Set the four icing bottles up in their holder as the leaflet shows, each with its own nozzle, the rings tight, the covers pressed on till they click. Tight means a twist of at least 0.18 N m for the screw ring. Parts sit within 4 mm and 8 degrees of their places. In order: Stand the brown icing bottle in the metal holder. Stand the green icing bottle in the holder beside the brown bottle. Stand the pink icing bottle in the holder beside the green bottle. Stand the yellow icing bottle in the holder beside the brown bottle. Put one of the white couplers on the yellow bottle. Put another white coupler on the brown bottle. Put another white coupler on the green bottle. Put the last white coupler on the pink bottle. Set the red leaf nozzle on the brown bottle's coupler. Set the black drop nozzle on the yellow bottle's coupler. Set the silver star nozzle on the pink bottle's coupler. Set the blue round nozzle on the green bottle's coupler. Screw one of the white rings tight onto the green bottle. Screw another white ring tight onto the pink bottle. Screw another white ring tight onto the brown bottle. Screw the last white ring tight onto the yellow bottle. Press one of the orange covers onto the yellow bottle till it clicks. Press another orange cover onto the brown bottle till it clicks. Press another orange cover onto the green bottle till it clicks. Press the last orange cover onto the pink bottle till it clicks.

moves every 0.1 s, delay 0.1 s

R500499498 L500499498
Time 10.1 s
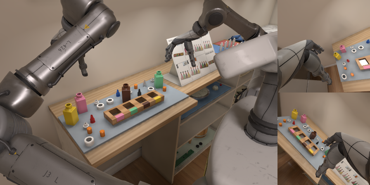C531 R544583452500600499419500559104t509490633i525612635m507613635r489613631e639571453 L445565399501600500581499442103t509510633i525388635m506387635r489387631e431562316

hold
Rr500489501
Rr499455493
R501499499i501500500r499437468
Rr500446443
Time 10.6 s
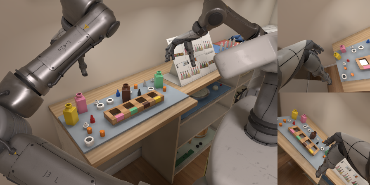C531 R544583452500600499419500559104t509490633i525612635m507613635r488583630e639571453 L445565399501600500581499442103t509510633i525388635m506387635r489387631e431562316

Rr501475449
Rr501495472
hold
Rt500501500i500499500m500499500
R497501499500501500500 L498501497500501500500
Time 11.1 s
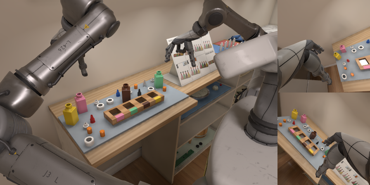C531 R544583453500600499419500559104t509490633i526612635m507613635r489543572e639571453 L445565399501600500581499442103t509510633i525388635m506387635r489387631e431562316

R491503501500504500500t500502500i500499500 L494502495500504500500e496500489
R481507504500508500500t500503501i500498501 L486506491500507500500e492498476
R471512506501511500500 L479510486501511500500e489496464
R463517508501515500500t501503500i500496500m500496500 L474513482501514500500e488496455
R457520510501518501500t500504501i500499500m500498500r500500499 L470514479501517500500e489500453
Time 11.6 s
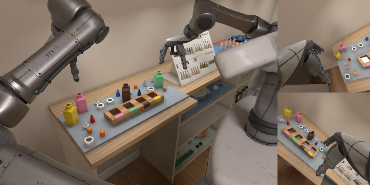C531 R535587455501600499427501568101t509493634i526609636m507612635r489543572e638558450 L438568396500600500573499432103t509510633i525388635m506387635r489387631e428561307

R454521512500519501500t500514502i500495501m500493501r500500497e443419469 L468514478500518499500e490510458
R452521514500519502500t500501500i500500499m500498500r501500500e431441478 L467515479500518499500
R452522514501519502500t500500499i500497500m500496500e427465491 L467516482501518499500
R453522514501519502500t500497498i500499499m500496499r500500501e427485501 L467515482501518500500
R455521512501518502500i500496500e432500508 L469513481501517500500
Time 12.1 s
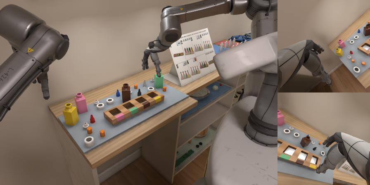C531 R511598462501600499454501589090t510499634i526605636m506606636r490543571e609522437 L422576386501600499548499412103t509510633i525388635m506387635r489387631e424566287

R458520510501516502500t501503500m500495500e441515516 L473512481500515500500
R462518509501514501500t501505500i500496500m500495500e452534528 L475511483500514500500
R468516508501512501500t501505500i500496500m500495500e463549535 L477511485500514500500
R477513508500511502500t501504500i500496500m500496500e474555533 L478511486500513500500
R487508506500507502500t500503500i500499500e485542523 L482509488500511500500
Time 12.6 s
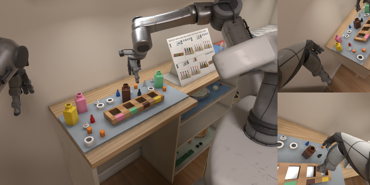C531 R491608467501600500477501597078t511504634i526599636m506598635r489543571e582533447 L407583377501600499523499403103t509510633i525388635m506387635r489387631e422573276

Rt500510500i500496500m500495500r500500498e494521511 L491504492
Rt500501500i500499500m501500500r501500500 L498500496
Rt500498500i500499500m500501500r500500501
Rm500502500r500500501
L501500500500500500500
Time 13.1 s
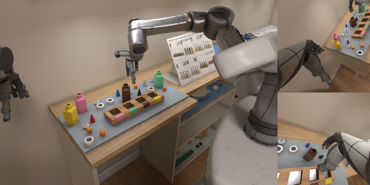C531 R489609468499600500482500598073t511507634i526596636m507596635r489543571e579543453 L404585374501600499516499401103t509510633i525388635m506387635r489387631e422575274

Rt500501500m500499500
R504496499 L500499500501501500500
R507491499500498500500t500507500i500498500m500497500r500500499 L499498500503502500500
R513484499500496500500t500501500i500499500m500499500r500501500e514489496 L498499502505505500500
R520478499500494500500t500499500i500499500r500500501e522482493 L495499503507507500500
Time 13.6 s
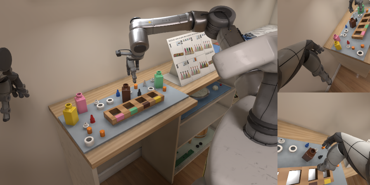C531 R490607468500600499480501598069t512509634i526596636m507594635r489543571e580543453 L403585375501600502514502401103t509510633i525388635m506387635r489387631e422576273

R526471499501492500500r500500501e531480491 L493500504509509500500
R530468499500490500500e537487493 L491501505511510500500
R531466499500490500500e539496497 L490502505511510500500
R531467499500490500500 L490502506511510500500
R529469500500490499500 L491501506511510500500
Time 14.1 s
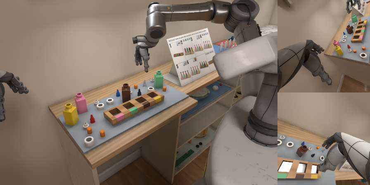C531 R504592468499600500465499594071t511507634i526595636m507594635r489543572e598536450 L398585378502598518497518402103t509510633i525388635m506387635r489387631e422582273

R526472501499491499500 L492502505510509500500
R521476500499493499500 L493501503508507500500
R517480499500495500500 L494500502506505500500
R511486499500497500500 L496499501504504500500
R507491499500498499500
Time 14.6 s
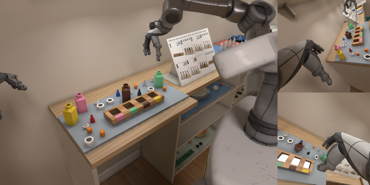C531 R515580468499600500453499588071t511507634i526595636m507594635r489543572e614538449 L395586382506595532484532407103t509510633i525388635m506387635r489387631e421588275

R504496499 L500500500501501500500
R502498499
L500499499
hold
hold
hold
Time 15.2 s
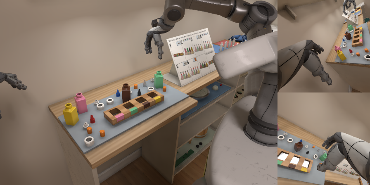C531 R516579469500600500452500588071t511507634i526595636m507594635r489543572e615539449 L394586382507594533482534408103t509510633i525388635m506387635r489387631e421589275

hold
R501498498 L502499498
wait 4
R501499499 L501499499
R503498500
R506497502501502501500
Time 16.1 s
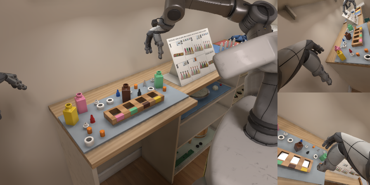C531 R516578468500600500452500588071t511507634i526595636m507594635r489543572e615539449 L394586382507594533482534407103t509510633i525388635m506387635r489387631e421589275

R509495505501503501500
R512494508501504501500
R515492510501504501500
R517492511502505501500e511500496
R520491513502506502500e513499495
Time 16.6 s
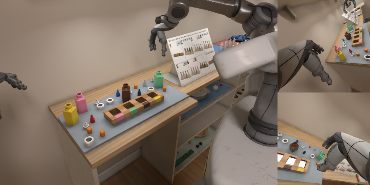C531 R522576472498600501457498590071t511507634i526595636m507594635r489543572e619540449 L394586382507594533482534408103t509510633i525388635m506387635r489387631e421589275

R522491514502507502500e514501496
R525492515501508502500e515505497
R526493515501508502500e516507497
R527495516500508503500e516509498
R527497516499508503500e516511500
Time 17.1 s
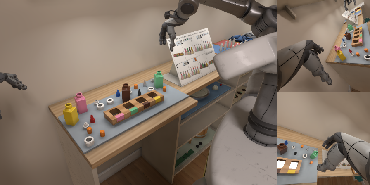C531 R533572481494600504469495595071t511507634i526595636m507594635r489543572e628543447 L395586382507594533482534407103t509510633i525388635m506387635r489387631e421589275

R526499515499508503500e515513501
R524502514498508503500e513515502
R521505513497508503500e511518503
R518509511497507503500e508520505
R513511510496505503500e505521507
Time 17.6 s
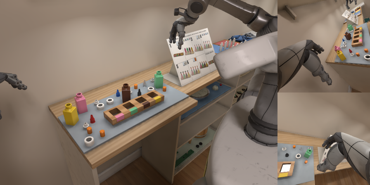C531 R545574488488599501483497599071t511507634i526595636m507594635r489543572e636552448 L395586382507594533482534407103t509510633i525388635m506387635r489387631e421589275

R507512508496504503500e501521510
R501514505495503503500e496521512
R496516503495502502500e493520512
R490515500495500502500e488517513
R485513497496499501500e484516514
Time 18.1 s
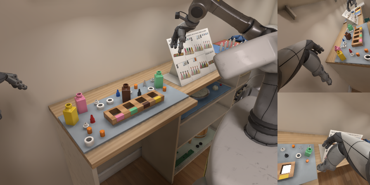C531 R546581492483598493489505599071t511507634i526595636m507594635r489543572e636565454 L395586382506594533482534407103t509510633i525388635m506387635r489387631e421589275

R480512494496498500500e478516516
R475510492497497500500e473515517
R471507490498496499500e470512517
R469504487499495499500e467508516
R468501485500495498500e466505515
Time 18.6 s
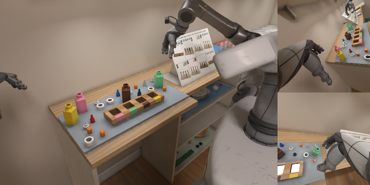C531 R534587489484598487484511598071t511507634i526595636m507594635r489543572e625572461 L395586382506594533482534407103t509510633i525388635m506387635r489387631e421589275

R468498483501495498500e465501513
R469496482501495497500e465497510
R470494482502495497500e465494508
R471492482503495497500e467491506
R474490482504495497500e469488504
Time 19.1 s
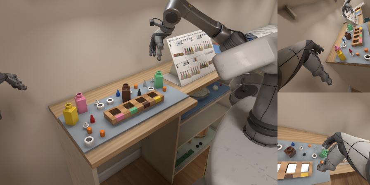C531 R517586481490599487476510597071t511507634i526595636m507594635r489543572e608571467 L394586382507594533482534407103t509510633i525388635m506387635r489387631e421589275

R478490482504496497500e472488503
R480489483505496497500e474487502
R483490485505497498500e477487500
R485491486504497498500e479489499
R488491488504498498500e482490499
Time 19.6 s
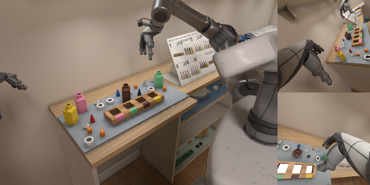C531 R507581473497600495470504595071t511507634i526595636m507594635r489543572e595564468 L395586382507594533482534407103t509510633i525388635m506387635r489387631e421589275

R491492490503498498500e485490499
R494493492503499499500e488492499
R496495494502499499500e491495499
R497497496
hold
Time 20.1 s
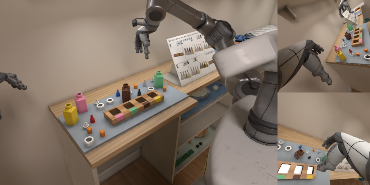C531 R503578470500600500467500595071t511507634i526595636m507594635r489543572e589559467 L395586382507594533482534407103t509510633i525388635m506387635r489387631e421588275

hold
hold
R499504499500501500500
R495510500500502500500e495500500
R489519500500504500500e492496499
R484525500500506501500e488495498
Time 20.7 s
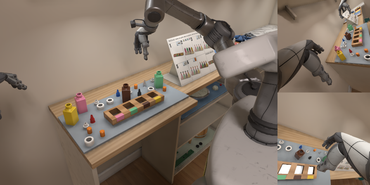C531 R501580470500600499469501595071t511507634i526595636m507594635r489543572e588559467 L395586382507594533482534408103t509510633i525388635m506387635r489387631e421589275

R480531500501507501500e481502500
R478534500501507500500
R477537500500508500500
R478538500500508500500
R480534501500507501500
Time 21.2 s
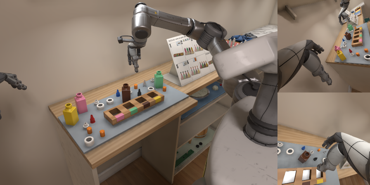C531 R491597470500600500481500598071t511507634i526595636m507594635r489543572e578561467 L394586382507594533482534407103t509510633i525388635m506387635r489387631e421589275

R483529501500506501500
R486522500501505501500
R489517500501504500500
R494511499
R497507499500501500500
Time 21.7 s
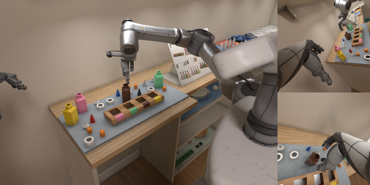C531 R482611471500600500491500600071t511507634i526595636m507594635r489543572e568567467 L394586382507594533482534407103t509510633i525388635m506387635r489387631e421589275

hold
hold
hold
hold
R501506499t500501500i500499500m500499500
R501514499t500504500m500498500r500500499
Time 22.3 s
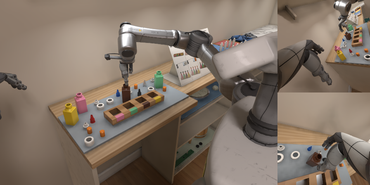C531 R481613471500600500492500600071t511507634i526595636m507594635r489543572e567568467 L394586382507594533482534408103t509510633i525388635m506387635r489387631e421589275

R500522498t501515499i500493500m500493499r500500497
R500527498t500502500i500498500m500498500r500500499
R500528499t500501500r500500501
R500524499t499496500i500499500m500500501
R501516499
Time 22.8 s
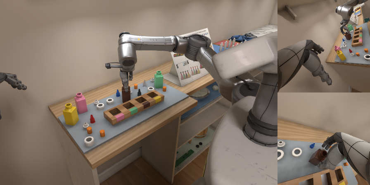C531 R480624470500600500492500600062t512513634i526592636m507591635r489543570e566573468 L394586382507594533482534408103t509510633i525388635m506387635r489387631e421589275

R501509499
hold
hold
hold
hold
hold
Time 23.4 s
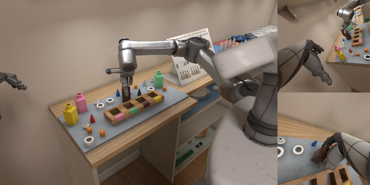C531 R480629470500600500492500600061t512512634i525590636m507590636r489543571e566576468 L394586382507594533482534408103t509510633i525388635m506387635r489387631e421589275

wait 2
Rt501504500i500497500m500496500
Rt501505500i500495500m500495500
R501499500t501505500m500495500
Rt501504501i500495500m500495500
Rt501504501i500495500m500494500
Rt501504500i500494500m500495500
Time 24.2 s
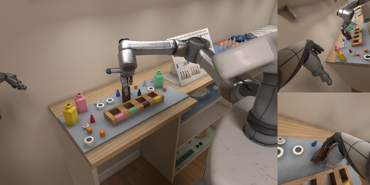C531 R480629470500600500492500600049t513518634i525584636m507583636r489543571e566575468 L394586382507594533482534408103t509510633i525388635m506387635r489387631e421589275

Rt501504500i500494500m500494500
Rt501505500i500494500m500494500
Rt500501500i500499500m500499500
Rt501511498i500496499m500496498r500500498
R501499499t502521495i499491498m500492497r500500497
Rt502527493i499487497m500488496r500500497
Rt502525493r500500497
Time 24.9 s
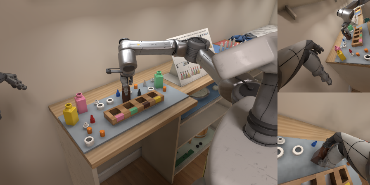C531 R480629470500600500492500600039t514522634i526578636m507578635r489544570e566575468 L394586382507594533482534408103t509510633i525388635m506387635r489387631e421589275

Rt502526493i498485497m499486496r500500497
Rt502526493r500500497
Rt502526493r500500497
Rt502527493r500501497
R501495499t502527493r500501497
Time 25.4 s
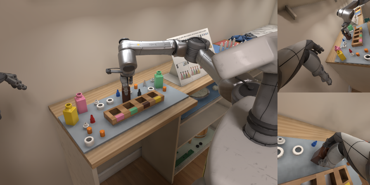C531 R480629470500600500492500600038t514523634i525578636m506577636r489544565e566575468 L394586382507594533482534408103t509510633i525388635m506387635r489387631e421589275

R501489499t502527493r500501497
R501480499t502527492r500501498
R501471499t502527492r500501498
R504470497500497500500t502527492r500501499
R509478493500493500500t502527492r500501499
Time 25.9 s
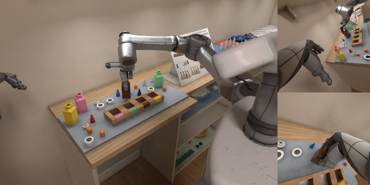C531 R481621470500600500492500600038t514523634i525578636m506577636r489545561e567572468 L394586382507594533482534407103t509510633i525388635m506387635r489387631e421589275

R514488491500490500500t502526493
R515494491500488500500t502526493
R515497491500488500500t502526493
R515499490500488500500t502526493
R515500490500488500500t502526493
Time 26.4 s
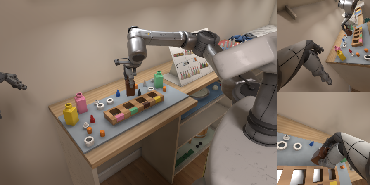C531 R487616466500600500473500596038t514523634i525578636m506577636r489546560e575569469 L394586382507594533482534408103t509510633i525388635m506387635r489387631e421589275

R516499490499487500500t502526493
R516498490499487500500t502526493
R515498490500488500500t501526493
R515498490500488500500t501526493
R515497490499488500500t501526493
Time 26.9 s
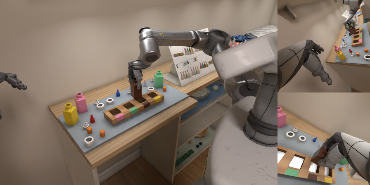C531 R494617461500600500452500588038t514523634i525578636m506577636r489546560e587568469 L395586382507594533482534408103t509510633i525388635m506387635r489387631e421589275

R514499491499489500500t501526493
R512502492500491500500t501526493
R508504495500493500500t501526493
R504504498t501526493
R502504499t501526493
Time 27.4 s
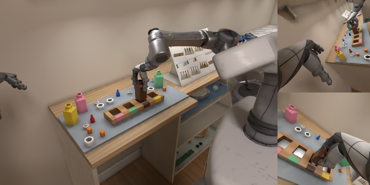C531 R500618458500600500438500579038t514523634i525578636m506577636r489546560e597567468 L395586382507594533482534408103t509510633i525388635m506387635r489387631e421589275

Rt501526493
Rt501526493
Rt501526493
Rt501526493
R500498498t501526493
R500498497501498501500t501526493
R500499496502497501500t501526493
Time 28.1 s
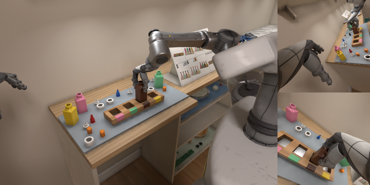C531 R500619458500600500439500579038t514523634i525578636m506577636r489546560e598568468 L395586382507594533482534407103t509510633i525388635m506387635r489387631e421589275

R501500497501498501500t501526493
R501501499t501526493
R501502500t500526493
R500503500t500526493
R500504499t500526493
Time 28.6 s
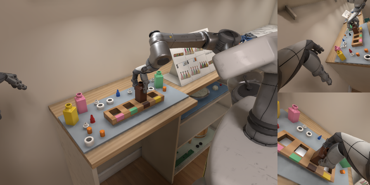C531 R500620458499600501436498577038t514523634i525578636m506577636r489546560e598568468 L394586382507594533482534407103t509510633i525388635m506387635r489387631e421589275

R501506498t500526493
R501508498t500526493
R501508499t500526493
R501507499t500526493
R501506499t500526493
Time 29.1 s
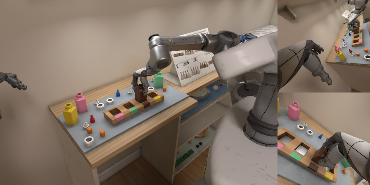C531 R500624457499600501436499577038t514523634i525578636m506577636r489546560e598570469 L394586382507594533482534407103t509510633i525388635m506387635r489387631e421589275

R501505499t500526493
R501504499t500526493
R501503499t500526493
Rt500526493
Rt500526493
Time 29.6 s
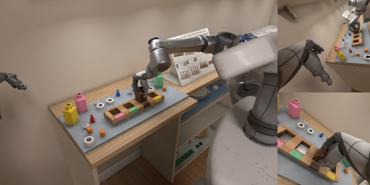C531 R500627457499600501436499577038t514523634i525578636m506577636r489546560e598571469 L394586382507594533482534407103t509510633i525388635m506387635r489387631e421589275

R500499499t500526493
Rt500526493
R501499499t500526493
Rt499513497i500493498m500493498
Rt500499500i500499500m500499500
Ri500501500m500501500
hold
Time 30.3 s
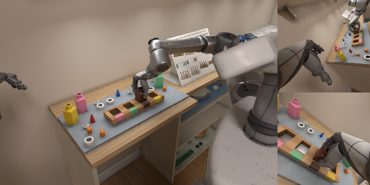C531 R500627457499600501436498577040t514522634i526578636m506577636r489546560e598571469 L394586382507594533482534407103t509510633i525388635m506387635r489387631e421589275

Rt500501500i500501500m500501500
Rt500499500i500501500m500501500
Rt499496500i500505500m500505500r500500501
Rt499492499i500508499m500508499r500498505
Rt499491499i500509499m500510499r500499506
Rt499494500m500506500r500499506
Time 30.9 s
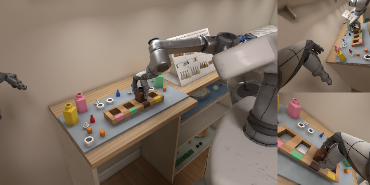C531 R500627457499600501436498577054t513516634i526586635m506585635r489545563e598571469 L394586382507594533482534407103t509510633i525388635m506387635r489387631e421589275

Rt500498500r500499506
hold
Rr500499503
hold
Rr500500501
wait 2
R500493499
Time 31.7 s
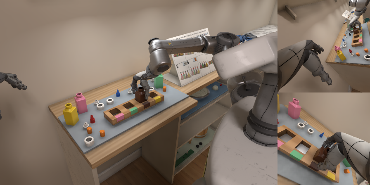C531 R500627457499600501436498577061t512512633i526590635m506590636r489544571e598571469 L394586382507594533482534407103t509510633i525388635m506387635r489387631e421589275

R501486498
R501475498500501499500
R502468501499502499500
R506467510499505499500
R511471521499508500500m500501500
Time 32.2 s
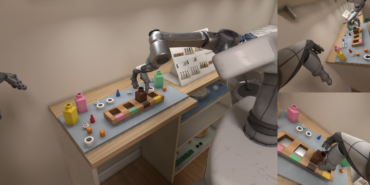C531 R500617458499600500438500578061t512512633i526590635m506590636r489544571e598568468 L394586382507594533482534408103t509510633i525388635m506387635r489387631e421589275

R518483533500510500500
R522493540500512500500t500499500i500501500
R524499543500513500500
R524499543500513500500
R525498542501512500500
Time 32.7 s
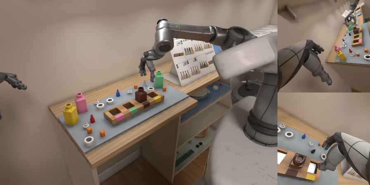C531 R510611476499600499455501589063t512512633i526591635m506591636r489544571e607565466 L395586382507594533482534408103t509510633i525388635m506387635r489387631e421589275

R525498541501512500500m500501500
R524498542501512500500
R523498542501512499500t500499501
R520499539501511499500e503498499
R517500533500510500500i500501500
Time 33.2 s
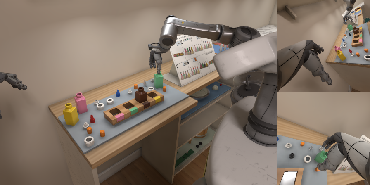C531 R522610498500600499475501597064t512511634i526591635m506591636r489544571e615564463 L395586382507594533482534408103t509510633i525388635m506387635r489387631e421589275

R512503523501508501500
R509508514501505500500
R505508506
R502505500
R500502498
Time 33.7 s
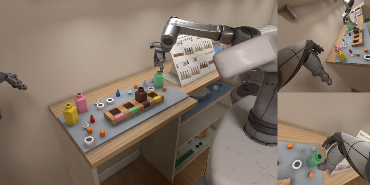C531 R527614508500600499484501599065t512510634i526591635m506591636r489544571e616564463 L395586382507594533482534407103t509510633i525388635m506387635r489387631e421589275

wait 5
R500498498
hold
R500499498
hold
hold
R501504499
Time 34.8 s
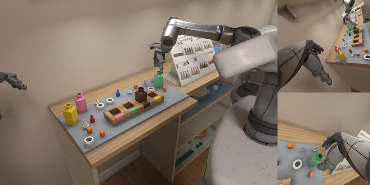C531 R527614507500600500484500599065t512510634i526591635m506591636r489544571e616564463 L395586382507594533482534407103t509510633i525388635m506387635r489387631e421589275

R502511499i500499501m500499500
R502519499t500502499i500498500m500498499
R501524499t500507499i500495500m500496499r500500498
R500524499500499500500t500501500i500499500m500499500r500500501
R500520499r500500501
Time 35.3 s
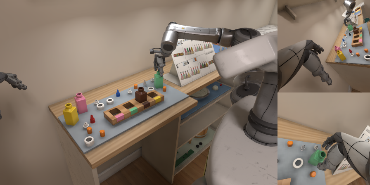C531 R527622508500600500484500599060t512513634i526589635m506589635r489544571e617566463 L395586382507594533482534407103t509510633i525388635m506387635r489387631e421589275

R501513498r500500501
R501507498
R501502499
hold
R500499499
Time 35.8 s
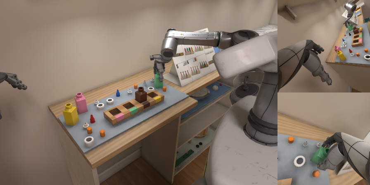C531 R527628507500600500483500599061t512512634i526590636m506589635r489544571e617568464 L395586382507594533482534407103t509510633i525388635m506387635r489387631e421589275

hold
Rt500502500i500498500m500498500
Rt501505500i500495500m500495500
hold
Rt501504500i500495500m500495500
Rt501504500i500495500m500495500
Rt501504500i500495500m500495500
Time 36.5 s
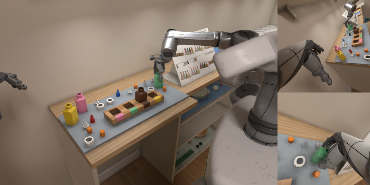C531 R527628507500600500483500599052t513517634i526585636m506584635r489544571e616568464 L395586382507594533482534407103t509510633i525388635m506387635r489387631e421589275

Rt501504500i500494500m500495500
Rt501504500i500494500m500495500
Rt501504500i500494500m500495500
Rt500504499i500498499m500498499
Rt501515497i499494498m500494498r500500498
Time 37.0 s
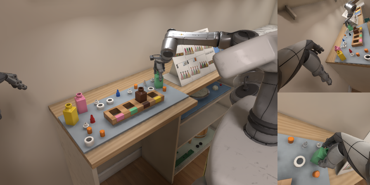C531 R527628508500600500483500599041t514520634i526577636m506578636r489544571e616568464 L395586382507594533482534407103t509510633i525388635m506387635r489387631e421589275

Rt502524494i498490497m500490496r500500497
Rt502526493i498488497m500488496r500500497
Rt502526493i499486497m500487496r500500497
Rt502525494r500500497
Rt502525494r500500497
Rt502526493i498487497r500500497
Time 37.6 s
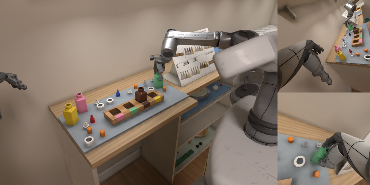C531 R527629508500600500483500599038t514523634i526577635m507577635r489544567e616568464 L395586382507594533482534407103t509510633i525388635m506387635r489387631e421589275

R501497499t502526493r500501497
R501492499t502526493r500501497
R500484499t502526493r500501497
R500472498t502526493r500501498
R500461498t502526493r500501498
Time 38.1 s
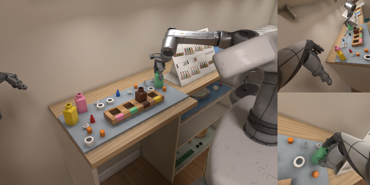C531 R527626508500600500483500599038t514522634i526577635m507577635r489545562e617567464 L395586382507594533482534407103t509510633i525388635m506387635r489387631e421589275

R501454498t502526493r500502499
R500453498500499500500t502526493
R498455495t502526493
R494459490500498500500t502526493
R486473478500495500500t502526493
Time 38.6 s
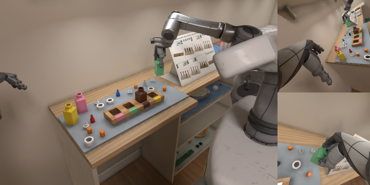C531 R527605507499600500482500598038t514522634i526577635m507577635r489547560e617563463 L395586382507594533482534407103t509510633i525388635m506387635r489387631e421589275

R478489467500492500500t502526493 L500499498
R474498461500492500500t502526493e482499505
R473499460500492500500t502526493
R474497459500491500500t502526493
R475497459500491500500t502526493
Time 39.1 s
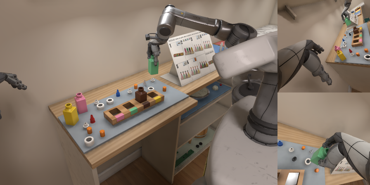C531 R516599492499600500471500596038t514523634i526577635m507577635r489547560e610561464 L394586382507594533482534407103t509510633i525388635m506387635r489387631e421589275

R475497460500491500500t502526493
R475498460500491500500t502526493
R475498460499491500500t502526493
R475498461499491500500t502526493
R475498461500491500500t502526493
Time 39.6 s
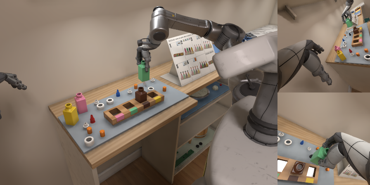C531 R503598472500600500456500590038t514523634i526577635m507577635r489547560e598562467 L394586382507594533482534407103t509510633i525388635m506387635r489387631e421589275

R475499461500491500500t502526493
R474498460500491500500t502526493
R474500462499492500500t502526493
R478508468499493500500t502526493e470502499
R484520476500494500500t502526493
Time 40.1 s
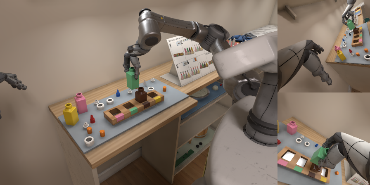C531 R489598452500600500443500582038t514523634i526577635m507577635r489547560e581562468 L394586382507594533482534407103t509510633i525388635m506387635r489387631e421589275

R493531487t502526493
R499536495t502526493
R502533499t502526493
R502525499t502526493
R501516499t502526493
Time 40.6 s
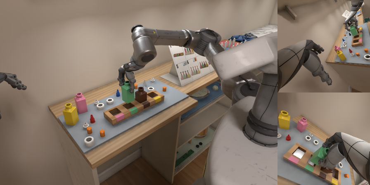C531 R485613446500600500438500579038t514523634i526577635m507577635r489547560e576568469 L394586382507594533482534407103t509510633i525388635m506387635r489387631e421589275

R501509498t502526493
R501503499t502526493
Rt502526493
Rt502526493
Rt502526493
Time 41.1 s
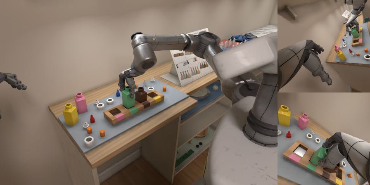C531 R485619446500600500438500579038t514523634i526577635m507577635r489547560e576570469 L394586381507594533482534408103t509510633i525388635m506387635r489387631e421589275

Rt502526493
Rt502526493
Rt502526493
Rt502526493
Rt502526493
Rt502526493
Rt502526493
Rt502526493
R501499500t502526493
R501499500500501501500t502526493
Rt502526493i499488497
R501499500t502526493
R500500500t502526494m499487496
R500502499t502526494
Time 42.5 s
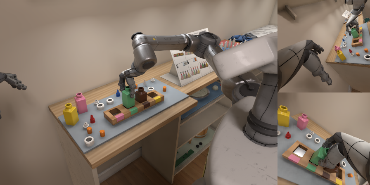C531 R485619446499600500439500579038t514523634i526577635m507577635r489547560e576570469 L394586381507594533482534408103t509510633i525388635m506387635r489387631e421589275

R501504499t502526493
R501506499t502526493
R501507499t502526493
R501508498t502526493
R501508498t502526493
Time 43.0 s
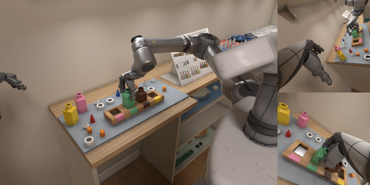C531 R485622446499600500439500579038t514523634i526577635m507577635r489547560e576572469 L394586381507594533482534408103t509510633i525388635m506387635r489387631e421589275

R501508499t502526493
R501507499t502526493
R501506500t502526493
R500504500t502526493
R500502500t502526493
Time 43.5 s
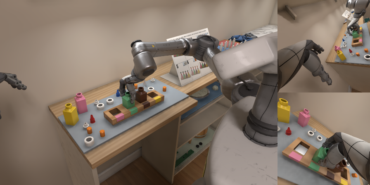C531 R485626446499600500439500579038t514523634i526577635m507577635r489547560e576574470 L394586382507594533482534408103t509510633i525388635m506387635r489387631e421589275

R501501499t502526493
Rt502526493
Rt502526493
Rt502526493
Rt502526493
Rt501513498i499494499m499493498
Rt500499500i500499500m500499500
Ri500501500m500501500
hold
Rt500500499i500501500m500501500
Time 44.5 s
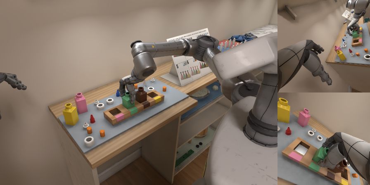C531 R485627446499600500439500579041t514520634i526578635m507578635r489547560e576574470 L394586381507594533482534408103t509510633i525388635m506387635r489387631e421589275

Rt500499500i500501500m500501500
Rt499496500i500505500m500505500
Rt499493500i500509500m500509500r500498505
Rt499492500i500510500m500510500
Rt499495500m500506500r500499506
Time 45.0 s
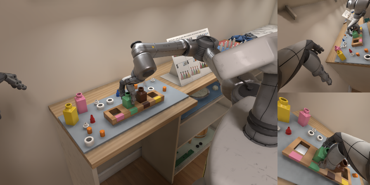C531 R485627446499600500439500579054t513515634i526585635m507586636r489546563e576574470 L394586381507594533482534408103t509510633i525388635m506387635r489387631e421589275

Rr500499506
Rr500499505
Rr500499504
Ri499500500r500499502
hold
hold
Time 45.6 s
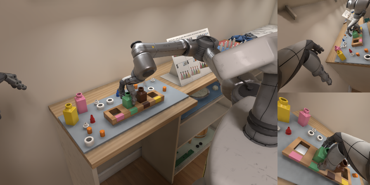C531 R485627446499600500439500579062t512512634i525590635m507589636r489543571e576574470 L394586381507594533482534408103t509510633i525388635m506387635r489387631e421589275

R501493500
R501485500
R501474500
R499467500
R488466501
R476472502500501499500m500501500
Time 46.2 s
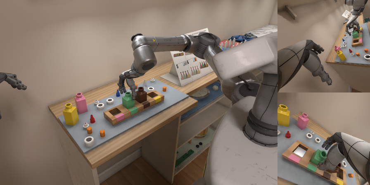C531 R484618446499600500439500579062t512512634i525590635m507589636r489543571e576570469 L394586381507594533482534408103t509510633i525388635m506387635r489387631e421589275

R462484501500502499500
R453494500500503500500t500499500i500501500
R450499499500503501500
R450498500501504501500m500501500
R452499500501504501500
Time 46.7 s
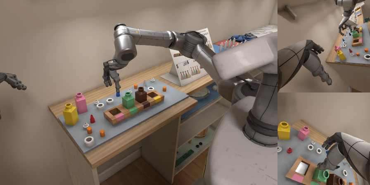C531 R465610447500600499442501582063t512511634i525590635m507590635r489543571e558568465 L394586382507594533482534407103t509510633i525388635m506387635r489387631e421589275

R452499501501504501500i500501500
R451499502501503501500
R451499502501503501500t500499500
R456501501501503502500
R462501501501503502500
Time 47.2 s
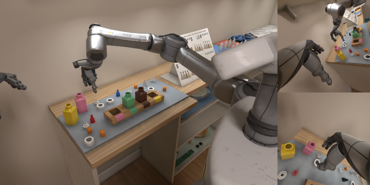C531 R439610448501600499447502585064t512511634i525591635m507591635r489543571e535569454 L394586381507594533482534407103t509510633i525388635m506387635r489387631e421589275

R473505501
R483508501501501502500
R493509502
R499506501
hold
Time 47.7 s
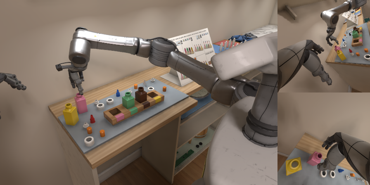C531 R426613448500600499450501587065t512510634i525591635m507591635r489543571e524570447 L394586381507594533482534408103t509510633i525388635m506387635r489387631e421589275

R502500500
hold
hold
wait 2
R502499501
hold
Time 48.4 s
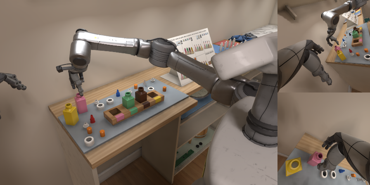C531 R426614448499600500450500587065t512510634i525591635m507591635r489543571e524571447 L394586381507594533482534408103t509510633i525388635m506387635r489387631e421589275

hold
hold
R501505500
R501512500t500501500
R501521499i500499500m500499500
R500525499500499500500
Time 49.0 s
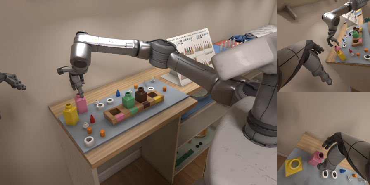C531 R426617449499600500450500587064t512511634i525591635m507591635r489543571e524572447 L394586381507594533482534408103t509510633i525388635m506387635r489387631e421589275

R501525500t500505500i500498500m500498500r500500499
R502522501500499500500t500501500i500499500m500499500r499500500
R502515500r500500501
R502508500r500500501
R502503500
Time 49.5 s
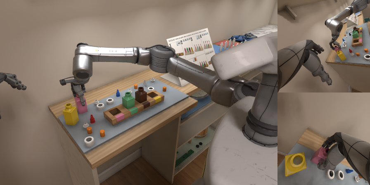C531 R426628448500600500449500586061t512513634i525590635m507590636r489543572e524578448 L394586381507594533482534408103t509510633i525388635m506387635r489387631e421589275

hold
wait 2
Rt501504500i500497500m500496500
Rt501505500i500495500m500495500
Rm500495500
Rt501504500i500495500m500495500
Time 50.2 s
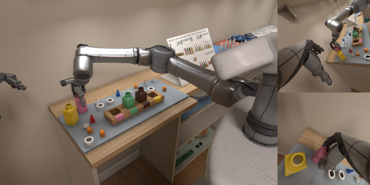C531 R426629449500600500449500586056t513515634i525587635m507587636r489543572e524578448 L394586381507594533482534408103t509510633i525388635m506387635r489387631e421589275

Rt501504500i500495500m500495500
Ri500495500m500495500
Rt501503500i500495500m500495500
Rt501504500i500495500m500499500
Ri500495500
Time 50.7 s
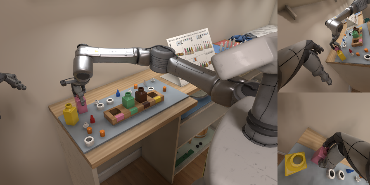C531 R426629449500600500449500586043t514520634i525580635m507580636r489543572e524578448 L394586381507594533482534408103t509510633i525388635m506387635r489387631e421589275

Rt500503500i500498500m500497499r500500499
Rt501512498i500494499m500492498r500500497
Rt502522495i499489497m500488496
Rt502525494i499488497m499488496r500500497
Rt502526493i498487497m499486496r500500497
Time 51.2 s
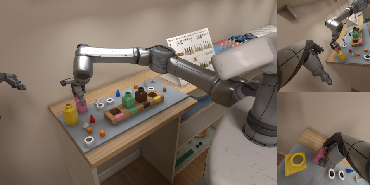C531 R426629449500600500449500586039t514522634i526577635m507577635r489543569e524578448 L394586381507594533482534408103t509510633i525388635m506387635r489387631e421589275

Rt502526493m499487496r500500497
Rt502526493r500500497
Rt502526493i499487497r500501497
R502495500t502526493r500501497
R502489500t502526493r500501497
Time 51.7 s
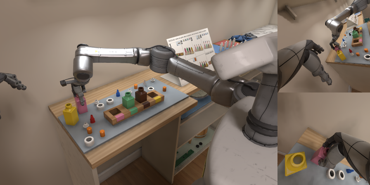C531 R426629449500600500449500586038t514523634i525577635m507577635r489544564e524578448 L394586381507594533482534408103t509510633i525388635m506387635r489387631e421589275

R502479500t502526493r500501497
R503467499t502526493
R511464497500499500500t502526493r500501498
R524472492500498500500t502526493r500502499
R535484489500497500500t502526493e523497517
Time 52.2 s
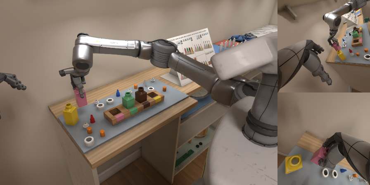C531 R429617448500600500448500585038t514523634i525577635m507577635r489546561e526572449 L394586381507594533482534408103t509510633i525388635m506387635r489387631e421589275

R541494488500497500500t502526493
R543499487499497499500t501526493
R543501486499497499500t501526493
R542500485499496499500t501526493
R543500484499496499500t501526493
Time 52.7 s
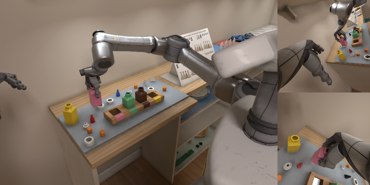C531 R449615441499600500444499583038t514523634i525577635m507577635r489547560e540570458 L394586381507594533482534408103t509510633i525388635m506387635r489387631e421588275

R542499484499497499500t501526493
R540499485500497499500t501526493
R533502488t501526493
R523507492499498499500t501526493
R513509495t501526493
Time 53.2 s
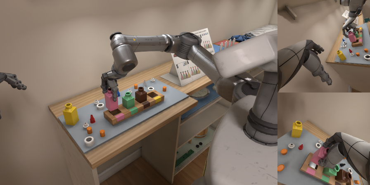C531 R468615435499600500439499580038t514523634i525577635m507577635r489547560e554569464 L394586381507594533482534408103t509510633i525388635m506387635r489387631e421588275

R506508498t501526493
R503504499t501526493
Rt501526493
Rt501526493
Rt501526493
Rt501526493
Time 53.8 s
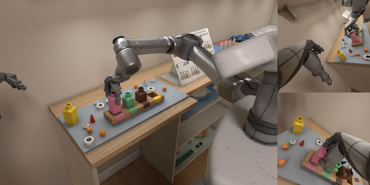C531 R470619434500600499439500579038t514523634i525577635m507577635r489547560e556571465 L394586381507594533482534408103t509510633i525388635m506387635r489387631e421588275

Rt501526493
Rt501526493
R500499499t501526493
Rt501526493
Rt501526493
Rt501526493
Rt501526493
Rt500526493
R501499500501500500500t500526493
Rt500526493
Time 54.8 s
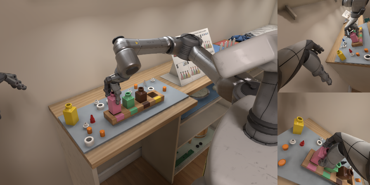C531 R469619434500600499439500579038t514523634i526577635m507577635r489547560e555571465 L394586381507594533482534408103t509510633i525388635m506387635r489387631e421588275

R501499500t500526493
R501500500t500526493
R501502500t500526493
R501503499t500526493
R502505499t500526493
R502506499t500526493m500488497
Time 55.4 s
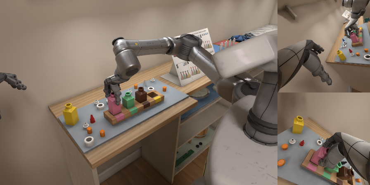C531 R469620434500600500439500579038t514523634i526577635m507577635r489547560e555571465 L394586381507594533482534408103t509510633i525388635m506387635r489387631e421588275

R502508500t500526493
R501509500t500526493
R501508500t500526493m500487496
R501507499t500526493
R501505499t500526493
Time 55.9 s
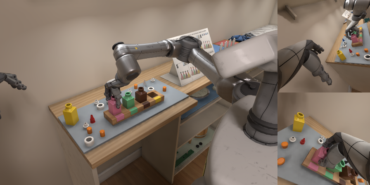C531 R470625434500600500439500579038t514523634i526577635m507577636r489547560e555573465 L394586381507594533482534408103t509510633i525388635m506387635r489387631e421588275

R502504499t500526493
R501503499t500526493
R501502500t500526493
Rt500526493
Rt500526493
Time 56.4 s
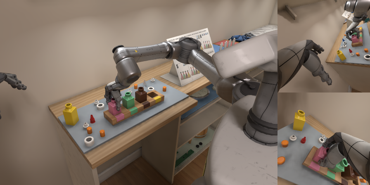C531 R469627434500600500439500579038t514523634i526577635m508577636r489547560e555575465 L394586381507594533482534408103t509510633i525388635m506387635r489387631e421588275

Rt500526493
Rt500526493
R501500499t500520495i499490498m499490497
Rt500507499i500497499m500497499
Rt500499500i500501500m500501500
hold
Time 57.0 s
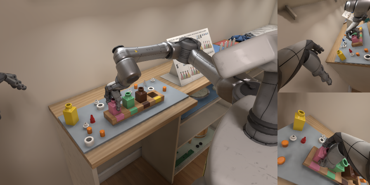C531 R469627434500600500439500579040t514522634i526578635m508578636r489547560e555575465 L394586381507594533482534408103t509510633i525388635m506387635r489387631e421588275

Rt500499500i500501500m500501500
hold
Rt500498500i500503500m500503500
Rt499494500i500506500m500508500r500499503
Rt499491500i499509500m499510500r500497507
R501499500t499493500i499508500r500497507
Rr500498507
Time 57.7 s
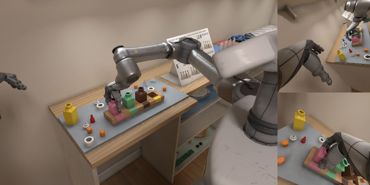C531 R470627434500600500439500579057t513514634i526586635m507588636r489545565e555575465 L394586381507594533482534408103t509510633i525388635m506387635r489387631e421588275

Rt500499500i500502500
Rr500500503
hold
Rr500500501
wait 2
R501492500
R501484500
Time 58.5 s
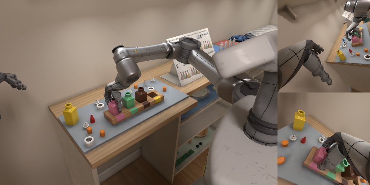C531 R470627434500600500439500579062t512512634i525589635m507590636r489544571e555575465 L394586381507594533482534408103t509510633i525388635m506387635r489387631e421588275

R501473500
R499465499500499500500
R488465497500495500500
R474472496500490500500i500501500
R461484494500485500500
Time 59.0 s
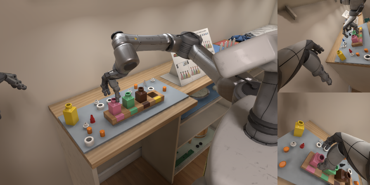C531 R466613433500600500435500576062t512512634i525589635m507590636r489544571e555568464 L394586381507594533482534408103t509510633i525388635m506387635r489387631e421588275

R454494493500482500500t500499500m500501500
R451499492500481501500
R450499492500481501500i500501500
R450499492500481502500
R451499493500481502500t500499500m500501500
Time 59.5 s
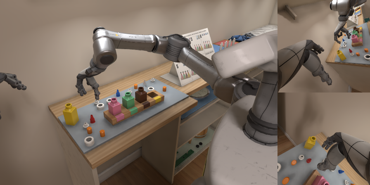C531 R441610430502600500415501552063t512511634i525591635m507591636r489544571e541570458 L394586381507594533482534407103t509510633i525388635m506387635r489387631e421588275

R456500494500483502500
R462502494500486502500
R472505495500489502500
R482508497500492502500
R492509498
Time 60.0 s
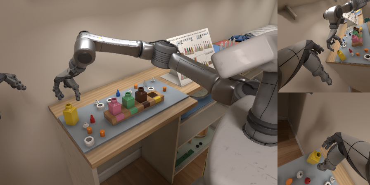C531 R421611427501600500404501528065t512510634i525591635m507591636r489544571e527574450 L394586381507594533482534408103t509510633i525388635m506387635r489387631e421588275

R498507499500499501500
R501504499
hold
hold
hold
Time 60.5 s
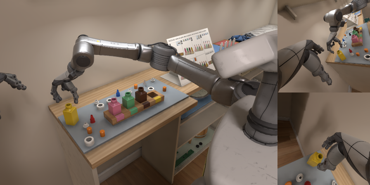C531 R420614427500600500404500526065t512510634i525591635m507591636r489544571e525576449 L394586381507594533482534408103t509510633i525388635m506387635r489387631e421588275

hold
hold
R502499501
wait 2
R502499500
hold
R502500500
R502505500
R502512500t500501500m500499500
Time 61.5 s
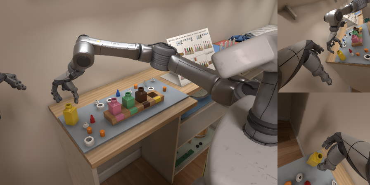C531 R420614427500600500404500526065t512510634i525591635m507591636r489544571e526576449 L394586381507594533482534408103t509510633i525388635m506387635r489387631e421588275

R503520500i500499500
R503525499t500502500
R502525499t500505500i500497500m500498499e498519500
R501521499t500501500i500499500m500499500
R501514500
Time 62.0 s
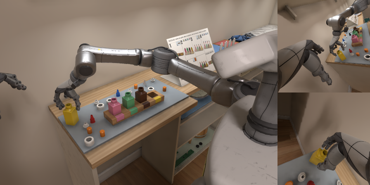C531 R420625427500600500404500526061t512512634i525590635m507590636r489544571e526582450 L394586381507594533482534408103t509510633i525388635m506387635r489387631e421588275

R501508501
R501503501
hold
hold
hold
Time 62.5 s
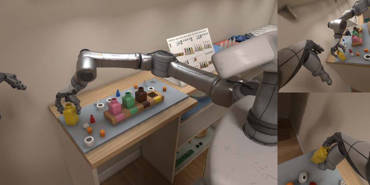C531 R420629427500600500404500526061t512512634i525589635m507590636r489544571e526585450 L394586381507594533482534408103t509510633i525388635m506387635r489387631e421588275

Rt500503500i500496500m500496500
Rt501505500i500495500m500495500
Ri500495500m500494500
Rt501504500i500495500m500494500
Rt501504500i500495500m500494499
Ri500495500m500494500
Rt501504500i500495500m500494500
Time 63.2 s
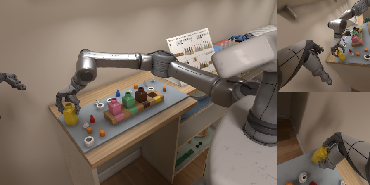C531 R420629427500600500404500526047t513518634i525582635m507581636r489544571e526585450 L394586381507594533482534408103t509510633i525388635m506387635r489387631e421588275

Rt501504500i500495500m500501500
Rt500499500i500495500
Rt500505500i500498500m500496499
Rt501515497i499494498m500490497r500500498
Rt502526494i499490497m500486496r500500497
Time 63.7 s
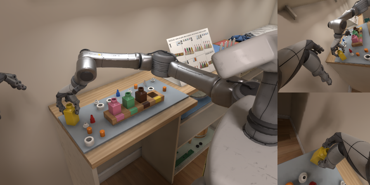C531 R420629427500600500404500526042t513519634i526577636m507579635r489544571e526585450 L394586381507594533482534408103t509510633i525388635m506387635r489387631e421588275

Rt502527493i499489497m499488496r500500497
Rt502526493i499487497m499487496r500500497
Rt502526493m499486496r500500497
Rt502526493r500500497
Rt502526493r500501497
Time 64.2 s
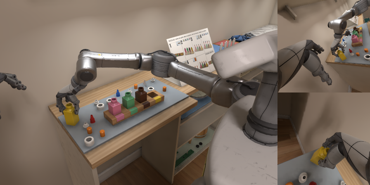C531 R420629427500600500404500526038t514522634i526577635m507577635r489544566e526585450 L394586381507594533482534408103t509510633i525388635m506387635r489387631e421588275

R502495500t502526493r500501497
R502488500t502526493r500501497
R501477499t502526493r500501497
R501465498t502526493
R501457498t502526493r500501498
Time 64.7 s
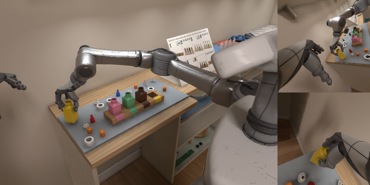C531 R420623427500600500404500526038t514522634i526577635m507577635r489545561e526582450 L394586381507594533482534408103t509510633i525388635m506387635r489387631e421588275

R501453500t502526493r500501499
R503453501t502526493
R507454503500501500500t502526493
R518465507500503500500t502526493
R532481514500506500500t502526493
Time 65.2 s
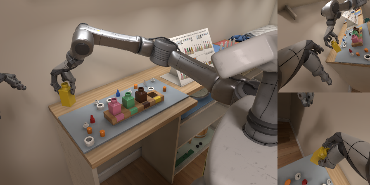C531 R421601427500600500404500527038t514522634i526577635m507577635r489546560e526570449 L394586381507594533482534408103t509510633i525388635m506387635r489387631e421588275

R542494519500508500500t502526493
R545499521500508500500t502526493
R546500520500508499500t502526493
R545499519499508499500t502526493
R545499518499509499500t502526493e535503516
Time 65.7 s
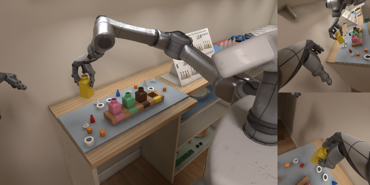C531 R442598437499600500408499540038t514522634i526577635m507576635r489546560e542567459 L394586381507594533482534408103t509510633i525388635m506387635r489387631e421588275

R545499519500509499500t501526493
R544499519500508499500t501526493
R543498519500508499500t501526493
R543499519499508499500t501526493
R544498520500509499500t501526493
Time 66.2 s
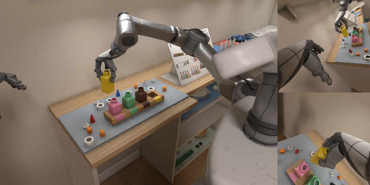C531 R464598446499600500415499553038t514522634i526577635m507576635r489546560e562566466 L394586381507594533482534408103t509510633i525388635m506387635r489387631e421589275

R544499520500509499500t501526493
R543497519500508499500t501526493
R543498519500508499500t501526493
R543499519500508499500t501526493
R544500519500508500500t501526493
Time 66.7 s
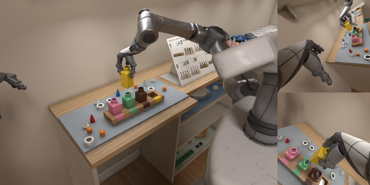C531 R486598456499600500424500565038t514522634i526577635m507576635r489546560e584565468 L394586382507594533482534408103t509510633i525388635m506387635r489387631e421589275

R544499518499509500500t501526493
R544498517499509499500t501526493
R543498517500508499500t501526493
R539505516500507499500t501526493
R532516514500506499500t501526493
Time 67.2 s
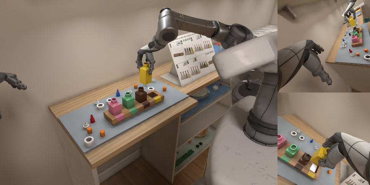C531 R508598466499600500435500576038t514522634i526576635m507576635r489546560e607562465 L394586382507594533482534408103t509510633i525388635m506387635r489387631e421589275

R521528509500504499500t501526493
R509536504t501526493
R502536501t501526493
R500530500t501526493
R501520499t501526493
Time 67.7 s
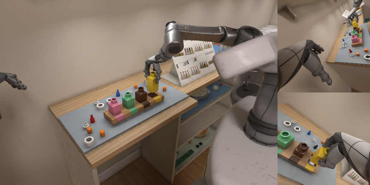C531 R515614470500600499438501579038t514522634i526576635m507576635r489546560e617564463 L394586382507594533482534407103t509510633i525388635m506387635r489387631e421589275

R502511499t501526493
R502504499t501526493
Rt501526493
R500499499t501526493m500486495
Rt501526493
Rt501526493
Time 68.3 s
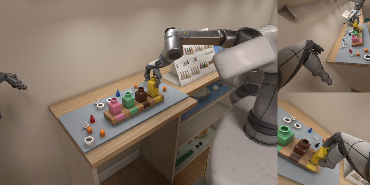C531 R516619470500600499438501579038t514522634i526576635m507576635r489546560e618565463 L394586382507594533482534407103t509510633i525388635m506387635r489387631e421589275

Rt501526493
R500498498t501526493
R499497497t501526493
Rt501526493
Rt501526493
Rt501526493
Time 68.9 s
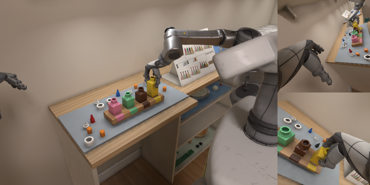C531 R515619470500600499438500579038t514522634i526576635m507576635r489546560e617566463 L394586382507594533482534407103t509510633i525388635m506387635r489387631e421589275

Rt501526493
Rt501526493
R501499500502501500500t501526493
R501499500503501500500t501526493
R501499500t501526493
Rt501526493
R501499499t501526493
Rt501526493
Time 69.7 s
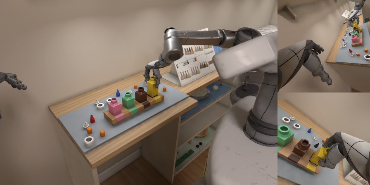C531 R516619470500600502439499579038t514522634i526576635m507576635r489546560e617566463 L394586382507594533482534407103t509510633i525388635m506387635r489387631e421589275

Rt501526493
Rt501526493
Rt501526493
R500498499501500500500t501526493
Rt501526493
R500499498t501526493
R500500498t501526493
R501501498t501526493
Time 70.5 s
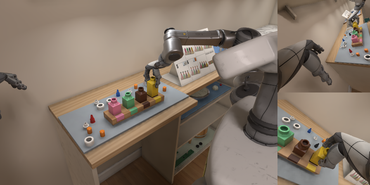C531 R515619470500600503439498579038t514522634i526576635m507576635r489546560e617566463 L394586382507594533482534407103t509510633i525388635m506387635r489387631e421589275

R501502499t501526493
R501504499t501526493
R500506499t501526493
R500507499t501526493
R501508499t501526493
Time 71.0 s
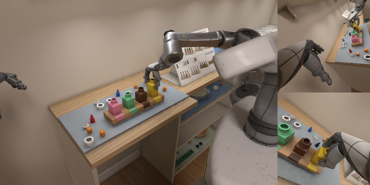C531 R515622470500600503439498579038t514522634i526576635m507576635r489546560e617566463 L394586382507594533482534407103t509510633i525388635m506387635r489387631e421589275

R501508498t501526493
R501507498t501526493
R500505499t501526493
R501504499t501526493
R501503499t501526493i498488498
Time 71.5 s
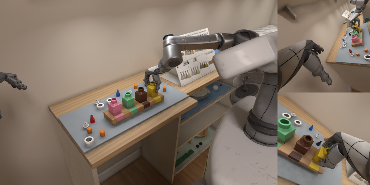C531 R515626470500600503439498579038t514522634i526576635m507576635r489546560e616568464 L394586382507594533482534407103t509510633i525388635m506387635r489387631e421589275

Rt501526493
Rt501526493
Rt501526493
Rt501526493
Rt501526493
R501500499t501519496i499491498m499489497
Rt500507499i500497499m500496499
Rt500499500i500501500m501500500
Rm500501500
Rt500499500i500501500
Rm500501500
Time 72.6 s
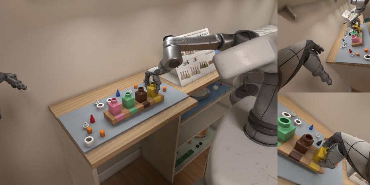C531 R515627470500600503439498579042t514520634i526578636m507579636r489546560e616568464 L394586382507594533482534407103t509510633i525388635m506387635r489387631e421589275

Rt500497500i500503500m500503500
Rt499494500i500508500m500507500r500499503
Rt499492500i500510500m500510500r500498506
R500499499t499495500i500507500r500497507
Rm500504500r500498507
Rr500499505
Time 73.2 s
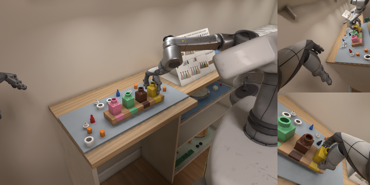C531 R515627470500600503439498579059t512513634i526588636m507589636r489544567e616568464 L394586382507594533482534407103t509510633i525388635m506387635r489387631e421589275

hold
Rr500500502
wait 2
R500492499e497496500
R500483499499500500500
R500471500
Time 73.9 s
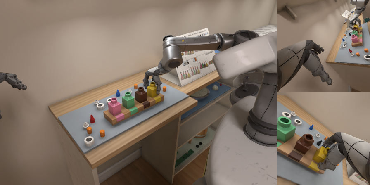C531 R515627470500600503439498579060t512513634i526589636m507589636r489543571e616568464 L394586382507594533482534407103t509510633i525388635m506387635r489387631e421589275

R501465505498500500500t500502500i500498500m500498500
R502468521498502501500t500504500m500497499
R503478539498505501500t501510500i499495500m499495499r500501498
R504491550499507500500t500502500i500498500m500497500r500501500
R505500553500507500500t500503500i500497500m500497500
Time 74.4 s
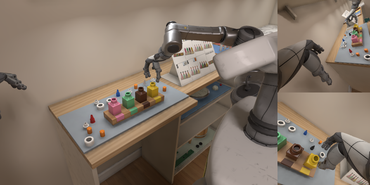C531 R516613478499600499441500581053t513517634i526586636m507586635r489543571e618564462 L394586381507594533482534408103t509510633i525388635m506387635r489387631e421589275

R505504554501507500500t500510498i500493499m500493499r500500498
R505505554501507500500t500503500i500497500m500497500r500499501
R505506553501508500500t500501500i500498500r500499501
R505509553501508501500t500505500i500496500m500497500r500500499
R505516549502507501500t500499500i500499500m500500501r500501500
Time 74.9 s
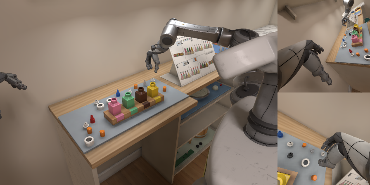C531 R518614506500600498452502588042t514523634i525581635m507581635r489543571e615567464 L394586382506594533482534407103t509510633i525388635m506387635r489387631e421589275

R505525541502505500500t500506499i500496499m500496499r500500499
R503533524502503500500t500498500i501500500m500499500r500500502
R501537508t500498500i500501500m500499500
R499534499t499497501i500500501r500500501e495509503
R499526498
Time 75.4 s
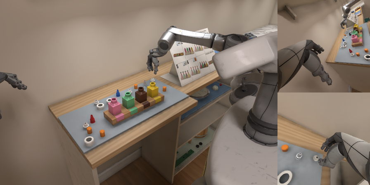C531 R520628523500600499459501591037t514525634i526578635m507578635r489544571e611574467 L394586382507594533482534407103t509510633i525388635m506387635r489387631e421589275

R499516498i500499500
R500510498
R500504499
hold
hold
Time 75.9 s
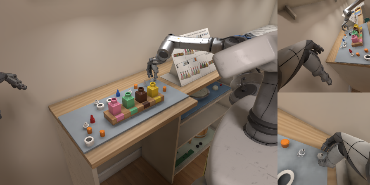C531 R519637523500600500459500591038t514523634i526577635m507578635r489544571e610576467 L394586382507594533482534407103t509510633i525388635m506387635r489387631e421589275

hold
R501500497t501504500i500497500m500496500
R501502497t500505499i500498500m500498499
R501502497t501513497i499494499m500494498r500500498
R500501498t500502500i500498500m500498500r500500499
R500500498t500505499i500497499m500497500
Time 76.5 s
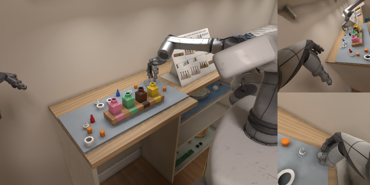C531 R519638523500600500459500591029t515529633i525575635m507575634r489543571e610576467 L395586382507594533482534407103t509510633i525388635m506387635r489387631e421589275

Rt499495501i500501500m500501501r500500501
hold
Ri500501501
Rt500500501m500499501
Rt501504500i500497500m500496500
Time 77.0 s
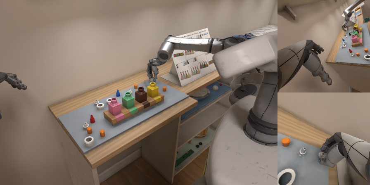C531 R519638523500600500459500591030t515528634i525574635m507574635r489544571e610576467 L395586382507594533482534407103t509510633i525388635m506387635r489387631e421589275

Rt501504500i500495500m500495500
Rt501505500i500495500m500494500
Ri500496500m500495500
Rt500503500i500495500m500495500
Rt501504500i500495500m500494500
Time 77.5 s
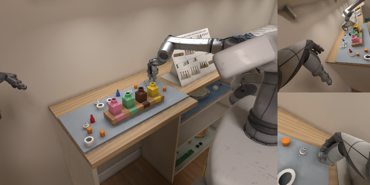C531 R519638523499600500459500591017t516534634i525568635m507567635r489544571e610576467 L394586382507594533482534407103t509510633i525388635m506387635r489387631e421589275

Ri500495500m500495500
Rt501504500i500495500m500495500
Rt500499500i500495500m500499500
Rt500501500i500499500m500498499
Rt501507498i499498499m500496498r500500499
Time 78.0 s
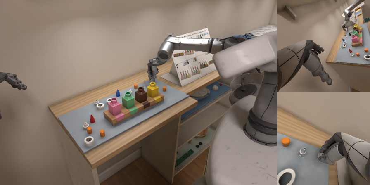C531 R519638523499600500459500591010t516535635i526561636m507562636r489544571e610576467 L394586382507594533482534407103t509510633i525388635m506387635r489387631e421589275

Rt501514496i499497498m499494497r500500497
Rt501512496
Rt501511497i499495498r500500497
R500498499t501510497i499494498r500500497
R501492499t501510497m500494497r500500497
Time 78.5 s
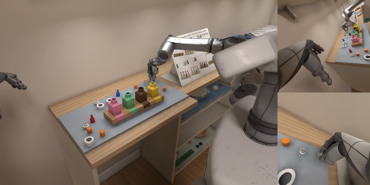C531 R519638523500600500459500591007t516538634i525562635m506561635r489544568e610576467 L394586382507594533482534407103t509510633i525388635m506387635r489387631e421589275

R501484498t501511497r500500497
R501472498t501511497r500501497
R500463498t501512497r500501497
R500456498t501512496r500501497
R501455497t500512496
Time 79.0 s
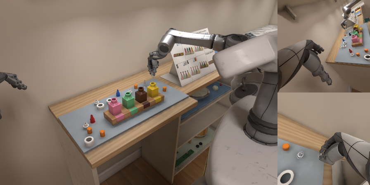C531 R519626522499600500459500591007t516538634i526561635m506561635r489545563e611573467 L395586382507594533482534407103t509510633i525388635m506387635r489387631e421589275

R501455493t500512496i499494498m500493497r500501498
R501458486500498500500t500512496
R500471472500495500500t500513496r500502499
R499486460500493499500t500514496
R497495453499492499500t500514496
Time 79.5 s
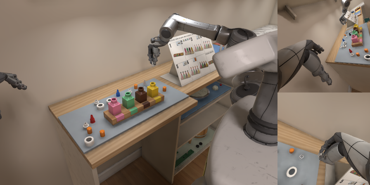C531 R520608515499600500455499589007t516538634i526561635m507561635r489546560e613567465 L394586382507594533482534407103t509510633i525388635m506387635r489387631e421589275

R496498452499492500500t500513496i498493498
R496499452499492500500t500513496
R495499452499492500500t500513496
R495499452499492500500t500513496
R496499453499492500500t500513495
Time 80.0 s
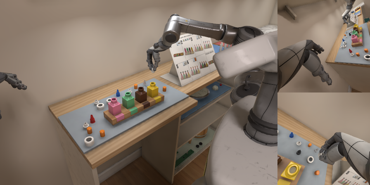C531 R517607491500600500443500582007t516538634i525561636m507561635r489547560e618564462 L395586382507594533482534407103t509510633i525388635m506387635r489387631e421589275

R497500455499492500500t500513495
R498500459499493500500t500513495
R499504468499495500500t500513496
R499507476499496500500t500514496
R499508487t500514496
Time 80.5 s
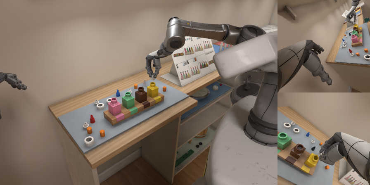C531 R516609472499600500434500575007t516538634i525561635m507561635r489547560e620563462 L394586382507594533482534407103t509510633i525388635m506387635r489387631e421589275

R500506495t500514495
R500503498t500514495
Rt500514495
Rt500513496
Rt500513496
Rt499513495
R501500500t499514495
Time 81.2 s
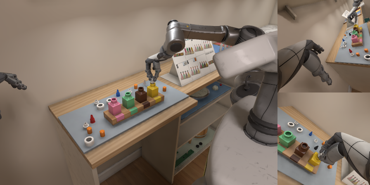C531 R516611469500600499433500574007t516538634i525561635m507561635r489547560e619563462 L394586382507594533482534407103t509510633i525388635m506387635r489387631e421589275

Rt499514495
R501500500t499513496
R501500499t499513496
R501501499t499513496
R501501499t499514496
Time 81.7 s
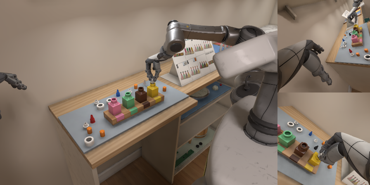C531 R516611470500600499433500574007t516538634i525561635m507561635r489547560e619563462 L394586382507594533482534407103t509510633i525388635m506387635r489387631e421589275

R501502499t499514496
R500502499t499514495
R500503499t499514495
R500503499t499514495
R500502499t499513495
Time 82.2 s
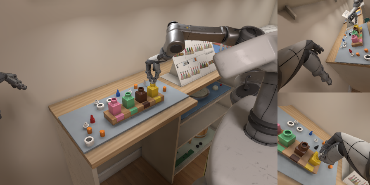C531 R516613470500600499433500574007t516538634i525561635m507561635r489547560e619564462 L394586382507594533482534407103t509510633i525388635m506387635r489387631e421589275

R500502499t499513495
R501502499t499513496
Rt499513496
Rt499514496m500494498
Rt499514496
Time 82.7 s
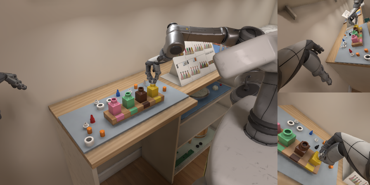C531 R516614470499600499433500574007t516538634i525561635m507561636r489547560e619564462 L394586382507594533482534408103t509510633i525388635m506387635r489387631e421589275

Rt499514496
Rt498514495
Rt499510497i499495498m500495498
Rt500503499i500498499m500498499
Rt500499500i500501500m500501500
R501501499
Rt500499500i500501500m500501500
Ri500501500m500502500
Rt500497500i500503500m500504500
Rt499493500i500509500m500510501r500499503
Rt498491500i500513500m500515501r500497506
Rt499494500i500509500m500515501r500497507
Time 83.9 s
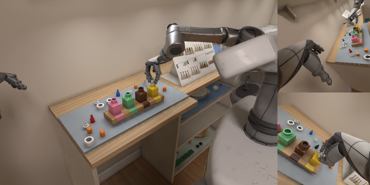C531 R516614470500600499433500574020t515531634i526568635m507566634r489546562e620564462 L394586382507594533482534407103t509510633i525388635m506387635r489387631e421589275

Rt500498500i500503500m500513501r500498507
Rm500504500r500499505
Rm500496500
Rm500494500r500500502
hold
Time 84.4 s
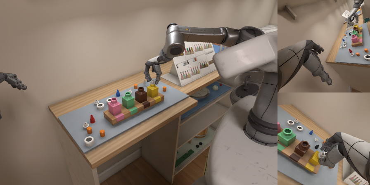C531 R516615470500600499433500574032t515527634i526574635m507577635r489543570e620564462 L394586382507594533482534407103t509510633i525388635m506387635r489387631e421589275

hold
R500492499e497496500
R499485500
R492479503501503500500
R483479508500507500500
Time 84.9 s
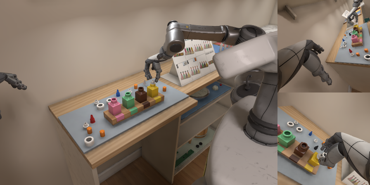C531 R515611470500600499434500575030t515527634i526574635m507574635r489543571e619563462 L394586382507594533482534407103t509510633i525388635m506387635r489387631e421589275

R470488518500511500500
R460498525500514500500t500499500i500501500
R455504526501516499500
R456504524501517500500m500501500
R459509522502516500500
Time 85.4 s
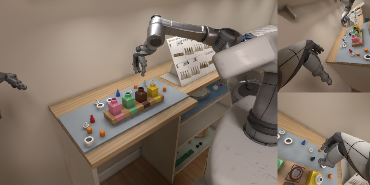C531 R497608481500600498452502588031t515527634i526574635m507574635r489543571e599567468 L394586382507594533482534407103t509510633i525388635m506387635r489387631e421589275

R464518520502514500500
R477533513502509500500
R491545505501504501500
R499546501
R501541499
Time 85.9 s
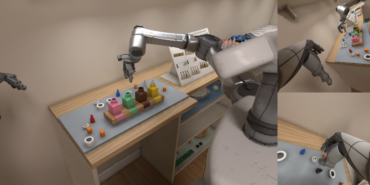C531 R485623488500600499467501594032t515527634i526575635m507575635r489543571e580574470 L394586382507594533482534407103t509510633i525388635m506387635r489387631e421589275

R500532499
R500525499
R500516499
R501508498
R501502499
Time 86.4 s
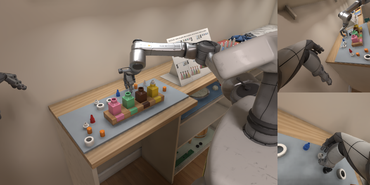C531 R484637488500600499467501594032t515527634i526575635m507575635r489543571e580580471 L394586382507594533482534407103t509510633i525388635m506387635r489387631e421589275

hold
hold
hold
R501501499t500501500i500499500m500499500
R501503499t500505499i500497499m500497499r500500499
R502503499t500501500i500498500m500498500r500500501
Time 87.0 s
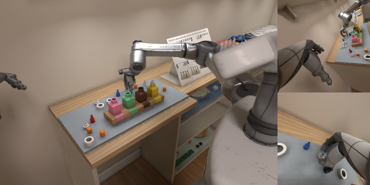C531 R485638488500600499467500594031t515527634i526574635m507575635r489543571e580581471 L394586382507594533482534407103t509510633i525388635m506387635r489387631e421589275

R501501499t500502500m500499500r500501500
R501500499t500506499i499497500m500497499r500500498
Rt499500500i500499500m500499500r500500499
Ri500501500r500499500
Rm500502501
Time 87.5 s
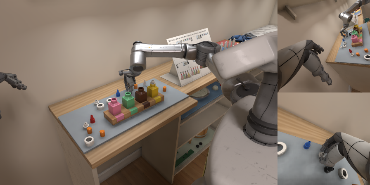C531 R485639488500600499467500594024t515531634i525571635m507571635r489544570e581581471 L394586382507594533482534407103t509510633i525388635m506387635r489387631e421589275

Rt500500501i500498500m500499500r500500501
Rt501504500i500495500m500495500
Rt501505500
Rt501505500i500495500m500495500
Rt501504500i500495500m500495500
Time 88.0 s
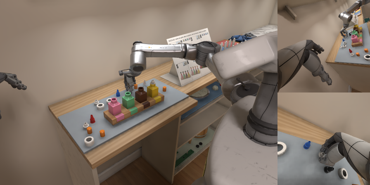C531 R485638488500600499467500594018t516533634i526568635m507568635r489543571e581581471 L394586382507594533482534407103t509510633i525388635m506387635r489387631e421589275

Rt501504500i500495500m500495500
Rt501504500i500495500m500495500
Rt501504500i500495500m500495500
Rt500499500i500494500m500500499
Rt500505498i499498499m500498498
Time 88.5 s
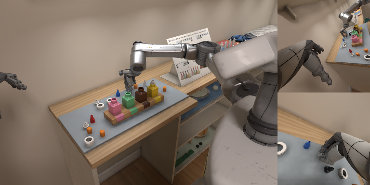C531 R485638488499600499467500594009t516536635i526561636m507562636r489543571e581581471 L394586382507594533482534407103t509510633i525388635m506387635r489387631e421589275

Rt501511496i499497498m500496497r500500497
Rt502515496i499497498m500494498
Rt501510497m500495498r500500497
R501498499t501509497r500500497
R501492499t500509497r500500497
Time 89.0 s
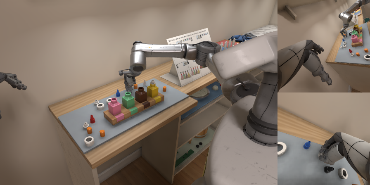C531 R485638488500600499467500594007t517538634i526561635m507562635r489543568e581581471 L394586382507594533482534407103t509510633i525388635m506387635r489387631e421589275

R501484499t501509497r500500497
R500472499t501509497r500501497
R499464499t501510497m499494498r500501497
R500456499t501510497i499495498r500501497
R502454499t501510497r500501497
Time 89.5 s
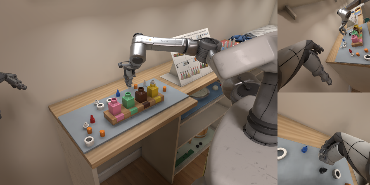C531 R484627488499600500467500594007t517538634i526561635m507562635r489544563e581577470 L394586382507594533482534407103t509510633i525388635m506387635r489387631e421589275

R504453495500498500500t501511497
R507458488500496500500t501511497r500501499
R513473475500491500500t501511497r500502499
R518488463500487500500t501512496i498494498m500493497
R522497458500485499500t501512496
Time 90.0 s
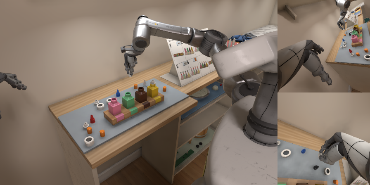C531 R488608481499600500459500591007t517538634i526561635m507562635r489546560e584569469 L394586381507594533482534408103t509510633i525388635m506387635r489387631e421589275

R523499458500484499500t501512496
R521500460499485500500t501512496
R519500464499486500500t501512496
R515503472499489500500t501512496
R511506480499492499500t500512496
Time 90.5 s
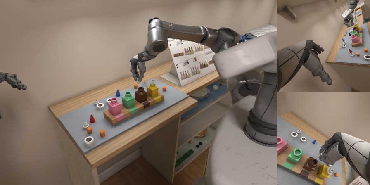C531 R498607462499600501437499578007t517538634i525561635m507562635r489547560e596566468 L394586381507594533482534408103t509510633i525388635m506387635r489387631e421589275

R506508489t500512496
R502507495t500512496
Rt500512496
R501501499t500512496
Rt500512496
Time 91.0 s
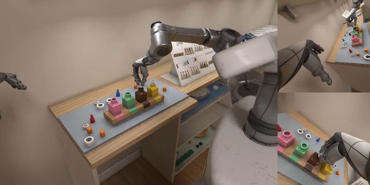C531 R500611458500600500433500574007t517538634i525561635m507562635r489547560e599567468 L394586382507594533482534407103t509510633i525388635m506387635r489387631e421589275

Rt500512496
Rt500512496
Rt500512496
Rt500512496
R501500499t500512496
Rt500512496
Rt500512496
Rt500512496
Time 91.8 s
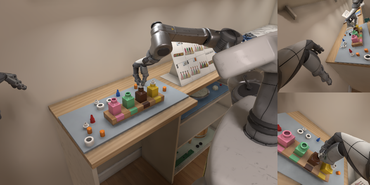C531 R500611458500600500433500574007t517538634i525561635m507562635r489547560e599567468 L394586382507594533482534407103t509510633i525388635m506387635r489387631e421589275

Rt500512496
R500499499502500500500t500512496
R500499497505500501500t500512496
R500500496506500501500t500512496
Rt500512496
R501501499t499512496
R501502500t499512496
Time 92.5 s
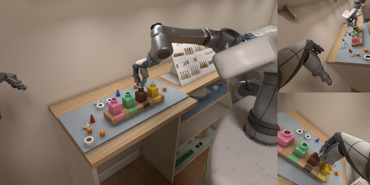C531 R500611457499600506433495574007t517538634i525561635m507562635r489547560e598567468 L394586381507594533482534407103t509510633i525388635m506387635r489387631e421589275

R501502499t499512496
R500502499t499512496
R500503499t499512496
R501503499t499512496
R501502499t499512496
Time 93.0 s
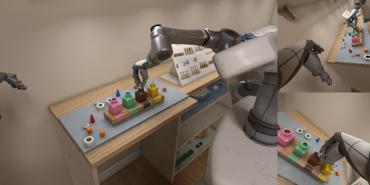C531 R500613457499600506433495574007t517538634i525561635m507562635r489547560e598568468 L394586382507594533482534408103t509510633i525388635m506387635r489387631e421589275

R501502499t499512496
R501502499t499512496
R501502499t499512496
Rt499512496
Rt499512496
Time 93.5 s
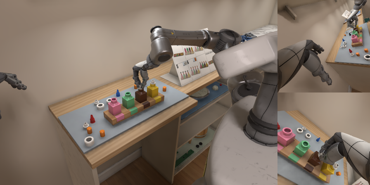C531 R500614457499600506433495574007t517538634i525561635m507562635r489547560e598568468 L394586381507594533482534408103t509510633i525388635m506387635r489387631e421589275

Rt499512496
Rt499512496
Rt499512496
Rt499506498i500497499m500496498
Rt500499500i500499500m500499500
Ri500501500m500501500
Rm500501500
Rt500499500i500502500m500501500
Ri500502500m500501500
Rt499495500i500506500m500506500r500500501
Rt499492500i500511500m500512500r500498505
Ri500509500m500512500
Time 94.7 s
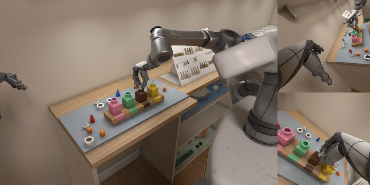C531 R500614457499600506433495574013t516535634i526564635m507564635r489547560e598568468 L394586382507594533482534408103t509510633i525388635m506387635r489387631e421589275

Rt499497500i500505500r500499506
Rm500501500r500499506
Rm500497500r500499505
Rr500498504
Rr500499502
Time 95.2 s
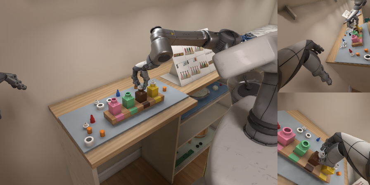C531 R500615457499600506433495574028t515529634i526573635m507575635r489544569e598568468 L394586382507594533482534407103t509510633i525388635m506387635r489387631e421589275

hold
hold
R500492499
R498485499
R491480500500504500500
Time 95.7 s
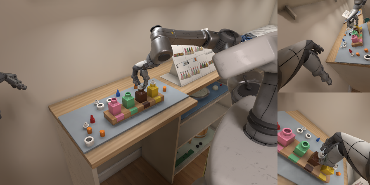C531 R500613457499600506433495574027t515529634i526573635m507573635r489543571e598568468 L394586382507594533482534407103t509510633i525388635m506387635r489387631e421589275

R482480500500509500500t500499500e469494501
R470487501499514500500
R462495502499517500500
R457500503499519501500
R457502503500519501500m500501500
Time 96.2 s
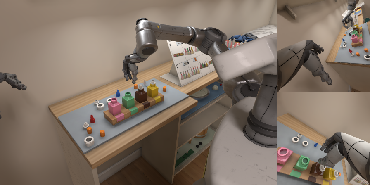C531 R487607458500600503450497587028t515528634i526573635m507573635r489543571e582566469 L394586382507594533482534407103t509510633i525388635m506387635r489387631e421589275

R458502503500519501500
R459503503500519501500
R458502502500520501500e444494482
R457501502500520501500i500501500e445485476
R457499503500519501500e447481472
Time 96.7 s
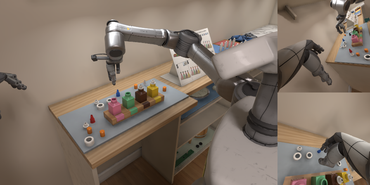C531 R464608460501600501483499599029t515528634i526573635m507574635r489543571e553566463 L394586382507594533482534407103t509510633i525388635m506387635r489387631e421589275

R458500504500519501500e448490469
R460503505500519501500
R464513505500518501500
R476530503500513502500
R489545502
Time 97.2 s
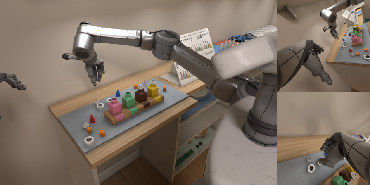C531 R443611461501600499516501599029t515528634i526574635m507574635r489543571e528562448 L394586381507594533482534408103t509510633i525388635m506387635r489387631e421589275

R497550501501502501500
R500544500
R501535500
R502526500
R502517499
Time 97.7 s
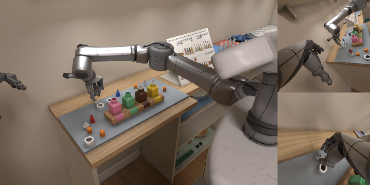C531 R441633462500600500519500598029t515528634i526574635m507574635r489543571e523574447 L394586381507594533482534408103t509510633i525388635m506387635r489387631e421589275

R501509499
hold
hold
R502499500
hold
Rt500501500i500498500m500499500
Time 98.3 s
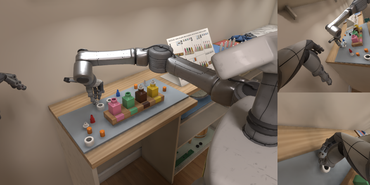C531 R441637461500600500519500598029t515528634i526574635m507574635r489543571e523577447 L394586381507594533482534408103t509510633i525388635m506387635r489387631e421589275

R502500501t500502500i500499500
R503501501t500507498i499497499m500497499r500500498
R502501501t500499500i499500500m500501500r500500501
R502501500t500504500i500498500m500498500r500500499
Rt500507498i500496499m500497499r500501497
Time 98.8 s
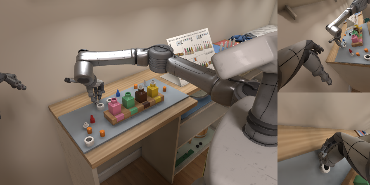C531 R442638462500600500519500598025t515531633i525572635m507572635r489543571e523577447 L394586381507594533482534408103t509510633i525388635m506387635r489387631e421589275

Rt501513497i500493498m500494498r500500497
R501499500t499496501i500501501m500501501r500500502
hold
hold
Rt500500501i500498500m500499500
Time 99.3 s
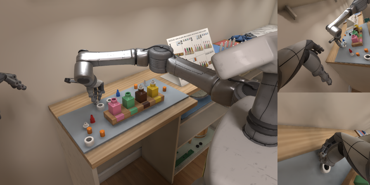C531 R442638462500600500519500598023t515532634i525571636m507571635r489544571e523577447 L394586381507594533482534408103t509510633i525388635m506387635r489387631e421589275

Rt501505500i500494500m500495500
Ri500494500
Rt501505500i500494500m500495500
Rt501504500i500493500m500495500
Rt501504500i500494500m500495500
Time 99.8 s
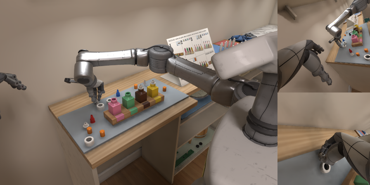C531 R442638462500600500519500598012t516536634i525564636m507566635r489544572e523577447 L394586381507594533482534408103t509510633i525388635m506387635r489387631e421589275

Rt500500499i500497499m500495500
Rt500502499i500497499m500499499
Rt501509497i499495498m500498498r500500498
Rt502515496i499494498m500497498r500500497
Rt501512497r500500497
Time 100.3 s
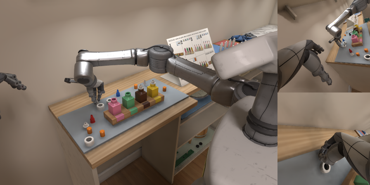C531 R442638462500600500519500598008t516537634i526560636m507563635r489544571e523577447 L394586381507594533482534408103t509510633i525388635m506387635r489387631e421589275

Rt501511497r500500497
Rt501510497i498494498m499495498r500500497
Rt501510497r500500497
Rt501510497r500500497
Rt501511497i499493498r500501497
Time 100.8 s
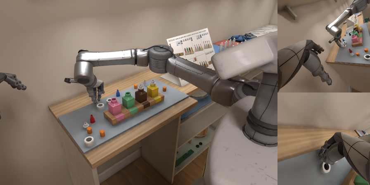C531 R442638462500600500519500598006t517539634i526560636m506562635r489544566e523577447 L394586381507594533482534408103t509510633i525388635m506387635r489387631e421589275

Rt501511497r500501497
R502499500t501511497r500501497
Rt501511496
Rt501512496m500494497r500501498
R502499500t501512496
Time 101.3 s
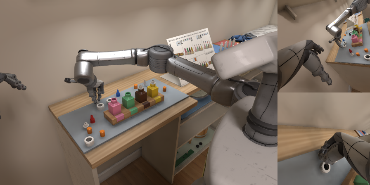C531 R442638462500600500519500598006t517539634i526559636m506563635r489545561e523577447 L394586381507594533482534408103t509510633i525388635m506387635r489387631e421589275

Rt500512496r500502499
Rt500512496i498493497
R502495500t500513496
R501489500t500513495
R501479500t500513496
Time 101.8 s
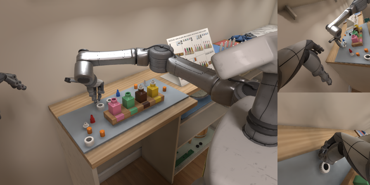C531 R442637462500600500519500598005t517539634i526559635m506562635r489547560e523577447 L394586381507594533482534408103t509510633i525388635m506387635r489387631e421589275

R502469500t500513496
R502459500t500513496
R503454500t500513496
R503453499500499500500t500513496
R505455498500498500500t500513496
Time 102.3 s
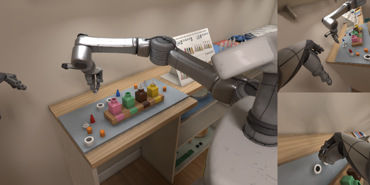C531 R442619462500600500519500598005t517539634i526559635m506562635r489547560e524568446 L394586381507594533482534408103t509510633i525388635m506387635r489387631e421589275

R512466495500494500500t500513496
R521482493500489500500t500513496
R527494491499485500500t500513496e530500522
R530499490499484500500t500513496
R530500489499484500500t500513495
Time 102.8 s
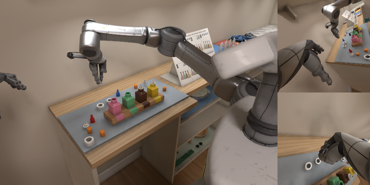C531 R451607459499600500502500600005t517539634i526559635m506562635r489547560e534560451 L394586381507594533482534408103t509510633i525388635m506387635r489387631e421589275

R529501489500484499500t500513495
R529500489500484499500t500513495
R529499489499484499500t500513496
R529499489499484500500t500513496
R528500489499484500500t500513496
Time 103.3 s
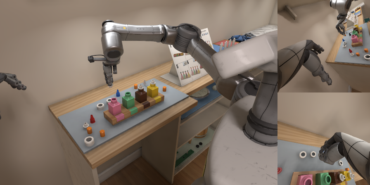C531 R465607453500600501473499596005t517539634i526559635m506562635r489547560e551559461 L394586381507594533482534408103t509510633i525388635m506387635r489387631e421589275

R527500489499484500500t500513496
R528500489499484499500t499513496
R528499489499485499500t499513496
R527499490499486500500t499513496
R523502491499488500500t499513496
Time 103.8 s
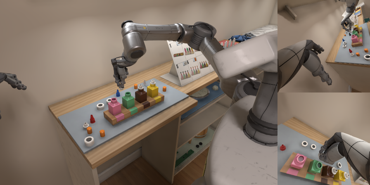C531 R479607448499600500448500585005t517539634i526559635m506562635r489547560e568559466 L394586381507594533482534408103t509510633i525388635m506387635r489387631e421589275

R517505494499491500500t499513496
R510506496500495499500t499513495
R505506498500498499500t499513495
R502505499t499513495
R501502500499500500500t499513496
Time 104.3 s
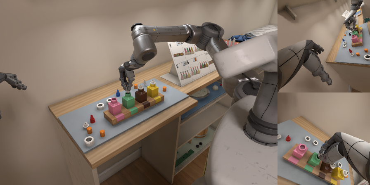C531 R485610446500600500438500579005t517539634i526559635m506562635r489547560e577560467 L394586381507594533482534408103t509510633i525388635m506387635r489387631e421589275

Rt499513496
Rt499513496
Rt499513496
Rt499513496
Rt499513496
R500499499t499513495
Rt499513495
Rt499513495
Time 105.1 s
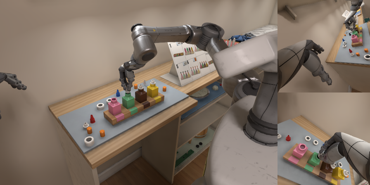C531 R485611446500600499438501579005t517539634i526559635m506562635r489547560e577561467 L394586381507594533482534408103t509510633i525388635m506387635r489387631e421588275

Rt498513496
Rt498513496
R501499499t498513496
R502499497t498513496
R502499496t498513496
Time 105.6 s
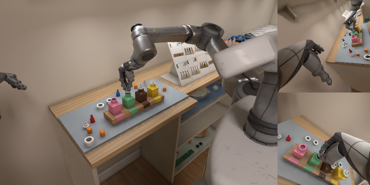C531 R485611446500600499439501579005t517539634i526559635m506562635r489547560e577561467 L394586381507594533482534408103t509510633i525388635m506387635r489387631e421588275

Rt498513496
Rt498513495
Rt498513495
Rt498513495
Rt498513496
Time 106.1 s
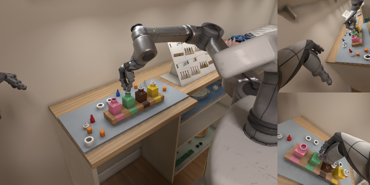C531 R485611445500600499438501579005t517539634i526559635m506562635r489547560e577560467 L394586381507594533482534408103t509510633i525388635m506387635r489387631e421588275

Rt498513496
Rt498513496
R501500499t498513495
Rt498513495
R501501499t498513495
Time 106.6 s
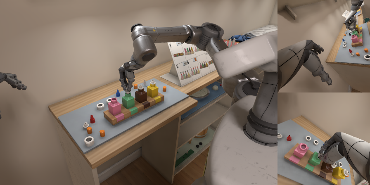C531 R485611445500600499439501579005t517539634i526559635m506562635r489547560e577561467 L394586381507594533482534408103t509510633i525388635m506387635r489387631e421588275

R501502499t498513496
R501503499t497513496
R500503499t497513496
R500502499t497513496
R501502499t497513495
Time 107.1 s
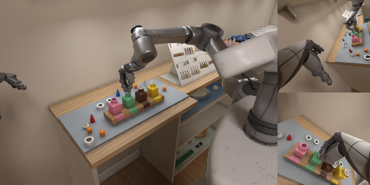C531 R485612445500600499439501579005t517539634i526559635m506562635r489547560e577561467 L394586381507594533482534408103t509510633i525388635m506387635r489387631e421588275

R501502499t497513495
R501502499t497513495
R501502499t497513496
Rt497513496
R501501499t497513496
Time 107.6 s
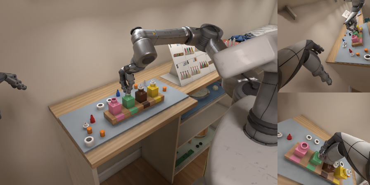C531 R485613445500600499439500579005t517539634i526559635m506562635r489547560e577562467 L394586381507594533482534408103t509510633i525388635m506387635r489387631e421588275

Rt497513496
Rt497513495
Rt497513495
Rt498509497i498495498m500496498
Rt499503500i499499500m500499500
Rt500499500i500501500m500501500
hold
Rt500499500i500501500m500501500
Rt500499500i500501500m500501500
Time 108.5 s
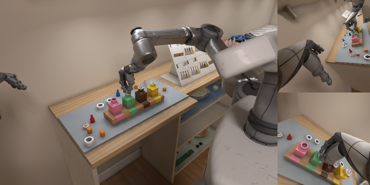C531 R485614445500600499439500579008t516538634i526560636m506564635r489547560e577562467 L394586381507594533482534408103t509510633i525388635m506387635r489387631e421589275

Rt499497500i500503500m500503500
Rt499493500i500510500m500508500r500498504
Rt499491500i500513499m500511500r500499505
Rt499494500i500509500m500506500r500499506
Rm501501500r500499506
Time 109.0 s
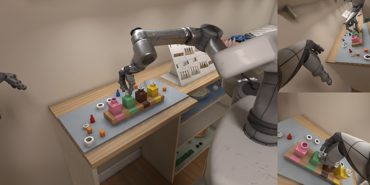C531 R485614445500600499438501579026t515530634i526571635m506574635r489546564e577562467 L394586381507594533482534408103t509510633i525388635m506387635r489387631e421588275

hold
Ri499499500r500498504
hold
hold
R501498499r500500501
R501493499
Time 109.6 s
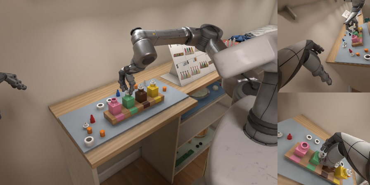C531 R485614445500600499438501579028t515529634i525573635m507573635r489543571e577562467 L394586381507594533482534408103t509510633i525388635m506387635r489387631e421588275

R500487498
R492481494500496500500
R483480488500492500500
R472488482500488500500
R465496477501485501500
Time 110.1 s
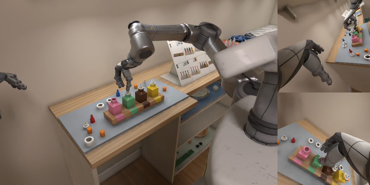C531 R480607442500600499433501574028t515529634i525572635m507573635r489543571e574560467 L394586381507594533482534407103t509510633i525388635m506387635r489387631e421588275

R460501474500483501500
R459502473500483501500t500499500i500501500
R459503474500483501500
R460504474500482501500
R459504474500482501500
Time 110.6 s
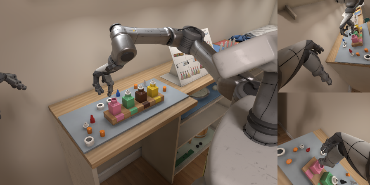C531 R459608429501600500414501551029t515528634i525573635m507573635r489544571e556562463 L394586381507594533482534407103t509510633i525388635m506387635r489387631e421588275

R459505475500483501500m500501500
R461511477500484501500
R467520480500486501500
R480532487500491502500
R493541494
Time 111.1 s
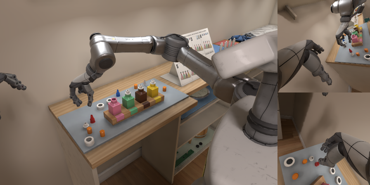C531 R439614418501600500403501525030t515528634i525573635m507574635r489544571e538569457 L394586381507594533482534408103t509510633i525388635m506387635r489387631e421588275

R500543499
R501538500
R501530500
R502523500
R502515500
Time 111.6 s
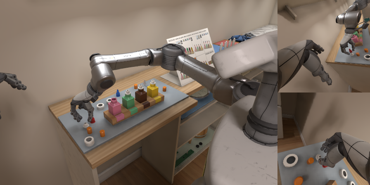C531 R438633417500600500403500524030t515528634i525573635m507574635r489544571e536579457 L394586381507594533482534408103t509510633i525388635m506387635r489387631e421588275

R502509500
hold
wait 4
R502499500
hold
hold
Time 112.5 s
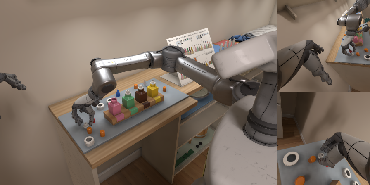C531 R438637417500600500403500524030t515528634i525573635m507574635r489544571e537581457 L394586381507594533482534408103t509510633i525388635m506387635r489387631e421588275

hold
R501501500t500501500
R501502500t500505499i500497499m500498499r500500499
R501502500t500501500i500498500m500499500r500499500
R501501500t500502500i500499500r500500499
Rt500506499i500497500m499497500r500500498
Rt500499500i500501500m499500500r500501500
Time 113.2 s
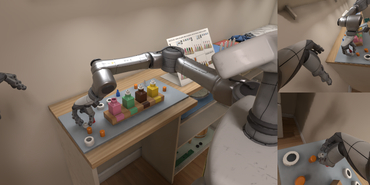C531 R438638417500600500403500524026t515530634i525572635m507573635r489543571e537582457 L394586381507594533482534408103t509510633i525388635m506387635r489387631e421588275

Rt500498500i500501500m500499500r500500501
hold
Rt500500501i500499500
Rt500503500i500496500m500496500
Rt501504500
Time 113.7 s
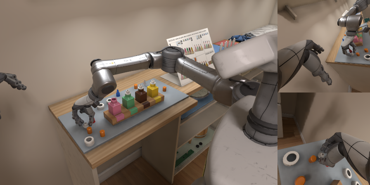C531 R438638417500600500403500524025t515530634i525571635m507571635r489543571e537582457 L394586381507594533482534408103t509510633i525388635m506387635r489387631e421588275

Rt501505500i500496500m500496500
Ri500496500m500496500
Rt500503500i500496500m500496500
Rt501504500i500495500m500496500
Ri500495500m500496500
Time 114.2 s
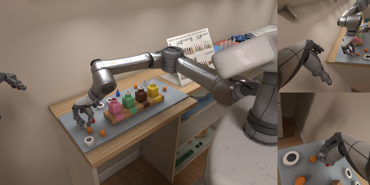C531 R438638417500600500403500524013t516536634i525565635m507565635r489543571e537582457 L394586381507594533482534408103t509510633i525388635m506387635r489387631e421588275

Rt501504500i500495500m500495500
Rt500499500m500501500
Rt501506498i500498499m500498499
Rt501512496i499497498m500496497r500500497
Rt501514496i499496498m500494498
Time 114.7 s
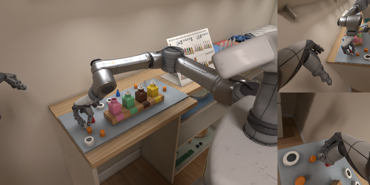C531 R438638417500600500403500524009t516537634i526561636m507563635r489543571e537582457 L394586381507594533482534408103t509510633i525388635m506387635r489387631e421588275

Rt501510497m499496498r500500497
Rt501509497m499496498r500500497
Rt501509497r500500497
Rt500508497r500500497
Rt500508498r500501497
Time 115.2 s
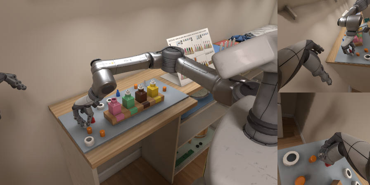C531 R438638417500600500403500524007t517539634i526561635m506563635r489543566e537582457 L394586381507594533482534408103t509510633i525388635m506387635r489387631e421588275

R501494500t500508498r500501497
R502486500t500508498r500501497
R501474500t500509498
R501465499t500509498r500501498
R501459500t500509498
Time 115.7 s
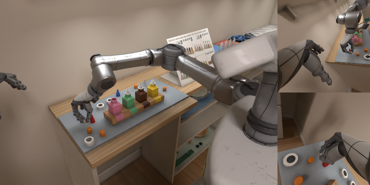C531 R438631417500600500403500524007t517539634i526561635m506563635r489545562e537579457 L394586381507594533482534408103t509510633i525388635m506387635r489387631e421588275

R503456500t500509497i499495499m500495499r500502499
R504456501t500509497
R507458502500502500500t500509497m500494498
R517470508500507499500t500505498i499497499m500497499
R528482513500512500500t500506498m500498499
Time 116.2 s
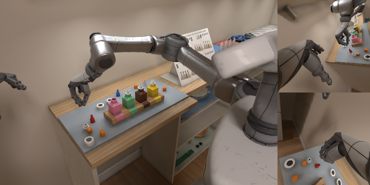C531 R440610418500600500404500526000t518546632i525558635m506558633r489547560e538568457 L394586381507594533482534408103t509510633i525388635m506387635r489387631e421588275

R535493518500514500500t499496502i501499501m501501502r500497511
R537498520500515500500t499497502i501497501m501499502
R537501520499516499500t500499502
R535501519500516499500t500502501m500497501
R533501518500514499500t500502499i499497499m499499499
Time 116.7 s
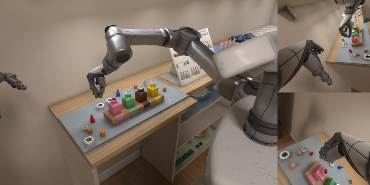C531 R457607427499600499414500550000t517543634i526556636m507556635r489544571e551563462 L394586381507594533482534408103t509510633i525388635m506387635r489387631e421588275

R530501515500513499500t501508497i499495498m499495498r500500498
R524504512500510499500t501513495i498493497m499493497r500500497
R517506509500507499500t501514495i498493497m500493497r500500497
R510507505500504499500t501513495r500500497
R504505501t501513495r500500497
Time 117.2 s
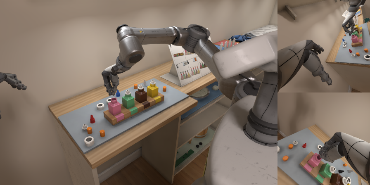C531 R469609434499600499424500565000t518546634i526555635m507552634r489544568e562561465 L394586381507594533482534408103t509510633i525388635m506387635r489387631e421589275

R501503499t501513495r500500497
Rt501512496r500500497
Rt501512496r500501497
Rt501513495r500501497
Rt501512495
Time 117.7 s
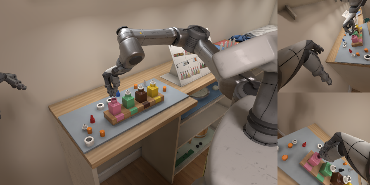C531 R470611434500600499425500566000t518546634i526555635m507552634r489544563e562562465 L394586381507594533482534408103t509510633i525388635m506387635r489387631e421588275

R498499498500498500500t500508497i498496498m499499499r500499501
R494498495500495500500t500502499i499499499m500502500r500499506
R490497491500491500500t499494501i501507501m500508501
R487497488500488501500t499496501i500502500m500505501r500499506
R486498487500487501500t499494501i500505500m500507501r500500504
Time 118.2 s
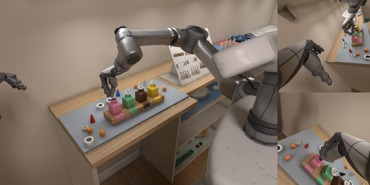C531 R466610431500600500419501558000t517544634i526559636m507557635r489544568e560562464 L394586381507594533482534408103t509510633i525388635m506387635r489387631e421588275

R486499487500487501500t500498500i500501499m500502500
R485501489500487500500t499495500i500505500m500505500
R485503490500487500500t500499500i500501500m500501500
R485505490499487501500t499496500i500504500m500504500
R485506489499487501500t500498500i500501500m500501500
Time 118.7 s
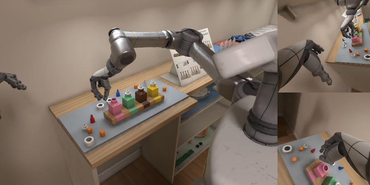C531 R458611425501600500407501538008t517539634i526562635m507563635r489544571e555565463 L394586381507594533482534408103t509510633i525388635m506387635r489387631e421588275

R484506490500487501500t499495500i500505500m500505500
R485506490500487501500t500499500i500501500m500501500
R485506491500487500500t499496500i500504500m500504500
R485506492500487500500t500499500i500501500m500501500
R485506491500487501500t499495500i500505500m500505500
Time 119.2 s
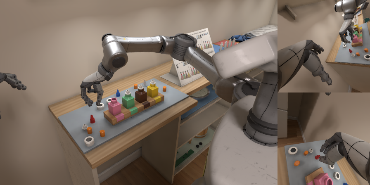C531 R449614421501600500401501515016t516534634i526567635m507567635r489544571e549570462 L394586381507594533482534408103t509510633i525388635m506387635r489387631e421588275

R485507491500487501500t500499500i500501500m500501500
R485507490499487501500t499496500i500504500m500504500
R485508490499488501500t500499500i500501500m500501500
R486514491500489500500t500497500i500503500m500503500
R488521494500490500500
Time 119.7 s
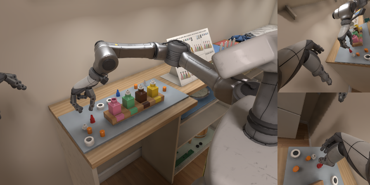C531 R441619416500600499400500493024t515531634i526571635m507571635r489544571e542576460 L394586381507594533482534408103t509510633i525388635m506387635r489387631e421588275

R494529496500493501500
R499533498500497501500
R502530499
R502524499
R502516499
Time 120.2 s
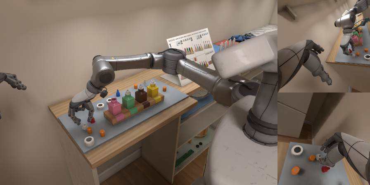C531 R438633414501600500401501484027t515529634i526572635m507573635r489544571e539585459 L394586381507594533482534408103t509510633i525388635m506387635r489387631e421588275

R501509499
hold
hold
hold
R501501500
R501502500
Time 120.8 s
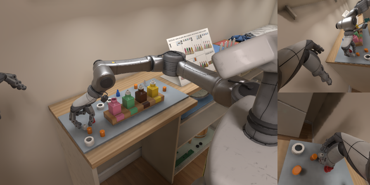C531 R438637414500600500401500484027t515529634i526572635m507573635r489544571e539588459 L394586381507594533482534408103t509510633i525388635m506387635r489387631e421588275

R501503500
hold
R502501499
hold
hold
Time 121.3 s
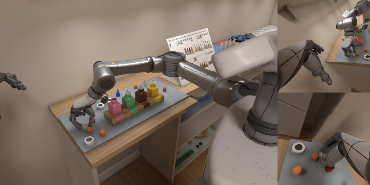C531 R438639414500600500401500484027t515529634i526572635m507573635r489544571e539588459 L394586381507594533482534408103t509510633i525388635m506387635r489387631e421588275

hold
R501498500
R501497500
hold
R502498500
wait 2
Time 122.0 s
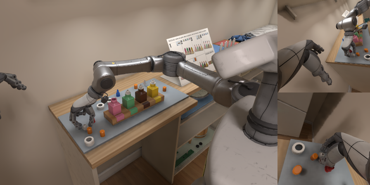C531 R438638414500600500401500484027t515529634i526572635m507573635r489544571e539588459 L394586381507594533482534408103t509510633i525388635m506387635r489387631e421588275

R501499500t501503500i500499500m500499500
Rt501506500i500495500m500495500
Rt501506500
Rt501505500i500495500m500495500
Rt501504500i500495500m500495500
Rt501504500i500495500m500495500
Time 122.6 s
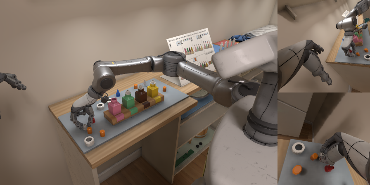C531 R438638414500600500401500484015t516535634i526567635m507567635r489544571e539588459 L394586381507594533482534408103t509510633i525388635m506387635r489387631e421588275

Rt501504500i500495500m500495500
Rt500502500i500495500m500498500
Rt500499500i500495500m500500499
Rt500504499i499499499m500498499
Rt501510497i499498498m500495498r500500499
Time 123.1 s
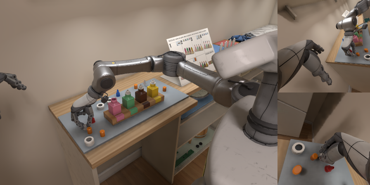C531 R438638414500600500401500484009t516536635i526560636m507564635r489544571e539588459 L394586381507594533482534408103t509510633i525388635m506387635r489387631e421588275

Rt501513496i499498498m500494498r500500497
Rt501511497i499496499
Rt501508498i499497500m499496499
Rt500502500i500499500m500499500r500500501
Rt500499500i500500499m500501500r500500502
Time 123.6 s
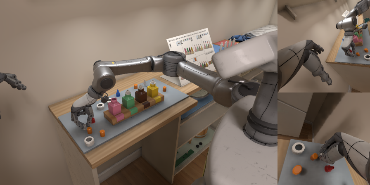C531 R438638414500600500401500484007t517539634i526561636m507563636r489544568e539588459 L394586381507594533482534408103t509510633i525388635m506387635r489387631e421588275

Rt500499500i500501500
Rt500499500i500502500
Rt500499500i500502500m500501500
Rt499497500i500504500m500503500
Rt499495500i500504500m500505500
hold
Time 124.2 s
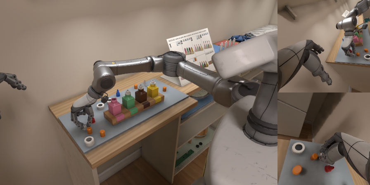C531 R438638414500600500401500484012t516536635i526564635m507566636r489544570e539588459 L394586381507594533482534408103t509510633i525388635m506387635r489387631e421588275

Ri500502500m500502500r500500501
hold
Ri500501500m500499500
Ri500501500
R501500500
R501501500
hold
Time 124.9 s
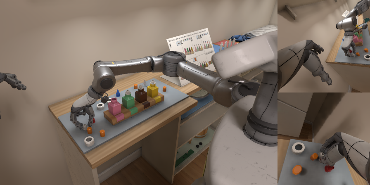C531 R438638414500600500401500484020t515532635i526568635m507569635r489544571e539588459 L394586381507594533482534408103t509510633i525388635m506387635r489387631e421588275

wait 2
Rt501505500i500497500m500496500
Rt501506500i500496500m500495500
Rt501506500i500495500m500494500
Rt501506500i500495500m500494500
Rt500501499i500495500m500499499
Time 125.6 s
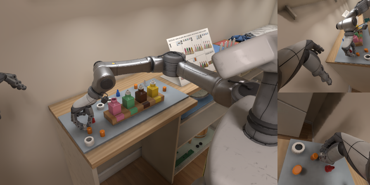C531 R438639414500600500401500484011t516537635i526565635m507564636r489544571e539588459 L394586381507594533482534408103t509510633i525388635m506387635r489387631e421588275

Ri500495500m500500499
Rt501506498i499499499m499496498
Rt501513497i499498499m499493498r500500498
Rt502516496i499496498m499492498r500500497
Rt501515496i499494498r500500497
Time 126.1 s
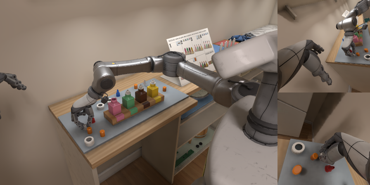C531 R438639414500600500401500484008t516538634i526562635m507563635r489544571e539588459 L394586381507594533482534408103t509510633i525388635m506387635r489387631e421588275

Rt501513496m500492497r500500497
R502499499t501512496m500491496r500500497
R502498499t501512496r500500497
R502496500t501512496r500500497
R501494500t501513496r500501497
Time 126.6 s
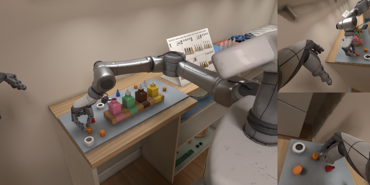C531 R438638414500600500401500484006t517540634i526561635m507563636r489544566e539588459 L394586381507594533482534408103t509510633i525388635m506387635r489387631e421588275

R501492500t501513496r500501497
R501491499t500513496
R501493500t500512496r500501498
R501496500t500512496
Rt500513496r500501499
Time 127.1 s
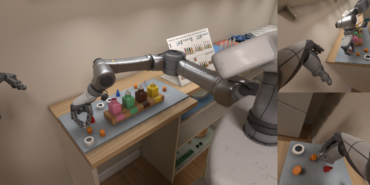C531 R438635414500600500401500484006t517539635i526561635m507563636r489545562e539587459 L394586381507594533482534408103t509510633i525388635m506387635r489387631e421588275

Rt500513496r500501499
Rt500513496
R502495500t500512496
R502489500t500512496
R501478500t500512496
R501466500t500512496
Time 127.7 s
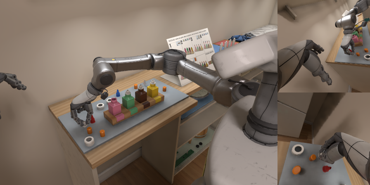C531 R438633414500600500401500484006t517539635i526561635m507563636r489546560e539586459 L394586381507594533482534408103t509510633i525388635m506387635r489387631e421588275

R501457501t500513496
R500452501t500513496
R504456503500503500500t500512496
R511466507500508500500t499512496
R518479511500513500500t499512496
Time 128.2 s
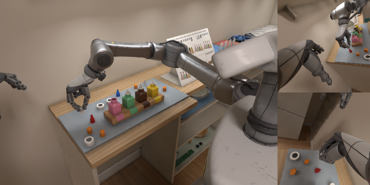C531 R438613415500600500401500486006t517539635i526561635m507563636r489546560e539575458 L394586381507594533482534408103t509510633i525388635m506387635r489387631e421588275

R521490513500516500500t499513496
R522497513500517500500t500515495i498493498m500491496
R522501512500517500500t500517494i498493497m500490495
R523500512500517500500t500518494i498492497m499489495
R523499512500517499500t500518494
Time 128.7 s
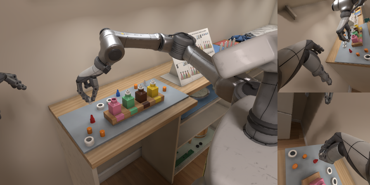C531 R448608421500600499401500513006t517539635i526561635m507563636r489546560e548568461 L394586381507594533482534408103t509510633i525388635m506387635r489387631e421588275

R523498513500517499500t500517494
R522498513500517499500t499517494
R523499513500517500500t499517494m500490495
R523499513501517500500t499517494e512490501
R522499512501516499500t499517494
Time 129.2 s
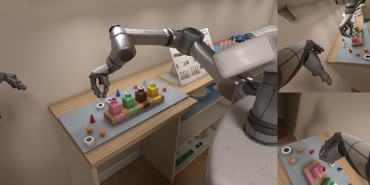C531 R460608428499600499409500542006t517540635i526561635m506562636r489546560e557564464 L394586381507594533482534408103t509510633i525388635m506387635r489387631e421588275

R520499511500515499500t499517494
R517502509500513499500t499517494
R514505507500510499500t499517494
R509507503501506499500t498515495i499493498m500491496
R505506501t498512496i499495498m500492497
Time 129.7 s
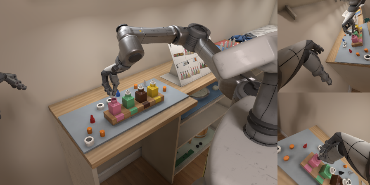C531 R469609433499600499423500563006t517539635i526561635m506562636r489546560e562560464 L394586381507594533482534408103t509510633i525388635m506387635r489387631e421589275

R502504499500501500500t498512496
Rt497512496
R501500500t497512496
Rt497512496
Rt497512496
R501500499502500500500t497513496
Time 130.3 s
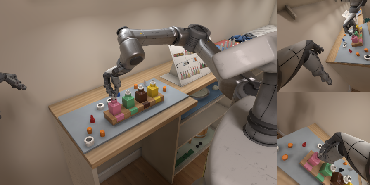C531 R470611434500600499425500566006t517539635i526561635m506562636r489546560e562561465 L394586381507594533482534408103t509510633i525388635m506387635r489387631e421589275

R501500498504500500500t497513496
R500500498505500500500t497513496
R500501499t497513496
R501501499t497513496
R502501500t497513496m500492496
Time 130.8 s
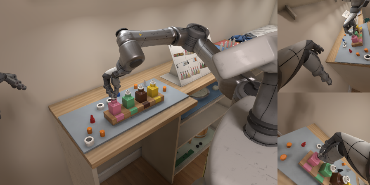C531 R470611433500600505425497566006t517539635i526561635m506562636r489546560e560560464 L394586381507594533482534408103t509510633i525388635m506387635r489387631e421589275

R501502500t497513496
R501503500t497513496
R501503500t497513496
R501503500t496513496
R501503499t496513496
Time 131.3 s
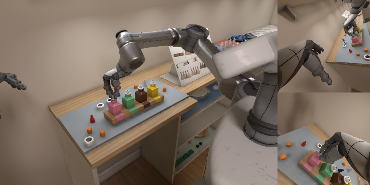C531 R470613433500600505425497566006t517539635i526561635m507562636r489546560e560561464 L394586381507594533482534408103t509510633i525388635m506387635r489387631e421589275

R501503499t496513496
Rt496513496
R501501499t496513496
R501502499t496515495
Rt496515495i499495498m500491496
Rt497517494i498494498
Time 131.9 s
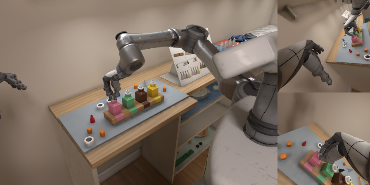C531 R470614433500600505425497566006t517539635i526561635m507562636r489546560e560562464 L394586381507594533482534408103t509510633i525388635m506387635r489387631e421589275

Rt497518494i498493498m500490496
Rt497518494m499491496
Rt498509497i499497499m499495498
Rt500499500i500500499m500499500
Ri500501500m501500500
Rm501501500
Rt500500499i500501500m500502500
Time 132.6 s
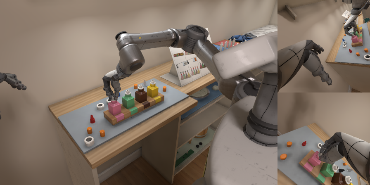C531 R469614433500600505425497566009t516537635i526561635m507562636r489546560e560562464 L394586381507594533482534408103t509510633i525388635m506387635r489387631e421589275

Rt500499500i500502500m500502500
Rt499495500i500506500m500506500r500500501
R502501500t499492500i500512501m500510500r500498505
Rt499491500i501516501m500514500r500497507
Rt499495499i500508500m499513500r500497507
Ri500501500m499510501r500499506
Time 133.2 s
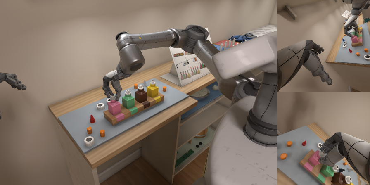C531 R470615433500600505425497566029t515528635i526575635m507573634r489544566e560562464 L394586381507594533482534408103t509510633i525388635m506387635r489387631e421589275

Rm500501501r500500504
Rm500496500
Rm501494500r500500501
Rm500496500r500500501
hold
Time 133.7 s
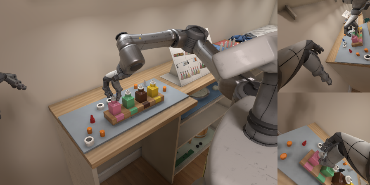C531 R470615433500600505425497566030t515528634i526574635m507575635r489543571e560562464 L394586381507594533482534408103t509510633i525388635m506387635r489387631e421589275

hold
R501492500
R499485499
R489481497499501500500
R477483494498502500500t500499500i500501500m500501500
R463491491498504500500
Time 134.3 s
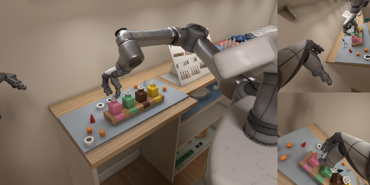C531 R468610433500600504425497566030t515528634i526574635m507574635r489543571e559560463 L394586381507594533482534408103t509510633i525388635m506387635r489387631e421589275

R454501489498505500500t500498500i500502500m500502500
R453512488498504501500
R459521489498504501500
R476535492
R492545496
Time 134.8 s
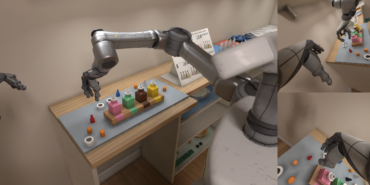C531 R447612428501600500430501571034t515526634i526576635m507576635r489543571e539562455 L394586381507594533482534407103t509510633i525388635m506387635r489387631e421589275

R501548499
R503543501
R502535500
R501526500
R500517499
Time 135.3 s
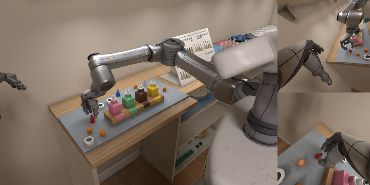C531 R444634427500600499430501572034t514526634i526576635m507576635r489543571e535574455 L394586381507594533482534408103t509510633i525388635m506387635r489387631e421589275

R501510500
hold
hold
hold
R500500500t500501500i500498500m500498500
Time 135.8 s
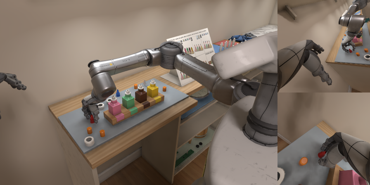C531 R444640427500600500430500572034t514526634i526576635m507576635r489543571e534576456 L394586381507594533482534408103t509510633i525388635m506387635r489387631e421589275

R500501500t500502500i500499500
R500502500t500508499i499496499m500496499r500500498
R501501500t500499500i500499500m500499500r500501500
Rt500499500m500501500r500500501
R502500500r500500501
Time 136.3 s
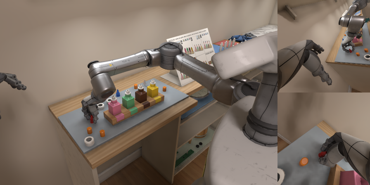C531 R444640427500600499430501572028t515529633i525573635m507573635r489544571e534577455 L394586381507594533482534408103t509510633i525388635m506387635r489387631e421589275

Ri500501500
hold
Ri500499500m500498500
Rt500503501i500496500m500495500
hold
Rt501504500i500495500m500495500
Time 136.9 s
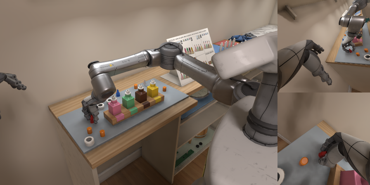C531 R444641427500600500430500572027t515528634i526572635m507571635r489544571e534577455 L394586381507594533482534408103t509510633i525388635m506387635r489387631e421589275

Rt501505500i500496500m500495500
R501499500t501505500i500495500m500495500
Ri500495500m500495500
Rt501505500i500495500m500495500
R501499500t500502500i500499500m500499500
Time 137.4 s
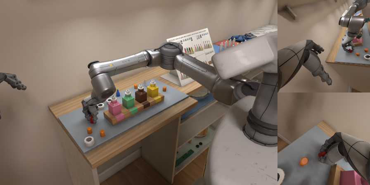C531 R444641427500600500430500572016t516533635i526565636m507565636r489544571e534577455 L394586381507594533482534408103t509510633i525388635m506387635r489387631e421589275

Rt501509497i499498499m500497498r500500499
Rt502516494i499494497m500494496r500500497
Rt502520493i498491497m500492496
Rt501517494r500500497
R501498500t501517495i498491497m499491496r500500497
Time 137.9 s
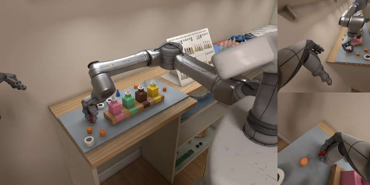C531 R444641427500600500430500572012t516536634i526565635m507564635r489544569e534577455 L394586381507594533482534408103t509510633i525388635m506387635r489387631e421589275

R501492500t501517495r500500497
R501484500t501517495r500500497
R501472500t501517495r500501497
R501462500t501517494r500501497
R501454500t501517494r500501497
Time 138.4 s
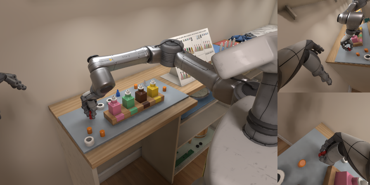C531 R443633427500600500430500572012t516536634i525565635m506564635r489544564e535574455 L394586381507594533482534408103t509510633i525388635m506387635r489387631e421589275

R501451499t501517494
R502450500t501517495r500501498
R506454503t501517495
R520467511t501517495r500501499
R535482519500501500500t501517494m500492497r500501499
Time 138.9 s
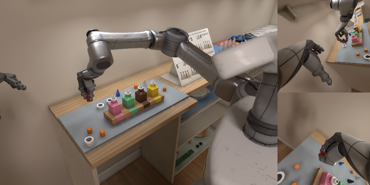C531 R445609428500600500430500572012t516536634i525565635m506564635r489546561e537561454 L394586381507594533482534408103t509510633i525388635m506387635r489387631e421589275

R545494523t501517494
R546499523t501517494
R546500523t500517494
R546499524500501499500t500517494
R545499525t500517494
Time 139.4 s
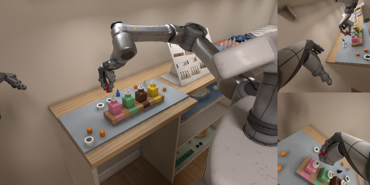C531 R466606439499600500431500572012t516536634i526565635m507564635r489546560e558559463 L394586381507594533482534408103t509510633i525388635m506387635r489387631e421589275

R545500525t500516494
R545500524499501500500t500516494
R545500523t500516494
R542500521500501499500t500517495
R538500519t500517495
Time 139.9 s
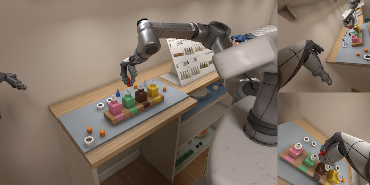C531 R489606452499600499432500574012t516536634i525565635m507564635r489546560e584559467 L394586382507594533482534408103t509510633i525388635m506387635r489387631e421589275

R529501515500501499500t500516495
R522504512t500517494
R512506507t500517494
R505506502t500517494
Rt500516495
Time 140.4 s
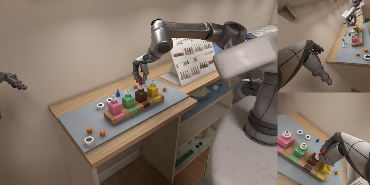C531 R501609458500600499433500574012t516536634i526565635m507564635r489546560e601560466 L394586382507594533482534408103t509510633i525388635m506387635r489387631e421589275

R500500498t500516495
R500499498t499516495
Rt499516494
Rt499517494
Rt499517494
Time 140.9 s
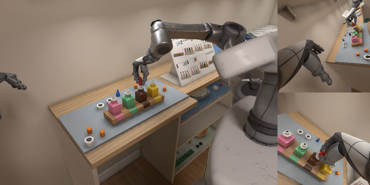C531 R501609458500600500433500574012t516536634i525565635m507564635r489546560e601560466 L394586382507594533482534408103t509510633i525388635m506387635r489387631e421589275

R500499499t499516495
Rt499516495
Rt499516495
Rt499516495
Rt499517495
Rt499517494
R501500499500500501500t499517494
R501500498501500503500t499517494
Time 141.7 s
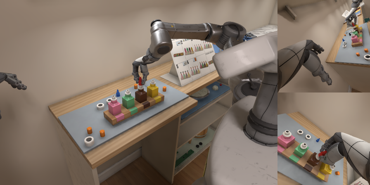C531 R500609458500600500433500574012t516536634i525565635m507564635r489546560e600560466 L394586382507594533482534407103t509510633i525388635m506387635r489387631e421589275

R501500498501500504500t499516495
Rt499516495
R501501499t499516495
R500502499t499516494
R500503499t498516494
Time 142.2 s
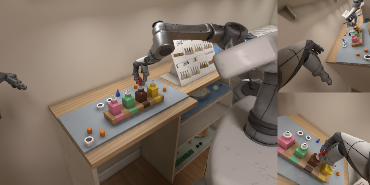C531 R500610458496600500433497574012t516536634i525565635m507564635r489546560e602560466 L394586381507594533482534408103t509510633i525388635m506387635r489387631e421589275

R501502499t498516494
R501502499t498516495
R501503499t498516495
R500504499t498516495m500492496
R500503499t498516495
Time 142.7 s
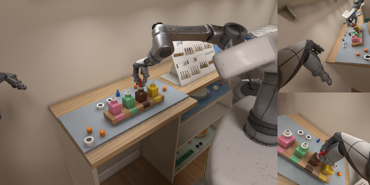C531 R500611458496600500433497574012t516536634i525565635m507564635r489546560e602561466 L394586382507594533482534408103t509510633i525388635m506387635r489387631e421589275

R500502499t498516495
R501502499t498517495
Rt498517495
R501501500t498517495
Rt498517494
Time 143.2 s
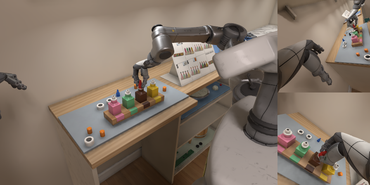C531 R500613457496600500433497574012t516536634i525564635m507564635r489546560e602562466 L394586382507594533482534407103t509510633i525388635m506387635r489387631e421589275

Rt498517494
Rt498517494
Rt498517495
Rt498517495
Rt499509498i499496499m500496499
R500500499t500500499i500500501m500499500
Rt500499500i500501500m500501500
hold
R501500499t500500499i500501499m500501500
Rt500500499i500502500m500502500
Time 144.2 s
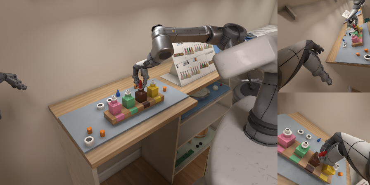C531 R500613458496600500433497574016t516533634i526565635m507565635r489546560e602562466 L394586382507594533482534407103t509510633i525388635m506387635r489387631e421589275

Rt499496500i500506500m500506500r500500501
Rt499491500i500509500m500512500r500498505
Rt499493500m500509500r500497507
Rt499496500r500497507
Rr500499506
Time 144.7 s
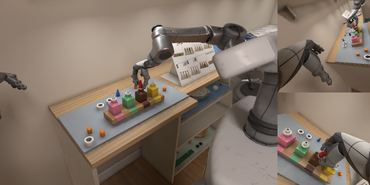C531 R500614458496600500433497574032t515526634i526574635m507575635r489544564e602562466 L394586382507594533482534407103t509510633i525388635m506387635r489387631e421589275

Rr500500504
hold
Rr500500501
Rr500500501
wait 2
R501493499
R501486499
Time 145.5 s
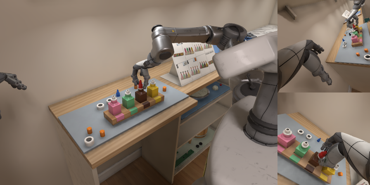C531 R500614458496600500433497574034t514525634i526575635m507576635r489543571e602562466 L394586382507594533482534407103t509510633i525388635m506387635r489387631e421589275

R501474500
R501468503500498500500
R500473516500492499500
R499484531500486499500
R498495542500483498500
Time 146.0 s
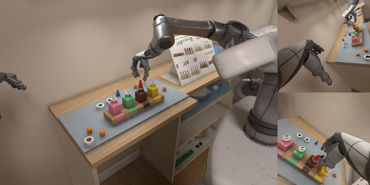C531 R500602460497600500430498571034t514525634i526575635m507576635r489543571e603559465 L394586381507594533482534408103t509510633i525388635m506387635r489387631e421589275

R497501545500483499500e505507501
R497508544500483499500e502509502
R498515539500485500500
R500529524500490500500
R501543510
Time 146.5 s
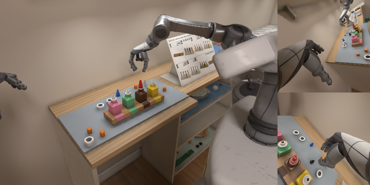C531 R498604482500600499412501547034t514525634i526575635m507576635r489543571e607563466 L394586382507594533482534407103t509510633i525388635m506387635r489387631e421589275

R501550501501499500500
R501549499
R501545498
R501541498
R500532497
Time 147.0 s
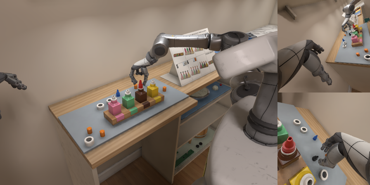C531 R498627485501600499410501544034t514525634i526575635m507576635r489543571e607571467 L394586382507594533482534407103t509510633i525388635m506387635r489387631e421589275

R500524497
R500515498
R501508498
hold
R500500499
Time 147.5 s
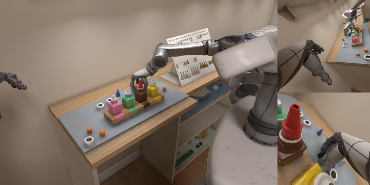C531 R498639484500600500410500544034t514525634i526575635m507576635r489543571e606575468 L394586382507594533482534407103t509510633i525388635m506387635r489387631e421589275

R500499499
hold
Rt500501500m500499500
R500500499t500502500
R499501499t501508499i500497500m500496499r500500498
Rt500499500i500501500m500501500r500500501e496499501
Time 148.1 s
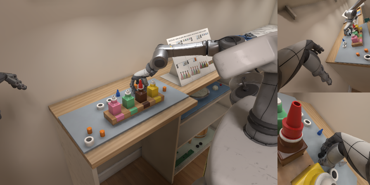C531 R498640484500600500410500544032t515527634i526575635m507575635r489543571e606575468 L394586382507594533482534407103t509510633i525388635m506387635r489387631e421589275

R500501499t500505499i500497500m500497500r500500499
Rt499497501i500500501m500501501r500500501
hold
Ri500501500
hold
Rt500503500i500496500m500498500
Rt501506500i500495500m500495500
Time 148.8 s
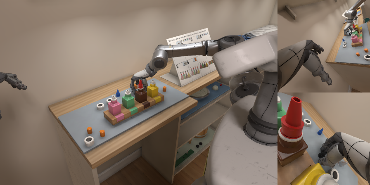C531 R498641484500600500410500544031t515527634i526574635m507574635r489543571e606574468 L394586382507594533482534407103t509510633i525388635m506387635r489387631e421589275

Rt501506500i500495500m500495500
Rt501505500i500494500m500495500
Rt501505500i500495500m500495500
Rt501504500i500494500m500495500
Rt500500499i500494500m500495500
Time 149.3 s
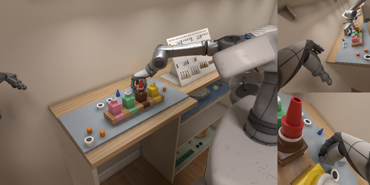C531 R498641484500600500410500544016t516534635i526566636m507568636r489543571e606574468 L394586382507594533482534407103t509510633i525388635m506387635r489387631e421588275

Rt500504499i499497499m500498499
Rt501513497i499496498m499496498r500500498
Rt502521494i498494497m499494497r500500497
Rt502520493i499492497m499493496r500500497
Rt502519493i498489496m500491496r500500497
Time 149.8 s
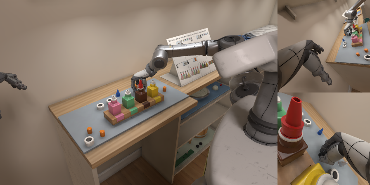C531 R498641484500600500410500544012t516536634i526565636m506565635r489543570e606574468 L394586382507594533482534407103t509510633i525388635m506387635r489387631e421588275

Rt501518494m500490496r500500497
Rt501517494r500500497
Rt501517494r500500497
R501498499t501518494m500491496r500501497
R501493499t501518494r500501497
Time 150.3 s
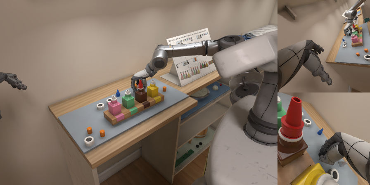C531 R498641484500600500410500544011t516537634i526564635m507565635r489543565e606574468 L394586382507594533482534407103t509510633i525388635m506387635r489387631e421588275

R500485499t501518494r500501497
R499475498t501518494r500501498
R499466498t501518494
R500460499t501518494r500502499
R501457499t501518494
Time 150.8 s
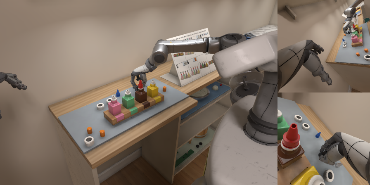C531 R498632484500600500410500544012t516537634i526564635m507565635r489545561e606572468 L394586382507594533482534407103t509510633i525388635m506387635r489387631e421588275

R501457499t501518494
R502457498t501518494
R508461492500504500500t501518494
R516468486500508500500t501518494
R524480480500511500500t501518494
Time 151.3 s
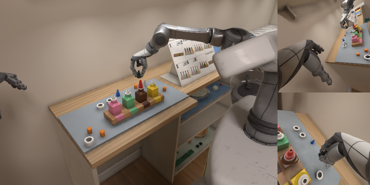C531 R499611483500600500411500546012t516537634i526564635m507565635r489547560e608565466 L394586382507594533482534407103t509510633i525388635m506387635r489387631e421588275

R528491477500513500500t501518494
R528498477500514500500t501518494
R525499479500513499500t501518494
R519502484499510499500t500518494
R514506488499507499500t500518494
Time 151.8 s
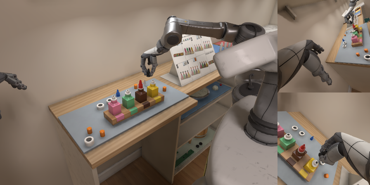C531 R512606473499600500423499564012t516537634i526564635m507565635r489547560e619560461 L395586382507594533482534408103t509510633i525388635m506387635r489387631e421589275

R508508493500504499500t500518494
R503506497t500518494
Rt500518494
R500500499499500500500t500518494
Rt500518494
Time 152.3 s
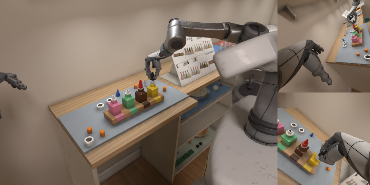C531 R515609470500600500428500569012t516537634i526564635m507565635r489547560e621559460 L394586382507594533482534407103t509510633i525388635m506387635r489387631e421589275

R501499499t500518494
Rt500518494
R501500498502500500500t500518494
R502501497503500500500t500518494
R502501497t500518494
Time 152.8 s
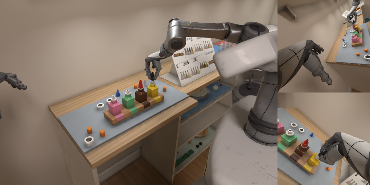C531 R516609470500600501428500569012t516537634i526564635m507565635r489547560e621559460 L394586382507594533482534407103t509510633i525388635m506387635r489387631e421589275

R501502498t500518494
R500502499t500518494
R500502499t500518494
R501502499t500518494
R501502499t500518494
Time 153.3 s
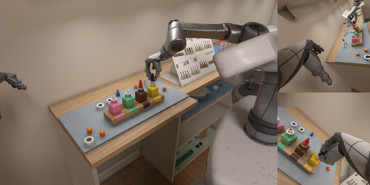C531 R516610469500600502428499569012t516537634i526564635m507565635r489547560e621560460 L394586382507594533482534407103t509510633i525388635m506387635r489387631e421589275

R501503499t500518494
R500504499t500518494
R500504499t500518494
R501503499t500518494
R501502499t499518494
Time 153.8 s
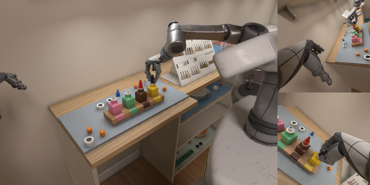C531 R516613469500600502428499569012t516537634i526564635m507565635r489547560e621560460 L394586382507594533482534407103t509510633i525388635m506387635r489387631e421589275

Rt499518494
R500501499t499518494
Rt499518494
Rt499518494
Rt499518494
Rt499518494
Rt499518494
Rt499514496i499492498m499494498
Rt500505499i500497499m500498499
Rt500499500i500501500m500501500
hold
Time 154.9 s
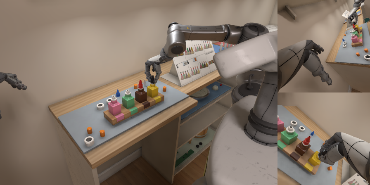C531 R516613470500600502428499569013t516536634i526564635m507565635r489547560e621560460 L394586382507594533482534407103t509510633i525388635m506387635r489387631e421589275

Ri499501500m500501500
R501500499t500500499i500501500m500501500
Rt500498500i500503500m500503500
Rt499493500i500508500m500507500r500499503
Rt498490500i500509500m500509500r500499506
Rt499493500m500506500r500499506
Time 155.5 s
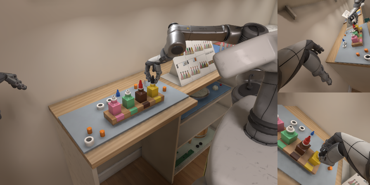C531 R516614470500600502428499569020t516532634i526569635m507569635r489546561e621560460 L394586382507594533482534407103t509510633i525388635m506387635r489387631e421589275

Rm500503500r500499506
Rr500498505
Rr500498504
hold
hold
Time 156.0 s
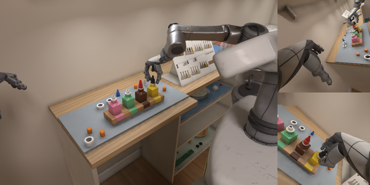C531 R516614470500600502428499569034t514525634i526576636m507576635r489543571e621560460 L394586382507594533482534407103t509510633i525388635m506387635r489387631e421589275

R501493498
R501485498
R500474500
R499467504e495493500
R495474519500502500500e491495502
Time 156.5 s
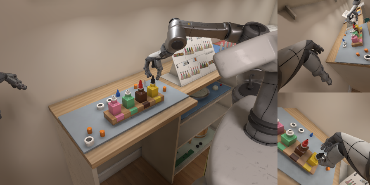C531 R516607470500600502428499569034t514525634i526576636m507576635r489543571e621559460 L394586382507594533482534407103t509510633i525388635m506387635r489387631e421589275

R491486536500504500500
R489496546499504500500
R489499548499504500500
R489500548500504500500
R489501547501505501500
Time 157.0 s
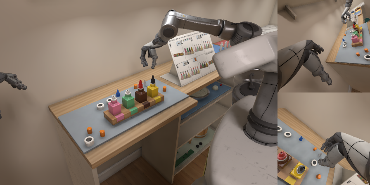C531 R511601490500600499432501574034t514525634i526576636m507576635r489543571e615559462 L394586382507594533482534407103t509510633i525388635m506387635r489387631e421589275

R490506546501505501500
R492514542500504501500
R495529527
R498543512501501500500
R501550502
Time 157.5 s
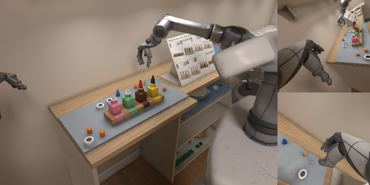C531 R506610509500600498437501577034t514525634i526576636m507576635r489543571e606564466 L394586382507594533482534407103t509510633i525388635m506387635r489387631e421589275

R502550500
R501546499
R500539499e495511503
R499531499e493508503
R500522498
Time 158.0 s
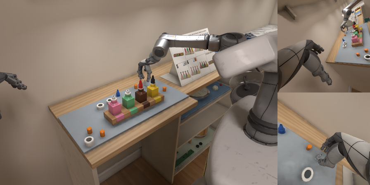C531 R507634510500600499437501577034t514525634i526576636m507576635r489543571e606571467 L394586382507594533482534407103t509510633i525388635m506387635r489387631e421589275

R500514499
R500508499
hold
hold
hold
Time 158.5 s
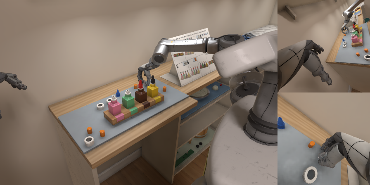C531 R506639510500600499437500578034t514525634i526576636m507576635r489543571e605573468 L394586382507594533482534407103t509510633i525388635m506387635r489387631e421588275

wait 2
R501500499t500502500i500499500m500499500
R501501498t501507499i499496499m500497499r500500499
R501501498t500502500i500499500m500499500r500500501
R500501498
Rr500500501
hold
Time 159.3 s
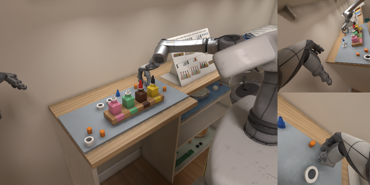C531 R506640510500600499437500577030t515528634i526574635m507574635r489543572e605573468 L394586382507594533482534407103t509510633i525388635m506387635r489387631e421588275

R501499499t500499500
hold
Rt500502500i500498500m500499500
Rt501505500i500495500m500495500
Ri500495500
Rt501504500i500494500m500495500
Rt501504500i500494500m500495500
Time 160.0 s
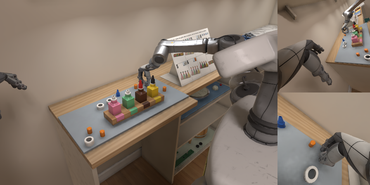C531 R506641510500600499437500578022t515532634i526570636m507570635r489543572e605574468 L394586382507594533482534407103t509510633i525388635m506387635r489387631e421588275

Ri500494500m500495500
Rt501504500i500494500m500495500
Rt500499500i500494500m499500500
Rt501507498i499497499m500498499r500500499
Rt501514495i498495497m500495497r500500497
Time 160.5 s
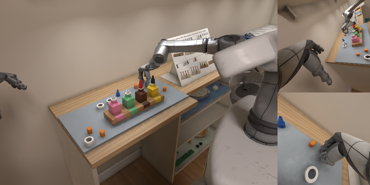C531 R506641510500600499437500578015t516533635i526563636m506566636r489543572e605574468 L394586382507594533482534407103t509510633i525388635m506387635r489387631e421588275

Rt501515496
Rt501512497m500494498r500500497
Rt501512497i499494498r500500497
Rt501511497r500500497
Rt501512496m499493497r500500497
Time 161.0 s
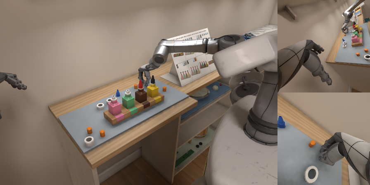C531 R506641510500600499437500578013t516536634i526564635m507566635r489543567e605574468 L394586382507594533482534407103t509510633i525388635m506387635r489387631e421588275

R500497499t501511496r500501497
R501492499t501511496r500501497
R501485498t501511497r500501497
R501472498t500511497r500501497
R500461499t500511497
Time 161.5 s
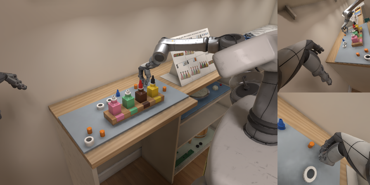C531 R507637509500600499437501578012t516536634i526563635m506566635r489545562e606573468 L394586382507594533482534407103t509510633i525388635m506387635r489387631e421588275

R500454499t500511497r500501499
R500453498t500511497r500502499
R501452499t500511497
R500453498t500511497
R496458490t500511497
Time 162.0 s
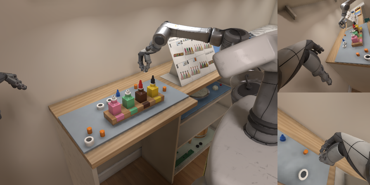C531 R507614510500600499437500578012t516536634i526563635m506565635r489547560e607567467 L394586382507594533482534407103t509510633i525388635m506387635r489387631e421588275

R490467478500499500500t500512496
R485481467t500513496i499494498m500493497
R481493459500498500500t500513496
R479499456500498500500t500515496i498493498m500492497
R479499456500498500500t500517494i498492497m500491496e480495502
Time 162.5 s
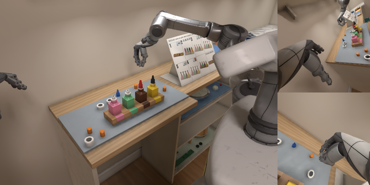C531 R500603495499600500435500576012t516536634i526563635m506566635r489547560e603563466 L394586382507594533482534407103t509510633i525388635m506387635r489387631e421588275

R480498456500498500500t500516494
R481498455500498500500t500516494
R480499456499498499500t500516495
R479499457499498499500t500516495
R478500456500497500500t500516495i499493498
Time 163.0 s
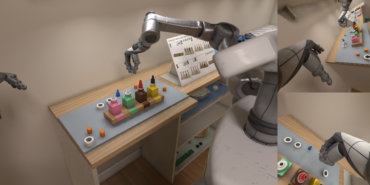C531 R489603473500600500433500574011t516536634i526562635m506565635r489547560e594561467 L394586382507594533482534407103t509510633i525388635m506387635r489387631e421588275

R479499455500497500500t500516495
R480498455t500516495
R480499456499498500500t500516494
R479500457500498500500t500516494e464495495
R480501458500498500500t500516494
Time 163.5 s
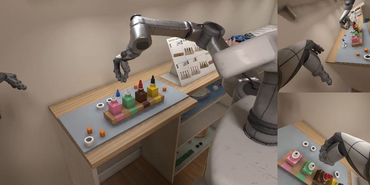C531 R478603451500600499430500572011t516537633i526562635m506565635r489547560e578559467 L394586381507594533482534407103t509510633i525388635m506387635r489387631e421588275

R481500460500498500500t499516495
R483502464500498500500t499516495
R489508474t499516495
R495513485t499516495
R499512495t499516495
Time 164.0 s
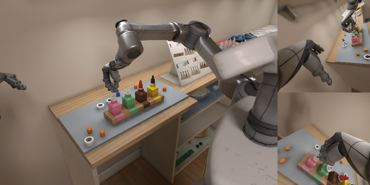C531 R469606434500600500428500570011t516537634i526562635m506565635r489547560e562558463 L394586381507594533482534408103t509510633i525388635m506387635r489387631e421589275

R501508499t499516495
R502504500t499516494
Rt499516494
Rt499516494
Rt499516495
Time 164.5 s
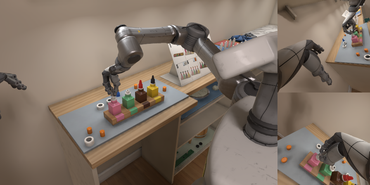C531 R469609433500600500428500570011t516537633i526562635m506565635r489547560e560559464 L394586381507594533482534408103t509510633i525388635m506387635r489387631e421589275

Rt499516495
Rt499516495
R501499501t499516495
R502499501t499516495
Rt499516495
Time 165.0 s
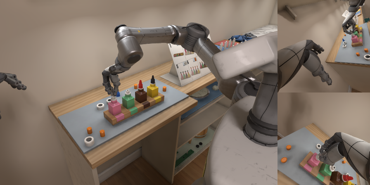C531 R469609434500600500428500570011t516537634i526562635m506565635r489547560e560559464 L394586381507594533482534408103t509510633i525388635m506387635r489387631e421589275

Rt499516494
Rt499516494
Rt499516494
R501499499t499515495m500490496
R501499497500500501500t498515495
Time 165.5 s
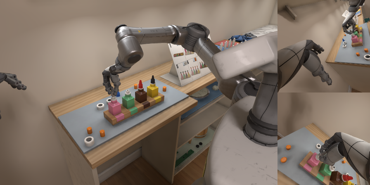C531 R469609434500600500428500570011t516537633i526562635m506565635r489547560e561559464 L394586381507594533482534408103t509510633i525388635m506387635r489387631e421589275

R502500497t498515495
Rt498516495
Rt498516495
R501501499t498516495
Rt498516495
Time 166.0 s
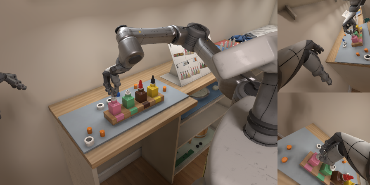C531 R470609433499600500428500570011t516536634i526562635m507565635r489547560e561560464 L394586381507594533482534408103t509510633i525388635m506387635r489387631e421589275

R501502499t498516495
R501502500t498516495
R501503500t498516495
R501503500t498516495
R501503500t498516495
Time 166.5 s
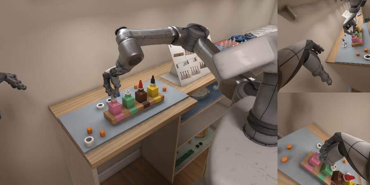C531 R469611433499600500428500570011t516536634i526562635m507565635r489547560e560560464 L394586381507594533482534408103t509510633i525388635m506387635r489387631e421589275

R501503499t498516495
R501503499t498516495
R501503499t498516495
R501502500t498516494
R501501500t498516494
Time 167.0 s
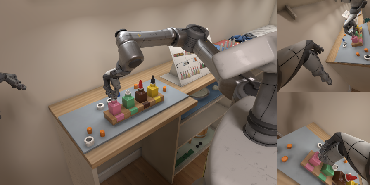C531 R469613433499600500428500570011t516536634i526562635m507565635r489547560e560561464 L394586381507594533482534408103t509510633i525388635m506387635r489387631e421589275

R501501500t498516495
Rt498516495
Rt498516495
Rt498516495m500491496
Rt498516495
Rt498516494
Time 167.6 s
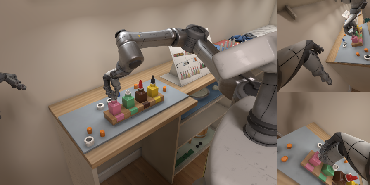C531 R469613433499600500428500570011t516536634i526562635m507565635r489547560e560561464 L394586381507594533482534408103t509510633i525388635m506387635r489387631e421589275

Rt499508497i499497499m500495498
Rt500501500i500501500m499500500
Rt500499500m500501500
Ri500501500
Ri500501500m500501500
Rt500499500i500501500m500501500
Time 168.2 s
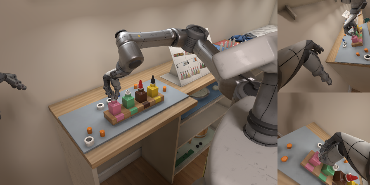C531 R469613433499600500428500570015t516534634i526564635m507567635r489547560e560562464 L394586381507594533482534408103t509510633i525388635m506387635r489387631e421589275

Rt499496500i500506500m500505500r500500501
Rt498491500i500512500m500510500r500498505
Rm500508500
Rt499495500i499506500m500504500r500499506
Rt500499500r500499506
Rr500499505
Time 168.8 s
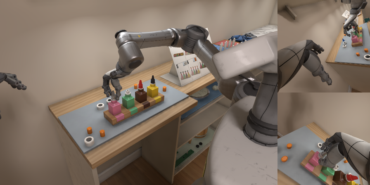C531 R469613433499600500428500570034t514525634i526576635m507576635r489545566e560562464 L394586381507594533482534408103t509510633i525388635m506387635r489387631e421589275

Rr500499504
Rr500499502
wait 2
R502493500
R502484501
R501472503
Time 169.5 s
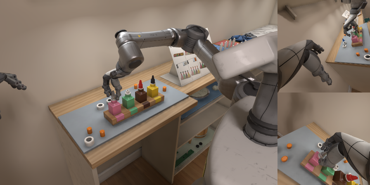C531 R469613433499600500428500570034t514526634i525576635m507576635r489543571e560561464 L394586381507594533482534408103t509510633i525388635m506387635r489387631e421589275

R500466509500499500500
R499475526500497500500
R498489544500496500500
R499499556500496500500
R499501558500496500500
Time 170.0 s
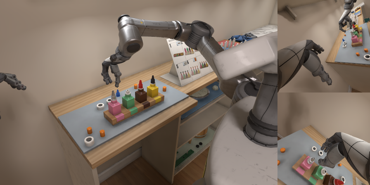C531 R469601443500600500426500567034t514526634i525576635m507576635r489543571e566558465 L394586381507594533482534408103t509510633i525388635m506387635r489387631e421589275

R500500555500496501500
R501500554500496501500
R501501554501495501500
R500506553501496501500
R500523539501497500500
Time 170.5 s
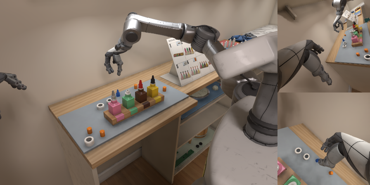C531 R468602472500600499421501561034t514526634i525576635m507576635r489543571e574563467 L394586381507594533482534408103t509510633i525388635m506387635r489387631e421589275

R501541522
R501553507
R500554501
R500549498
R501542498500500501500e498517502
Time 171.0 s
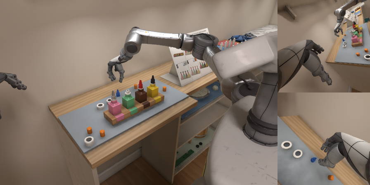C531 R468622484501600500419501559034t514526634i525575635m507576635r489543571e575573469 L394586382507594533482534407103t509510633i525388635m506387635r489387631e421589275

R502533498e498512501
R501525499
R501516500
R501509500
R501504499
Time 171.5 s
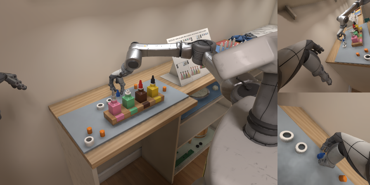C531 R468638484500600499419500559034t514526634i525575635m507576635r489543571e575579470 L394586382507594533482534407103t509510633i525388635m506387635r489387631e421589275

hold
hold
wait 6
R501500498t500501500
R501501497t500506499i500498499m500497499r500500499
R501501498t500501500i500499500m500499500r499500500
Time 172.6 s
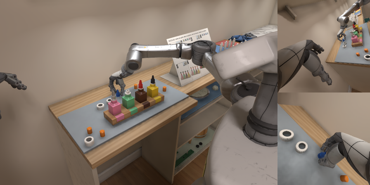C531 R468640483500600499419500559034t515526634i525575635m507576635r489543571e575580470 L394586382507594533482534407103t509510633i525388635m506387635r489387631e421589275

R501501499t500503500i500499500m500498500r500500499
Rt500508498i500496499m500496499r500500498
Rt500499500i500501500m500501500r500500501
Ri500501501m500501501r500500501
Ri500502501m500502501
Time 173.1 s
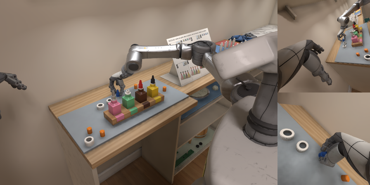C531 R468640483500600499419500559023t516533633i525572634m507572634r489543570e576580470 L394586382507594533482534407103t509510633i525388635m506387635r489387631e421589275

Rt500499501m500499501
Rt500503501i500496500m500495500
Rt501504500i500495500m500495500
Rt501505500i500495500m500494500
Rt501505500i500495500m500494500
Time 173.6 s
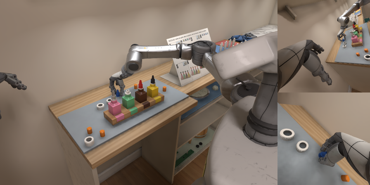C531 R468640483500600499419500559023t515531634i525570635m507570636r489543571e576580470 L394586382507594533482534407103t509510633i525388635m506387635r489387631e421589275

Ri500495500m500494500
Rt501504500i500495500m500494500
Rt500499500i500495500m500500499
Ri500494500
Rt501506498i500498499m500496498
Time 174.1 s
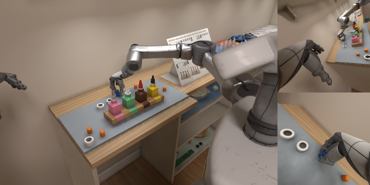C531 R468640483500600499419500559016t516533635i526564636m507565636r489543571e575580470 L394586382507594533482534407103t509510633i525388635m506387635r489387631e421589275

Rt502515496i499497498m500492498r500500498
Rt502515496r500500497
Rt501514496i499495498m499492497r500500497
R501498499t501514496i499493498r500500497
R501492499t501514496m499491496r500500497
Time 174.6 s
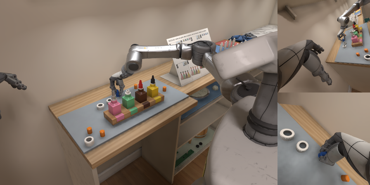C531 R468640483500600499419500559013t516535634i526564635m507564636r489543568e576580470 L394586382507594533482534407103t509510633i525388635m506387635r489387631e421589275

R500483499t501514496r500500497
R500471499t501514496r500501497
R501461498t501514496i498494498m500492497r500501497
R501454498t501514496r500501497
R501451498t501514496r500501497
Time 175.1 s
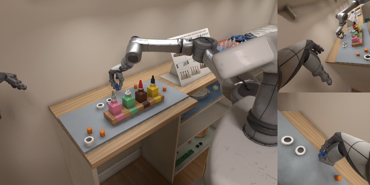C531 R468628483499600500419500559012t516535634i526563635m506563636r489544563e576576470 L394586382507594533482534407103t509510633i525388635m506387635r489387631e421589275

R501450498t501514496
R502452496t501514496r500501498
R508463484500502500500t501514496r500502499
R515476470500503500500t501514496
R519487459500504500500t501515496m500491496
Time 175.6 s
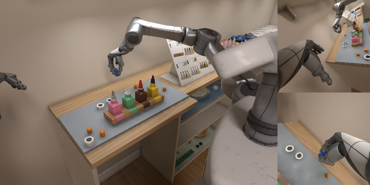C531 R470606479499600500420500560012t516535634i525564635m506563636r489546560e576567468 L394586382507594533482534407103t509510633i525388635m506387635r489387631e421589275

R520494454500505499500t501517495i499493498
R520498452500505499500t501518494i499492497m500490495
R520499453499505499500t501519494m499489495
R520500457499504499500t501519494
R518502462499504499500t501519494
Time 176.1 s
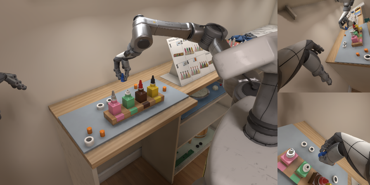C531 R480604456499600500426499567012t516535634i526563635m506563636r489547560e581561467 L394586381507594533482534408103t509510633i525388635m506387635r489387631e421589275

R513507471500503499500t501519494
R508512481t501519494
R504513491499501499500t501519494
R502509497t500513496i499495498m500492496
Rt500513496
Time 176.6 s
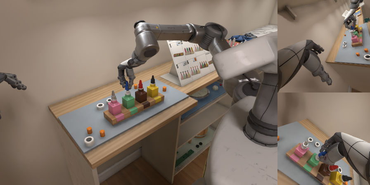C531 R485608446500600500428500570011t516535634i526563635m506563636r489547560e581560467 L394586381507594533482534408103t509510633i525388635m506387635r489387631e421589275

Rt500513496
Rt500513496
Rt500513496
Rt500513496
R501500500501500500500t500513496
Rt500513496
R501500499501500500500t500513496
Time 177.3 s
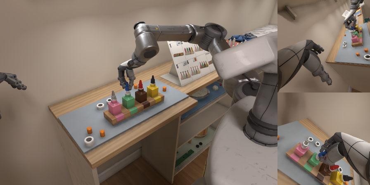C531 R485609446500600500428500570012t516535634i526563635m506563635r489547560e581561467 L394586381507594533482534407103t509510633i525388635m506387635r489387631e421589275

R501501499t500513496e499498500
Rt500514496m500491496
R501501500t500514496
R501503500t500513496
R501504499t500513496
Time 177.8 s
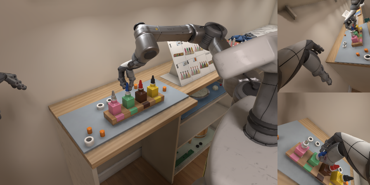C531 R485610446500600501428500570012t516535634i526563635m506563635r489547560e581560467 L394586381507594533482534408103t509510633i525388635m506387635r489387631e421589275

R501503499t500514496i498495499
R501503499t500514496
R501503499t500514496
R501503499t500513496
R501502499t499513496
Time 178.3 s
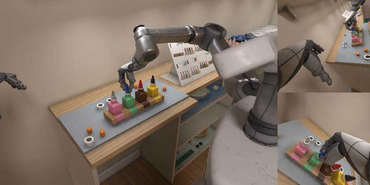C531 R485612446500600500428500570012t516535634i525564635m506563635r489547560e581561467 L394586381507594533482534408103t509510633i525388635m506387635r489387631e421589275

R501502499t499513496
Rt499514496
R501501500t499514496
Rt499514496
Rt499514496
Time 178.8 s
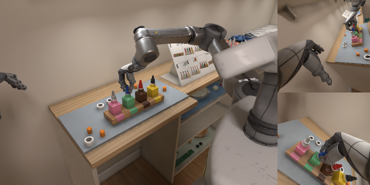C531 R485613446500600501428500570012t516535634i525563635m506563635r489547560e581561468 L394586381507594533482534408103t509510633i525388635m506387635r489387631e421589275

Rt499515495i499494498m500490495
Rt499517495i499493498
Rt500514496i499495498m500492496
Rt500505499i500498500m500497499
Rt500499500i500501500m500501500
hold
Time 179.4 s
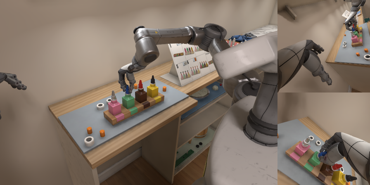C531 R485613446500600500428500570013t516534635i526563636m506563635r489547560e581562468 L394586381507594533482534408103t509510633i525388635m506387635r489387631e421589275

Rt500499500i499501500m500501500
Ri499502500m500501500
Rt500498500i500504500m500503500
Rt499494500i500508500m500509500r500498503
Rt499491499i500510500m500511500r500497507
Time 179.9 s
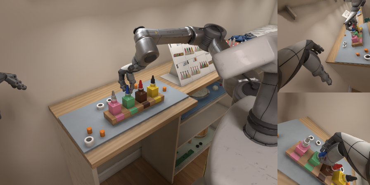C531 R485613446500600500428500570019t515531635i525567635m506566635r489547560e581562468 L394586381507594533482534408103t509510633i525388635m506387635r489387631e421589275

Rt499494499i500508500m500509500r500497507
Rr500499507
hold
Rr500500503
hold
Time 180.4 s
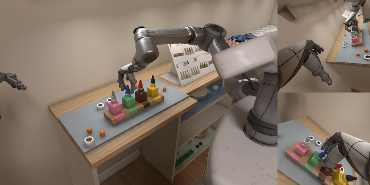C531 R485613446500600500428500570036t514524634i525577636m507577635r489544570e581562468 L394586381507594533482534408103t509510633i525388635m506387635r489387631e421589275

hold
R501493499r500500501
R501484499
R499473500
R494467503500502501500t500498501i500503500m500502500
R481475513500507500500m500503500
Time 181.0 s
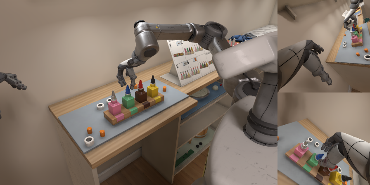C531 R484606446500600500428500570036t514524634i525577636m507577635r489544571e581560467 L394586381507594533482534408103t509510633i525388635m506387635r489387631e421589275

R468488523500512500500t500498500m500502500
R461499529500515500500t499497500i500503500m500504500
R460503530500515500500t500499500i500501500m500501500
R462507529500515501500t499496500i500504500m500504500
R466514525501513501500t499496500i500504500m500503500
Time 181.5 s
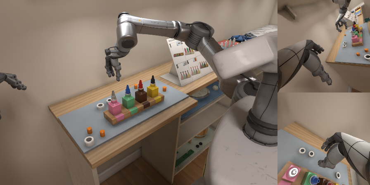C531 R467602459501600499445502584044t514521634i525581636m507581635r489544571e566559465 L394586382507594533482534407103t509510633i525388635m506387635r489387631e421589275

R478529517501509501500m500503500
R491544508
R500551503
R502551500501500501500
R502546498
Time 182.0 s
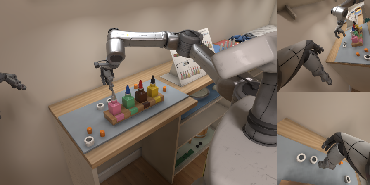C531 R459621465500600499454501589051t513517634i525585636m507584635r489544571e556566464 L394586381507594533482534408103t509510633i525388635m506387635r489387631e421589275

R501540498
R500531499
R500522499
R500514499
R500508500
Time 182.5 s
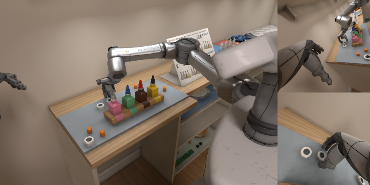C531 R459638464500600499454501589051t513517634i525585636m507584635r489544571e555575465 L394586381507594533482534408103t509510633i525388635m506387635r489387631e421589275

R501503500
hold
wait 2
R501501500t500503500i500499500m500499500
R501502500t501508499i500497499m500497499r500500498
R501503500t500503500i500499500m500499500r500499500
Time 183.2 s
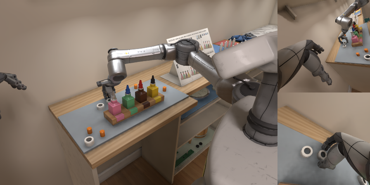C531 R459640464500600499454500589051t513517634i525585636m507584635r489544571e554577465 L394586381507594533482534408103t509510633i525388635m506387635r489387631e421589275

R501502500t500499500i500499500
Rr500500501
hold
R501499500
hold
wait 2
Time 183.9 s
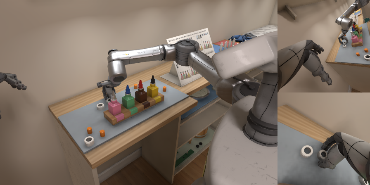C531 R459641465500600499454500589048t513519634i525583635m507583635r489543571e554577465 L394586381507594533482534408103t509510633i525388635m506387635r489387631e421589275

Rt501504500i500497500m500496500
Rt501505500i500495500m500495500
Rt501505500m500495500
Rt501505500i500495500m500495500
Rt501504500i500495500m500495500
Rt501504500i500495500m500495500
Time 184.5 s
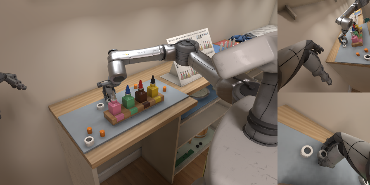C531 R459641465500600499454500589035t514525634i525577635m507576635r489543571e554577465 L394586381507594533482534408103t509510633i525388635m506387635r489387631e421589275

Rt500499500i500495500m500499500
Rt500501500i501500500m500499500
Rt501510498i500497499m500495498r500500499
Rt502520495i499494498m500492497r500500497
Rt502524493i498489497m500489496
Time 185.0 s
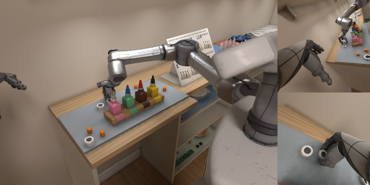C531 R459641465500600499454500589032t515526634i526573635m507575635r489544571e554577465 L394586381507594533482534408103t509510633i525388635m506387635r489387631e421589275

Rt502523494m500489496r500500497
Rt502522494i499488497m499488496r500500497
Rt502522494r500500497
Rt502522494i499489497r500500497
Rt502522494m500488496r500501497
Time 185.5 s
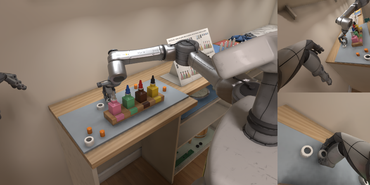C531 R459641465500600499454500589030t515527634i526572635m506574635r489544566e554577465 L394586381507594533482534408103t509510633i525388635m506387635r489387631e421589275

Rt502522494r500501497
R502496499t502522494r500501497
R502491499t502522494
R501483500t502522494r500501498
R501475500t501522494
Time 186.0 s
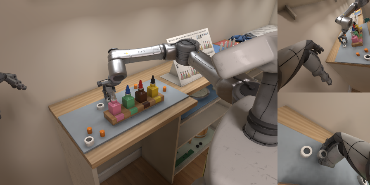C531 R459639465500600499454500589030t515527634i526572635m507574635r489545562e555576465 L394586381507594533482534408103t509510633i525388635m506387635r489387631e421589275

R501466501t501522494r500502499
R501459500t501522494
R501455500t501522494
R500454500t501522494
R500453501t501522494
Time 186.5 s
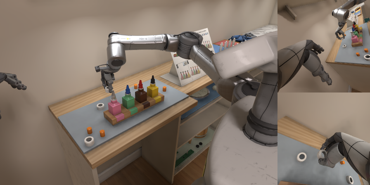C531 R459620465499600500454500589030t515527634i526572635m507574635r489547560e556568464 L394586381507594533482534408103t509510633i525388635m506387635r489387631e421589275

R501452500t501522493
R505459498500497500500t501522493
R510472493500491500500t501522494
R515485489500487500500t501522494
R516494488500485500500t501522494
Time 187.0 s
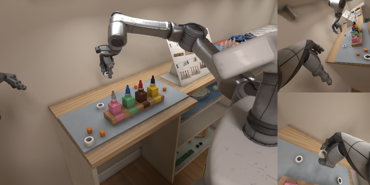C531 R461601464500600500447500585030t515527634i526572635m507574635r489547560e558559463 L394586381507594533482534408103t509510633i525388635m506387635r489387631e421589275

R517499488500484500500t501522494
R516500488500483500500t501522494
R516499487500484500500t501522494
R517499487499484500500t501522494
R517499488499484500500t501522494
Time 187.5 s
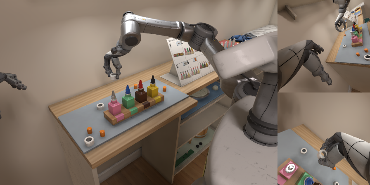C531 R469600458500600500426499567030t515527634i526572635m507574635r489547560e570560466 L394586381507594533482534408103t509510633i525388635m506387635r489387631e421589275

R517499488499484500500t501522494
R517500488499484500500t501522494
R517499487499484500500t501522494
R517499488500484500500t501522494
R516499487500483500500t501522494
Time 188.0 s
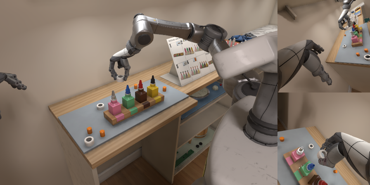C531 R477600452500600500410500543030t515527634i526572635m507574635r489547560e581562468 L394586382507594533482534408103t509510633i525388635m506387635r489387631e421589275

R516500488499484500500t501522494
R516503489499485499500t501522494
R513510491499488499500t501522494e512505501
R507520495500493500500t501522494
R503524498500497500500t501522494
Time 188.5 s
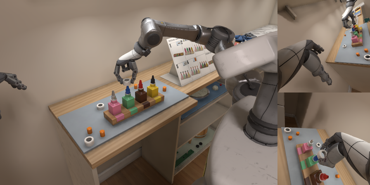C531 R484603446500600500402500519030t515527634i526572635m507574635r489547560e590564468 L394586382507594533482534408103t509510633i525388635m506387635r489387631e421589275

R501522500t501522494
R501515500499500500500t501522494
R501509499t501522494
R501504499t501522494
R501501499t501522494
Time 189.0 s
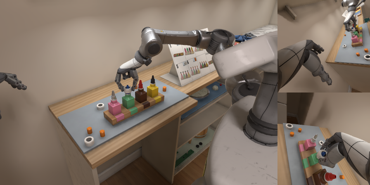C531 R485612447500600499402500517030t515527634i526572635m507574635r489547560e592568469 L394586382507594533482534407103t509510633i525388635m506387635r489387631e421589275

Rt501522494
Rt501522494
Rt501522494
Rt501522494
R501499498501500501500t501522494
R501500497t501522494
Rt501522494
R501501499t501522494
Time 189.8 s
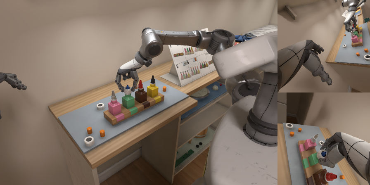C531 R485612446499600500402499517030t515527634i526572635m507574635r489547560e592568469 L394586382507594533482534407103t509510633i525388635m506387635r489387631e421589275

Rt501522494
R501501499t501522494
Rt501522494
R501501499t501522494
Rt500522494
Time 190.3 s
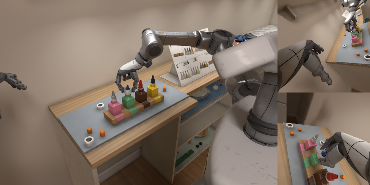C531 R485613446499600500402499517030t515527634i526572635m507574635r489547560e592568469 L394586382507594533482534407103t509510633i525388635m506387635r489387631e421589275

R500501499t500522494
R500502499t500522494
Rt500522494
Rt500523494
Rt500523494
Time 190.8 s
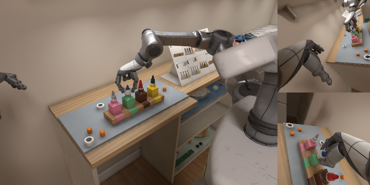C531 R485613446499600500402499517029t515527634i526572635m507574635r489547560e592568469 L394586381507594533482534408103t509510633i525388635m506387635r489387631e421589275

Rt500523494
Rt500523494
Rt500523494
R501500500t500523494
R501499499t500523494
Rt500523494
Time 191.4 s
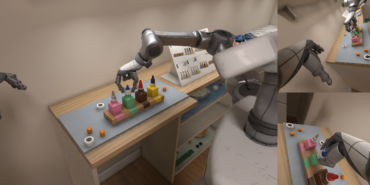C531 R485613446499600500402499517029t515527634i526572635m507574635r489547560e592568469 L394586381507594533482534408103t509510633i525388635m506387635r489387631e421589275

Rt500523493
R500499499t500523493
Rt500523493
Rt500523493
Rt500523494
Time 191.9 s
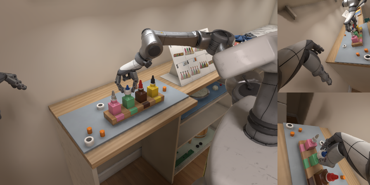C531 R484613446499600500402499517029t515527634i526572635m507574635r489547560e591568469 L394586382507594533482534408103t509510633i525388635m506387635r489387631e421589275

Rt500523494
Rt500523494
R501499499502500500500t500523493
R500500498503500500500t500523493
R500500498503500500500t500523493
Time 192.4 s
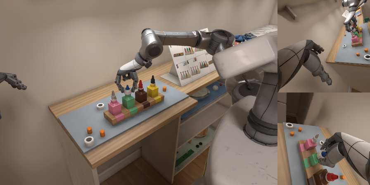C531 R484613446499600502402499517029t515527634i526572635m507574635r489547560e591568469 L394586382507594533482534407103t509510633i525388635m506387635r489387631e421589275

R501501498t500523493
Rt500523493
Rt500523493
R501500499t500523493
R501501499t500523493
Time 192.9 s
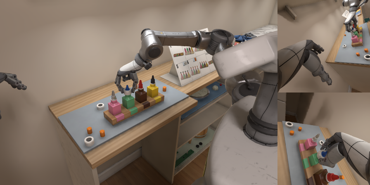C531 R484614446500600503402499517029t515527634i526572635m507574635r489547560e591568469 L394586382507594533482534407103t509510633i525388635m506387635r489387631e421589275

R501501499t500523493
R501501499t500523493
Rt500522494
Rt500522494
R500499499t500523493
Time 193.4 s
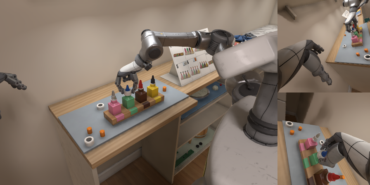C531 R484615446500600503402499517029t515527634i526572635m507574635r489547560e591568469 L394586382507594533482534407103t509510633i525388635m506387635r489387631e421589275

Rt500523493
Rt500523493
Rt500523493
R501500499t500523493
R501501499t500523493
Rt500523493
R501501499t500522493
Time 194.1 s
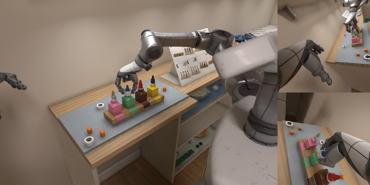C531 R484615445499600503402499517029t515527634i526572635m507574635r489547560e591568469 L394586381507594533482534408103t509510633i525388635m506387635r489387631e421589275

Rt500522493
R500502499t500522494
R500503499t500522494i498490498
R501503499t500523494
R501504499t500523494
Rt500522493
Rt499523493
Rt499523493
Rt499522494
Rt499522494
R501504499499502500500t499522494
R501503499499505500500t499522494
R501502499500510499500t499522494
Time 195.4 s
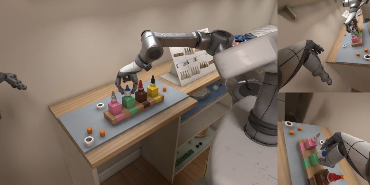C531 R484615445499600503402498519029t515527634i525572635m507574635r489547560e591569469 L394586381507594533482534408103t509510633i525388635m506387635r489387631e421589275

R501502499500515499500t499522494
R501502499500519500500t499522494
R501502500501520500500t499522494
R500502500501520500500t499522494
R500502500500520499500t499522494
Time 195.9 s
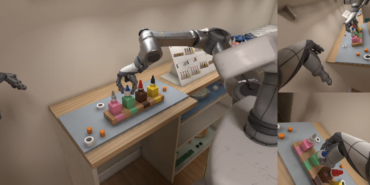C531 R484615445500600503411498546029t515527634i525572635m507574635r489547560e587567469 L394586381507594533482534408103t509510633i525388635m506387635r489387631e421589275

R500502500500519499500t499523494
R500502500501519499500t499523494
R501502499501520500500t499523493e479495497
R501502499501520500500t499523493
R500502500500519500500t499523493
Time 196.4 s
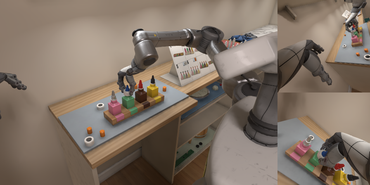C531 R484615445501600503432499573029t515527634i525572635m507574635r489547560e578564468 L394586381507594533482534407103t509510633i525388635m506387635r489387631e421589275

R500502499500519499500t498522494
R501502499500520499500t498522494
R500502499501520499500t498522493
R500502500501520499500t498522493
R501502500500519499500t498522493e478497495
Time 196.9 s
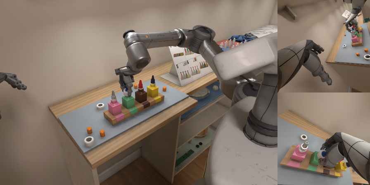C531 R484615445502600502460499592029t515527634i525572635m507574635r489547560e568563466 L394586381507594533482534407103t509510633i525388635m506387635r489387631e421589275

R501502500500519500500t498522494e479492493
R500502499500520500500t498522494e480488492
R500502500500520500500t498522494e480487490
R500502500500519499500t498522494e481487490
R501502500500519499500t498522494e481488490
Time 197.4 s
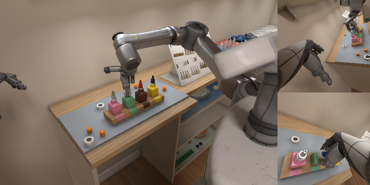C531 R484615445502600501493499600029t515527634i525572635m507574635r489547560e559558463 L394586381507594533482534408103t509510633i525388635m506387635r489387631e421589275

R501502500500520499500t498522494e481489490
R501502500500520500500t498522494e483489489
R501502500500519500500t498522494e483490489
R501502500500517500500t498522494e485492491
R500502500500514500500t498522494e487494492
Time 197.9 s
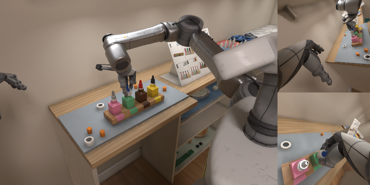C531 R484615445503600500527499596029t515527634i525572635m507574635r489547560e552551458 L394586381507594533482534408103t509510633i525388635m506387635r489387631e421589275

R500501500500509500500t498522494e491497494
Rt498522494
Rt498522494
R501502500500501500500t498522494
Rt497522494
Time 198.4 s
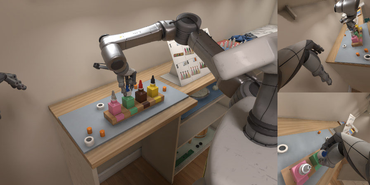C531 R484615445503600500537499593029t515527634i525572635m507574635r489547560e549549456 L394586381507594533482534408103t509510633i525388635m506387635r489387631e421589275

Rt497522494
Rt498511497i500495498m500494498
Rt500499500i500499500m500499500
Ri500501500m500501500
hold
Rt500500499i500501500m500501500
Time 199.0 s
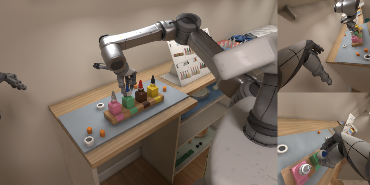C531 R484615445503600500538499593032t514525634i526573635m507575635r489547560e549549456 L394586381507594533482534408103t509510633i525388635m506387635r489387631e421589275

Rt500499500i500501500m500501500
Rt499495500i500506500m500505500
Rt499493501i500509500m500509500r500498505
hold
Rm500503500r500499506
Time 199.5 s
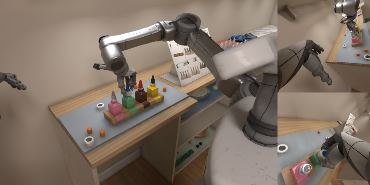C531 R484616445503600500538499593042t514521634i526579635m507581636r489546561e549549456 L394586381507594533482534408103t509510633i525388635m506387635r489387631e421589275

Rt500499500r500499506
Rr500499505
Rr500499504
Rr500499502
hold
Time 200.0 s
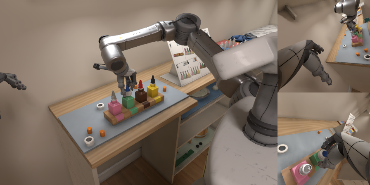C531 R484616445503600500538499593049t513518634i526583635m507584636r489544571e549549456 L394586381507594533482534408103t509510633i525388635m506387635r489387631e421589275

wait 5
R502500500500496500500
R502499500500491500500e504493499
R502499499500486501500e508487498
R502498499500483501500e512489500
R502498499500482501500
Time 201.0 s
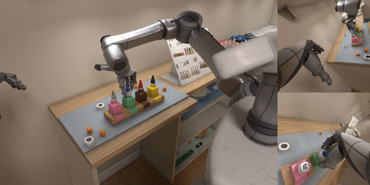C531 R484616445503600500527499596049t513518634i526583635m507584636r489543571e551546455 L394586381507594533482534408103t509510633i525388635m506387635r489387631e421589275

R502498500499481501500
R502499500499481502500
R502499499499481502500
R502499499500481501500
R502498499500481501500
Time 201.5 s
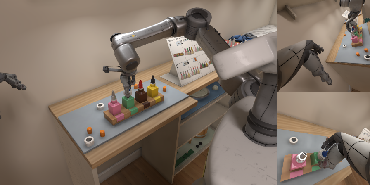C531 R484616445501600500494500600049t513518634i526583635m507584636r489543571e560544458 L394586381507594533482534408103t509510633i525388635m506387635r489387631e421589275

R502498500499481501500
R502499500499481501500e519508508
R502499501500481501500
R501499500500482501500
R501499500500482500500
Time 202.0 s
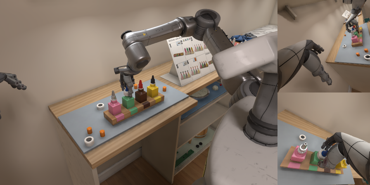C531 R485615445500600500460500592049t513518634i526583635m507584636r489543571e570546461 L394586381507594533482534408103t509510633i525388635m506387635r489387631e421589275

R501499499499481500500
R501499499499481501500
R502499500499481501500
R502499500500481501500
R502499500500481500500
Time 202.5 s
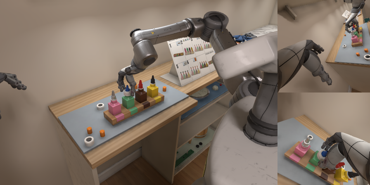C531 R485615446500600500432500573049t513518634i526583635m507584636r489543571e580549463 L394586381507594533482534408103t509510633i525388635m506387635r489387631e421589275

R501499499500481500500
R500499500499481501500
R501500500499481501500
R502499500499481500500
R502499499500481500500
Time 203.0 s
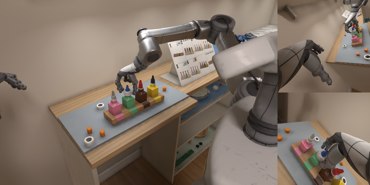C531 R484615446500600500411500546049t513518634i526583635m507584636r489543571e588553465 L394586381507594533482534408103t509510633i525388635m506387635r489387631e421589275

R501499499500482500500
R501500499499485500500
R500499500499489501500e502503501
hold
hold
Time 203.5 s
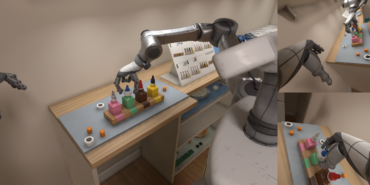C531 R484615446500600500402500519049t513518634i526583635m507584636r489543571e592556466 L394586382507594533482534408103t509510633i525388635m506387635r489387631e421589275

R501500499500500500500
hold
Rt500502500i500498500m500498500
Rt501505500i500495500m500495500
Ri500495500m500495500
Rt501505500i500495500m500495500
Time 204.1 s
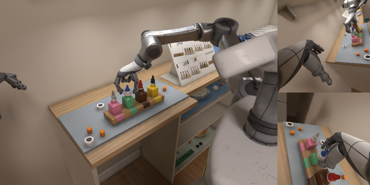C531 R484615446500600500402500517043t514521634i526580635m507580636r489543571e592555466 L394586382507594533482534407103t509510633i525388635m506387635r489387631e421589275

Rt501504500i500495500m500495500
Rt501504500i500495500m500495500
Rt501504500i500495500m500495500
Rt500499500i500499500m500495500
Rt500502500i500498500m500499500
R501499499t501511498i499495499m500496498r500500498
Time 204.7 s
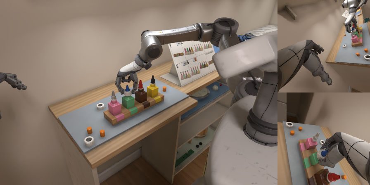C531 R484615446500600500402500518033t514525634i526574636m507573636r489543571e592555466 L394586382507594533482534408103t509510633i525388635m506387635r489387631e421589275

Rt502520495i499491498m500493497r500500497
Rt502524493i498488497m500489496r500500497
Rt502523493i498488496r500500497
Rt502523493i498486496m500488495r500500497
Rt502523493r500500497
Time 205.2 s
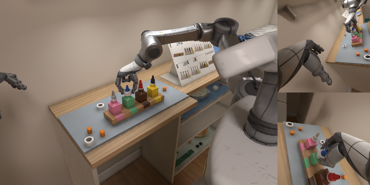C531 R484615446500600500402500518029t515527634i526574636m507573635r489543567e592555466 L394586382507594533482534407103t509510633i525388635m506387635r489387631e421589275

Rt502523494m499488496r500500497
R500498498t502523493m499489496r500501497
Rt502523493r500501497
Rt502524493r500501497
Rt502524493r500501498
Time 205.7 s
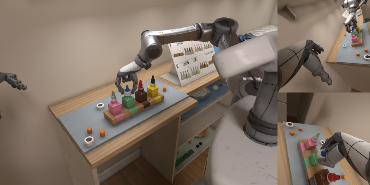C531 R484615446500600500402500518029t515527634i526573635m506572635r489544563e592555466 L394586382507594533482534407103t509510633i525388635m506387635r489387631e421589275

Rt502523493
R501499499500502500500t502523493r500502499
R501499499500506500500t502523493
R501499499500511500500t502524493
R501500499500515500500t502524493
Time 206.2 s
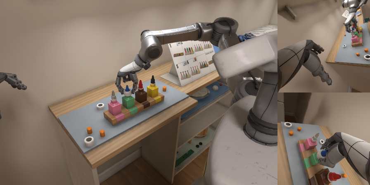C531 R484615446500600499403500523029t515527634i526573635m506572635r489547560e592555466 L394586382507594533482534407103t509510633i525388635m506387635r489387631e421588275

R501500499500518500500t502523493
R501500499500519500500t502523493
R500500499501520500500t502523493
R500500499501520500500t502523493
R500500499501520500500t502524493
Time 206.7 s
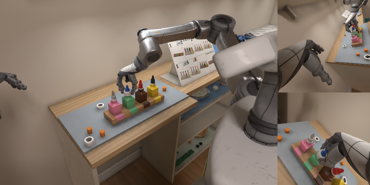C531 R485615446499600499415500553029t515527634i526573635m506572635r489547560e587552465 L394586382507594533482534407103t509510633i525388635m506387635r489387631e421589275

R501500499500520500500t502524493
R501500499500520499500t502524493e479492496
R501500499501520499500t501524493
R500500499501519499500t501524493
R500500499501519500500t501524494
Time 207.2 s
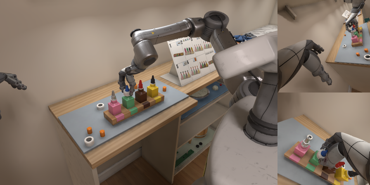C531 R485615446499600499439500579029t515527634i526573635m506572635r489547560e579548463 L394586381507594533482534407103t509510633i525388635m506387635r489387631e421589275

R501500499500520500500t501524494
R501500499500520499500t501524493
R500500499500520499500t501524493
R500500499501519499500t501524493m500490497
R500500499501519500500t501524493
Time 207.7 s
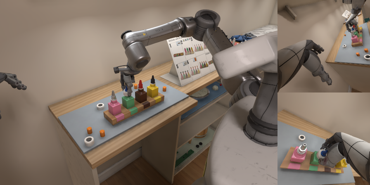C531 R485615445499600499469500595029t515527634i526573635m506572635r489547560e569547461 L394586381507594533482534407103t509510633i525388635m506387635r489387631e421589275

R500500499500520500500t501524493
R501501499500520499500t501524493
R501501500500520499500t501524493e478499493
R501501500500520499500t501524493
R500501499500520500500t501524493
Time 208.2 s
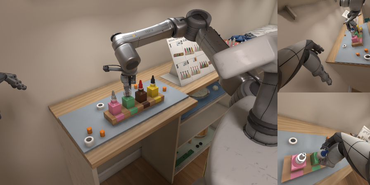C531 R485615445499600500503500600029t515527634i526573635m507572635r489547560e559546458 L394586381507594533482534407103t509510633i525388635m506387635r489387631e421589275

R501501499500519500500t501524493e481501493
R501501500500519499500t501524493e482495491
R501501500500518499500t501524493e483493490
R501501500500514500500t501524493e487494491
R501501499500509500500t501524493e491497494
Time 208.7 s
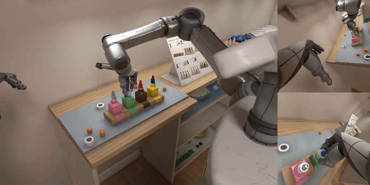C531 R484616445500600500536500593029t515527634i526573635m507572635r489547560e551544455 L394586381507594533482534408103t509510633i525388635m506387635r489387631e421588275

Rt501524493
Rt501524493
Rt501524493
Rt501524493
R501501500500502500500t501524493
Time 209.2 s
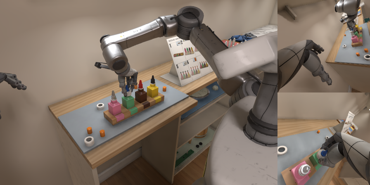C531 R484616445500600501541500591029t515527634i526573635m507572635r489547560e550542453 L394586381507594533482534408103t509510633i525388635m506387635r489387631e421589275

R501500500500506500500t501524493e494499496
R501500500499510500500t501524493e491495493
R500500499499515500500t501524493e488493491
R501500499500518500500t501524493e486493489
R501500499500519500500t501524493e486493488
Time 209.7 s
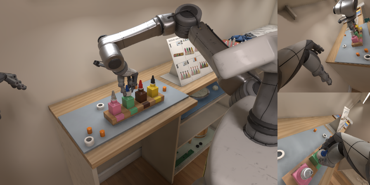C531 R484616445500600500556500583029t515527634i526573635m507572635r489547560e547540451 L394586381507594533482534408103t509510633i525388635m506387635r489387631e421589275

R501500500500519500500t501524493e487494489
R501500500500519500500t501524493e487497491
R501500500500519500500t501524493e489503495
R501500500500519500500t501524493e490510500
R501500500499519500500t501524493e492514503
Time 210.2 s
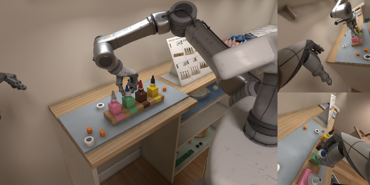C531 R484616444500600501580500560029t515527634i526573635m507572635r489547560e542537446 L394586381507594533482534408103t509510633i525388635m506387635r489387631e421589275

R501500500499519500500t501524493e492513503
R501500500500519500500t501524493
R501500500500519500500t501524493
R501500500500519501500t501524493
R501500500500519501500t501524493
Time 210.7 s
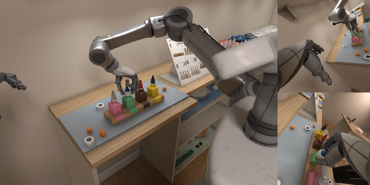C531 R484616445500600500596500529029t515527634i526573635m507572635r489547560e539542447 L394586381507594533482534408103t509510633i525388635m506387635r489387631e421589275

R501500500500519500500t501524493
R501500500500519500500t501524493i498487497
R501500500500519500500t501524493
R502500500500519501500t501524493
R501501500500519501500t501524493
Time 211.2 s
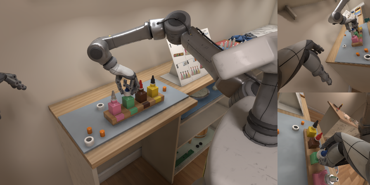C531 R484616445500600501600500495029t515527634i526573636m507572635r489547560e539546449 L394586381507594533482534408103t509510633i525388635m506387635r489387631e421589275

R501500500499518500500t501524493
R501500500499518500500t501523493
R501500500500519500500t501523493i498487496e501505503
R501500500500519501500t501523493e502504503
R501500500500519501500t501523493
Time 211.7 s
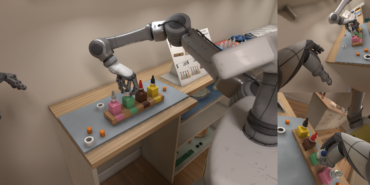C531 R484616445501600501593500463029t515527634i526573636m507572635r489547560e540548451 L394586381507594533482534408103t509510633i525388635m506387635r489387631e421589275

R502500500500519500500t501523493
R501500500500519500500t501523493
R501500500500519501500t501523493
R501500500500519501500t501523493
R501500500500519501500t501523493
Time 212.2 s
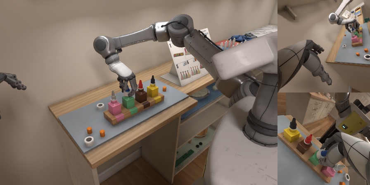C531 R483616445500600501575500434029t515527634i526573636m507572635r489547560e544550454 L394586381507594533482534408103t509510633i525388635m506387635r489387631e421589275

R501500500499519500500t501523493
R501500500499519500500t501523493
R501500500500519501500t501523493
R501500499500519501500t501523493
R501500499500519501500t501523493e511499504
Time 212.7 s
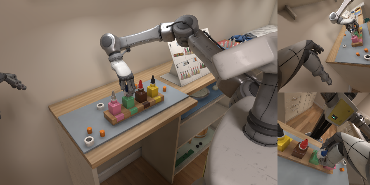C531 R483616445501600501548500412029t515527634i526573636m507572635r489547560e550551457 L394586381507594533482534408103t509510633i525388635m506387635r489387631e421589275

R501500500500519500500t501523493
R502500499500519500500t501523493
R502500499500519501500t501523493
R502500500500519501500t501524493
R502500500500519501500t501524493
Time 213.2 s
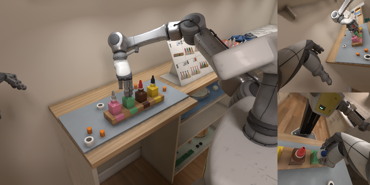C531 R483616445501600501516501401029t515527634i526573635m507572635r489547560e558550459 L394586381507594533482534408103t509510633i525388635m506387635r489387631e421589275

R501500500499519500500t501524493
R501500499499519500500t501524493
R502500499500519501500t501524493
R502499499500517501500t501524493
R502499499500513500500t501524493
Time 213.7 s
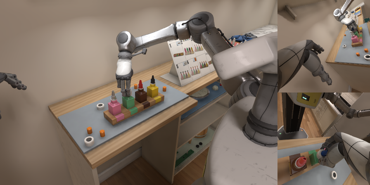C531 R483616446501600500482500402029t515527634i526573635m507572635r489547560e567549462 L394586382507594533482534408103t509510633i525388635m506387635r489387631e421589275

R501499499500508500500t501524493
Rt501524493
Rt501524493
Rt501524493
Rt501524493
R501500499500502500500t501524493
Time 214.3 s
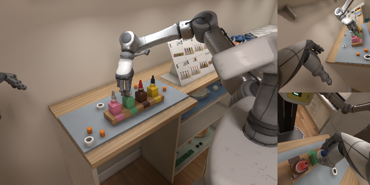C531 R483616446501600500473500404029t515527634i526573635m507572635r489547560e570549462 L394586382507594533482534408103t509510633i525388635m506387635r489387631e421589275

R501500499500505500500t501524493
R502499499500509500500t501524493e505496500
R501500499500514500500t501524493
R501500499500516500500t501524493
R501500499500517501500t501524493
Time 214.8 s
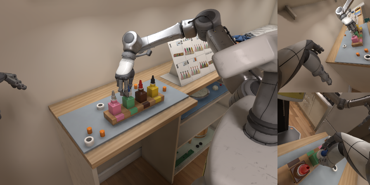C531 R483616446501600500458500409029t515527634i526573635m507572635r489547560e573547462 L394586382507594533482534408103t509510633i525388635m506387635r489387631e421588275

R501500499500517501500t501524493
R501500499500517500500t501524493
R501500499500517500500t501524493
R501500499500517500500t501524493
R501500499500517501500t501524493
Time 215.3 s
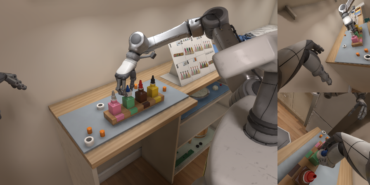C531 R484616446501600500433500426029t515527634i526573635m507572635r489547560e580545462 L394586382507594533482534408103t509510633i525388635m506387635r489387631e421589275

R501500499500517501500t501524493
R501499499500516500500t501524493
R501499499500512500500t501524493e505500500
R501499499500508500500t501524493
Rt501524493
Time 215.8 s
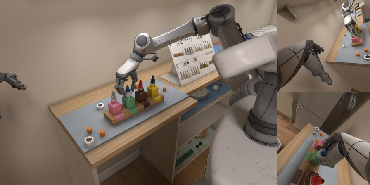C531 R484616446501600499416500446029t515527634i526573635m507572635r489547560e586542461 L394586381507594533482534408103t509510633i525388635m506387635r489387631e421589275

Rt501524493
Rt501524493
Rt501524493
Rt500512497i499494498m500495498
Rt500499500i500499500m500499500
Ri500501500m500501500
hold
Rt500500499i500501500m500501500
Rt500499500i500501500m500501500
Rt499496500i500505500m500505500
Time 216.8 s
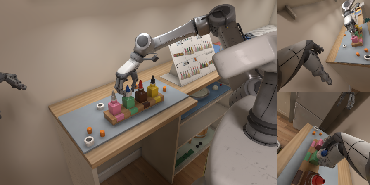C531 R484616446501600499415500447034t514524634i526575636m507574636r489547560e587542461 L394586382507594533482534408103t509510633i525388635m506387635r489387631e421589275

Rt499494500i499507500m500510500r500498505
Rt499496500m500507500r500497507
Rr500497507
Rr500499506
Rt500501500
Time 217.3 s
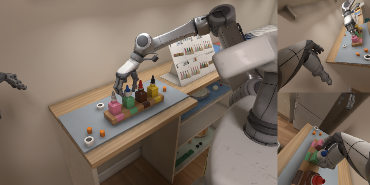C531 R484616446501600499415500447047t513519634i525582636m507582636r489543568e587542461 L394586382507594533482534407103t509510633i525388635m506387635r489387631e421589275

hold
Rr500500501
Rr500500501
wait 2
R501499499500495500500
R501498499500490500500
R501498500500483500500
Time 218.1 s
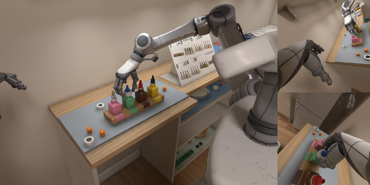C531 R484616446501600499416500445046t514520634i525582636m507582636r489543571e586543461 L394586381507594533482534408103t509510633i525388635m506387635r489387631e421589275

R500499499500478500500
R500500499500472500500
R500499499500467500500
R501499499500464500500
R500499499500463500500
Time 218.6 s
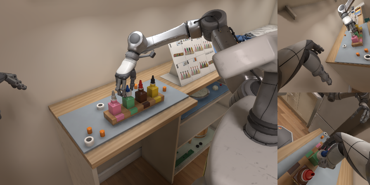C531 R484616446500600500447500415046t514520634i525582636m507582636r489543571e578548463 L394586382507594533482534407103t509510633i525388635m506387635r489387631e421589275

R500500499500464499500
R500500499501464499500e460506493
R501500499501464499500e460504491
R501499499501463499500e461504490
R501499499500463499500e463505490
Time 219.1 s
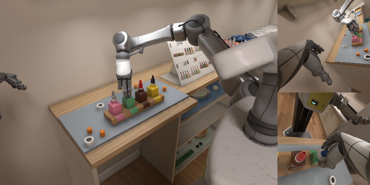C531 R483616446500600500509500400046t514520634i525582636m507582636r489543571e561552461 L394586382507594533482534407103t509510633i525388635m506387635r489387631e421589275

R501499499501463499500e465504488
R501499499501464499500e468502487
R500499499501464499500e470500487
R500499499501464500500e473498487
R501500499501463500500
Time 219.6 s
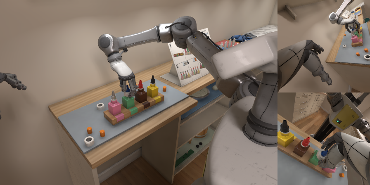C531 R483616445500600499567500426046t514520634i525582636m507582636r489543571e547552456 L394586381507594533482534407103t509510633i525388635m506387635r489387631e421588275

R502500499502463499500e480491484
R501499499502463499500e482485482
R501498499501464500500e486483483
R501498500501464500500e490480483
R502499500501464500500e493481485
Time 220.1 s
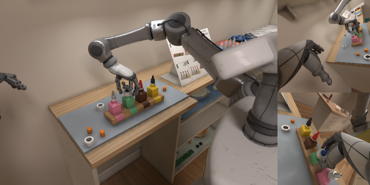C531 R484616444500600500598500482046t514520634i525582636m507582636r489543571e539546449 L394586381507594533482534408103t509510633i525388635m506387635r489387631e421589275

R502499500501463500500e497484490
R501498501501463500500e501488494
R501498501501464500500e504489496
R502499500501464500500e508490498
R502499499500464501500e511490500
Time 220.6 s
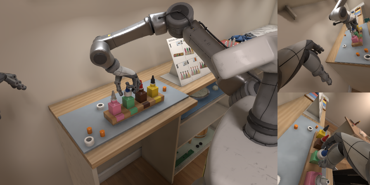C531 R484616445500600500589500546046t514520634i525582636m507582636r489543571e540538445 L394586381507594533482534408103t509510633i525388635m506387635r489387631e421589275

R501498499500464501500e513490501
R501498500500464500500
R501498500501464500500
R502499500500464500500
R502499500500465501500
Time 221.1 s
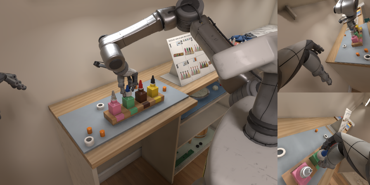C531 R484616445500600500543500590046t514520634i525582636m507582636r489543571e548532446 L394586381507594533482534408103t509510633i525388635m506387635r489387631e421589275

R501499500500464501500
R501499500500464501500
R502499500500464500500
R502499500500465500500
R502500500499465501500
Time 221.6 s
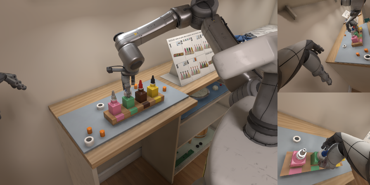C531 R485616445500600500479500598046t514520634i525582636m507582636r489543571e563532452 L394586381507594533482534408103t509510633i525388635m506387635r489387631e421589275

R502500500499464501500
R502500500499464501500
R502499500499464501500
R502499500499464501500
R501499500499464501500e525516509
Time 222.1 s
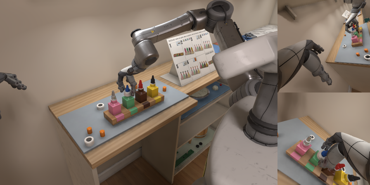C531 R485616445501600500424500565046t514520634i525582636m507582636r489543571e581538459 L394586381507594533482534408103t509510633i525388635m506387635r489387631e421589275

R500500500499465500500e519517508
R500500500499472500500e513517507
R500500500498480501500e508515506
R501499500498490501500
R501499500
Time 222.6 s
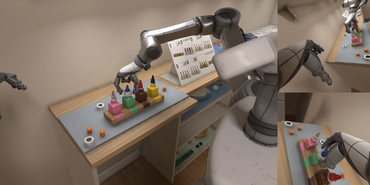C531 R484616446501600501401501517046t514520634i525582636m507582636r489543571e591546462 L394586382507594533482534407103t509510633i525388635m506387635r489387631e421589275

hold
hold
Rt500501500i500498500m500498500
Rt501505500i500495500m500494500
Ri500495500
Rt501504500i500495500m500494500
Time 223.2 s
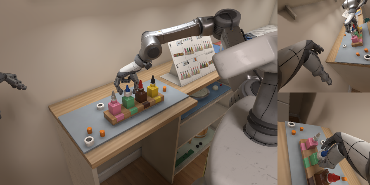C531 R484616446500600499401500514042t514521634i525580636m507580636r489543571e591546462 L394586382507594533482534407103t509510633i525388635m506387635r489387631e421589275

Rt501504500i500495500m500494500
Rt500499500i500494500m500494500
Ri500494500m500499500
Rt500502500i500499500m500498499
Rt501509498i500499499m500497498r500500499
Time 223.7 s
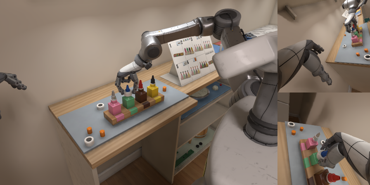C531 R484616446500600499401500514034t514523634i526572636m507573636r489543571e591546462 L394586382507594533482534408103t509510633i525388635m506387635r489387631e421589275

Rt501515498i499497499m500494498r500500497
Rt501512498
Rt501511498i499495499r500500497
Rt501510498r500500497
Rt501510498m500493498r500500497
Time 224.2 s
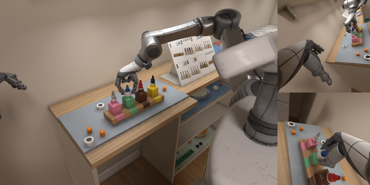C531 R484616446500600499401500514031t514526634i525573636m507574636r489544568e591546462 L394586382507594533482534408103t509510633i525388635m506387635r489387631e421589275

Rt501511498r500500497
Rt501511498r500501497
R501500499500503500500t501511498r500501497
R501500499500508500500t501511498r500501497
R501500499500514500500t501511498
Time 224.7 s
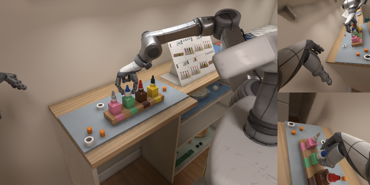C531 R484616446500600499401500516031t514525634i525573636m507573636r489544563e591546462 L394586382507594533482534407103t509510633i525388635m506387635r489387631e421589275

R501500499500520500500t501511498i500495499m499493498r500501498
R501500498500527500500t501512497i500494498
R501500498501532500500t501514497m499492497r500502499
R501500498501534500500t501514497i499494498e470482490
R501500499501535499500t501514497e466483489
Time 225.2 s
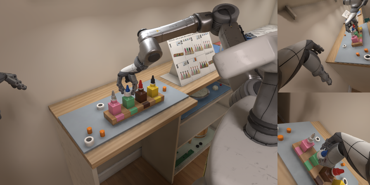C531 R485616446500600499415500552031t514526634i526572635m507573636r489546560e586541460 L394586382507594533482534407103t509510633i525388635m506387635r489387631e421589275

R501500499501535499500t501514497e463485489
R500500499501535499500t501514497e461488489
R500500499501535499500t501514497e460490488
R501500499500536499500t501514497e460493487
R501500499500536499500t501514497
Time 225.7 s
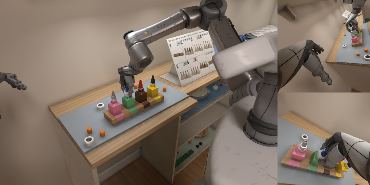C531 R485616446499600499461500592031t514526634i526572635m506573635r489547560e569533454 L394586381507594533482534407103t509510633i525388635m506387635r489387631e421589275

R500500499501535499500t501514497
R500500498501535499500t501514497
R501500498500535500500t501514497
R501500499500535500500t501514497
R501500499500535499500t501514497
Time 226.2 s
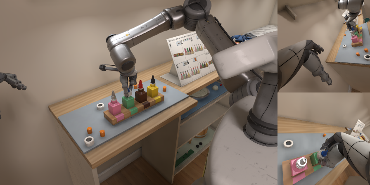C531 R485616445499600500522500597031t514526634i526572635m506573635r489547560e553533449 L394586381507594533482534407103t509510633i525388635m506387635r489387631e421589275

R501500499500535499500t501514497e474508491
R500500499500535500500t500514497e477509493
R500500499500535500500t500514497i499493499e479512496
R501501500499535500500t500514497e482514499
R501501500499535500500t500514497
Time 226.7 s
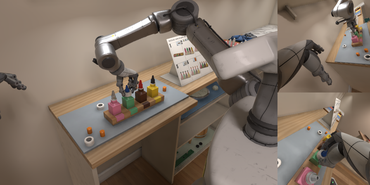C531 R484616445499600501575500566031t514526634i526572635m506573635r489547560e542536446 L394586381507594533482534408103t509510633i525388635m506387635r489387631e421589275

R501501500500535500500t500514497
R501501499500535500500t500514497
R501501499499535500500t500514497m500493498
R501501500499535501500t500514497
R501501500499535501500t500514497
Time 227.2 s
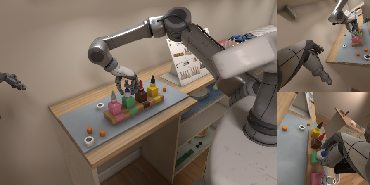C531 R484616444500600501600500509030t514526634i526572635m506573635r489547560e538543447 L394586381507594533482534408103t509510633i525388635m506387635r489387631e421589275

R502501500500535500500t500514497e502511507
R501501500499534500500t500514497e504509507
R501501500499534501500t500514497
R501501500500535501500t500514497
R502501500500535501500t500514497
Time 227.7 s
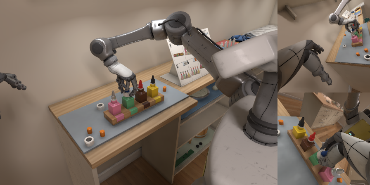C531 R483616445501600501587500450030t515526634i526572635m506573635r489547560e541547451 L394586381507594533482534408103t509510633i525388635m506387635r489387631e421588275

R501500500499535501500t500514497i498493498
R501500501499535501500t500514497
R501500501499535501500t500514497
R502500500500535501500t500514497e526499509
R501500500500536501500t500514497e528496508
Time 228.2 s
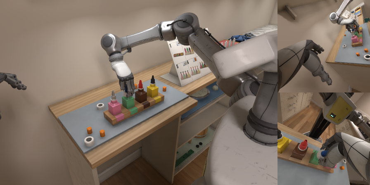C531 R483616445502600501541500409030t515526634i526572635m506573635r489547560e551549457 L394586381507594533482534408103t509510633i525388635m506387635r489387631e421588275

R501500500500536501500t500514497e529496508
R501500500500535502500t500514497e531497508
R502500500500535502500t500514497e532497506
R502500500499535502500t500514497e532496504
R501500500500535501500t500514497
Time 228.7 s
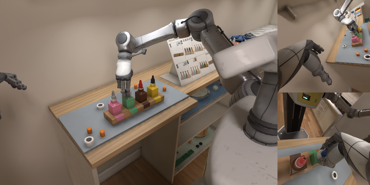C531 R483616446502600501480501402030t515526634i525572635m506573635r489547560e567546461 L394586381507594533482534408103t509510633i525388635m506387635r489387631e421589275

R501500500500535501500t500514497
R501500499500535501500t500514497e529499502
R501500500500534502500t500514496e526499501
R501500500500528502500t500514496e519499501
R501500499500520501500t499514496e512500501
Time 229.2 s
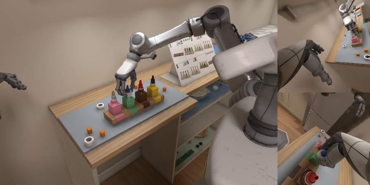C531 R484617446501600500427501432030t514526634i525572635m506573635r489547560e582543461 L394586381507594533482534408103t509510633i525388635m506387635r489387631e421589275

R501500499500511501500t499514497e505502501
Rt499514497m501493498e500502500
Rt499514497
Rt499514497
Rt499511498i499495499m500495499
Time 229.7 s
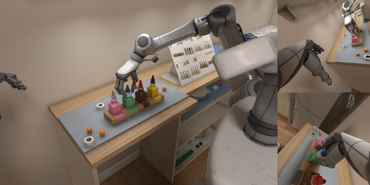C531 R484617446500600499415500447031t515526634i525572635m507573635r489547560e587543461 L394586381507594533482534408103t509510633i525388635m506387635r489387631e421589275

Rt500504500i500498500m500498500
Rt500499500i500501500m499500500
Rm500501500
Rt500499500i500501500
Ri500501500m500501500
Rt500497500i500503500m500503500
Rt499495500i500508500m500508499r500499503
Ri500507500r500497506
Rt500498500m500504500r500497507
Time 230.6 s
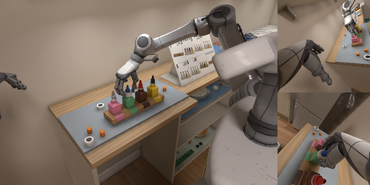C531 R484617446500600499415500447040t514521634i526577635m507578636r489547561e587543461 L394586382507594533482534407103t509510633i525388635m506387635r489387631e421589275

Rr500498507
Rt500501500
Rr500500503
hold
Rr500500501
R501499499500499500500
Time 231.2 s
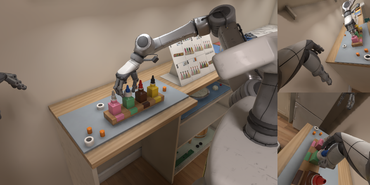C531 R484617446500600499415500447046t514520634i526582635m507582636r489544571e587543461 L394586382507594533482534407103t509510633i525388635m506387635r489387631e421589275

R501498499500495500500
R500498499500490500500
R500499499500484500500
R500500499500478500500
R501499500501472500500
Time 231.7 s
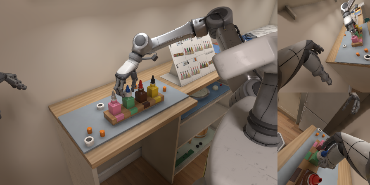C531 R484616446500600499426500433046t514520634i526582635m507582636r489543571e585545462 L394586381507594533482534407103t509510633i525388635m506387635r489387631e421589275

R501499500500467500500
R501499500500464499500
R501500499500463499500
R500499498500464499500
R500499498500464499500
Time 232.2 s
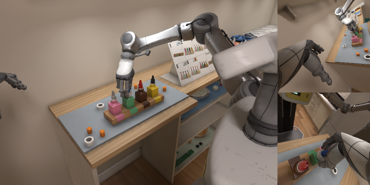C531 R484616446500600500477500403046t514520634i526582635m507582636r489543571e572550463 L394586382507594533482534407103t509510633i525388635m506387635r489387631e421589275

R501499499501464499500e460504492
R500499499501463500500e461502490
R501499499501464500500e463503489
R501500499501464499500e465504488
R501500499501464499500e467502487
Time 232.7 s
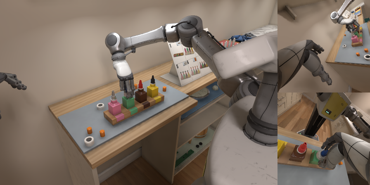C531 R483616445499600499540500408045t514520634i526582635m507582636r489543571e555552460 L394586381507594533482534407103t509510633i525388635m506387635r489387631e421589275

R500499499501463499500
R501499500501463499500
R501499500501463500500
R501499500502464500500e480489484
R501499499502464500500e482483482
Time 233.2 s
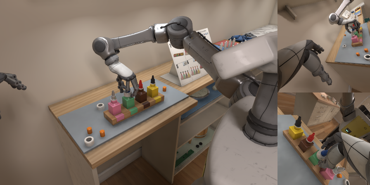C531 R483617445499600499588500452045t514520634i526582635m507582636r489543571e543552454 L394586381507594533482534407103t509510633i525388635m506387635r489387631e421589275

R501498499501463499500e485483483
R501499500501463500500e489481483
R501499500501464500500e493481485
R502499500501464500500e497484489
R502498500501464500500
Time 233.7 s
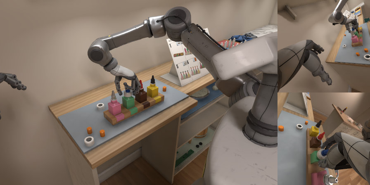C531 R484617445500600500599500515045t514520634i526582635m507582636r489543571e538542446 L394586381507594533482534408103t509510633i525388635m506387635r489387631e421589275

R501499500501464500500
R501499500501464500500
R502499499500464500500
R502499499500464501500
R502499500500464501500
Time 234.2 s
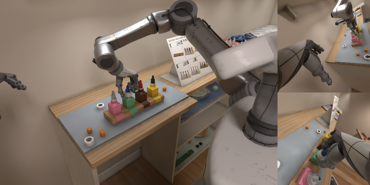C531 R484617445500600500570500572045t514520634i526582635m507582636r489543571e542536445 L394586381507594533482534408103t509510633i525388635m506387635r489387631e421589275

R501499500501464501500e518491503
R501499500501464500500e520494506
R502499499500464500500e524500511
R501499500500464500500
R502499500500464501500
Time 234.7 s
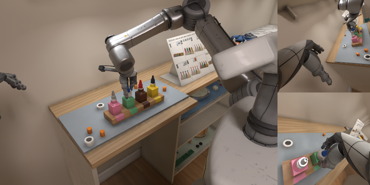C531 R485617445500600500512500599045t514520634i526582635m507582636r489543571e553532448 L394586381507594533482534408103t509510633i525388635m506387635r489387631e421589275

R501498500500464501500
R501499500499464500500
R501499500499465500500
R502499500499465501500e534510512
R502499500499464501500e535511511
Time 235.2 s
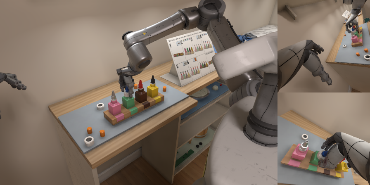C531 R484616445501600500449500586045t514520634i526582635m507582636r489543571e570535455 L394586381507594533482534408103t509510633i525388635m506387635r489387631e421589275

R502499500499464501500
R502500500499464501500
R501500500499464501500
R501500500499465501500
R501500501498472501500
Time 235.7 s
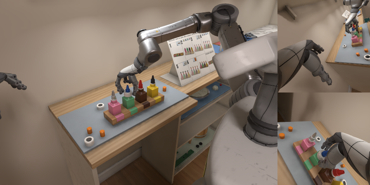C531 R484616446501600501407500538045t514520634i526582635m507582636r489543571e586542460 L394586381507594533482534408103t509510633i525388635m506387635r489387631e421589275

R501499501498480501500
R501499500499490501500
R500499499
R500499499499500500500
hold
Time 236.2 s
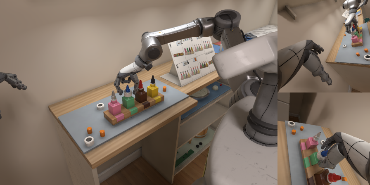C531 R484616446500600500401500514045t514520634i526582635m507582636r489543571e592547463 L394586382507594533482534408103t509510633i525388635m506387635r489387631e421589275

hold
Rt500501500i500498500m500498500
Rt501505500i500495500m500494500
Ri500495500
Ri500495500m500494500
Rt501503500i500495500m500494500
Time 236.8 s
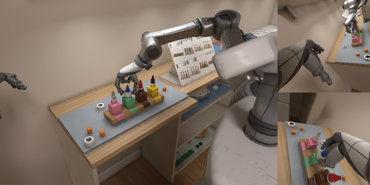C531 R484616446500600499401500514037t514524634i526577635m507576636r489543571e591547463 L394586382507594533482534408103t509510633i525388635m506387635r489387631e421589275

Rt500499500i500495500m500494500
Ri500495500m500497500
R501500499t500501500i500499500m500498499
Rt501509499i499498499m500497498r500500499
Rt501514498i499496499m500494498r500500497
Rt501516496i499494498m499493497
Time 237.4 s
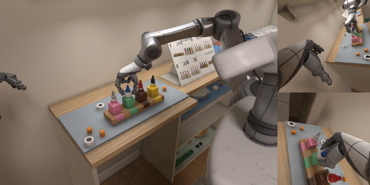C531 R484616446500600499401500514032t514524634i526572636m507572636r489543571e591547463 L394586381507594533482534408103t509510633i525388635m506387635r489387631e421589275

Rt501514497i499493498m499492497r500500497
R501499499t501514497i499492498m500491497r500500497
Rt500510498i499494499m500493498r500500497
Rt500510498r500500497
Rt500510498r500501497
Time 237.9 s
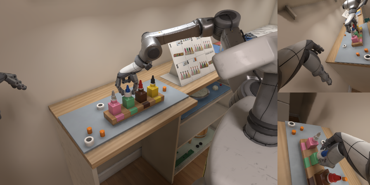C531 R484617446500600499401500514030t514526634i526572635m507572635r489544565e592548463 L394586382507594533482534407103t509510633i525388635m506387635r489387631e421589275

R501500499500504500500t500510498r500501497e495495498
R501500499500508500500t500510498r500501497
R501500499500514500500t500510498r500501498
R501500499500520500500t500511498
R501500499500527499500t500513497r500502499
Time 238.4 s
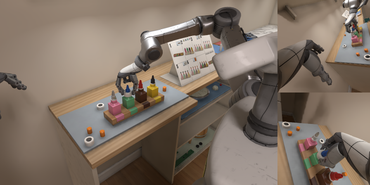C531 R484617446500600499404500528030t514525634i526572635m507572635r489545561e590545462 L394586381507594533482534407103t509510633i525388635m506387635r489387631e421589275

R501500499501532499500t500514497i499493498m500492498
R501500499501534500500t500515497
R501500499501535500500t500514497i499492498e466483490
R501500499501536499500t500514497e462484488
R501500498501535499500t500514497e460487488
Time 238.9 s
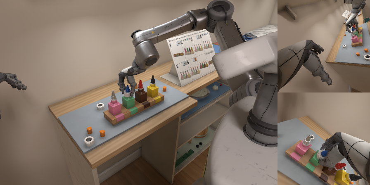C531 R485617446499600499434500576030t514526634i526572635m507572636r489547560e580537458 L394586381507594533482534407103t509510633i525388635m506387635r489387631e421589275

R501500498501535499500t500515497i499493498m500492497e460491488
R501500498500535499500t500514497e460493487
R501500498500536499500t500515497
R500500499500536499500t500515497
R500500499501535499500t500515497
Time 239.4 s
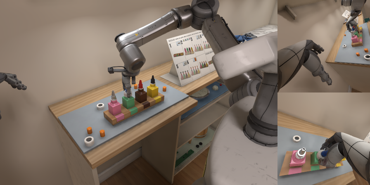C531 R485617445499600499491501600030t514526634i526572635m507572635r489547560e562532452 L394586381507594533482534407103t509510633i525388635m506387635r489387631e421589275

R501500498500535499500t500515497
R501500498500535500500t500515497
R501500499500535500500t500515497e472506491
R501500499500535499500t500515496
R501500498500535499500t500515496
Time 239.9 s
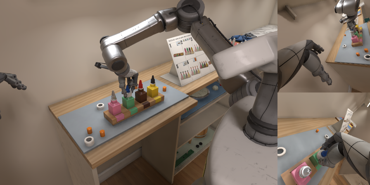C531 R485617445499600500551500586030t514526634i526572635m507572636r489547560e548534447 L394586381507594533482534408103t509510633i525388635m506387635r489387631e421589275

R501500499500535500500t500515496
R500500500500535500500t500514497
R501500499499535500500t500514497
R501500499499535500500t500514497
R501500500500534500500t500515497e491513501
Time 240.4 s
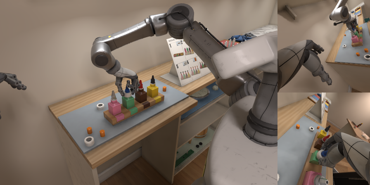C531 R484617444500600500592500539030t514526634i526572635m507572636r489547560e540539446 L394586381507594533482534408103t509510633i525388635m506387635r489387631e421589275

R501500500500534500500t500515497e493512502
R501500500500535501500t500515497
R501500500500535501500t500515497
R501500500500535501500t500515497
R501500500499534500500t500515497
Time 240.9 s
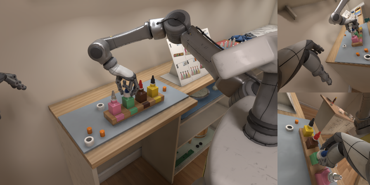C531 R484617444500600501598500478030t514526634i526572635m507572635r489547560e539545448 L394586381507594533482534408103t509510633i525388635m506387635r489387631e421589275

R501501500499534500500t500515497
R501500500500534501500t500515497e511507509
R502501500500535501500t500515497e514505510
R502501500500535501500t500515497e517505511
R502500501499535501500t500515497e520504512
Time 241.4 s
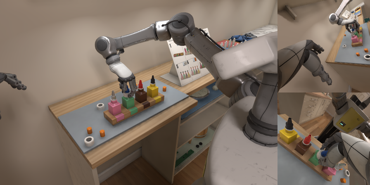C531 R483617445501600501567500425030t514526634i526572635m507572635r489547560e544548453 L394586381507594533482534408103t509510633i525388635m506387635r489387631e421589275

R502500500499535501500t500515497
R502500500500535501500t500515496
R501500500500534501500t500515496
R501500500500534501500t500515496
R501500500500535501500t500515497
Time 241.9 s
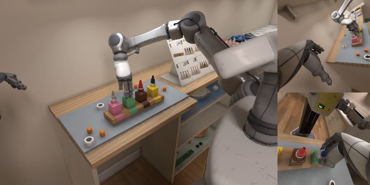C531 R483617445501600501511500401030t515526634i526572635m507572635r489547560e557548459 L394586381507594533482534408103t509510633i525388635m506387635r489387631e421589275

R502500500500535501500t500515497e531494505
R502500500500535502500t500515497m500492498e530493503
R501500499500535501500t500515497
R501500500500535501500t500515497
R501500500500534501500t500515496e528498502
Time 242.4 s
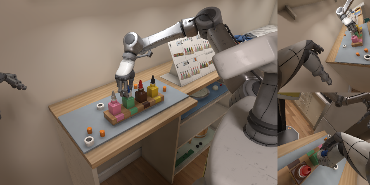C531 R483617446502600500450501413030t514526634i526572635m507572636r489547560e573545461 L394586381507594533482534408103t509510633i525388635m506387635r489387631e421589275

R502500500500533501500t500515496e526498501
R502500499501528501500t500515496e520498500
R501499499501520501500t500515496e513500500
R501499499501510501500t500515496
R501499500500503501500t499512497i499494499m499493498
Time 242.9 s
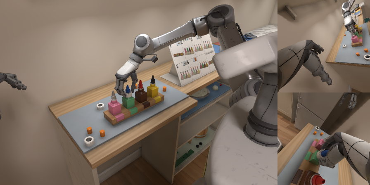C531 R484617446501600499416500446030t515526634i526572635m507572636r489547560e585543461 L394586381507594533482534408103t509510633i525388635m506387635r489387631e421589275

Rt499510498i499495499m499494498
Rt499510498
Rt499510498m500494498
Rt499510498
Rt499510498
R502500499t499511498
Rt499511498
R501500500t499510498
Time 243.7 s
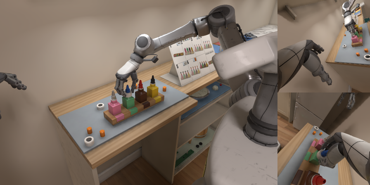C531 R484617446500600499415500447030t514526634i526572635m507572636r489547560e586543461 L394586381507594533482534408103t509510633i525388635m506387635r489387631e421589275

Rt499512498i499494499m500493498
R501500500t499513497i498493498
Rt500515496i498492498m500492497
Rt500507499i499496499m500496499
Rt500499500i501500500m500499500
Ri500501500m500501500
Rt500499500i500501500
Rt500499500i500501500m500501500
Ri500501500m500501500
Rt499495500i500505500m500505500
Rt499494500i499509500m500510499r500498505
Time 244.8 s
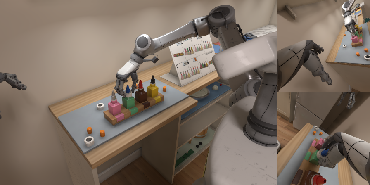C531 R484617446500600499415500447034t514524634i527575636m507574636r489547560e586543461 L394586382507594533482534408103t509510633i525388635m506387635r489387631e421589275

Rt499496500i499507500m500507499r500497507
Rt500499500i499503500r500497507
Rt500501500r500499506
hold
Rr500500503
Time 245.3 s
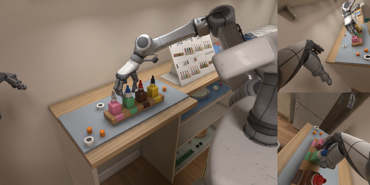C531 R484617446500600499415500447047t513519634i525582636m507582635r489543568e586543461 L394586382507594533482534408103t509510633i525388635m506387635r489387631e421589275

hold
hold
R501498499500496500500
R501498499500490500500
R500499499500483500500
R500499499500478500500
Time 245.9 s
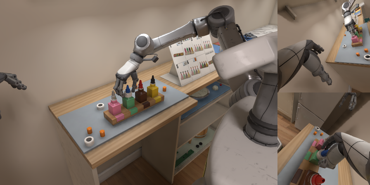C531 R484617446500600500419500441046t514520634i525582636m507582635r489543571e586544461 L394586381507594533482534408103t509510633i525388635m506387635r489387631e421589275

R500500499500472500500
R501499499500467500500
R501500499500464500500
R500499499500464499500
R500500499500464499500e460506496
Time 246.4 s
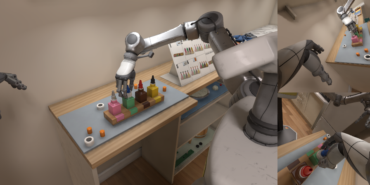C531 R484617446500600500458500409046t514520634i525582636m507582635r489543571e575550463 L394586382507594533482534407103t509510633i525388635m506387635r489387631e421589275

R501499499501463499500
R501499499501463500500
R501499499501464499500
R500500499501464499500
R501500499501464499500
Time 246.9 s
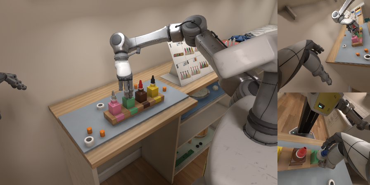C531 R483617446499600500522500402046t514520634i525582636m507582635r489543571e558552461 L394586381507594533482534407103t509510633i525388635m506387635r489387631e421588275

R501500499501463499500
R502499499501463499500e470498485
R501499499501464499500
R501498499501464500500
R501499500501463500500
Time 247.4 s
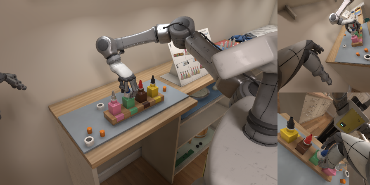C531 R484617445500600499577500436046t514520634i525582636m507582635r489543571e545552455 L394586381507594533482534407103t509510633i525388635m506387635r489387631e421589275

R501499500502463500500e482485483
R501499500502464500500e485481483
R501498499502464500500e488479483
R501499499501463500500e492480484
R501499500501463500500e495483487
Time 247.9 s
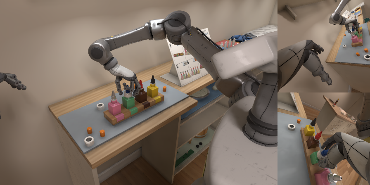C531 R484617445499600500600501495046t514520634i525582636m507582635r489543571e539545448 L394586381507594533482534408103t509510633i525388635m506387635r489387631e421588275

R502499500501464500500e500487492
R502499500501464500500e504489496
R502499500501464500500e506489498
R501499499500464500500e509490499
R501498499500464500500
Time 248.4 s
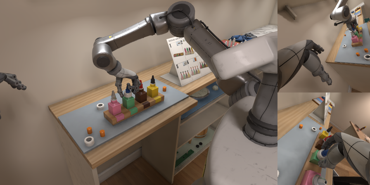C531 R484617445500600500582500557046t514520634i525582636m507582635r489543571e541537445 L394586381507594533482534408103t509510633i525388635m506387635r489387631e421589275

R502499500500464500500
R502498500501464500500
R502499500500464501500
R501499500500464501500
R501499500500465501500
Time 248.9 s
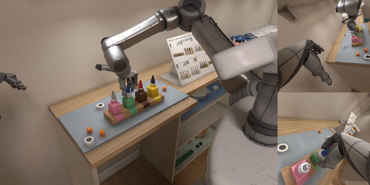C531 R485617445500600500530500595046t514520634i525582636m507582635r489543571e551532447 L394586381507594533482534408103t509510633i525388635m506387635r489387631e421589275

R501499500500465500500
R502499500500464500500
R502499500500464501500
R502499500499464501500
R502499500499464501500
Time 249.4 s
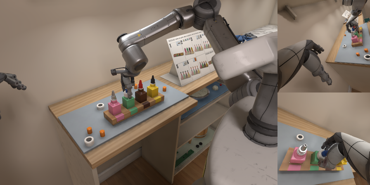C531 R485617445500600500467500594046t514520634i525582636m507582635r489543571e566533453 L394586381507594533482534408103t509510633i525388635m506387635r489387631e421589275

R501499500499464501500
R501499501499465501500e532514511
R501500500499464500500e529515510
R501500500499464500500e525517509
R501500500499465501500e521520509
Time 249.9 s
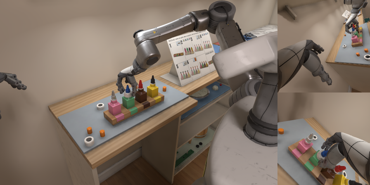C531 R485617446501600500416501555046t514520634i525582636m507582635r489543571e584539459 L394586381507594533482534408103t509510633i525388635m506387635r489387631e421589275

R501499501499472501500
R501499501498480501500
R501499500498490501500
hold
hold
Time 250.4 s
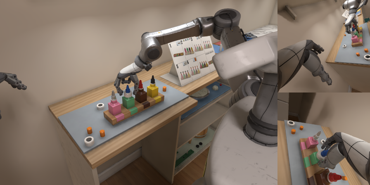C531 R484617446500600500401500514046t514520634i525582636m507582635r489543571e591547462 L394586382507594533482534407103t509510633i525388635m506387635r489387631e421589275

hold
R500500499500500500500t501503500i500496500m500497500
Rt501505500i500494500m500495500
hold
Rt501504500i500494500m500495500
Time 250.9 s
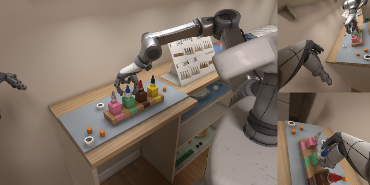C531 R484617446500600500401500514039t514523634i525578636m507579635r489543571e591547462 L394586382507594533482534407103t509510633i525388635m506387635r489387631e421589275

Rt500499500i500494500m500495500
Ri500494500m500495500
Ri500499500m500495500
Rm500495500
Rt500501500i500498500m500499500
Rt501509499i500494499m500497499r500500499
Rt501517497i499490498m500494497r500500497
Rt502521495i499488496m499490496
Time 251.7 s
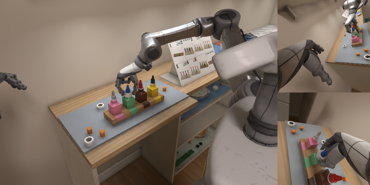C531 R484617446500600500401500514033t514523634i526572636m507572636r489543571e591547462 L394586382507594533482534408103t509510633i525388635m506387635r489387631e421589275

Rt501516496i499491497m499493497r500500497
R501499499500503500500t501515496r500500497
R501499499500510500500t501515497r500500497
R501499499500515500500t501515497r500500497
R502498499500516500500t501516496i498490497m500493497r500501497
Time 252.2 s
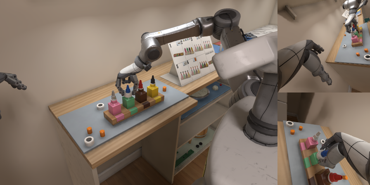C531 R484617446500600499402500520030t514525634i526571635m506571635r489544566e591546462 L394586382507594533482534407103t509510633i525388635m506387635r489387631e421589275

R502499499500516500500t501519496i498489497m500492497r500501497
R501499499501517500500t501521495i498488497m500491497r500501497e486488495
R501498499501517500500t501522495
R501498499501516500500t501520495r500501498
R501499499500513500500t501522494i498487496m500490496
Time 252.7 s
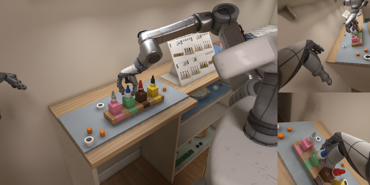C531 R485617446499600499412500547030t514525634i526571636m507571635r489545562e586541460 L394586381507594533482534408103t509510633i525388635m506387635r489387631e421589275

Rt501522494r500502499
R501498499t501518496i498489497m500492497
Rt500516496i498490497m499493498
Rt500515497m499494498
Rt500515497
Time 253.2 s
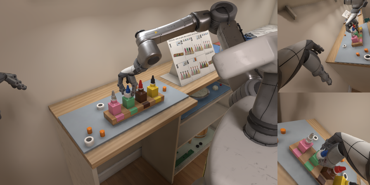C531 R485617446499600499418500557030t514525634i526571636m507571635r489547560e584539459 L394586382507594533482534408103t509510633i525388635m506387635r489387631e421589275

Rt500518496m500492497
R501498498t501520495i499489497
Rt501523494i499488496m500491496
Rt501522494
Rt500515496i498491497m500494498
Rt500515497
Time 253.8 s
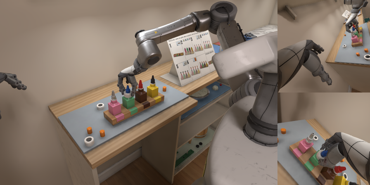C531 R485617446499600499418500557030t514524634i526570635m507571635r489547560e584539459 L394586382507594533482534407103t509510633i525388635m506387635r489387631e421589275

R501498499500502499500t500516497i498491498
R501499499500507499500t500517496
R501499499500513500500t500516496
R501499499500516500500t500517496i499490497
R501499499500516500500t500519495i499489496m500493497
R501499499501517500500t500521494i498488496m499491497e480492494
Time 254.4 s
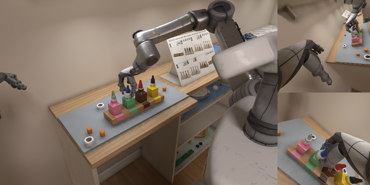C531 R485617446500600499427500569030t514524634i526571636m507571635r489547560e580538458 L394586382507594533482534407103t509510633i525388635m506387635r489387631e421589275

R501499499501517500500t501522494i498488496e479491493
R501499498500517499500t501522494
R501499498500516499500t501522494m500491497
R501499498500510500500t500522494
Rt500522494
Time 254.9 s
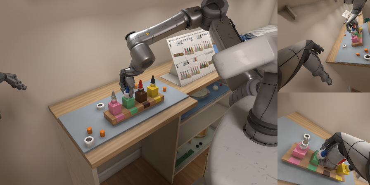C531 R485617446500600500450500586030t514525634i526571635m507571635r489547560e572534455 L394586382507594533482534407103t509510633i525388635m506387635r489387631e421589275

R501499499500501500500t500522494
Rt500522494
R501499499500501500500t500522494
R501499499500505500500t500522494
R501499499500509500500t500522494
R500499499500512500500t500522494
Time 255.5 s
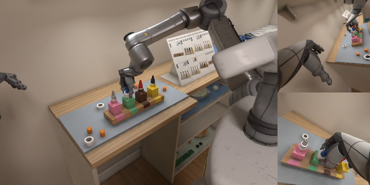C531 R485617446499600500454500589030t514525634i526571635m507571635r489547560e571534455 L394586381507594533482534407103t509510633i525388635m506387635r489387631e421589275

R500499499500511500500t500522494
R501499499500507500500t501522494
Rt501522494
Rt501522494
Rt501522494
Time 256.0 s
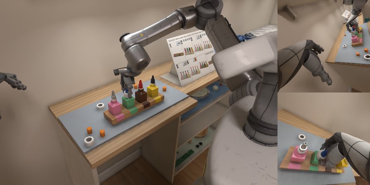C531 R485617445499600500466500594030t514525634i526570635m507572635r489547560e567533454 L394586381507594533482534408103t509510633i525388635m506387635r489387631e421589275

R501499499500502500500t501522494
R501499499500506500500t501522494
R501499499500509500500t501522494
R501499499500511500500t501522494m499489496
R502499499500511500500t501521494
R502499499500508500500t500521494i497489497
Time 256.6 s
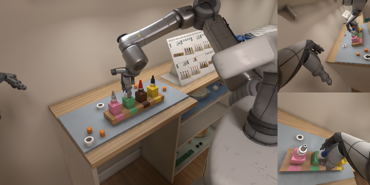C531 R485617445499600500476500597029t514525634i527570635m507572635r489547560e564533453 L394586381507594533482534407103t509510633i525388635m506387635r489387631e421589275

Rt500521494
Rt500521495
Rt500521495
Rt501525493i497486496m500486495
Rt502534488i497482494m499482493
Rt502535487i496481493m499481492
Rt502535487i496481493
Rt502535487
Rt502534487
Rt502534487
Rt502534487
R502499500500505500500t502534487
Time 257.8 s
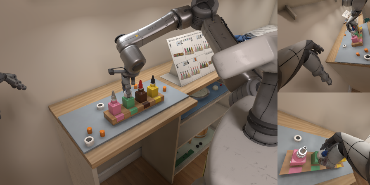C531 R485617445499600500482500598028t515527634i526570635m507572635r489547560e562533452 L394586381507594533482534408103t509510633i525388635m506387635r489387631e421589275

R502499500500508500500t502534487
R502499499500510500500t502534487
R502499499500510500500t502534487e488499495
R501499499500507499500t502534487
Rt502534487
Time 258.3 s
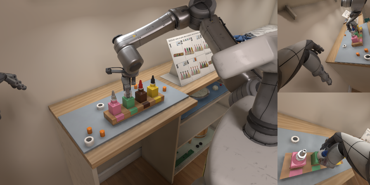C531 R485617445499600500493500600028t515527634i526570635m507572635r489547560e560532451 L394586382507594533482534407103t509510633i525388635m506387635r489387631e421589275

R502499499500502500500t502534487
Rt502534487
Rt502534487
R502499499499502500500t502534487
R501499499499505500500t502534487
R501499499500509500500t502534487
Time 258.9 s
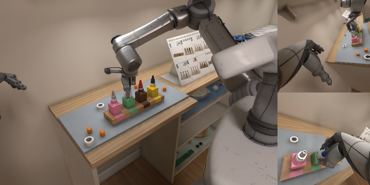C531 R485617445500600500496500600028t515527634i526570635m507573635r489547560e559532450 L394586381507594533482534408103t509510633i525388635m506387635r489387631e421589275

R501499499500511500500t502534487
R501499498500511500500t501534487
Rt501534487
R502499499500504500500t501534487
Rt501534487
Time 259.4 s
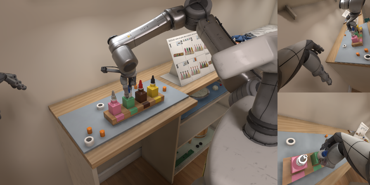C531 R484617445500600500509500600028t515527634i527570635m507573635r489547560e556532449 L394586382507594533482534407103t509510633i525388635m506387635r489387631e421589275

Rt501534487
Rt501526492i497485495m499485494
Rt500509498i499495499m500495498
Rt500499500i500501500m500500501
Rm500501500
Ri499501500
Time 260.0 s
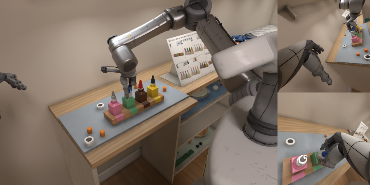C531 R485617445499600500510500600032t514525634i527571636m507575636r489547560e555532449 L394586381507594533482534408103t509510633i525388635m506387635r489387631e421589275

Rt500499500i499500500m500500499
Rt500498500i499502500m500502500
Rt499495499i499508499m500506499r500499503
Rt499493500i499512499m500508499r500497506
Rt499496500m500505499r500497507
Ri500504500m500502500r500498507
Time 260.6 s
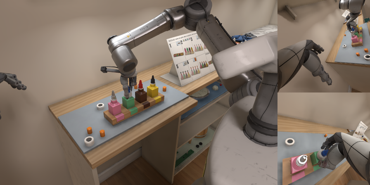C531 R485617445500600500511500599046t513519633i526582635m507582635r489545564e555532449 L394586381507594533482534408103t509510633i525388635m506387635r489387631e421589275

Rt500501500i500499500
Rr500500503
Rr500500502
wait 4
R501500500
hold
hold
hold
R502492500
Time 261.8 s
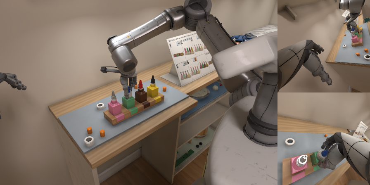C531 R485617445500600500511500599047t513519634i526582635m507583635r489543571e555532449 L394586381507594533482534408103t509510633i525388635m506387635r489387631e421589275

R502484500
R501473499
R499466499500499500500
R487467503500494500500
R474474506500489500500t500499500i500501500m500501500e492495493
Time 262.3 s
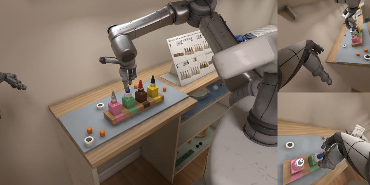C531 R484606445500600500509500600047t513519634i526582635m507583635r489543571e558529448 L394586381507594533482534408103t509510633i525388635m506387635r489387631e421589275

R462486509500485500500e483501494
R457495510500483500500
R454500510500482501500m500501500
R454502511500482501500t500498500i500501500m500501500
R455506511501482501500
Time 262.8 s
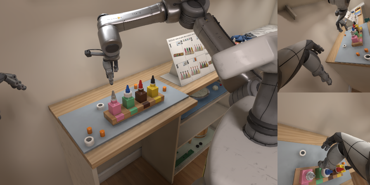C531 R463601450501600499482501598049t513518634i526583635m507584635r489543571e551530446 L394586381507594533482534407103t509510633i525388635m506387635r489387631e421589275

R459513509501483502500
R474528506500489502500
R490543503500495502500
R500551501e488521505
R502551500
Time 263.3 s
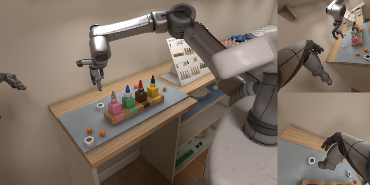C531 R449615454501600499463501593051t513517634i526584635m507584635r489543571e541539447 L394586381507594533482534408103t509510633i525388635m506387635r489387631e421589275

R502545500
R502541499
R502533499
R501526499
R500516499
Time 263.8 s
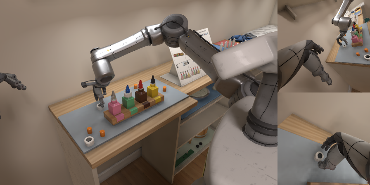C531 R449636454500600499463500593051t513517634i526584635m507584635r489543571e536549449 L394586381507594533482534408103t509510633i525388635m506387635r489387631e421589275

R500509499
hold
hold
hold
R501500501t500502500
R501502501t500507500i499497500m500497500r500500499
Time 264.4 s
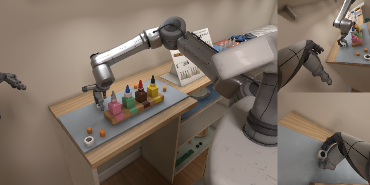C531 R449640453500600500463500593051t513517634i526584635m507584635r489543571e535551449 L394586381507594533482534408103t509510633i525388635m506387635r489387631e421589275

Rt500501500i500499500m500499500r499500500
R501501500t500504500i500498500m500498500r500500499
Rt500498500i500500501m500500501r500500501
R502500500
hold
hold
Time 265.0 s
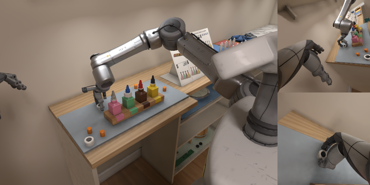C531 R449641454500600500463500593047t513519634i525582636m507583636r489543572e535552449 L394586381507594533482534408103t509510633i525388635m506387635r489387631e421589275

Rt500501500i500497499m500497499
Rt501504500i500494499m500494499
hold
Rt501504500i500496500m500495500
Rt500503500i500496500m500495500
Rt500503500m500495500
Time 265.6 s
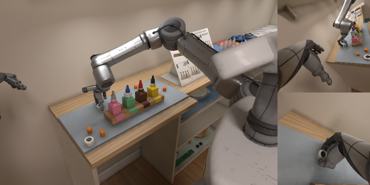C531 R449641454500600500463500593037t514523634i525576635m507576635r489543572e535552449 L394586381507594533482534408103t509510633i525388635m506387635r489387631e421589275

Rt500503500i500496500m500495500
Rt500499500i500496500m499500500
Ri500501500m500499500
Rt501509499i500498500m500496499r500500498
Rt502518496i499495498m500492497r500500497
Rt501517497i499493498r500500497
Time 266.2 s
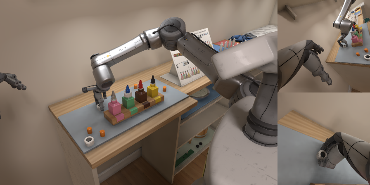C531 R449641454500600500463500593033t514523634i526573635m507572635r489543571e535552449 L394586381507594533482534408103t509510633i525388635m506387635r489387631e421589275

Rt501516497i499491498m499490497r500500497
R501498500t501516497r500500497
R501494499t501517496m500490497r500500497
R501488499t501518496r500500497
R501479499t501518496r500501497
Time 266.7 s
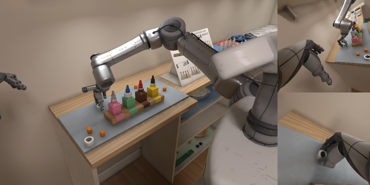C531 R449640454500600500463500593030t514525634i526572635m506571635r489543566e535551449 L394586381507594533482534408103t509510633i525388635m506387635r489387631e421589275

R501470499t501519495r500501497
R501460500t501519495i499491498r500501497
R502454500t501520495m499490496
R502451500t501520495r500501498
R502451499t501520495e507480493
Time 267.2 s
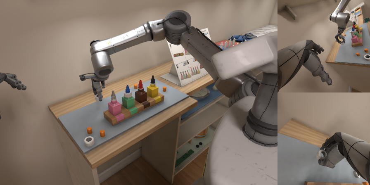C531 R448624453499600500463500593030t514526634i526572635m507571635r489545562e539544448 L394586381507594533482534408103t509510633i525388635m506387635r489387631e421589275

R502451499500499500500t501522494i498490497m500489496r500502499
R502454499500497500500t501522494
R506468496500492500500t501522494i498489497
R510483492500487499500t501522494
R512494490500484500500t501522494
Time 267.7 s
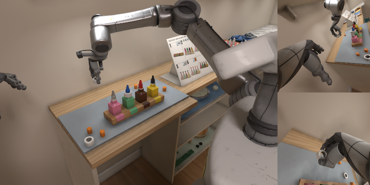C531 R449601452499600500458500591029t514526634i525572635m507571635r489547560e545535446 L394586381507594533482534408103t509510633i525388635m506387635r489387631e421589275

R512497490500483500500t501522494
R513499490500483500500t501522494
R512499489499483500500t501522494
R512500489499483500500t501522494i499490497
R512500489499483500500t501522494
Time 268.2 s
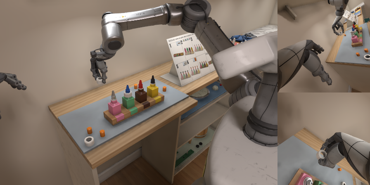C531 R455600448500600500433500574029t514526634i525572635m507571635r489547560e555535451 L394586381507594533482534408103t509510633i525388635m506387635r489387631e421589275

R513500489500483500500t501522494
R513499488500483500500t501522494
R513499489499483500500t501522494
R513499489499483500500t501522494e515506507
R513500489499483500500t501522494
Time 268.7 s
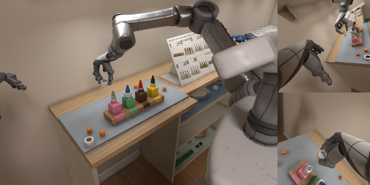C531 R461600442500600500414500551029t514526634i526572635m507571635r489547560e565538456 L394586381507594533482534408103t509510633i525388635m506387635r489387631e421589275

R512499489499483500500t501522494
R512500489499483500500t501522494
R512500490500484500500t501522494
R512502490500484500500t501522494
R511504490499485500500t500522494
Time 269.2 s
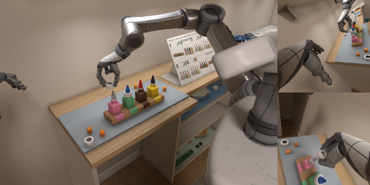C531 R466600437500600500403500523029t514526634i526572635m507571635r489547560e573541459 L394586381507594533482534408103t509510633i525388635m506387635r489387631e421589275

R507514492499489500500t500522494
R503523495t500522494
R501525497t500522494
R501520498t500522494
R501513499500499500500t500522494e496504501
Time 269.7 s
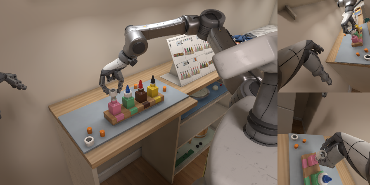C531 R469608434500600500400500507029t514526634i526572635m507571635r489547560e575547462 L394586382507594533482534408103t509510633i525388635m506387635r489387631e421589275

R501507499t500522494
R501503499t500522494
Rt500522494
R501499500t500522494
Rt500522494
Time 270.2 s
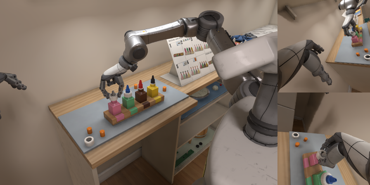C531 R469613433500600500400500506029t514526634i526572635m507571635r489547560e574548462 L394586381507594533482534408103t509510633i525388635m506387635r489387631e421589275

Rt500522494
R501500501t500522494
R501500502499500501500t500522494
Rt500522494
Rt500522494
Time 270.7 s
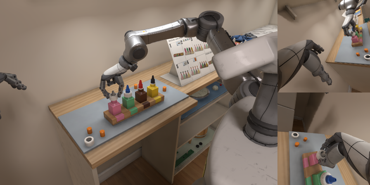C531 R469613434500600499400500507029t514526634i526572635m507571635r489547560e574548463 L394586381507594533482534408103t509510633i525388635m506387635r489387631e421589275

Rt500522494
Rt500522494
Rt500522494
R501500499t500522494
Rt500522494
Rt500522494
Rt500522494
R501499499501500500500t500522494
Rt500522494
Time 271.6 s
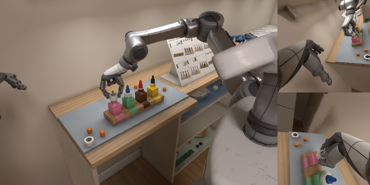C531 R469613434500600499400500507029t514526634i526572635m507571635r489547560e574549463 L394586381507594533482534408103t509510633i525388635m506387635r489387631e421589275

R501500500t500522494
Rt500522494
R501501500t500522494
Rt500522494
Rt500522494
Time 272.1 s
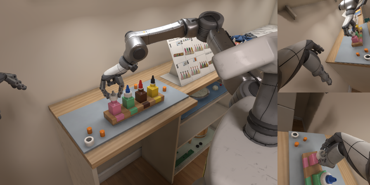C531 R469613434500600500400500507029t514526634i526572635m507571635r489547560e574548463 L394586381507594533482534408103t509510633i525388635m506387635r489387631e421589275

R501500500t500522494
R501501500t500522494
R501501500t500522494
R502501499t500522494
Rt500522494
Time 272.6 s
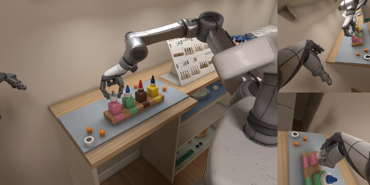C531 R469614434500600500400500507029t514526634i526572635m507571635r489547560e574549463 L394586381507594533482534408103t509510633i525388635m506387635r489387631e421589275

Rt500522494
Rt500522494
Rt500522494
Rt499522494
R501500500500502500500t499522494
R500500500500505501500t499522494
R500500499500510501500t499522494
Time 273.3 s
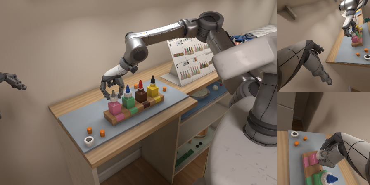C531 R469615434500600499400500508029t514526634i526572635m507571635r489547560e574549463 L394586381507594533482534408103t509510633i525388635m506387635r489387631e421589275

R501500499501516500500t499522494
R501500499501523499500t499522494
R501500499500529500500t499522494
R501500499500533500500t499522494e475481486
R501500499501535500500t499522494
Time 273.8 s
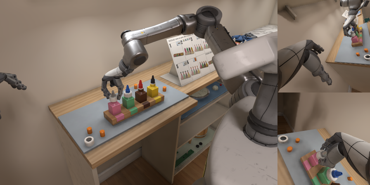C531 R469615434499600499410499544029t515526634i526572635m507571635r489547560e570543460 L394586381507594533482534407103t509510633i525388635m506387635r489387631e421589275

R501500499501535499500t499522494
R501500499501535499500t499522494
R501500499501535499500t499522494
R501500499501535500500t499522494
R501500499501535500500t499523494e465495481
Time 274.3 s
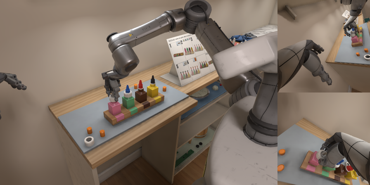C531 R470615434499600500453500588029t514526634i526572635m507571635r489547560e555536452 L394586381507594533482534407103t509510633i525388635m506387635r489387631e421589275

R502500500501535499500t499523494e466497481
R501500499500535499500t499523494e467501483
R501500499500535499500t499523494e469505485
R502500499500535499500t499523494e471508486
R502500499500536499500t499523493e473510487
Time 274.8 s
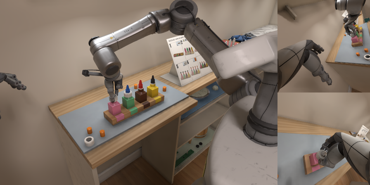C531 R470615433499600501513499599029t514526634i526572635m507571635r489547560e540535444 L394586381507594533482534408103t509510633i525388635m506387635r489387631e421588275

R501500499500535500500t499522494e475510488
R501500499500535500500t499523494e477504484
R501500500500535499500t499522494e478500481
R501499500500535499500t499522494e480502483
R501500500499535500500t499522494e483509491
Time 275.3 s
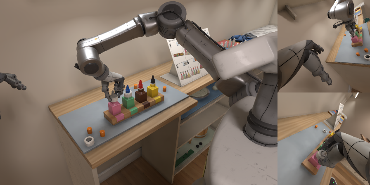C531 R470615433501600501569499572029t515526634i526572635m507571635r489547560e530536436 L394586381507594533482534408103t509510633i525388635m506387635r489387631e421589275

R501500500499535501500t499522494
R502500500499535500500t499522494
R501500500499535500500t499522494
R501500499500535500500t499522494
R501500500500535500500t499522494
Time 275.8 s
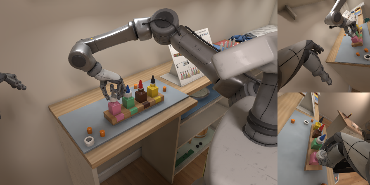C531 R469615433501600501598499518029t515526634i526572635m507571635r489547560e524542435 L394586381507594533482534408103t509510633i525388635m506387635r489387631e421589275

R501500500499535500500t499522494
R502500500499535501500t499522494e502514510
R502501500499535501500t499522494e505511511
R502501500499535501500t499522494
R502500501499535501500t499522494
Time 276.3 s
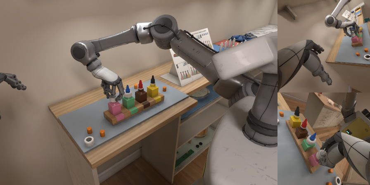C531 R469615432501600501591499458029t515526634i526572635m507571635r489547560e525548440 L394586381507594533482534408103t509510633i525388635m506387635r489387631e421589275

R502501501499535501500t499522494
R501501501499535501500t499522494
R501500500499535501500t499522494
R501500500499536501500t499522494
R502500501499536501500t499522494
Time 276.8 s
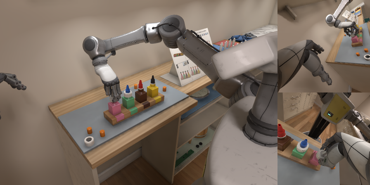C531 R468615433501600500549500413029t515526634i526572635m507571635r489547560e534549448 L394586381507594533482534408103t509510633i525388635m506387635r489387631e421589275

R502500501499535501500t499522493
R502500500499535501500t499522494
R502500500499535501500t499522494
R502500500500535501500t499523494
R502500500500535501500t499523493
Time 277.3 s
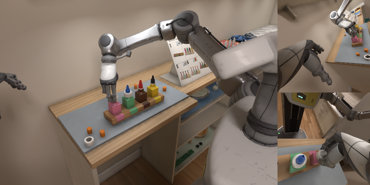C531 R468615433501600500489500401029t515526634i526572635m507571635r489547560e549547455 L394586381507594533482534408103t509510633i525388635m506387635r489387631e421589275

R501500500500535502500t499523493
R501500500500535502500t498523493e527488503
R501500500500535501500t498522493e524484499
R502500500500532501500t498522494e520487498
R502500500500526501500t498522494e515493500
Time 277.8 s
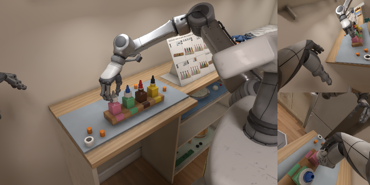C531 R468615434501600499433500426029t515526634i526572635m507571635r489547560e564540457 L394586381507594533482534408103t509510633i525388635m506387635r489387631e421589275

R502500500500517501500t498522494e509498501
R501499500500508501500t498522494
Rt498522494
Rt498522494
Rt498522494
Rt499511498i499495499m500495498
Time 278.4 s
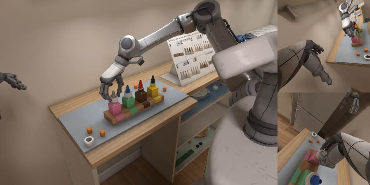C531 R468615434500600499419499441030t514526634i526572635m507571635r489547560e569538457 L394586381507594533482534408103t509510633i525388635m506387635r489387631e421589275

Rt500499500i500499500m500499500
Ri500501500m500501500
Ri500501500
Rt500500499i500501500m500501500
Rt500499500i500501500m500501500
Rt499496500i500505500m500505500
Rt499494501i500508500m500511500r500498505
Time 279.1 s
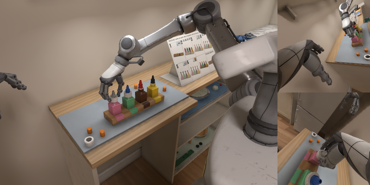C531 R468615434500600499419499441035t514523633i526574635m507573636r489547560e569538457 L394586381507594533482534408103t509510633i525388635m506387635r489387631e421589275

Rt499496500m500509499r500497507
Rt500499500i500503500m500504500r500497507
Rt500501500r500499506
hold
Rr500500503
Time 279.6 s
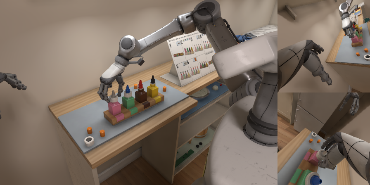C531 R468615434500600499419499441046t513519634i526582635m507582636r489543569e569538457 L394586381507594533482534408103t509510633i525388635m506387635r489387631e421589275

hold
hold
R502500500500495500500
R502501500500489499500
R502501500500483499500
R501500500500478500500
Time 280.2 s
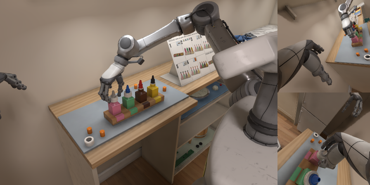C531 R469616434500600499426500433046t513519634i526581635m507582636r489543571e568539457 L394586381507594533482534408103t509510633i525388635m506387635r489387631e421589275

R501500500500472500500
R501500499500467500500
R501499499500464500500
R501499499500464499500
R501499499501464499500
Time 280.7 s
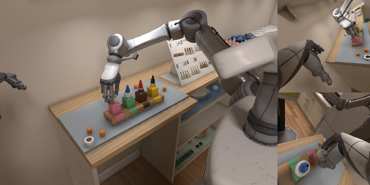C531 R468616434500600500471499404046t513519634i526581635m507582636r489543571e558547459 L394586382507594533482534407103t509510633i525388635m506387635r489387631e421589275

R500499499501463499500e461509487
R501500499501463499500e461508485
R501500499500463499500e462508483
R501500499500464499500
R500499499501464500500
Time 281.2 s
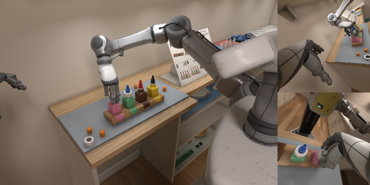C531 R468616434500600499536499407046t513519634i526581635m507582636r489543571e542551453 L394586381507594533482534407103t509510633i525388635m506387635r489387631e421588275

R501499499501464500500
R501499499501463499500
R501499499502463499500
R501499499502464500500
R501498500501464500500
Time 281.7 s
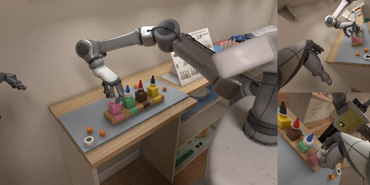C531 R468616433500600500585500447046t513519634i526581635m507582636r489543571e529552445 L394586381507594533482534408103t509510633i525388635m506387635r489387631e421588275

R502498500501463500500e485490482
R501498499501463500500e488481478
R502498499502464500500e491480480
R502498499502464500500e495484486
R502499500501463500500e499487491
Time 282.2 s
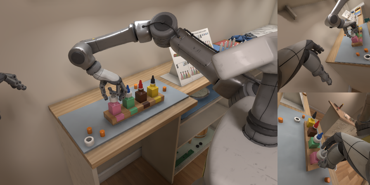C531 R469616432500600500600500509046t513520634i526581635m507582636r489543571e524545437 L394586381507594533482534408103t509510633i525388635m506387635r489387631e421589275

R502499501500463500500e502487494
R501499500501464500500
R501499500501464500500
R501499500500464500500
R502499500500464501500
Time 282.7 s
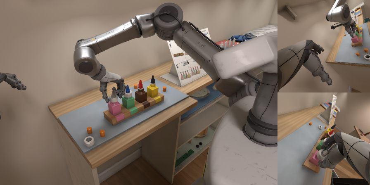C531 R469616433500600500573500568046t513520634i526581635m507582636r489543571e527537435 L394586381507594533482534408103t509510633i525388635m506387635r489387631e421589275

R502498500500464501500
R502498500500464501500
R502499500500465500500
R501499501500465500500
R501499501500464501500
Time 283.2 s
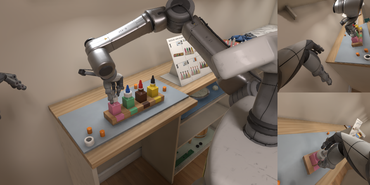C531 R470616433500600500518500598046t513520634i526581635m507582636r489543571e536532438 L394586381507594533482534408103t509510633i525388635m506387635r489387631e421589275

R502499500500464501500
R502499500500464501500
R502499500500464500500
R502500500500465500500
R502500500499465501500
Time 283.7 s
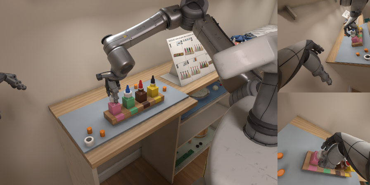C531 R469615433501600500454500589046t513519634i526581635m507582636r489543571e551531447 L394586381507594533482534408103t509510633i525388635m506387635r489387631e421589275

R502500501499464501500
R501499501499464501500e531514518
R502499501499464500500
R501499500499464500500
R501500500498465500500
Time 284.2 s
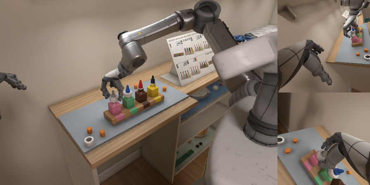C531 R469615434501600501410500543046t513519634i526581635m507582636r489543571e566537456 L394586381507594533482534408103t509510633i525388635m506387635r489387631e421589275

R501500501498472501500
R501499502498480501500
R501499501499490501500
hold
hold
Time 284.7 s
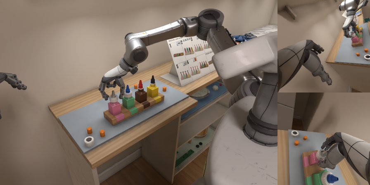C531 R469615434500600501400500507046t513519634i526581635m507582636r489543571e574546462 L394586382507594533482534407103t509510633i525388635m506387635r489387631e421589275

hold
R501499499499500500500
Rt501504500i499497500m500496500
Rt501505500i499495500m500494500
Ri500495500
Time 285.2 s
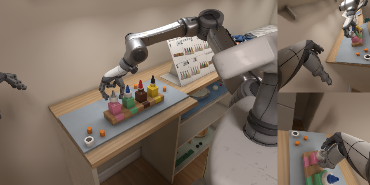C531 R469615434500600499400500507042t514521634i526580635m507580636r489543571e574546462 L394586381507594533482534408103t509510633i525388635m506387635r489387631e421589275

Rt501504500i500495500m500494500
Rt501504500i500495500m500494500
Rt500499500i500495500m500494500
Rt500501500i500499500m500498499
Rt501507498i500498499m500497498r500500499
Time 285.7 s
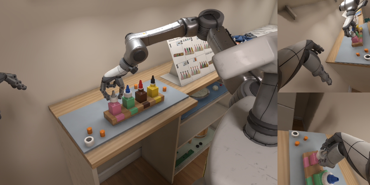C531 R469615434500600499400500507033t514523634i526573636m507573636r489543571e574546462 L394586381507594533482534408103t509510633i525388635m506387635r489387631e421589275

Rt501515497i499497499m500495498r500500497
Rt502518496i499494498m500492497
Rt501516496i499493498r500500497
Rt501515497m499491497r500500497
Rt501515496r500500497
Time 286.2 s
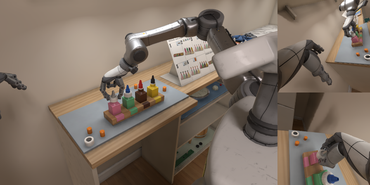C531 R469615434500600499400500507031t515526634i526573635m507573635r489543568e574547462 L394586381507594533482534408103t509510633i525388635m506387635r489387631e421589275

Rt501515497r500500497
Rt501515497r500501497
Rt501515497r500501497
Rt501515497r500501497
Rt501515496
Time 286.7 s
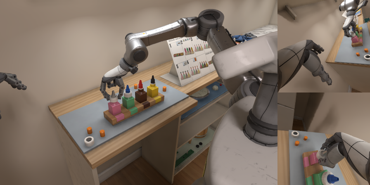C531 R469615434500600499400500507031t515526634i526573635m506573635r489544563e574547462 L394586381507594533482534408103t509510633i525388635m506387635r489387631e421589275

R501500498t501515496r500501498
Rt501515496
Rt501515497r500502499
Rt501515497
R501499499500501500500t501515497
R501500499500503500500t500516497
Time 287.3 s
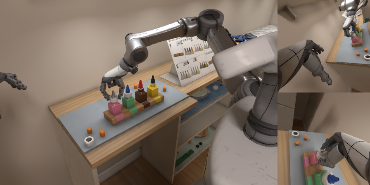C531 R469615434500600499400500507031t515526634i526573635m506573635r489547560e574546462 L394586381507594533482534408103t509510633i525388635m506387635r489387631e421589275

R501500499500506500500t500516497
R501500499500513500500t500516497e492488494
R501500499500519500500t500516496e488483490
R501500499501526500500t500515496
R501501499501532500500t500515496
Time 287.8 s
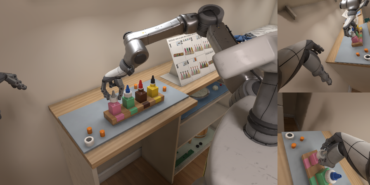C531 R469615434500600499404500528030t515526634i526573635m506573635r489547560e572542459 L394586381507594533482534407103t509510633i525388635m506387635r489387631e421589275

R501500499501535500500t500515497i499493499
R501500499500536499500t500515497
R501500499500536499500t500515497
R501501499501535499500t500515496e464488480
R501501499501535499500t500515496
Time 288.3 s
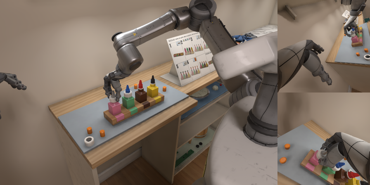C531 R470616434499600498438501578030t515526634i526573635m506573635r489547560e560534452 L394586381507594533482534407103t509510633i525388635m506387635r489387631e421589275

R501501499501536499500t500515496
R501501499501536500500t500515496
R501501499501535500500t500515496
R501501499500535499500t499515497m500492498
R500501499500535499500t499515497i499492498
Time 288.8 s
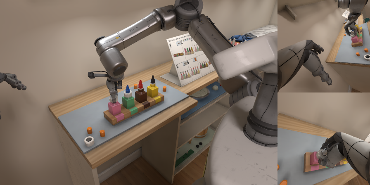C531 R470616433499600500495500600030t515526634i526573635m506573635r489547560e545531443 L394586381507594533482534408103t509510633i525388635m506387635r489387631e421589275

R500500499500535499500t499515497e471507485
R500500499500535499500t499515496e473509486
R500501500500536500500t499515496e475512489
R500501500500536500500t499515496
R501501500500535500500t499515496
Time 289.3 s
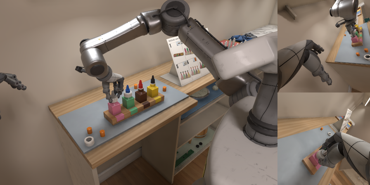C531 R469616433499600500554500584030t515526634i526573635m506573636r489547560e532534437 L394586381507594533482534408103t509510633i525388635m506387635r489387631e421589275

R501501500500535500500t499515496i499493498
R501501500500535500500t499515496
R501501500500535500500t499515496e486510493
R501501500499535500500t499515496e488508494
R500500500499535500500t499515497
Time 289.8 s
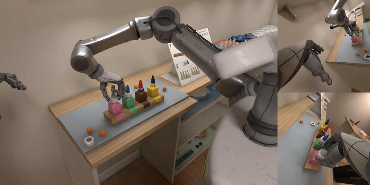C531 R469616432500600501593500537030t515526634i526573635m506573636r489547560e525540435 L394586381507594533482534408103t509510633i525388635m506387635r489387631e421589275

R501501500499536501500t499515497
R502501501500535500500t499515496
R501500501500535500500t499515496
R501500500500535500500t499515496
R501500500500535501500t498515496
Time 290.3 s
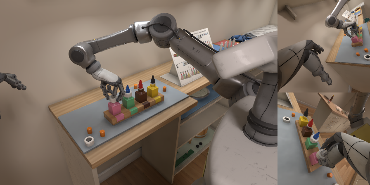C531 R468616432501600501597500475030t515527634i526574635m506573636r489547560e524546437 L394586381507594533482534408103t509510633i525388635m506387635r489387631e421589275

R502500501499535501500t498514496i498492498
R502500501499536501500t498515496
R502501501499536501500t498515496m501493497
R501500501500535501500t498515497
R502500501500535501500t498515497
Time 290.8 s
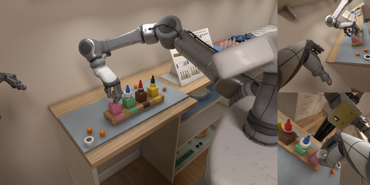C531 R468616433501600501564500423030t515526634i525573635m507572635r489547560e531549445 L394586381507594533482534408103t509510633i525388635m506387635r489387631e421589275

R502500501499536501500t498515497m500493498
R502500501499536501500t498515497
R502500501499535501500t498516496e527495512
R502500500499535501500t498515497e527493511
R502500500499535501500t498515497e529493510
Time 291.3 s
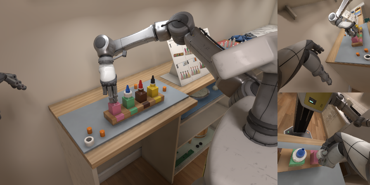C531 R468616433501600501508501400030t515526634i525573635m507572635r489547560e544547453 L394586381507594533482534408103t509510633i525388635m506387635r489387631e421589275

R502501500500536501500t498516496
R502501500500536501500t498516496i499493499
R502500500500535501500t498516496
R502500500499535501500t498516496
R502500499499534501500t498516496
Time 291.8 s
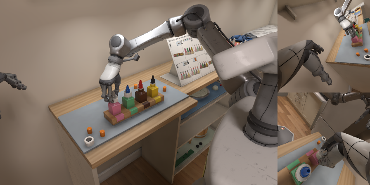C531 R468616434501600500448501415030t515526634i525573635m507572635r489547560e559542456 L394586381507594533482534408103t509510633i525388635m506387635r489387631e421589275

R502500499500529501500t498516496e518493501
R502500499500522501500t498515496e512498502
R502500499500513500500t498515496e505501502
Rt498515496e500502501
Rt498515497
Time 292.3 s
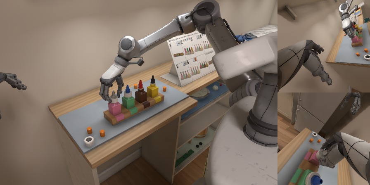C531 R469616434501600499419500441030t515526634i525573635m507572635r489547560e568538456 L394586381507594533482534408103t509510633i525388635m506387635r489387631e421589275

Rt498515497
Rt498511497i499494498m500495498
Rt499504499i500498499m500498499
Rt500499500i500501500m500501500
hold
Rt500499500i500501500m500501500
R501500500i500501500m500501500
Rt500497500i500503500m500503500
Rt499494500i500507500m500509500r500499503
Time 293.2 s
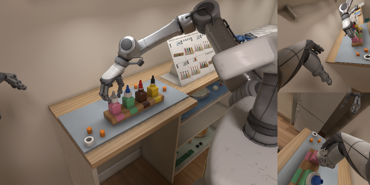C531 R469616434501600500419500441035t514524634i526575635m507575635r489547560e569538457 L394586381507594533482534408103t509510633i525388635m506387635r489387631e421589275

Rt499495500i500506500r500497506
Rt500498500m500505500r500497507
Rm499500500r500498507
Rm500499500
Rm500499500r500500503
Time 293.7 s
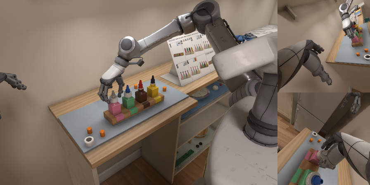C531 R469616434501600500419500441046t513519634i526582635m507582636r489543569e569538457 L394586381507594533482534408103t509510633i525388635m506387635r489387631e421589275

Rr500500502
hold
R501499499500499501500
R501499499500495500500
R501499499500490500500
R501499499500484500500
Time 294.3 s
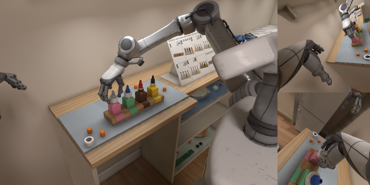C531 R469616434501600500422500438046t513520634i526582635m507582635r489543571e568538457 L394586381507594533482534408103t509510633i525388635m506387635r489387631e421589275

R501499500500478500500
R501500500500471500500
R501500500500466500500
R501500499500464500500
R501499499500464499500e464512493
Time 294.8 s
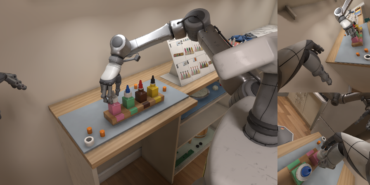C531 R468616434500600500459500409046t514520634i526582635m507582635r489543571e561546459 L394586382507594533482534407103t509510633i525388635m506387635r489387631e421589275

R501499499500464499500e462510490
R500499499500464499500
R501500499501464500500
R501500499501463500500
R501500499501463499500
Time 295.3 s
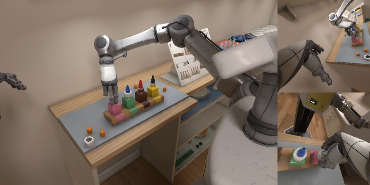C531 R468616433499600500522500403046t514520634i526582635m507582635r489543571e545551455 L394586381507594533482534407103t509510633i525388635m506387635r489387631e421589275

R501499499501464499500
R501499499501464499500
R501499500501463499500e471500479
R501499500501463499500
R501499499502464500500
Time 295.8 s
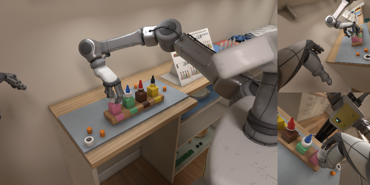C531 R468616433500600499577500436046t514520634i526582635m507582635r489543571e531553447 L394586381507594533482534407103t509510633i525388635m506387635r489387631e421589275

R502499499502464500500
R502498500501463500500
R502499500501463500500e488487481
R501499499501463500500e491481480
R501498499502464500500e494481484
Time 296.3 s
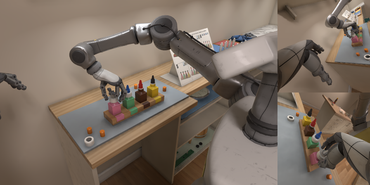C531 R469617433499600499600501496046t514520634i526582635m507582635r489543571e525548439 L394586381507594533482534407103t509510633i525388635m506387635r489387631e421589275

R501498500501464500500e498484489
R502499501501464500500
R502499501501463500500
R502499500501463500500
R501499499500464500500
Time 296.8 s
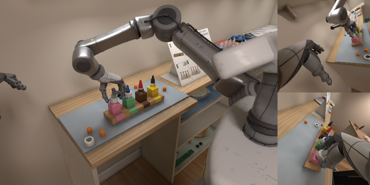C531 R469616433500600500582500558046t514520634i526582635m507582635r489543571e526539435 L394586381507594533482534408103t509510633i525388635m506387635r489387631e421589275

R502498500500465500500
R502498500500464501500
R502499500500464501500
R502499500500464500500
R502499500500464500500
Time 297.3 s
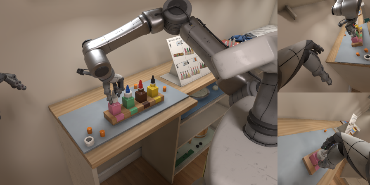C531 R470616433500600500530500595046t514520634i526582635m507582635r489543571e534533437 L394586381507594533482534408103t509510633i525388635m506387635r489387631e421589275

R502499500500465501500
R501499500500465501500
R501499500500464501500
R501499500500464500500
R502499500499464500500
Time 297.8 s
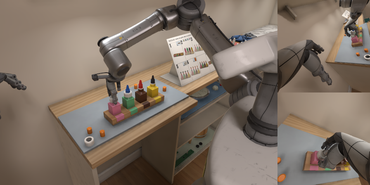C531 R469616433500600500466500594046t514520634i526582635m507582635r489543571e547531445 L394586381507594533482534408103t509510633i525388635m506387635r489387631e421589275

R502499500499464501500
R502500500499464501500
R502500501499464501500e530514518
R501500500499464500500
R501499500499465500500
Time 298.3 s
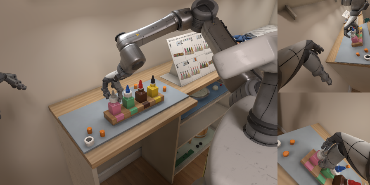C531 R470616433501600500416500554046t514520634i526582635m507582635r489543571e563536454 L394586381507594533482534408103t509510633i525388635m506387635r489387631e421589275

R501500500498466500500
R501499501498472501500
R501499502498480501500
R501499501499489501500
hold
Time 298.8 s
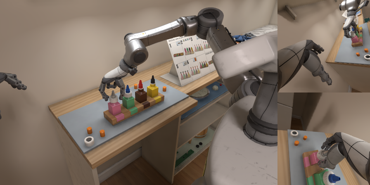C531 R469616434500600500400500508046t514520634i526582635m507582635r489543571e573545461 L394586382507594533482534408103t509510633i525388635m506387635r489387631e421589275

hold
hold
Rt500501500i500498500m500498500
Rt501505500i500495500m500495500
Rm500495500
Ri500495500m500495500
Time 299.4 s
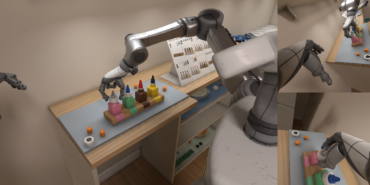C531 R469616434500600500400500507043t514521634i526580635m507580635r489543571e574546462 L394586381507594533482534408103t509510633i525388635m506387635r489387631e421589275

Rt501503500i500495500m500495500
Rt500503500i500495500m500495500
Rt501503500i500495500m500499500
Ri500499500m500498499
Rt501509498i499497499m500496498r500500498
Rt501515497i499494498m500492497r500500497
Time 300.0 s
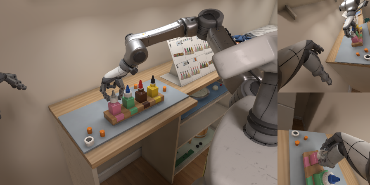C531 R469616434500600500400500507031t515526634i526574636m507574635r489543570e574546462 L394586381507594533482534408103t509510633i525388635m506387635r489387631e421589275

Rt501515497i499493498r500500497
Rt501515497i499491498m499491498r500500497
R501499499t501515496r500500497
Rt501515496r500500497
Rt501515496m500492497r500500497
Rt501515496i499492498r500501497
R501500499500503500500t501515496r500501497
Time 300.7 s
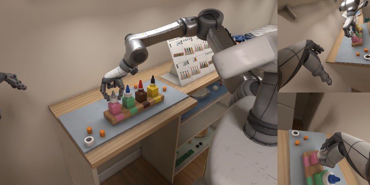C531 R469616434500600500400500507030t515527634i526573635m506573636r489543565e573546462 L394586381507594533482534408103t509510633i525388635m506387635r489387631e421589275

R501500499500507500500t501515496r500501497
R501500499500513500500t501515496r500501498
R501500499500519500500t501515497e488485491
R501500499500526500500t501515497r500502499e482480487
R501500499500532500500t500515497
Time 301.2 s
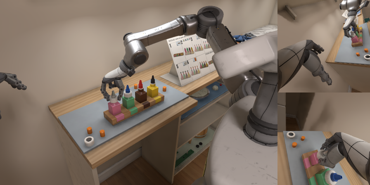C531 R469616434500600499403500524030t515527634i526573635m507573635r489545561e571542460 L394586381507594533482534407103t509510633i525388635m506387635r489387631e421589275

R501500499500535500500t500515497
R501500499501536499500t500515496
R501500499501536499500t500515496
R501500499501535499500t500515496e465489479
R501500499501535500500t500515497e465491479
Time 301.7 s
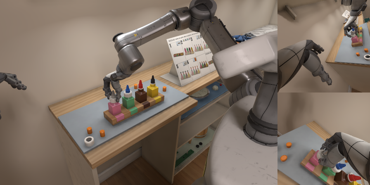C531 R470616434499600499433500574030t515527634i526572635m507573635r489547560e559534452 L394586381507594533482534407103t509510633i525388635m506387635r489387631e421589275

R501500499501535499500t500515497e464495480
R501500499500535499500t500515497e465498482
R501500499500536499500t500515496
R501500499501536500500t500515496
R501500499501535500500t500515496
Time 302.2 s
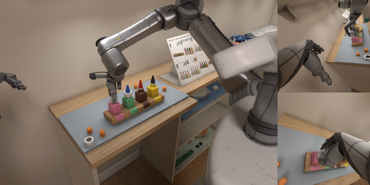C531 R470616433499600499489501599030t515527634i526573635m507573635r489547560e544531443 L394586381507594533482534408103t509510633i525388635m506387635r489387631e421588275

R501500499500535499500t500515496
R501500499500535499500t500515497
R501501499500535500500t500515497
R501501499500535500500t500515497e479513492
R502501500499535500500t500515496e481514493
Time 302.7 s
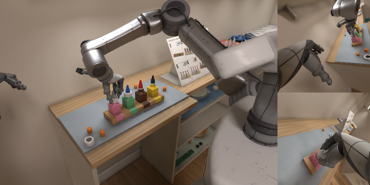C531 R469617433499600501549500587030t515527634i526573635m507573635r489547560e532535437 L394586381507594533482534408103t509510633i525388635m506387635r489387631e421588275

R501501500499535500500t500515496m500493498
R501501499500535500500t500515496
R501500499500535500500t500515496
R501500500499535500500t500515497
R501501500499535500500t500515497
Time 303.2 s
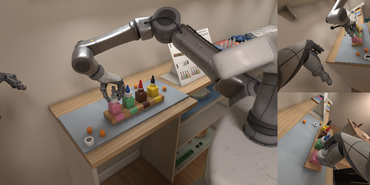C531 R469617432500600501591500542030t515527634i526573635m507573635r489547560e525541435 L394586381507594533482534408103t509510633i525388635m506387635r489387631e421589275

R501501500499535500500t500515497
R502501499500535500500t500515496
R502501500500535500500t500515496e500514508
R502501500499535501500t500515496e503512510
R502501500499535501500t500515497
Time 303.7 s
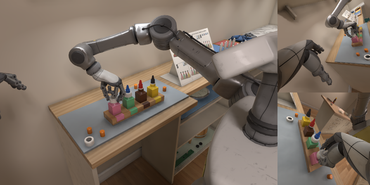C531 R469617432501600501598500481030t515527634i526573635m507573635r489547560e524548439 L394586381507594533482534408103t509510633i525388635m506387635r489387631e421589275

R502501500499535501500t500515497
R501501500499535500500t500515496
R501500500499535500500t500515496
R501500500500535501500t500515496
R502500500500535501500t500515496e522500515
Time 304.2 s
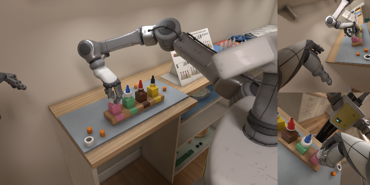C531 R468617433501600501569500428030t515526634i526573635m507573635r489547560e531552446 L394586381507594533482534408103t509510633i525388635m506387635r489387631e421589275

R502500500499535501500t500515497i498492498e524498514
R502500500499535501500t500515496e526497514
R501500500499535501500t500516496
R501500499500535501500t500516496
R501500499500536501500t500516496
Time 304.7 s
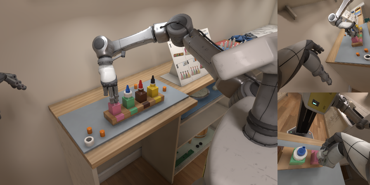C531 R468617433501600501514500401030t515526634i526572635m507572635r489547560e544549453 L394586381507594533482534408103t509510633i525388635m506387635r489387631e421589275

R502500500500535501500t500516496
R502500500499535501500t500516496
R501500499500535501500t500516496
R501500499500535501500t499516496e525485501
R502500499500534502500t499516496
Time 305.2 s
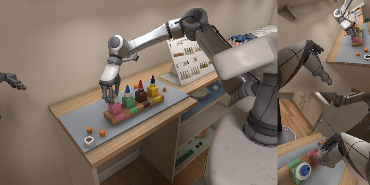C531 R468617434502600500453501412030t515526634i526572635m507572635r489547560e560544458 L394586381507594533482534408103t509510633i525388635m506387635r489387631e421589275

R502500499500529502500t499516496
R502500500500522501500t499516496
R501500499500512500500t499516496
Rt499516496
Rt499516496
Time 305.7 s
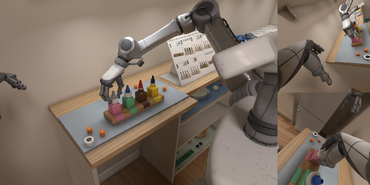C531 R469617434501600499419500441030t515526634i526572635m507572635r489547560e568537456 L394586381507594533482534408103t509510633i525388635m506387635r489387631e421589275

Rt499516496
Rt499512498i499494499m500495499
Rt500504500i500498500m500498500
Rt500499500i500501500m500501500
hold
Ri500501500m500501500
Rt500500499i500501500m500501500
Rt500498500i500503500m500503500
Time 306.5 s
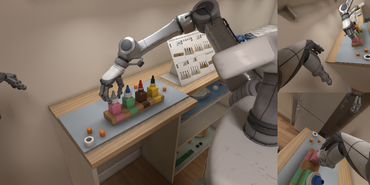C531 R469617434501600499419500441034t514524634i526574635m507574636r489547560e568537456 L394586381507594533482534408103t509510633i525388635m506387635r489387631e421589275

Rt499494500i500507500m500509500r500499503
Ri500507500r500499506
Rt499497500m500505500r500499506
R501499500r500499506
Rt500501500m500499500r500498505
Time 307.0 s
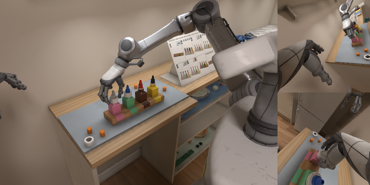C531 R469617434501600499419500441047t513519634i526581635m507583636r489545566e568537456 L394586381507594533482534408103t509510633i525388635m506387635r489387631e421589275

Rr500498504
hold
hold
R501499499500496500500
R501499500500490500500
R501499500500483501500
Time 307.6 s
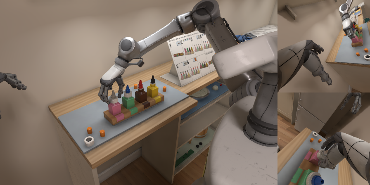C531 R469617434501600499420500439046t514520634i526582635m507582636r489543571e568537456 L394586381507594533482534408103t509510633i525388635m506387635r489387631e421589275

R501500500500478500500
R501499500500471500500
R500499499500467500500
R500499499500464500500
R500500499500464500500
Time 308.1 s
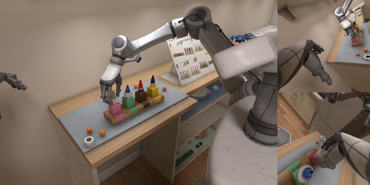C531 R468617434500600500453500412046t514520634i526582635m507582636r489543571e561544458 L394586381507594533482534407103t509510633i525388635m506387635r489387631e421589275

R501500499500464499500
R502500499501463499500
R501499499501463499500
R501499498500464499500
R501500499500464499500
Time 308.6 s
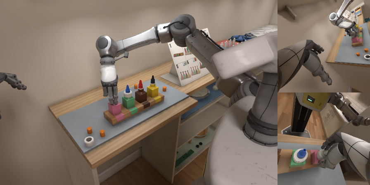C531 R468617434500600500516500401046t514520634i526582635m507582636r489543571e545551455 L394586381507594533482534407103t509510633i525388635m506387635r489387631e421589275

R501500499501463500500
R501499499501463500500
R501499498501464499500e471499479
R501499499502464499500e474497479
R501499499502463500500e478496480
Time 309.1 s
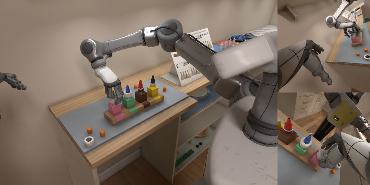C531 R468617433500600499572499431046t514520634i526582635m507582636r489543571e531553447 L394586381507594533482534407103t509510633i525388635m506387635r489387631e421588275

R502499499501463500500
R501498500501463500500
R501499500501464500500
R501499500501464500500e491482481
R501499500501463500500e494479481
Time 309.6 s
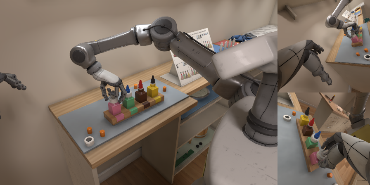C531 R469617432500600499599500489046t514520634i526582635m507582636r489543571e525549440 L394586381507594533482534408103t509510633i525388635m506387635r489387631e421589275

R501498499502463500500e497482486
R501499500501464500500e501486493
R501499501501464500500e505486496
R502499501500464500500e508487498
R502498500500464501500
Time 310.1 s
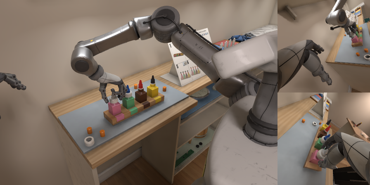C531 R469617432500600500586500552046t514520634i526582635m507582636r489543571e525539434 L394586381507594533482534408103t509510633i525388635m506387635r489387631e421588275

R502499499500464501500
R502499500501464500500
R502499500501464500500
R502499500500464500500
R502499500500464501500
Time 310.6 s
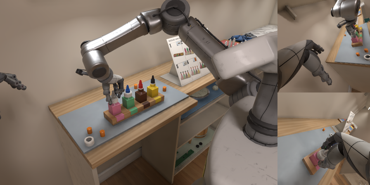C531 R469617433500600500536500593046t514520634i526582635m507582636r489543571e533532436 L394586381507594533482534408103t509510633i525388635m506387635r489387631e421589275

R501499500500464501500
R501499500500465501500
R501499500499465500500
R502499500499464500500
R502499501499464501500
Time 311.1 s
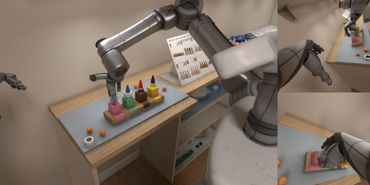C531 R469617433500600500473500596046t514520634i526582635m507582636r489543571e546530444 L394586381507594533482534408103t509510633i525388635m506387635r489387631e421589275

R502499501500464501500
R502499501500464501500
R502499500499464500500
R502500500499465500500
R501500500498465501500
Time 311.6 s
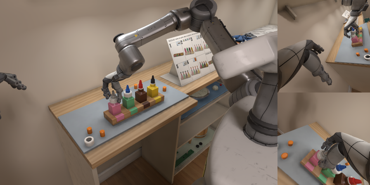C531 R469617433501600501420500560046t514520634i526582635m507582636r489543571e563536454 L394586381507594533482534408103t509510633i525388635m506387635r489387631e421589275

R501500501498465501500e521522516
R501499501498472501500
R501499501499480501500
R501500500499490500500
hold
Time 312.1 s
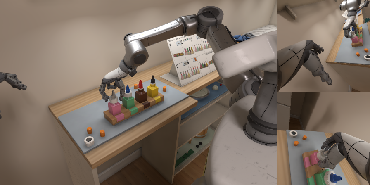C531 R469617434500600501401500510046t514520634i526582635m507582636r489543571e573544461 L394586382507594533482534408103t509510633i525388635m506387635r489387631e421588275

R501500499499500500500
hold
Rt500501500i500498500m500498500
R501499500t501504500i500495500m500494500
Ri500495500
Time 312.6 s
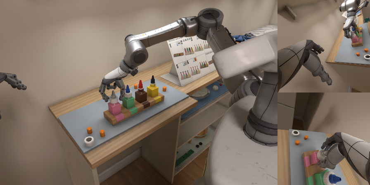C531 R469617434500600500400500507044t514520634i526581635m507581636r489543571e573545461 L394586381507594533482534408103t509510633i525388635m506387635r489387631e421588275

Rt501504500i500495500m500494500
Rt501503500i500495500m500494500
Rt500503500i500495500m500494500
Rt501503501i500494500m500499500
Rt500507499i499497499m500496498
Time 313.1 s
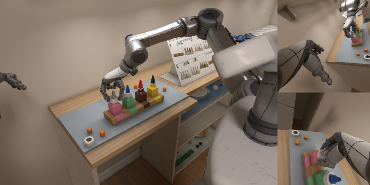C531 R469617434500600500400500507033t514524634i526573636m507573636r489543571e573545461 L394586381507594533482534408103t509510633i525388635m506387635r489387631e421588275

Rt502522494i498491497m500490495r500501498
Rt503533489i498485495m499484493r500500497
Rt503531489r500500497
Rt503532489i498482495m499482494r500500497
Rt503533488m500482493r500500497
Rt503532488r500500497
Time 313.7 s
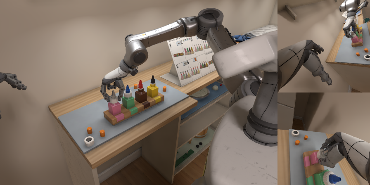C531 R469617434500600500400500507029t515527634i526573635m506572635r489544567e573546461 L394586381507594533482534408103t509510633i525388635m506387635r489387631e421588275

Rt503533488i497482494r500501497
R501499499500501500500t503533488r500501497
R501499499500507500500t503533488r500501497
R501499499500513500500t503533488r500501497
R501499498500517500500t503535487i497481494
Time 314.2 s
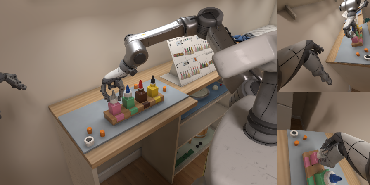C531 R469617434500600499401500513029t515527634i526572635m507572635r489545562e573545461 L394586382507594533482534407103t509510633i525388635m506387635r489387631e421588275

R501499498500518500500t503536486i497480494m499481492r500501499
R502499499500518500500t503537486r500501499e486487490
R501499499501518500500t503536486
R501499499501518500500t503536486i497480493
R501499499500518500500t503536486
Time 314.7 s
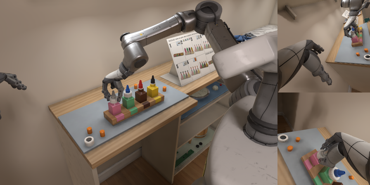C531 R469617434499600499410500543029t515527634i526572636m506571635r489546560e568538457 L394586381507594533482534407103t509510633i525388635m506387635r489387631e421589275

R501499499500518499500t503536486
R501499499500519499500t503536486
R501499499501519499500t503537485
R501499499501518500500t503537485
R501499499500518500500t503537485
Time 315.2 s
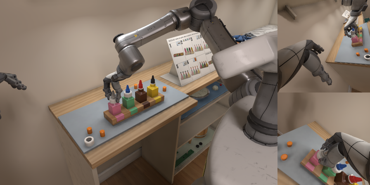C531 R470617434500600499429500570028t515527634i525572636m506571635r489546560e561534453 L394586381507594533482534407103t509510633i525388635m506387635r489387631e421589275

R501499499500518500500t503536486e481494488
R501499499500518499500t503536486
R501499499500518499500t502536486
R501499500500518499500t502536485
R502499500500517500500t502536485
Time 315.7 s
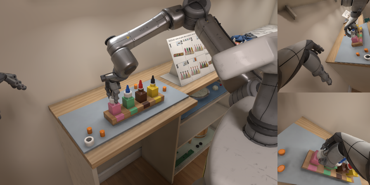C531 R470617433499600499454500589028t515527634i525572636m506571635r489546560e553531448 L394586381507594533482534408103t509510633i525388635m506387635r489387631e421589275

R501499499501511500500t502536485
Rt502536486
Rt502536486
Rt502536486
R502499500499501500500t502536486
R501499500499506500500t502536486
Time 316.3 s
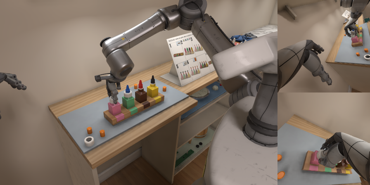C531 R470617433499600500466500594028t515527634i525572636m506571635r489546560e549531445 L394586381507594533482534408103t509510633i525388635m506387635r489387631e421589275

R501499500500511500500t501536486
R501499499500514500500t501536486
R501498498500514500500t501536486
R501498499500509500500t501536486
Rt501536486
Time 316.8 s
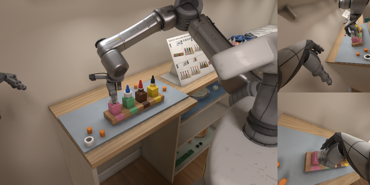C531 R470617433499600500485500599028t515527634i525572636m506571635r489546560e545531443 L394586381507594533482534408103t509510633i525388635m506387635r489387631e421589275

Rt501536486
Rt501536486
Rt501536486
Rt501536486
R502499500500503500500t501536486
R502499500500509500500t500536486
R501499500500513500500t500536486m500482493
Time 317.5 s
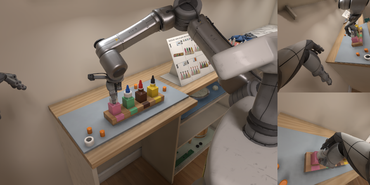C531 R470617433499600500489500599028t515527634i525572636m506571635r489546560e544531442 L394586381507594533482534408103t509510633i525388635m506387635r489387631e421589275

R501499500499515500500t500536486
R501499499499512500500t500536486
R502499499500506500500t500536486
Rt500536486
Rt500536486
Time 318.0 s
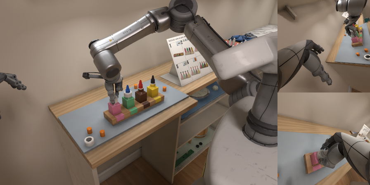C531 R470617433499600500507500600029t515527634i525572636m506571636r489546560e540532440 L394586381507594533482534408103t509510633i525388635m506387635r489387631e421589275

Rt500536486
R501498500500503500500t500536486
R501499500499509500500t500536486e491501495
R501499500499513500500t499536486
R501499499500514500500t499536486
R501499499500512500500t499536486
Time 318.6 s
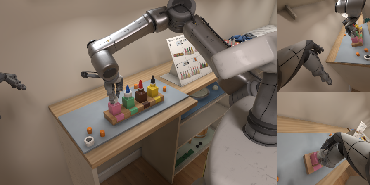C531 R470617433500600500517500599029t515527634i525572636m506571636r489546560e537531439 L394586381507594533482534408103t509510633i525388635m506387635r489387631e421589275

Rt499536486
Rt499536486
Rt499536486
Rt499536486
R501499500500503500500t499536486
R502499500500509500500t499536486
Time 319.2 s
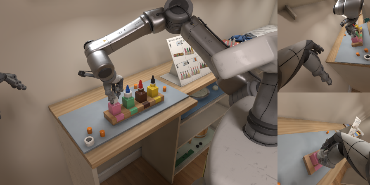C531 R470617433500600500527500596029t515527634i525572636m506571636r489546560e535532438 L394586381507594533482534408103t509510633i525388635m506387635r489387631e421589275

R502499499500513500500t499536486
R501499499499514500500t499536486
R501499499499512501500t498536486i498480493
Rt498536486
Rt498536486
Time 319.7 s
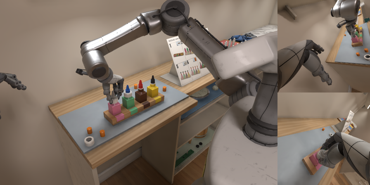C531 R470617433500600500546500589028t515527634i526572636m506571636r489546560e532534437 L394586381507594533482534408103t509510633i525388635m506387635r489387631e421589275

R501499499500500500500t498536486
Rt498536486
R501499500500503500500t498536486
R501499500500508500500t498536486
R501499500499513500500t498536486
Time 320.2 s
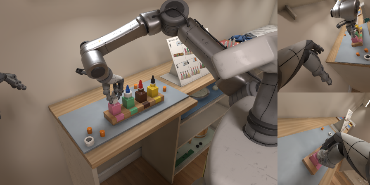C531 R470617433500600501548500588028t515527634i527572635m506571636r489546560e531534436 L394586381507594533482534408103t509510633i525388635m506387635r489387631e421589275

R501499500499515500500t498536486
R501500501500512501500t498536486
Rt498536486
Rt498536486
Rt498536486
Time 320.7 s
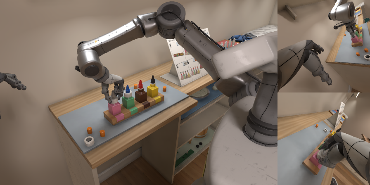C531 R469617433499600501564500577028t515527634i527572635m506571636r489546560e529536436 L394586381507594533482534408103t509510633i525388635m506387635r489387631e421589275

Rt498536486
R501499500500503500500t498536486
R501499499500509500500t498536486
R501499499499513500500t498536486
R501499500499515500500t498536486
R501500500500512500500t498536486
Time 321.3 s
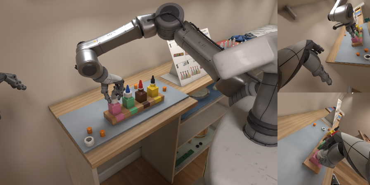C531 R469617433500600500572500570028t515527634i527572635m506571636r489546560e528538435 L394586381507594533482534408103t509510633i525388635m506387635r489387631e421589275

Rt498536486
R501499500t498536486
Rt498536486
Rt498536486
R501499500500504501500t498536486
R501499500500509501500t498536486
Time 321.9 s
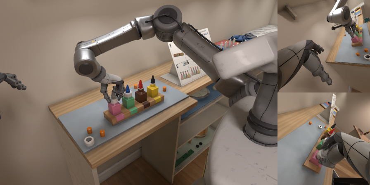C531 R469617433500600501578499562028t515527634i527572635m506571636r489546560e526539435 L394586381507594533482534408103t509510633i525388635m506387635r489387631e421589275

R501499500500513500500t498536486
R501499500500515500500t498536486
R501499499500512501500t498536486
Rt498536486
Rt497536486
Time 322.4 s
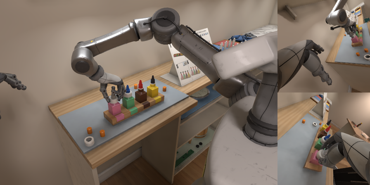C531 R469617433500600501589499545028t515527634i527572635m506571636r489546560e525541436 L394586381507594533482534408103t509510633i525388635m506387635r489387631e421589275

R501499500499501500500t497536486
Rt497536486
Rt497536486
R501499500500504501500t497536486
R501499500500509501500t497536486e496503498
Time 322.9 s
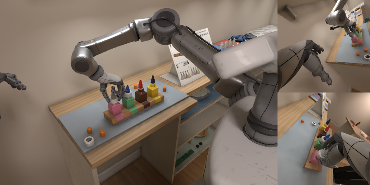C531 R469617433500600500590500544028t515527634i527572635m506571636r489546560e525542436 L394586381507594533482534408103t509510633i525388635m506387635r489387631e421589275

R501499500500513500500t497536486
R501499500500515500500t497536486
R501499500500513501500t497536486
Rt497536486m500482492
Rt497536486
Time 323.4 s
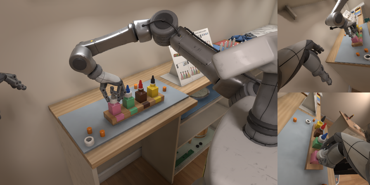C531 R469617432500600501596500527029t515527634i527572635m507572636r489546560e524543436 L394586381507594533482534408103t509510633i525388635m506387635r489387631e421589275

Rt497536486
Rt498536486
Rt498519495i498490497m499491497
Rt500499500i500499500m500499500
R501499501500501500500i500501500m499500500
Rm500501500
Rt500500499i499501500
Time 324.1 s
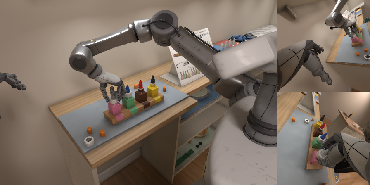C531 R469617432500600500597500525032t514525634i528573636m508573636r489546560e524543436 L394586381507594533482534408103t509510633i525388635m506387635r489387631e421589275

Ri500501500m500501500
R502499500t499496500i500505500m500504500r500500501
Rt499494500i499509499m499508499r500498505
Rt499495501i499507500m499509499r500497507
Rt500498500i499503500m499504499r500497507
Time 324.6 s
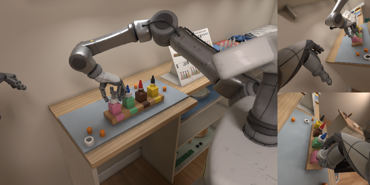C531 R469617432500600500597500525044t514520633i527580635m508580636r489545563e524543436 L394586381507594533482534408103t509510633i525388635m506387635r489387631e421589275

Rm499500500r500499506
Rt500501500i499499500r500500504
hold
Rm500499500r500500501
Rr500500501
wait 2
R502500501
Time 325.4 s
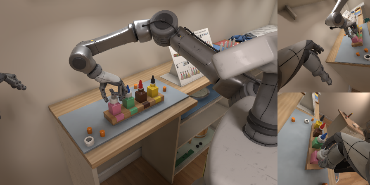C531 R469617432500600501597500524045t514520634i526581635m507581635r489543571e524543436 L394586381507594533482534408103t509510633i525388635m506387635r489387631e421589275

hold
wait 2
R502492500
R502483499
R502471499e501483490
R502464499500499500500e502478486
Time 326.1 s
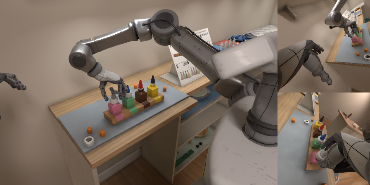C531 R469614433500600500597500524045t514520634i526581635m507581635r489543571e525542436 L394586381507594533482534408103t509510633i525388635m506387635r489387631e421589275

R500465496500494500500e501481485
R498473494500488500500
R496485492500484500500
R495495490500482500500
R496500489500481500500
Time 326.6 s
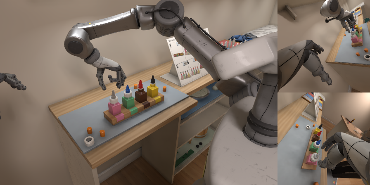C531 R468600431500600500593500538045t514520634i526581635m507581635r489543571e526532430 L394586381507594533482534408103t509510633i525388635m506387635r489387631e421589275

R496500489500481500500m500501500
R496500490500481500500
R496499490500481500500
R496499490500481501500
R496499490500481501500i500501500
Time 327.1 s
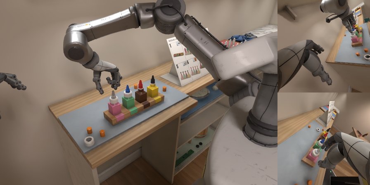C531 R465600425500600500574500567046t514520634i526581635m507582635r489543571e526529427 L394586381507594533482534408103t509510633i525388635m506387635r489387631e421589275

R496499490500481500500e500494494
R496500490500481500500
R496500489500481500500
R496500490500481501500t500499500
R496499490500481501500
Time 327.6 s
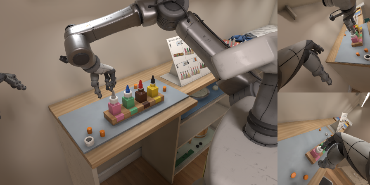C531 R462601420500600500547500588046t514520634i526582635m507582635r489543571e527526424 L394586381507594533482534408103t509510633i525388635m506387635r489387631e421589275

R496499490500481501500
R496499489500481500500
R497500489500481500500i500501500m500501500
R497500489500481500500
R497499490500481501500
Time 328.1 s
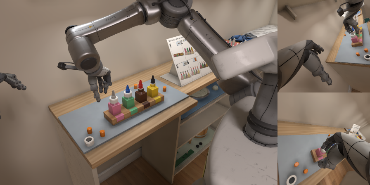C531 R460601415500600500515500599047t513519634i526582635m507582635r489543571e529524424 L394586381507594533482534408103t509510633i525388635m506387635r489387631e421589275

R496499490500481501500
R495499490499481500500t500499500e504498503
R495499490499481500500
R496499490500481500500
R497500491500481501500
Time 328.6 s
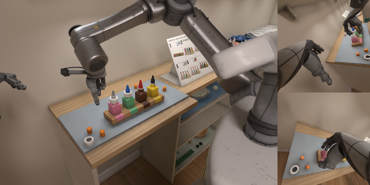C531 R456601409500600500480500598048t513518634i526583635m507583635r489543571e532522426 L394586381507594533482534408103t509510633i525388635m506387635r489387631e421588275

R497500490500481501500m500501500
R496499491499481501500
R495499491499481500500
R495500490500481500500
R496501489500481501500t500499500i500501500
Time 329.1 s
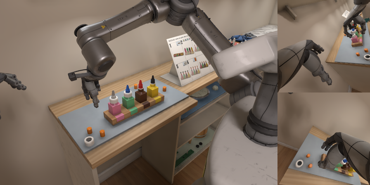C531 R454601405500600500448500586049t513518634i526583635m507584635r489543571e535523429 L394586381507594533482534408103t509510633i525388635m506387635r489387631e421589275

R496500489499481501500
R497499490499481500500
R496499490500481500500
R495500491500481501500e502507508
R495500490499481501500
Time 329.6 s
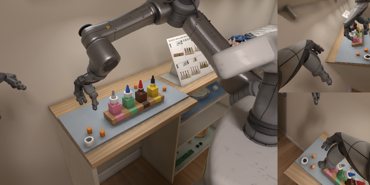C531 R451601399501600500422500563050t513517634i526584635m507584635r489543571e537526433 L394586381507594533482534408103t509510633i525388635m506387635r489387631e421589275

R496500490499481500500
R497501490499481500500
R497505491499482501500
R498522494499487501500
R499542498500493500500
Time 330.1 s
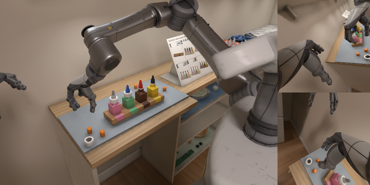C531 R447603394500600500406500534050t513517634i526584635m507584635r489543571e538530438 L394586381507594533482534408103t509510633i525388635m506387635r489387631e421589275

R500554500500497500500e483524504
R501554501e483523502
R502548501
R503540500
R502524500
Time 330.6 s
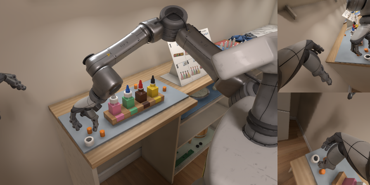C531 R447627394501600500404501527050t513517634i526584635m507584635r489543571e530541440 L394586381507594533482534408103t509510633i525388635m506387635r489387631e421589275

R502509500
hold
hold
hold
hold
R501508500
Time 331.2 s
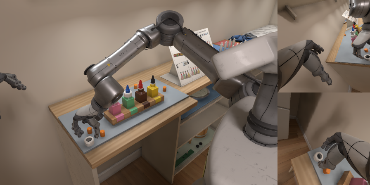C531 R447634394500600500404500527050t513517634i526584635m507584635r489543571e528544440 L394586381507594533482534408103t509510633i525388635m506387635r489387631e421589275

R501516499
R502516499
R502510500
R502504500
hold
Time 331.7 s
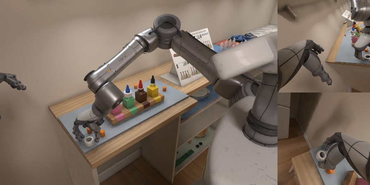C531 R447639394500600500404500527050t513517634i526584635m507584635r489543571e526547440 L394586381507594533482534408103t509510633i525388635m506387635r489387631e421589275

hold
hold
R501501499t500502500i500499500m500499500
R502502499t500506500i500497500m500497500r500500499
R502502499t500501500i500499500m500499500r500501500
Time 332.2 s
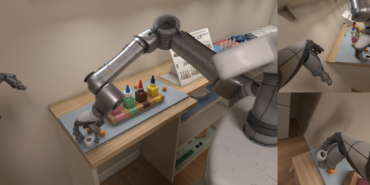C531 R447640393500600500404500527049t513518634i526584635m507584635r489543571e526548440 L394586381507594533482534408103t509510633i525388635m506387635r489387631e421589275

Rr500500501
Rr500500501
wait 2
Rt500503500i500496500m500496500
Rt501505500i500495500m500495500
Ri500495500m500495500
Rt501504500i500495500m500495500
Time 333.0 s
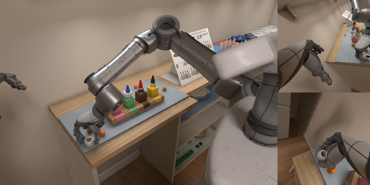C531 R447641393500600500404500527042t514521634i526580635m507580635r489543572e526548440 L394586381507594533482534408103t509510633i525388635m506387635r489387631e421589275

Rt500503500i500495500m500495500
Rt500503500i500495500m500495500
Rt501503500i500495500m500498500
Rt500499500i500495500m500500499
Rt500501500i500499500m500498499
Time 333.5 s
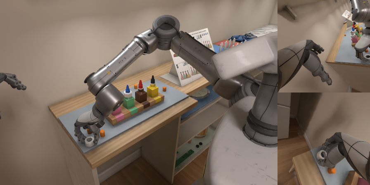C531 R447640393500600500404500527033t514524634i526573636m507574636r489543572e526548440 L394586381507594533482534408103t509510633i525388635m506387635r489387631e421589275

Rt501510498i499496498m500494498r500500498
Rt502520495i499493497m500490497r500500497
Rt502525494i499490497m500489497r500500497
Rt502523494r500500497
R502497500t502522494m499488496r500500497
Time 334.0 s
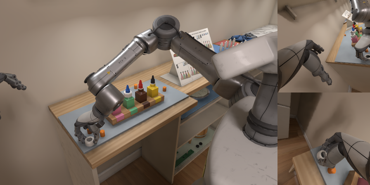C531 R447641393500600500404500527030t515526634i526571635m507573635r489544569e526548440 L394586381507594533482534408103t509510633i525388635m506387635r489387631e421589275

R502492500t502522494i498489497r500500497
R501483500t502522494r500500497
R501473499t502522494r500501497
R501463500t502522494r500501497
R501455500t502522494r500501497e513479498
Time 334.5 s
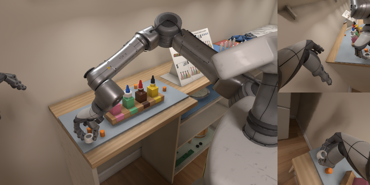C531 R447634393500600500404500527030t515526634i526571635m506573635r489544564e528545440 L394586381507594533482534408103t509510633i525388635m506387635r489387631e421589275

R501452500t502522494e514478498
R502451500t502522494r500501498e514481498
R503451501t502522494e515484500
R504452503t502522494r500501499e516486501
R510461512t501522494r500501499e520490507
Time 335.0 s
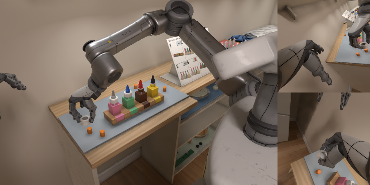C531 R447611393500600500404500527029t515526634i526571635m506573635r489545561e536534439 L394586381507594533482534408103t509510633i525388635m506387635r489387631e421589275

R521476525t501522494i498490497e529497517
R529490535t501522494e537504525
R532497539499499500500t501522494e539508526
R532499540t501522494e540510524
R532499539t501522494e541510521
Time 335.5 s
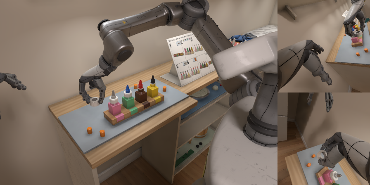C531 R457600406500600499404500527030t515526634i525571635m506573635r489546560e552532448 L394586381507594533482534408103t509510633i525388635m506387635r489387631e421589275

R533499537t501522494
R533498537500499499500t501522494
R533498537t501522494
R533499538t501522494
R533500539t501522494
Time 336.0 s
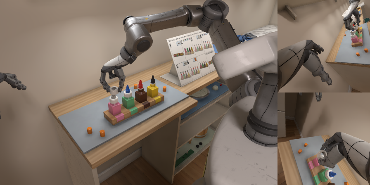C531 R474599426500600499403500525029t515526634i525571635m506573635r489546560e576537458 L394586381507594533482534408103t509510633i525388635m506387635r489387631e421589275

R532500539t501522494m500488495e541512506
R531500538500499500500t501522494
R531499538t501522494
R531500538t501522494
R530503537t501522494
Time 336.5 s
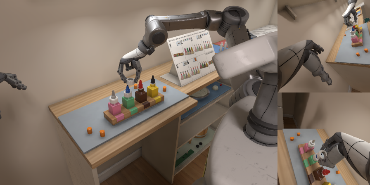C531 R490599446499600499403500525029t515526634i525571635m507573635r489546560e599545461 L394586381507594533482534408103t509510633i525388635m506387635r489387631e421589275

R524510529501500499500t500522494
R514520516t500522494
R505524506t500522494
R502523501t500522494e497503502
R501517499500500500500t500522494e496501501
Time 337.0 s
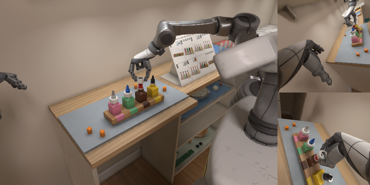C531 R499607458500600500403500524029t515526634i525571635m507573635r489546560e610551461 L395586382507594533482534407103t509510633i525388635m506387635r489387631e421589275

R501510498t500522494i499491498
R501505498t500522494
Rt500522494
Rt500522494
Rt500522494
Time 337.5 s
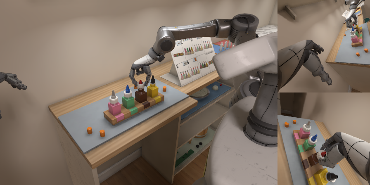C531 R500612458500600500403500524029t515526634i525571635m507573635r489546560e610551461 L394586382507594533482534407103t509510633i525388635m506387635r489387631e421589275

Rt500522494
Rt500522494
Rt500522494
R500499498t500522494
Rt500522494
Rt500522494
Rt500522494
Rt500522494
Rt500522494
R500499498501500501500t500522494
R500499496502500501500t500522494
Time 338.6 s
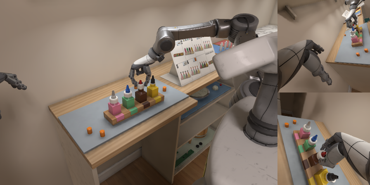C531 R499612458500600500403500524029t515526634i525571635m507573635r489546560e609551461 L394586382507594533482534407103t509510633i525388635m506387635r489387631e421589275

Rt499522494
R501499498t499522494
R501500499t499522494
Rt499522494
Rt499522494
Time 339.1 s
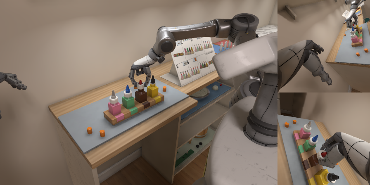C531 R499612457499600501403499524029t515526634i525571635m507573635r489546560e609551461 L394586382507594533482534407103t509510633i525388635m506387635r489387631e421589275

Rt499522494
Rt499522494
Rt499522494
Rt499522494
R501500499t499522494
R501501499t499522494
Rt499522494
R501500499t499522494
R501500499t499522494
R501500499t499522494
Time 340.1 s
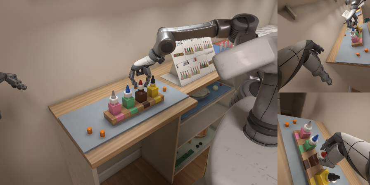C531 R499613457499600501403499524029t515526634i525571635m507573635r489546560e609551461 L394586382507594533482534407103t509510633i525388635m506387635r489387631e421589275

R501500499t499522494
R501501499t499522494
Rt499522494
Rt499522494
R500500499t499522494
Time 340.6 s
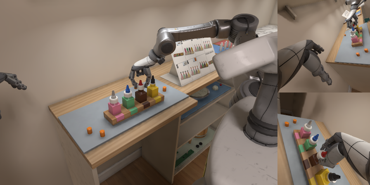C531 R500614457499600501403499524029t515526634i525571635m507573635r489546560e610551461 L394586382507594533482534407103t509510633i525388635m506387635r489387631e421589275

Rt499522494
Rt499522494
Rt499522494
Rt499522494
Rt499522494
Rt498522494
R501500499501503501500t498522494
R501501499501506501500t498522494
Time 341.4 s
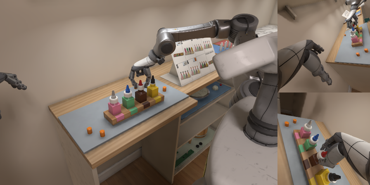C531 R499614457499600501403499525029t515526634i525571635m507573635r489546560e609551461 L394586382507594533482534407103t509510633i525388635m506387635r489387631e421589275

R500501499500513500500t498522494
R500500499500519499500t498522494
R500500498500526499500t498522494
R500500498500532500500t498522494
R499500499501535500500t498522494e468485500
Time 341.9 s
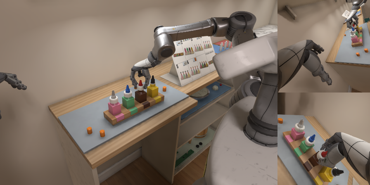C531 R500614457500600501416499554029t515526634i526571635m507573635r489546560e606549461 L394586382507594533482534407103t509510633i525388635m506387635r489387631e421589275

R499500499501535500500t498522494e463485500
R499500499501535499500t498522494e460486499
R499500499501535499500t498522494e458489498
R500500499501535499500t498522494e457491497
R500500499500536499500t498522494e457492496
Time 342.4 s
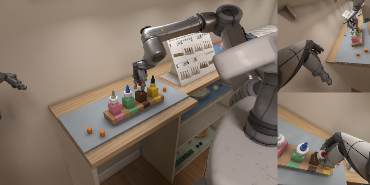C531 R499615457500600501463499593029t515526634i526571635m507573635r489546560e590542461 L394586382507594533482534407103t509510633i525388635m506387635r489387631e421589275

R500500499500536499500t498522494
R500500499501535499500t498522494
R500500499501535499500t498522494
R500500499500535499500t498522494
R501501500500535500500t498522494e468502494
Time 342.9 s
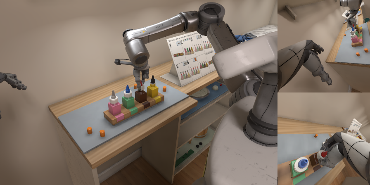C531 R499615457501600501525499597029t515526634i526571635m507573635r489546560e572540458 L394586381507594533482534407103t509510633i525388635m506387635r489387631e421589275

R501501500500535500500t498522494e470494489
R501500499500535499500t498522494e470488485
R501500500500535499500t498522494e473494489
R501500500500535500500t498522494e477498491
R501500500499535500500t498522494e481501493
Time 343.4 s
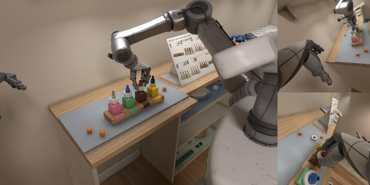C531 R499615457502600500576498564029t515526634i526571635m507573635r489546560e559537454 L394586381507594533482534408103t509510633i525388635m506387635r489387631e421589275

R502500499499535500500t498522494e484505496
R501500500500535500500t498522494e487510501
R501500500500535500500t498522494e491513504
R502500500500535501500t498522494e494514505
R502500500499535501500t497522494e498513506
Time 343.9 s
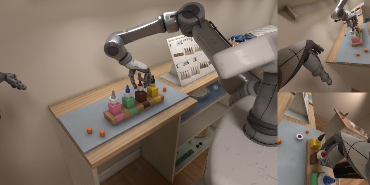C531 R499615457502600499600498507029t515526634i526571635m507573635r489546560e552539453 L394586381507594533482534408103t509510633i525388635m506387635r489387631e421589275

R502500500499535501500t497522494
R502500500499535500500t497522494
R502500499500535500500t497522494
R502500499500535501500t497522494
R502500499500535501500t497522494
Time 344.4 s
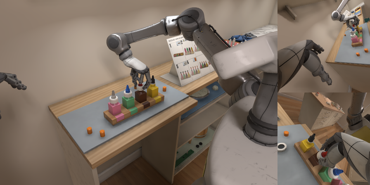C531 R499615457501600499585498447029t515526634i526571635m507573635r489546560e555544456 L394586381507594533482534408103t509510633i525388635m506387635r489387631e421589275

R502500499499535501500t497522494i499492498
R502500499499535501500t497522494
R502500499500535501500t497522494
R501500499500535501500t497522494
R501499499499535501500t497522494
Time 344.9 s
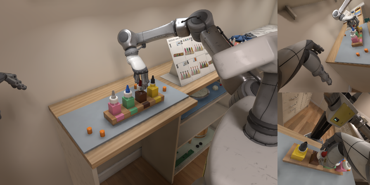C531 R499615457500600499538499408029t515526634i526571635m507573635r489546560e565547461 L394586382507594533482534408103t509510633i525388635m506387635r489387631e421589275

R501499499499535501500t497522494
R501500499500535501500t497522494
R501500498500534501500t497522494m499487495
R501499498500535501500t497522494
R501499498500535502500t497522494
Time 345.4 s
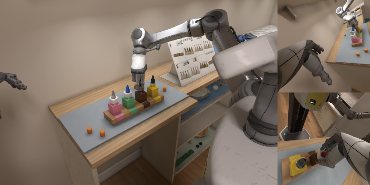C531 R499615457500600499477499403029t515526634i526571635m507573635r489546560e581547463 L394586381507594533482534408103t509510633i525388635m506387635r489387631e421589275

R501500498500535502500t497522494
R501500498500535501500t497522494
R500500499500535501500t497522494e530505499
R500500499501533501500t497522494e527505498
R501499499501528501500t497522494
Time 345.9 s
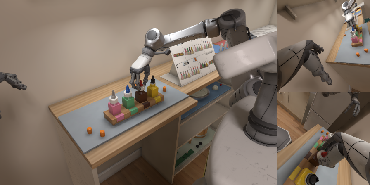C531 R499615457499600500425499434029t515526634i526571635m506573635r489546560e598547462 L394586381507594533482534408103t509510633i525388635m506387635r489387631e421589275

R501499499500522501500t497522494
R500499499500512501500t497522494
R501499499500504501500t497522494
Rt497522494
Rt497522494
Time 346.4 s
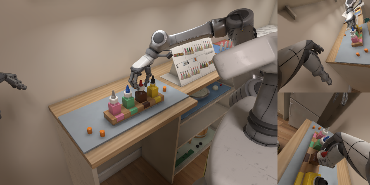C531 R500615458498600500410499456029t515526634i526571635m506573635r489546560e605546460 L394586382507594533482534407103t509510633i525388635m506387635r489387631e421589275

Rt497516496i499494499m500490497
Rt499506499i500498500m500497499
Rt500499500i500501500m500501500
hold
Rt500499500
Ri500501500m500501500
Rt500497500i500503500m500503500
Rt499493500i500510500m500507500r500499503
Rt499495500r500499506
Rt500498500i500506500r500499507
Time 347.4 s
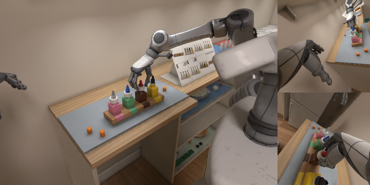C531 R500615458498600500410498456039t514522634i526576636m506578635r489546560e605547460 L394586382507594533482534407103t509510633i525388635m506387635r489387631e421589275

Ri500501500r500499506
Rr500499505
Rr500499504
hold
Rr500499501
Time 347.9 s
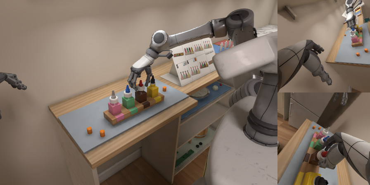C531 R500615458498600500410498456046t513519634i526582636m506582635r489544570e605547460 L394586382507594533482534407103t509510633i525388635m506387635r489387631e421589275

hold
hold
R499500500500496499500
R499501501499490497500
R499501501499483498500
R499500500500478499500
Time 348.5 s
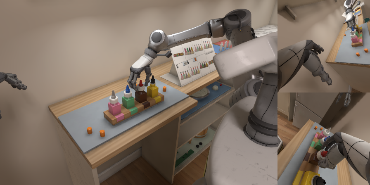C531 R499615458500600499415500448046t513519634i526582636m506582635r489543571e603547461 L394586381506594533482534407103t509510633i525388635m506387635r489387631e421589275

R500499499500472500500
R500498499500467500500
R501499499500464500500
R500500499500464500500
R500500498500464499500
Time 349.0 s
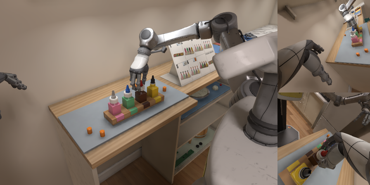C531 R499615458500600500455500411046t513519634i526582636m506582635r489543571e591550464 L394586382506594533482534407103t509510633i525388635m506387635r489387631e421589275

R500499498501464499500
R501499499501463499500
R501499499501463499500e461501497
R501500499501464499500e462500495
R501499499501464499500e464500494
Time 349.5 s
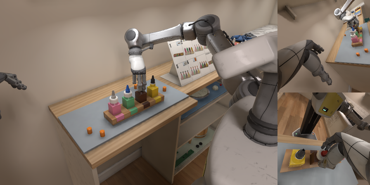C531 R499615457500600500518500402046t513519634i526582636m506582635r489543571e574552464 L394586382507594533482534407103t509510633i525388635m506387635r489387631e421589275

R501499499501464499500e467501493
R500499499501463499500e469499492
R500499499501463499500e472498492
R500499499501464499500e475496492
R501499499501464499500e479494491
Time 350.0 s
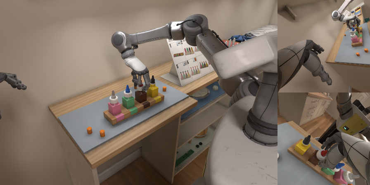C531 R499615457500600499574500433046t513519634i526582636m506582635r489543571e561551461 L394586382507594533482534407103t509510633i525388635m506387635r489387631e421588275

R501499499501463500500e481486487
R501499499501463500500e485484487
R501498499502464500500e488481487
R501499500502464500500e491481487
R501499500501463500500e495483489
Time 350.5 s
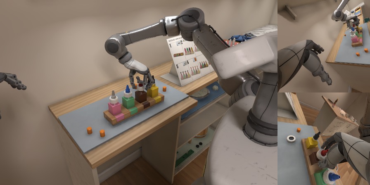C531 R499616456500600500600500491046t513519634i526582636m506582635r489543571e554544456 L394586381507594533482534408103t509510633i525388635m506387635r489387631e421589275

R501499500501463500500
R501498499501464500500
R502499500501464500500
R502499500500464500500
R501499499500464500500
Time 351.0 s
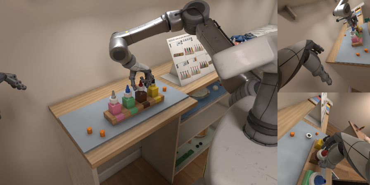C531 R500616457500600500584500554046t513519634i526582636m506582635r489543571e556537453 L394586381507594533482534408103t509510633i525388635m506387635r489387631e421589275

R501499499501464500500e515492500
R501499499501464501500e519492501
R501499500500464501500e523495503
R502498500500465500500e526502507
R502499500500465500500e529506509
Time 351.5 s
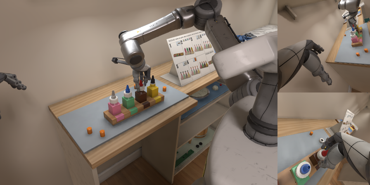C531 R500616457500600500534500594046t513519634i526582636m506582635r489543571e567533454 L394586381507594533482534408103t509510633i525388635m506387635r489387631e421589275

R501499500500464500500
R501499499500464501500
R502499499500464501500
R502500500499464501500
R501500500499464500500
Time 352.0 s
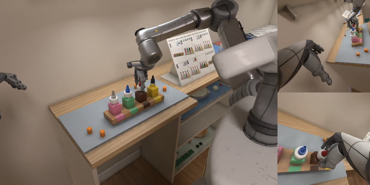C531 R500615457500600500470500596046t513519634i526582636m506582635r489543571e584537458 L394586381507594533482534408103t509510633i525388635m506387635r489387631e421589275

R501500500499464501500e534512503
R501499500499464501500
R501499500499464501500
R501499500499464501500
R501499500499466501500
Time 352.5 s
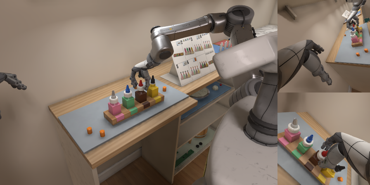C531 R500616458501600500418501558046t513519634i526582636m506582635r489543571e602543460 L394586381507594533482534408103t509510633i525388635m506387635r489387631e421589275

R501499500499472501500
R501499500499480501500
R501499500498490501500
hold
hold
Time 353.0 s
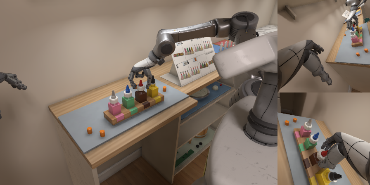C531 R500616458500600500403500524046t513519634i526582636m506582635r489543571e609549460 L394586382507594533482534407103t509510633i525388635m506387635r489387631e421589275

R500499499
R500499499500500500500t500502500i500497500m501498500
Rt501505500i500494500m501495500
Rm500495500
Rt501504500i500494500m500495500
Rt501504500i500494500m500495500
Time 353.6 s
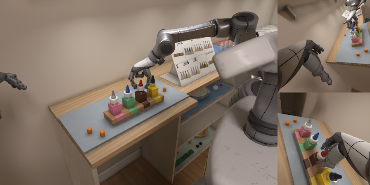C531 R500616458500600499403500524037t514524634i526576636m507577635r489543571e609549461 L394586382507594533482534407103t509510633i525388635m506387635r489387631e421589275

Ri500494500m500495500
Rt500499500i499499500m500495500
Rt500503499i499497499m500499499
Rt501510498i499494498m500497498r500501498
Rt501516497i499492498m500495498r500500497
Rt501514497r500500497
Rt501514497i499492498m499494498r500500497
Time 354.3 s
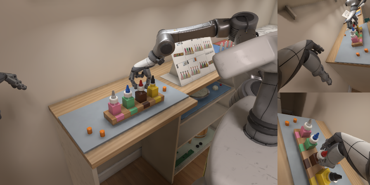C531 R500616458500600499403501524031t514526634i526572635m507573635r489544569e609549461 L394586382507594533482534407103t509510633i525388635m506387635r489387631e421589275

Rt501514497r500500497
Rt501514497r500500497
Rt501514497m500494498r500500497
Rt501515497i499491498r500501497
R501499499500503500500t501515497r500501497
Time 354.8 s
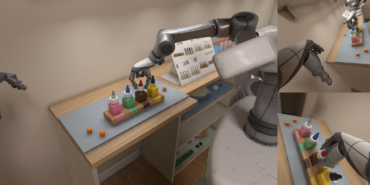C531 R500616458500600499403500524030t515526634i526572636m506573635r489544565e609549461 L394586382507594533482534407103t509510633i525388635m506387635r489387631e421589275

R501500499500507500500t501515497
R501500499500513500500t501515496r500501498
R501500499500519500500t500515496e489489498
R500501499501526500500t500515496r500501499
R500500499501532500500t500515496m500493498r500501499
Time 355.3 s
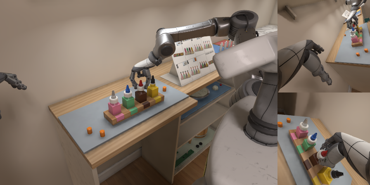C531 R500616458500600499408501540030t515527634i527572636m507573635r489545561e607547460 L394586382507594533482534407103t509510633i525388635m506387635r489387631e421589275

R500500499501535500500t500515496
R500500499501535499500t500515496
R501500499500535499500t500515496m500494498e462484497
R501500499500535499500t500515497i498491498e460484496
R500500499501535499500t500515497e458487495
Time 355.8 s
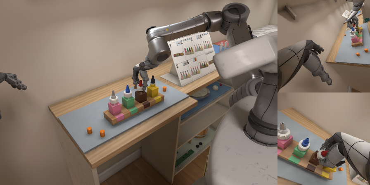C531 R500616458499600499447501585030t515526634i527572636m507573635r489546560e595540459 L394586382507594533482534407103t509510633i525388635m506387635r489387631e421589275

R500500499501535499500t500515497e457491494
R500500498501535499500t500516496e458493494
R501500498500535499500t500515496e459495494
R501500498500536499500t500515496
R501500499500536499500t500515496
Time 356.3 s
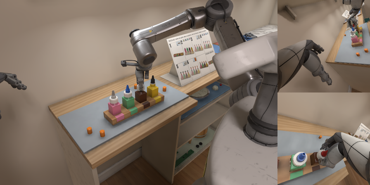C531 R500616457499600500506500600030t515526634i526572636m507573635r489546560e576535456 L394586382507594533482534407103t509510633i525388635m506387635r489387631e421589275

R500500499500535499500t500515496
R500500498500535499500t500515496i498491497
R501500499500535499500t500515496
R501500499499535500500t500515496e476507496
R501500499499535500500t500515497
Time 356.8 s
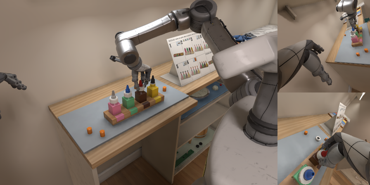C531 R500616457499600501563500577030t515526634i526572636m507573635r489546560e562536454 L394586381507594533482534407103t509510633i525388635m506387635r489387631e421589275

R501500499500535500500t500515497
R501500499500535500500t500515497
R501500499500535500500t500515497
R501500499499535500500t500515497
R501500499499534500500t500515497e493511503
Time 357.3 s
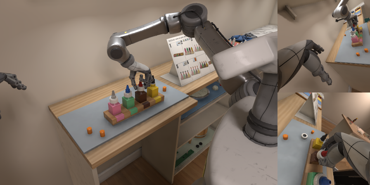C531 R499616457500600501597500525030t515526634i526572635m507573635r489546560e555541454 L394586381507594533482534408103t509510633i525388635m506387635r489387631e421589275

R501500499500534500500t500515497e495510504
R501500499500535500500t500515497e498511505
R501500499499535501500t500515497e502512506
R501501500499534501500t500515496e506511507
R502501500500534500500t500515496e508510507
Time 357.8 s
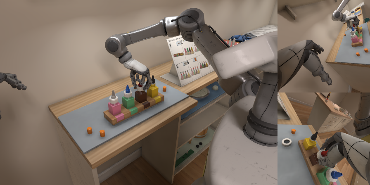C531 R499616457500600501593500464030t515526634i526572635m507573635r489546560e555545457 L394586381507594533482534408103t509510633i525388635m506387635r489387631e421589275

R501500499500535500500t500515496e511508508
R501500499500535501500t499515497e514508508
R501500500500535501500t499515497e517506508
R502501500499534501500t499515497e520505507
R501501500499534501500t499515496
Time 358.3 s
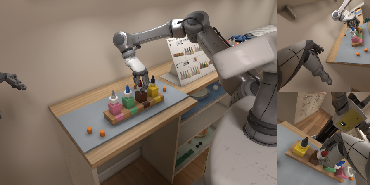C531 R499616457501600501555500416030t515526634i526572635m507573635r489546560e562548460 L394586381507594533482534408103t509510633i525388635m506387635r489387631e421589275

R501500500500535501500t499515496m500495499
R501500500500535501500t499515496
R501500500500535501500t499515497
R501500499500535501500t499515497
R501500499500535501500t499515497
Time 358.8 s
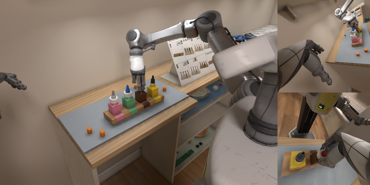C531 R499616458501600500496500400030t515526634i526572635m507573635r489546560e577548463 L394586381507594533482534408103t509510633i525388635m506387635r489387631e421589275

R501500499500535501500t499515496e530496499
R501500499500534501500t499515496e530499499
R501500499500534501500t499515496e531503499
R501500500500534501500t499515496
R501500500500534501500t499515496
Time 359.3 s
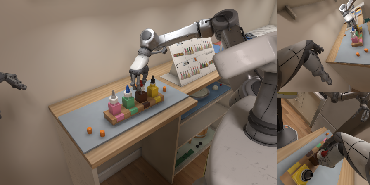C531 R499616458502600500438501421030t515526634i526572635m507573635r489546560e593548463 L394586381507594533482534408103t509510633i525388635m506387635r489387631e421589275

R501499499500529501500t499515496e521501497
R501499499500522501500t499515497e514502499
R500499499500512501500t499515497m500494498
Rt499515497
Rt499515496
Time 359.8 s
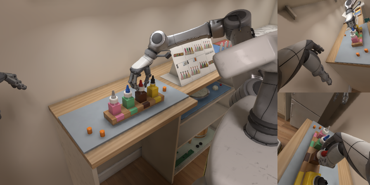C531 R499616458500600499410500456030t515526634i526572635m507573635r489546560e604547461 L394586382507594533482534408103t509510633i525388635m506387635r489387631e421588275

Rt499515496
Rt499512498i499493499m500496499
Rt500504500i500498500m500499500
Rt500499500i500501500m500501500
hold
R501500499t500499500i500501500m500501500
Ri500501500m500501500
Rt500497500i500503500m500503500
Rt499495500i499509500m500507500r500499503
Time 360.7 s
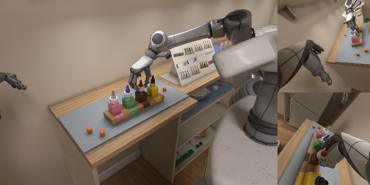C531 R499616458500600499410500456034t514524634i527574636m507574635r489546560e604547461 L394586382507594533482534407103t509510633i525388635m506387635r489387631e421588275

Ri499507500r500498506
Rt500498500r500498508
Rm500502500r500498507
Rr500499505
hold
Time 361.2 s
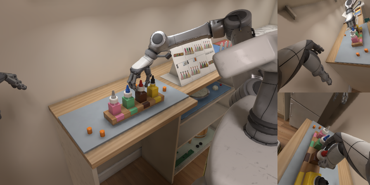C531 R499616458500600499410500456046t513519634i526581636m507581635r489543569e604547461 L394586382507594533482534407103t509510633i525388635m506387635r489387631e421588275

hold
R500499499501495500500r500500501
R500499499501490500500
R501499499500483500500
R501499499500478500500
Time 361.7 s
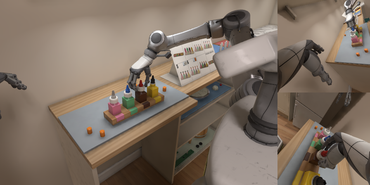C531 R499616458500600500415500448046t513520634i526581636m507582635r489543571e603548462 L394586382507594533482534407103t509510633i525388635m506387635r489387631e421588275

R501499499500472499500
R500499499500467499500
R500499499500464500500
R500500499500463500500e462504503
R501500499500463499500
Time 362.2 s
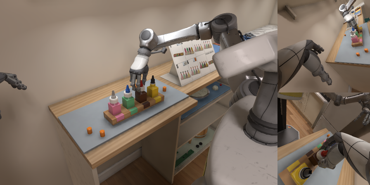C531 R499616458500600500455500411046t513520634i526581636m507582635r489543571e592551464 L394586382507594533482534407103t509510633i525388635m506387635r489387631e421588275

R500498498500464499500
R500499499501464499500
R500499499501464499500
R501500499501463499500
R501499499501463499500e464500494
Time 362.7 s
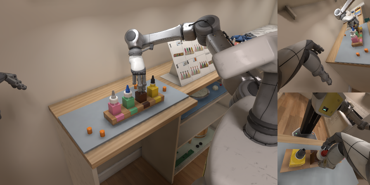C531 R499616457500600500518500402046t513520634i526581636m507582635r489543571e574553464 L394586382506594533482534407103t509510633i525388635m506387635r489387631e421589275

R501499499501464499500e466498492
R500499499501464499500e469498492
R501499499501464499500e472498492
R501499499501463499500
R501499499501463499500
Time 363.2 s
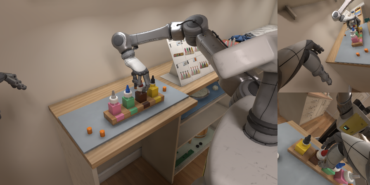C531 R499616457500600500574500433046t513520634i526581636m507582635r489543571e561552461 L394586381507594533482534407103t509510633i525388635m506387635r489387631e421588275

R501499499501464500500e481486488
R501499499501464500500e484481486
R501498499502464500500e486477484
R501499499501463500500e490482487
R501498500501463500500e495486491
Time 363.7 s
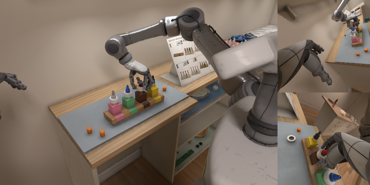C531 R499616456500600500600500491046t513520634i526581636m507582635r489543571e554544456 L394586381507594533482534407103t509510633i525388635m506387635r489387631e421589275

R502499500501464500500e500490495
R501498499501464500500e503490496
R501499499501464500500e506491497
R501499500501464500500e509492499
R501499500500464500500e513493500
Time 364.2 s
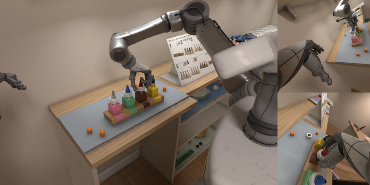C531 R500616457500600500584500554046t513520634i526581636m507582635r489543571e556537453 L394586381507594533482534408103t509510633i525388635m506387635r489387631e421589275

R501498500500464500500
R501499500500464500500
R502499500500464501500
R502499499500465501500
R502499499500465501500
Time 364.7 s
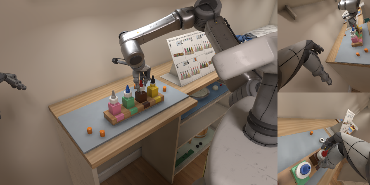C531 R500616457500600500534501594046t513520634i526581636m507582635r489543571e567534454 L394586381507594533482534408103t509510633i525388635m506387635r489387631e421589275

R501499499500464500500
R501499500500464500500
R501499500500464501500
R501499500500464501500
R502500500500464501500
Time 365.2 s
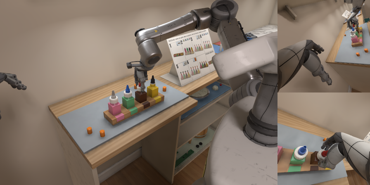C531 R500616457500600500471500596046t513520634i526581636m507582635r489543571e584537458 L394586381507594533482534408103t509510633i525388635m506387635r489387631e421589275

R502500500499464501500
R501499500499464501500
R501499499499464501500e529513502
R502500499499464501500
R502500499499466501500
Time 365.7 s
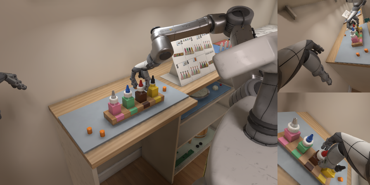C531 R500616458501600501419500558046t513520634i526581636m507582635r489543571e602544460 L394586382507594533482534408103t509510633i525388635m506387635r489387631e421589275

R501499500499472501500
R500499501498480501500
R501499500498490501500
hold
R500499499
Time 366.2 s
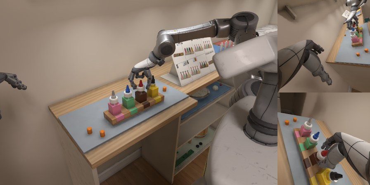C531 R500616458500600500403500524046t513520634i526581636m507582635r489543571e609549460 L394586382507594533482534407103t509510633i525388635m506387635r489387631e421589275

R500499499500500500500
hold
Rt500502500i500497500m500498500
Rt501505500i500494500m500495500
Rm500495500
Rt501505500i500494500m500495500
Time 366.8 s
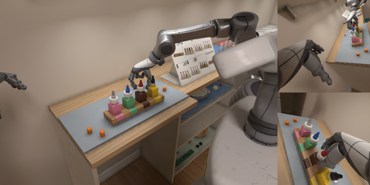C531 R500616458500600500403500524039t514522634i526577636m507579635r489543571e609549461 L394586382507594533482534407103t509510633i525388635m506387635r489387631e421589275

Rt501504500i500494500m500495500
Rt501504500i500494500m500495500
Rt500499500i500499500m500495500
Rt500504499i500496499m500499499
Rt501511498i499493498m500497498r500501498
Rt501516497i499492498m500495498r500500497
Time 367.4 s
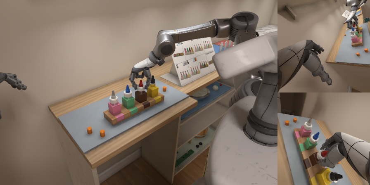C531 R500616458500600500403500524032t514525634i526573636m507574635r489543571e609549461 L394586382507594533482534407103t509510633i525388635m506387635r489387631e421589275

Rt501514497r500500497
Rt501514497i499491498m500494498r500500497
R501500499500503500500t501514497r500500497
R500500499500507500500t501514497r500500497
R500500499500513500500t501514497r500500497
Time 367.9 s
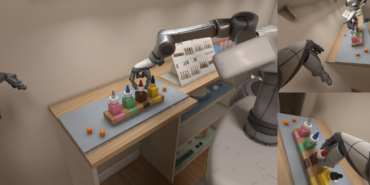C531 R500616458500600500404500527030t515526634i526573636m507573635r489544566e609549460 L394586382507594533482534407103t509510633i525388635m506387635r489387631e421589275

R500500499500519500500t501515496i498490497m499493498r500501497
R501500499500526500500t501516496r500501497e483486498
R500499499500532500500t501516496r500501497
R500499499501535499500t501516496r500501498
R500500499501535499500t501516496
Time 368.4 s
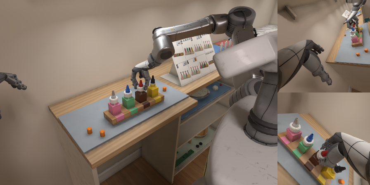C531 R500616458499600499423500564030t515526634i526572636m506573635r489545562e604544460 L394586381507594533482534407103t509510633i525388635m506387635r489387631e421589275

R500500499501535500500t501516496r500502499
R500499499501535500500t501516496e460485496
R500499498501536499500t501517496e457486494
R500499498500536499500t501517496e456489493
R500499498500535499500t501517496
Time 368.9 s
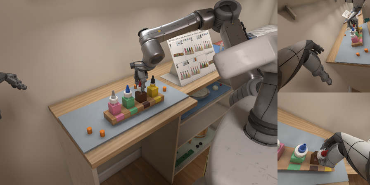C531 R500617457499600499475500597030t515526634i526572635m506572635r489547560e587537458 L394586382507594533482534407103t509510633i525388635m506387635r489387631e421589275

R501499499501535499500t501517496
R501500499501535499500t501517496
R500500499500535499500t501517496
R500499499500536499500t501517496e466502494
R500500499500536500500t501517496e469503494
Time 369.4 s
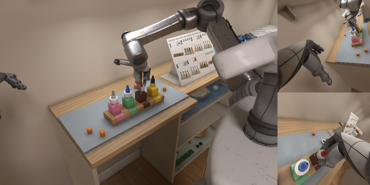C531 R500616457499600500536500593030t515526634i526572635m506572635r489547560e570536456 L394586381507594533482534407103t509510633i525388635m506387635r489387631e421589275

R501500499500535500500t501517496
R501500499500535500500t501517496
R501500499499535499500t501517496
R500500499499535500500t501517496
R501500499500535500500t501517496
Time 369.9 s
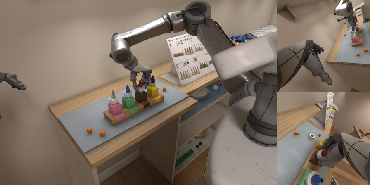C531 R500617457500600500584500554030t515526634i526572636m506572635r489547560e558538454 L394586381507594533482534407103t509510633i525388635m506387635r489387631e421589275

R501500499500535500500t501517496e487510501
R501500500500535500500t501517496e489510502
R501500500499535500500t501517496e493512503
R501500499499535500500t501517496
R500500499500535501500t501517496
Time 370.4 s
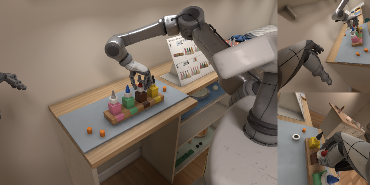C531 R499617457500600501600500494030t515526634i526572636m506572635r489547560e553543455 L394586381507594533482534408103t509510633i525388635m506387635r489387631e421589275

R501500499500535501500t501517496
R501500500500534501500t501517496
R501500500500534501500t501517496
R501500500499535500500t501517496e510507507
R501500500499535500500t501517496
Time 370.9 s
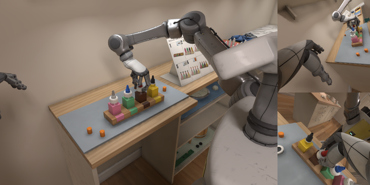C531 R499617457501600501578500437030t515526634i526572636m506573635r489547560e557548458 L394586381507594533482534408103t509510633i525388635m506387635r489387631e421589275

R501500500500535501500t500517496
R501500500500535501500t500516496
R501500500500535501500t500516496
R501500500500535501500t500517496
R502500499500534501500t500516496e528499504
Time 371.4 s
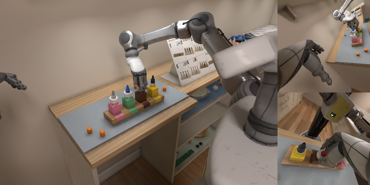C531 R498617457501600501526500403030t515526634i526573636m506573635r489547560e567549462 L394586381507594533482534408103t509510633i525388635m506387635r489387631e421589275

R502500499500534501500t500516496e529497502
R501499500500535501500t500516496e530498502
R501499500500535501500t500517496e532498501
R501500499500535502500t500517496e532498499
R502500499500535502500t500517496e532498498
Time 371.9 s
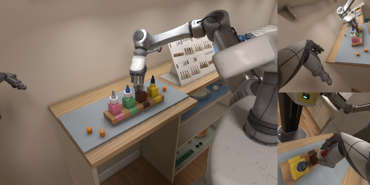C531 R499617458502600500465501406030t515526634i526572635m506572635r489547560e583548463 L394586382507594533482534408103t509510633i525388635m506387635r489387631e421588275

R502500499500534501500t500516496e532503500
R501500499500534501500t500517496e529503499
R501500499501534501500t500516496
R501499499501529501500t500516496
R501499498500521501500t500517496e514502498
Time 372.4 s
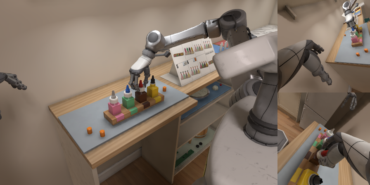C531 R499617458501600500418501443030t515526634i526572635m506572635r489547560e599547462 L395586382507594533482534407103t509510633i525388635m506387635r489387631e421589275

R501499498500511501500t500517496e507505501
R501500499500504501500t500514497i499491498m500496499
Rt500516496m500495498
Rt499512498i499493499m501496499
Rt499509498i499494499m500497499
Rt500503500i499498500m500499500
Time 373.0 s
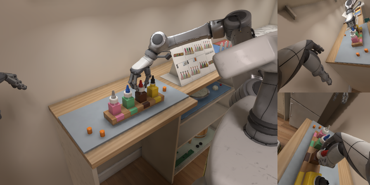C531 R499617458500600499410500456031t514526634i526573636m507573635r489547560e604548461 L394586382507594533482534408103t509510633i525388635m506387635r489387631e421589275

Rt500500499i500500499m499500500
Rt500499500i500501500m500501500
Rm500501500
Ri500501500m500502500
Rt500498500i500503500m500503500
Rt499494500i500508500m500507500r500499503
Rr500497506
Rt500497500r500497507
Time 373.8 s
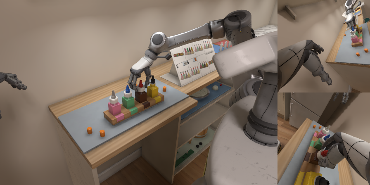C531 R499617458500600499410500456042t514520634i526579636m506579635r489546562e604548461 L394586382507594533482534407103t509510633i525388635m506387635r489387631e421589275

Rt500501500r500498507
hold
Rt500501500i499500499r500500503
Rr500500502
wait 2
R501498499500495500500
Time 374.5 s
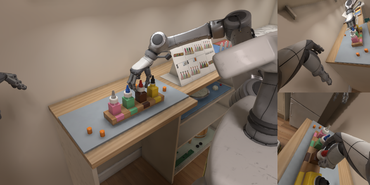C531 R499617458500600499410500456045t514520634i525582635m507581635r489543571e604548461 L394586382507594533482534407103t509510633i525388635m506387635r489387631e421589275

R501498499500490500500
R500498499501484500500
R500499499501478500500
R501500499500471499500
R501500499500467499500
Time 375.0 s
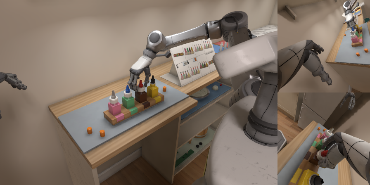C531 R499617458500600500422500438045t514520634i525582635m507581635r489543571e600549463 L394586382507594533482534407103t509510633i525388635m506387635r489387631e421589275

R500499499500464500500
R500499499500464500500e462504503
R500499499500464499500e460503501
R500498498500463499500e459503500
R500498498500463499500e459503499
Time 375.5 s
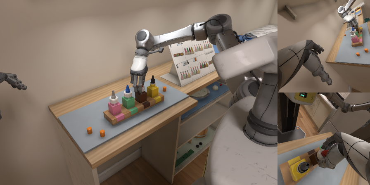C531 R499617458500600500473500404045t514520634i525582635m506581635r489543571e585552465 L394586382506594533482534407103t509510633i525388635m506387635r489387631e421589275

R500499499501464499500
R500500499501464499500
R500499499501463499500
R501499499501463499500
R501499499501464499500
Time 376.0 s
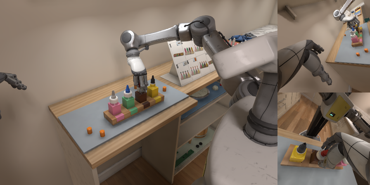C531 R499617457500600500537500407045t514520634i525582635m506581635r489543571e568553464 L394586382507594533482534407103t509510633i525388635m506387635r489387631e421589275

R501499499501464499500e473496491
R501499499501463500500e475494490
R501499499501463500500e478489489
R501498500501464499500e480485487
R501498500502464499500e483483488
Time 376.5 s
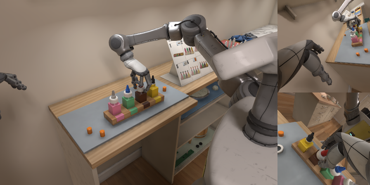C531 R499617457499600499586500448045t514520634i525582635m506581635r489543571e557551460 L394586381507594533482534407103t509510633i525388635m506387635r489387631e421589275

R501499500502464500500e487481486
R501499499501463500500e491482488
R501499499501463500500e495486491
R501498500501463500500e500489494
R501499500501464500500e503490496
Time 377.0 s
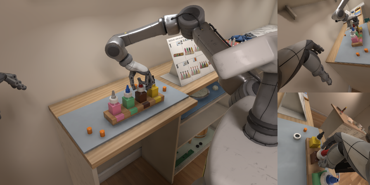C531 R499617456500600500599500511045t514520634i525582635m506581635r489543571e554541454 L394586381507594533482534408103t509510633i525388635m506387635r489387631e421588275

R501499499501464500500e507491497
R501498499501464500500e510491499
R502498499500464500500e514493500
R501498500500464500500e517493502
R501499500500464501500e520495503
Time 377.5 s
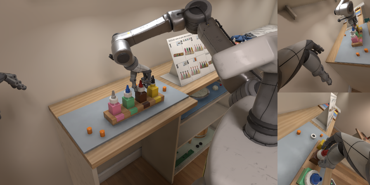C531 R500617457500600500572500569045t514520634i525582635m506581635r489543571e559536453 L394586381507594533482534408103t509510633i525388635m506387635r489387631e421589275

R501499499500464501500e522496504
R502499499500464500500e526502507
R502499499500464500500e529506509
R501500500500465501500e532507508
R501499500500465501500e533506507
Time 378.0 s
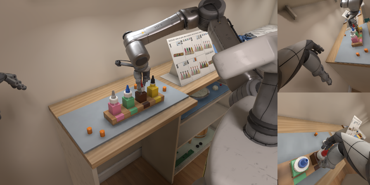C531 R500617457500600500515500599045t514520634i525582635m506581635r489543571e573535456 L394586381507594533482534408103t509510633i525388635m506387635r489387631e421589275

R501498500500464501500e536508507
R502498500500464501500e537510506
R502500500500464501500e537512505
R501500500499464501500
R501499500499464501500
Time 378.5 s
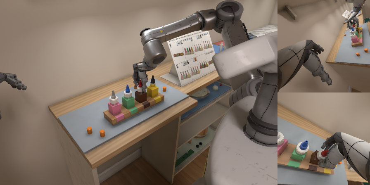C531 R500617457500600500453500588045t514520634i525582635m506581635r489543571e591539459 L394586381507594533482534408103t509510633i525388635m506387635r489387631e421589275

R501499500499464501500
R501500500499464501500
R501500500499466500500
R501499500499472501500
R500498500498480501500
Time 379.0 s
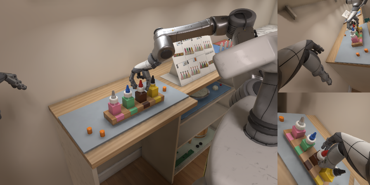C531 R500617458501600501409501542045t514520634i525582635m506581635r489543571e606547460 L394586382507594533482534408103t509510633i525388635m506387635r489387631e421589275

R501499500498490501500
hold
hold
R500499499500500500500
hold
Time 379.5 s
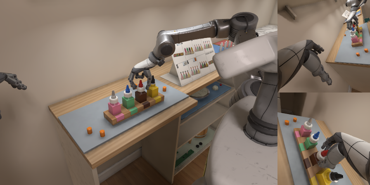C531 R500617458500600500403500524045t514520634i525582635m506581635r489543571e609550461 L394586382507594533482534407103t509510633i525388635m506387635r489387631e421589275

Rt500502500i500499500m500498500
Rt501505500i500496500m500495500
hold
Rt501504500i500496500m500495500
Rt501504500i500497500m500495500
Rt500499500i500497500m500495500
Ri500497501m500495500
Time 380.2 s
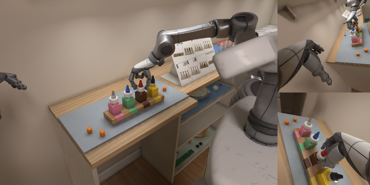C531 R500617458500600500403500524035t514524634i525577635m506575635r489543571e609550461 L394586382507594533482534407103t509510633i525388635m506387635r489387631e421589275

Ri500497501m501500500
Ri500496500
Ri500494500
Ri500496500
Rt501514497i499493498m499493497r500500499
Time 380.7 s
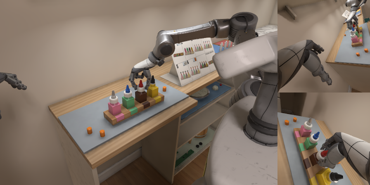C531 R500617458500600500403500524034t514523634i526572636m507574636r489543571e609550461 L394586382507594533482534407103t509510633i525388635m506387635r489387631e421589275

Rt502524494i499490496m499488496r500500497
Rt502524494i499489496
R501499499500503500500t502526493i498487496m500488496r500500497
R501499499500506501500t502526493r500500497e495494499
R501499498500512500500t502527493i498486496m499488496r500500497e493491498
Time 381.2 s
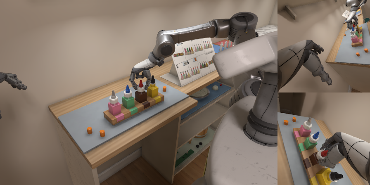C531 R500617458500600499404500527030t514526634i526571635m507572635r489543568e609550461 L394586382507594533482534407103t509510633i525388635m506387635r489387631e421589275

R501499498500518500500t502526493r500500497
R500500498500524500500t502528491i498484495m499486495r500501497
R500500499500527500500t503531490i497482495m500484494r500501497
R500500499500528500500t503535487i496481493m500483493r500501497
R501499499501528500500t503536486i496480493
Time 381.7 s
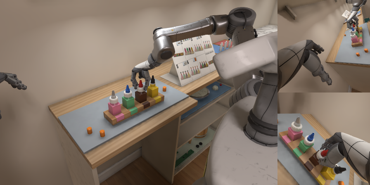C531 R500617458499600499420500560029t515526634i527571636m507571635r489544563e604545460 L394586382507594533482534407103t509510633i525388635m506387635r489387631e421589275

R501499498501528499500t503536486r500501498
R500500498501529499500t503536486e467486498
R500500498501529499500t503536487r499502499e465486497
R500500498501528499500t503536487e465488496
R501500498500528499500t503536487e465491496
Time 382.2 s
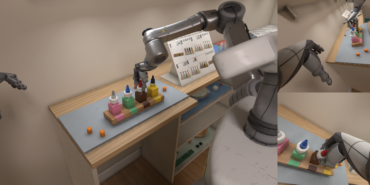C531 R500617458499600500459500591028t515527634i526571635m507571635r489546560e592539459 L394586382507594533482534407103t509510633i525388635m506387635r489387631e421589275

R501500498500528500500t503536487
R500500498500529500500t503536486
R500500499500529499500t503536486
R500500499500528499500t503536486
R500500498500528499500t503536486
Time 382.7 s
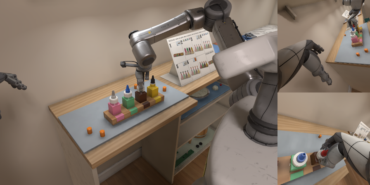C531 R500617457499600500508500600028t515526634i526571635m507571635r488547560e577536457 L394586382507594533482534407103t509510633i525388635m506387635r489387631e421589275

R500500498500528499500t503536487
R500500499500528499500t502536487e472501495
R501500499500528500500t502536486e475502495
R501500499500529500500t502536486e477505496
R501500499500529500500t502536486e479507498
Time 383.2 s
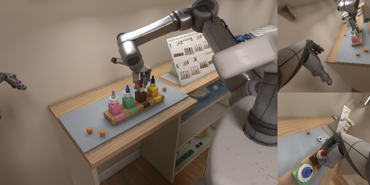C531 R500617457499600501554500584028t515526634i526571635m507571635r488547560e564536455 L394586381507594533482534408103t509510633i525388635m506387635r489387631e421589275

R501500499499528500500t502536486e481508499
R501500500499524500500t502536486
R501500500499520500500t502536486
R501500499500512500500t502536486
Rt502536486
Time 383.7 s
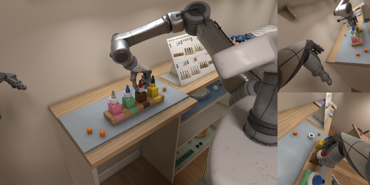C531 R500617457500600500584500554028t515527634i526571635m507571635r488547560e558538454 L394586381507594533482534408103t509510633i525388635m506387635r489387631e421589275

Rt502536487
Rt502536487
R500500500500501500500t502536487
R500500500500506500500t502536486
R500500499500512500500t502536486
R500500499500515500500t501536486
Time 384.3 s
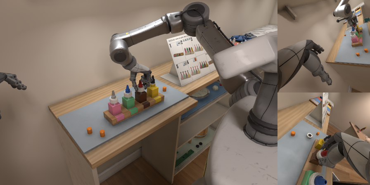C531 R500617457500600501588500548028t515527634i526571635m507571635r488547560e556539454 L394586381507594533482534408103t509510633i525388635m506387635r489387631e421589275

R500500499500515500500t501536487
R501500500500510500500t501536487
Rt501536487
Rt501536486
Rt501536486
R500500499500502501500t501536486
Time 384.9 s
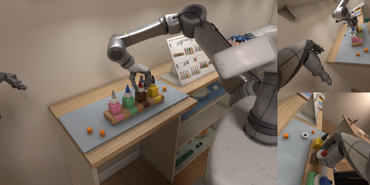C531 R500617457500600501594499533028t515527634i526571635m507571635r488547560e555541454 L394586381507594533482534408103t509510633i525388635m506387635r489387631e421589275

R501500499500507501500t501536487
R501499499499512500500t501536487
R501499500499516500500t501536486
R500499499500516500500t501536486
Rt501536486
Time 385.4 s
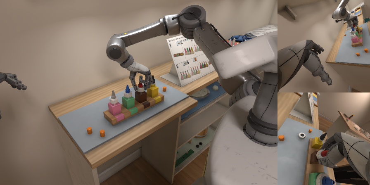C531 R500617457500600500598500519028t515527634i526571635m507571635r488547560e554542455 L394586382507594533482534407103t509510633i525388635m506387635r489387631e421589275

R500499499500504500500t501536487
Rt501536487
Rt501536487
R501499499500502501500t501536487
R501499499500507501500t501536487
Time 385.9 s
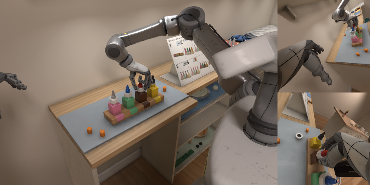C531 R499617457500600500599500511028t515527634i526571635m507571635r488547560e554543455 L394586381507594533482534408103t509510633i525388635m506387635r489387631e421589275

R500499499500513500500t501536486
R500499499500516500500t500536486e494504499
R500499499500516500500t500536486
R500499499500511500500t500536487
Rt500536487
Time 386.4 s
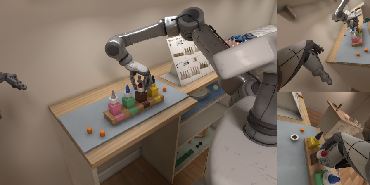C531 R499617457500600500600500492028t515527634i526571635m507572635r488547560e554544455 L394586382507594533482534407103t509510633i525388635m506387635r489387631e421589275

Rt500536487
Rt500536487
Rt500527491i497485495m499487495
Rt500510498i499495499m500495499
Rt500499500i500501500m500500501
Rm500501500
Rt500499500i499501500
Rm500500499
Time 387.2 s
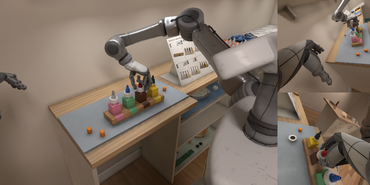C531 R499617457500600500599500488033t514525634i527573636m508574636r488547560e553544456 L394586381507594533482534408103t509510633i525388635m506387635r489387631e421589275

Rt500498500i500502500m500502500
Rt499495499i500507499m500506499r500499503
Rt499494499i499510499m499509499r501497506
Rt499497500i499507500m499505500r501497507
Ri499502500r500498507
hold
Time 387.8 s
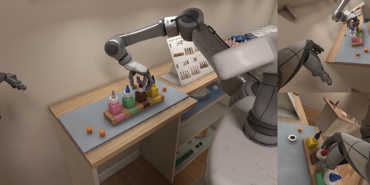C531 R499617456500600500599500488047t513519633i526583635m507582635r489544566e553544456 L394586381507594533482534408103t509510633i525388635m506387635r489387631e421589275

Rt500501500r500500503
Rt500501500i500499500
hold
Rr500500501
hold
hold
R502500500
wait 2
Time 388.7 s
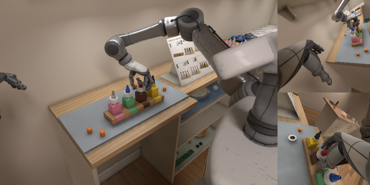C531 R499617457500600500599500488045t514520634i526581635m507582636r489543571e554545456 L394586381507594533482534408103t509510633i525388635m506387635r489387631e421589275

hold
R501493500
R501484500
R501472499e498483491
R501465499500499501500e499477488
R502465502500494500500
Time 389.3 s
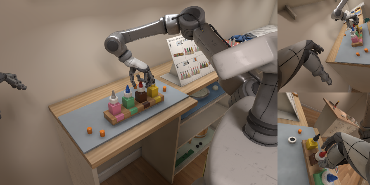C531 R499612457500600500599500488045t514520634i526581635m507582636r489543571e554541454 L394586382507594533482534407103t509510633i525388635m506387635r489387631e421589275

R504472506501489500500
R504484508501485500500
R504494508500482500500
R504499508500481500500
R505499508501481500500t500499500i500501500e503492496
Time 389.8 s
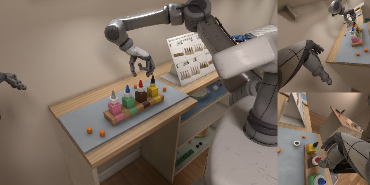C531 R500600460500600500600500508045t514520634i526581635m507582636r489543571e557534451 L394586381507594533482534408103t509510633i525388635m506387635r489387631e421589275

R505499508501481500500e504491495
R505499508500481500500
R505500508500482500500
R505500509500482500500m500501500
R505499508501482500500
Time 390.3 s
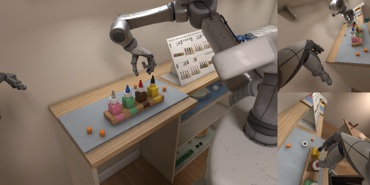C531 R503600464500600500591500541046t513520634i526582635m507582636r489543571e562531451 L394586381507594533482534408103t509510633i525388635m506387635r489387631e421589275

R505499508501481500500
R505500508501481500500
R505500508500482500500
R505499508500482500500
R505499508500482500500
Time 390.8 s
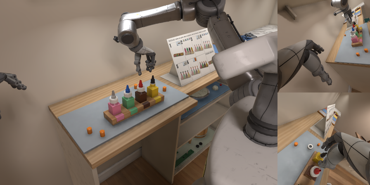C531 R505601469500600500573500569046t513520634i526582635m507582636r489543571e569530452 L394586381507594533482534408103t509510633i525388635m506387635r489387631e421589275

R504499508500481501500e515499502
R504499508500481501500t500499500i500501500
R505499507500482500500
R505500507501482500500
R504500508501482500500
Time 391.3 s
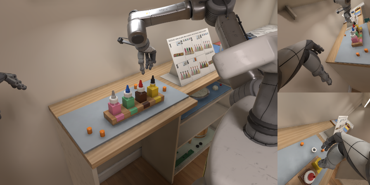C531 R507601473500600500546500589047t513519634i526583635m507582636r489543571e579530453 L394586381507594533482534408103t509510633i525388635m506387635r489387631e421589275

R504499509500481501500m500501499
R505499509500481501500
R505499509500482501500m500501500
R505500509500482500500
R505500508500481500500t500499500i500501500
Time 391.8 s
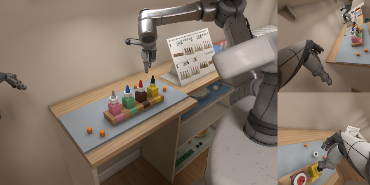C531 R509601478500600500514500599048t513519634i526583635m507583635r489543571e590533455 L394586382507594533482534408103t509510633i525388635m506387635r489387631e421589275

R505500507500481500500
R505499508500482501500e520507501
R505499508500482501500
R504499508500481501500
R504500508500481500500
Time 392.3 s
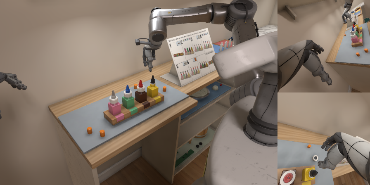C531 R511601483500600500481500598049t513518634i526584635m507584635r489543571e602537456 L394586382507594533482534408103t509510633i525388635m506387635r489387631e421589275

R505500508500482501500
R505500508500482501500
R505499508500482501500t500499500m500501500
R504499508500481500500
R504500507500481500500
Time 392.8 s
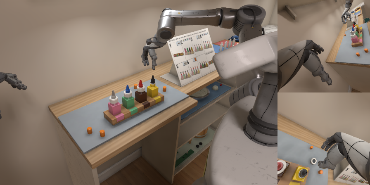C531 R512601488500600500450500586050t513518634i526584635m507584635r489543571e612543457 L394586382507594533482534408103t509510633i525388635m506387635r489387631e421589275

R504500507500482501500
R505500508500482501500i500501500
R505502508500481501500
R505508508500482500500
R503525505500488500500
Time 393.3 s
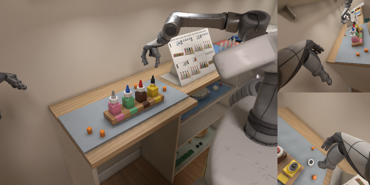C531 R514602493500600500424500565051t513517634i526584635m507585635r489543571e618548457 L394586382507594533482534408103t509510633i525388635m506387635r489387631e421589275

R502542501e496506504
R500550499499499501500e493505505
R499547498
R500530499
hold
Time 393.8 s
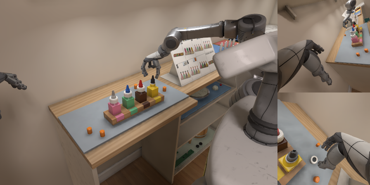C531 R515622495500600499417501556051t513517634i526585635m507585635r489543571e617552459 L394586382507594533482534407103t509510633i525388635m506387635r489387631e421589275

R501499498
hold
R500499498
hold
R501508499
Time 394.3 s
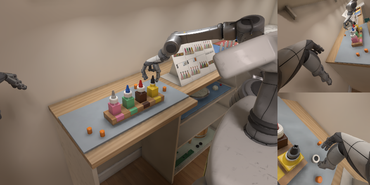C531 R515625494500600499417500556051t513517634i526585635m507585635r489543571e617552459 L395586382507594533482534407103t509510633i525388635m506387635r489387631e421589275

R502523499
R502532499
R501529499
R500521498
R500513498
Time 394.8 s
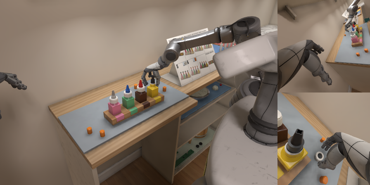C531 R515636495500600499417501556051t513517634i526585635m507585635r489543571e614554461 L394586382507594533482534407103t509510633i525388635m506387635r489387631e421589275

R501506498
R501501499501500500500
hold
hold
hold
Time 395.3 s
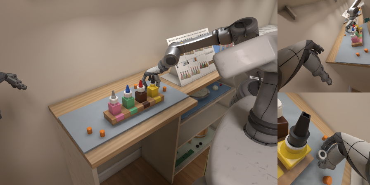C531 R515640494500600500417500556051t513517634i526585635m507585635r489543571e613555461 L395586382507594533482534407103t509510633i525388635m506387635r489387631e421589275

hold
hold
R500498498
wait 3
R500500499t500501500m500499500
R500501499t500506499i500497500m500497499r500500499
R500502499t500501500i500499500m500499500r501500500
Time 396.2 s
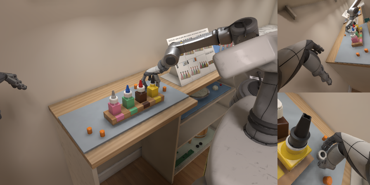C531 R515640494500600500417500556050t513518634i526585635m507584635r489543571e613555461 L394586382507594533482534407103t509510633i525388635m506387635r489387631e421589275

Rt500504500i500498500m500498500r500500499
R500500498t500498500m500500501r500500501
Rt500499500
hold
hold
Rt500503500i500497500m500496499
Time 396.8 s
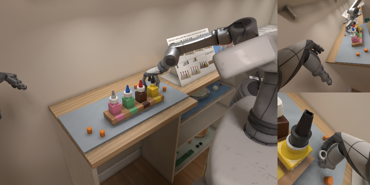C531 R515641494500600500417500556047t513519634i526582635m507583636r489543572e613555462 L394586382507594533482534407103t509510633i525388635m506387635r489387631e421589275

Rt501504500i500496500m500494499
Rt501504501i500496501
R501499499t500503500i500496500m500496500
Rt500503500i500495500m500496500
Rt501504500i500494499m500496500
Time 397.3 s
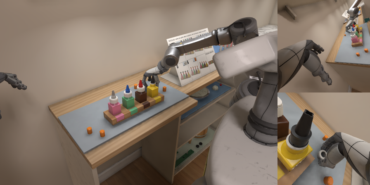C531 R515641494500600500417500556037t514524634i526577636m507576635r489543572e613555462 L394586382507594533482534407103t509510633i525388635m506387635r489387631e421589275

Ri500495500m500496500
Rt500499500i500495500m500501500
Rt500503500i500499500m500499500r500500499
Rt501513497i499496499m500495498r500500497
Rt502519496i499495498m500492498
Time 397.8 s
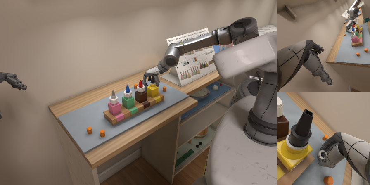C531 R515640494500600500417500556033t514524634i526572635m507575635r489543571e613555462 L394586382507594533482534407103t509510633i525388635m506387635r489387631e421589275

Rt501514497m500494498r500500497
Rt501515496i499493498m500492497r500500497
R500496499t501514496r500500497
R500492500t501514496r500500497
R500485500t501514497r500500497e499495498
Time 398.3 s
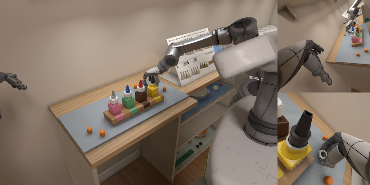C531 R515640494500600500417500556030t515527634i526572635m507574635r489544566e613555462 L394586382507594533482534407103t509510633i525388635m506387635r489387631e421589275

R499477498t501515497r500501497e500493497
R499467497t501515497r500501497
R501459497t501515497r500501497
R502454498t501515497r500501498
R501453499t501517496i499493498m499492498
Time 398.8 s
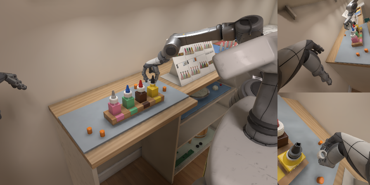C531 R515625494500600500417500556030t515526634i526572635m507574635r489545562e616553459 L394586382507594533482534407103t509510633i525388635m506387635r489387631e421589275

R500452499t501519495i499491498m499490497r500502499
R500453499t501522494i499490497
R501458493500498500500t501521494m500489496
R501467481500496500500t502523494i498489497m500488496e502492496
R501479468500493500500t502523493
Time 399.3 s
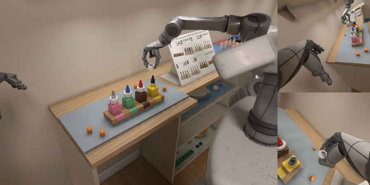C531 R515603493499600500416500555030t515527634i526572635m506574635r489547560e620550457 L394586382507594533482534407103t509510633i525388635m506387635r489387631e421589275

R501489459500491499500t502523493
R502499457500490499500t501523493
R501505459499490500500t501522494
R500513469499493500500t501522494
R499522483499496500500t501522494
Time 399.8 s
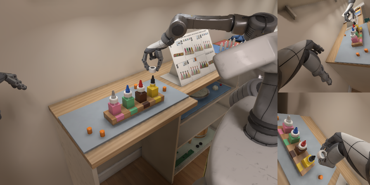C531 R515600473500600500409500541029t515527634i526572635m507574635r489547560e624550455 L394586382507594533482534407103t509510633i525388635m506387635r489387631e421589275

R500526494t501522494
R501523497t501522494
R502516498t501522494
R501510498t501522494
R501506499t501522494
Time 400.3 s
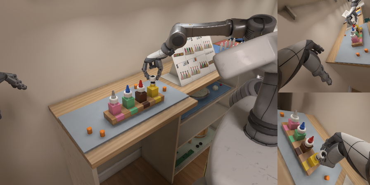C531 R515611471500600499408500539028t515528634i525571635m507573635r489547560e624551456 L395586382507594533482534408103t509510633i525388635m506387635r489387631e421589275

R500501499t501522494
Rt501522494
Rt501522494
Rt501522494
R501499498501500500500t500522494
R501499496502500500500t500522494
R501499495503500501500t500522494
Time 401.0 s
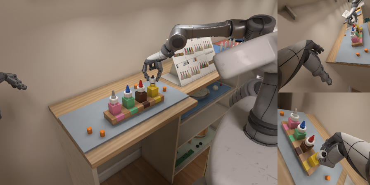C531 R515612471500600500408500539028t515528634i525571635m507573635r489547560e624551456 L394586382507594533482534407103t509510633i525388635m506387635r489387631e421589275

R501500496t500522494
Rt500522494
Rt500522494
Rt500522494
Rt500522494
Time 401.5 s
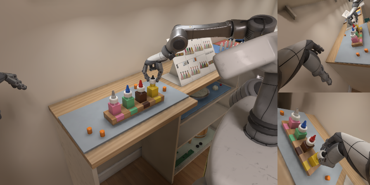C531 R515612470499600502408498539028t515528634i525571635m507573635r489547560e625552455 L394586382507594533482534407103t509510633i525388635m506387635r489387631e421589275

Rt500522494
R500499498501500500500t500522494
R500499498504500500500t500522494
R500499498506500500500t500522494
Rt500522494
Rt499522494
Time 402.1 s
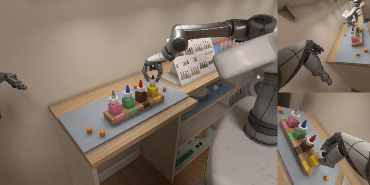C531 R515612470499600507408496539028t515528634i525571635m507573635r489547560e624551455 L394586382507594533482534407103t509510633i525388635m506387635r489387631e421589275

Rt499522494
Rt499522494
Rt499522494
Rt499522494
R501500499t499522494
R501501499t499522494i499491498
R501501499500500501500t499522494
R501501499t499521494
Rt499521494
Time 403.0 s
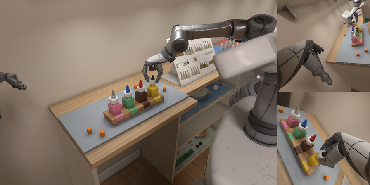C531 R515613470499600508408496539028t515528634i526571635m507573635r489547560e625551455 L394586382507594533482534407103t509510633i525388635m506387635r489387631e421589275

R501501498t499521494
Rt499521494
Rt499521494
Rt499521494
R501500498t499521494
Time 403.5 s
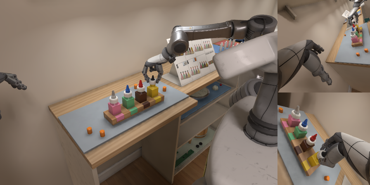C531 R515614469498600508408496539028t515528634i526571635m507573635r489547560e625552455 L394586382507594533482534407103t509510633i525388635m506387635r489387631e421589275

Rt498521494
R500500498t498521494
R500500498t498521494
R500500499t498521494
R500500499t498521494
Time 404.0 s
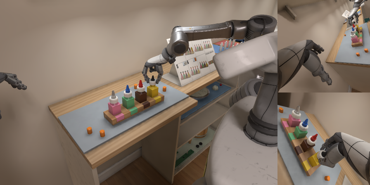C531 R515614469498600508408496539028t515528634i526571635m507573635r489547560e625552455 L394586382507594533482534407103t509510633i525388635m506387635r489387631e421589275

Rt498521494
Rt498521494
R501499499t498521493
Rt498521493
R501499499499500500500t498521494
R501499500498500501500t498521494
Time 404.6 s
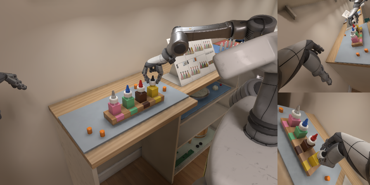C531 R515614469498600508408496539028t515528634i526571635m507573635r489547560e625552456 L394586382507594533482534407103t509510633i525388635m506387635r489387631e421589275

R501500500498502502500t498521494
R501500500500506501500t498521494
R501499499500511500500t498521494e492492501
R500499499500516500500t498521494
R499500498500520500500t498521494
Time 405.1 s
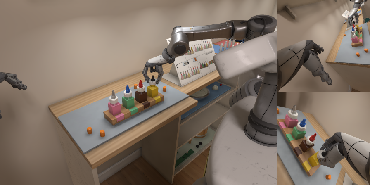C531 R515615469497600506411495546028t515528634i526571635m507573635r489547560e624551455 L395586382507594533482534407103t509510633i525388635m506387635r489387631e421589275

R499500498501521500500t498521494
R500499498501520499500t498521494
R500499499500520499500t497521494
R500499499500521499500t497521494
R500499498500521500500t497521494
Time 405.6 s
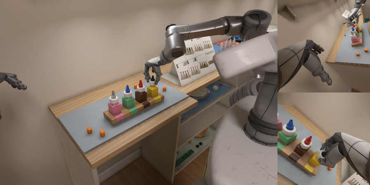C531 R515615469499600506433495574028t515528634i526571635m507573635r489547560e617547457 L394586382507594533482534407103t509510633i525388635m506387635r489387631e421589275

R500499498501520500500t497521494e473487502
R500500499501520499500t497521494
R500499498500521499500t497521494
R500500498500521499500t497521494
R500500499500520499500t497521494
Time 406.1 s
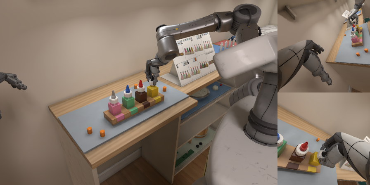C531 R515615469501600506464495593028t515528634i526571635m507573635r489547560e606541458 L394586382507594533482534407103t509510633i525388635m506387635r489387631e421589275

R500500499500520499500t497521494
R500500499500521499500t497521494
R500500499500521499500t497521494e471492499
R500500499500520500500t497521494e472493498
R500500499500520500500t497521494
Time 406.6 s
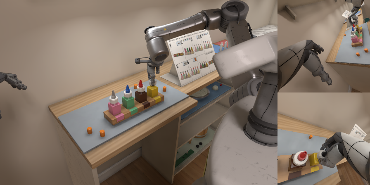C531 R515615469504600505500495600028t515528634i526571635m507573635r489547560e593538458 L394586382506594533482534407103t509510633i525388635m506387635r489387631e421589275

R501500499499521499500t497521494
R500500499499521499500t497521494i498490497
R500500499500520500500t497521494
R500500499500520500500t497521494
R501500499499520499500t497521494
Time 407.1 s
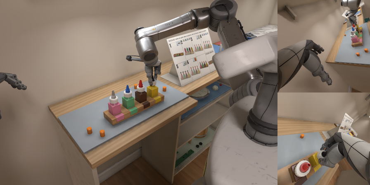C531 R515615469505600504536495593028t515528634i526571635m507573635r489547560e583536458 L394586382507594533482534407103t509510633i525388635m506387635r489387631e421589275

R501500499499521499500t497521494
R501500500500521500500t496521494
R500500500500520500500t496521494
R500500499500520500500t496521494e483502499
R501500499500520500500t496521494e483502499
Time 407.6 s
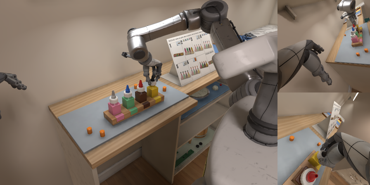C531 R515615469506600501567495574028t515528634i526571635m507573635r489547560e574538458 L394586382507594533482534407103t509510633i525388635m506387635r489387631e421589275

R501500499500520500500t496521494e485504500
R501500499499520500500t496521494
R501500499499520500500t496521494
R501500500500520500500t496521494
R501500500500520500500t496521494
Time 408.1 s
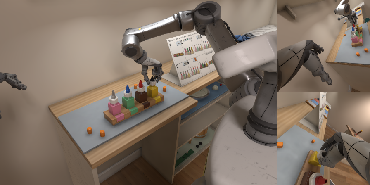C531 R515615469506600499589495546028t515528634i526571635m507573635r489547560e569539458 L394586382507594533482534407103t509510633i525388635m506387635r489387631e421589275

R501500500500521500500t496521494
R501500500500521501500t496521494
R502500500500520501500t496521494
R502500500500520500500t496521494
R502499500500520500500t496521494
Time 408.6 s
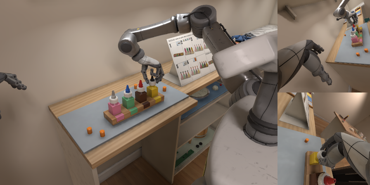C531 R514615469505600497599495511028t515528634i526571635m507573635r489547560e566543459 L394586381507594533482534408103t509510633i525388635m506387635r489387631e421588275

R501499499500520500500t496521494e496505501
R502500499500520501500t495521494i499491497e497505501
R501499499500520501500t495521494
R502500500499521500500t495521494
R501500500499521500500t495521494
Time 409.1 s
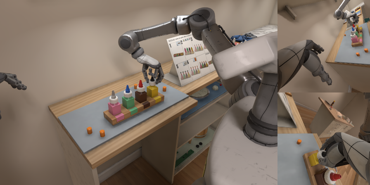C531 R514615469504600495597495475028t515528634i526570635m507573635r489547560e566545460 L394586381507594533482534408103t509510633i525388635m506387635r489387631e421589275

R501500500500520501500t495521494
R501500499500515501500t495521494
R501499499500508500500t495521494
Rt495521494
Rt495521494
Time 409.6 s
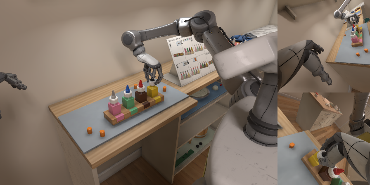C531 R515615470502600494586495448028t515528634i526570635m507573635r489547560e568548462 L394586382507594533482534408103t509510633i525388635m506387635r489387631e421589275

Rt495521494
R500500499500504500500t495521494
R501500499500512500500t495521494
R501500500500518501500t495521494
R502500500500521501500t495521494
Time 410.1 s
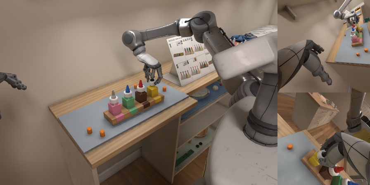C531 R514615469502600494579495439028t515528634i526570635m507573635r489547560e569549462 L394586381507594533482534408103t509510633i525388635m506387635r489387631e421589275

R502500499500521500500t495521494
R501500499500521500500t495521494e507502502
R501500499500520500500t495521494
R501500499500520501500t495521494
R501500499500521501500t495521494
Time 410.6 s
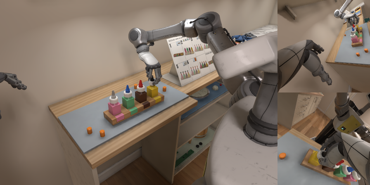C531 R514615470500600494552495415028t515528634i526570635m507573635r489547560e575550463 L394586381507594533482534408103t509510633i525388635m506387635r489387631e421589275

R501500499500521500500t495521494
R501500499500520500500t495521494
R501500499500520501500t495521494
R501499499500520501500t494521494
R501500499500520501500t494521494
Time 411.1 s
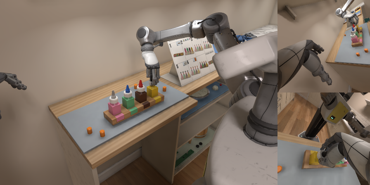C531 R515615470497600495518495402028t515528634i526571635m507573635r489547560e583551464 L394586382507594533482534408103t509510633i525388635m506387635r489387631e421589275

R501500499500520500500t494521494
R502499499500521500500t494521494e517498499
R501499498500521501500t494521494e517498498
R501499498500520501500t494521494e518499498
R502500498500520501500t494521494e519504499
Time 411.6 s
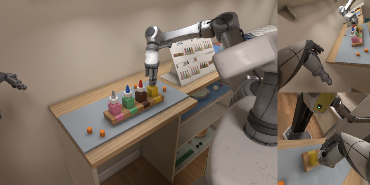C531 R515615470496600496482495402028t515527634i526570635m507573635r489547560e593550464 L394586382507594533482534407103t509510633i525388635m506387635r489387631e421589275

R501500499500520501500t494521494e520507500
R501499499500520501500t494521494
R501499499500520500500t494521494
R501499498500521500500t494521494
R501499498500521501500t494521494
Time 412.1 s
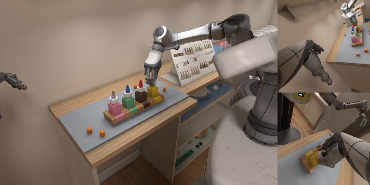C531 R515615470495600498448496414028t515527634i526570635m507573635r489547560e605552463 L394586382507594533482534407103t509510633i525388635m506387635r489387631e421589275

R501499498500520501500t494521494
R501499499500520501500t494521494
R500500499500520500500t494521494
R500500498500520500500t494521494
R500499498500520500500t494521494m500488496
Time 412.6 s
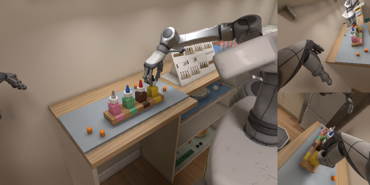C531 R515615470494600500421495439028t515527634i526570635m507573635r489547560e615552460 L394586382507594533482534408103t509510633i525388635m506387635r489387631e421589275

R501499499500520501500t494521494
R501499499500518501500t494521494
R501499499500514501500t494521494
R500499499500509500500t494521494
Rt494521494
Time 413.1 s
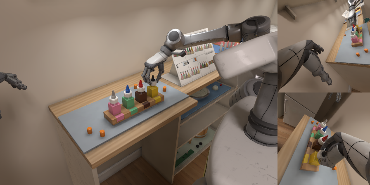C531 R515615470494600502406495465028t515527634i526570635m507573635r489547560e622553457 L395586382507594533482534407103t509510633i525388635m506387635r489387631e421589275

Rt494521494
Rt494521494
Rt494521494
Rt496511497i499496499m500494498
Rt500499500i500499500m500499500
Ri500501500m500501500
hold
Rt500500499i500501500m500501500
Rt500499500i500501500m500501500
Rt499495500i500506500m500505500
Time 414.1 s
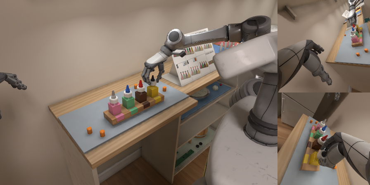C531 R515615470494600502406495467032t514525634i526572635m507575635r489547560e622553457 L394586382507594533482534407103t509510633i525388635m506387635r489387631e421589275

Rt499494500i499510500m500508499r500498505
R501499498t499496500i499510500m500506500r500497507
Ri499504500m500502500r500497507
Rr500499506
hold
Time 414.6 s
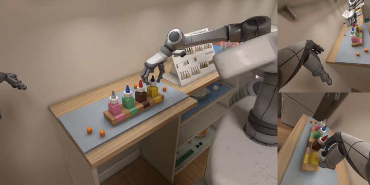C531 R515615470494600502406495467046t514520634i525583635m507582635r489544567e623553457 L394586382507594533482534407103t509510633i525388635m506387635r489387631e421589275

Rr500500503
hold
hold
R499499500499496497500
R498499501498490494500
R498499501499483495500
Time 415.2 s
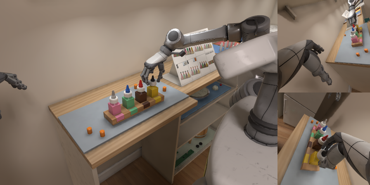C531 R515615470497600500407497463046t514520634i525582635m507582635r489543571e621553457 L395586382506594533482534407103t509510633i525388635m506387635r489387631e421589275

R500500500500478497500
R501500499500472499500
R501499498500467500500
R500499498500464500500
R500499499500464499500
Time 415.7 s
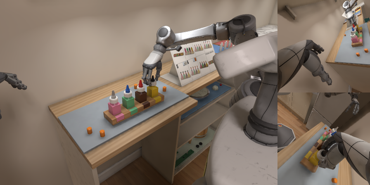C531 R515615470500600500434500425046t514520634i525582635m507582635r489543571e610552461 L395586382506594533482534407103t509510633i525388635m506387635r489387631e421589275

R500499499500464499500
R501499499500464499500
R500499498500463500500
R500499498501463499500
R500499499501464499500e462498501
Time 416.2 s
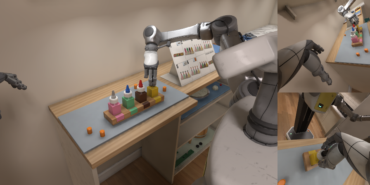C531 R514615470499600499493499400046t514520634i525582635m507582635r489543571e593553465 L394586382506594533482534407103t509510633i525388635m506387635r489387631e421589275

R501500499501464499500e464497499
R501500499501464499500
R500499499501464499500
R500499499501463499500
R500500498501463499500
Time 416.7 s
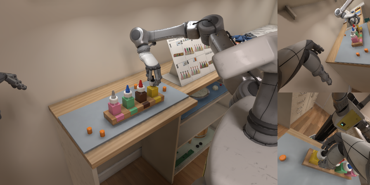C531 R514615469499600500554500416046t514520634i525582635m507582635r489543571e578553465 L394586382507594533482534407103t509510633i525388635m506387635r489387631e421589275

R501499499501464499500
R501499499501464499500e481487492
R501499499501463500500e483482490
R501498499501463500500e488484491
R501498500502464500500e491484491
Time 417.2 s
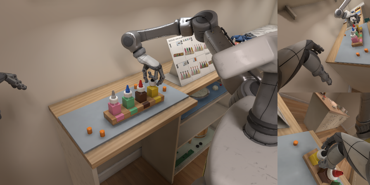C531 R514616469499600499594500466046t514520634i525582635m507582635r489543571e570548462 L394586382507594533482534407103t509510633i525388635m506387635r489387631e421589275

R501498500502464500500e493482490
R500498500501464500500e497484492
R501498499501464500500
R501499499501464500500
R501499499501464500500
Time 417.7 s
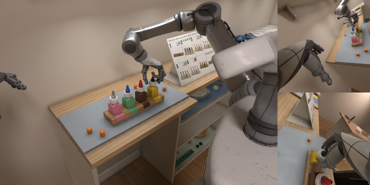C531 R515615469499600500595501530046t514520634i525582635m507582635r489543571e570540458 L394586381507594533482534408103t509510633i525388635m506387635r489387631e421589275

R501499499500464500500
R501499500500464500500e516494499
R501499499500464500500e519494499
R501499499501464500500e522497500
R501499499500465500500e527504503
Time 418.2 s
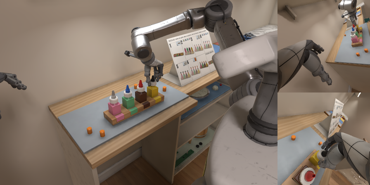C531 R515615469500600500557500582046t514520634i525582635m507582635r489543571e579536457 L394586381507594533482534408103t509510633i525388635m506387635r489387631e421588275

R501499499500465501500
R501499499500464501500
R501499499500464501500
R501499500500464500500
R501499500500464501500
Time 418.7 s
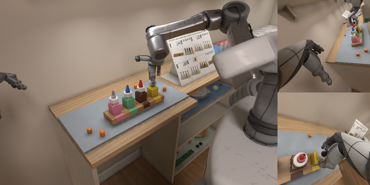C531 R515615469500600500497500600046t514520634i525582635m507582635r489543571e596539459 L394586381507594533482534408103t509510633i525388635m506387635r489387631e421589275

R501499499500464501500
R502499499499465501500
R502499499499465501500
R501499500499464501500
R501500500499464501500
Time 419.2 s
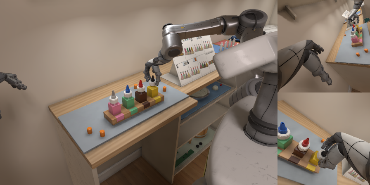C531 R515615470501600500437500578046t514520634i525582635m507582635r489543571e615547458 L394586382507594533482534408103t509510633i525388635m506387635r489387631e421589275

R501499500499465501500
R501499500499472501500
R501499500499480501500e505503499
R500499500499490501500
hold
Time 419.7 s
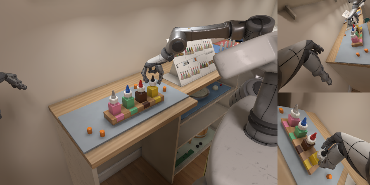C531 R515615470501600500408501538046t514520634i525582635m507582635r489543571e624552456 L394586382507594533482534407103t509510633i525388635m506387635r489387631e421589275

R501499499499500501500
hold
hold
Rt500501500i500499500m500498500
Rt501504500i500496500m500495500
hold
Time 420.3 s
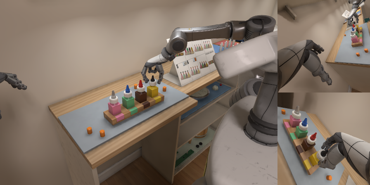C531 R515615470500600499407500538045t514520634i525582635m507581635r489543571e624552456 L394586382507594533482534407103t509510633i525388635m506387635r489387631e421589275

Rt501504500i500496500m500495500
Rt500503500i500496500m500495500
Rt500503500m500495500
Rt500503500i500497500m500495500
Rt500499500i500496500m499500500
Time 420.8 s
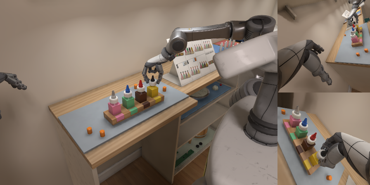C531 R515615470500600499407500538033t514525634i525575635m507573636r489543571e624552456 L394586382507594533482534407103t509510633i525388635m506387635r489387631e421589275

hold
Rt500503500i500501500m500497499
Rt501510498i500498499m500494498r500500498
Rt501510498r500500497
Rt501510498i499495499r500500497
Rt500510498m500494498r500500497
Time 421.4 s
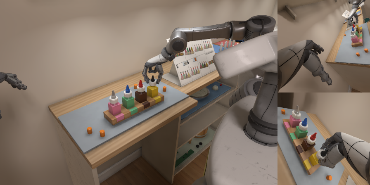C531 R515615470500600499407500538031t515526634i526574635m506572635r489543569e624552456 L394586382507594533482534407103t509510633i525388635m506387635r489387631e421589275

R500499499500503500500t500510498i499495499r500500497
R500500499500507500500t500511498m500493498r500500497
R500499498500513500500t500511498r500500497
R500499498500519500500t500512498r500501497
R500500498500526499500t501513497i500494499m500493498r500501497
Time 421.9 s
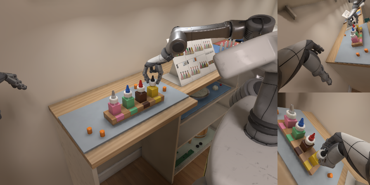C531 R515615470500600499413500549030t515526634i525573635m507572635r489544564e624551456 L395586382507594533482534407103t509510633i525388635m506387635r489387631e421589275

R500500498501531499500t501515497m500492498
R500500498501534500500t501515497r500501498e472484504
R500500498501535500500t501515497e466482504
R500500498500536499500t501515496r500501499e462482504
R499500498500536499500t501515497m499492497r499502499
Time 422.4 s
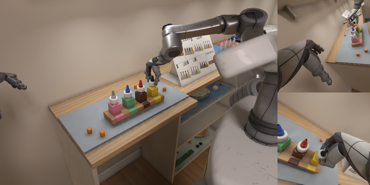C531 R516615470499600499453500588030t515526634i526573635m507572635r489545561e614546457 L395586382507594533482534407103t509510633i525388635m506387635r489387631e421589275

R499500499501535499500t501515497
R500501499501535499500t501515497
R500501499500535499500t501515496
R500501498500535499500t501515496e457491500
R500501498500535499500t501515496e459493499
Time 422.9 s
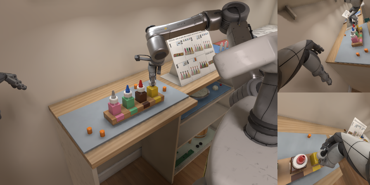C531 R515616469498600500514501599030t515526634i526573635m506571635r488547560e596540459 L394586381507594533482534407103t509510633i525388635m506387635r489387631e421589275

R500501498500536499500t501515497e461496499
R501501499500536499500t501514497e464500499
R500501499500535499500t500514497
R500501499499535499500t500515497
R500501499499535500500t500515496
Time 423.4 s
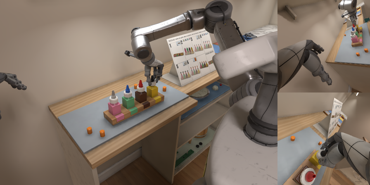C531 R515616469499600501569500572030t515526634i526573635m506571635r488547560e579538458 L394586381507594533482534407103t509510633i525388635m506387635r489387631e421589275

R501501500500535500500t500515496
R501501500500535500500t500514496
R500501499499535500500t500514497e482508501
R500501499499536500500t500514497
R500500499499535500500t500514497
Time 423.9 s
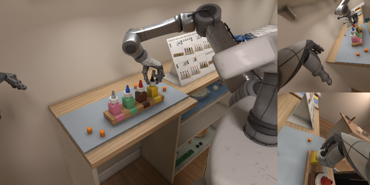C531 R515616469500600501598500518030t515526634i526573635m506572635r488547560e571541459 L394586381506594533482534407103t509510633i525388635m506387635r489387631e421589275

R501500499499535500500t500515497
R501501499500535500500t500515497
R501500499500535500500t500515497
R501500500500535501500t500514496e502509504
R501500500499536501500t500515496e506508504
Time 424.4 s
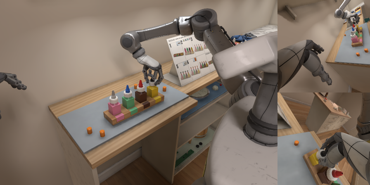C531 R514616469501600501591500458030t515526634i526573635m506572635r488547560e569546461 L394586381507594533482534408103t509510633i525388635m506387635r489387631e421589275

R501500500499536501500t500515496e509508505
R502500500500535501500t500515496
R502500500500535501500t500514496
R501500499500535501500t500514497
R501500500499535501500t500514497
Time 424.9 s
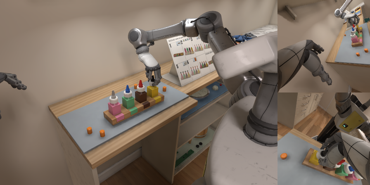C531 R514616469501600501549500413030t515526634i526573635m506571635r488547560e576549463 L394586381507594533482534408103t509510633i525388635m506387635r489387631e421589275

R501500500499535501500t500515497
R501500500500536501500t500515497e525501501
R501500499500536501500t500515497e526499499
R501500499500535501500t500514496i499493498e529500499
R502500499500535501500t500515496e530501498
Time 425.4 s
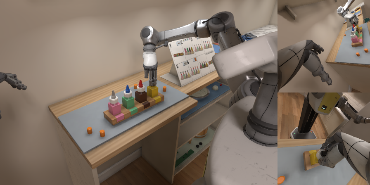C531 R514616469501600500488501401030t515526634i526573635m506571635r488547560e589550464 L394586381507594533482534408103t509510633i525388635m506387635r489387631e421589275

R502500500500535501500t500515496e532502497
R502500499500535501500t500515497i499494499e533507497
R501500499500535501500t500515497
R502500499500536501500t500515497
R502500499500536501500t500515497
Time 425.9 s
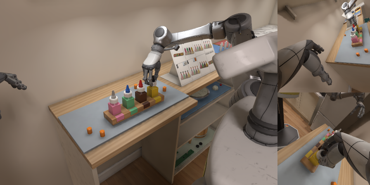C531 R514616470502600500433501426030t515526634i526573635m506571635r488547560e606551462 L394586382507594533482534407103t509510633i525388635m506387635r489387631e421589275

R501500499500534501500t500515497
R501500499500529501500t500515496
R501500499500522501500t500515496
R501500498500512501500t500515496
Rt500514496
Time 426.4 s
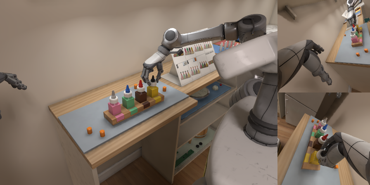C531 R515616470501600499405500468030t515526634i526573635m506571635r488547560e618551458 L395586382507594533482534407103t509510633i525388635m506387635r489387631e421589275

Rt499515497m501493498
Rt499515497
Rt500511498i499495499m500495498
Rt500504499i500498499m499498499
Rt500500499i500501500m499500500
Rt500499500m500501500
Ri500501500m500501500
R500499499t500499500i500501500m500501500
Rt500498500i500503500m500503500
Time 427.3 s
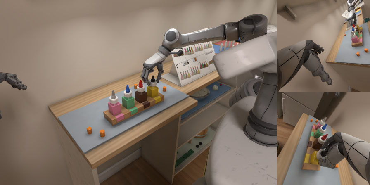C531 R515616470500600499405500469033t514524634i526574635m506573635r488547560e619552458 L394586382507594533482534407103t509510633i525388635m506387635r489387631e421589275

Rt499494500i500506500m500509500r500498503
Rt499495500i500506500r501497507
Rt500498500r501497507
R501499499r500499507
Rm501500500
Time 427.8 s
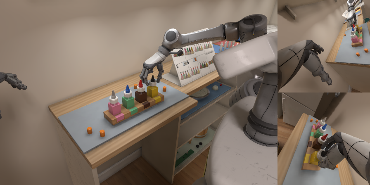C531 R515616470500600499405500469046t513519634i526581635m506582635r489544566e619552458 L394586382507594533482534407103t509510633i525388635m506387635r489387631e421589275

Rr500500503
hold
hold
R501498499500496500500r500500501
R501498499500490500500
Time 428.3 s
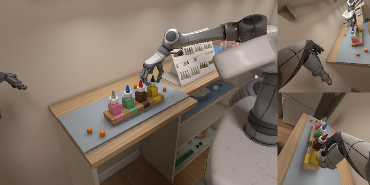C531 R515616470500600499405500468045t514520634i526581635m507582635r489544571e619552458 L394586382507594533482534407103t509510633i525388635m506387635r489387631e421589275

R500498498500483500500
R500499499501478500500
R500500499500472500500
R500499499500467500500
R500499499500464500500
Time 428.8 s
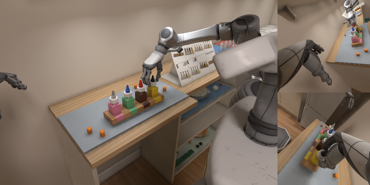C531 R515616470500600500424500435045t514520634i526581635m507582635r489544572e613552460 L394586382506594533482534407103t509510633i525388635m506387635r489387631e421589275

R500499499500464499500
R500499499500464499500
R500499498500463499500
R500499498500463499500
R501500499501464499500
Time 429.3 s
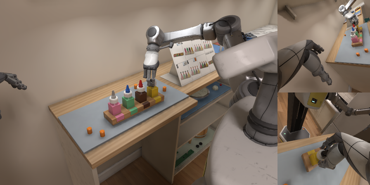C531 R514616470500600500479499402045t514520634i526581635m507582635r489544572e596553465 L394586382506594533482534407103t509510633i525388635m506387635r489387631e421589275

R501499499501464499500
R501499499501464499500
R500499499501463499500e465497498
R501499499501463499500e468496497
R501499498501464499500e472496496
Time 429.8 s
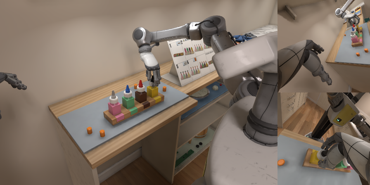C531 R514616470499600500542500409045t514520634i526581635m507582635r489544572e581554465 L394586382506594533482534407103t509510633i525388635m506387635r489387631e421589275

R501499498501464499500e475496496
R501499499501463499500
R500499499501463499500e480489493
R500499499501464500500e483485491
R500498499501464500500e487484491
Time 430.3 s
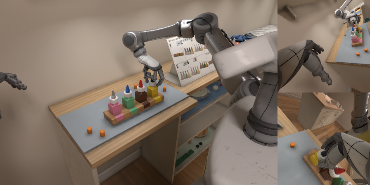C531 R514616469500600499589500453045t514520634i526581635m507582635r489544572e571550463 L394586382507594533482534407103t509510633i525388635m506387635r489387631e421589275

R501498500502464500500e489481490
R501499500502463500500e493482491
R501499499501464500500e498487493
R501499499501464500500
R501498499501464500500
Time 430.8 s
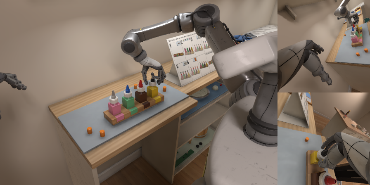C531 R515616469499600500599501516045t514520634i526581635m507582635r489544572e569541459 L394586381507594533482534408103t509510633i525388635m506387635r489387631e421589275

R501498499501464500500
R501498499500464500500
R501499500500464500500e515494499
R501499500501464500500e518494499
R501499499501464500500e522497500
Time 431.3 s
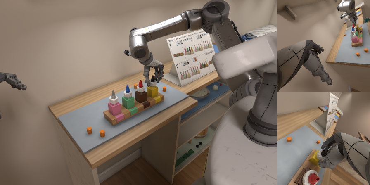C531 R515616469500600500568500573045t514520634i526581635m507582635r489544572e577538458 L394586381507594533482534408103t509510633i525388635m506387635r489387631e421589275

R501499498500464500500e527504503
R501499499500464500500
R501499500500464501500
R501499499500464501500
R501499499500465501500
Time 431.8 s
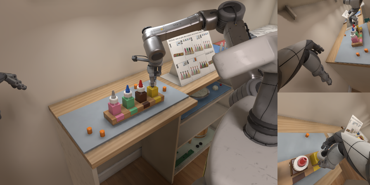C531 R515616469500600500510500600045t514520634i526581635m507582635r489544572e592539459 L394586382507594533482534408103t509510633i525388635m506387635r489387631e421589275

R501499500500464501500
R501500500499464501500
R502499500499464501500
R501499499499464501500
R501499500499464501500e528512495
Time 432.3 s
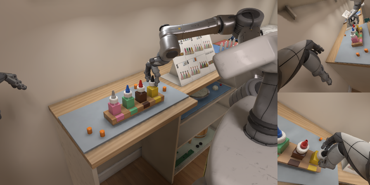C531 R515616470501600500448500585045t514520634i526581635m507582635r489544572e611546458 L394586382507594533482534408103t509510633i525388635m506387635r489387631e421589275

R501499500499464501500
R501499499499466501500
R501500500499472501500
R501500500499480501500
R501499500499490501500
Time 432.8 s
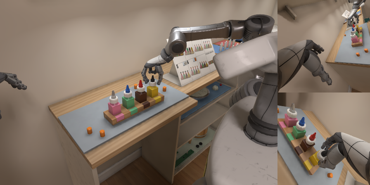C531 R515616470501600500410501543045t514520634i526581635m507582635r489544572e623551456 L394586382507594533482534407103t509510633i525388635m506387635r489387631e421589275

R501499499499497501500
hold
hold
Rt500501500i500499500m500498500
Rt501504500i500496500m500495500
hold
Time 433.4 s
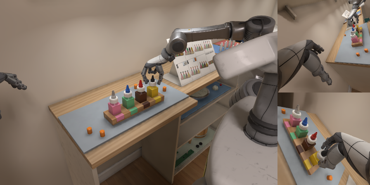C531 R515616470500600499407500538044t514520634i526581635m507581635r489544572e624552456 L394586382507594533482534407103t509510633i525388635m506387635r489387631e421589275

Rt501504500i500496500m500495500
Rt500503500i500496500m500495500
Rt500503500i500496500m500495500
Rt500503500i500496500m499500500
Rt500499500i500496500m500501500
Rt500502500i499500500m500498499
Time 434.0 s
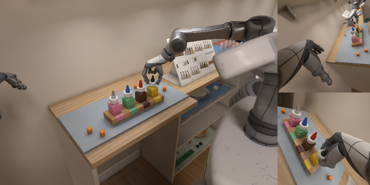C531 R515616470500600499407500538034t514525634i526574635m507575636r489544572e624552456 L394586382507594533482534407103t509510633i525388635m506387635r489387631e421589275

Rt500508499i499497500m500494499r500500498
Rt501510498i499497499r500500497
Rt500507499r500500497
Rt500508498i499496498m500495498r500500497
Rt500510498i499495499m500494498r500500497
R500499499500503500500t500510498r500500497
R500499499500506500500t500511498r500500497
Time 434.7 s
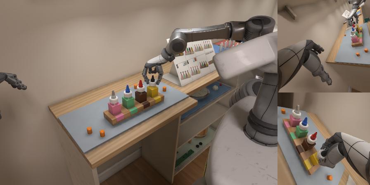C531 R515616470500600499407500538032t514526634i525574635m507574635r489544567e624552456 L394586382507594533482534407103t509510633i525388635m506387635r489387631e421589275

R500499499500513500500t500511498r500501497
R501500499500519500500t500512498r500501497
R501500498500526500500t500511498r500501497
R500499498501532500500t500513497i500494499m499493498e478486504
R500499499501535499500t500514496r500501498e471483504
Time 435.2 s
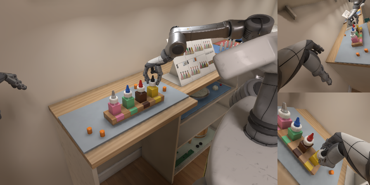C531 R516616470499600499421500561031t515526634i525573635m507574635r489545562e622551457 L394586382507594533482534407103t509510633i525388635m506387635r489387631e421589275

R500499499501535499500t500514496i499493498e466482505
R500499498501535499500t500514496i499494498r500501499e462484505
R500499498501535499500t500514497e459484504
R500499498500535499500t500514497e458486503
R500499499500535499500t500514497e457487502
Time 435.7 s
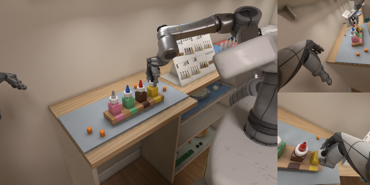C531 R516616470499600499471500596031t515526634i526573635m506573635r489546560e607543458 L394586382507594533482534407103t509510633i525388635m506387635r489387631e421589275

R500499499500535499500t500514497
R500499499500535499500t500514497
R500499499500535499500t500514497
R500499499500535499500t500514497
R500499499500535499500t499514497e465498499
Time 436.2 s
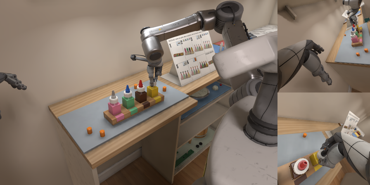C531 R516616469499600500532501595031t515526634i526573635m506573635r489546560e588539459 L394586382507594533482534407103t509510633i525388635m506387635r489387631e421589275

R500499499500535499500t499514497e467500498
R500499499500535499500t499514497e471503499
R501500499499535500500t499514497e475507500
R501500499499535500500t499514497
R501500499500535500500t499514497
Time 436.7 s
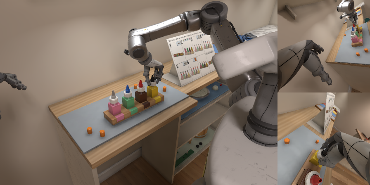C531 R515616469499600501582500558031t515526634i526573635m506573635r489546560e575539458 L394586381507594533482534408103t509510633i525388635m506387635r489387631e421589275

R500500499500534500500t499514497
R501500500499534500500t499514497
R501499500499535500500t499514497
R501500500500535500500t499514497e492509503
R501500499500535500500t498514497
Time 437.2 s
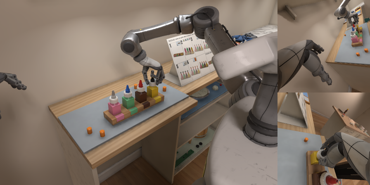C531 R515617469500600501600500499031t515526634i526573635m506573635r489546560e569544460 L394586381507594533482534407103t509510633i525388635m506387635r489387631e421589275

R501499499500535501500t498514497
R501500500499535501500t498514497
R501499500499535501500t498514496m501493497
R501499500500535500500t498514496
R501499499500535501500t498514497e511505504
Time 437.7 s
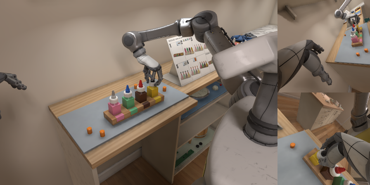C531 R514617469501600501581500441031t515526634i526573635m506573635r489546560e571549462 L394586382507594533482534408103t509510633i525388635m506387635r489387631e421589275

R501499499500535501500t498514497
R501499499500535501500t498514497
R502499499499535501500t498514497
R501499499499535502500t498514497
R501499500500535502500t498514497
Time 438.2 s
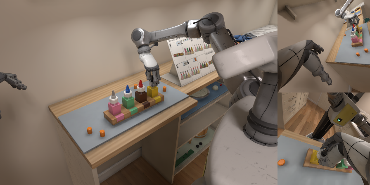C531 R514617469502600501531500405031t515526634i526573635m507573635r489546560e580551464 L394586382507594533482534408103t509510633i525388635m506387635r489387631e421589275

R501499499500535501500t498514497e527499499
R501499499500535501500t498514497
R501499499500535501500t498514497m500493498
R502499499500535501500t498514496
R502499499500535502500t498514496
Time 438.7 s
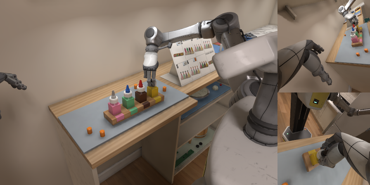C531 R514617470502600500470501405031t515526634i526573635m507573635r489546560e595551464 L394586382507594533482534408103t509510633i525388635m506387635r489387631e421589275

R501499499500535502500t498514496
R501499499500535501500t498514497
R501499499500535501500t498514497
R501499498501534501500t498514497
R502499498501529501500t498514497
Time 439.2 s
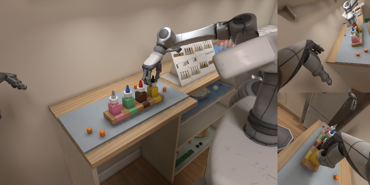C531 R515617470502600499420501440031t515526634i526573635m507573635r489546560e612551460 L394586382507594533482534408103t509510633i525388635m506387635r489387631e421589275

R501499498501521501500t498514497
R501499499500512501500t498514497
Rt498514497
Rt497514497
Rt497514497
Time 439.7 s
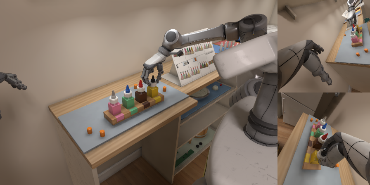C531 R515617470501600499405500469030t515526634i526573635m507573635r489546560e619551458 L394586382507594533482534407103t509510633i525388635m506387635r489387631e421589275

Rt497514497
Rt497514496
Rt497514496
R501500498t497514496
Rt497514497
Rt497514497
Rt497514497
R501500499t497514497
Rt499507498i499497499m500496499
Rt500499500i500499500m500499500
Ri500501500m500501500
hold
Rt500499500i500501500m500501500
Ri500501500m500501500
Rt499495500i500505500m500505500r500500501
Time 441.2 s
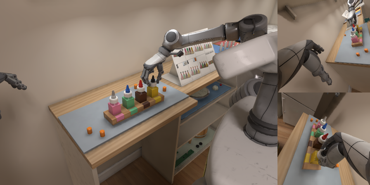C531 R515617470500600499405500469034t514525634i526575635m507575635r489546560e619551458 L394586382507594533482534407103t509510633i525388635m506387635r489387631e421589275

Ri500507500m500508500r500498505
Ri499505500m500507500r500499506
Rm500503500r500499506
Rm500499500r500499506
hold
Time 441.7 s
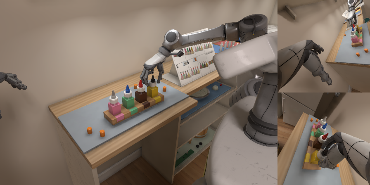C531 R515617470501600499405500469046t514520634i526581635m507583635r489545566e619551458 L394586382507594533482534407103t509510633i525388635m506387635r489387631e421589275

Rr500499503
hold
Rr500500501
R501498499501497500500
R500498499501493500500
R500498498500487500500
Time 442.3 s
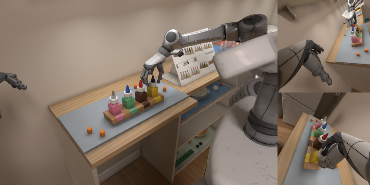C531 R515617470501600499405500468045t514520634i525581635m507582635r489544571e619551458 L394586382507594533482534407103t509510633i525388635m506387635r489387631e421589275

R500499498500481500500
R500499499500475500500
R500499500500469500500
R500499499500465500500
R500499499500464500500
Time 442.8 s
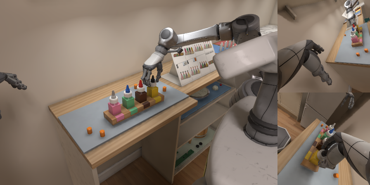C531 R515617470500600500424500435045t514520634i525581635m507581635r489544571e612552461 L394586382506594533482534407103t509510633i525388635m506387635r489387631e421589275

R500499499500464499500
R500499499500463499500
R500499498500463499500
R500499498501464499500
R500499499501464499500
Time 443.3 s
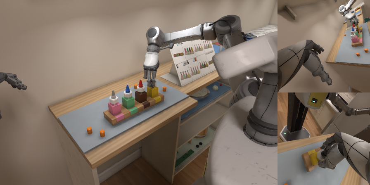C531 R514617470500600500479499402045t514520634i525581635m507581635r489544571e595553465 L394586382506594533482534407103t509510633i525388635m506387635r489387631e421589275

R500499499501464499500
R500499499501463499500
R501500499501463499500e467497497
R501499499501464499500e470495496
R501498499501464499500e473495496
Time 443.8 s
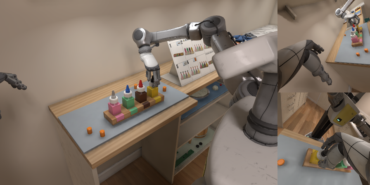C531 R514617469499600500542500409045t514520634i525581635m507581635r489544571e580553465 L394586382506594533482534407103t509510633i525388635m506387635r489387631e421589275

R500499498501464499500e476496496
R500499498501463499500e479495495
R501499499501463499500e482489493
R501499500501464500500e485484491
R501499500501464500500e489485492
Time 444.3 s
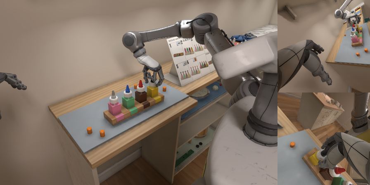C531 R514617469500600499588500453045t514520634i525581635m507581635r489544571e571550463 L394586382507594533482534407103t509510633i525388635m506387635r489387631e421589275

R501498499502463500500
R501498499502463500500
R501499499501464500500
R501499500501464500500
R500498500501464500500
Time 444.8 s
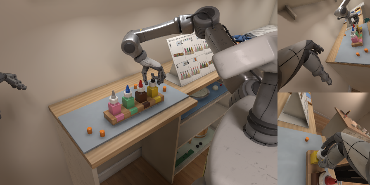C531 R515617469499600500599501517045t514520634i525581635m507581635r489544571e570543460 L394586381507594533482534408103t509510633i525388635m506387635r489387631e421589275

R501498499501464500500e510491497
R501499499500464500500e513491497
R501498499500464500500
R501499500500464500500
R501499500501464500500
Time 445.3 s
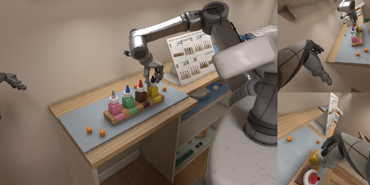C531 R515617469500600500568500573045t514520634i525581635m507581635r489544571e578539459 L394586381507594533482534408103t509510633i525388635m506387635r489387631e421589275

R501500499500464501500
R502499499500464501500
R502499499500464501500
R501499499500464501500
R501499499500465501500
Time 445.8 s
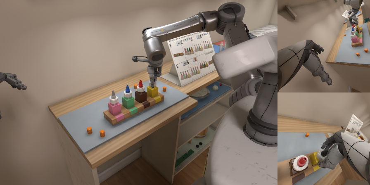C531 R516617469500600500510500600045t514520634i525581635m507581635r489544571e594541459 L394586381507594533482534408103t509510633i525388635m506387635r489387631e421589275

R501499500500464500500
R501499500500464501500
R502499499499464501500
R502500499499464501500
R501499500499464501500
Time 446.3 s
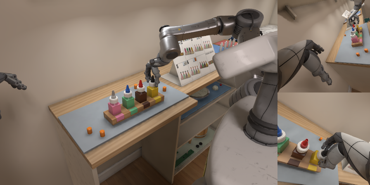C531 R516617469501600500448500585045t514520634i525581635m507581635r489544571e613547458 L394586382507594533482534408103t509510633i525388635m506387635r489387631e421589275

R501500500499464501500
R501499500499468501500
R501499500499476501500
R500499500499485501500
hold
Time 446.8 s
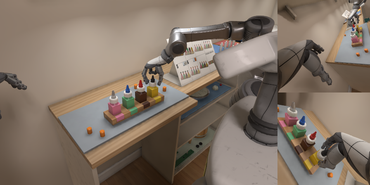C531 R516617470501600501409501542045t514520634i525581635m507581635r489544571e624553457 L394586382507594533482534407103t509510633i525388635m506387635r489387631e421589275

R501499499499499501500
hold
hold
Rt500503500i500498500m500496500
Rt501505500i500496500m500495500
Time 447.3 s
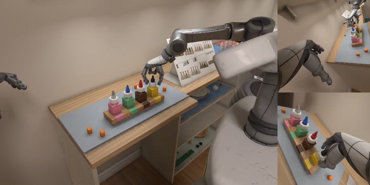C531 R516617470500600500407500537045t514520634i525581635m507581635r489544571e624554456 L394586382507594533482534407103t509510633i525388635m506387635r489387631e421589275

Rm500495500
Rt501504500i500496500m500495500
Rt501503500i500496500m500495500
Rt500503500m500495500
Rt501503500i500496500m500501500
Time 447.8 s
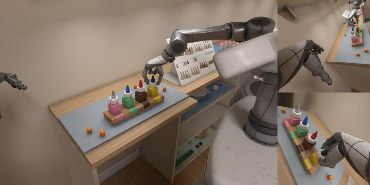C531 R516617470500600500407500538034t514525634i525576635m507575636r489544571e624554456 L394586382507594533482534407103t509510633i525388635m506387635r489387631e421589275

Rt500507499i500498500m500497499
Rt502521495i499491498m499489496r500500497
Rt503531489i498485495m499483493
Rt502525493i498488497m499487495r500500497
Rt502525492i498486497m500485495r500500497
Rt502525492r500500497
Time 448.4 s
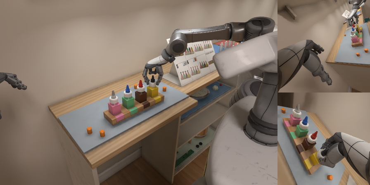C531 R516617470500600500407500538029t515528634i525574635m506573635r489544568e624554456 L394586382507594533482534407103t509510633i525388635m506387635r489387631e421589275

Rt502526492r500500497
Rt502526492m499486495r500501497
R500499498500501500500t502526492r500501497
R500499499500504500500t502526492r500501497
R500499499500509500500t502526492r500501497
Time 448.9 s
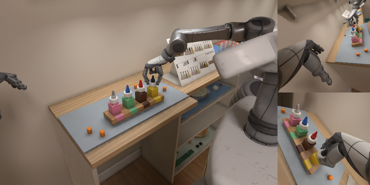C531 R516617470500600499408500539029t515528634i525574636m507572635r489545563e624554456 L394586382507594533482534407103t509510633i525388635m506387635r489387631e421589275

R500499499500515500500t502526492e491493501
R500499498500521500500t502528491i498486496m500485494r500501499e488490502
R500499498500526499500t503532489i498484495m500484493r500501499
R500499499500528499500t503535486i498482494m499482492
R500499499501528500500t503537485m499481492
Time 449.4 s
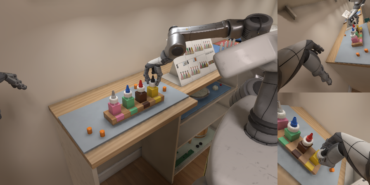C531 R516617470500600499426501567029t515528634i526574635m507572635r489546560e621550457 L395586382507594533482534407103t509510633i525388635m506387635r489387631e421588275

R500499499501528500500t503537485
R500499499501529500500t503536485
R500499499501529499500t503536485i497482494e467486504
R500499499501528499500t503536486e465486503
R500499499500528499500t503536486e465488502
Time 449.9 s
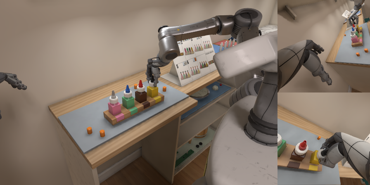C531 R516617470499600499467500594028t515528634i526573635m507572635r489546560e610546459 L394586382506594533482534407103t509510633i525388635m506387635r489387631e421589275

R500499499500529499500t503536486
R500499499500529499500t503536485
R500499499501529499500t503536485
R500499499501528500500t503536486
R500499499500528500500t503536486
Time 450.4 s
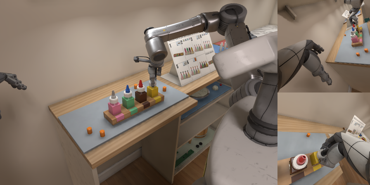C531 R516617469499600500517500599028t515528634i526573635m507572635r489546560e594541460 L394586382507594533482534407103t509510633i525388635m506387635r489387631e421589275

R501499499500529499500t503536486
R501499500500529499500t503536486e470498499
R500499499500528500500t503536486
R500499499500528500500t503536486m499482493
R500499499500528499500t503536486
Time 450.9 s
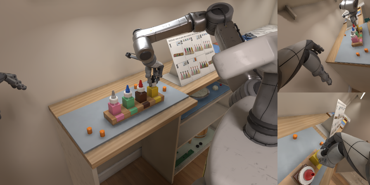C531 R515617469499600500562500578028t515528634i526573635m507572635r489546560e582540460 L394586381507594533482534407103t509510633i525388635m506387635r489387631e421589275

R500499500500529499500t503536486e477502499
R500499500500528500500t503536486m499482492e479497496
R501499499500528500500t503536486e482497496
R501499499500526500500t503536486
R501499500500522500500t503536486
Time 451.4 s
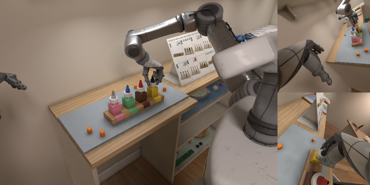C531 R515617469500600500592500538028t515528634i526573635m506572635r489546560e572540459 L394586381507594533482534408103t509510633i525388635m506387635r489387631e421589275

R501499500500515500500t502533488i498483495m500483493
R501499500500508500500t501525492i498487496m500487495
Rt501529490i498485495m500485494
Rt502533488i497483495m500484493
Rt502537486i497482494m499482493
Rt502537486
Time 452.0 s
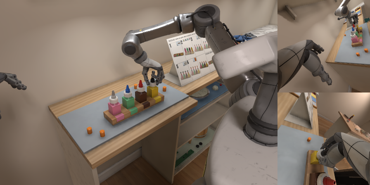C531 R515617469500600500598500521029t515528634i526573635m507572635r489546560e570542459 L394586381507594533482534408103t509510633i525388635m506387635r489387631e421589275

Rt502536486
R501499500t502536486
Rt502536486
Rt502536486
Rt502536486
Rt502536486
R501499500500501500500t502536486
R501498500500506500500t502536486
R501499499500512500500t502536486
R501499499500516501500t502536486
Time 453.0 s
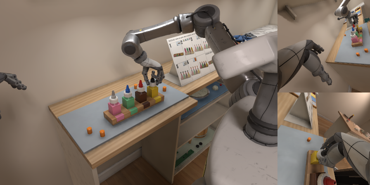C531 R515617469500600500598500518028t515528634i526573635m506572635r489546560e569542459 L394586381507594533482534408103t509510633i525388635m506387635r489387631e421589275

R501499499500515501500t502536486
R501499500500510500500t502536486m500482492
Rt501536486
Rt501536486
Rt501536486
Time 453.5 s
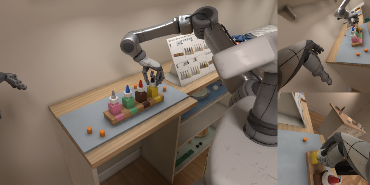C531 R515617469500600500600500499028t515528634i526573635m507572635r489546560e569544460 L394586381507594533482534408103t509510633i525388635m506387635r489387631e421589275

R501499500500502500500t501536486
R501499500500507500500t501536486
R501499500500513500500t501536486
R501499500500516500500t501536486
R501499500500515500500t501536486
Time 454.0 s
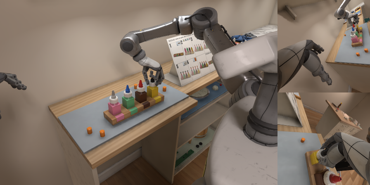C531 R515617469500600500599500488028t515528634i526573635m507572635r489546560e569545460 L394586381507594533482534408103t509510633i525388635m506387635r489387631e421589275

R501499499500510501500t501536486i497482494
Rt501536486
Rt501536486
Rt501537486
R501499500t500528491i498486496m499487495
R501499500501502500500t500510498i499495499m500495499
Rt500499500i500501500m500501500
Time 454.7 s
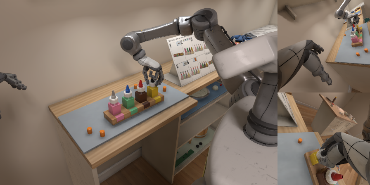C531 R515617469500600500597500477029t515527634i526573635m507572635r489546560e569546461 L394586381507594533482534408103t509510633i525388635m506387635r489387631e421589275

hold
Ri500501500
Rt500500499i500501500m500500499
Rt500498500i500503500m500502500
Rt499494500i500507500m500507500r500499503
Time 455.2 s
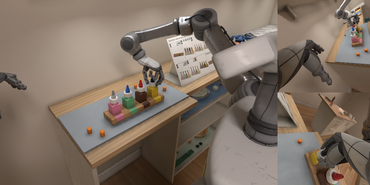C531 R515617469500600501597500476034t514525634i526575635m507574635r489546560e569546461 L394586382507594533482534408103t509510633i525388635m506387635r489387631e421589275

Rt499493500i499507500m500509500r500499506
Rt499496500i499504500m500506499r500499507
Rt500499500m500502500r500499506
Rt500501500i500499500m500499500r500499505
Rr500499504
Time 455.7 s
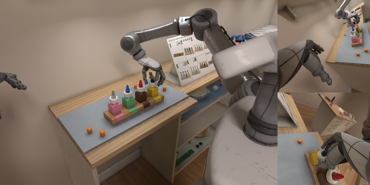C531 R515617469500600501597500476047t513519634i525582635m507582635r489545568e569546461 L394586382507594533482534408103t509510633i525388635m506387635r489387631e421589275

Rt500501500
hold
R501498499
R501492499e495496497
R501484499
R501472498
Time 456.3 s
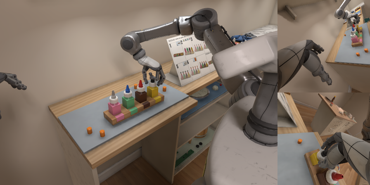C531 R515616469500600501597500476045t514520634i526581635m507581635r489544571e569545460 L394586382507594533482534407103t509510633i525388635m506387635r489387631e421589275

R501464499500499500500
R503466501500494500500e498482491
R504472504500488500500t500501500i500499500m500499500e497479489
R505484505500484499500t500503500m500498500e498484491
R505494505500482499500t500501500m500499500
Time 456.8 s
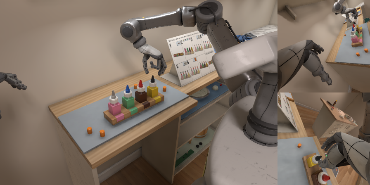C531 R515601470499600500599501484045t514520634i526581635m507581635r489544571e571537457 L394586382507594533482534408103t509510633i525388635m506387635r489387631e421589275

R505499506500482500500t500502500i500499500m500499500
R506499506500482500500t500499500i500501500
R506499506501481500500t500500501i500499500
R506499506501481500500t500499500i500501500
R506500506500482500500t500501500i500499500
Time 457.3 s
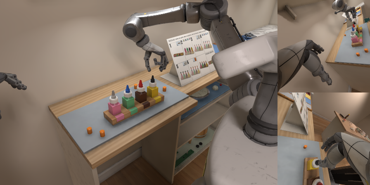C531 R518600473500600500599500516042t514521634i526580635m507580635r489544571e575534456 L394586382507594533482534408103t509510633i525388635m506387635r489387631e421589275

R506500506500482500500
R506500507500481500500
R507499507501481500500i500499500m500499500
R507499506501481500500e513497499
R506499506500482500500t500501500e513497499
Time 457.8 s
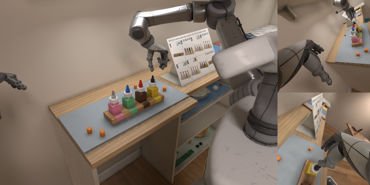C531 R521600477500600500588500548041t514522634i526579635m507579635r489544571e582533456 L394586382507594533482534408103t509510633i525388635m506387635r489387631e421589275

R505499506500482500500t500504500i500499500m500498500
R506500505500482500500t500501500m500499500
R506500505501481500500
R506499506501481501500t500499500
R506499506500481501500
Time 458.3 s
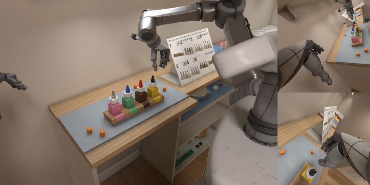C531 R524601480500600500567500574038t514524634i525578635m507578635r489544571e591533456 L394586382507594533482534408103t509510633i525388635m506387635r489387631e421589275

R507499506500482500500i500499500
R507499506500482500500
R506499506500482500500t500501500
R506499506500481501500
R506499506501481501500m500499500
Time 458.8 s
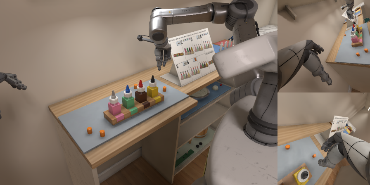C531 R527601484500600500539500592038t514524634i525577635m507578635r489544571e602536456 L394586382507594533482534408103t509510633i525388635m506387635r489387631e421589275

R507500505501482501500
R507500505500482500500i500499500
R506499506500482500500t500504500m500499500
R506499506500481500500t500501500
R506499506500481501500
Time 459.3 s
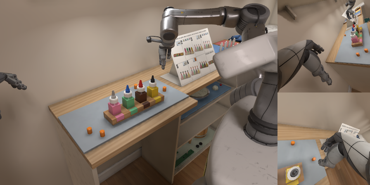C531 R530601488500600500506500600035t514525634i525577635m507577635r489544571e615542455 L394586382507594533482534408103t509510633i525388635m506387635r489387631e421589275

R506499506500482501500t500499500
R506499506500482501500
R506499505500482500500i500499500
R506499505500481500500
R506500506500481501500t500501500m500499500
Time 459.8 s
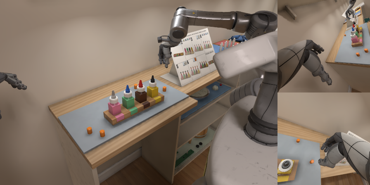C531 R533601492500600500473500596034t514525634i525576635m507576635r489544571e626548454 L394586382507594533482534408103t509510633i525388635m506387635r489387631e421589275

R506502506500482501500t500504500
R505507505500483501500t500501500
R503524503500488501500
R501542501500494500500
R500552500500498500500t500499500
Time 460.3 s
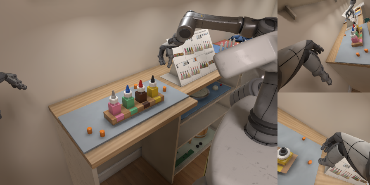C531 R535605495500600500446500584032t515527634i525575635m507575635r489544571e633554452 L395586382507594533482534408103t509510633i525388635m506387635r489387631e421589275

R500552499
R502548499
R502542499
R501534499
R500525498
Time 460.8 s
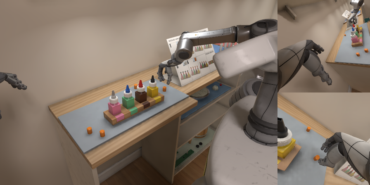C531 R535631496500600499444501583033t515526634i525575635m507575635r489544571e630555454 L395586382507594533482534407103t509510633i525388635m506387635r489387631e421589275

R500513498
hold
hold
hold
R500499499
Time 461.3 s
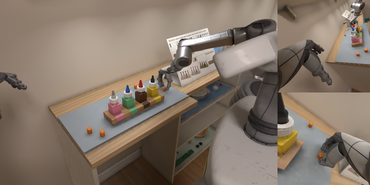C531 R535638496500600500444500583033t515526634i525575635m507575635r489544571e628556455 L395586382507594533482534407103t509510633i525388635m506387635r489387631e421589275

hold
R499499499
hold
hold
hold
R501501498
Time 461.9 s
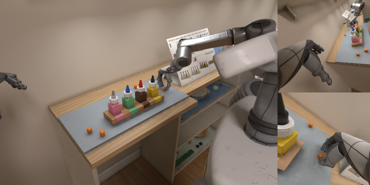C531 R534638496500600500444500583033t515526634i525575635m507575635r489544571e628556456 L394586382507594533482534407103t509510633i525388635m506387635r489387631e421589275

R501503498
hold
hold
R501499499
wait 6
R502500498t500501500i500501500
R502501497t500505499i500499500m500498499r500500499
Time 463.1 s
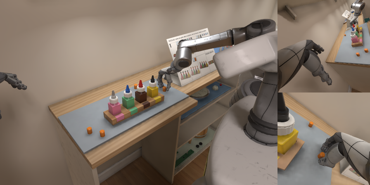C531 R535639495500600500444500583033t515526634i525575635m507575635r489544571e628556456 L394586382507594533482534407103t509510633i525388635m506387635r489387631e421589275

R502502498t500501500i500499500m500499500r500499500
Rt500502500
R500500499t500498500r500500501
Rt500499500
hold
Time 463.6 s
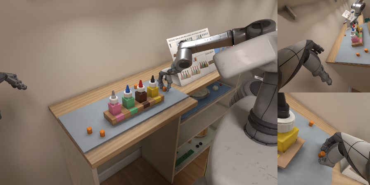C531 R535640495500600500444500583029t515529634i525575635m507574635r489543571e628556456 L394586382507594533482534407103t509510633i525388635m506387635r489387631e421589275

hold
Rt500502500i500498500m500497500
Rt501504500i500496500m500495500
hold
Rt501504500i500496500m500495500
Ri500496500m500495500
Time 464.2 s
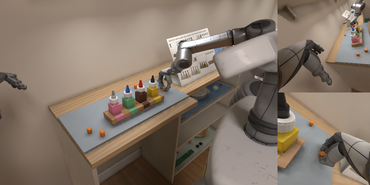C531 R535640495500600500444500583023t515531634i525571635m507570635r489544572e628556456 L394586382507594533482534407103t509510633i525388635m506387635r489387631e421589275

Rt500503500i500496500m500495500
Rt500503500i500496500m500495500
Rt501503500i500496500m500495500
Rt500499500i500496500m499500500
Rt500504499i500499500m500498499
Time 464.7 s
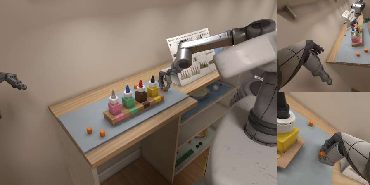C531 R535640495500600500444500583015t516533634i526566635m507564636r489544572e628556456 L394586382507594533482534407103t509510633i525388635m506387635r489387631e421589275

Rt501514496i499496498m500494497r500500497
Rt502522493i498493497m500490496
Rt501516495i499493497m499492496r500500497
R500496498t501514496i499492498r500500497
R500491498t501514496r500500497
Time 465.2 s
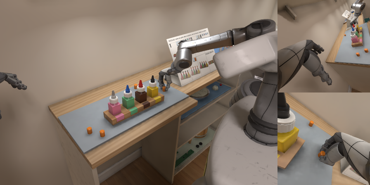C531 R535640495500600500444500583012t516536634i526566635m507562635r489544568e628556456 L394586382507594533482534407103t509510633i525388635m506387635r489387631e421589275

R500482498t501515495i498491497m500493497r500500497
R501473498t501516495r500501497
R501464498t501516495r500501497
R500456500t501517495r500501497
R500451500t501519494i499490497m499491497r500501497
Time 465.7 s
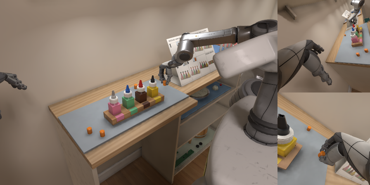C531 R535628495500600500444500583012t516536634i525566635m507562635r489545563e631556454 L395586382507594533482534407103t509510633i525388635m506387635r489387631e421589275

R500448499t502521492i498489496m499490496
R499449496t502521492r500501498
R497451494500499500500t501520493i498488496r500501499
R490461486500497500500t501520493
R479478473500496500500t501520493
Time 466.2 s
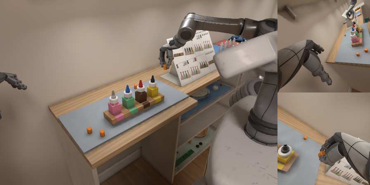C531 R534603494499600500444500583011t516536634i526566635m506562635r489546560e634555452 L395586382507594533482534407103t509510633i525388635m506387635r489387631e421589275

R471491463500494499500t501520493e478485506
R469497462500494499500t501520493
R472497465500495500500t501517494i498490496m500493496
R477500469499495500500t501519493i498489496m500492496
R483501475499496500500t501520493i498488496m500491496
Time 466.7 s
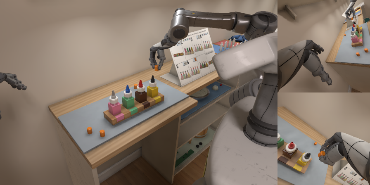C531 R520599477500600500436500577011t516536634i526566635m506562635r489546560e625548454 L394586382507594533482534407103t509510633i525388635m506387635r489387631e421589275

R488504480500497500500t500517495i498490497m500493497
R493505487500498501500t500518494i498489496m500492496
R497505493t500518494
R500503498t500518493
Rt501518494
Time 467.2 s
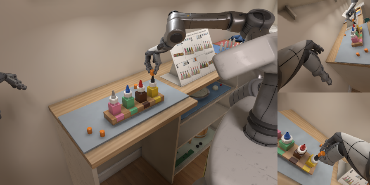C531 R515602470500600499433500574011t516536634i526565635m507562635r489546560e620546455 L394586382507594533482534407103t509510633i525388635m506387635r489387631e421589275

R501500499t501518494
Rt501518494
Rt501518494
R501501499t501518494
R501504500t501518494
R502507500t501518494m500493497
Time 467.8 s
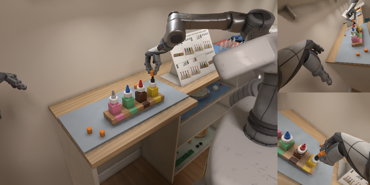C531 R515602470500600499433500574011t516536634i526565635m507562635r489546560e620546455 L394586382507594533482534407103t509510633i525388635m506387635r489387631e421589275

R502508499t501518494
R502508498t501518494
R501508498t501518494
R501506499t501518494
R501504500t501518494
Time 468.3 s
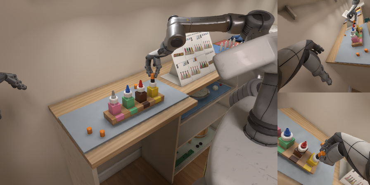C531 R516607470500600499433500574011t516536634i526565635m507562635r489546560e620547456 L394586382507594533482534407103t509510633i525388635m506387635r489387631e421589275

R501502499t501518494
Rt501518494
Rt501520493i497489496m499492496
Rt501521493m499491496
Rt501521493
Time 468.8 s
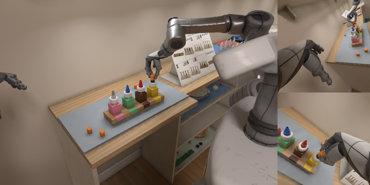C531 R516608470499600499433500574011t516536634i526565635m506562635r489546560e620548456 L394586382507594533482534407103t509510633i525388635m506387635r489387631e421589275

Rt501521492i498488496
Rt502525490i498486495m500490495
R501500499t503533485i497482493m499486493
R501501499t503534484i496481492m499485492
R500502499t503534484i496480492m499484492
R500502499t503534484
R500503499t503534484i497479492
R500504499t503534484
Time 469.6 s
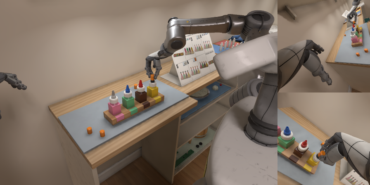C531 R516608470499600500433500574010t516537634i526565635m506561635r489546560e620548456 L395586381507594533482534408103t509510633i525388635m506387635r489387631e421589275

R500505499t503534484
R500506499t503534484
Rt503534484
Rt503534484
R501507499t503534484
Rt503534484
Rt503534484
R500506499t504535484i496482493m499484492
Rt504535484
R500504499t504535484
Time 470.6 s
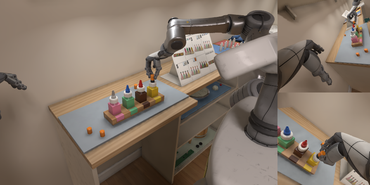C531 R516608470499600500433499574010t516537634i526565635m505561634r489546560e620548456 L395586381507594533482534408103t509510633i525388635m506387635r489387631e421589275

R501501500t504534484i497479492m502492496
R501499500t504534484i497477491
R500498500t503531485i497474490m502498499
R500497500t503531484i496474489
R500496499t503531484
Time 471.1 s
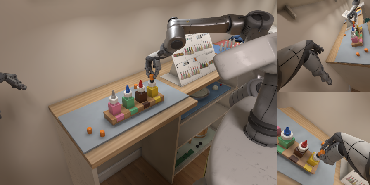C531 R516608470499600499433500574004t517540633i527568636m506552631r489546560e620548456 L394586382507594533482534407103t509510633i525388635m506387635r489387631e421589275

R501495499t503530485
R501494499t502530486
Rt502530486i494473489
Rt502530485
Rt502530485
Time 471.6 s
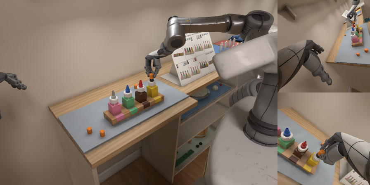C531 R516607470499600499433500574004t517541633i526569636m507553632r489546560e620548456 L394586382507594533482534407103t509510633i525388635m506387635r489387631e421589275

Rt503532485i500469488m499496499
Rt502532485m500498500
Rt501528487i502474491m500500501
R501500498t500521491i502477492m500496497
Rt499517494i501479493m500498498
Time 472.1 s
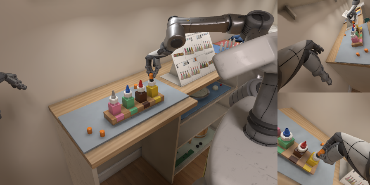C531 R516607470499600499433500574003t517542633i522571637m506551632r489546560e620548456 L394586382507594533482534407103t509510633i525388635m506387635r489387631e421589275

R500501498t498514495i499481494m500499499e495495500
R500502499t498512496i498482494m500501501
R501501499t498512496i498484495m500502501
Rt498512496m500502501
Rt498512496
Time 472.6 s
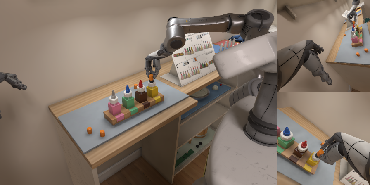C531 R516608470500600499433500574003t517540634i526568637m506551631r489546560e620547456 L394586382507594533482534407103t509510633i525388635m506387635r489387631e421589275

R501500499t498512496
Rt498511496
Rt498511496m500501500
Rt498508497i498490497
Rt500503499i500498499m500500501
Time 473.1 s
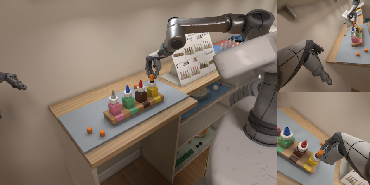C531 R516608470500600499433500574005t517538634i527567636m506552632r489546560e620547456 L394586382507594533482534407103t509510633i525388635m506387635r489387631e421589275

Rt500501500i500501500m500499500
Rt500501500i500501500m500501500
Rt500499500i500501500
Ri500501500m500502500
Rt500497500i500504500m500504500
Rt499493500i499505500m500511502r500499504
Rt498489500i499507499m500517503r500499506
Rt498489500i499507499m500518503r500499506
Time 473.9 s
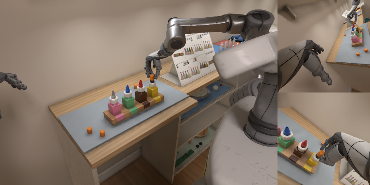C531 R516608470500600499433500574018t516532634i527573636m506561633r489546562e620547456 L394586382507594533482534407103t509510633i525388635m506387635r489387631e421589275

Rt499492500i499506499m500514501r500499506
Ri500502500m500508501r500499505
Rr500499504
Ri500499500r500499502
hold
hold
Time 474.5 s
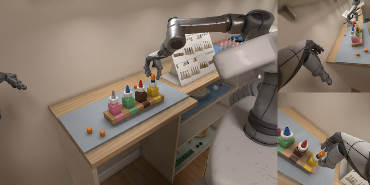C531 R516608470500600499433500574040t514522634i526578635m506578635r489543571e620547456 L394586382507594533482534407103t509510633i525388635m506387635r489387631e421589275

R500498499
R500493499
R499487500t500501500
R496479505
R492476512500499500500i500499500
R484483523500497500500t500501500
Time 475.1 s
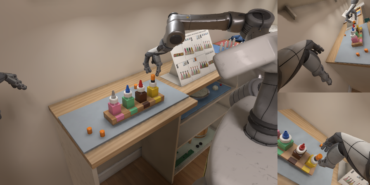C531 R515602472500600499433500574039t514523634i526578635m506578635r489543571e619546456 L395586382507594533482534407103t509510633i525388635m506387635r489387631e421589275

R477493534500496500500t500501500i500498500m500499500
R474499540501496500500t500504500m500498500
R474501540501496500500t500501500
R474501540501496501500t500502500i500499500e467499508
R474502539501496501500t500506499i500496499m500496499r500500498e465501508
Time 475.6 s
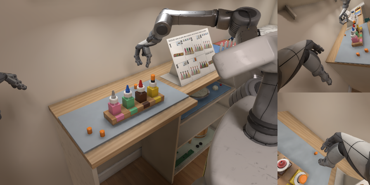C531 R503600490501600499428502569034t514526634i526576635m506576635r489543571e608545459 L394586382507594533482534407103t509510633i525388635m506387635r489387631e421589275

R476511534501496501500t500501500i500499500m500499500r500500501e467506508
R481523527501497501500r500500501e472511509
R490536516e482513508
R497544505
R501548499
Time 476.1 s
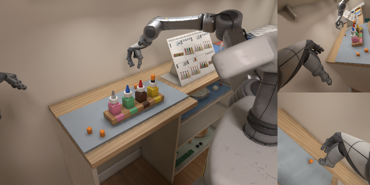C531 R493611504501600499425501566032t515527634i526575635m506575635r489543572e595547462 L394586382507594533482534407103t509510633i525388635m506387635r489387631e421589275

R500548498
R500544498
R500538498
R501530498e490508504
R501523499e490506503
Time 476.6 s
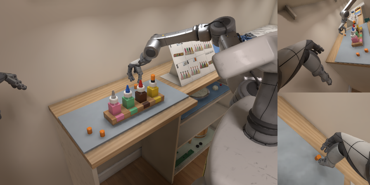C531 R493633504500600499425501566032t515527634i526575635m506575635r489543572e592555465 L394586382507594533482534407103t509510633i525388635m506387635r489387631e421589275

R501514499
R501508499
R501502498
hold
hold
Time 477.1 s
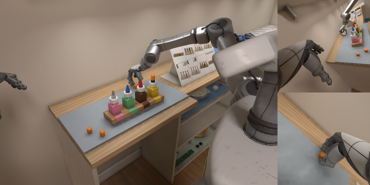C531 R493639504500600499425500566032t515527634i526575635m506575635r489543572e590556466 L394586382507594533482534407103t509510633i525388635m506387635r489387631e421588275

hold
R500500499
R500501498i500499500m500499500
R500502498
R501501498
hold
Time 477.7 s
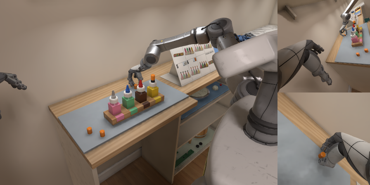C531 R493640504500600500425500566031t515527634i526575635m506574635r489543572e590556466 L394586382507594533482534407103t509510633i525388635m506387635r489387631e421588275

hold
hold
Rt500503500i500497500m500496500
Rt501504500i500495500m500495500
Rt501504500i500495500m500495500
Rt501504500i500495500m500495500
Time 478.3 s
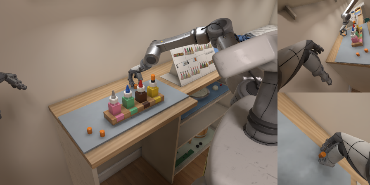C531 R493640504500600499425500566025t515530634i526571635m506570635r489543572e590556466 L394586382507594533482534407103t509510633i525388635m506387635r489387631e421588275

Rt501503500i500495500m501495500
Rt501503500i500495500m501495500
Rt501503500i500495500m500495500
Rt500499500i500495500m500499500
Ri500494500
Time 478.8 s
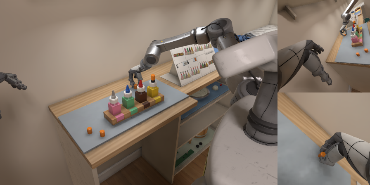C531 R493640504500600500425500566015t516533634i526564636m507564636r489543572e590556466 L394586382507594533482534407103t509510633i525388635m506387635r489387631e421588275

Rt501505499i499498499m500496498
Rt502515496i499496498m499492497r500500497
Rt502516496
Rt502516495i499494497r500500497
R500496499t501516495i498493497m500492496r500500497
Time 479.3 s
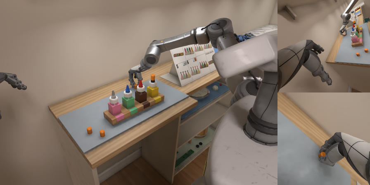C531 R493640504500600499425500566013t516534634i526562635m506563635r489543569e590556466 L394586382507594533482534407103t509510633i525388635m506387635r489387631e421588275

R500491499t501516495r500500497
R501483499t501515496r500500497
R502474498t501515496r500500497
R502465498t501515496r500501497
R501458498t501516496r500501497
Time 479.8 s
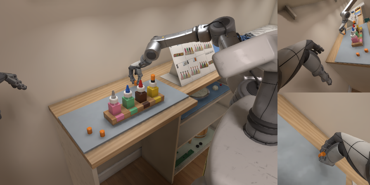C531 R493632504500600500425500566012t516534634i525563635m507563635r489544564e592555466 L394586382507594533482534407103t509510633i525388635m506387635r489387631e421588275

R501454498t501517495i499492498r500501497
R501453498t501518494i499492497m499491496r500501498e502487494
R501453499t501519494i499491497m499490496e500486494
R501453499t501520493r500502499
R502459491t501519493
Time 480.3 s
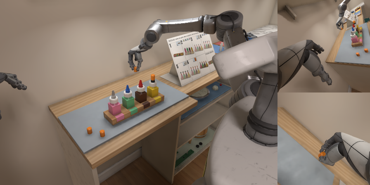C531 R493609503500600500425500566012t516535634i526562635m506563635r489545561e595548463 L394586382507594533482534407103t509510633i525388635m506387635r489387631e421589275

R504472475500501500500t501519493i498491497m500490495
R506486462500502500500t501521492i497489496m500488494
R506494455500503499500t501521493
R506498454t501521493
R505499453500502499500t501521493
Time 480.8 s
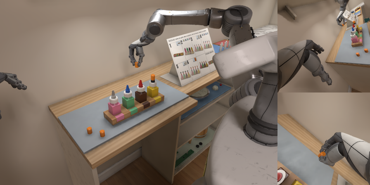C531 R495599488499600500427500568012t516535634i525562635m507563635r489547560e600543460 L395586382507594533482534407103t509510633i525388635m506387635r489387631e421589275

R506499453499502500500t501521493e502490494
R507499455499503500500t501522493
R507498460t501522493m499489495
R506499465500502499500t501522492i498490496
R505501472t501522492
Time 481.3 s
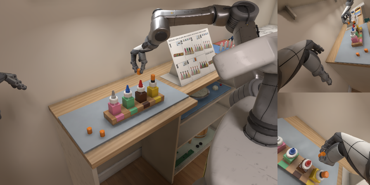C531 R498599466499600500429499571012t516535634i525562635m507563635r489547560e603539457 L394586381507594533482534407103t509510633i525388635m506387635r489387631e421589275

R503503479t501521492
R503505486499501500500t500521492
R502506493t500521492
R501505497t500521493
Rt500521493
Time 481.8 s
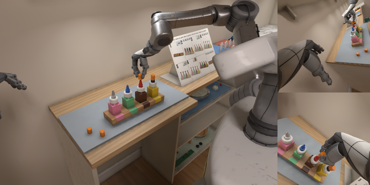C531 R500601459499600500431500572012t516535634i525562635m506563635r489547560e603538456 L394586382507594533482534408103t509510633i525388635m506387635r489387631e421589275

Rt500521493
Rt500521492
Rt500521492
R501500499t500521493
R502503499t500521493
R502507499t500521493
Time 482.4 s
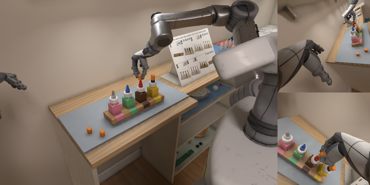C531 R500602458500600499431500572012t516535634i525562635m506563635r489547560e602538457 L394586382507594533482534408103t509510633i525388635m506387635r489387631e421589275

R501509499t499521493
R501509499t499521493
R501508499t499521493
R501506499t499521493
R500504499t499521493
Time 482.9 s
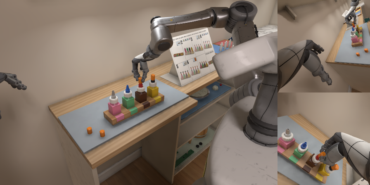C531 R500606458500600499431500572012t516534634i525562635m506563635r489547560e602539457 L394586382507594533482534407103t509510633i525388635m506387635r489387631e421589275

R500502499t499521493
Rt499521493
Rt499521493
Rt499522493
R501500499t499522493
Rt499524491i498489496m500488494
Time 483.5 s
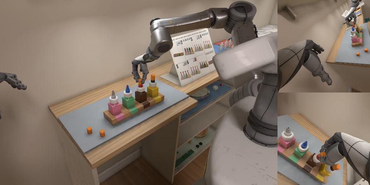C531 R500608458500600499431500572012t516534634i525562635m506563635r489547560e601539457 L394586381507594533482534408103t509510633i525388635m506387635r489387631e421589275

R501501499t499524491
Rt499524491
R501502499t499524491
R501503499t499524491
R501503499t499524491
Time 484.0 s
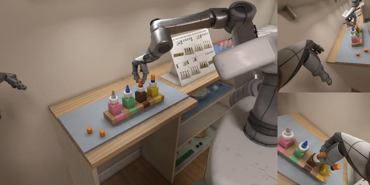C531 R500608458499600500431500572012t516534634i525562635m508562635r489547560e601539458 L394586381507594533482534408103t509510633i525388635m506387635r489387631e421589275

R501504499t499524491
R501505499t499524491
R501506500t499524491
R501506500t499524491
R501506500t499524491
Rt499524491
Rt499524491
Rt498525491
Rt498525491
R501505500t498523492i499491497m499489496
R501503500t498522493i499492497m499490496
R501501500t498521493
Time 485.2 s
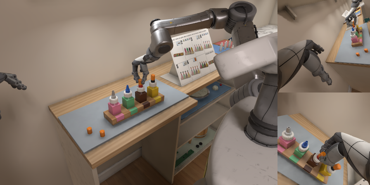C531 R500608458499600500431500572012t516534634i526561635m507562635r489547560e601539458 L394586381507594533482534408103t509510633i525388635m506387635r489387631e421589275

R501500500t498521493e497496499
R501499500t498520494i498493498
R501498499t498520494
R501497499t498520494
R501497499t497520493m499490496
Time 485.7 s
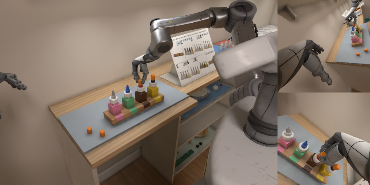C531 R500608458500600499431500572012t516534634i526562635m507563635r489547560e601538457 L394586381507594533482534407103t509510633i525388635m506387635r489387631e421589275

R501497500t497519494
R501497499t497519493
Rt497519494
Rt497519494
Rt497519494
Rt497519494
R500500499t497519494
R500501499t497519494
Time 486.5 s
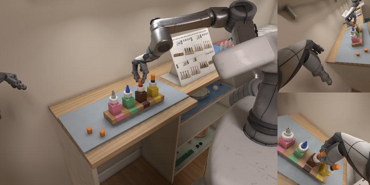C531 R500607458499600499431500572012t516534634i526562636m507563636r489547560e601538457 L394586382507594533482534407103t509510633i525388635m506387635r489387631e421589275

R501501499t497519494
Rt497519494m499490495
Rt497519493
Rt497519493
Rt497519494
Rt497519494
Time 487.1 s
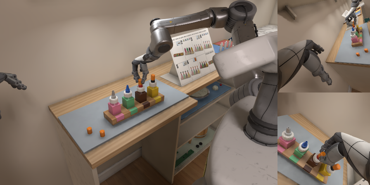C531 R500608458499600499431500572012t516534634i526562636m507563635r489547560e601538457 L394586381507594533482534408103t509510633i525388635m506387635r489387631e421589275

Rt497519494
Rt497519494
R501501500t497519494
Rt497519494
Rt497519494
Rt497519494
Rt497519493
Rt497514496i499494498m500493497
Rt499505499i500498499m500498499
Rt500499500i500501500m500501500
hold
Ri500501500m500501500
Rt500500499i500501500m500501500
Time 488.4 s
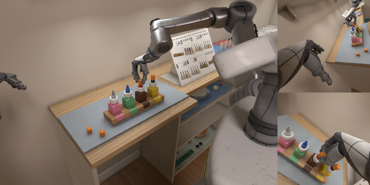C531 R500608458500600499431500572015t515532634i526563636m507564635r489547560e601538457 L394586381507594533482534408103t509510633i525388635m506387635r489387631e421589275

Rt500498500i500503500m500503500
Rt499494500i500510500m500508500r500499503
Rt498490500i500512500m500511500r500499505
Rt499492500m500509500r500499506
Rt499497500r500499506
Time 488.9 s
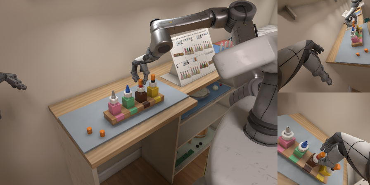C531 R500608458500600499431500572033t514525634i526574636m507573635r489546564e601539457 L394586382507594533482534408103t509510633i525388635m506387635r489387631e421589275

Rt500501500m500502500r500499505
Rr500498504
Rt500502500
R501499499
Rr500500501
hold
R501498499
R501492499
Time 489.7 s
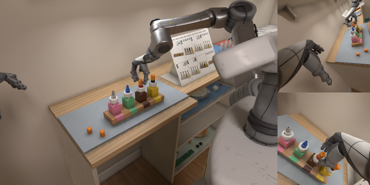C531 R500608458500600499431500572035t514525634i526577636m507576635r489544571e601539457 L394586382507594533482534407103t509510633i525388635m506387635r489387631e421589275

R500485498
R495479494500501500500
R488476488500502500500
R477483478500504500500
R467493470500506500500e451480492
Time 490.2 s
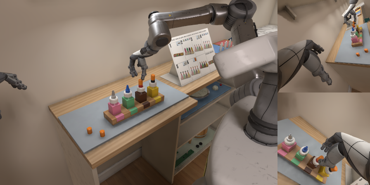C531 R496600455499600499432500574035t514525634i526577636m507577635r489544571e599536456 L395586382506594533482534407103t509510633i525388635m506387635r489387631e421589275

R462498466500506499500e442479489
R462498466501506500500t500501500i500499500e442481486
R463499466501507500500e443485484
R463499466500507501500e444489481
R463500466500507501500e445492479
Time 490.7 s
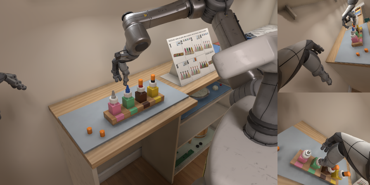C531 R477599439500600500441500581034t514526634i526576636m507577635r489544571e573526450 L394586381507594533482534407103t509510633i525388635m506387635r489387631e421589275

R464500465500507500500e446494476
R464500464500506500500m500499500e447496474
R463498464500506501500e449498471
R463498465500507501500
R464501467500507501500i500499500
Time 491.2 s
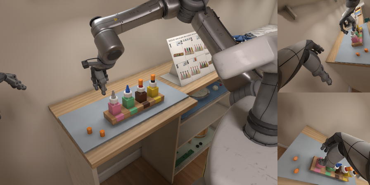C531 R457599420500600499452501588034t514526634i526576636m507576635r489544571e546522437 L394586381507594533482534408103t509510633i525388635m506387635r489387631e421589275

R468509471500506501500
R474520476500505501500
R486534486
R497545494
R502550499e482521500
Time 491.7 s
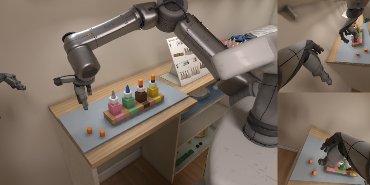C531 R444609408500600500460500591033t514526634i526575636m507576635r489544571e526527425 L394586381507594533482534408103t509510633i525388635m506387635r489387631e421589275

R503549500
R502544499
R502539500
R502532501
R502524502
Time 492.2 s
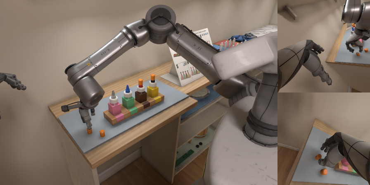C531 R444633408500600499459500591033t514526634i526575636m507576635r489544571e518538425 L394586381507594533482534408103t509510633i525388635m506387635r489387631e421589275

R502515501
R501509499
hold
R501500500
hold
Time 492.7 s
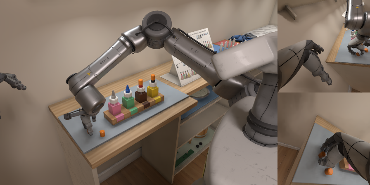C531 R444639408500600499459500591033t514526634i526575636m507576635r489544571e516542425 L394586381507594533482534408103t509510633i525388635m506387635r489387631e421589275

hold
hold
hold
R502498501
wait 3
R500501500t500501500i500499500
R500503500t500506499i499496499m500497499r500500499
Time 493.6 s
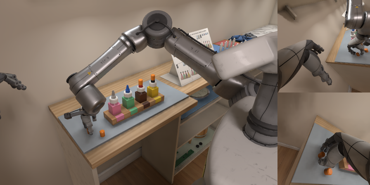C531 R444639408499600499459500591033t514526634i526575636m507576635r489544571e516542426 L394586381507594533482534408103t509510633i525388635m506387635r489387631e421589275

Rt500501500i500499500m500499500r500499500
R501501500r500499500
Rr500500501
Ri500501500
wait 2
Rt501503500i500496500m500497500
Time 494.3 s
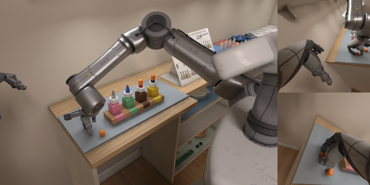C531 R444640408499600499459500591031t515527634i526574635m507574635r489543572e515543425 L394586381507594533482534408103t509510633i525388635m506387635r489387631e421589275

Rt501505500i500495500m500495500
Ri500495500
Rt501504500i500495500m500495500
Rt501503500i500495500m500495500
Rt501503500i500495500m500495500
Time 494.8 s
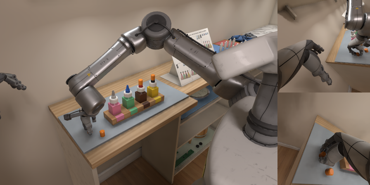C531 R444640408499600499459500591019t516533634i526567636m507568635r489543572e515543425 L394586381507594533482534408103t509510633i525388635m506387635r489387631e421589275

Rt501504500i500495500m500495500
Rt500499500i500495500m500500499
Rt500501500i500498500m500499500
Rt501510497i499496498m500495498r500500498
Rt502518495i498494497m499492497r500500497
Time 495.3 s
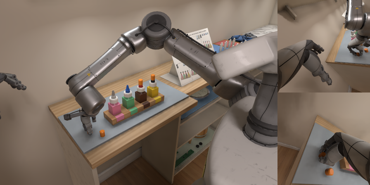C531 R444640408499600499459500591015t516532635i526562636m507566635r489543572e515543425 L394586381507594533482534408103t509510633i525388635m506387635r489387631e421589275

Rt502515495r500500497
Rt501516495i498493498m500492497r500500497
R502496500t501515496m500492497r500500497
R501492500t501515496r500500497
R501484500t501515495i499492497r500500497
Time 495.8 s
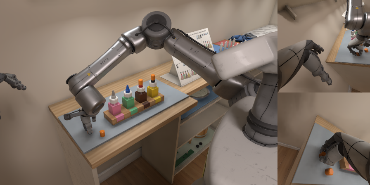C531 R444639408499600499459500591012t516535634i525563636m507565635r489543567e515543425 L394586381507594533482534408103t509510633i525388635m506387635r489387631e421589275

R501475499t501515495r500501497
R502466499t501515495r500501497
R502459500t501514495r500501497
R501454501t501514495
R501452500t500514495r500501498e512480496
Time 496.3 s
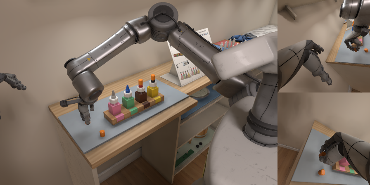C531 R444624408499600499459500591012t516535634i526562635m506565635r489545562e520536426 L394586381507594533482534408103t509510633i525388635m506387635r489387631e421589275

R500452500t500515496i498494498e512480495
R500452501t500515496r500501499
R507459508500498500500t500515496r500501499
R520473518500496500500t500515495m500492496
R530485526500494500500t500514495
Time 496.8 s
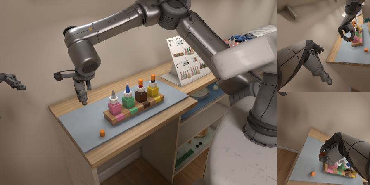C531 R445601410499600500458500591012t516535634i525562635m506565635r489546560e528525425 L394586381507594533482534408103t509510633i525388635m506387635r489387631e421589275

R535493530500492500500t500517495i499492497m500491496
R536497531500491499500t501519493i498491496m500490495
R536499530500491499500t501521492i498490496m500489495
R536499531500492500500t501521493e543504526
R536499533500492500500t501521493m499489495e545505524
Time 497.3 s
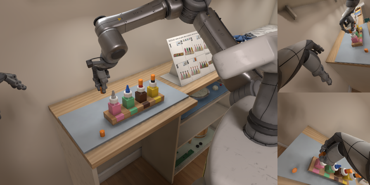C531 R462599425499600500445500583011t516536634i526562635m507565635r489546560e549523440 L394586381507594533482534408103t509510633i525388635m506387635r489387631e421589275

R536499532500492500500t501521493
R536500530500492499500t501521493
R533500527500493499500t500521493
R528500524500494499500t500520493
R521502519500495500500t500520493
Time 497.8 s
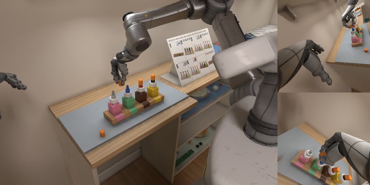C531 R479599441500600500434500575011t516536634i526562635m506565635r489546560e574527451 L394586381507594533482534408103t509510633i525388635m506387635r489387631e421589275

R515505513500497500500t500520493
R509507507500498499500t500521493
R504506502t499514495i499494498m500492496
R501504499500500500500t499514495
Rt499514495
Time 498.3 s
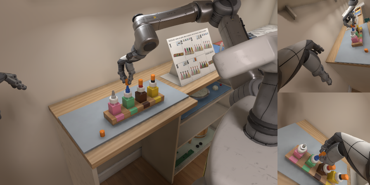C531 R485602446500600500430500572011t516536634i526562635m506565635r489546560e583532455 L394586381507594533482534408103t509510633i525388635m506387635r489387631e421589275

Rt499514496m500492497
Rt499514496
Rt499514496
Rt499514495
Rt499514495
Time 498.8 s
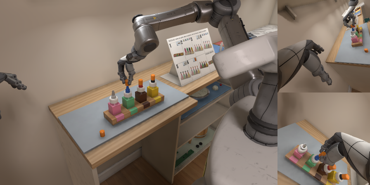C531 R485602446500600500431500572011t516535634i526562635m507565635r489546560e583532455 L394586381507594533482534408103t509510633i525388635m506387635r489387631e421589275

R500499499t499514495
Rt499514496
Rt499514496
Rt499514496
Rt499514495
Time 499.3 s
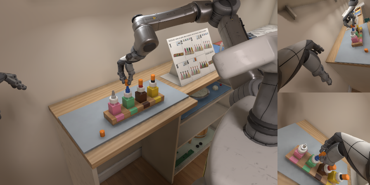C531 R484602446500600500431500572011t516535634i526562635m507565635r489546560e582532455 L394586381507594533482534408103t509510633i525388635m506387635r489387631e421589275

Rt498514495
R502502499500500501500t498514495
R502505499t498514496m500491496
R502507499501500501500t498514496e497500500
R501508499t498514496e495500499
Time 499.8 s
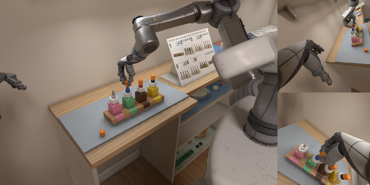C531 R485604446499600500431500572012t516535634i526562635m507565635r489546560e583532455 L394586381507594533482534408103t509510633i525388635m506387635r489387631e421589275

R501507499t498514495e496501500
R501506499t498514495
R502505500t498514495
R502504500t498514496
Rt498514496
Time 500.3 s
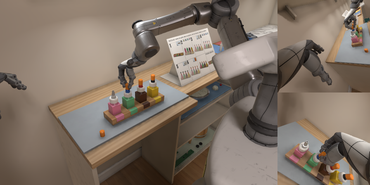C531 R485608446499600501431499572012t516535633i526562635m507565635r489546560e582532455 L394586381507594533482534408103t509510633i525388635m506387635r489387631e421589275

Rt498514496
Rt498514495
Rt498514495
Rt498515495
R501500499t498515496i498494498
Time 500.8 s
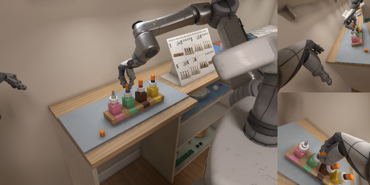C531 R485608446499600501431499572012t516535633i526562635m507565635r489546560e582533455 L394586381507594533482534408103t509510633i525388635m506387635r489387631e421589275

R501501499t498515496
R501502499t498515496
R501503500t498515495
R501503500t499518494i498493497m499490495
R501503500t499520493i498491497m499489495
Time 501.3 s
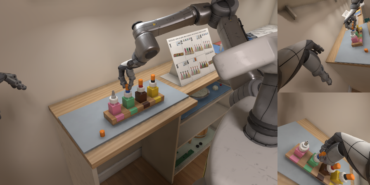C531 R485608445499600501431499572011t516535634i526562635m507564635r489546560e582533455 L394586381507594533482534408103t509510633i525388635m506387635r489387631e421589275

R501504500t499522492m499488495
R502505500t499522492i498491497
R502505500t499522492
R502506500t499522492
Rt499522492
Rt499522492
Rt499521492
Rt499521492
Rt498520493
R501504501t498519493i498492497m500489495
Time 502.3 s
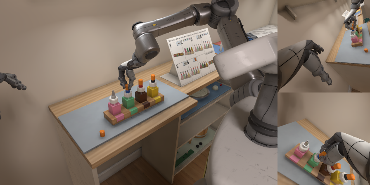C531 R485609445498600501431498572011t516536633i526561635m506564635r489546560e581533455 L394586381507594533482534408103t509510633i525388635m506387635r489387631e421589275

R501502501t498518494i498493497
R501500500t498517495i499493498m500490496
R502499500t497517495i499494498m500491497
R502497499t497517495
R502496499t497517494
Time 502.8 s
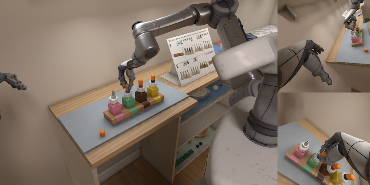C531 R485608446499600501431499572011t516535634i526561635m507564635r489546560e581533455 L394586381507594533482534408103t509510633i525388635m506387635r489387631e421589275

Rt497513495i498496498m500492496
R501496499t496511497i499497499m500493497
Rt496510497
Rt497513497i499495499m499493497
Rt497513496
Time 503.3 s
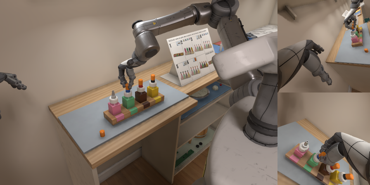C531 R485607445499600501431499572012t516534634i526562635m507564635r489546560e582533455 L394586381507594533482534408103t509510633i525388635m506387635r489387631e421589275

Rt497515495m499492496
Rt497516495i498494498m500491496
R501499499t497516495
R501500499t497515495
R501501499t497515495
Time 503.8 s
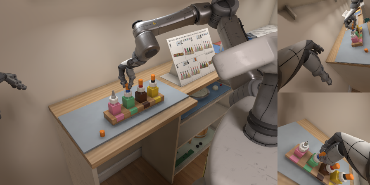C531 R485607445499600501431499572012t516535634i525562636m507565635r489546560e582533455 L394586381507594533482534408103t509510633i525388635m506387635r489387631e421589275

R501502500t497515495
Rt497515495
Rt497515495
Rt496510497i499496498m499493497
Rt496510497
Rt496511496
Rt496511497
Rt496511496
R501500500t496511497
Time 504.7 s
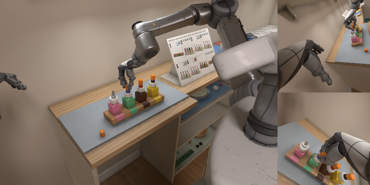C531 R485608445499600501431499572012t516535634i525562635m506564635r489546560e582533455 L394586381507594533482534408103t509510633i525388635m506387635r489387631e421589275

Rt496511497
R502500500t495511497i500497499
Rt495511496
Rt495512496
Rt496511496i499496499
Rt498505499i499498500m500497499
Rt500499500i500501500m500501500
hold
Rt500499500m500501500
Rt500499500i500501500m500501500
Rt500498500i500502500m500502500
Rt499494500i500508500m500507500r500499502
Rt499492500i499513500m500509500r500499505
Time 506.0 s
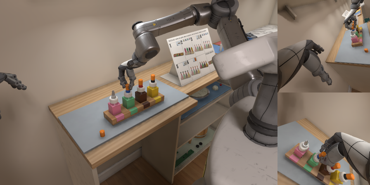C531 R485608446499600501431499572018t515532634i526565635m506567635r489546560e582533455 L394586381507594533482534408103t509510633i525388635m506387635r489387631e421589275

Rm500508500r500499507
Rr500499506
Rt500499500i500501500r500499505
Rr500499504
Rr500499503
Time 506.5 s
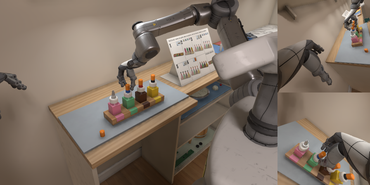C531 R485608446499600501431499572036t514524634i525577635m506576635r489544569e582533455 L394586381507594533482534408103t509510633i525388635m506387635r489387631e421589275

hold
hold
R501492499
R500485498
R496476492500503500500
R491474484500506500500t500501500e482484489
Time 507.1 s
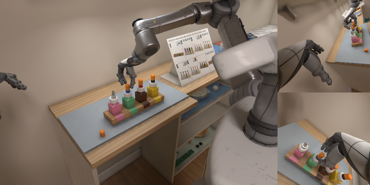C531 R485605445499600501431499572036t514524634i525576635m506576635r489543571e582532455 L394586382507594533482534408103t509510633i525388635m506387635r489387631e421589275

R482482471500511500500t500504500i500499500m500499500e463479482
R475494460500515500500t500501500m501500500e445479476
R471501453500517499500t500502500m500499500e436482471
R471501452500518499500t500499500i500501500m500501500e436486466
R473501452500518500500i500500501m500500501e438490463
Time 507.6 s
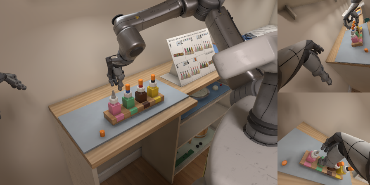C531 R473599428500600500450500586033t515527634i525575635m507576635r489543571e563523445 L394586381507594533482534407103t509510633i525388635m506387635r489387631e421589275

R474501452500518500500e442494461
R474505454499517500500t500504500i500498500m500498500e444499460
R475513459499515500500t500500501i500499499m500499499
R483530473500510500500
R493545489t500498500i500501500
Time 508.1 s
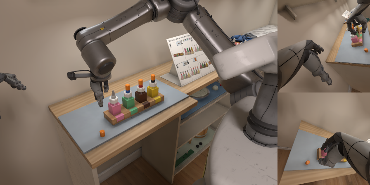C531 R459603404500600500478500597031t515527634i525574635m507575635r489543571e535520425 L394586381507594533482534408103t509510633i525388635m506387635r489387631e421589275

R500553500
R503552503
R503547502
R502541500e483521500
R502532500
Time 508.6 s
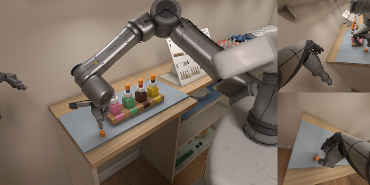C531 R459629404500600500479500598033t515526634i525575635m507575635r489543571e522532424 L394586381507594533482534408103t509510633i525388635m506387635r489387631e421589275

R503524500
R502516500
R501509500
R501503500
hold
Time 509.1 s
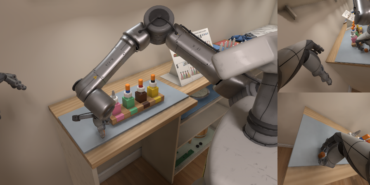C531 R459639403500600500479500598033t515526634i525575635m507575635r489543571e517538423 L394586381507594533482534408103t509510633i525388635m506387635r489387631e421589275

hold
hold
hold
R502499501
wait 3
R501500501t500502500i500499500
R501501501t500506499i500497500m500498500r500500499
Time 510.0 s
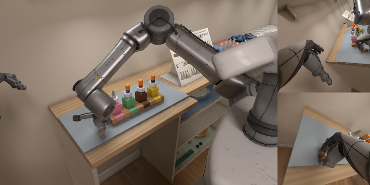C531 R459639404500600500479500598033t515526634i525575635m507575635r489543571e517538423 L394586381507594533482534408103t509510633i525388635m506387635r489387631e421589275

R501502500t500501500i500499500m500500501r500500501
Rm500499500
R502500500r500500501
hold
hold
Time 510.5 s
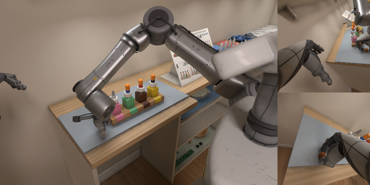C531 R459640404500600500479500598030t515528634i525574635m507574635r489543572e517538423 L394586381507594533482534408103t509510633i525388635m506387635r489387631e421589275

hold
Rt501503500i500497500m500497500
Rt501505500i500495500m500496500
Ri500495500
Rt501504500i500495500m500496500
Rt501503500i500495500m500496500
Rt501503500i500495500m500496500
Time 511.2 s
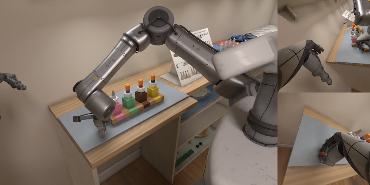C531 R459640404500600500479500598020t516532634i526569635m507570635r489543572e517538424 L394586381507594533482534408103t509510633i525388635m506387635r489387631e421589275

Rt501503500i500495500m500496500
Rt500499500i500499500m500496500
R501500500t500501500i500498500m501500500
Rt501510497i499495498m500497498r500500498
Rt502520494i498491497m500494497r500500497
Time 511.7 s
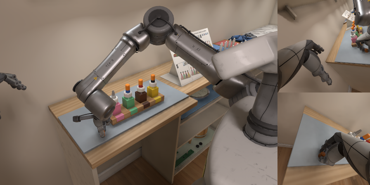C531 R459640404500600500479500598016t516533634i526565636m507565635r489543572e517538423 L394586381507594533482534408103t509510633i525388635m506387635r489387631e421589275

Rt502524492i498489496m499491496r500500497
Rt502522492i498489496r500500497
R502496500t502521492i498488495m499490496r500500497
R502491500t502521492r500500497
R502483500t502520493r500500497
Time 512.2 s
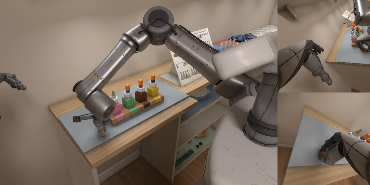C531 R459640404500600500479500598012t516537634i526564636m507565635r489543567e517538423 L394586381507594533482534408103t509510633i525388635m506387635r489387631e421589275

R502474500t502521493r500501497
R501465500t502521493i498488496r500501497
R500457499t502521492r500501497
R501452499t502521492
R501451500t502521492r500501498e518478497
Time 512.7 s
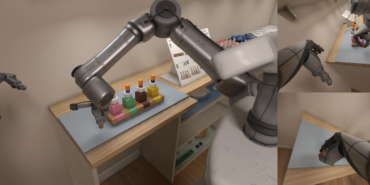C531 R459625404500600500479500598011t516536634i526564635m506565635r489544562e522531424 L394586381507594533482534408103t509510633i525388635m506387635r489387631e421589275

R502452502t501521493
R502452504500499500500t501521493r500502499
R505461511500495500500t501521493
R510477523500490500500t501521493
R514491533500485500500t501521492
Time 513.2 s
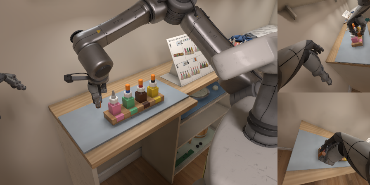C531 R459602405500600500476500597011t516536634i527564635m506565635r489547560e533520424 L394586381507594533482534408103t509510633i525388635m506387635r489387631e421589275

R515497537500483500500t501521492
R515498536500483500500t501521492e535506531
R514498535500484500500t501521493e535508528
R513498532500485500500t501521493
R512499528500487501500t501521493
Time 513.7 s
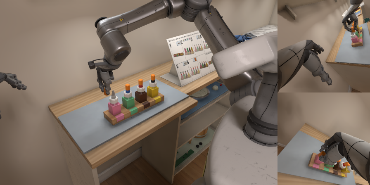C531 R466599423500600500450500587011t516537634i527564635m506565635r489547560e552522440 L394586381507594533482534408103t509510633i525388635m506387635r489387631e421589275

R509501522500490501500t501521492
R507505516500493500500t501521492
R504506510500495500500t501521492
R503505504t501521492
R502503500t501521492
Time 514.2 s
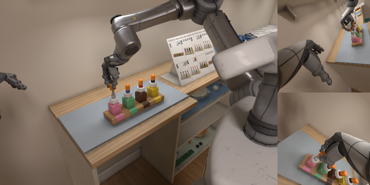C531 R469601434500600500436500577011t516537634i527564635m506565635r489547560e563527448 L394586381507594533482534408103t509510633i525388635m506387635r489387631e421589275

Rt501520493
Rt501520493
Rt501520492
Rt501521492i497487495
Rt501521492
Rt501521493
R501500499t501521493
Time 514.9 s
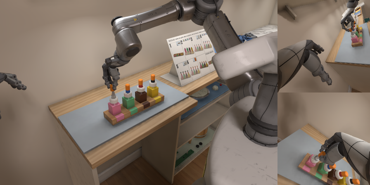C531 R470602434500600500436500577011t516537634i527564635m506565635r489547560e563527448 L394586381507594533482534408103t509510633i525388635m506387635r489387631e421589275

Rt501521493
Rt501521492
Rt501521492
Rt501521492
Rt501521492
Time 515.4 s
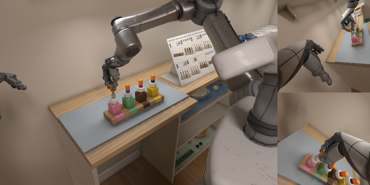C531 R469602434500600500436500577011t516537634i527563635m506565635r489547560e563527448 L394586381507594533482534408103t509510633i525388635m506387635r489387631e421589275

R503503499t501521492
R504507499501500501500t501521492
R503508500t501521492
R501507500t501521492
R501507499t501521493
R502507499t501521493
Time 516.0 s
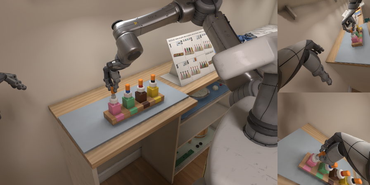C531 R470605434499600500436499577011t516537634i527563635m506565635r489547560e562528449 L394586381507594533482534408103t509510633i525388635m506387635r489387631e421589275

R502505499t501521492
R501503500t501521492
R501501500t501521492
Rt501521492
Rt501521492
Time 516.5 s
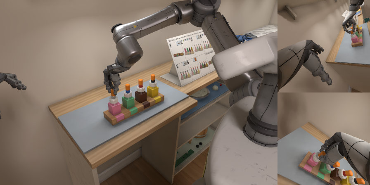C531 R470608433499600501436499577011t516537634i527563635m506565635r489547560e562529449 L394586381507594533482534408103t509510633i525388635m506387635r489387631e421589275

Rt501521492
Rt501521492
R502501499t501522492
Rt501522492
R501502500t501522492
Rt501522492i496486495
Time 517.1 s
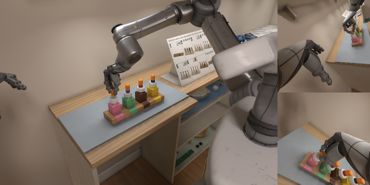C531 R470608433499600501436499577011t516537634i527564635m506565635r489547560e562529449 L394586381507594533482534408103t509510633i525388635m506387635r489387631e421589275

R502503500t501522492
R502504500t501522492
R502505500t500522492
Rt500522492i498486495
R502506500t500522492
Rt500522492
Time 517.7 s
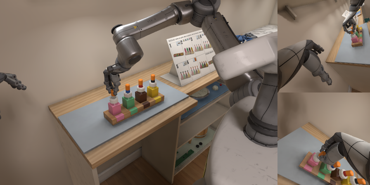C531 R470608433498600501436498576011t516537634i526564636m506564634r489547560e561529449 L394586381507594533482534408103t509510633i525388635m506387635r489387631e421589275

Rt500521492
Rt500521492
Rt500521492
Rt500521492
Rt500520492
R502504500t499519493i497487495m500492496
R502502500t499518494i497488496m500492497
R502500500t499517495m500493498
R502499500t499516495i498489496
R502498500t499516494e498498498
R502497500t499516494
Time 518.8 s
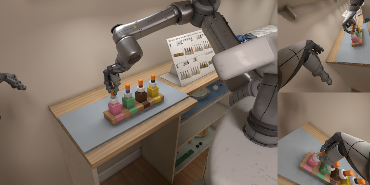C531 R470608434499600501436499577012t516536634i525564636m506565635r489547560e561529449 L394586381507594533482534408103t509510633i525388635m506387635r489387631e421589275

Rt499516495
Rt498517495i498490497m500494497
Rt498517495
Rt498517495
Rt498516494
Rt498516494
R501497499t498516494
R502496500t498516494
R502496500t498516495
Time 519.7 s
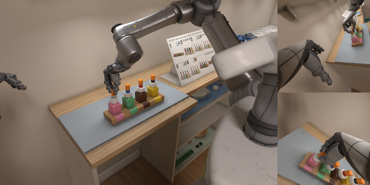C531 R470607434499600500436499577012t516535634i525563636m506564635r489547560e562528449 L394586381507594533482534408103t509510633i525388635m506387635r489387631e421589275

Rt498516495
Rt498516495
Rt498516495
Rt498516495
Rt498516495
R501500499t498517495
R501501499t498517495
R501502499t498516495
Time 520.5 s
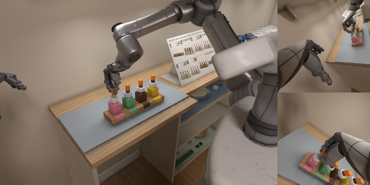C531 R470607434499600500436499577012t516535634i525563636m506564635r489547560e562528449 L394586381507594533482534408103t509510633i525388635m506387635r489387631e421589275

Rt497516494
R501501500t497516494
Rt497516495
Rt497516495
Rt497516495
Rt497516495
Rt497516495
Rt498512496i499493497m500496498
Rt499504499i500498499m500499499
Rt500499500i500501500m500501500
hold
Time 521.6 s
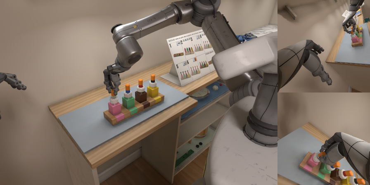C531 R470608434499600500436499577013t516535634i526564636m506565634r489547560e561528449 L394586381507594533482534408103t509510633i525388635m506387635r489387631e421589275

Rt500499500i499501500m500501500
Rt500499500
Rt500497500i500503500m500503500
Rt499493500i500509500m500507500r500499503
Rt498491500i500514499m500511500r500499505
Rt499491500m500510500r500499506
Rt499495500i500505500m500506501r500499506
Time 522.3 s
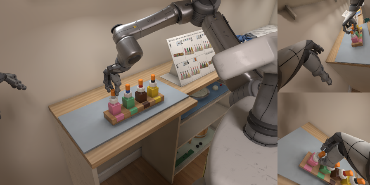C531 R470608434499600500436499577033t515526634i525576635m506575635r489546564e561529449 L394586381507594533482534408103t509510633i525388635m506387635r489387631e421589275

Rr500499505
Rr500498504
hold
hold
R501494499r500500501
R502486499t500499500i500502500m500502500
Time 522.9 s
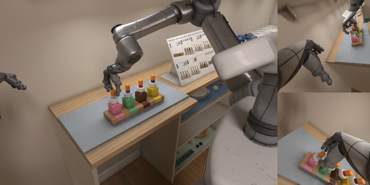C531 R470608434499600500436499577040t514522634i525579636m506579636r489543571e561528449 L394586381507594533482534408103t509510633i525388635m506387635r489387631e421589275

R503475499
R505467499
R514462498t499496500i500504500m500504500
R524462497t500498500i500501500m500501500e526489498
R533465497t499496500i500504500m500504500e532490499
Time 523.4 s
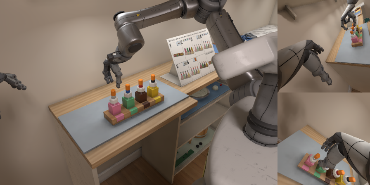C531 R472595433499600501436499577044t514521634i525581636m506581636r489544571e567525448 L394586381507594533482534408103t509510633i525388635m506387635r489387631e421589275

R537469496499500499500t500499500i500501500m500501500e535493500
R536473497t499496500i500504500m500504500
R531476497t500499500i500501500m500501500
R524481498t499496500i500504500m500504500
R518485499t500499500i500501500m500501500
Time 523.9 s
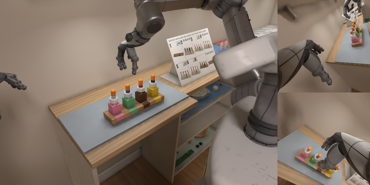C531 R489580431499600500436499577053t513517634i525586636m507586636r489544571e585522448 L394586381507594533482534408103t509510633i525388635m506387635r489387631e421589275

R512490499t499496500i500504500m500504500
R507494499t499493500i500506500m500506500
R504498499t498490500i500509500m500509500
Rt498491500i500509500m500509500
hold
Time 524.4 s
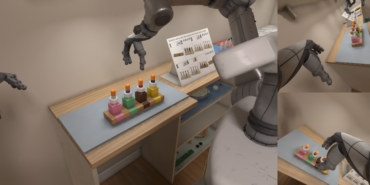C531 R494575431499600500436500577067t512509634i525593636m507593636r489544571e590522448 L394586381507594533482534408103t509510633i525388635m506387635r489387631e421589275

hold
hold
hold
hold
hold
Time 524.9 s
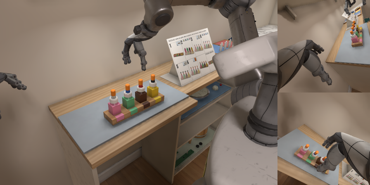C531 R494576431500600500436500577079t511504634i525598636m507599636r489544571e590522448 L394586381507594533482534408103t509510633i525388635m506387635r489387631e421589275

hold
hold
hold
hold
hold
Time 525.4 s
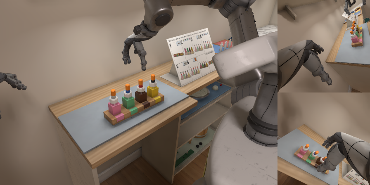C531 R494576431500600500436500577079t511504634i525598636m507599636r489544571e590522448 L394586381507594533482534408103t509510633i525388635m506387635r489387631e421589275

done
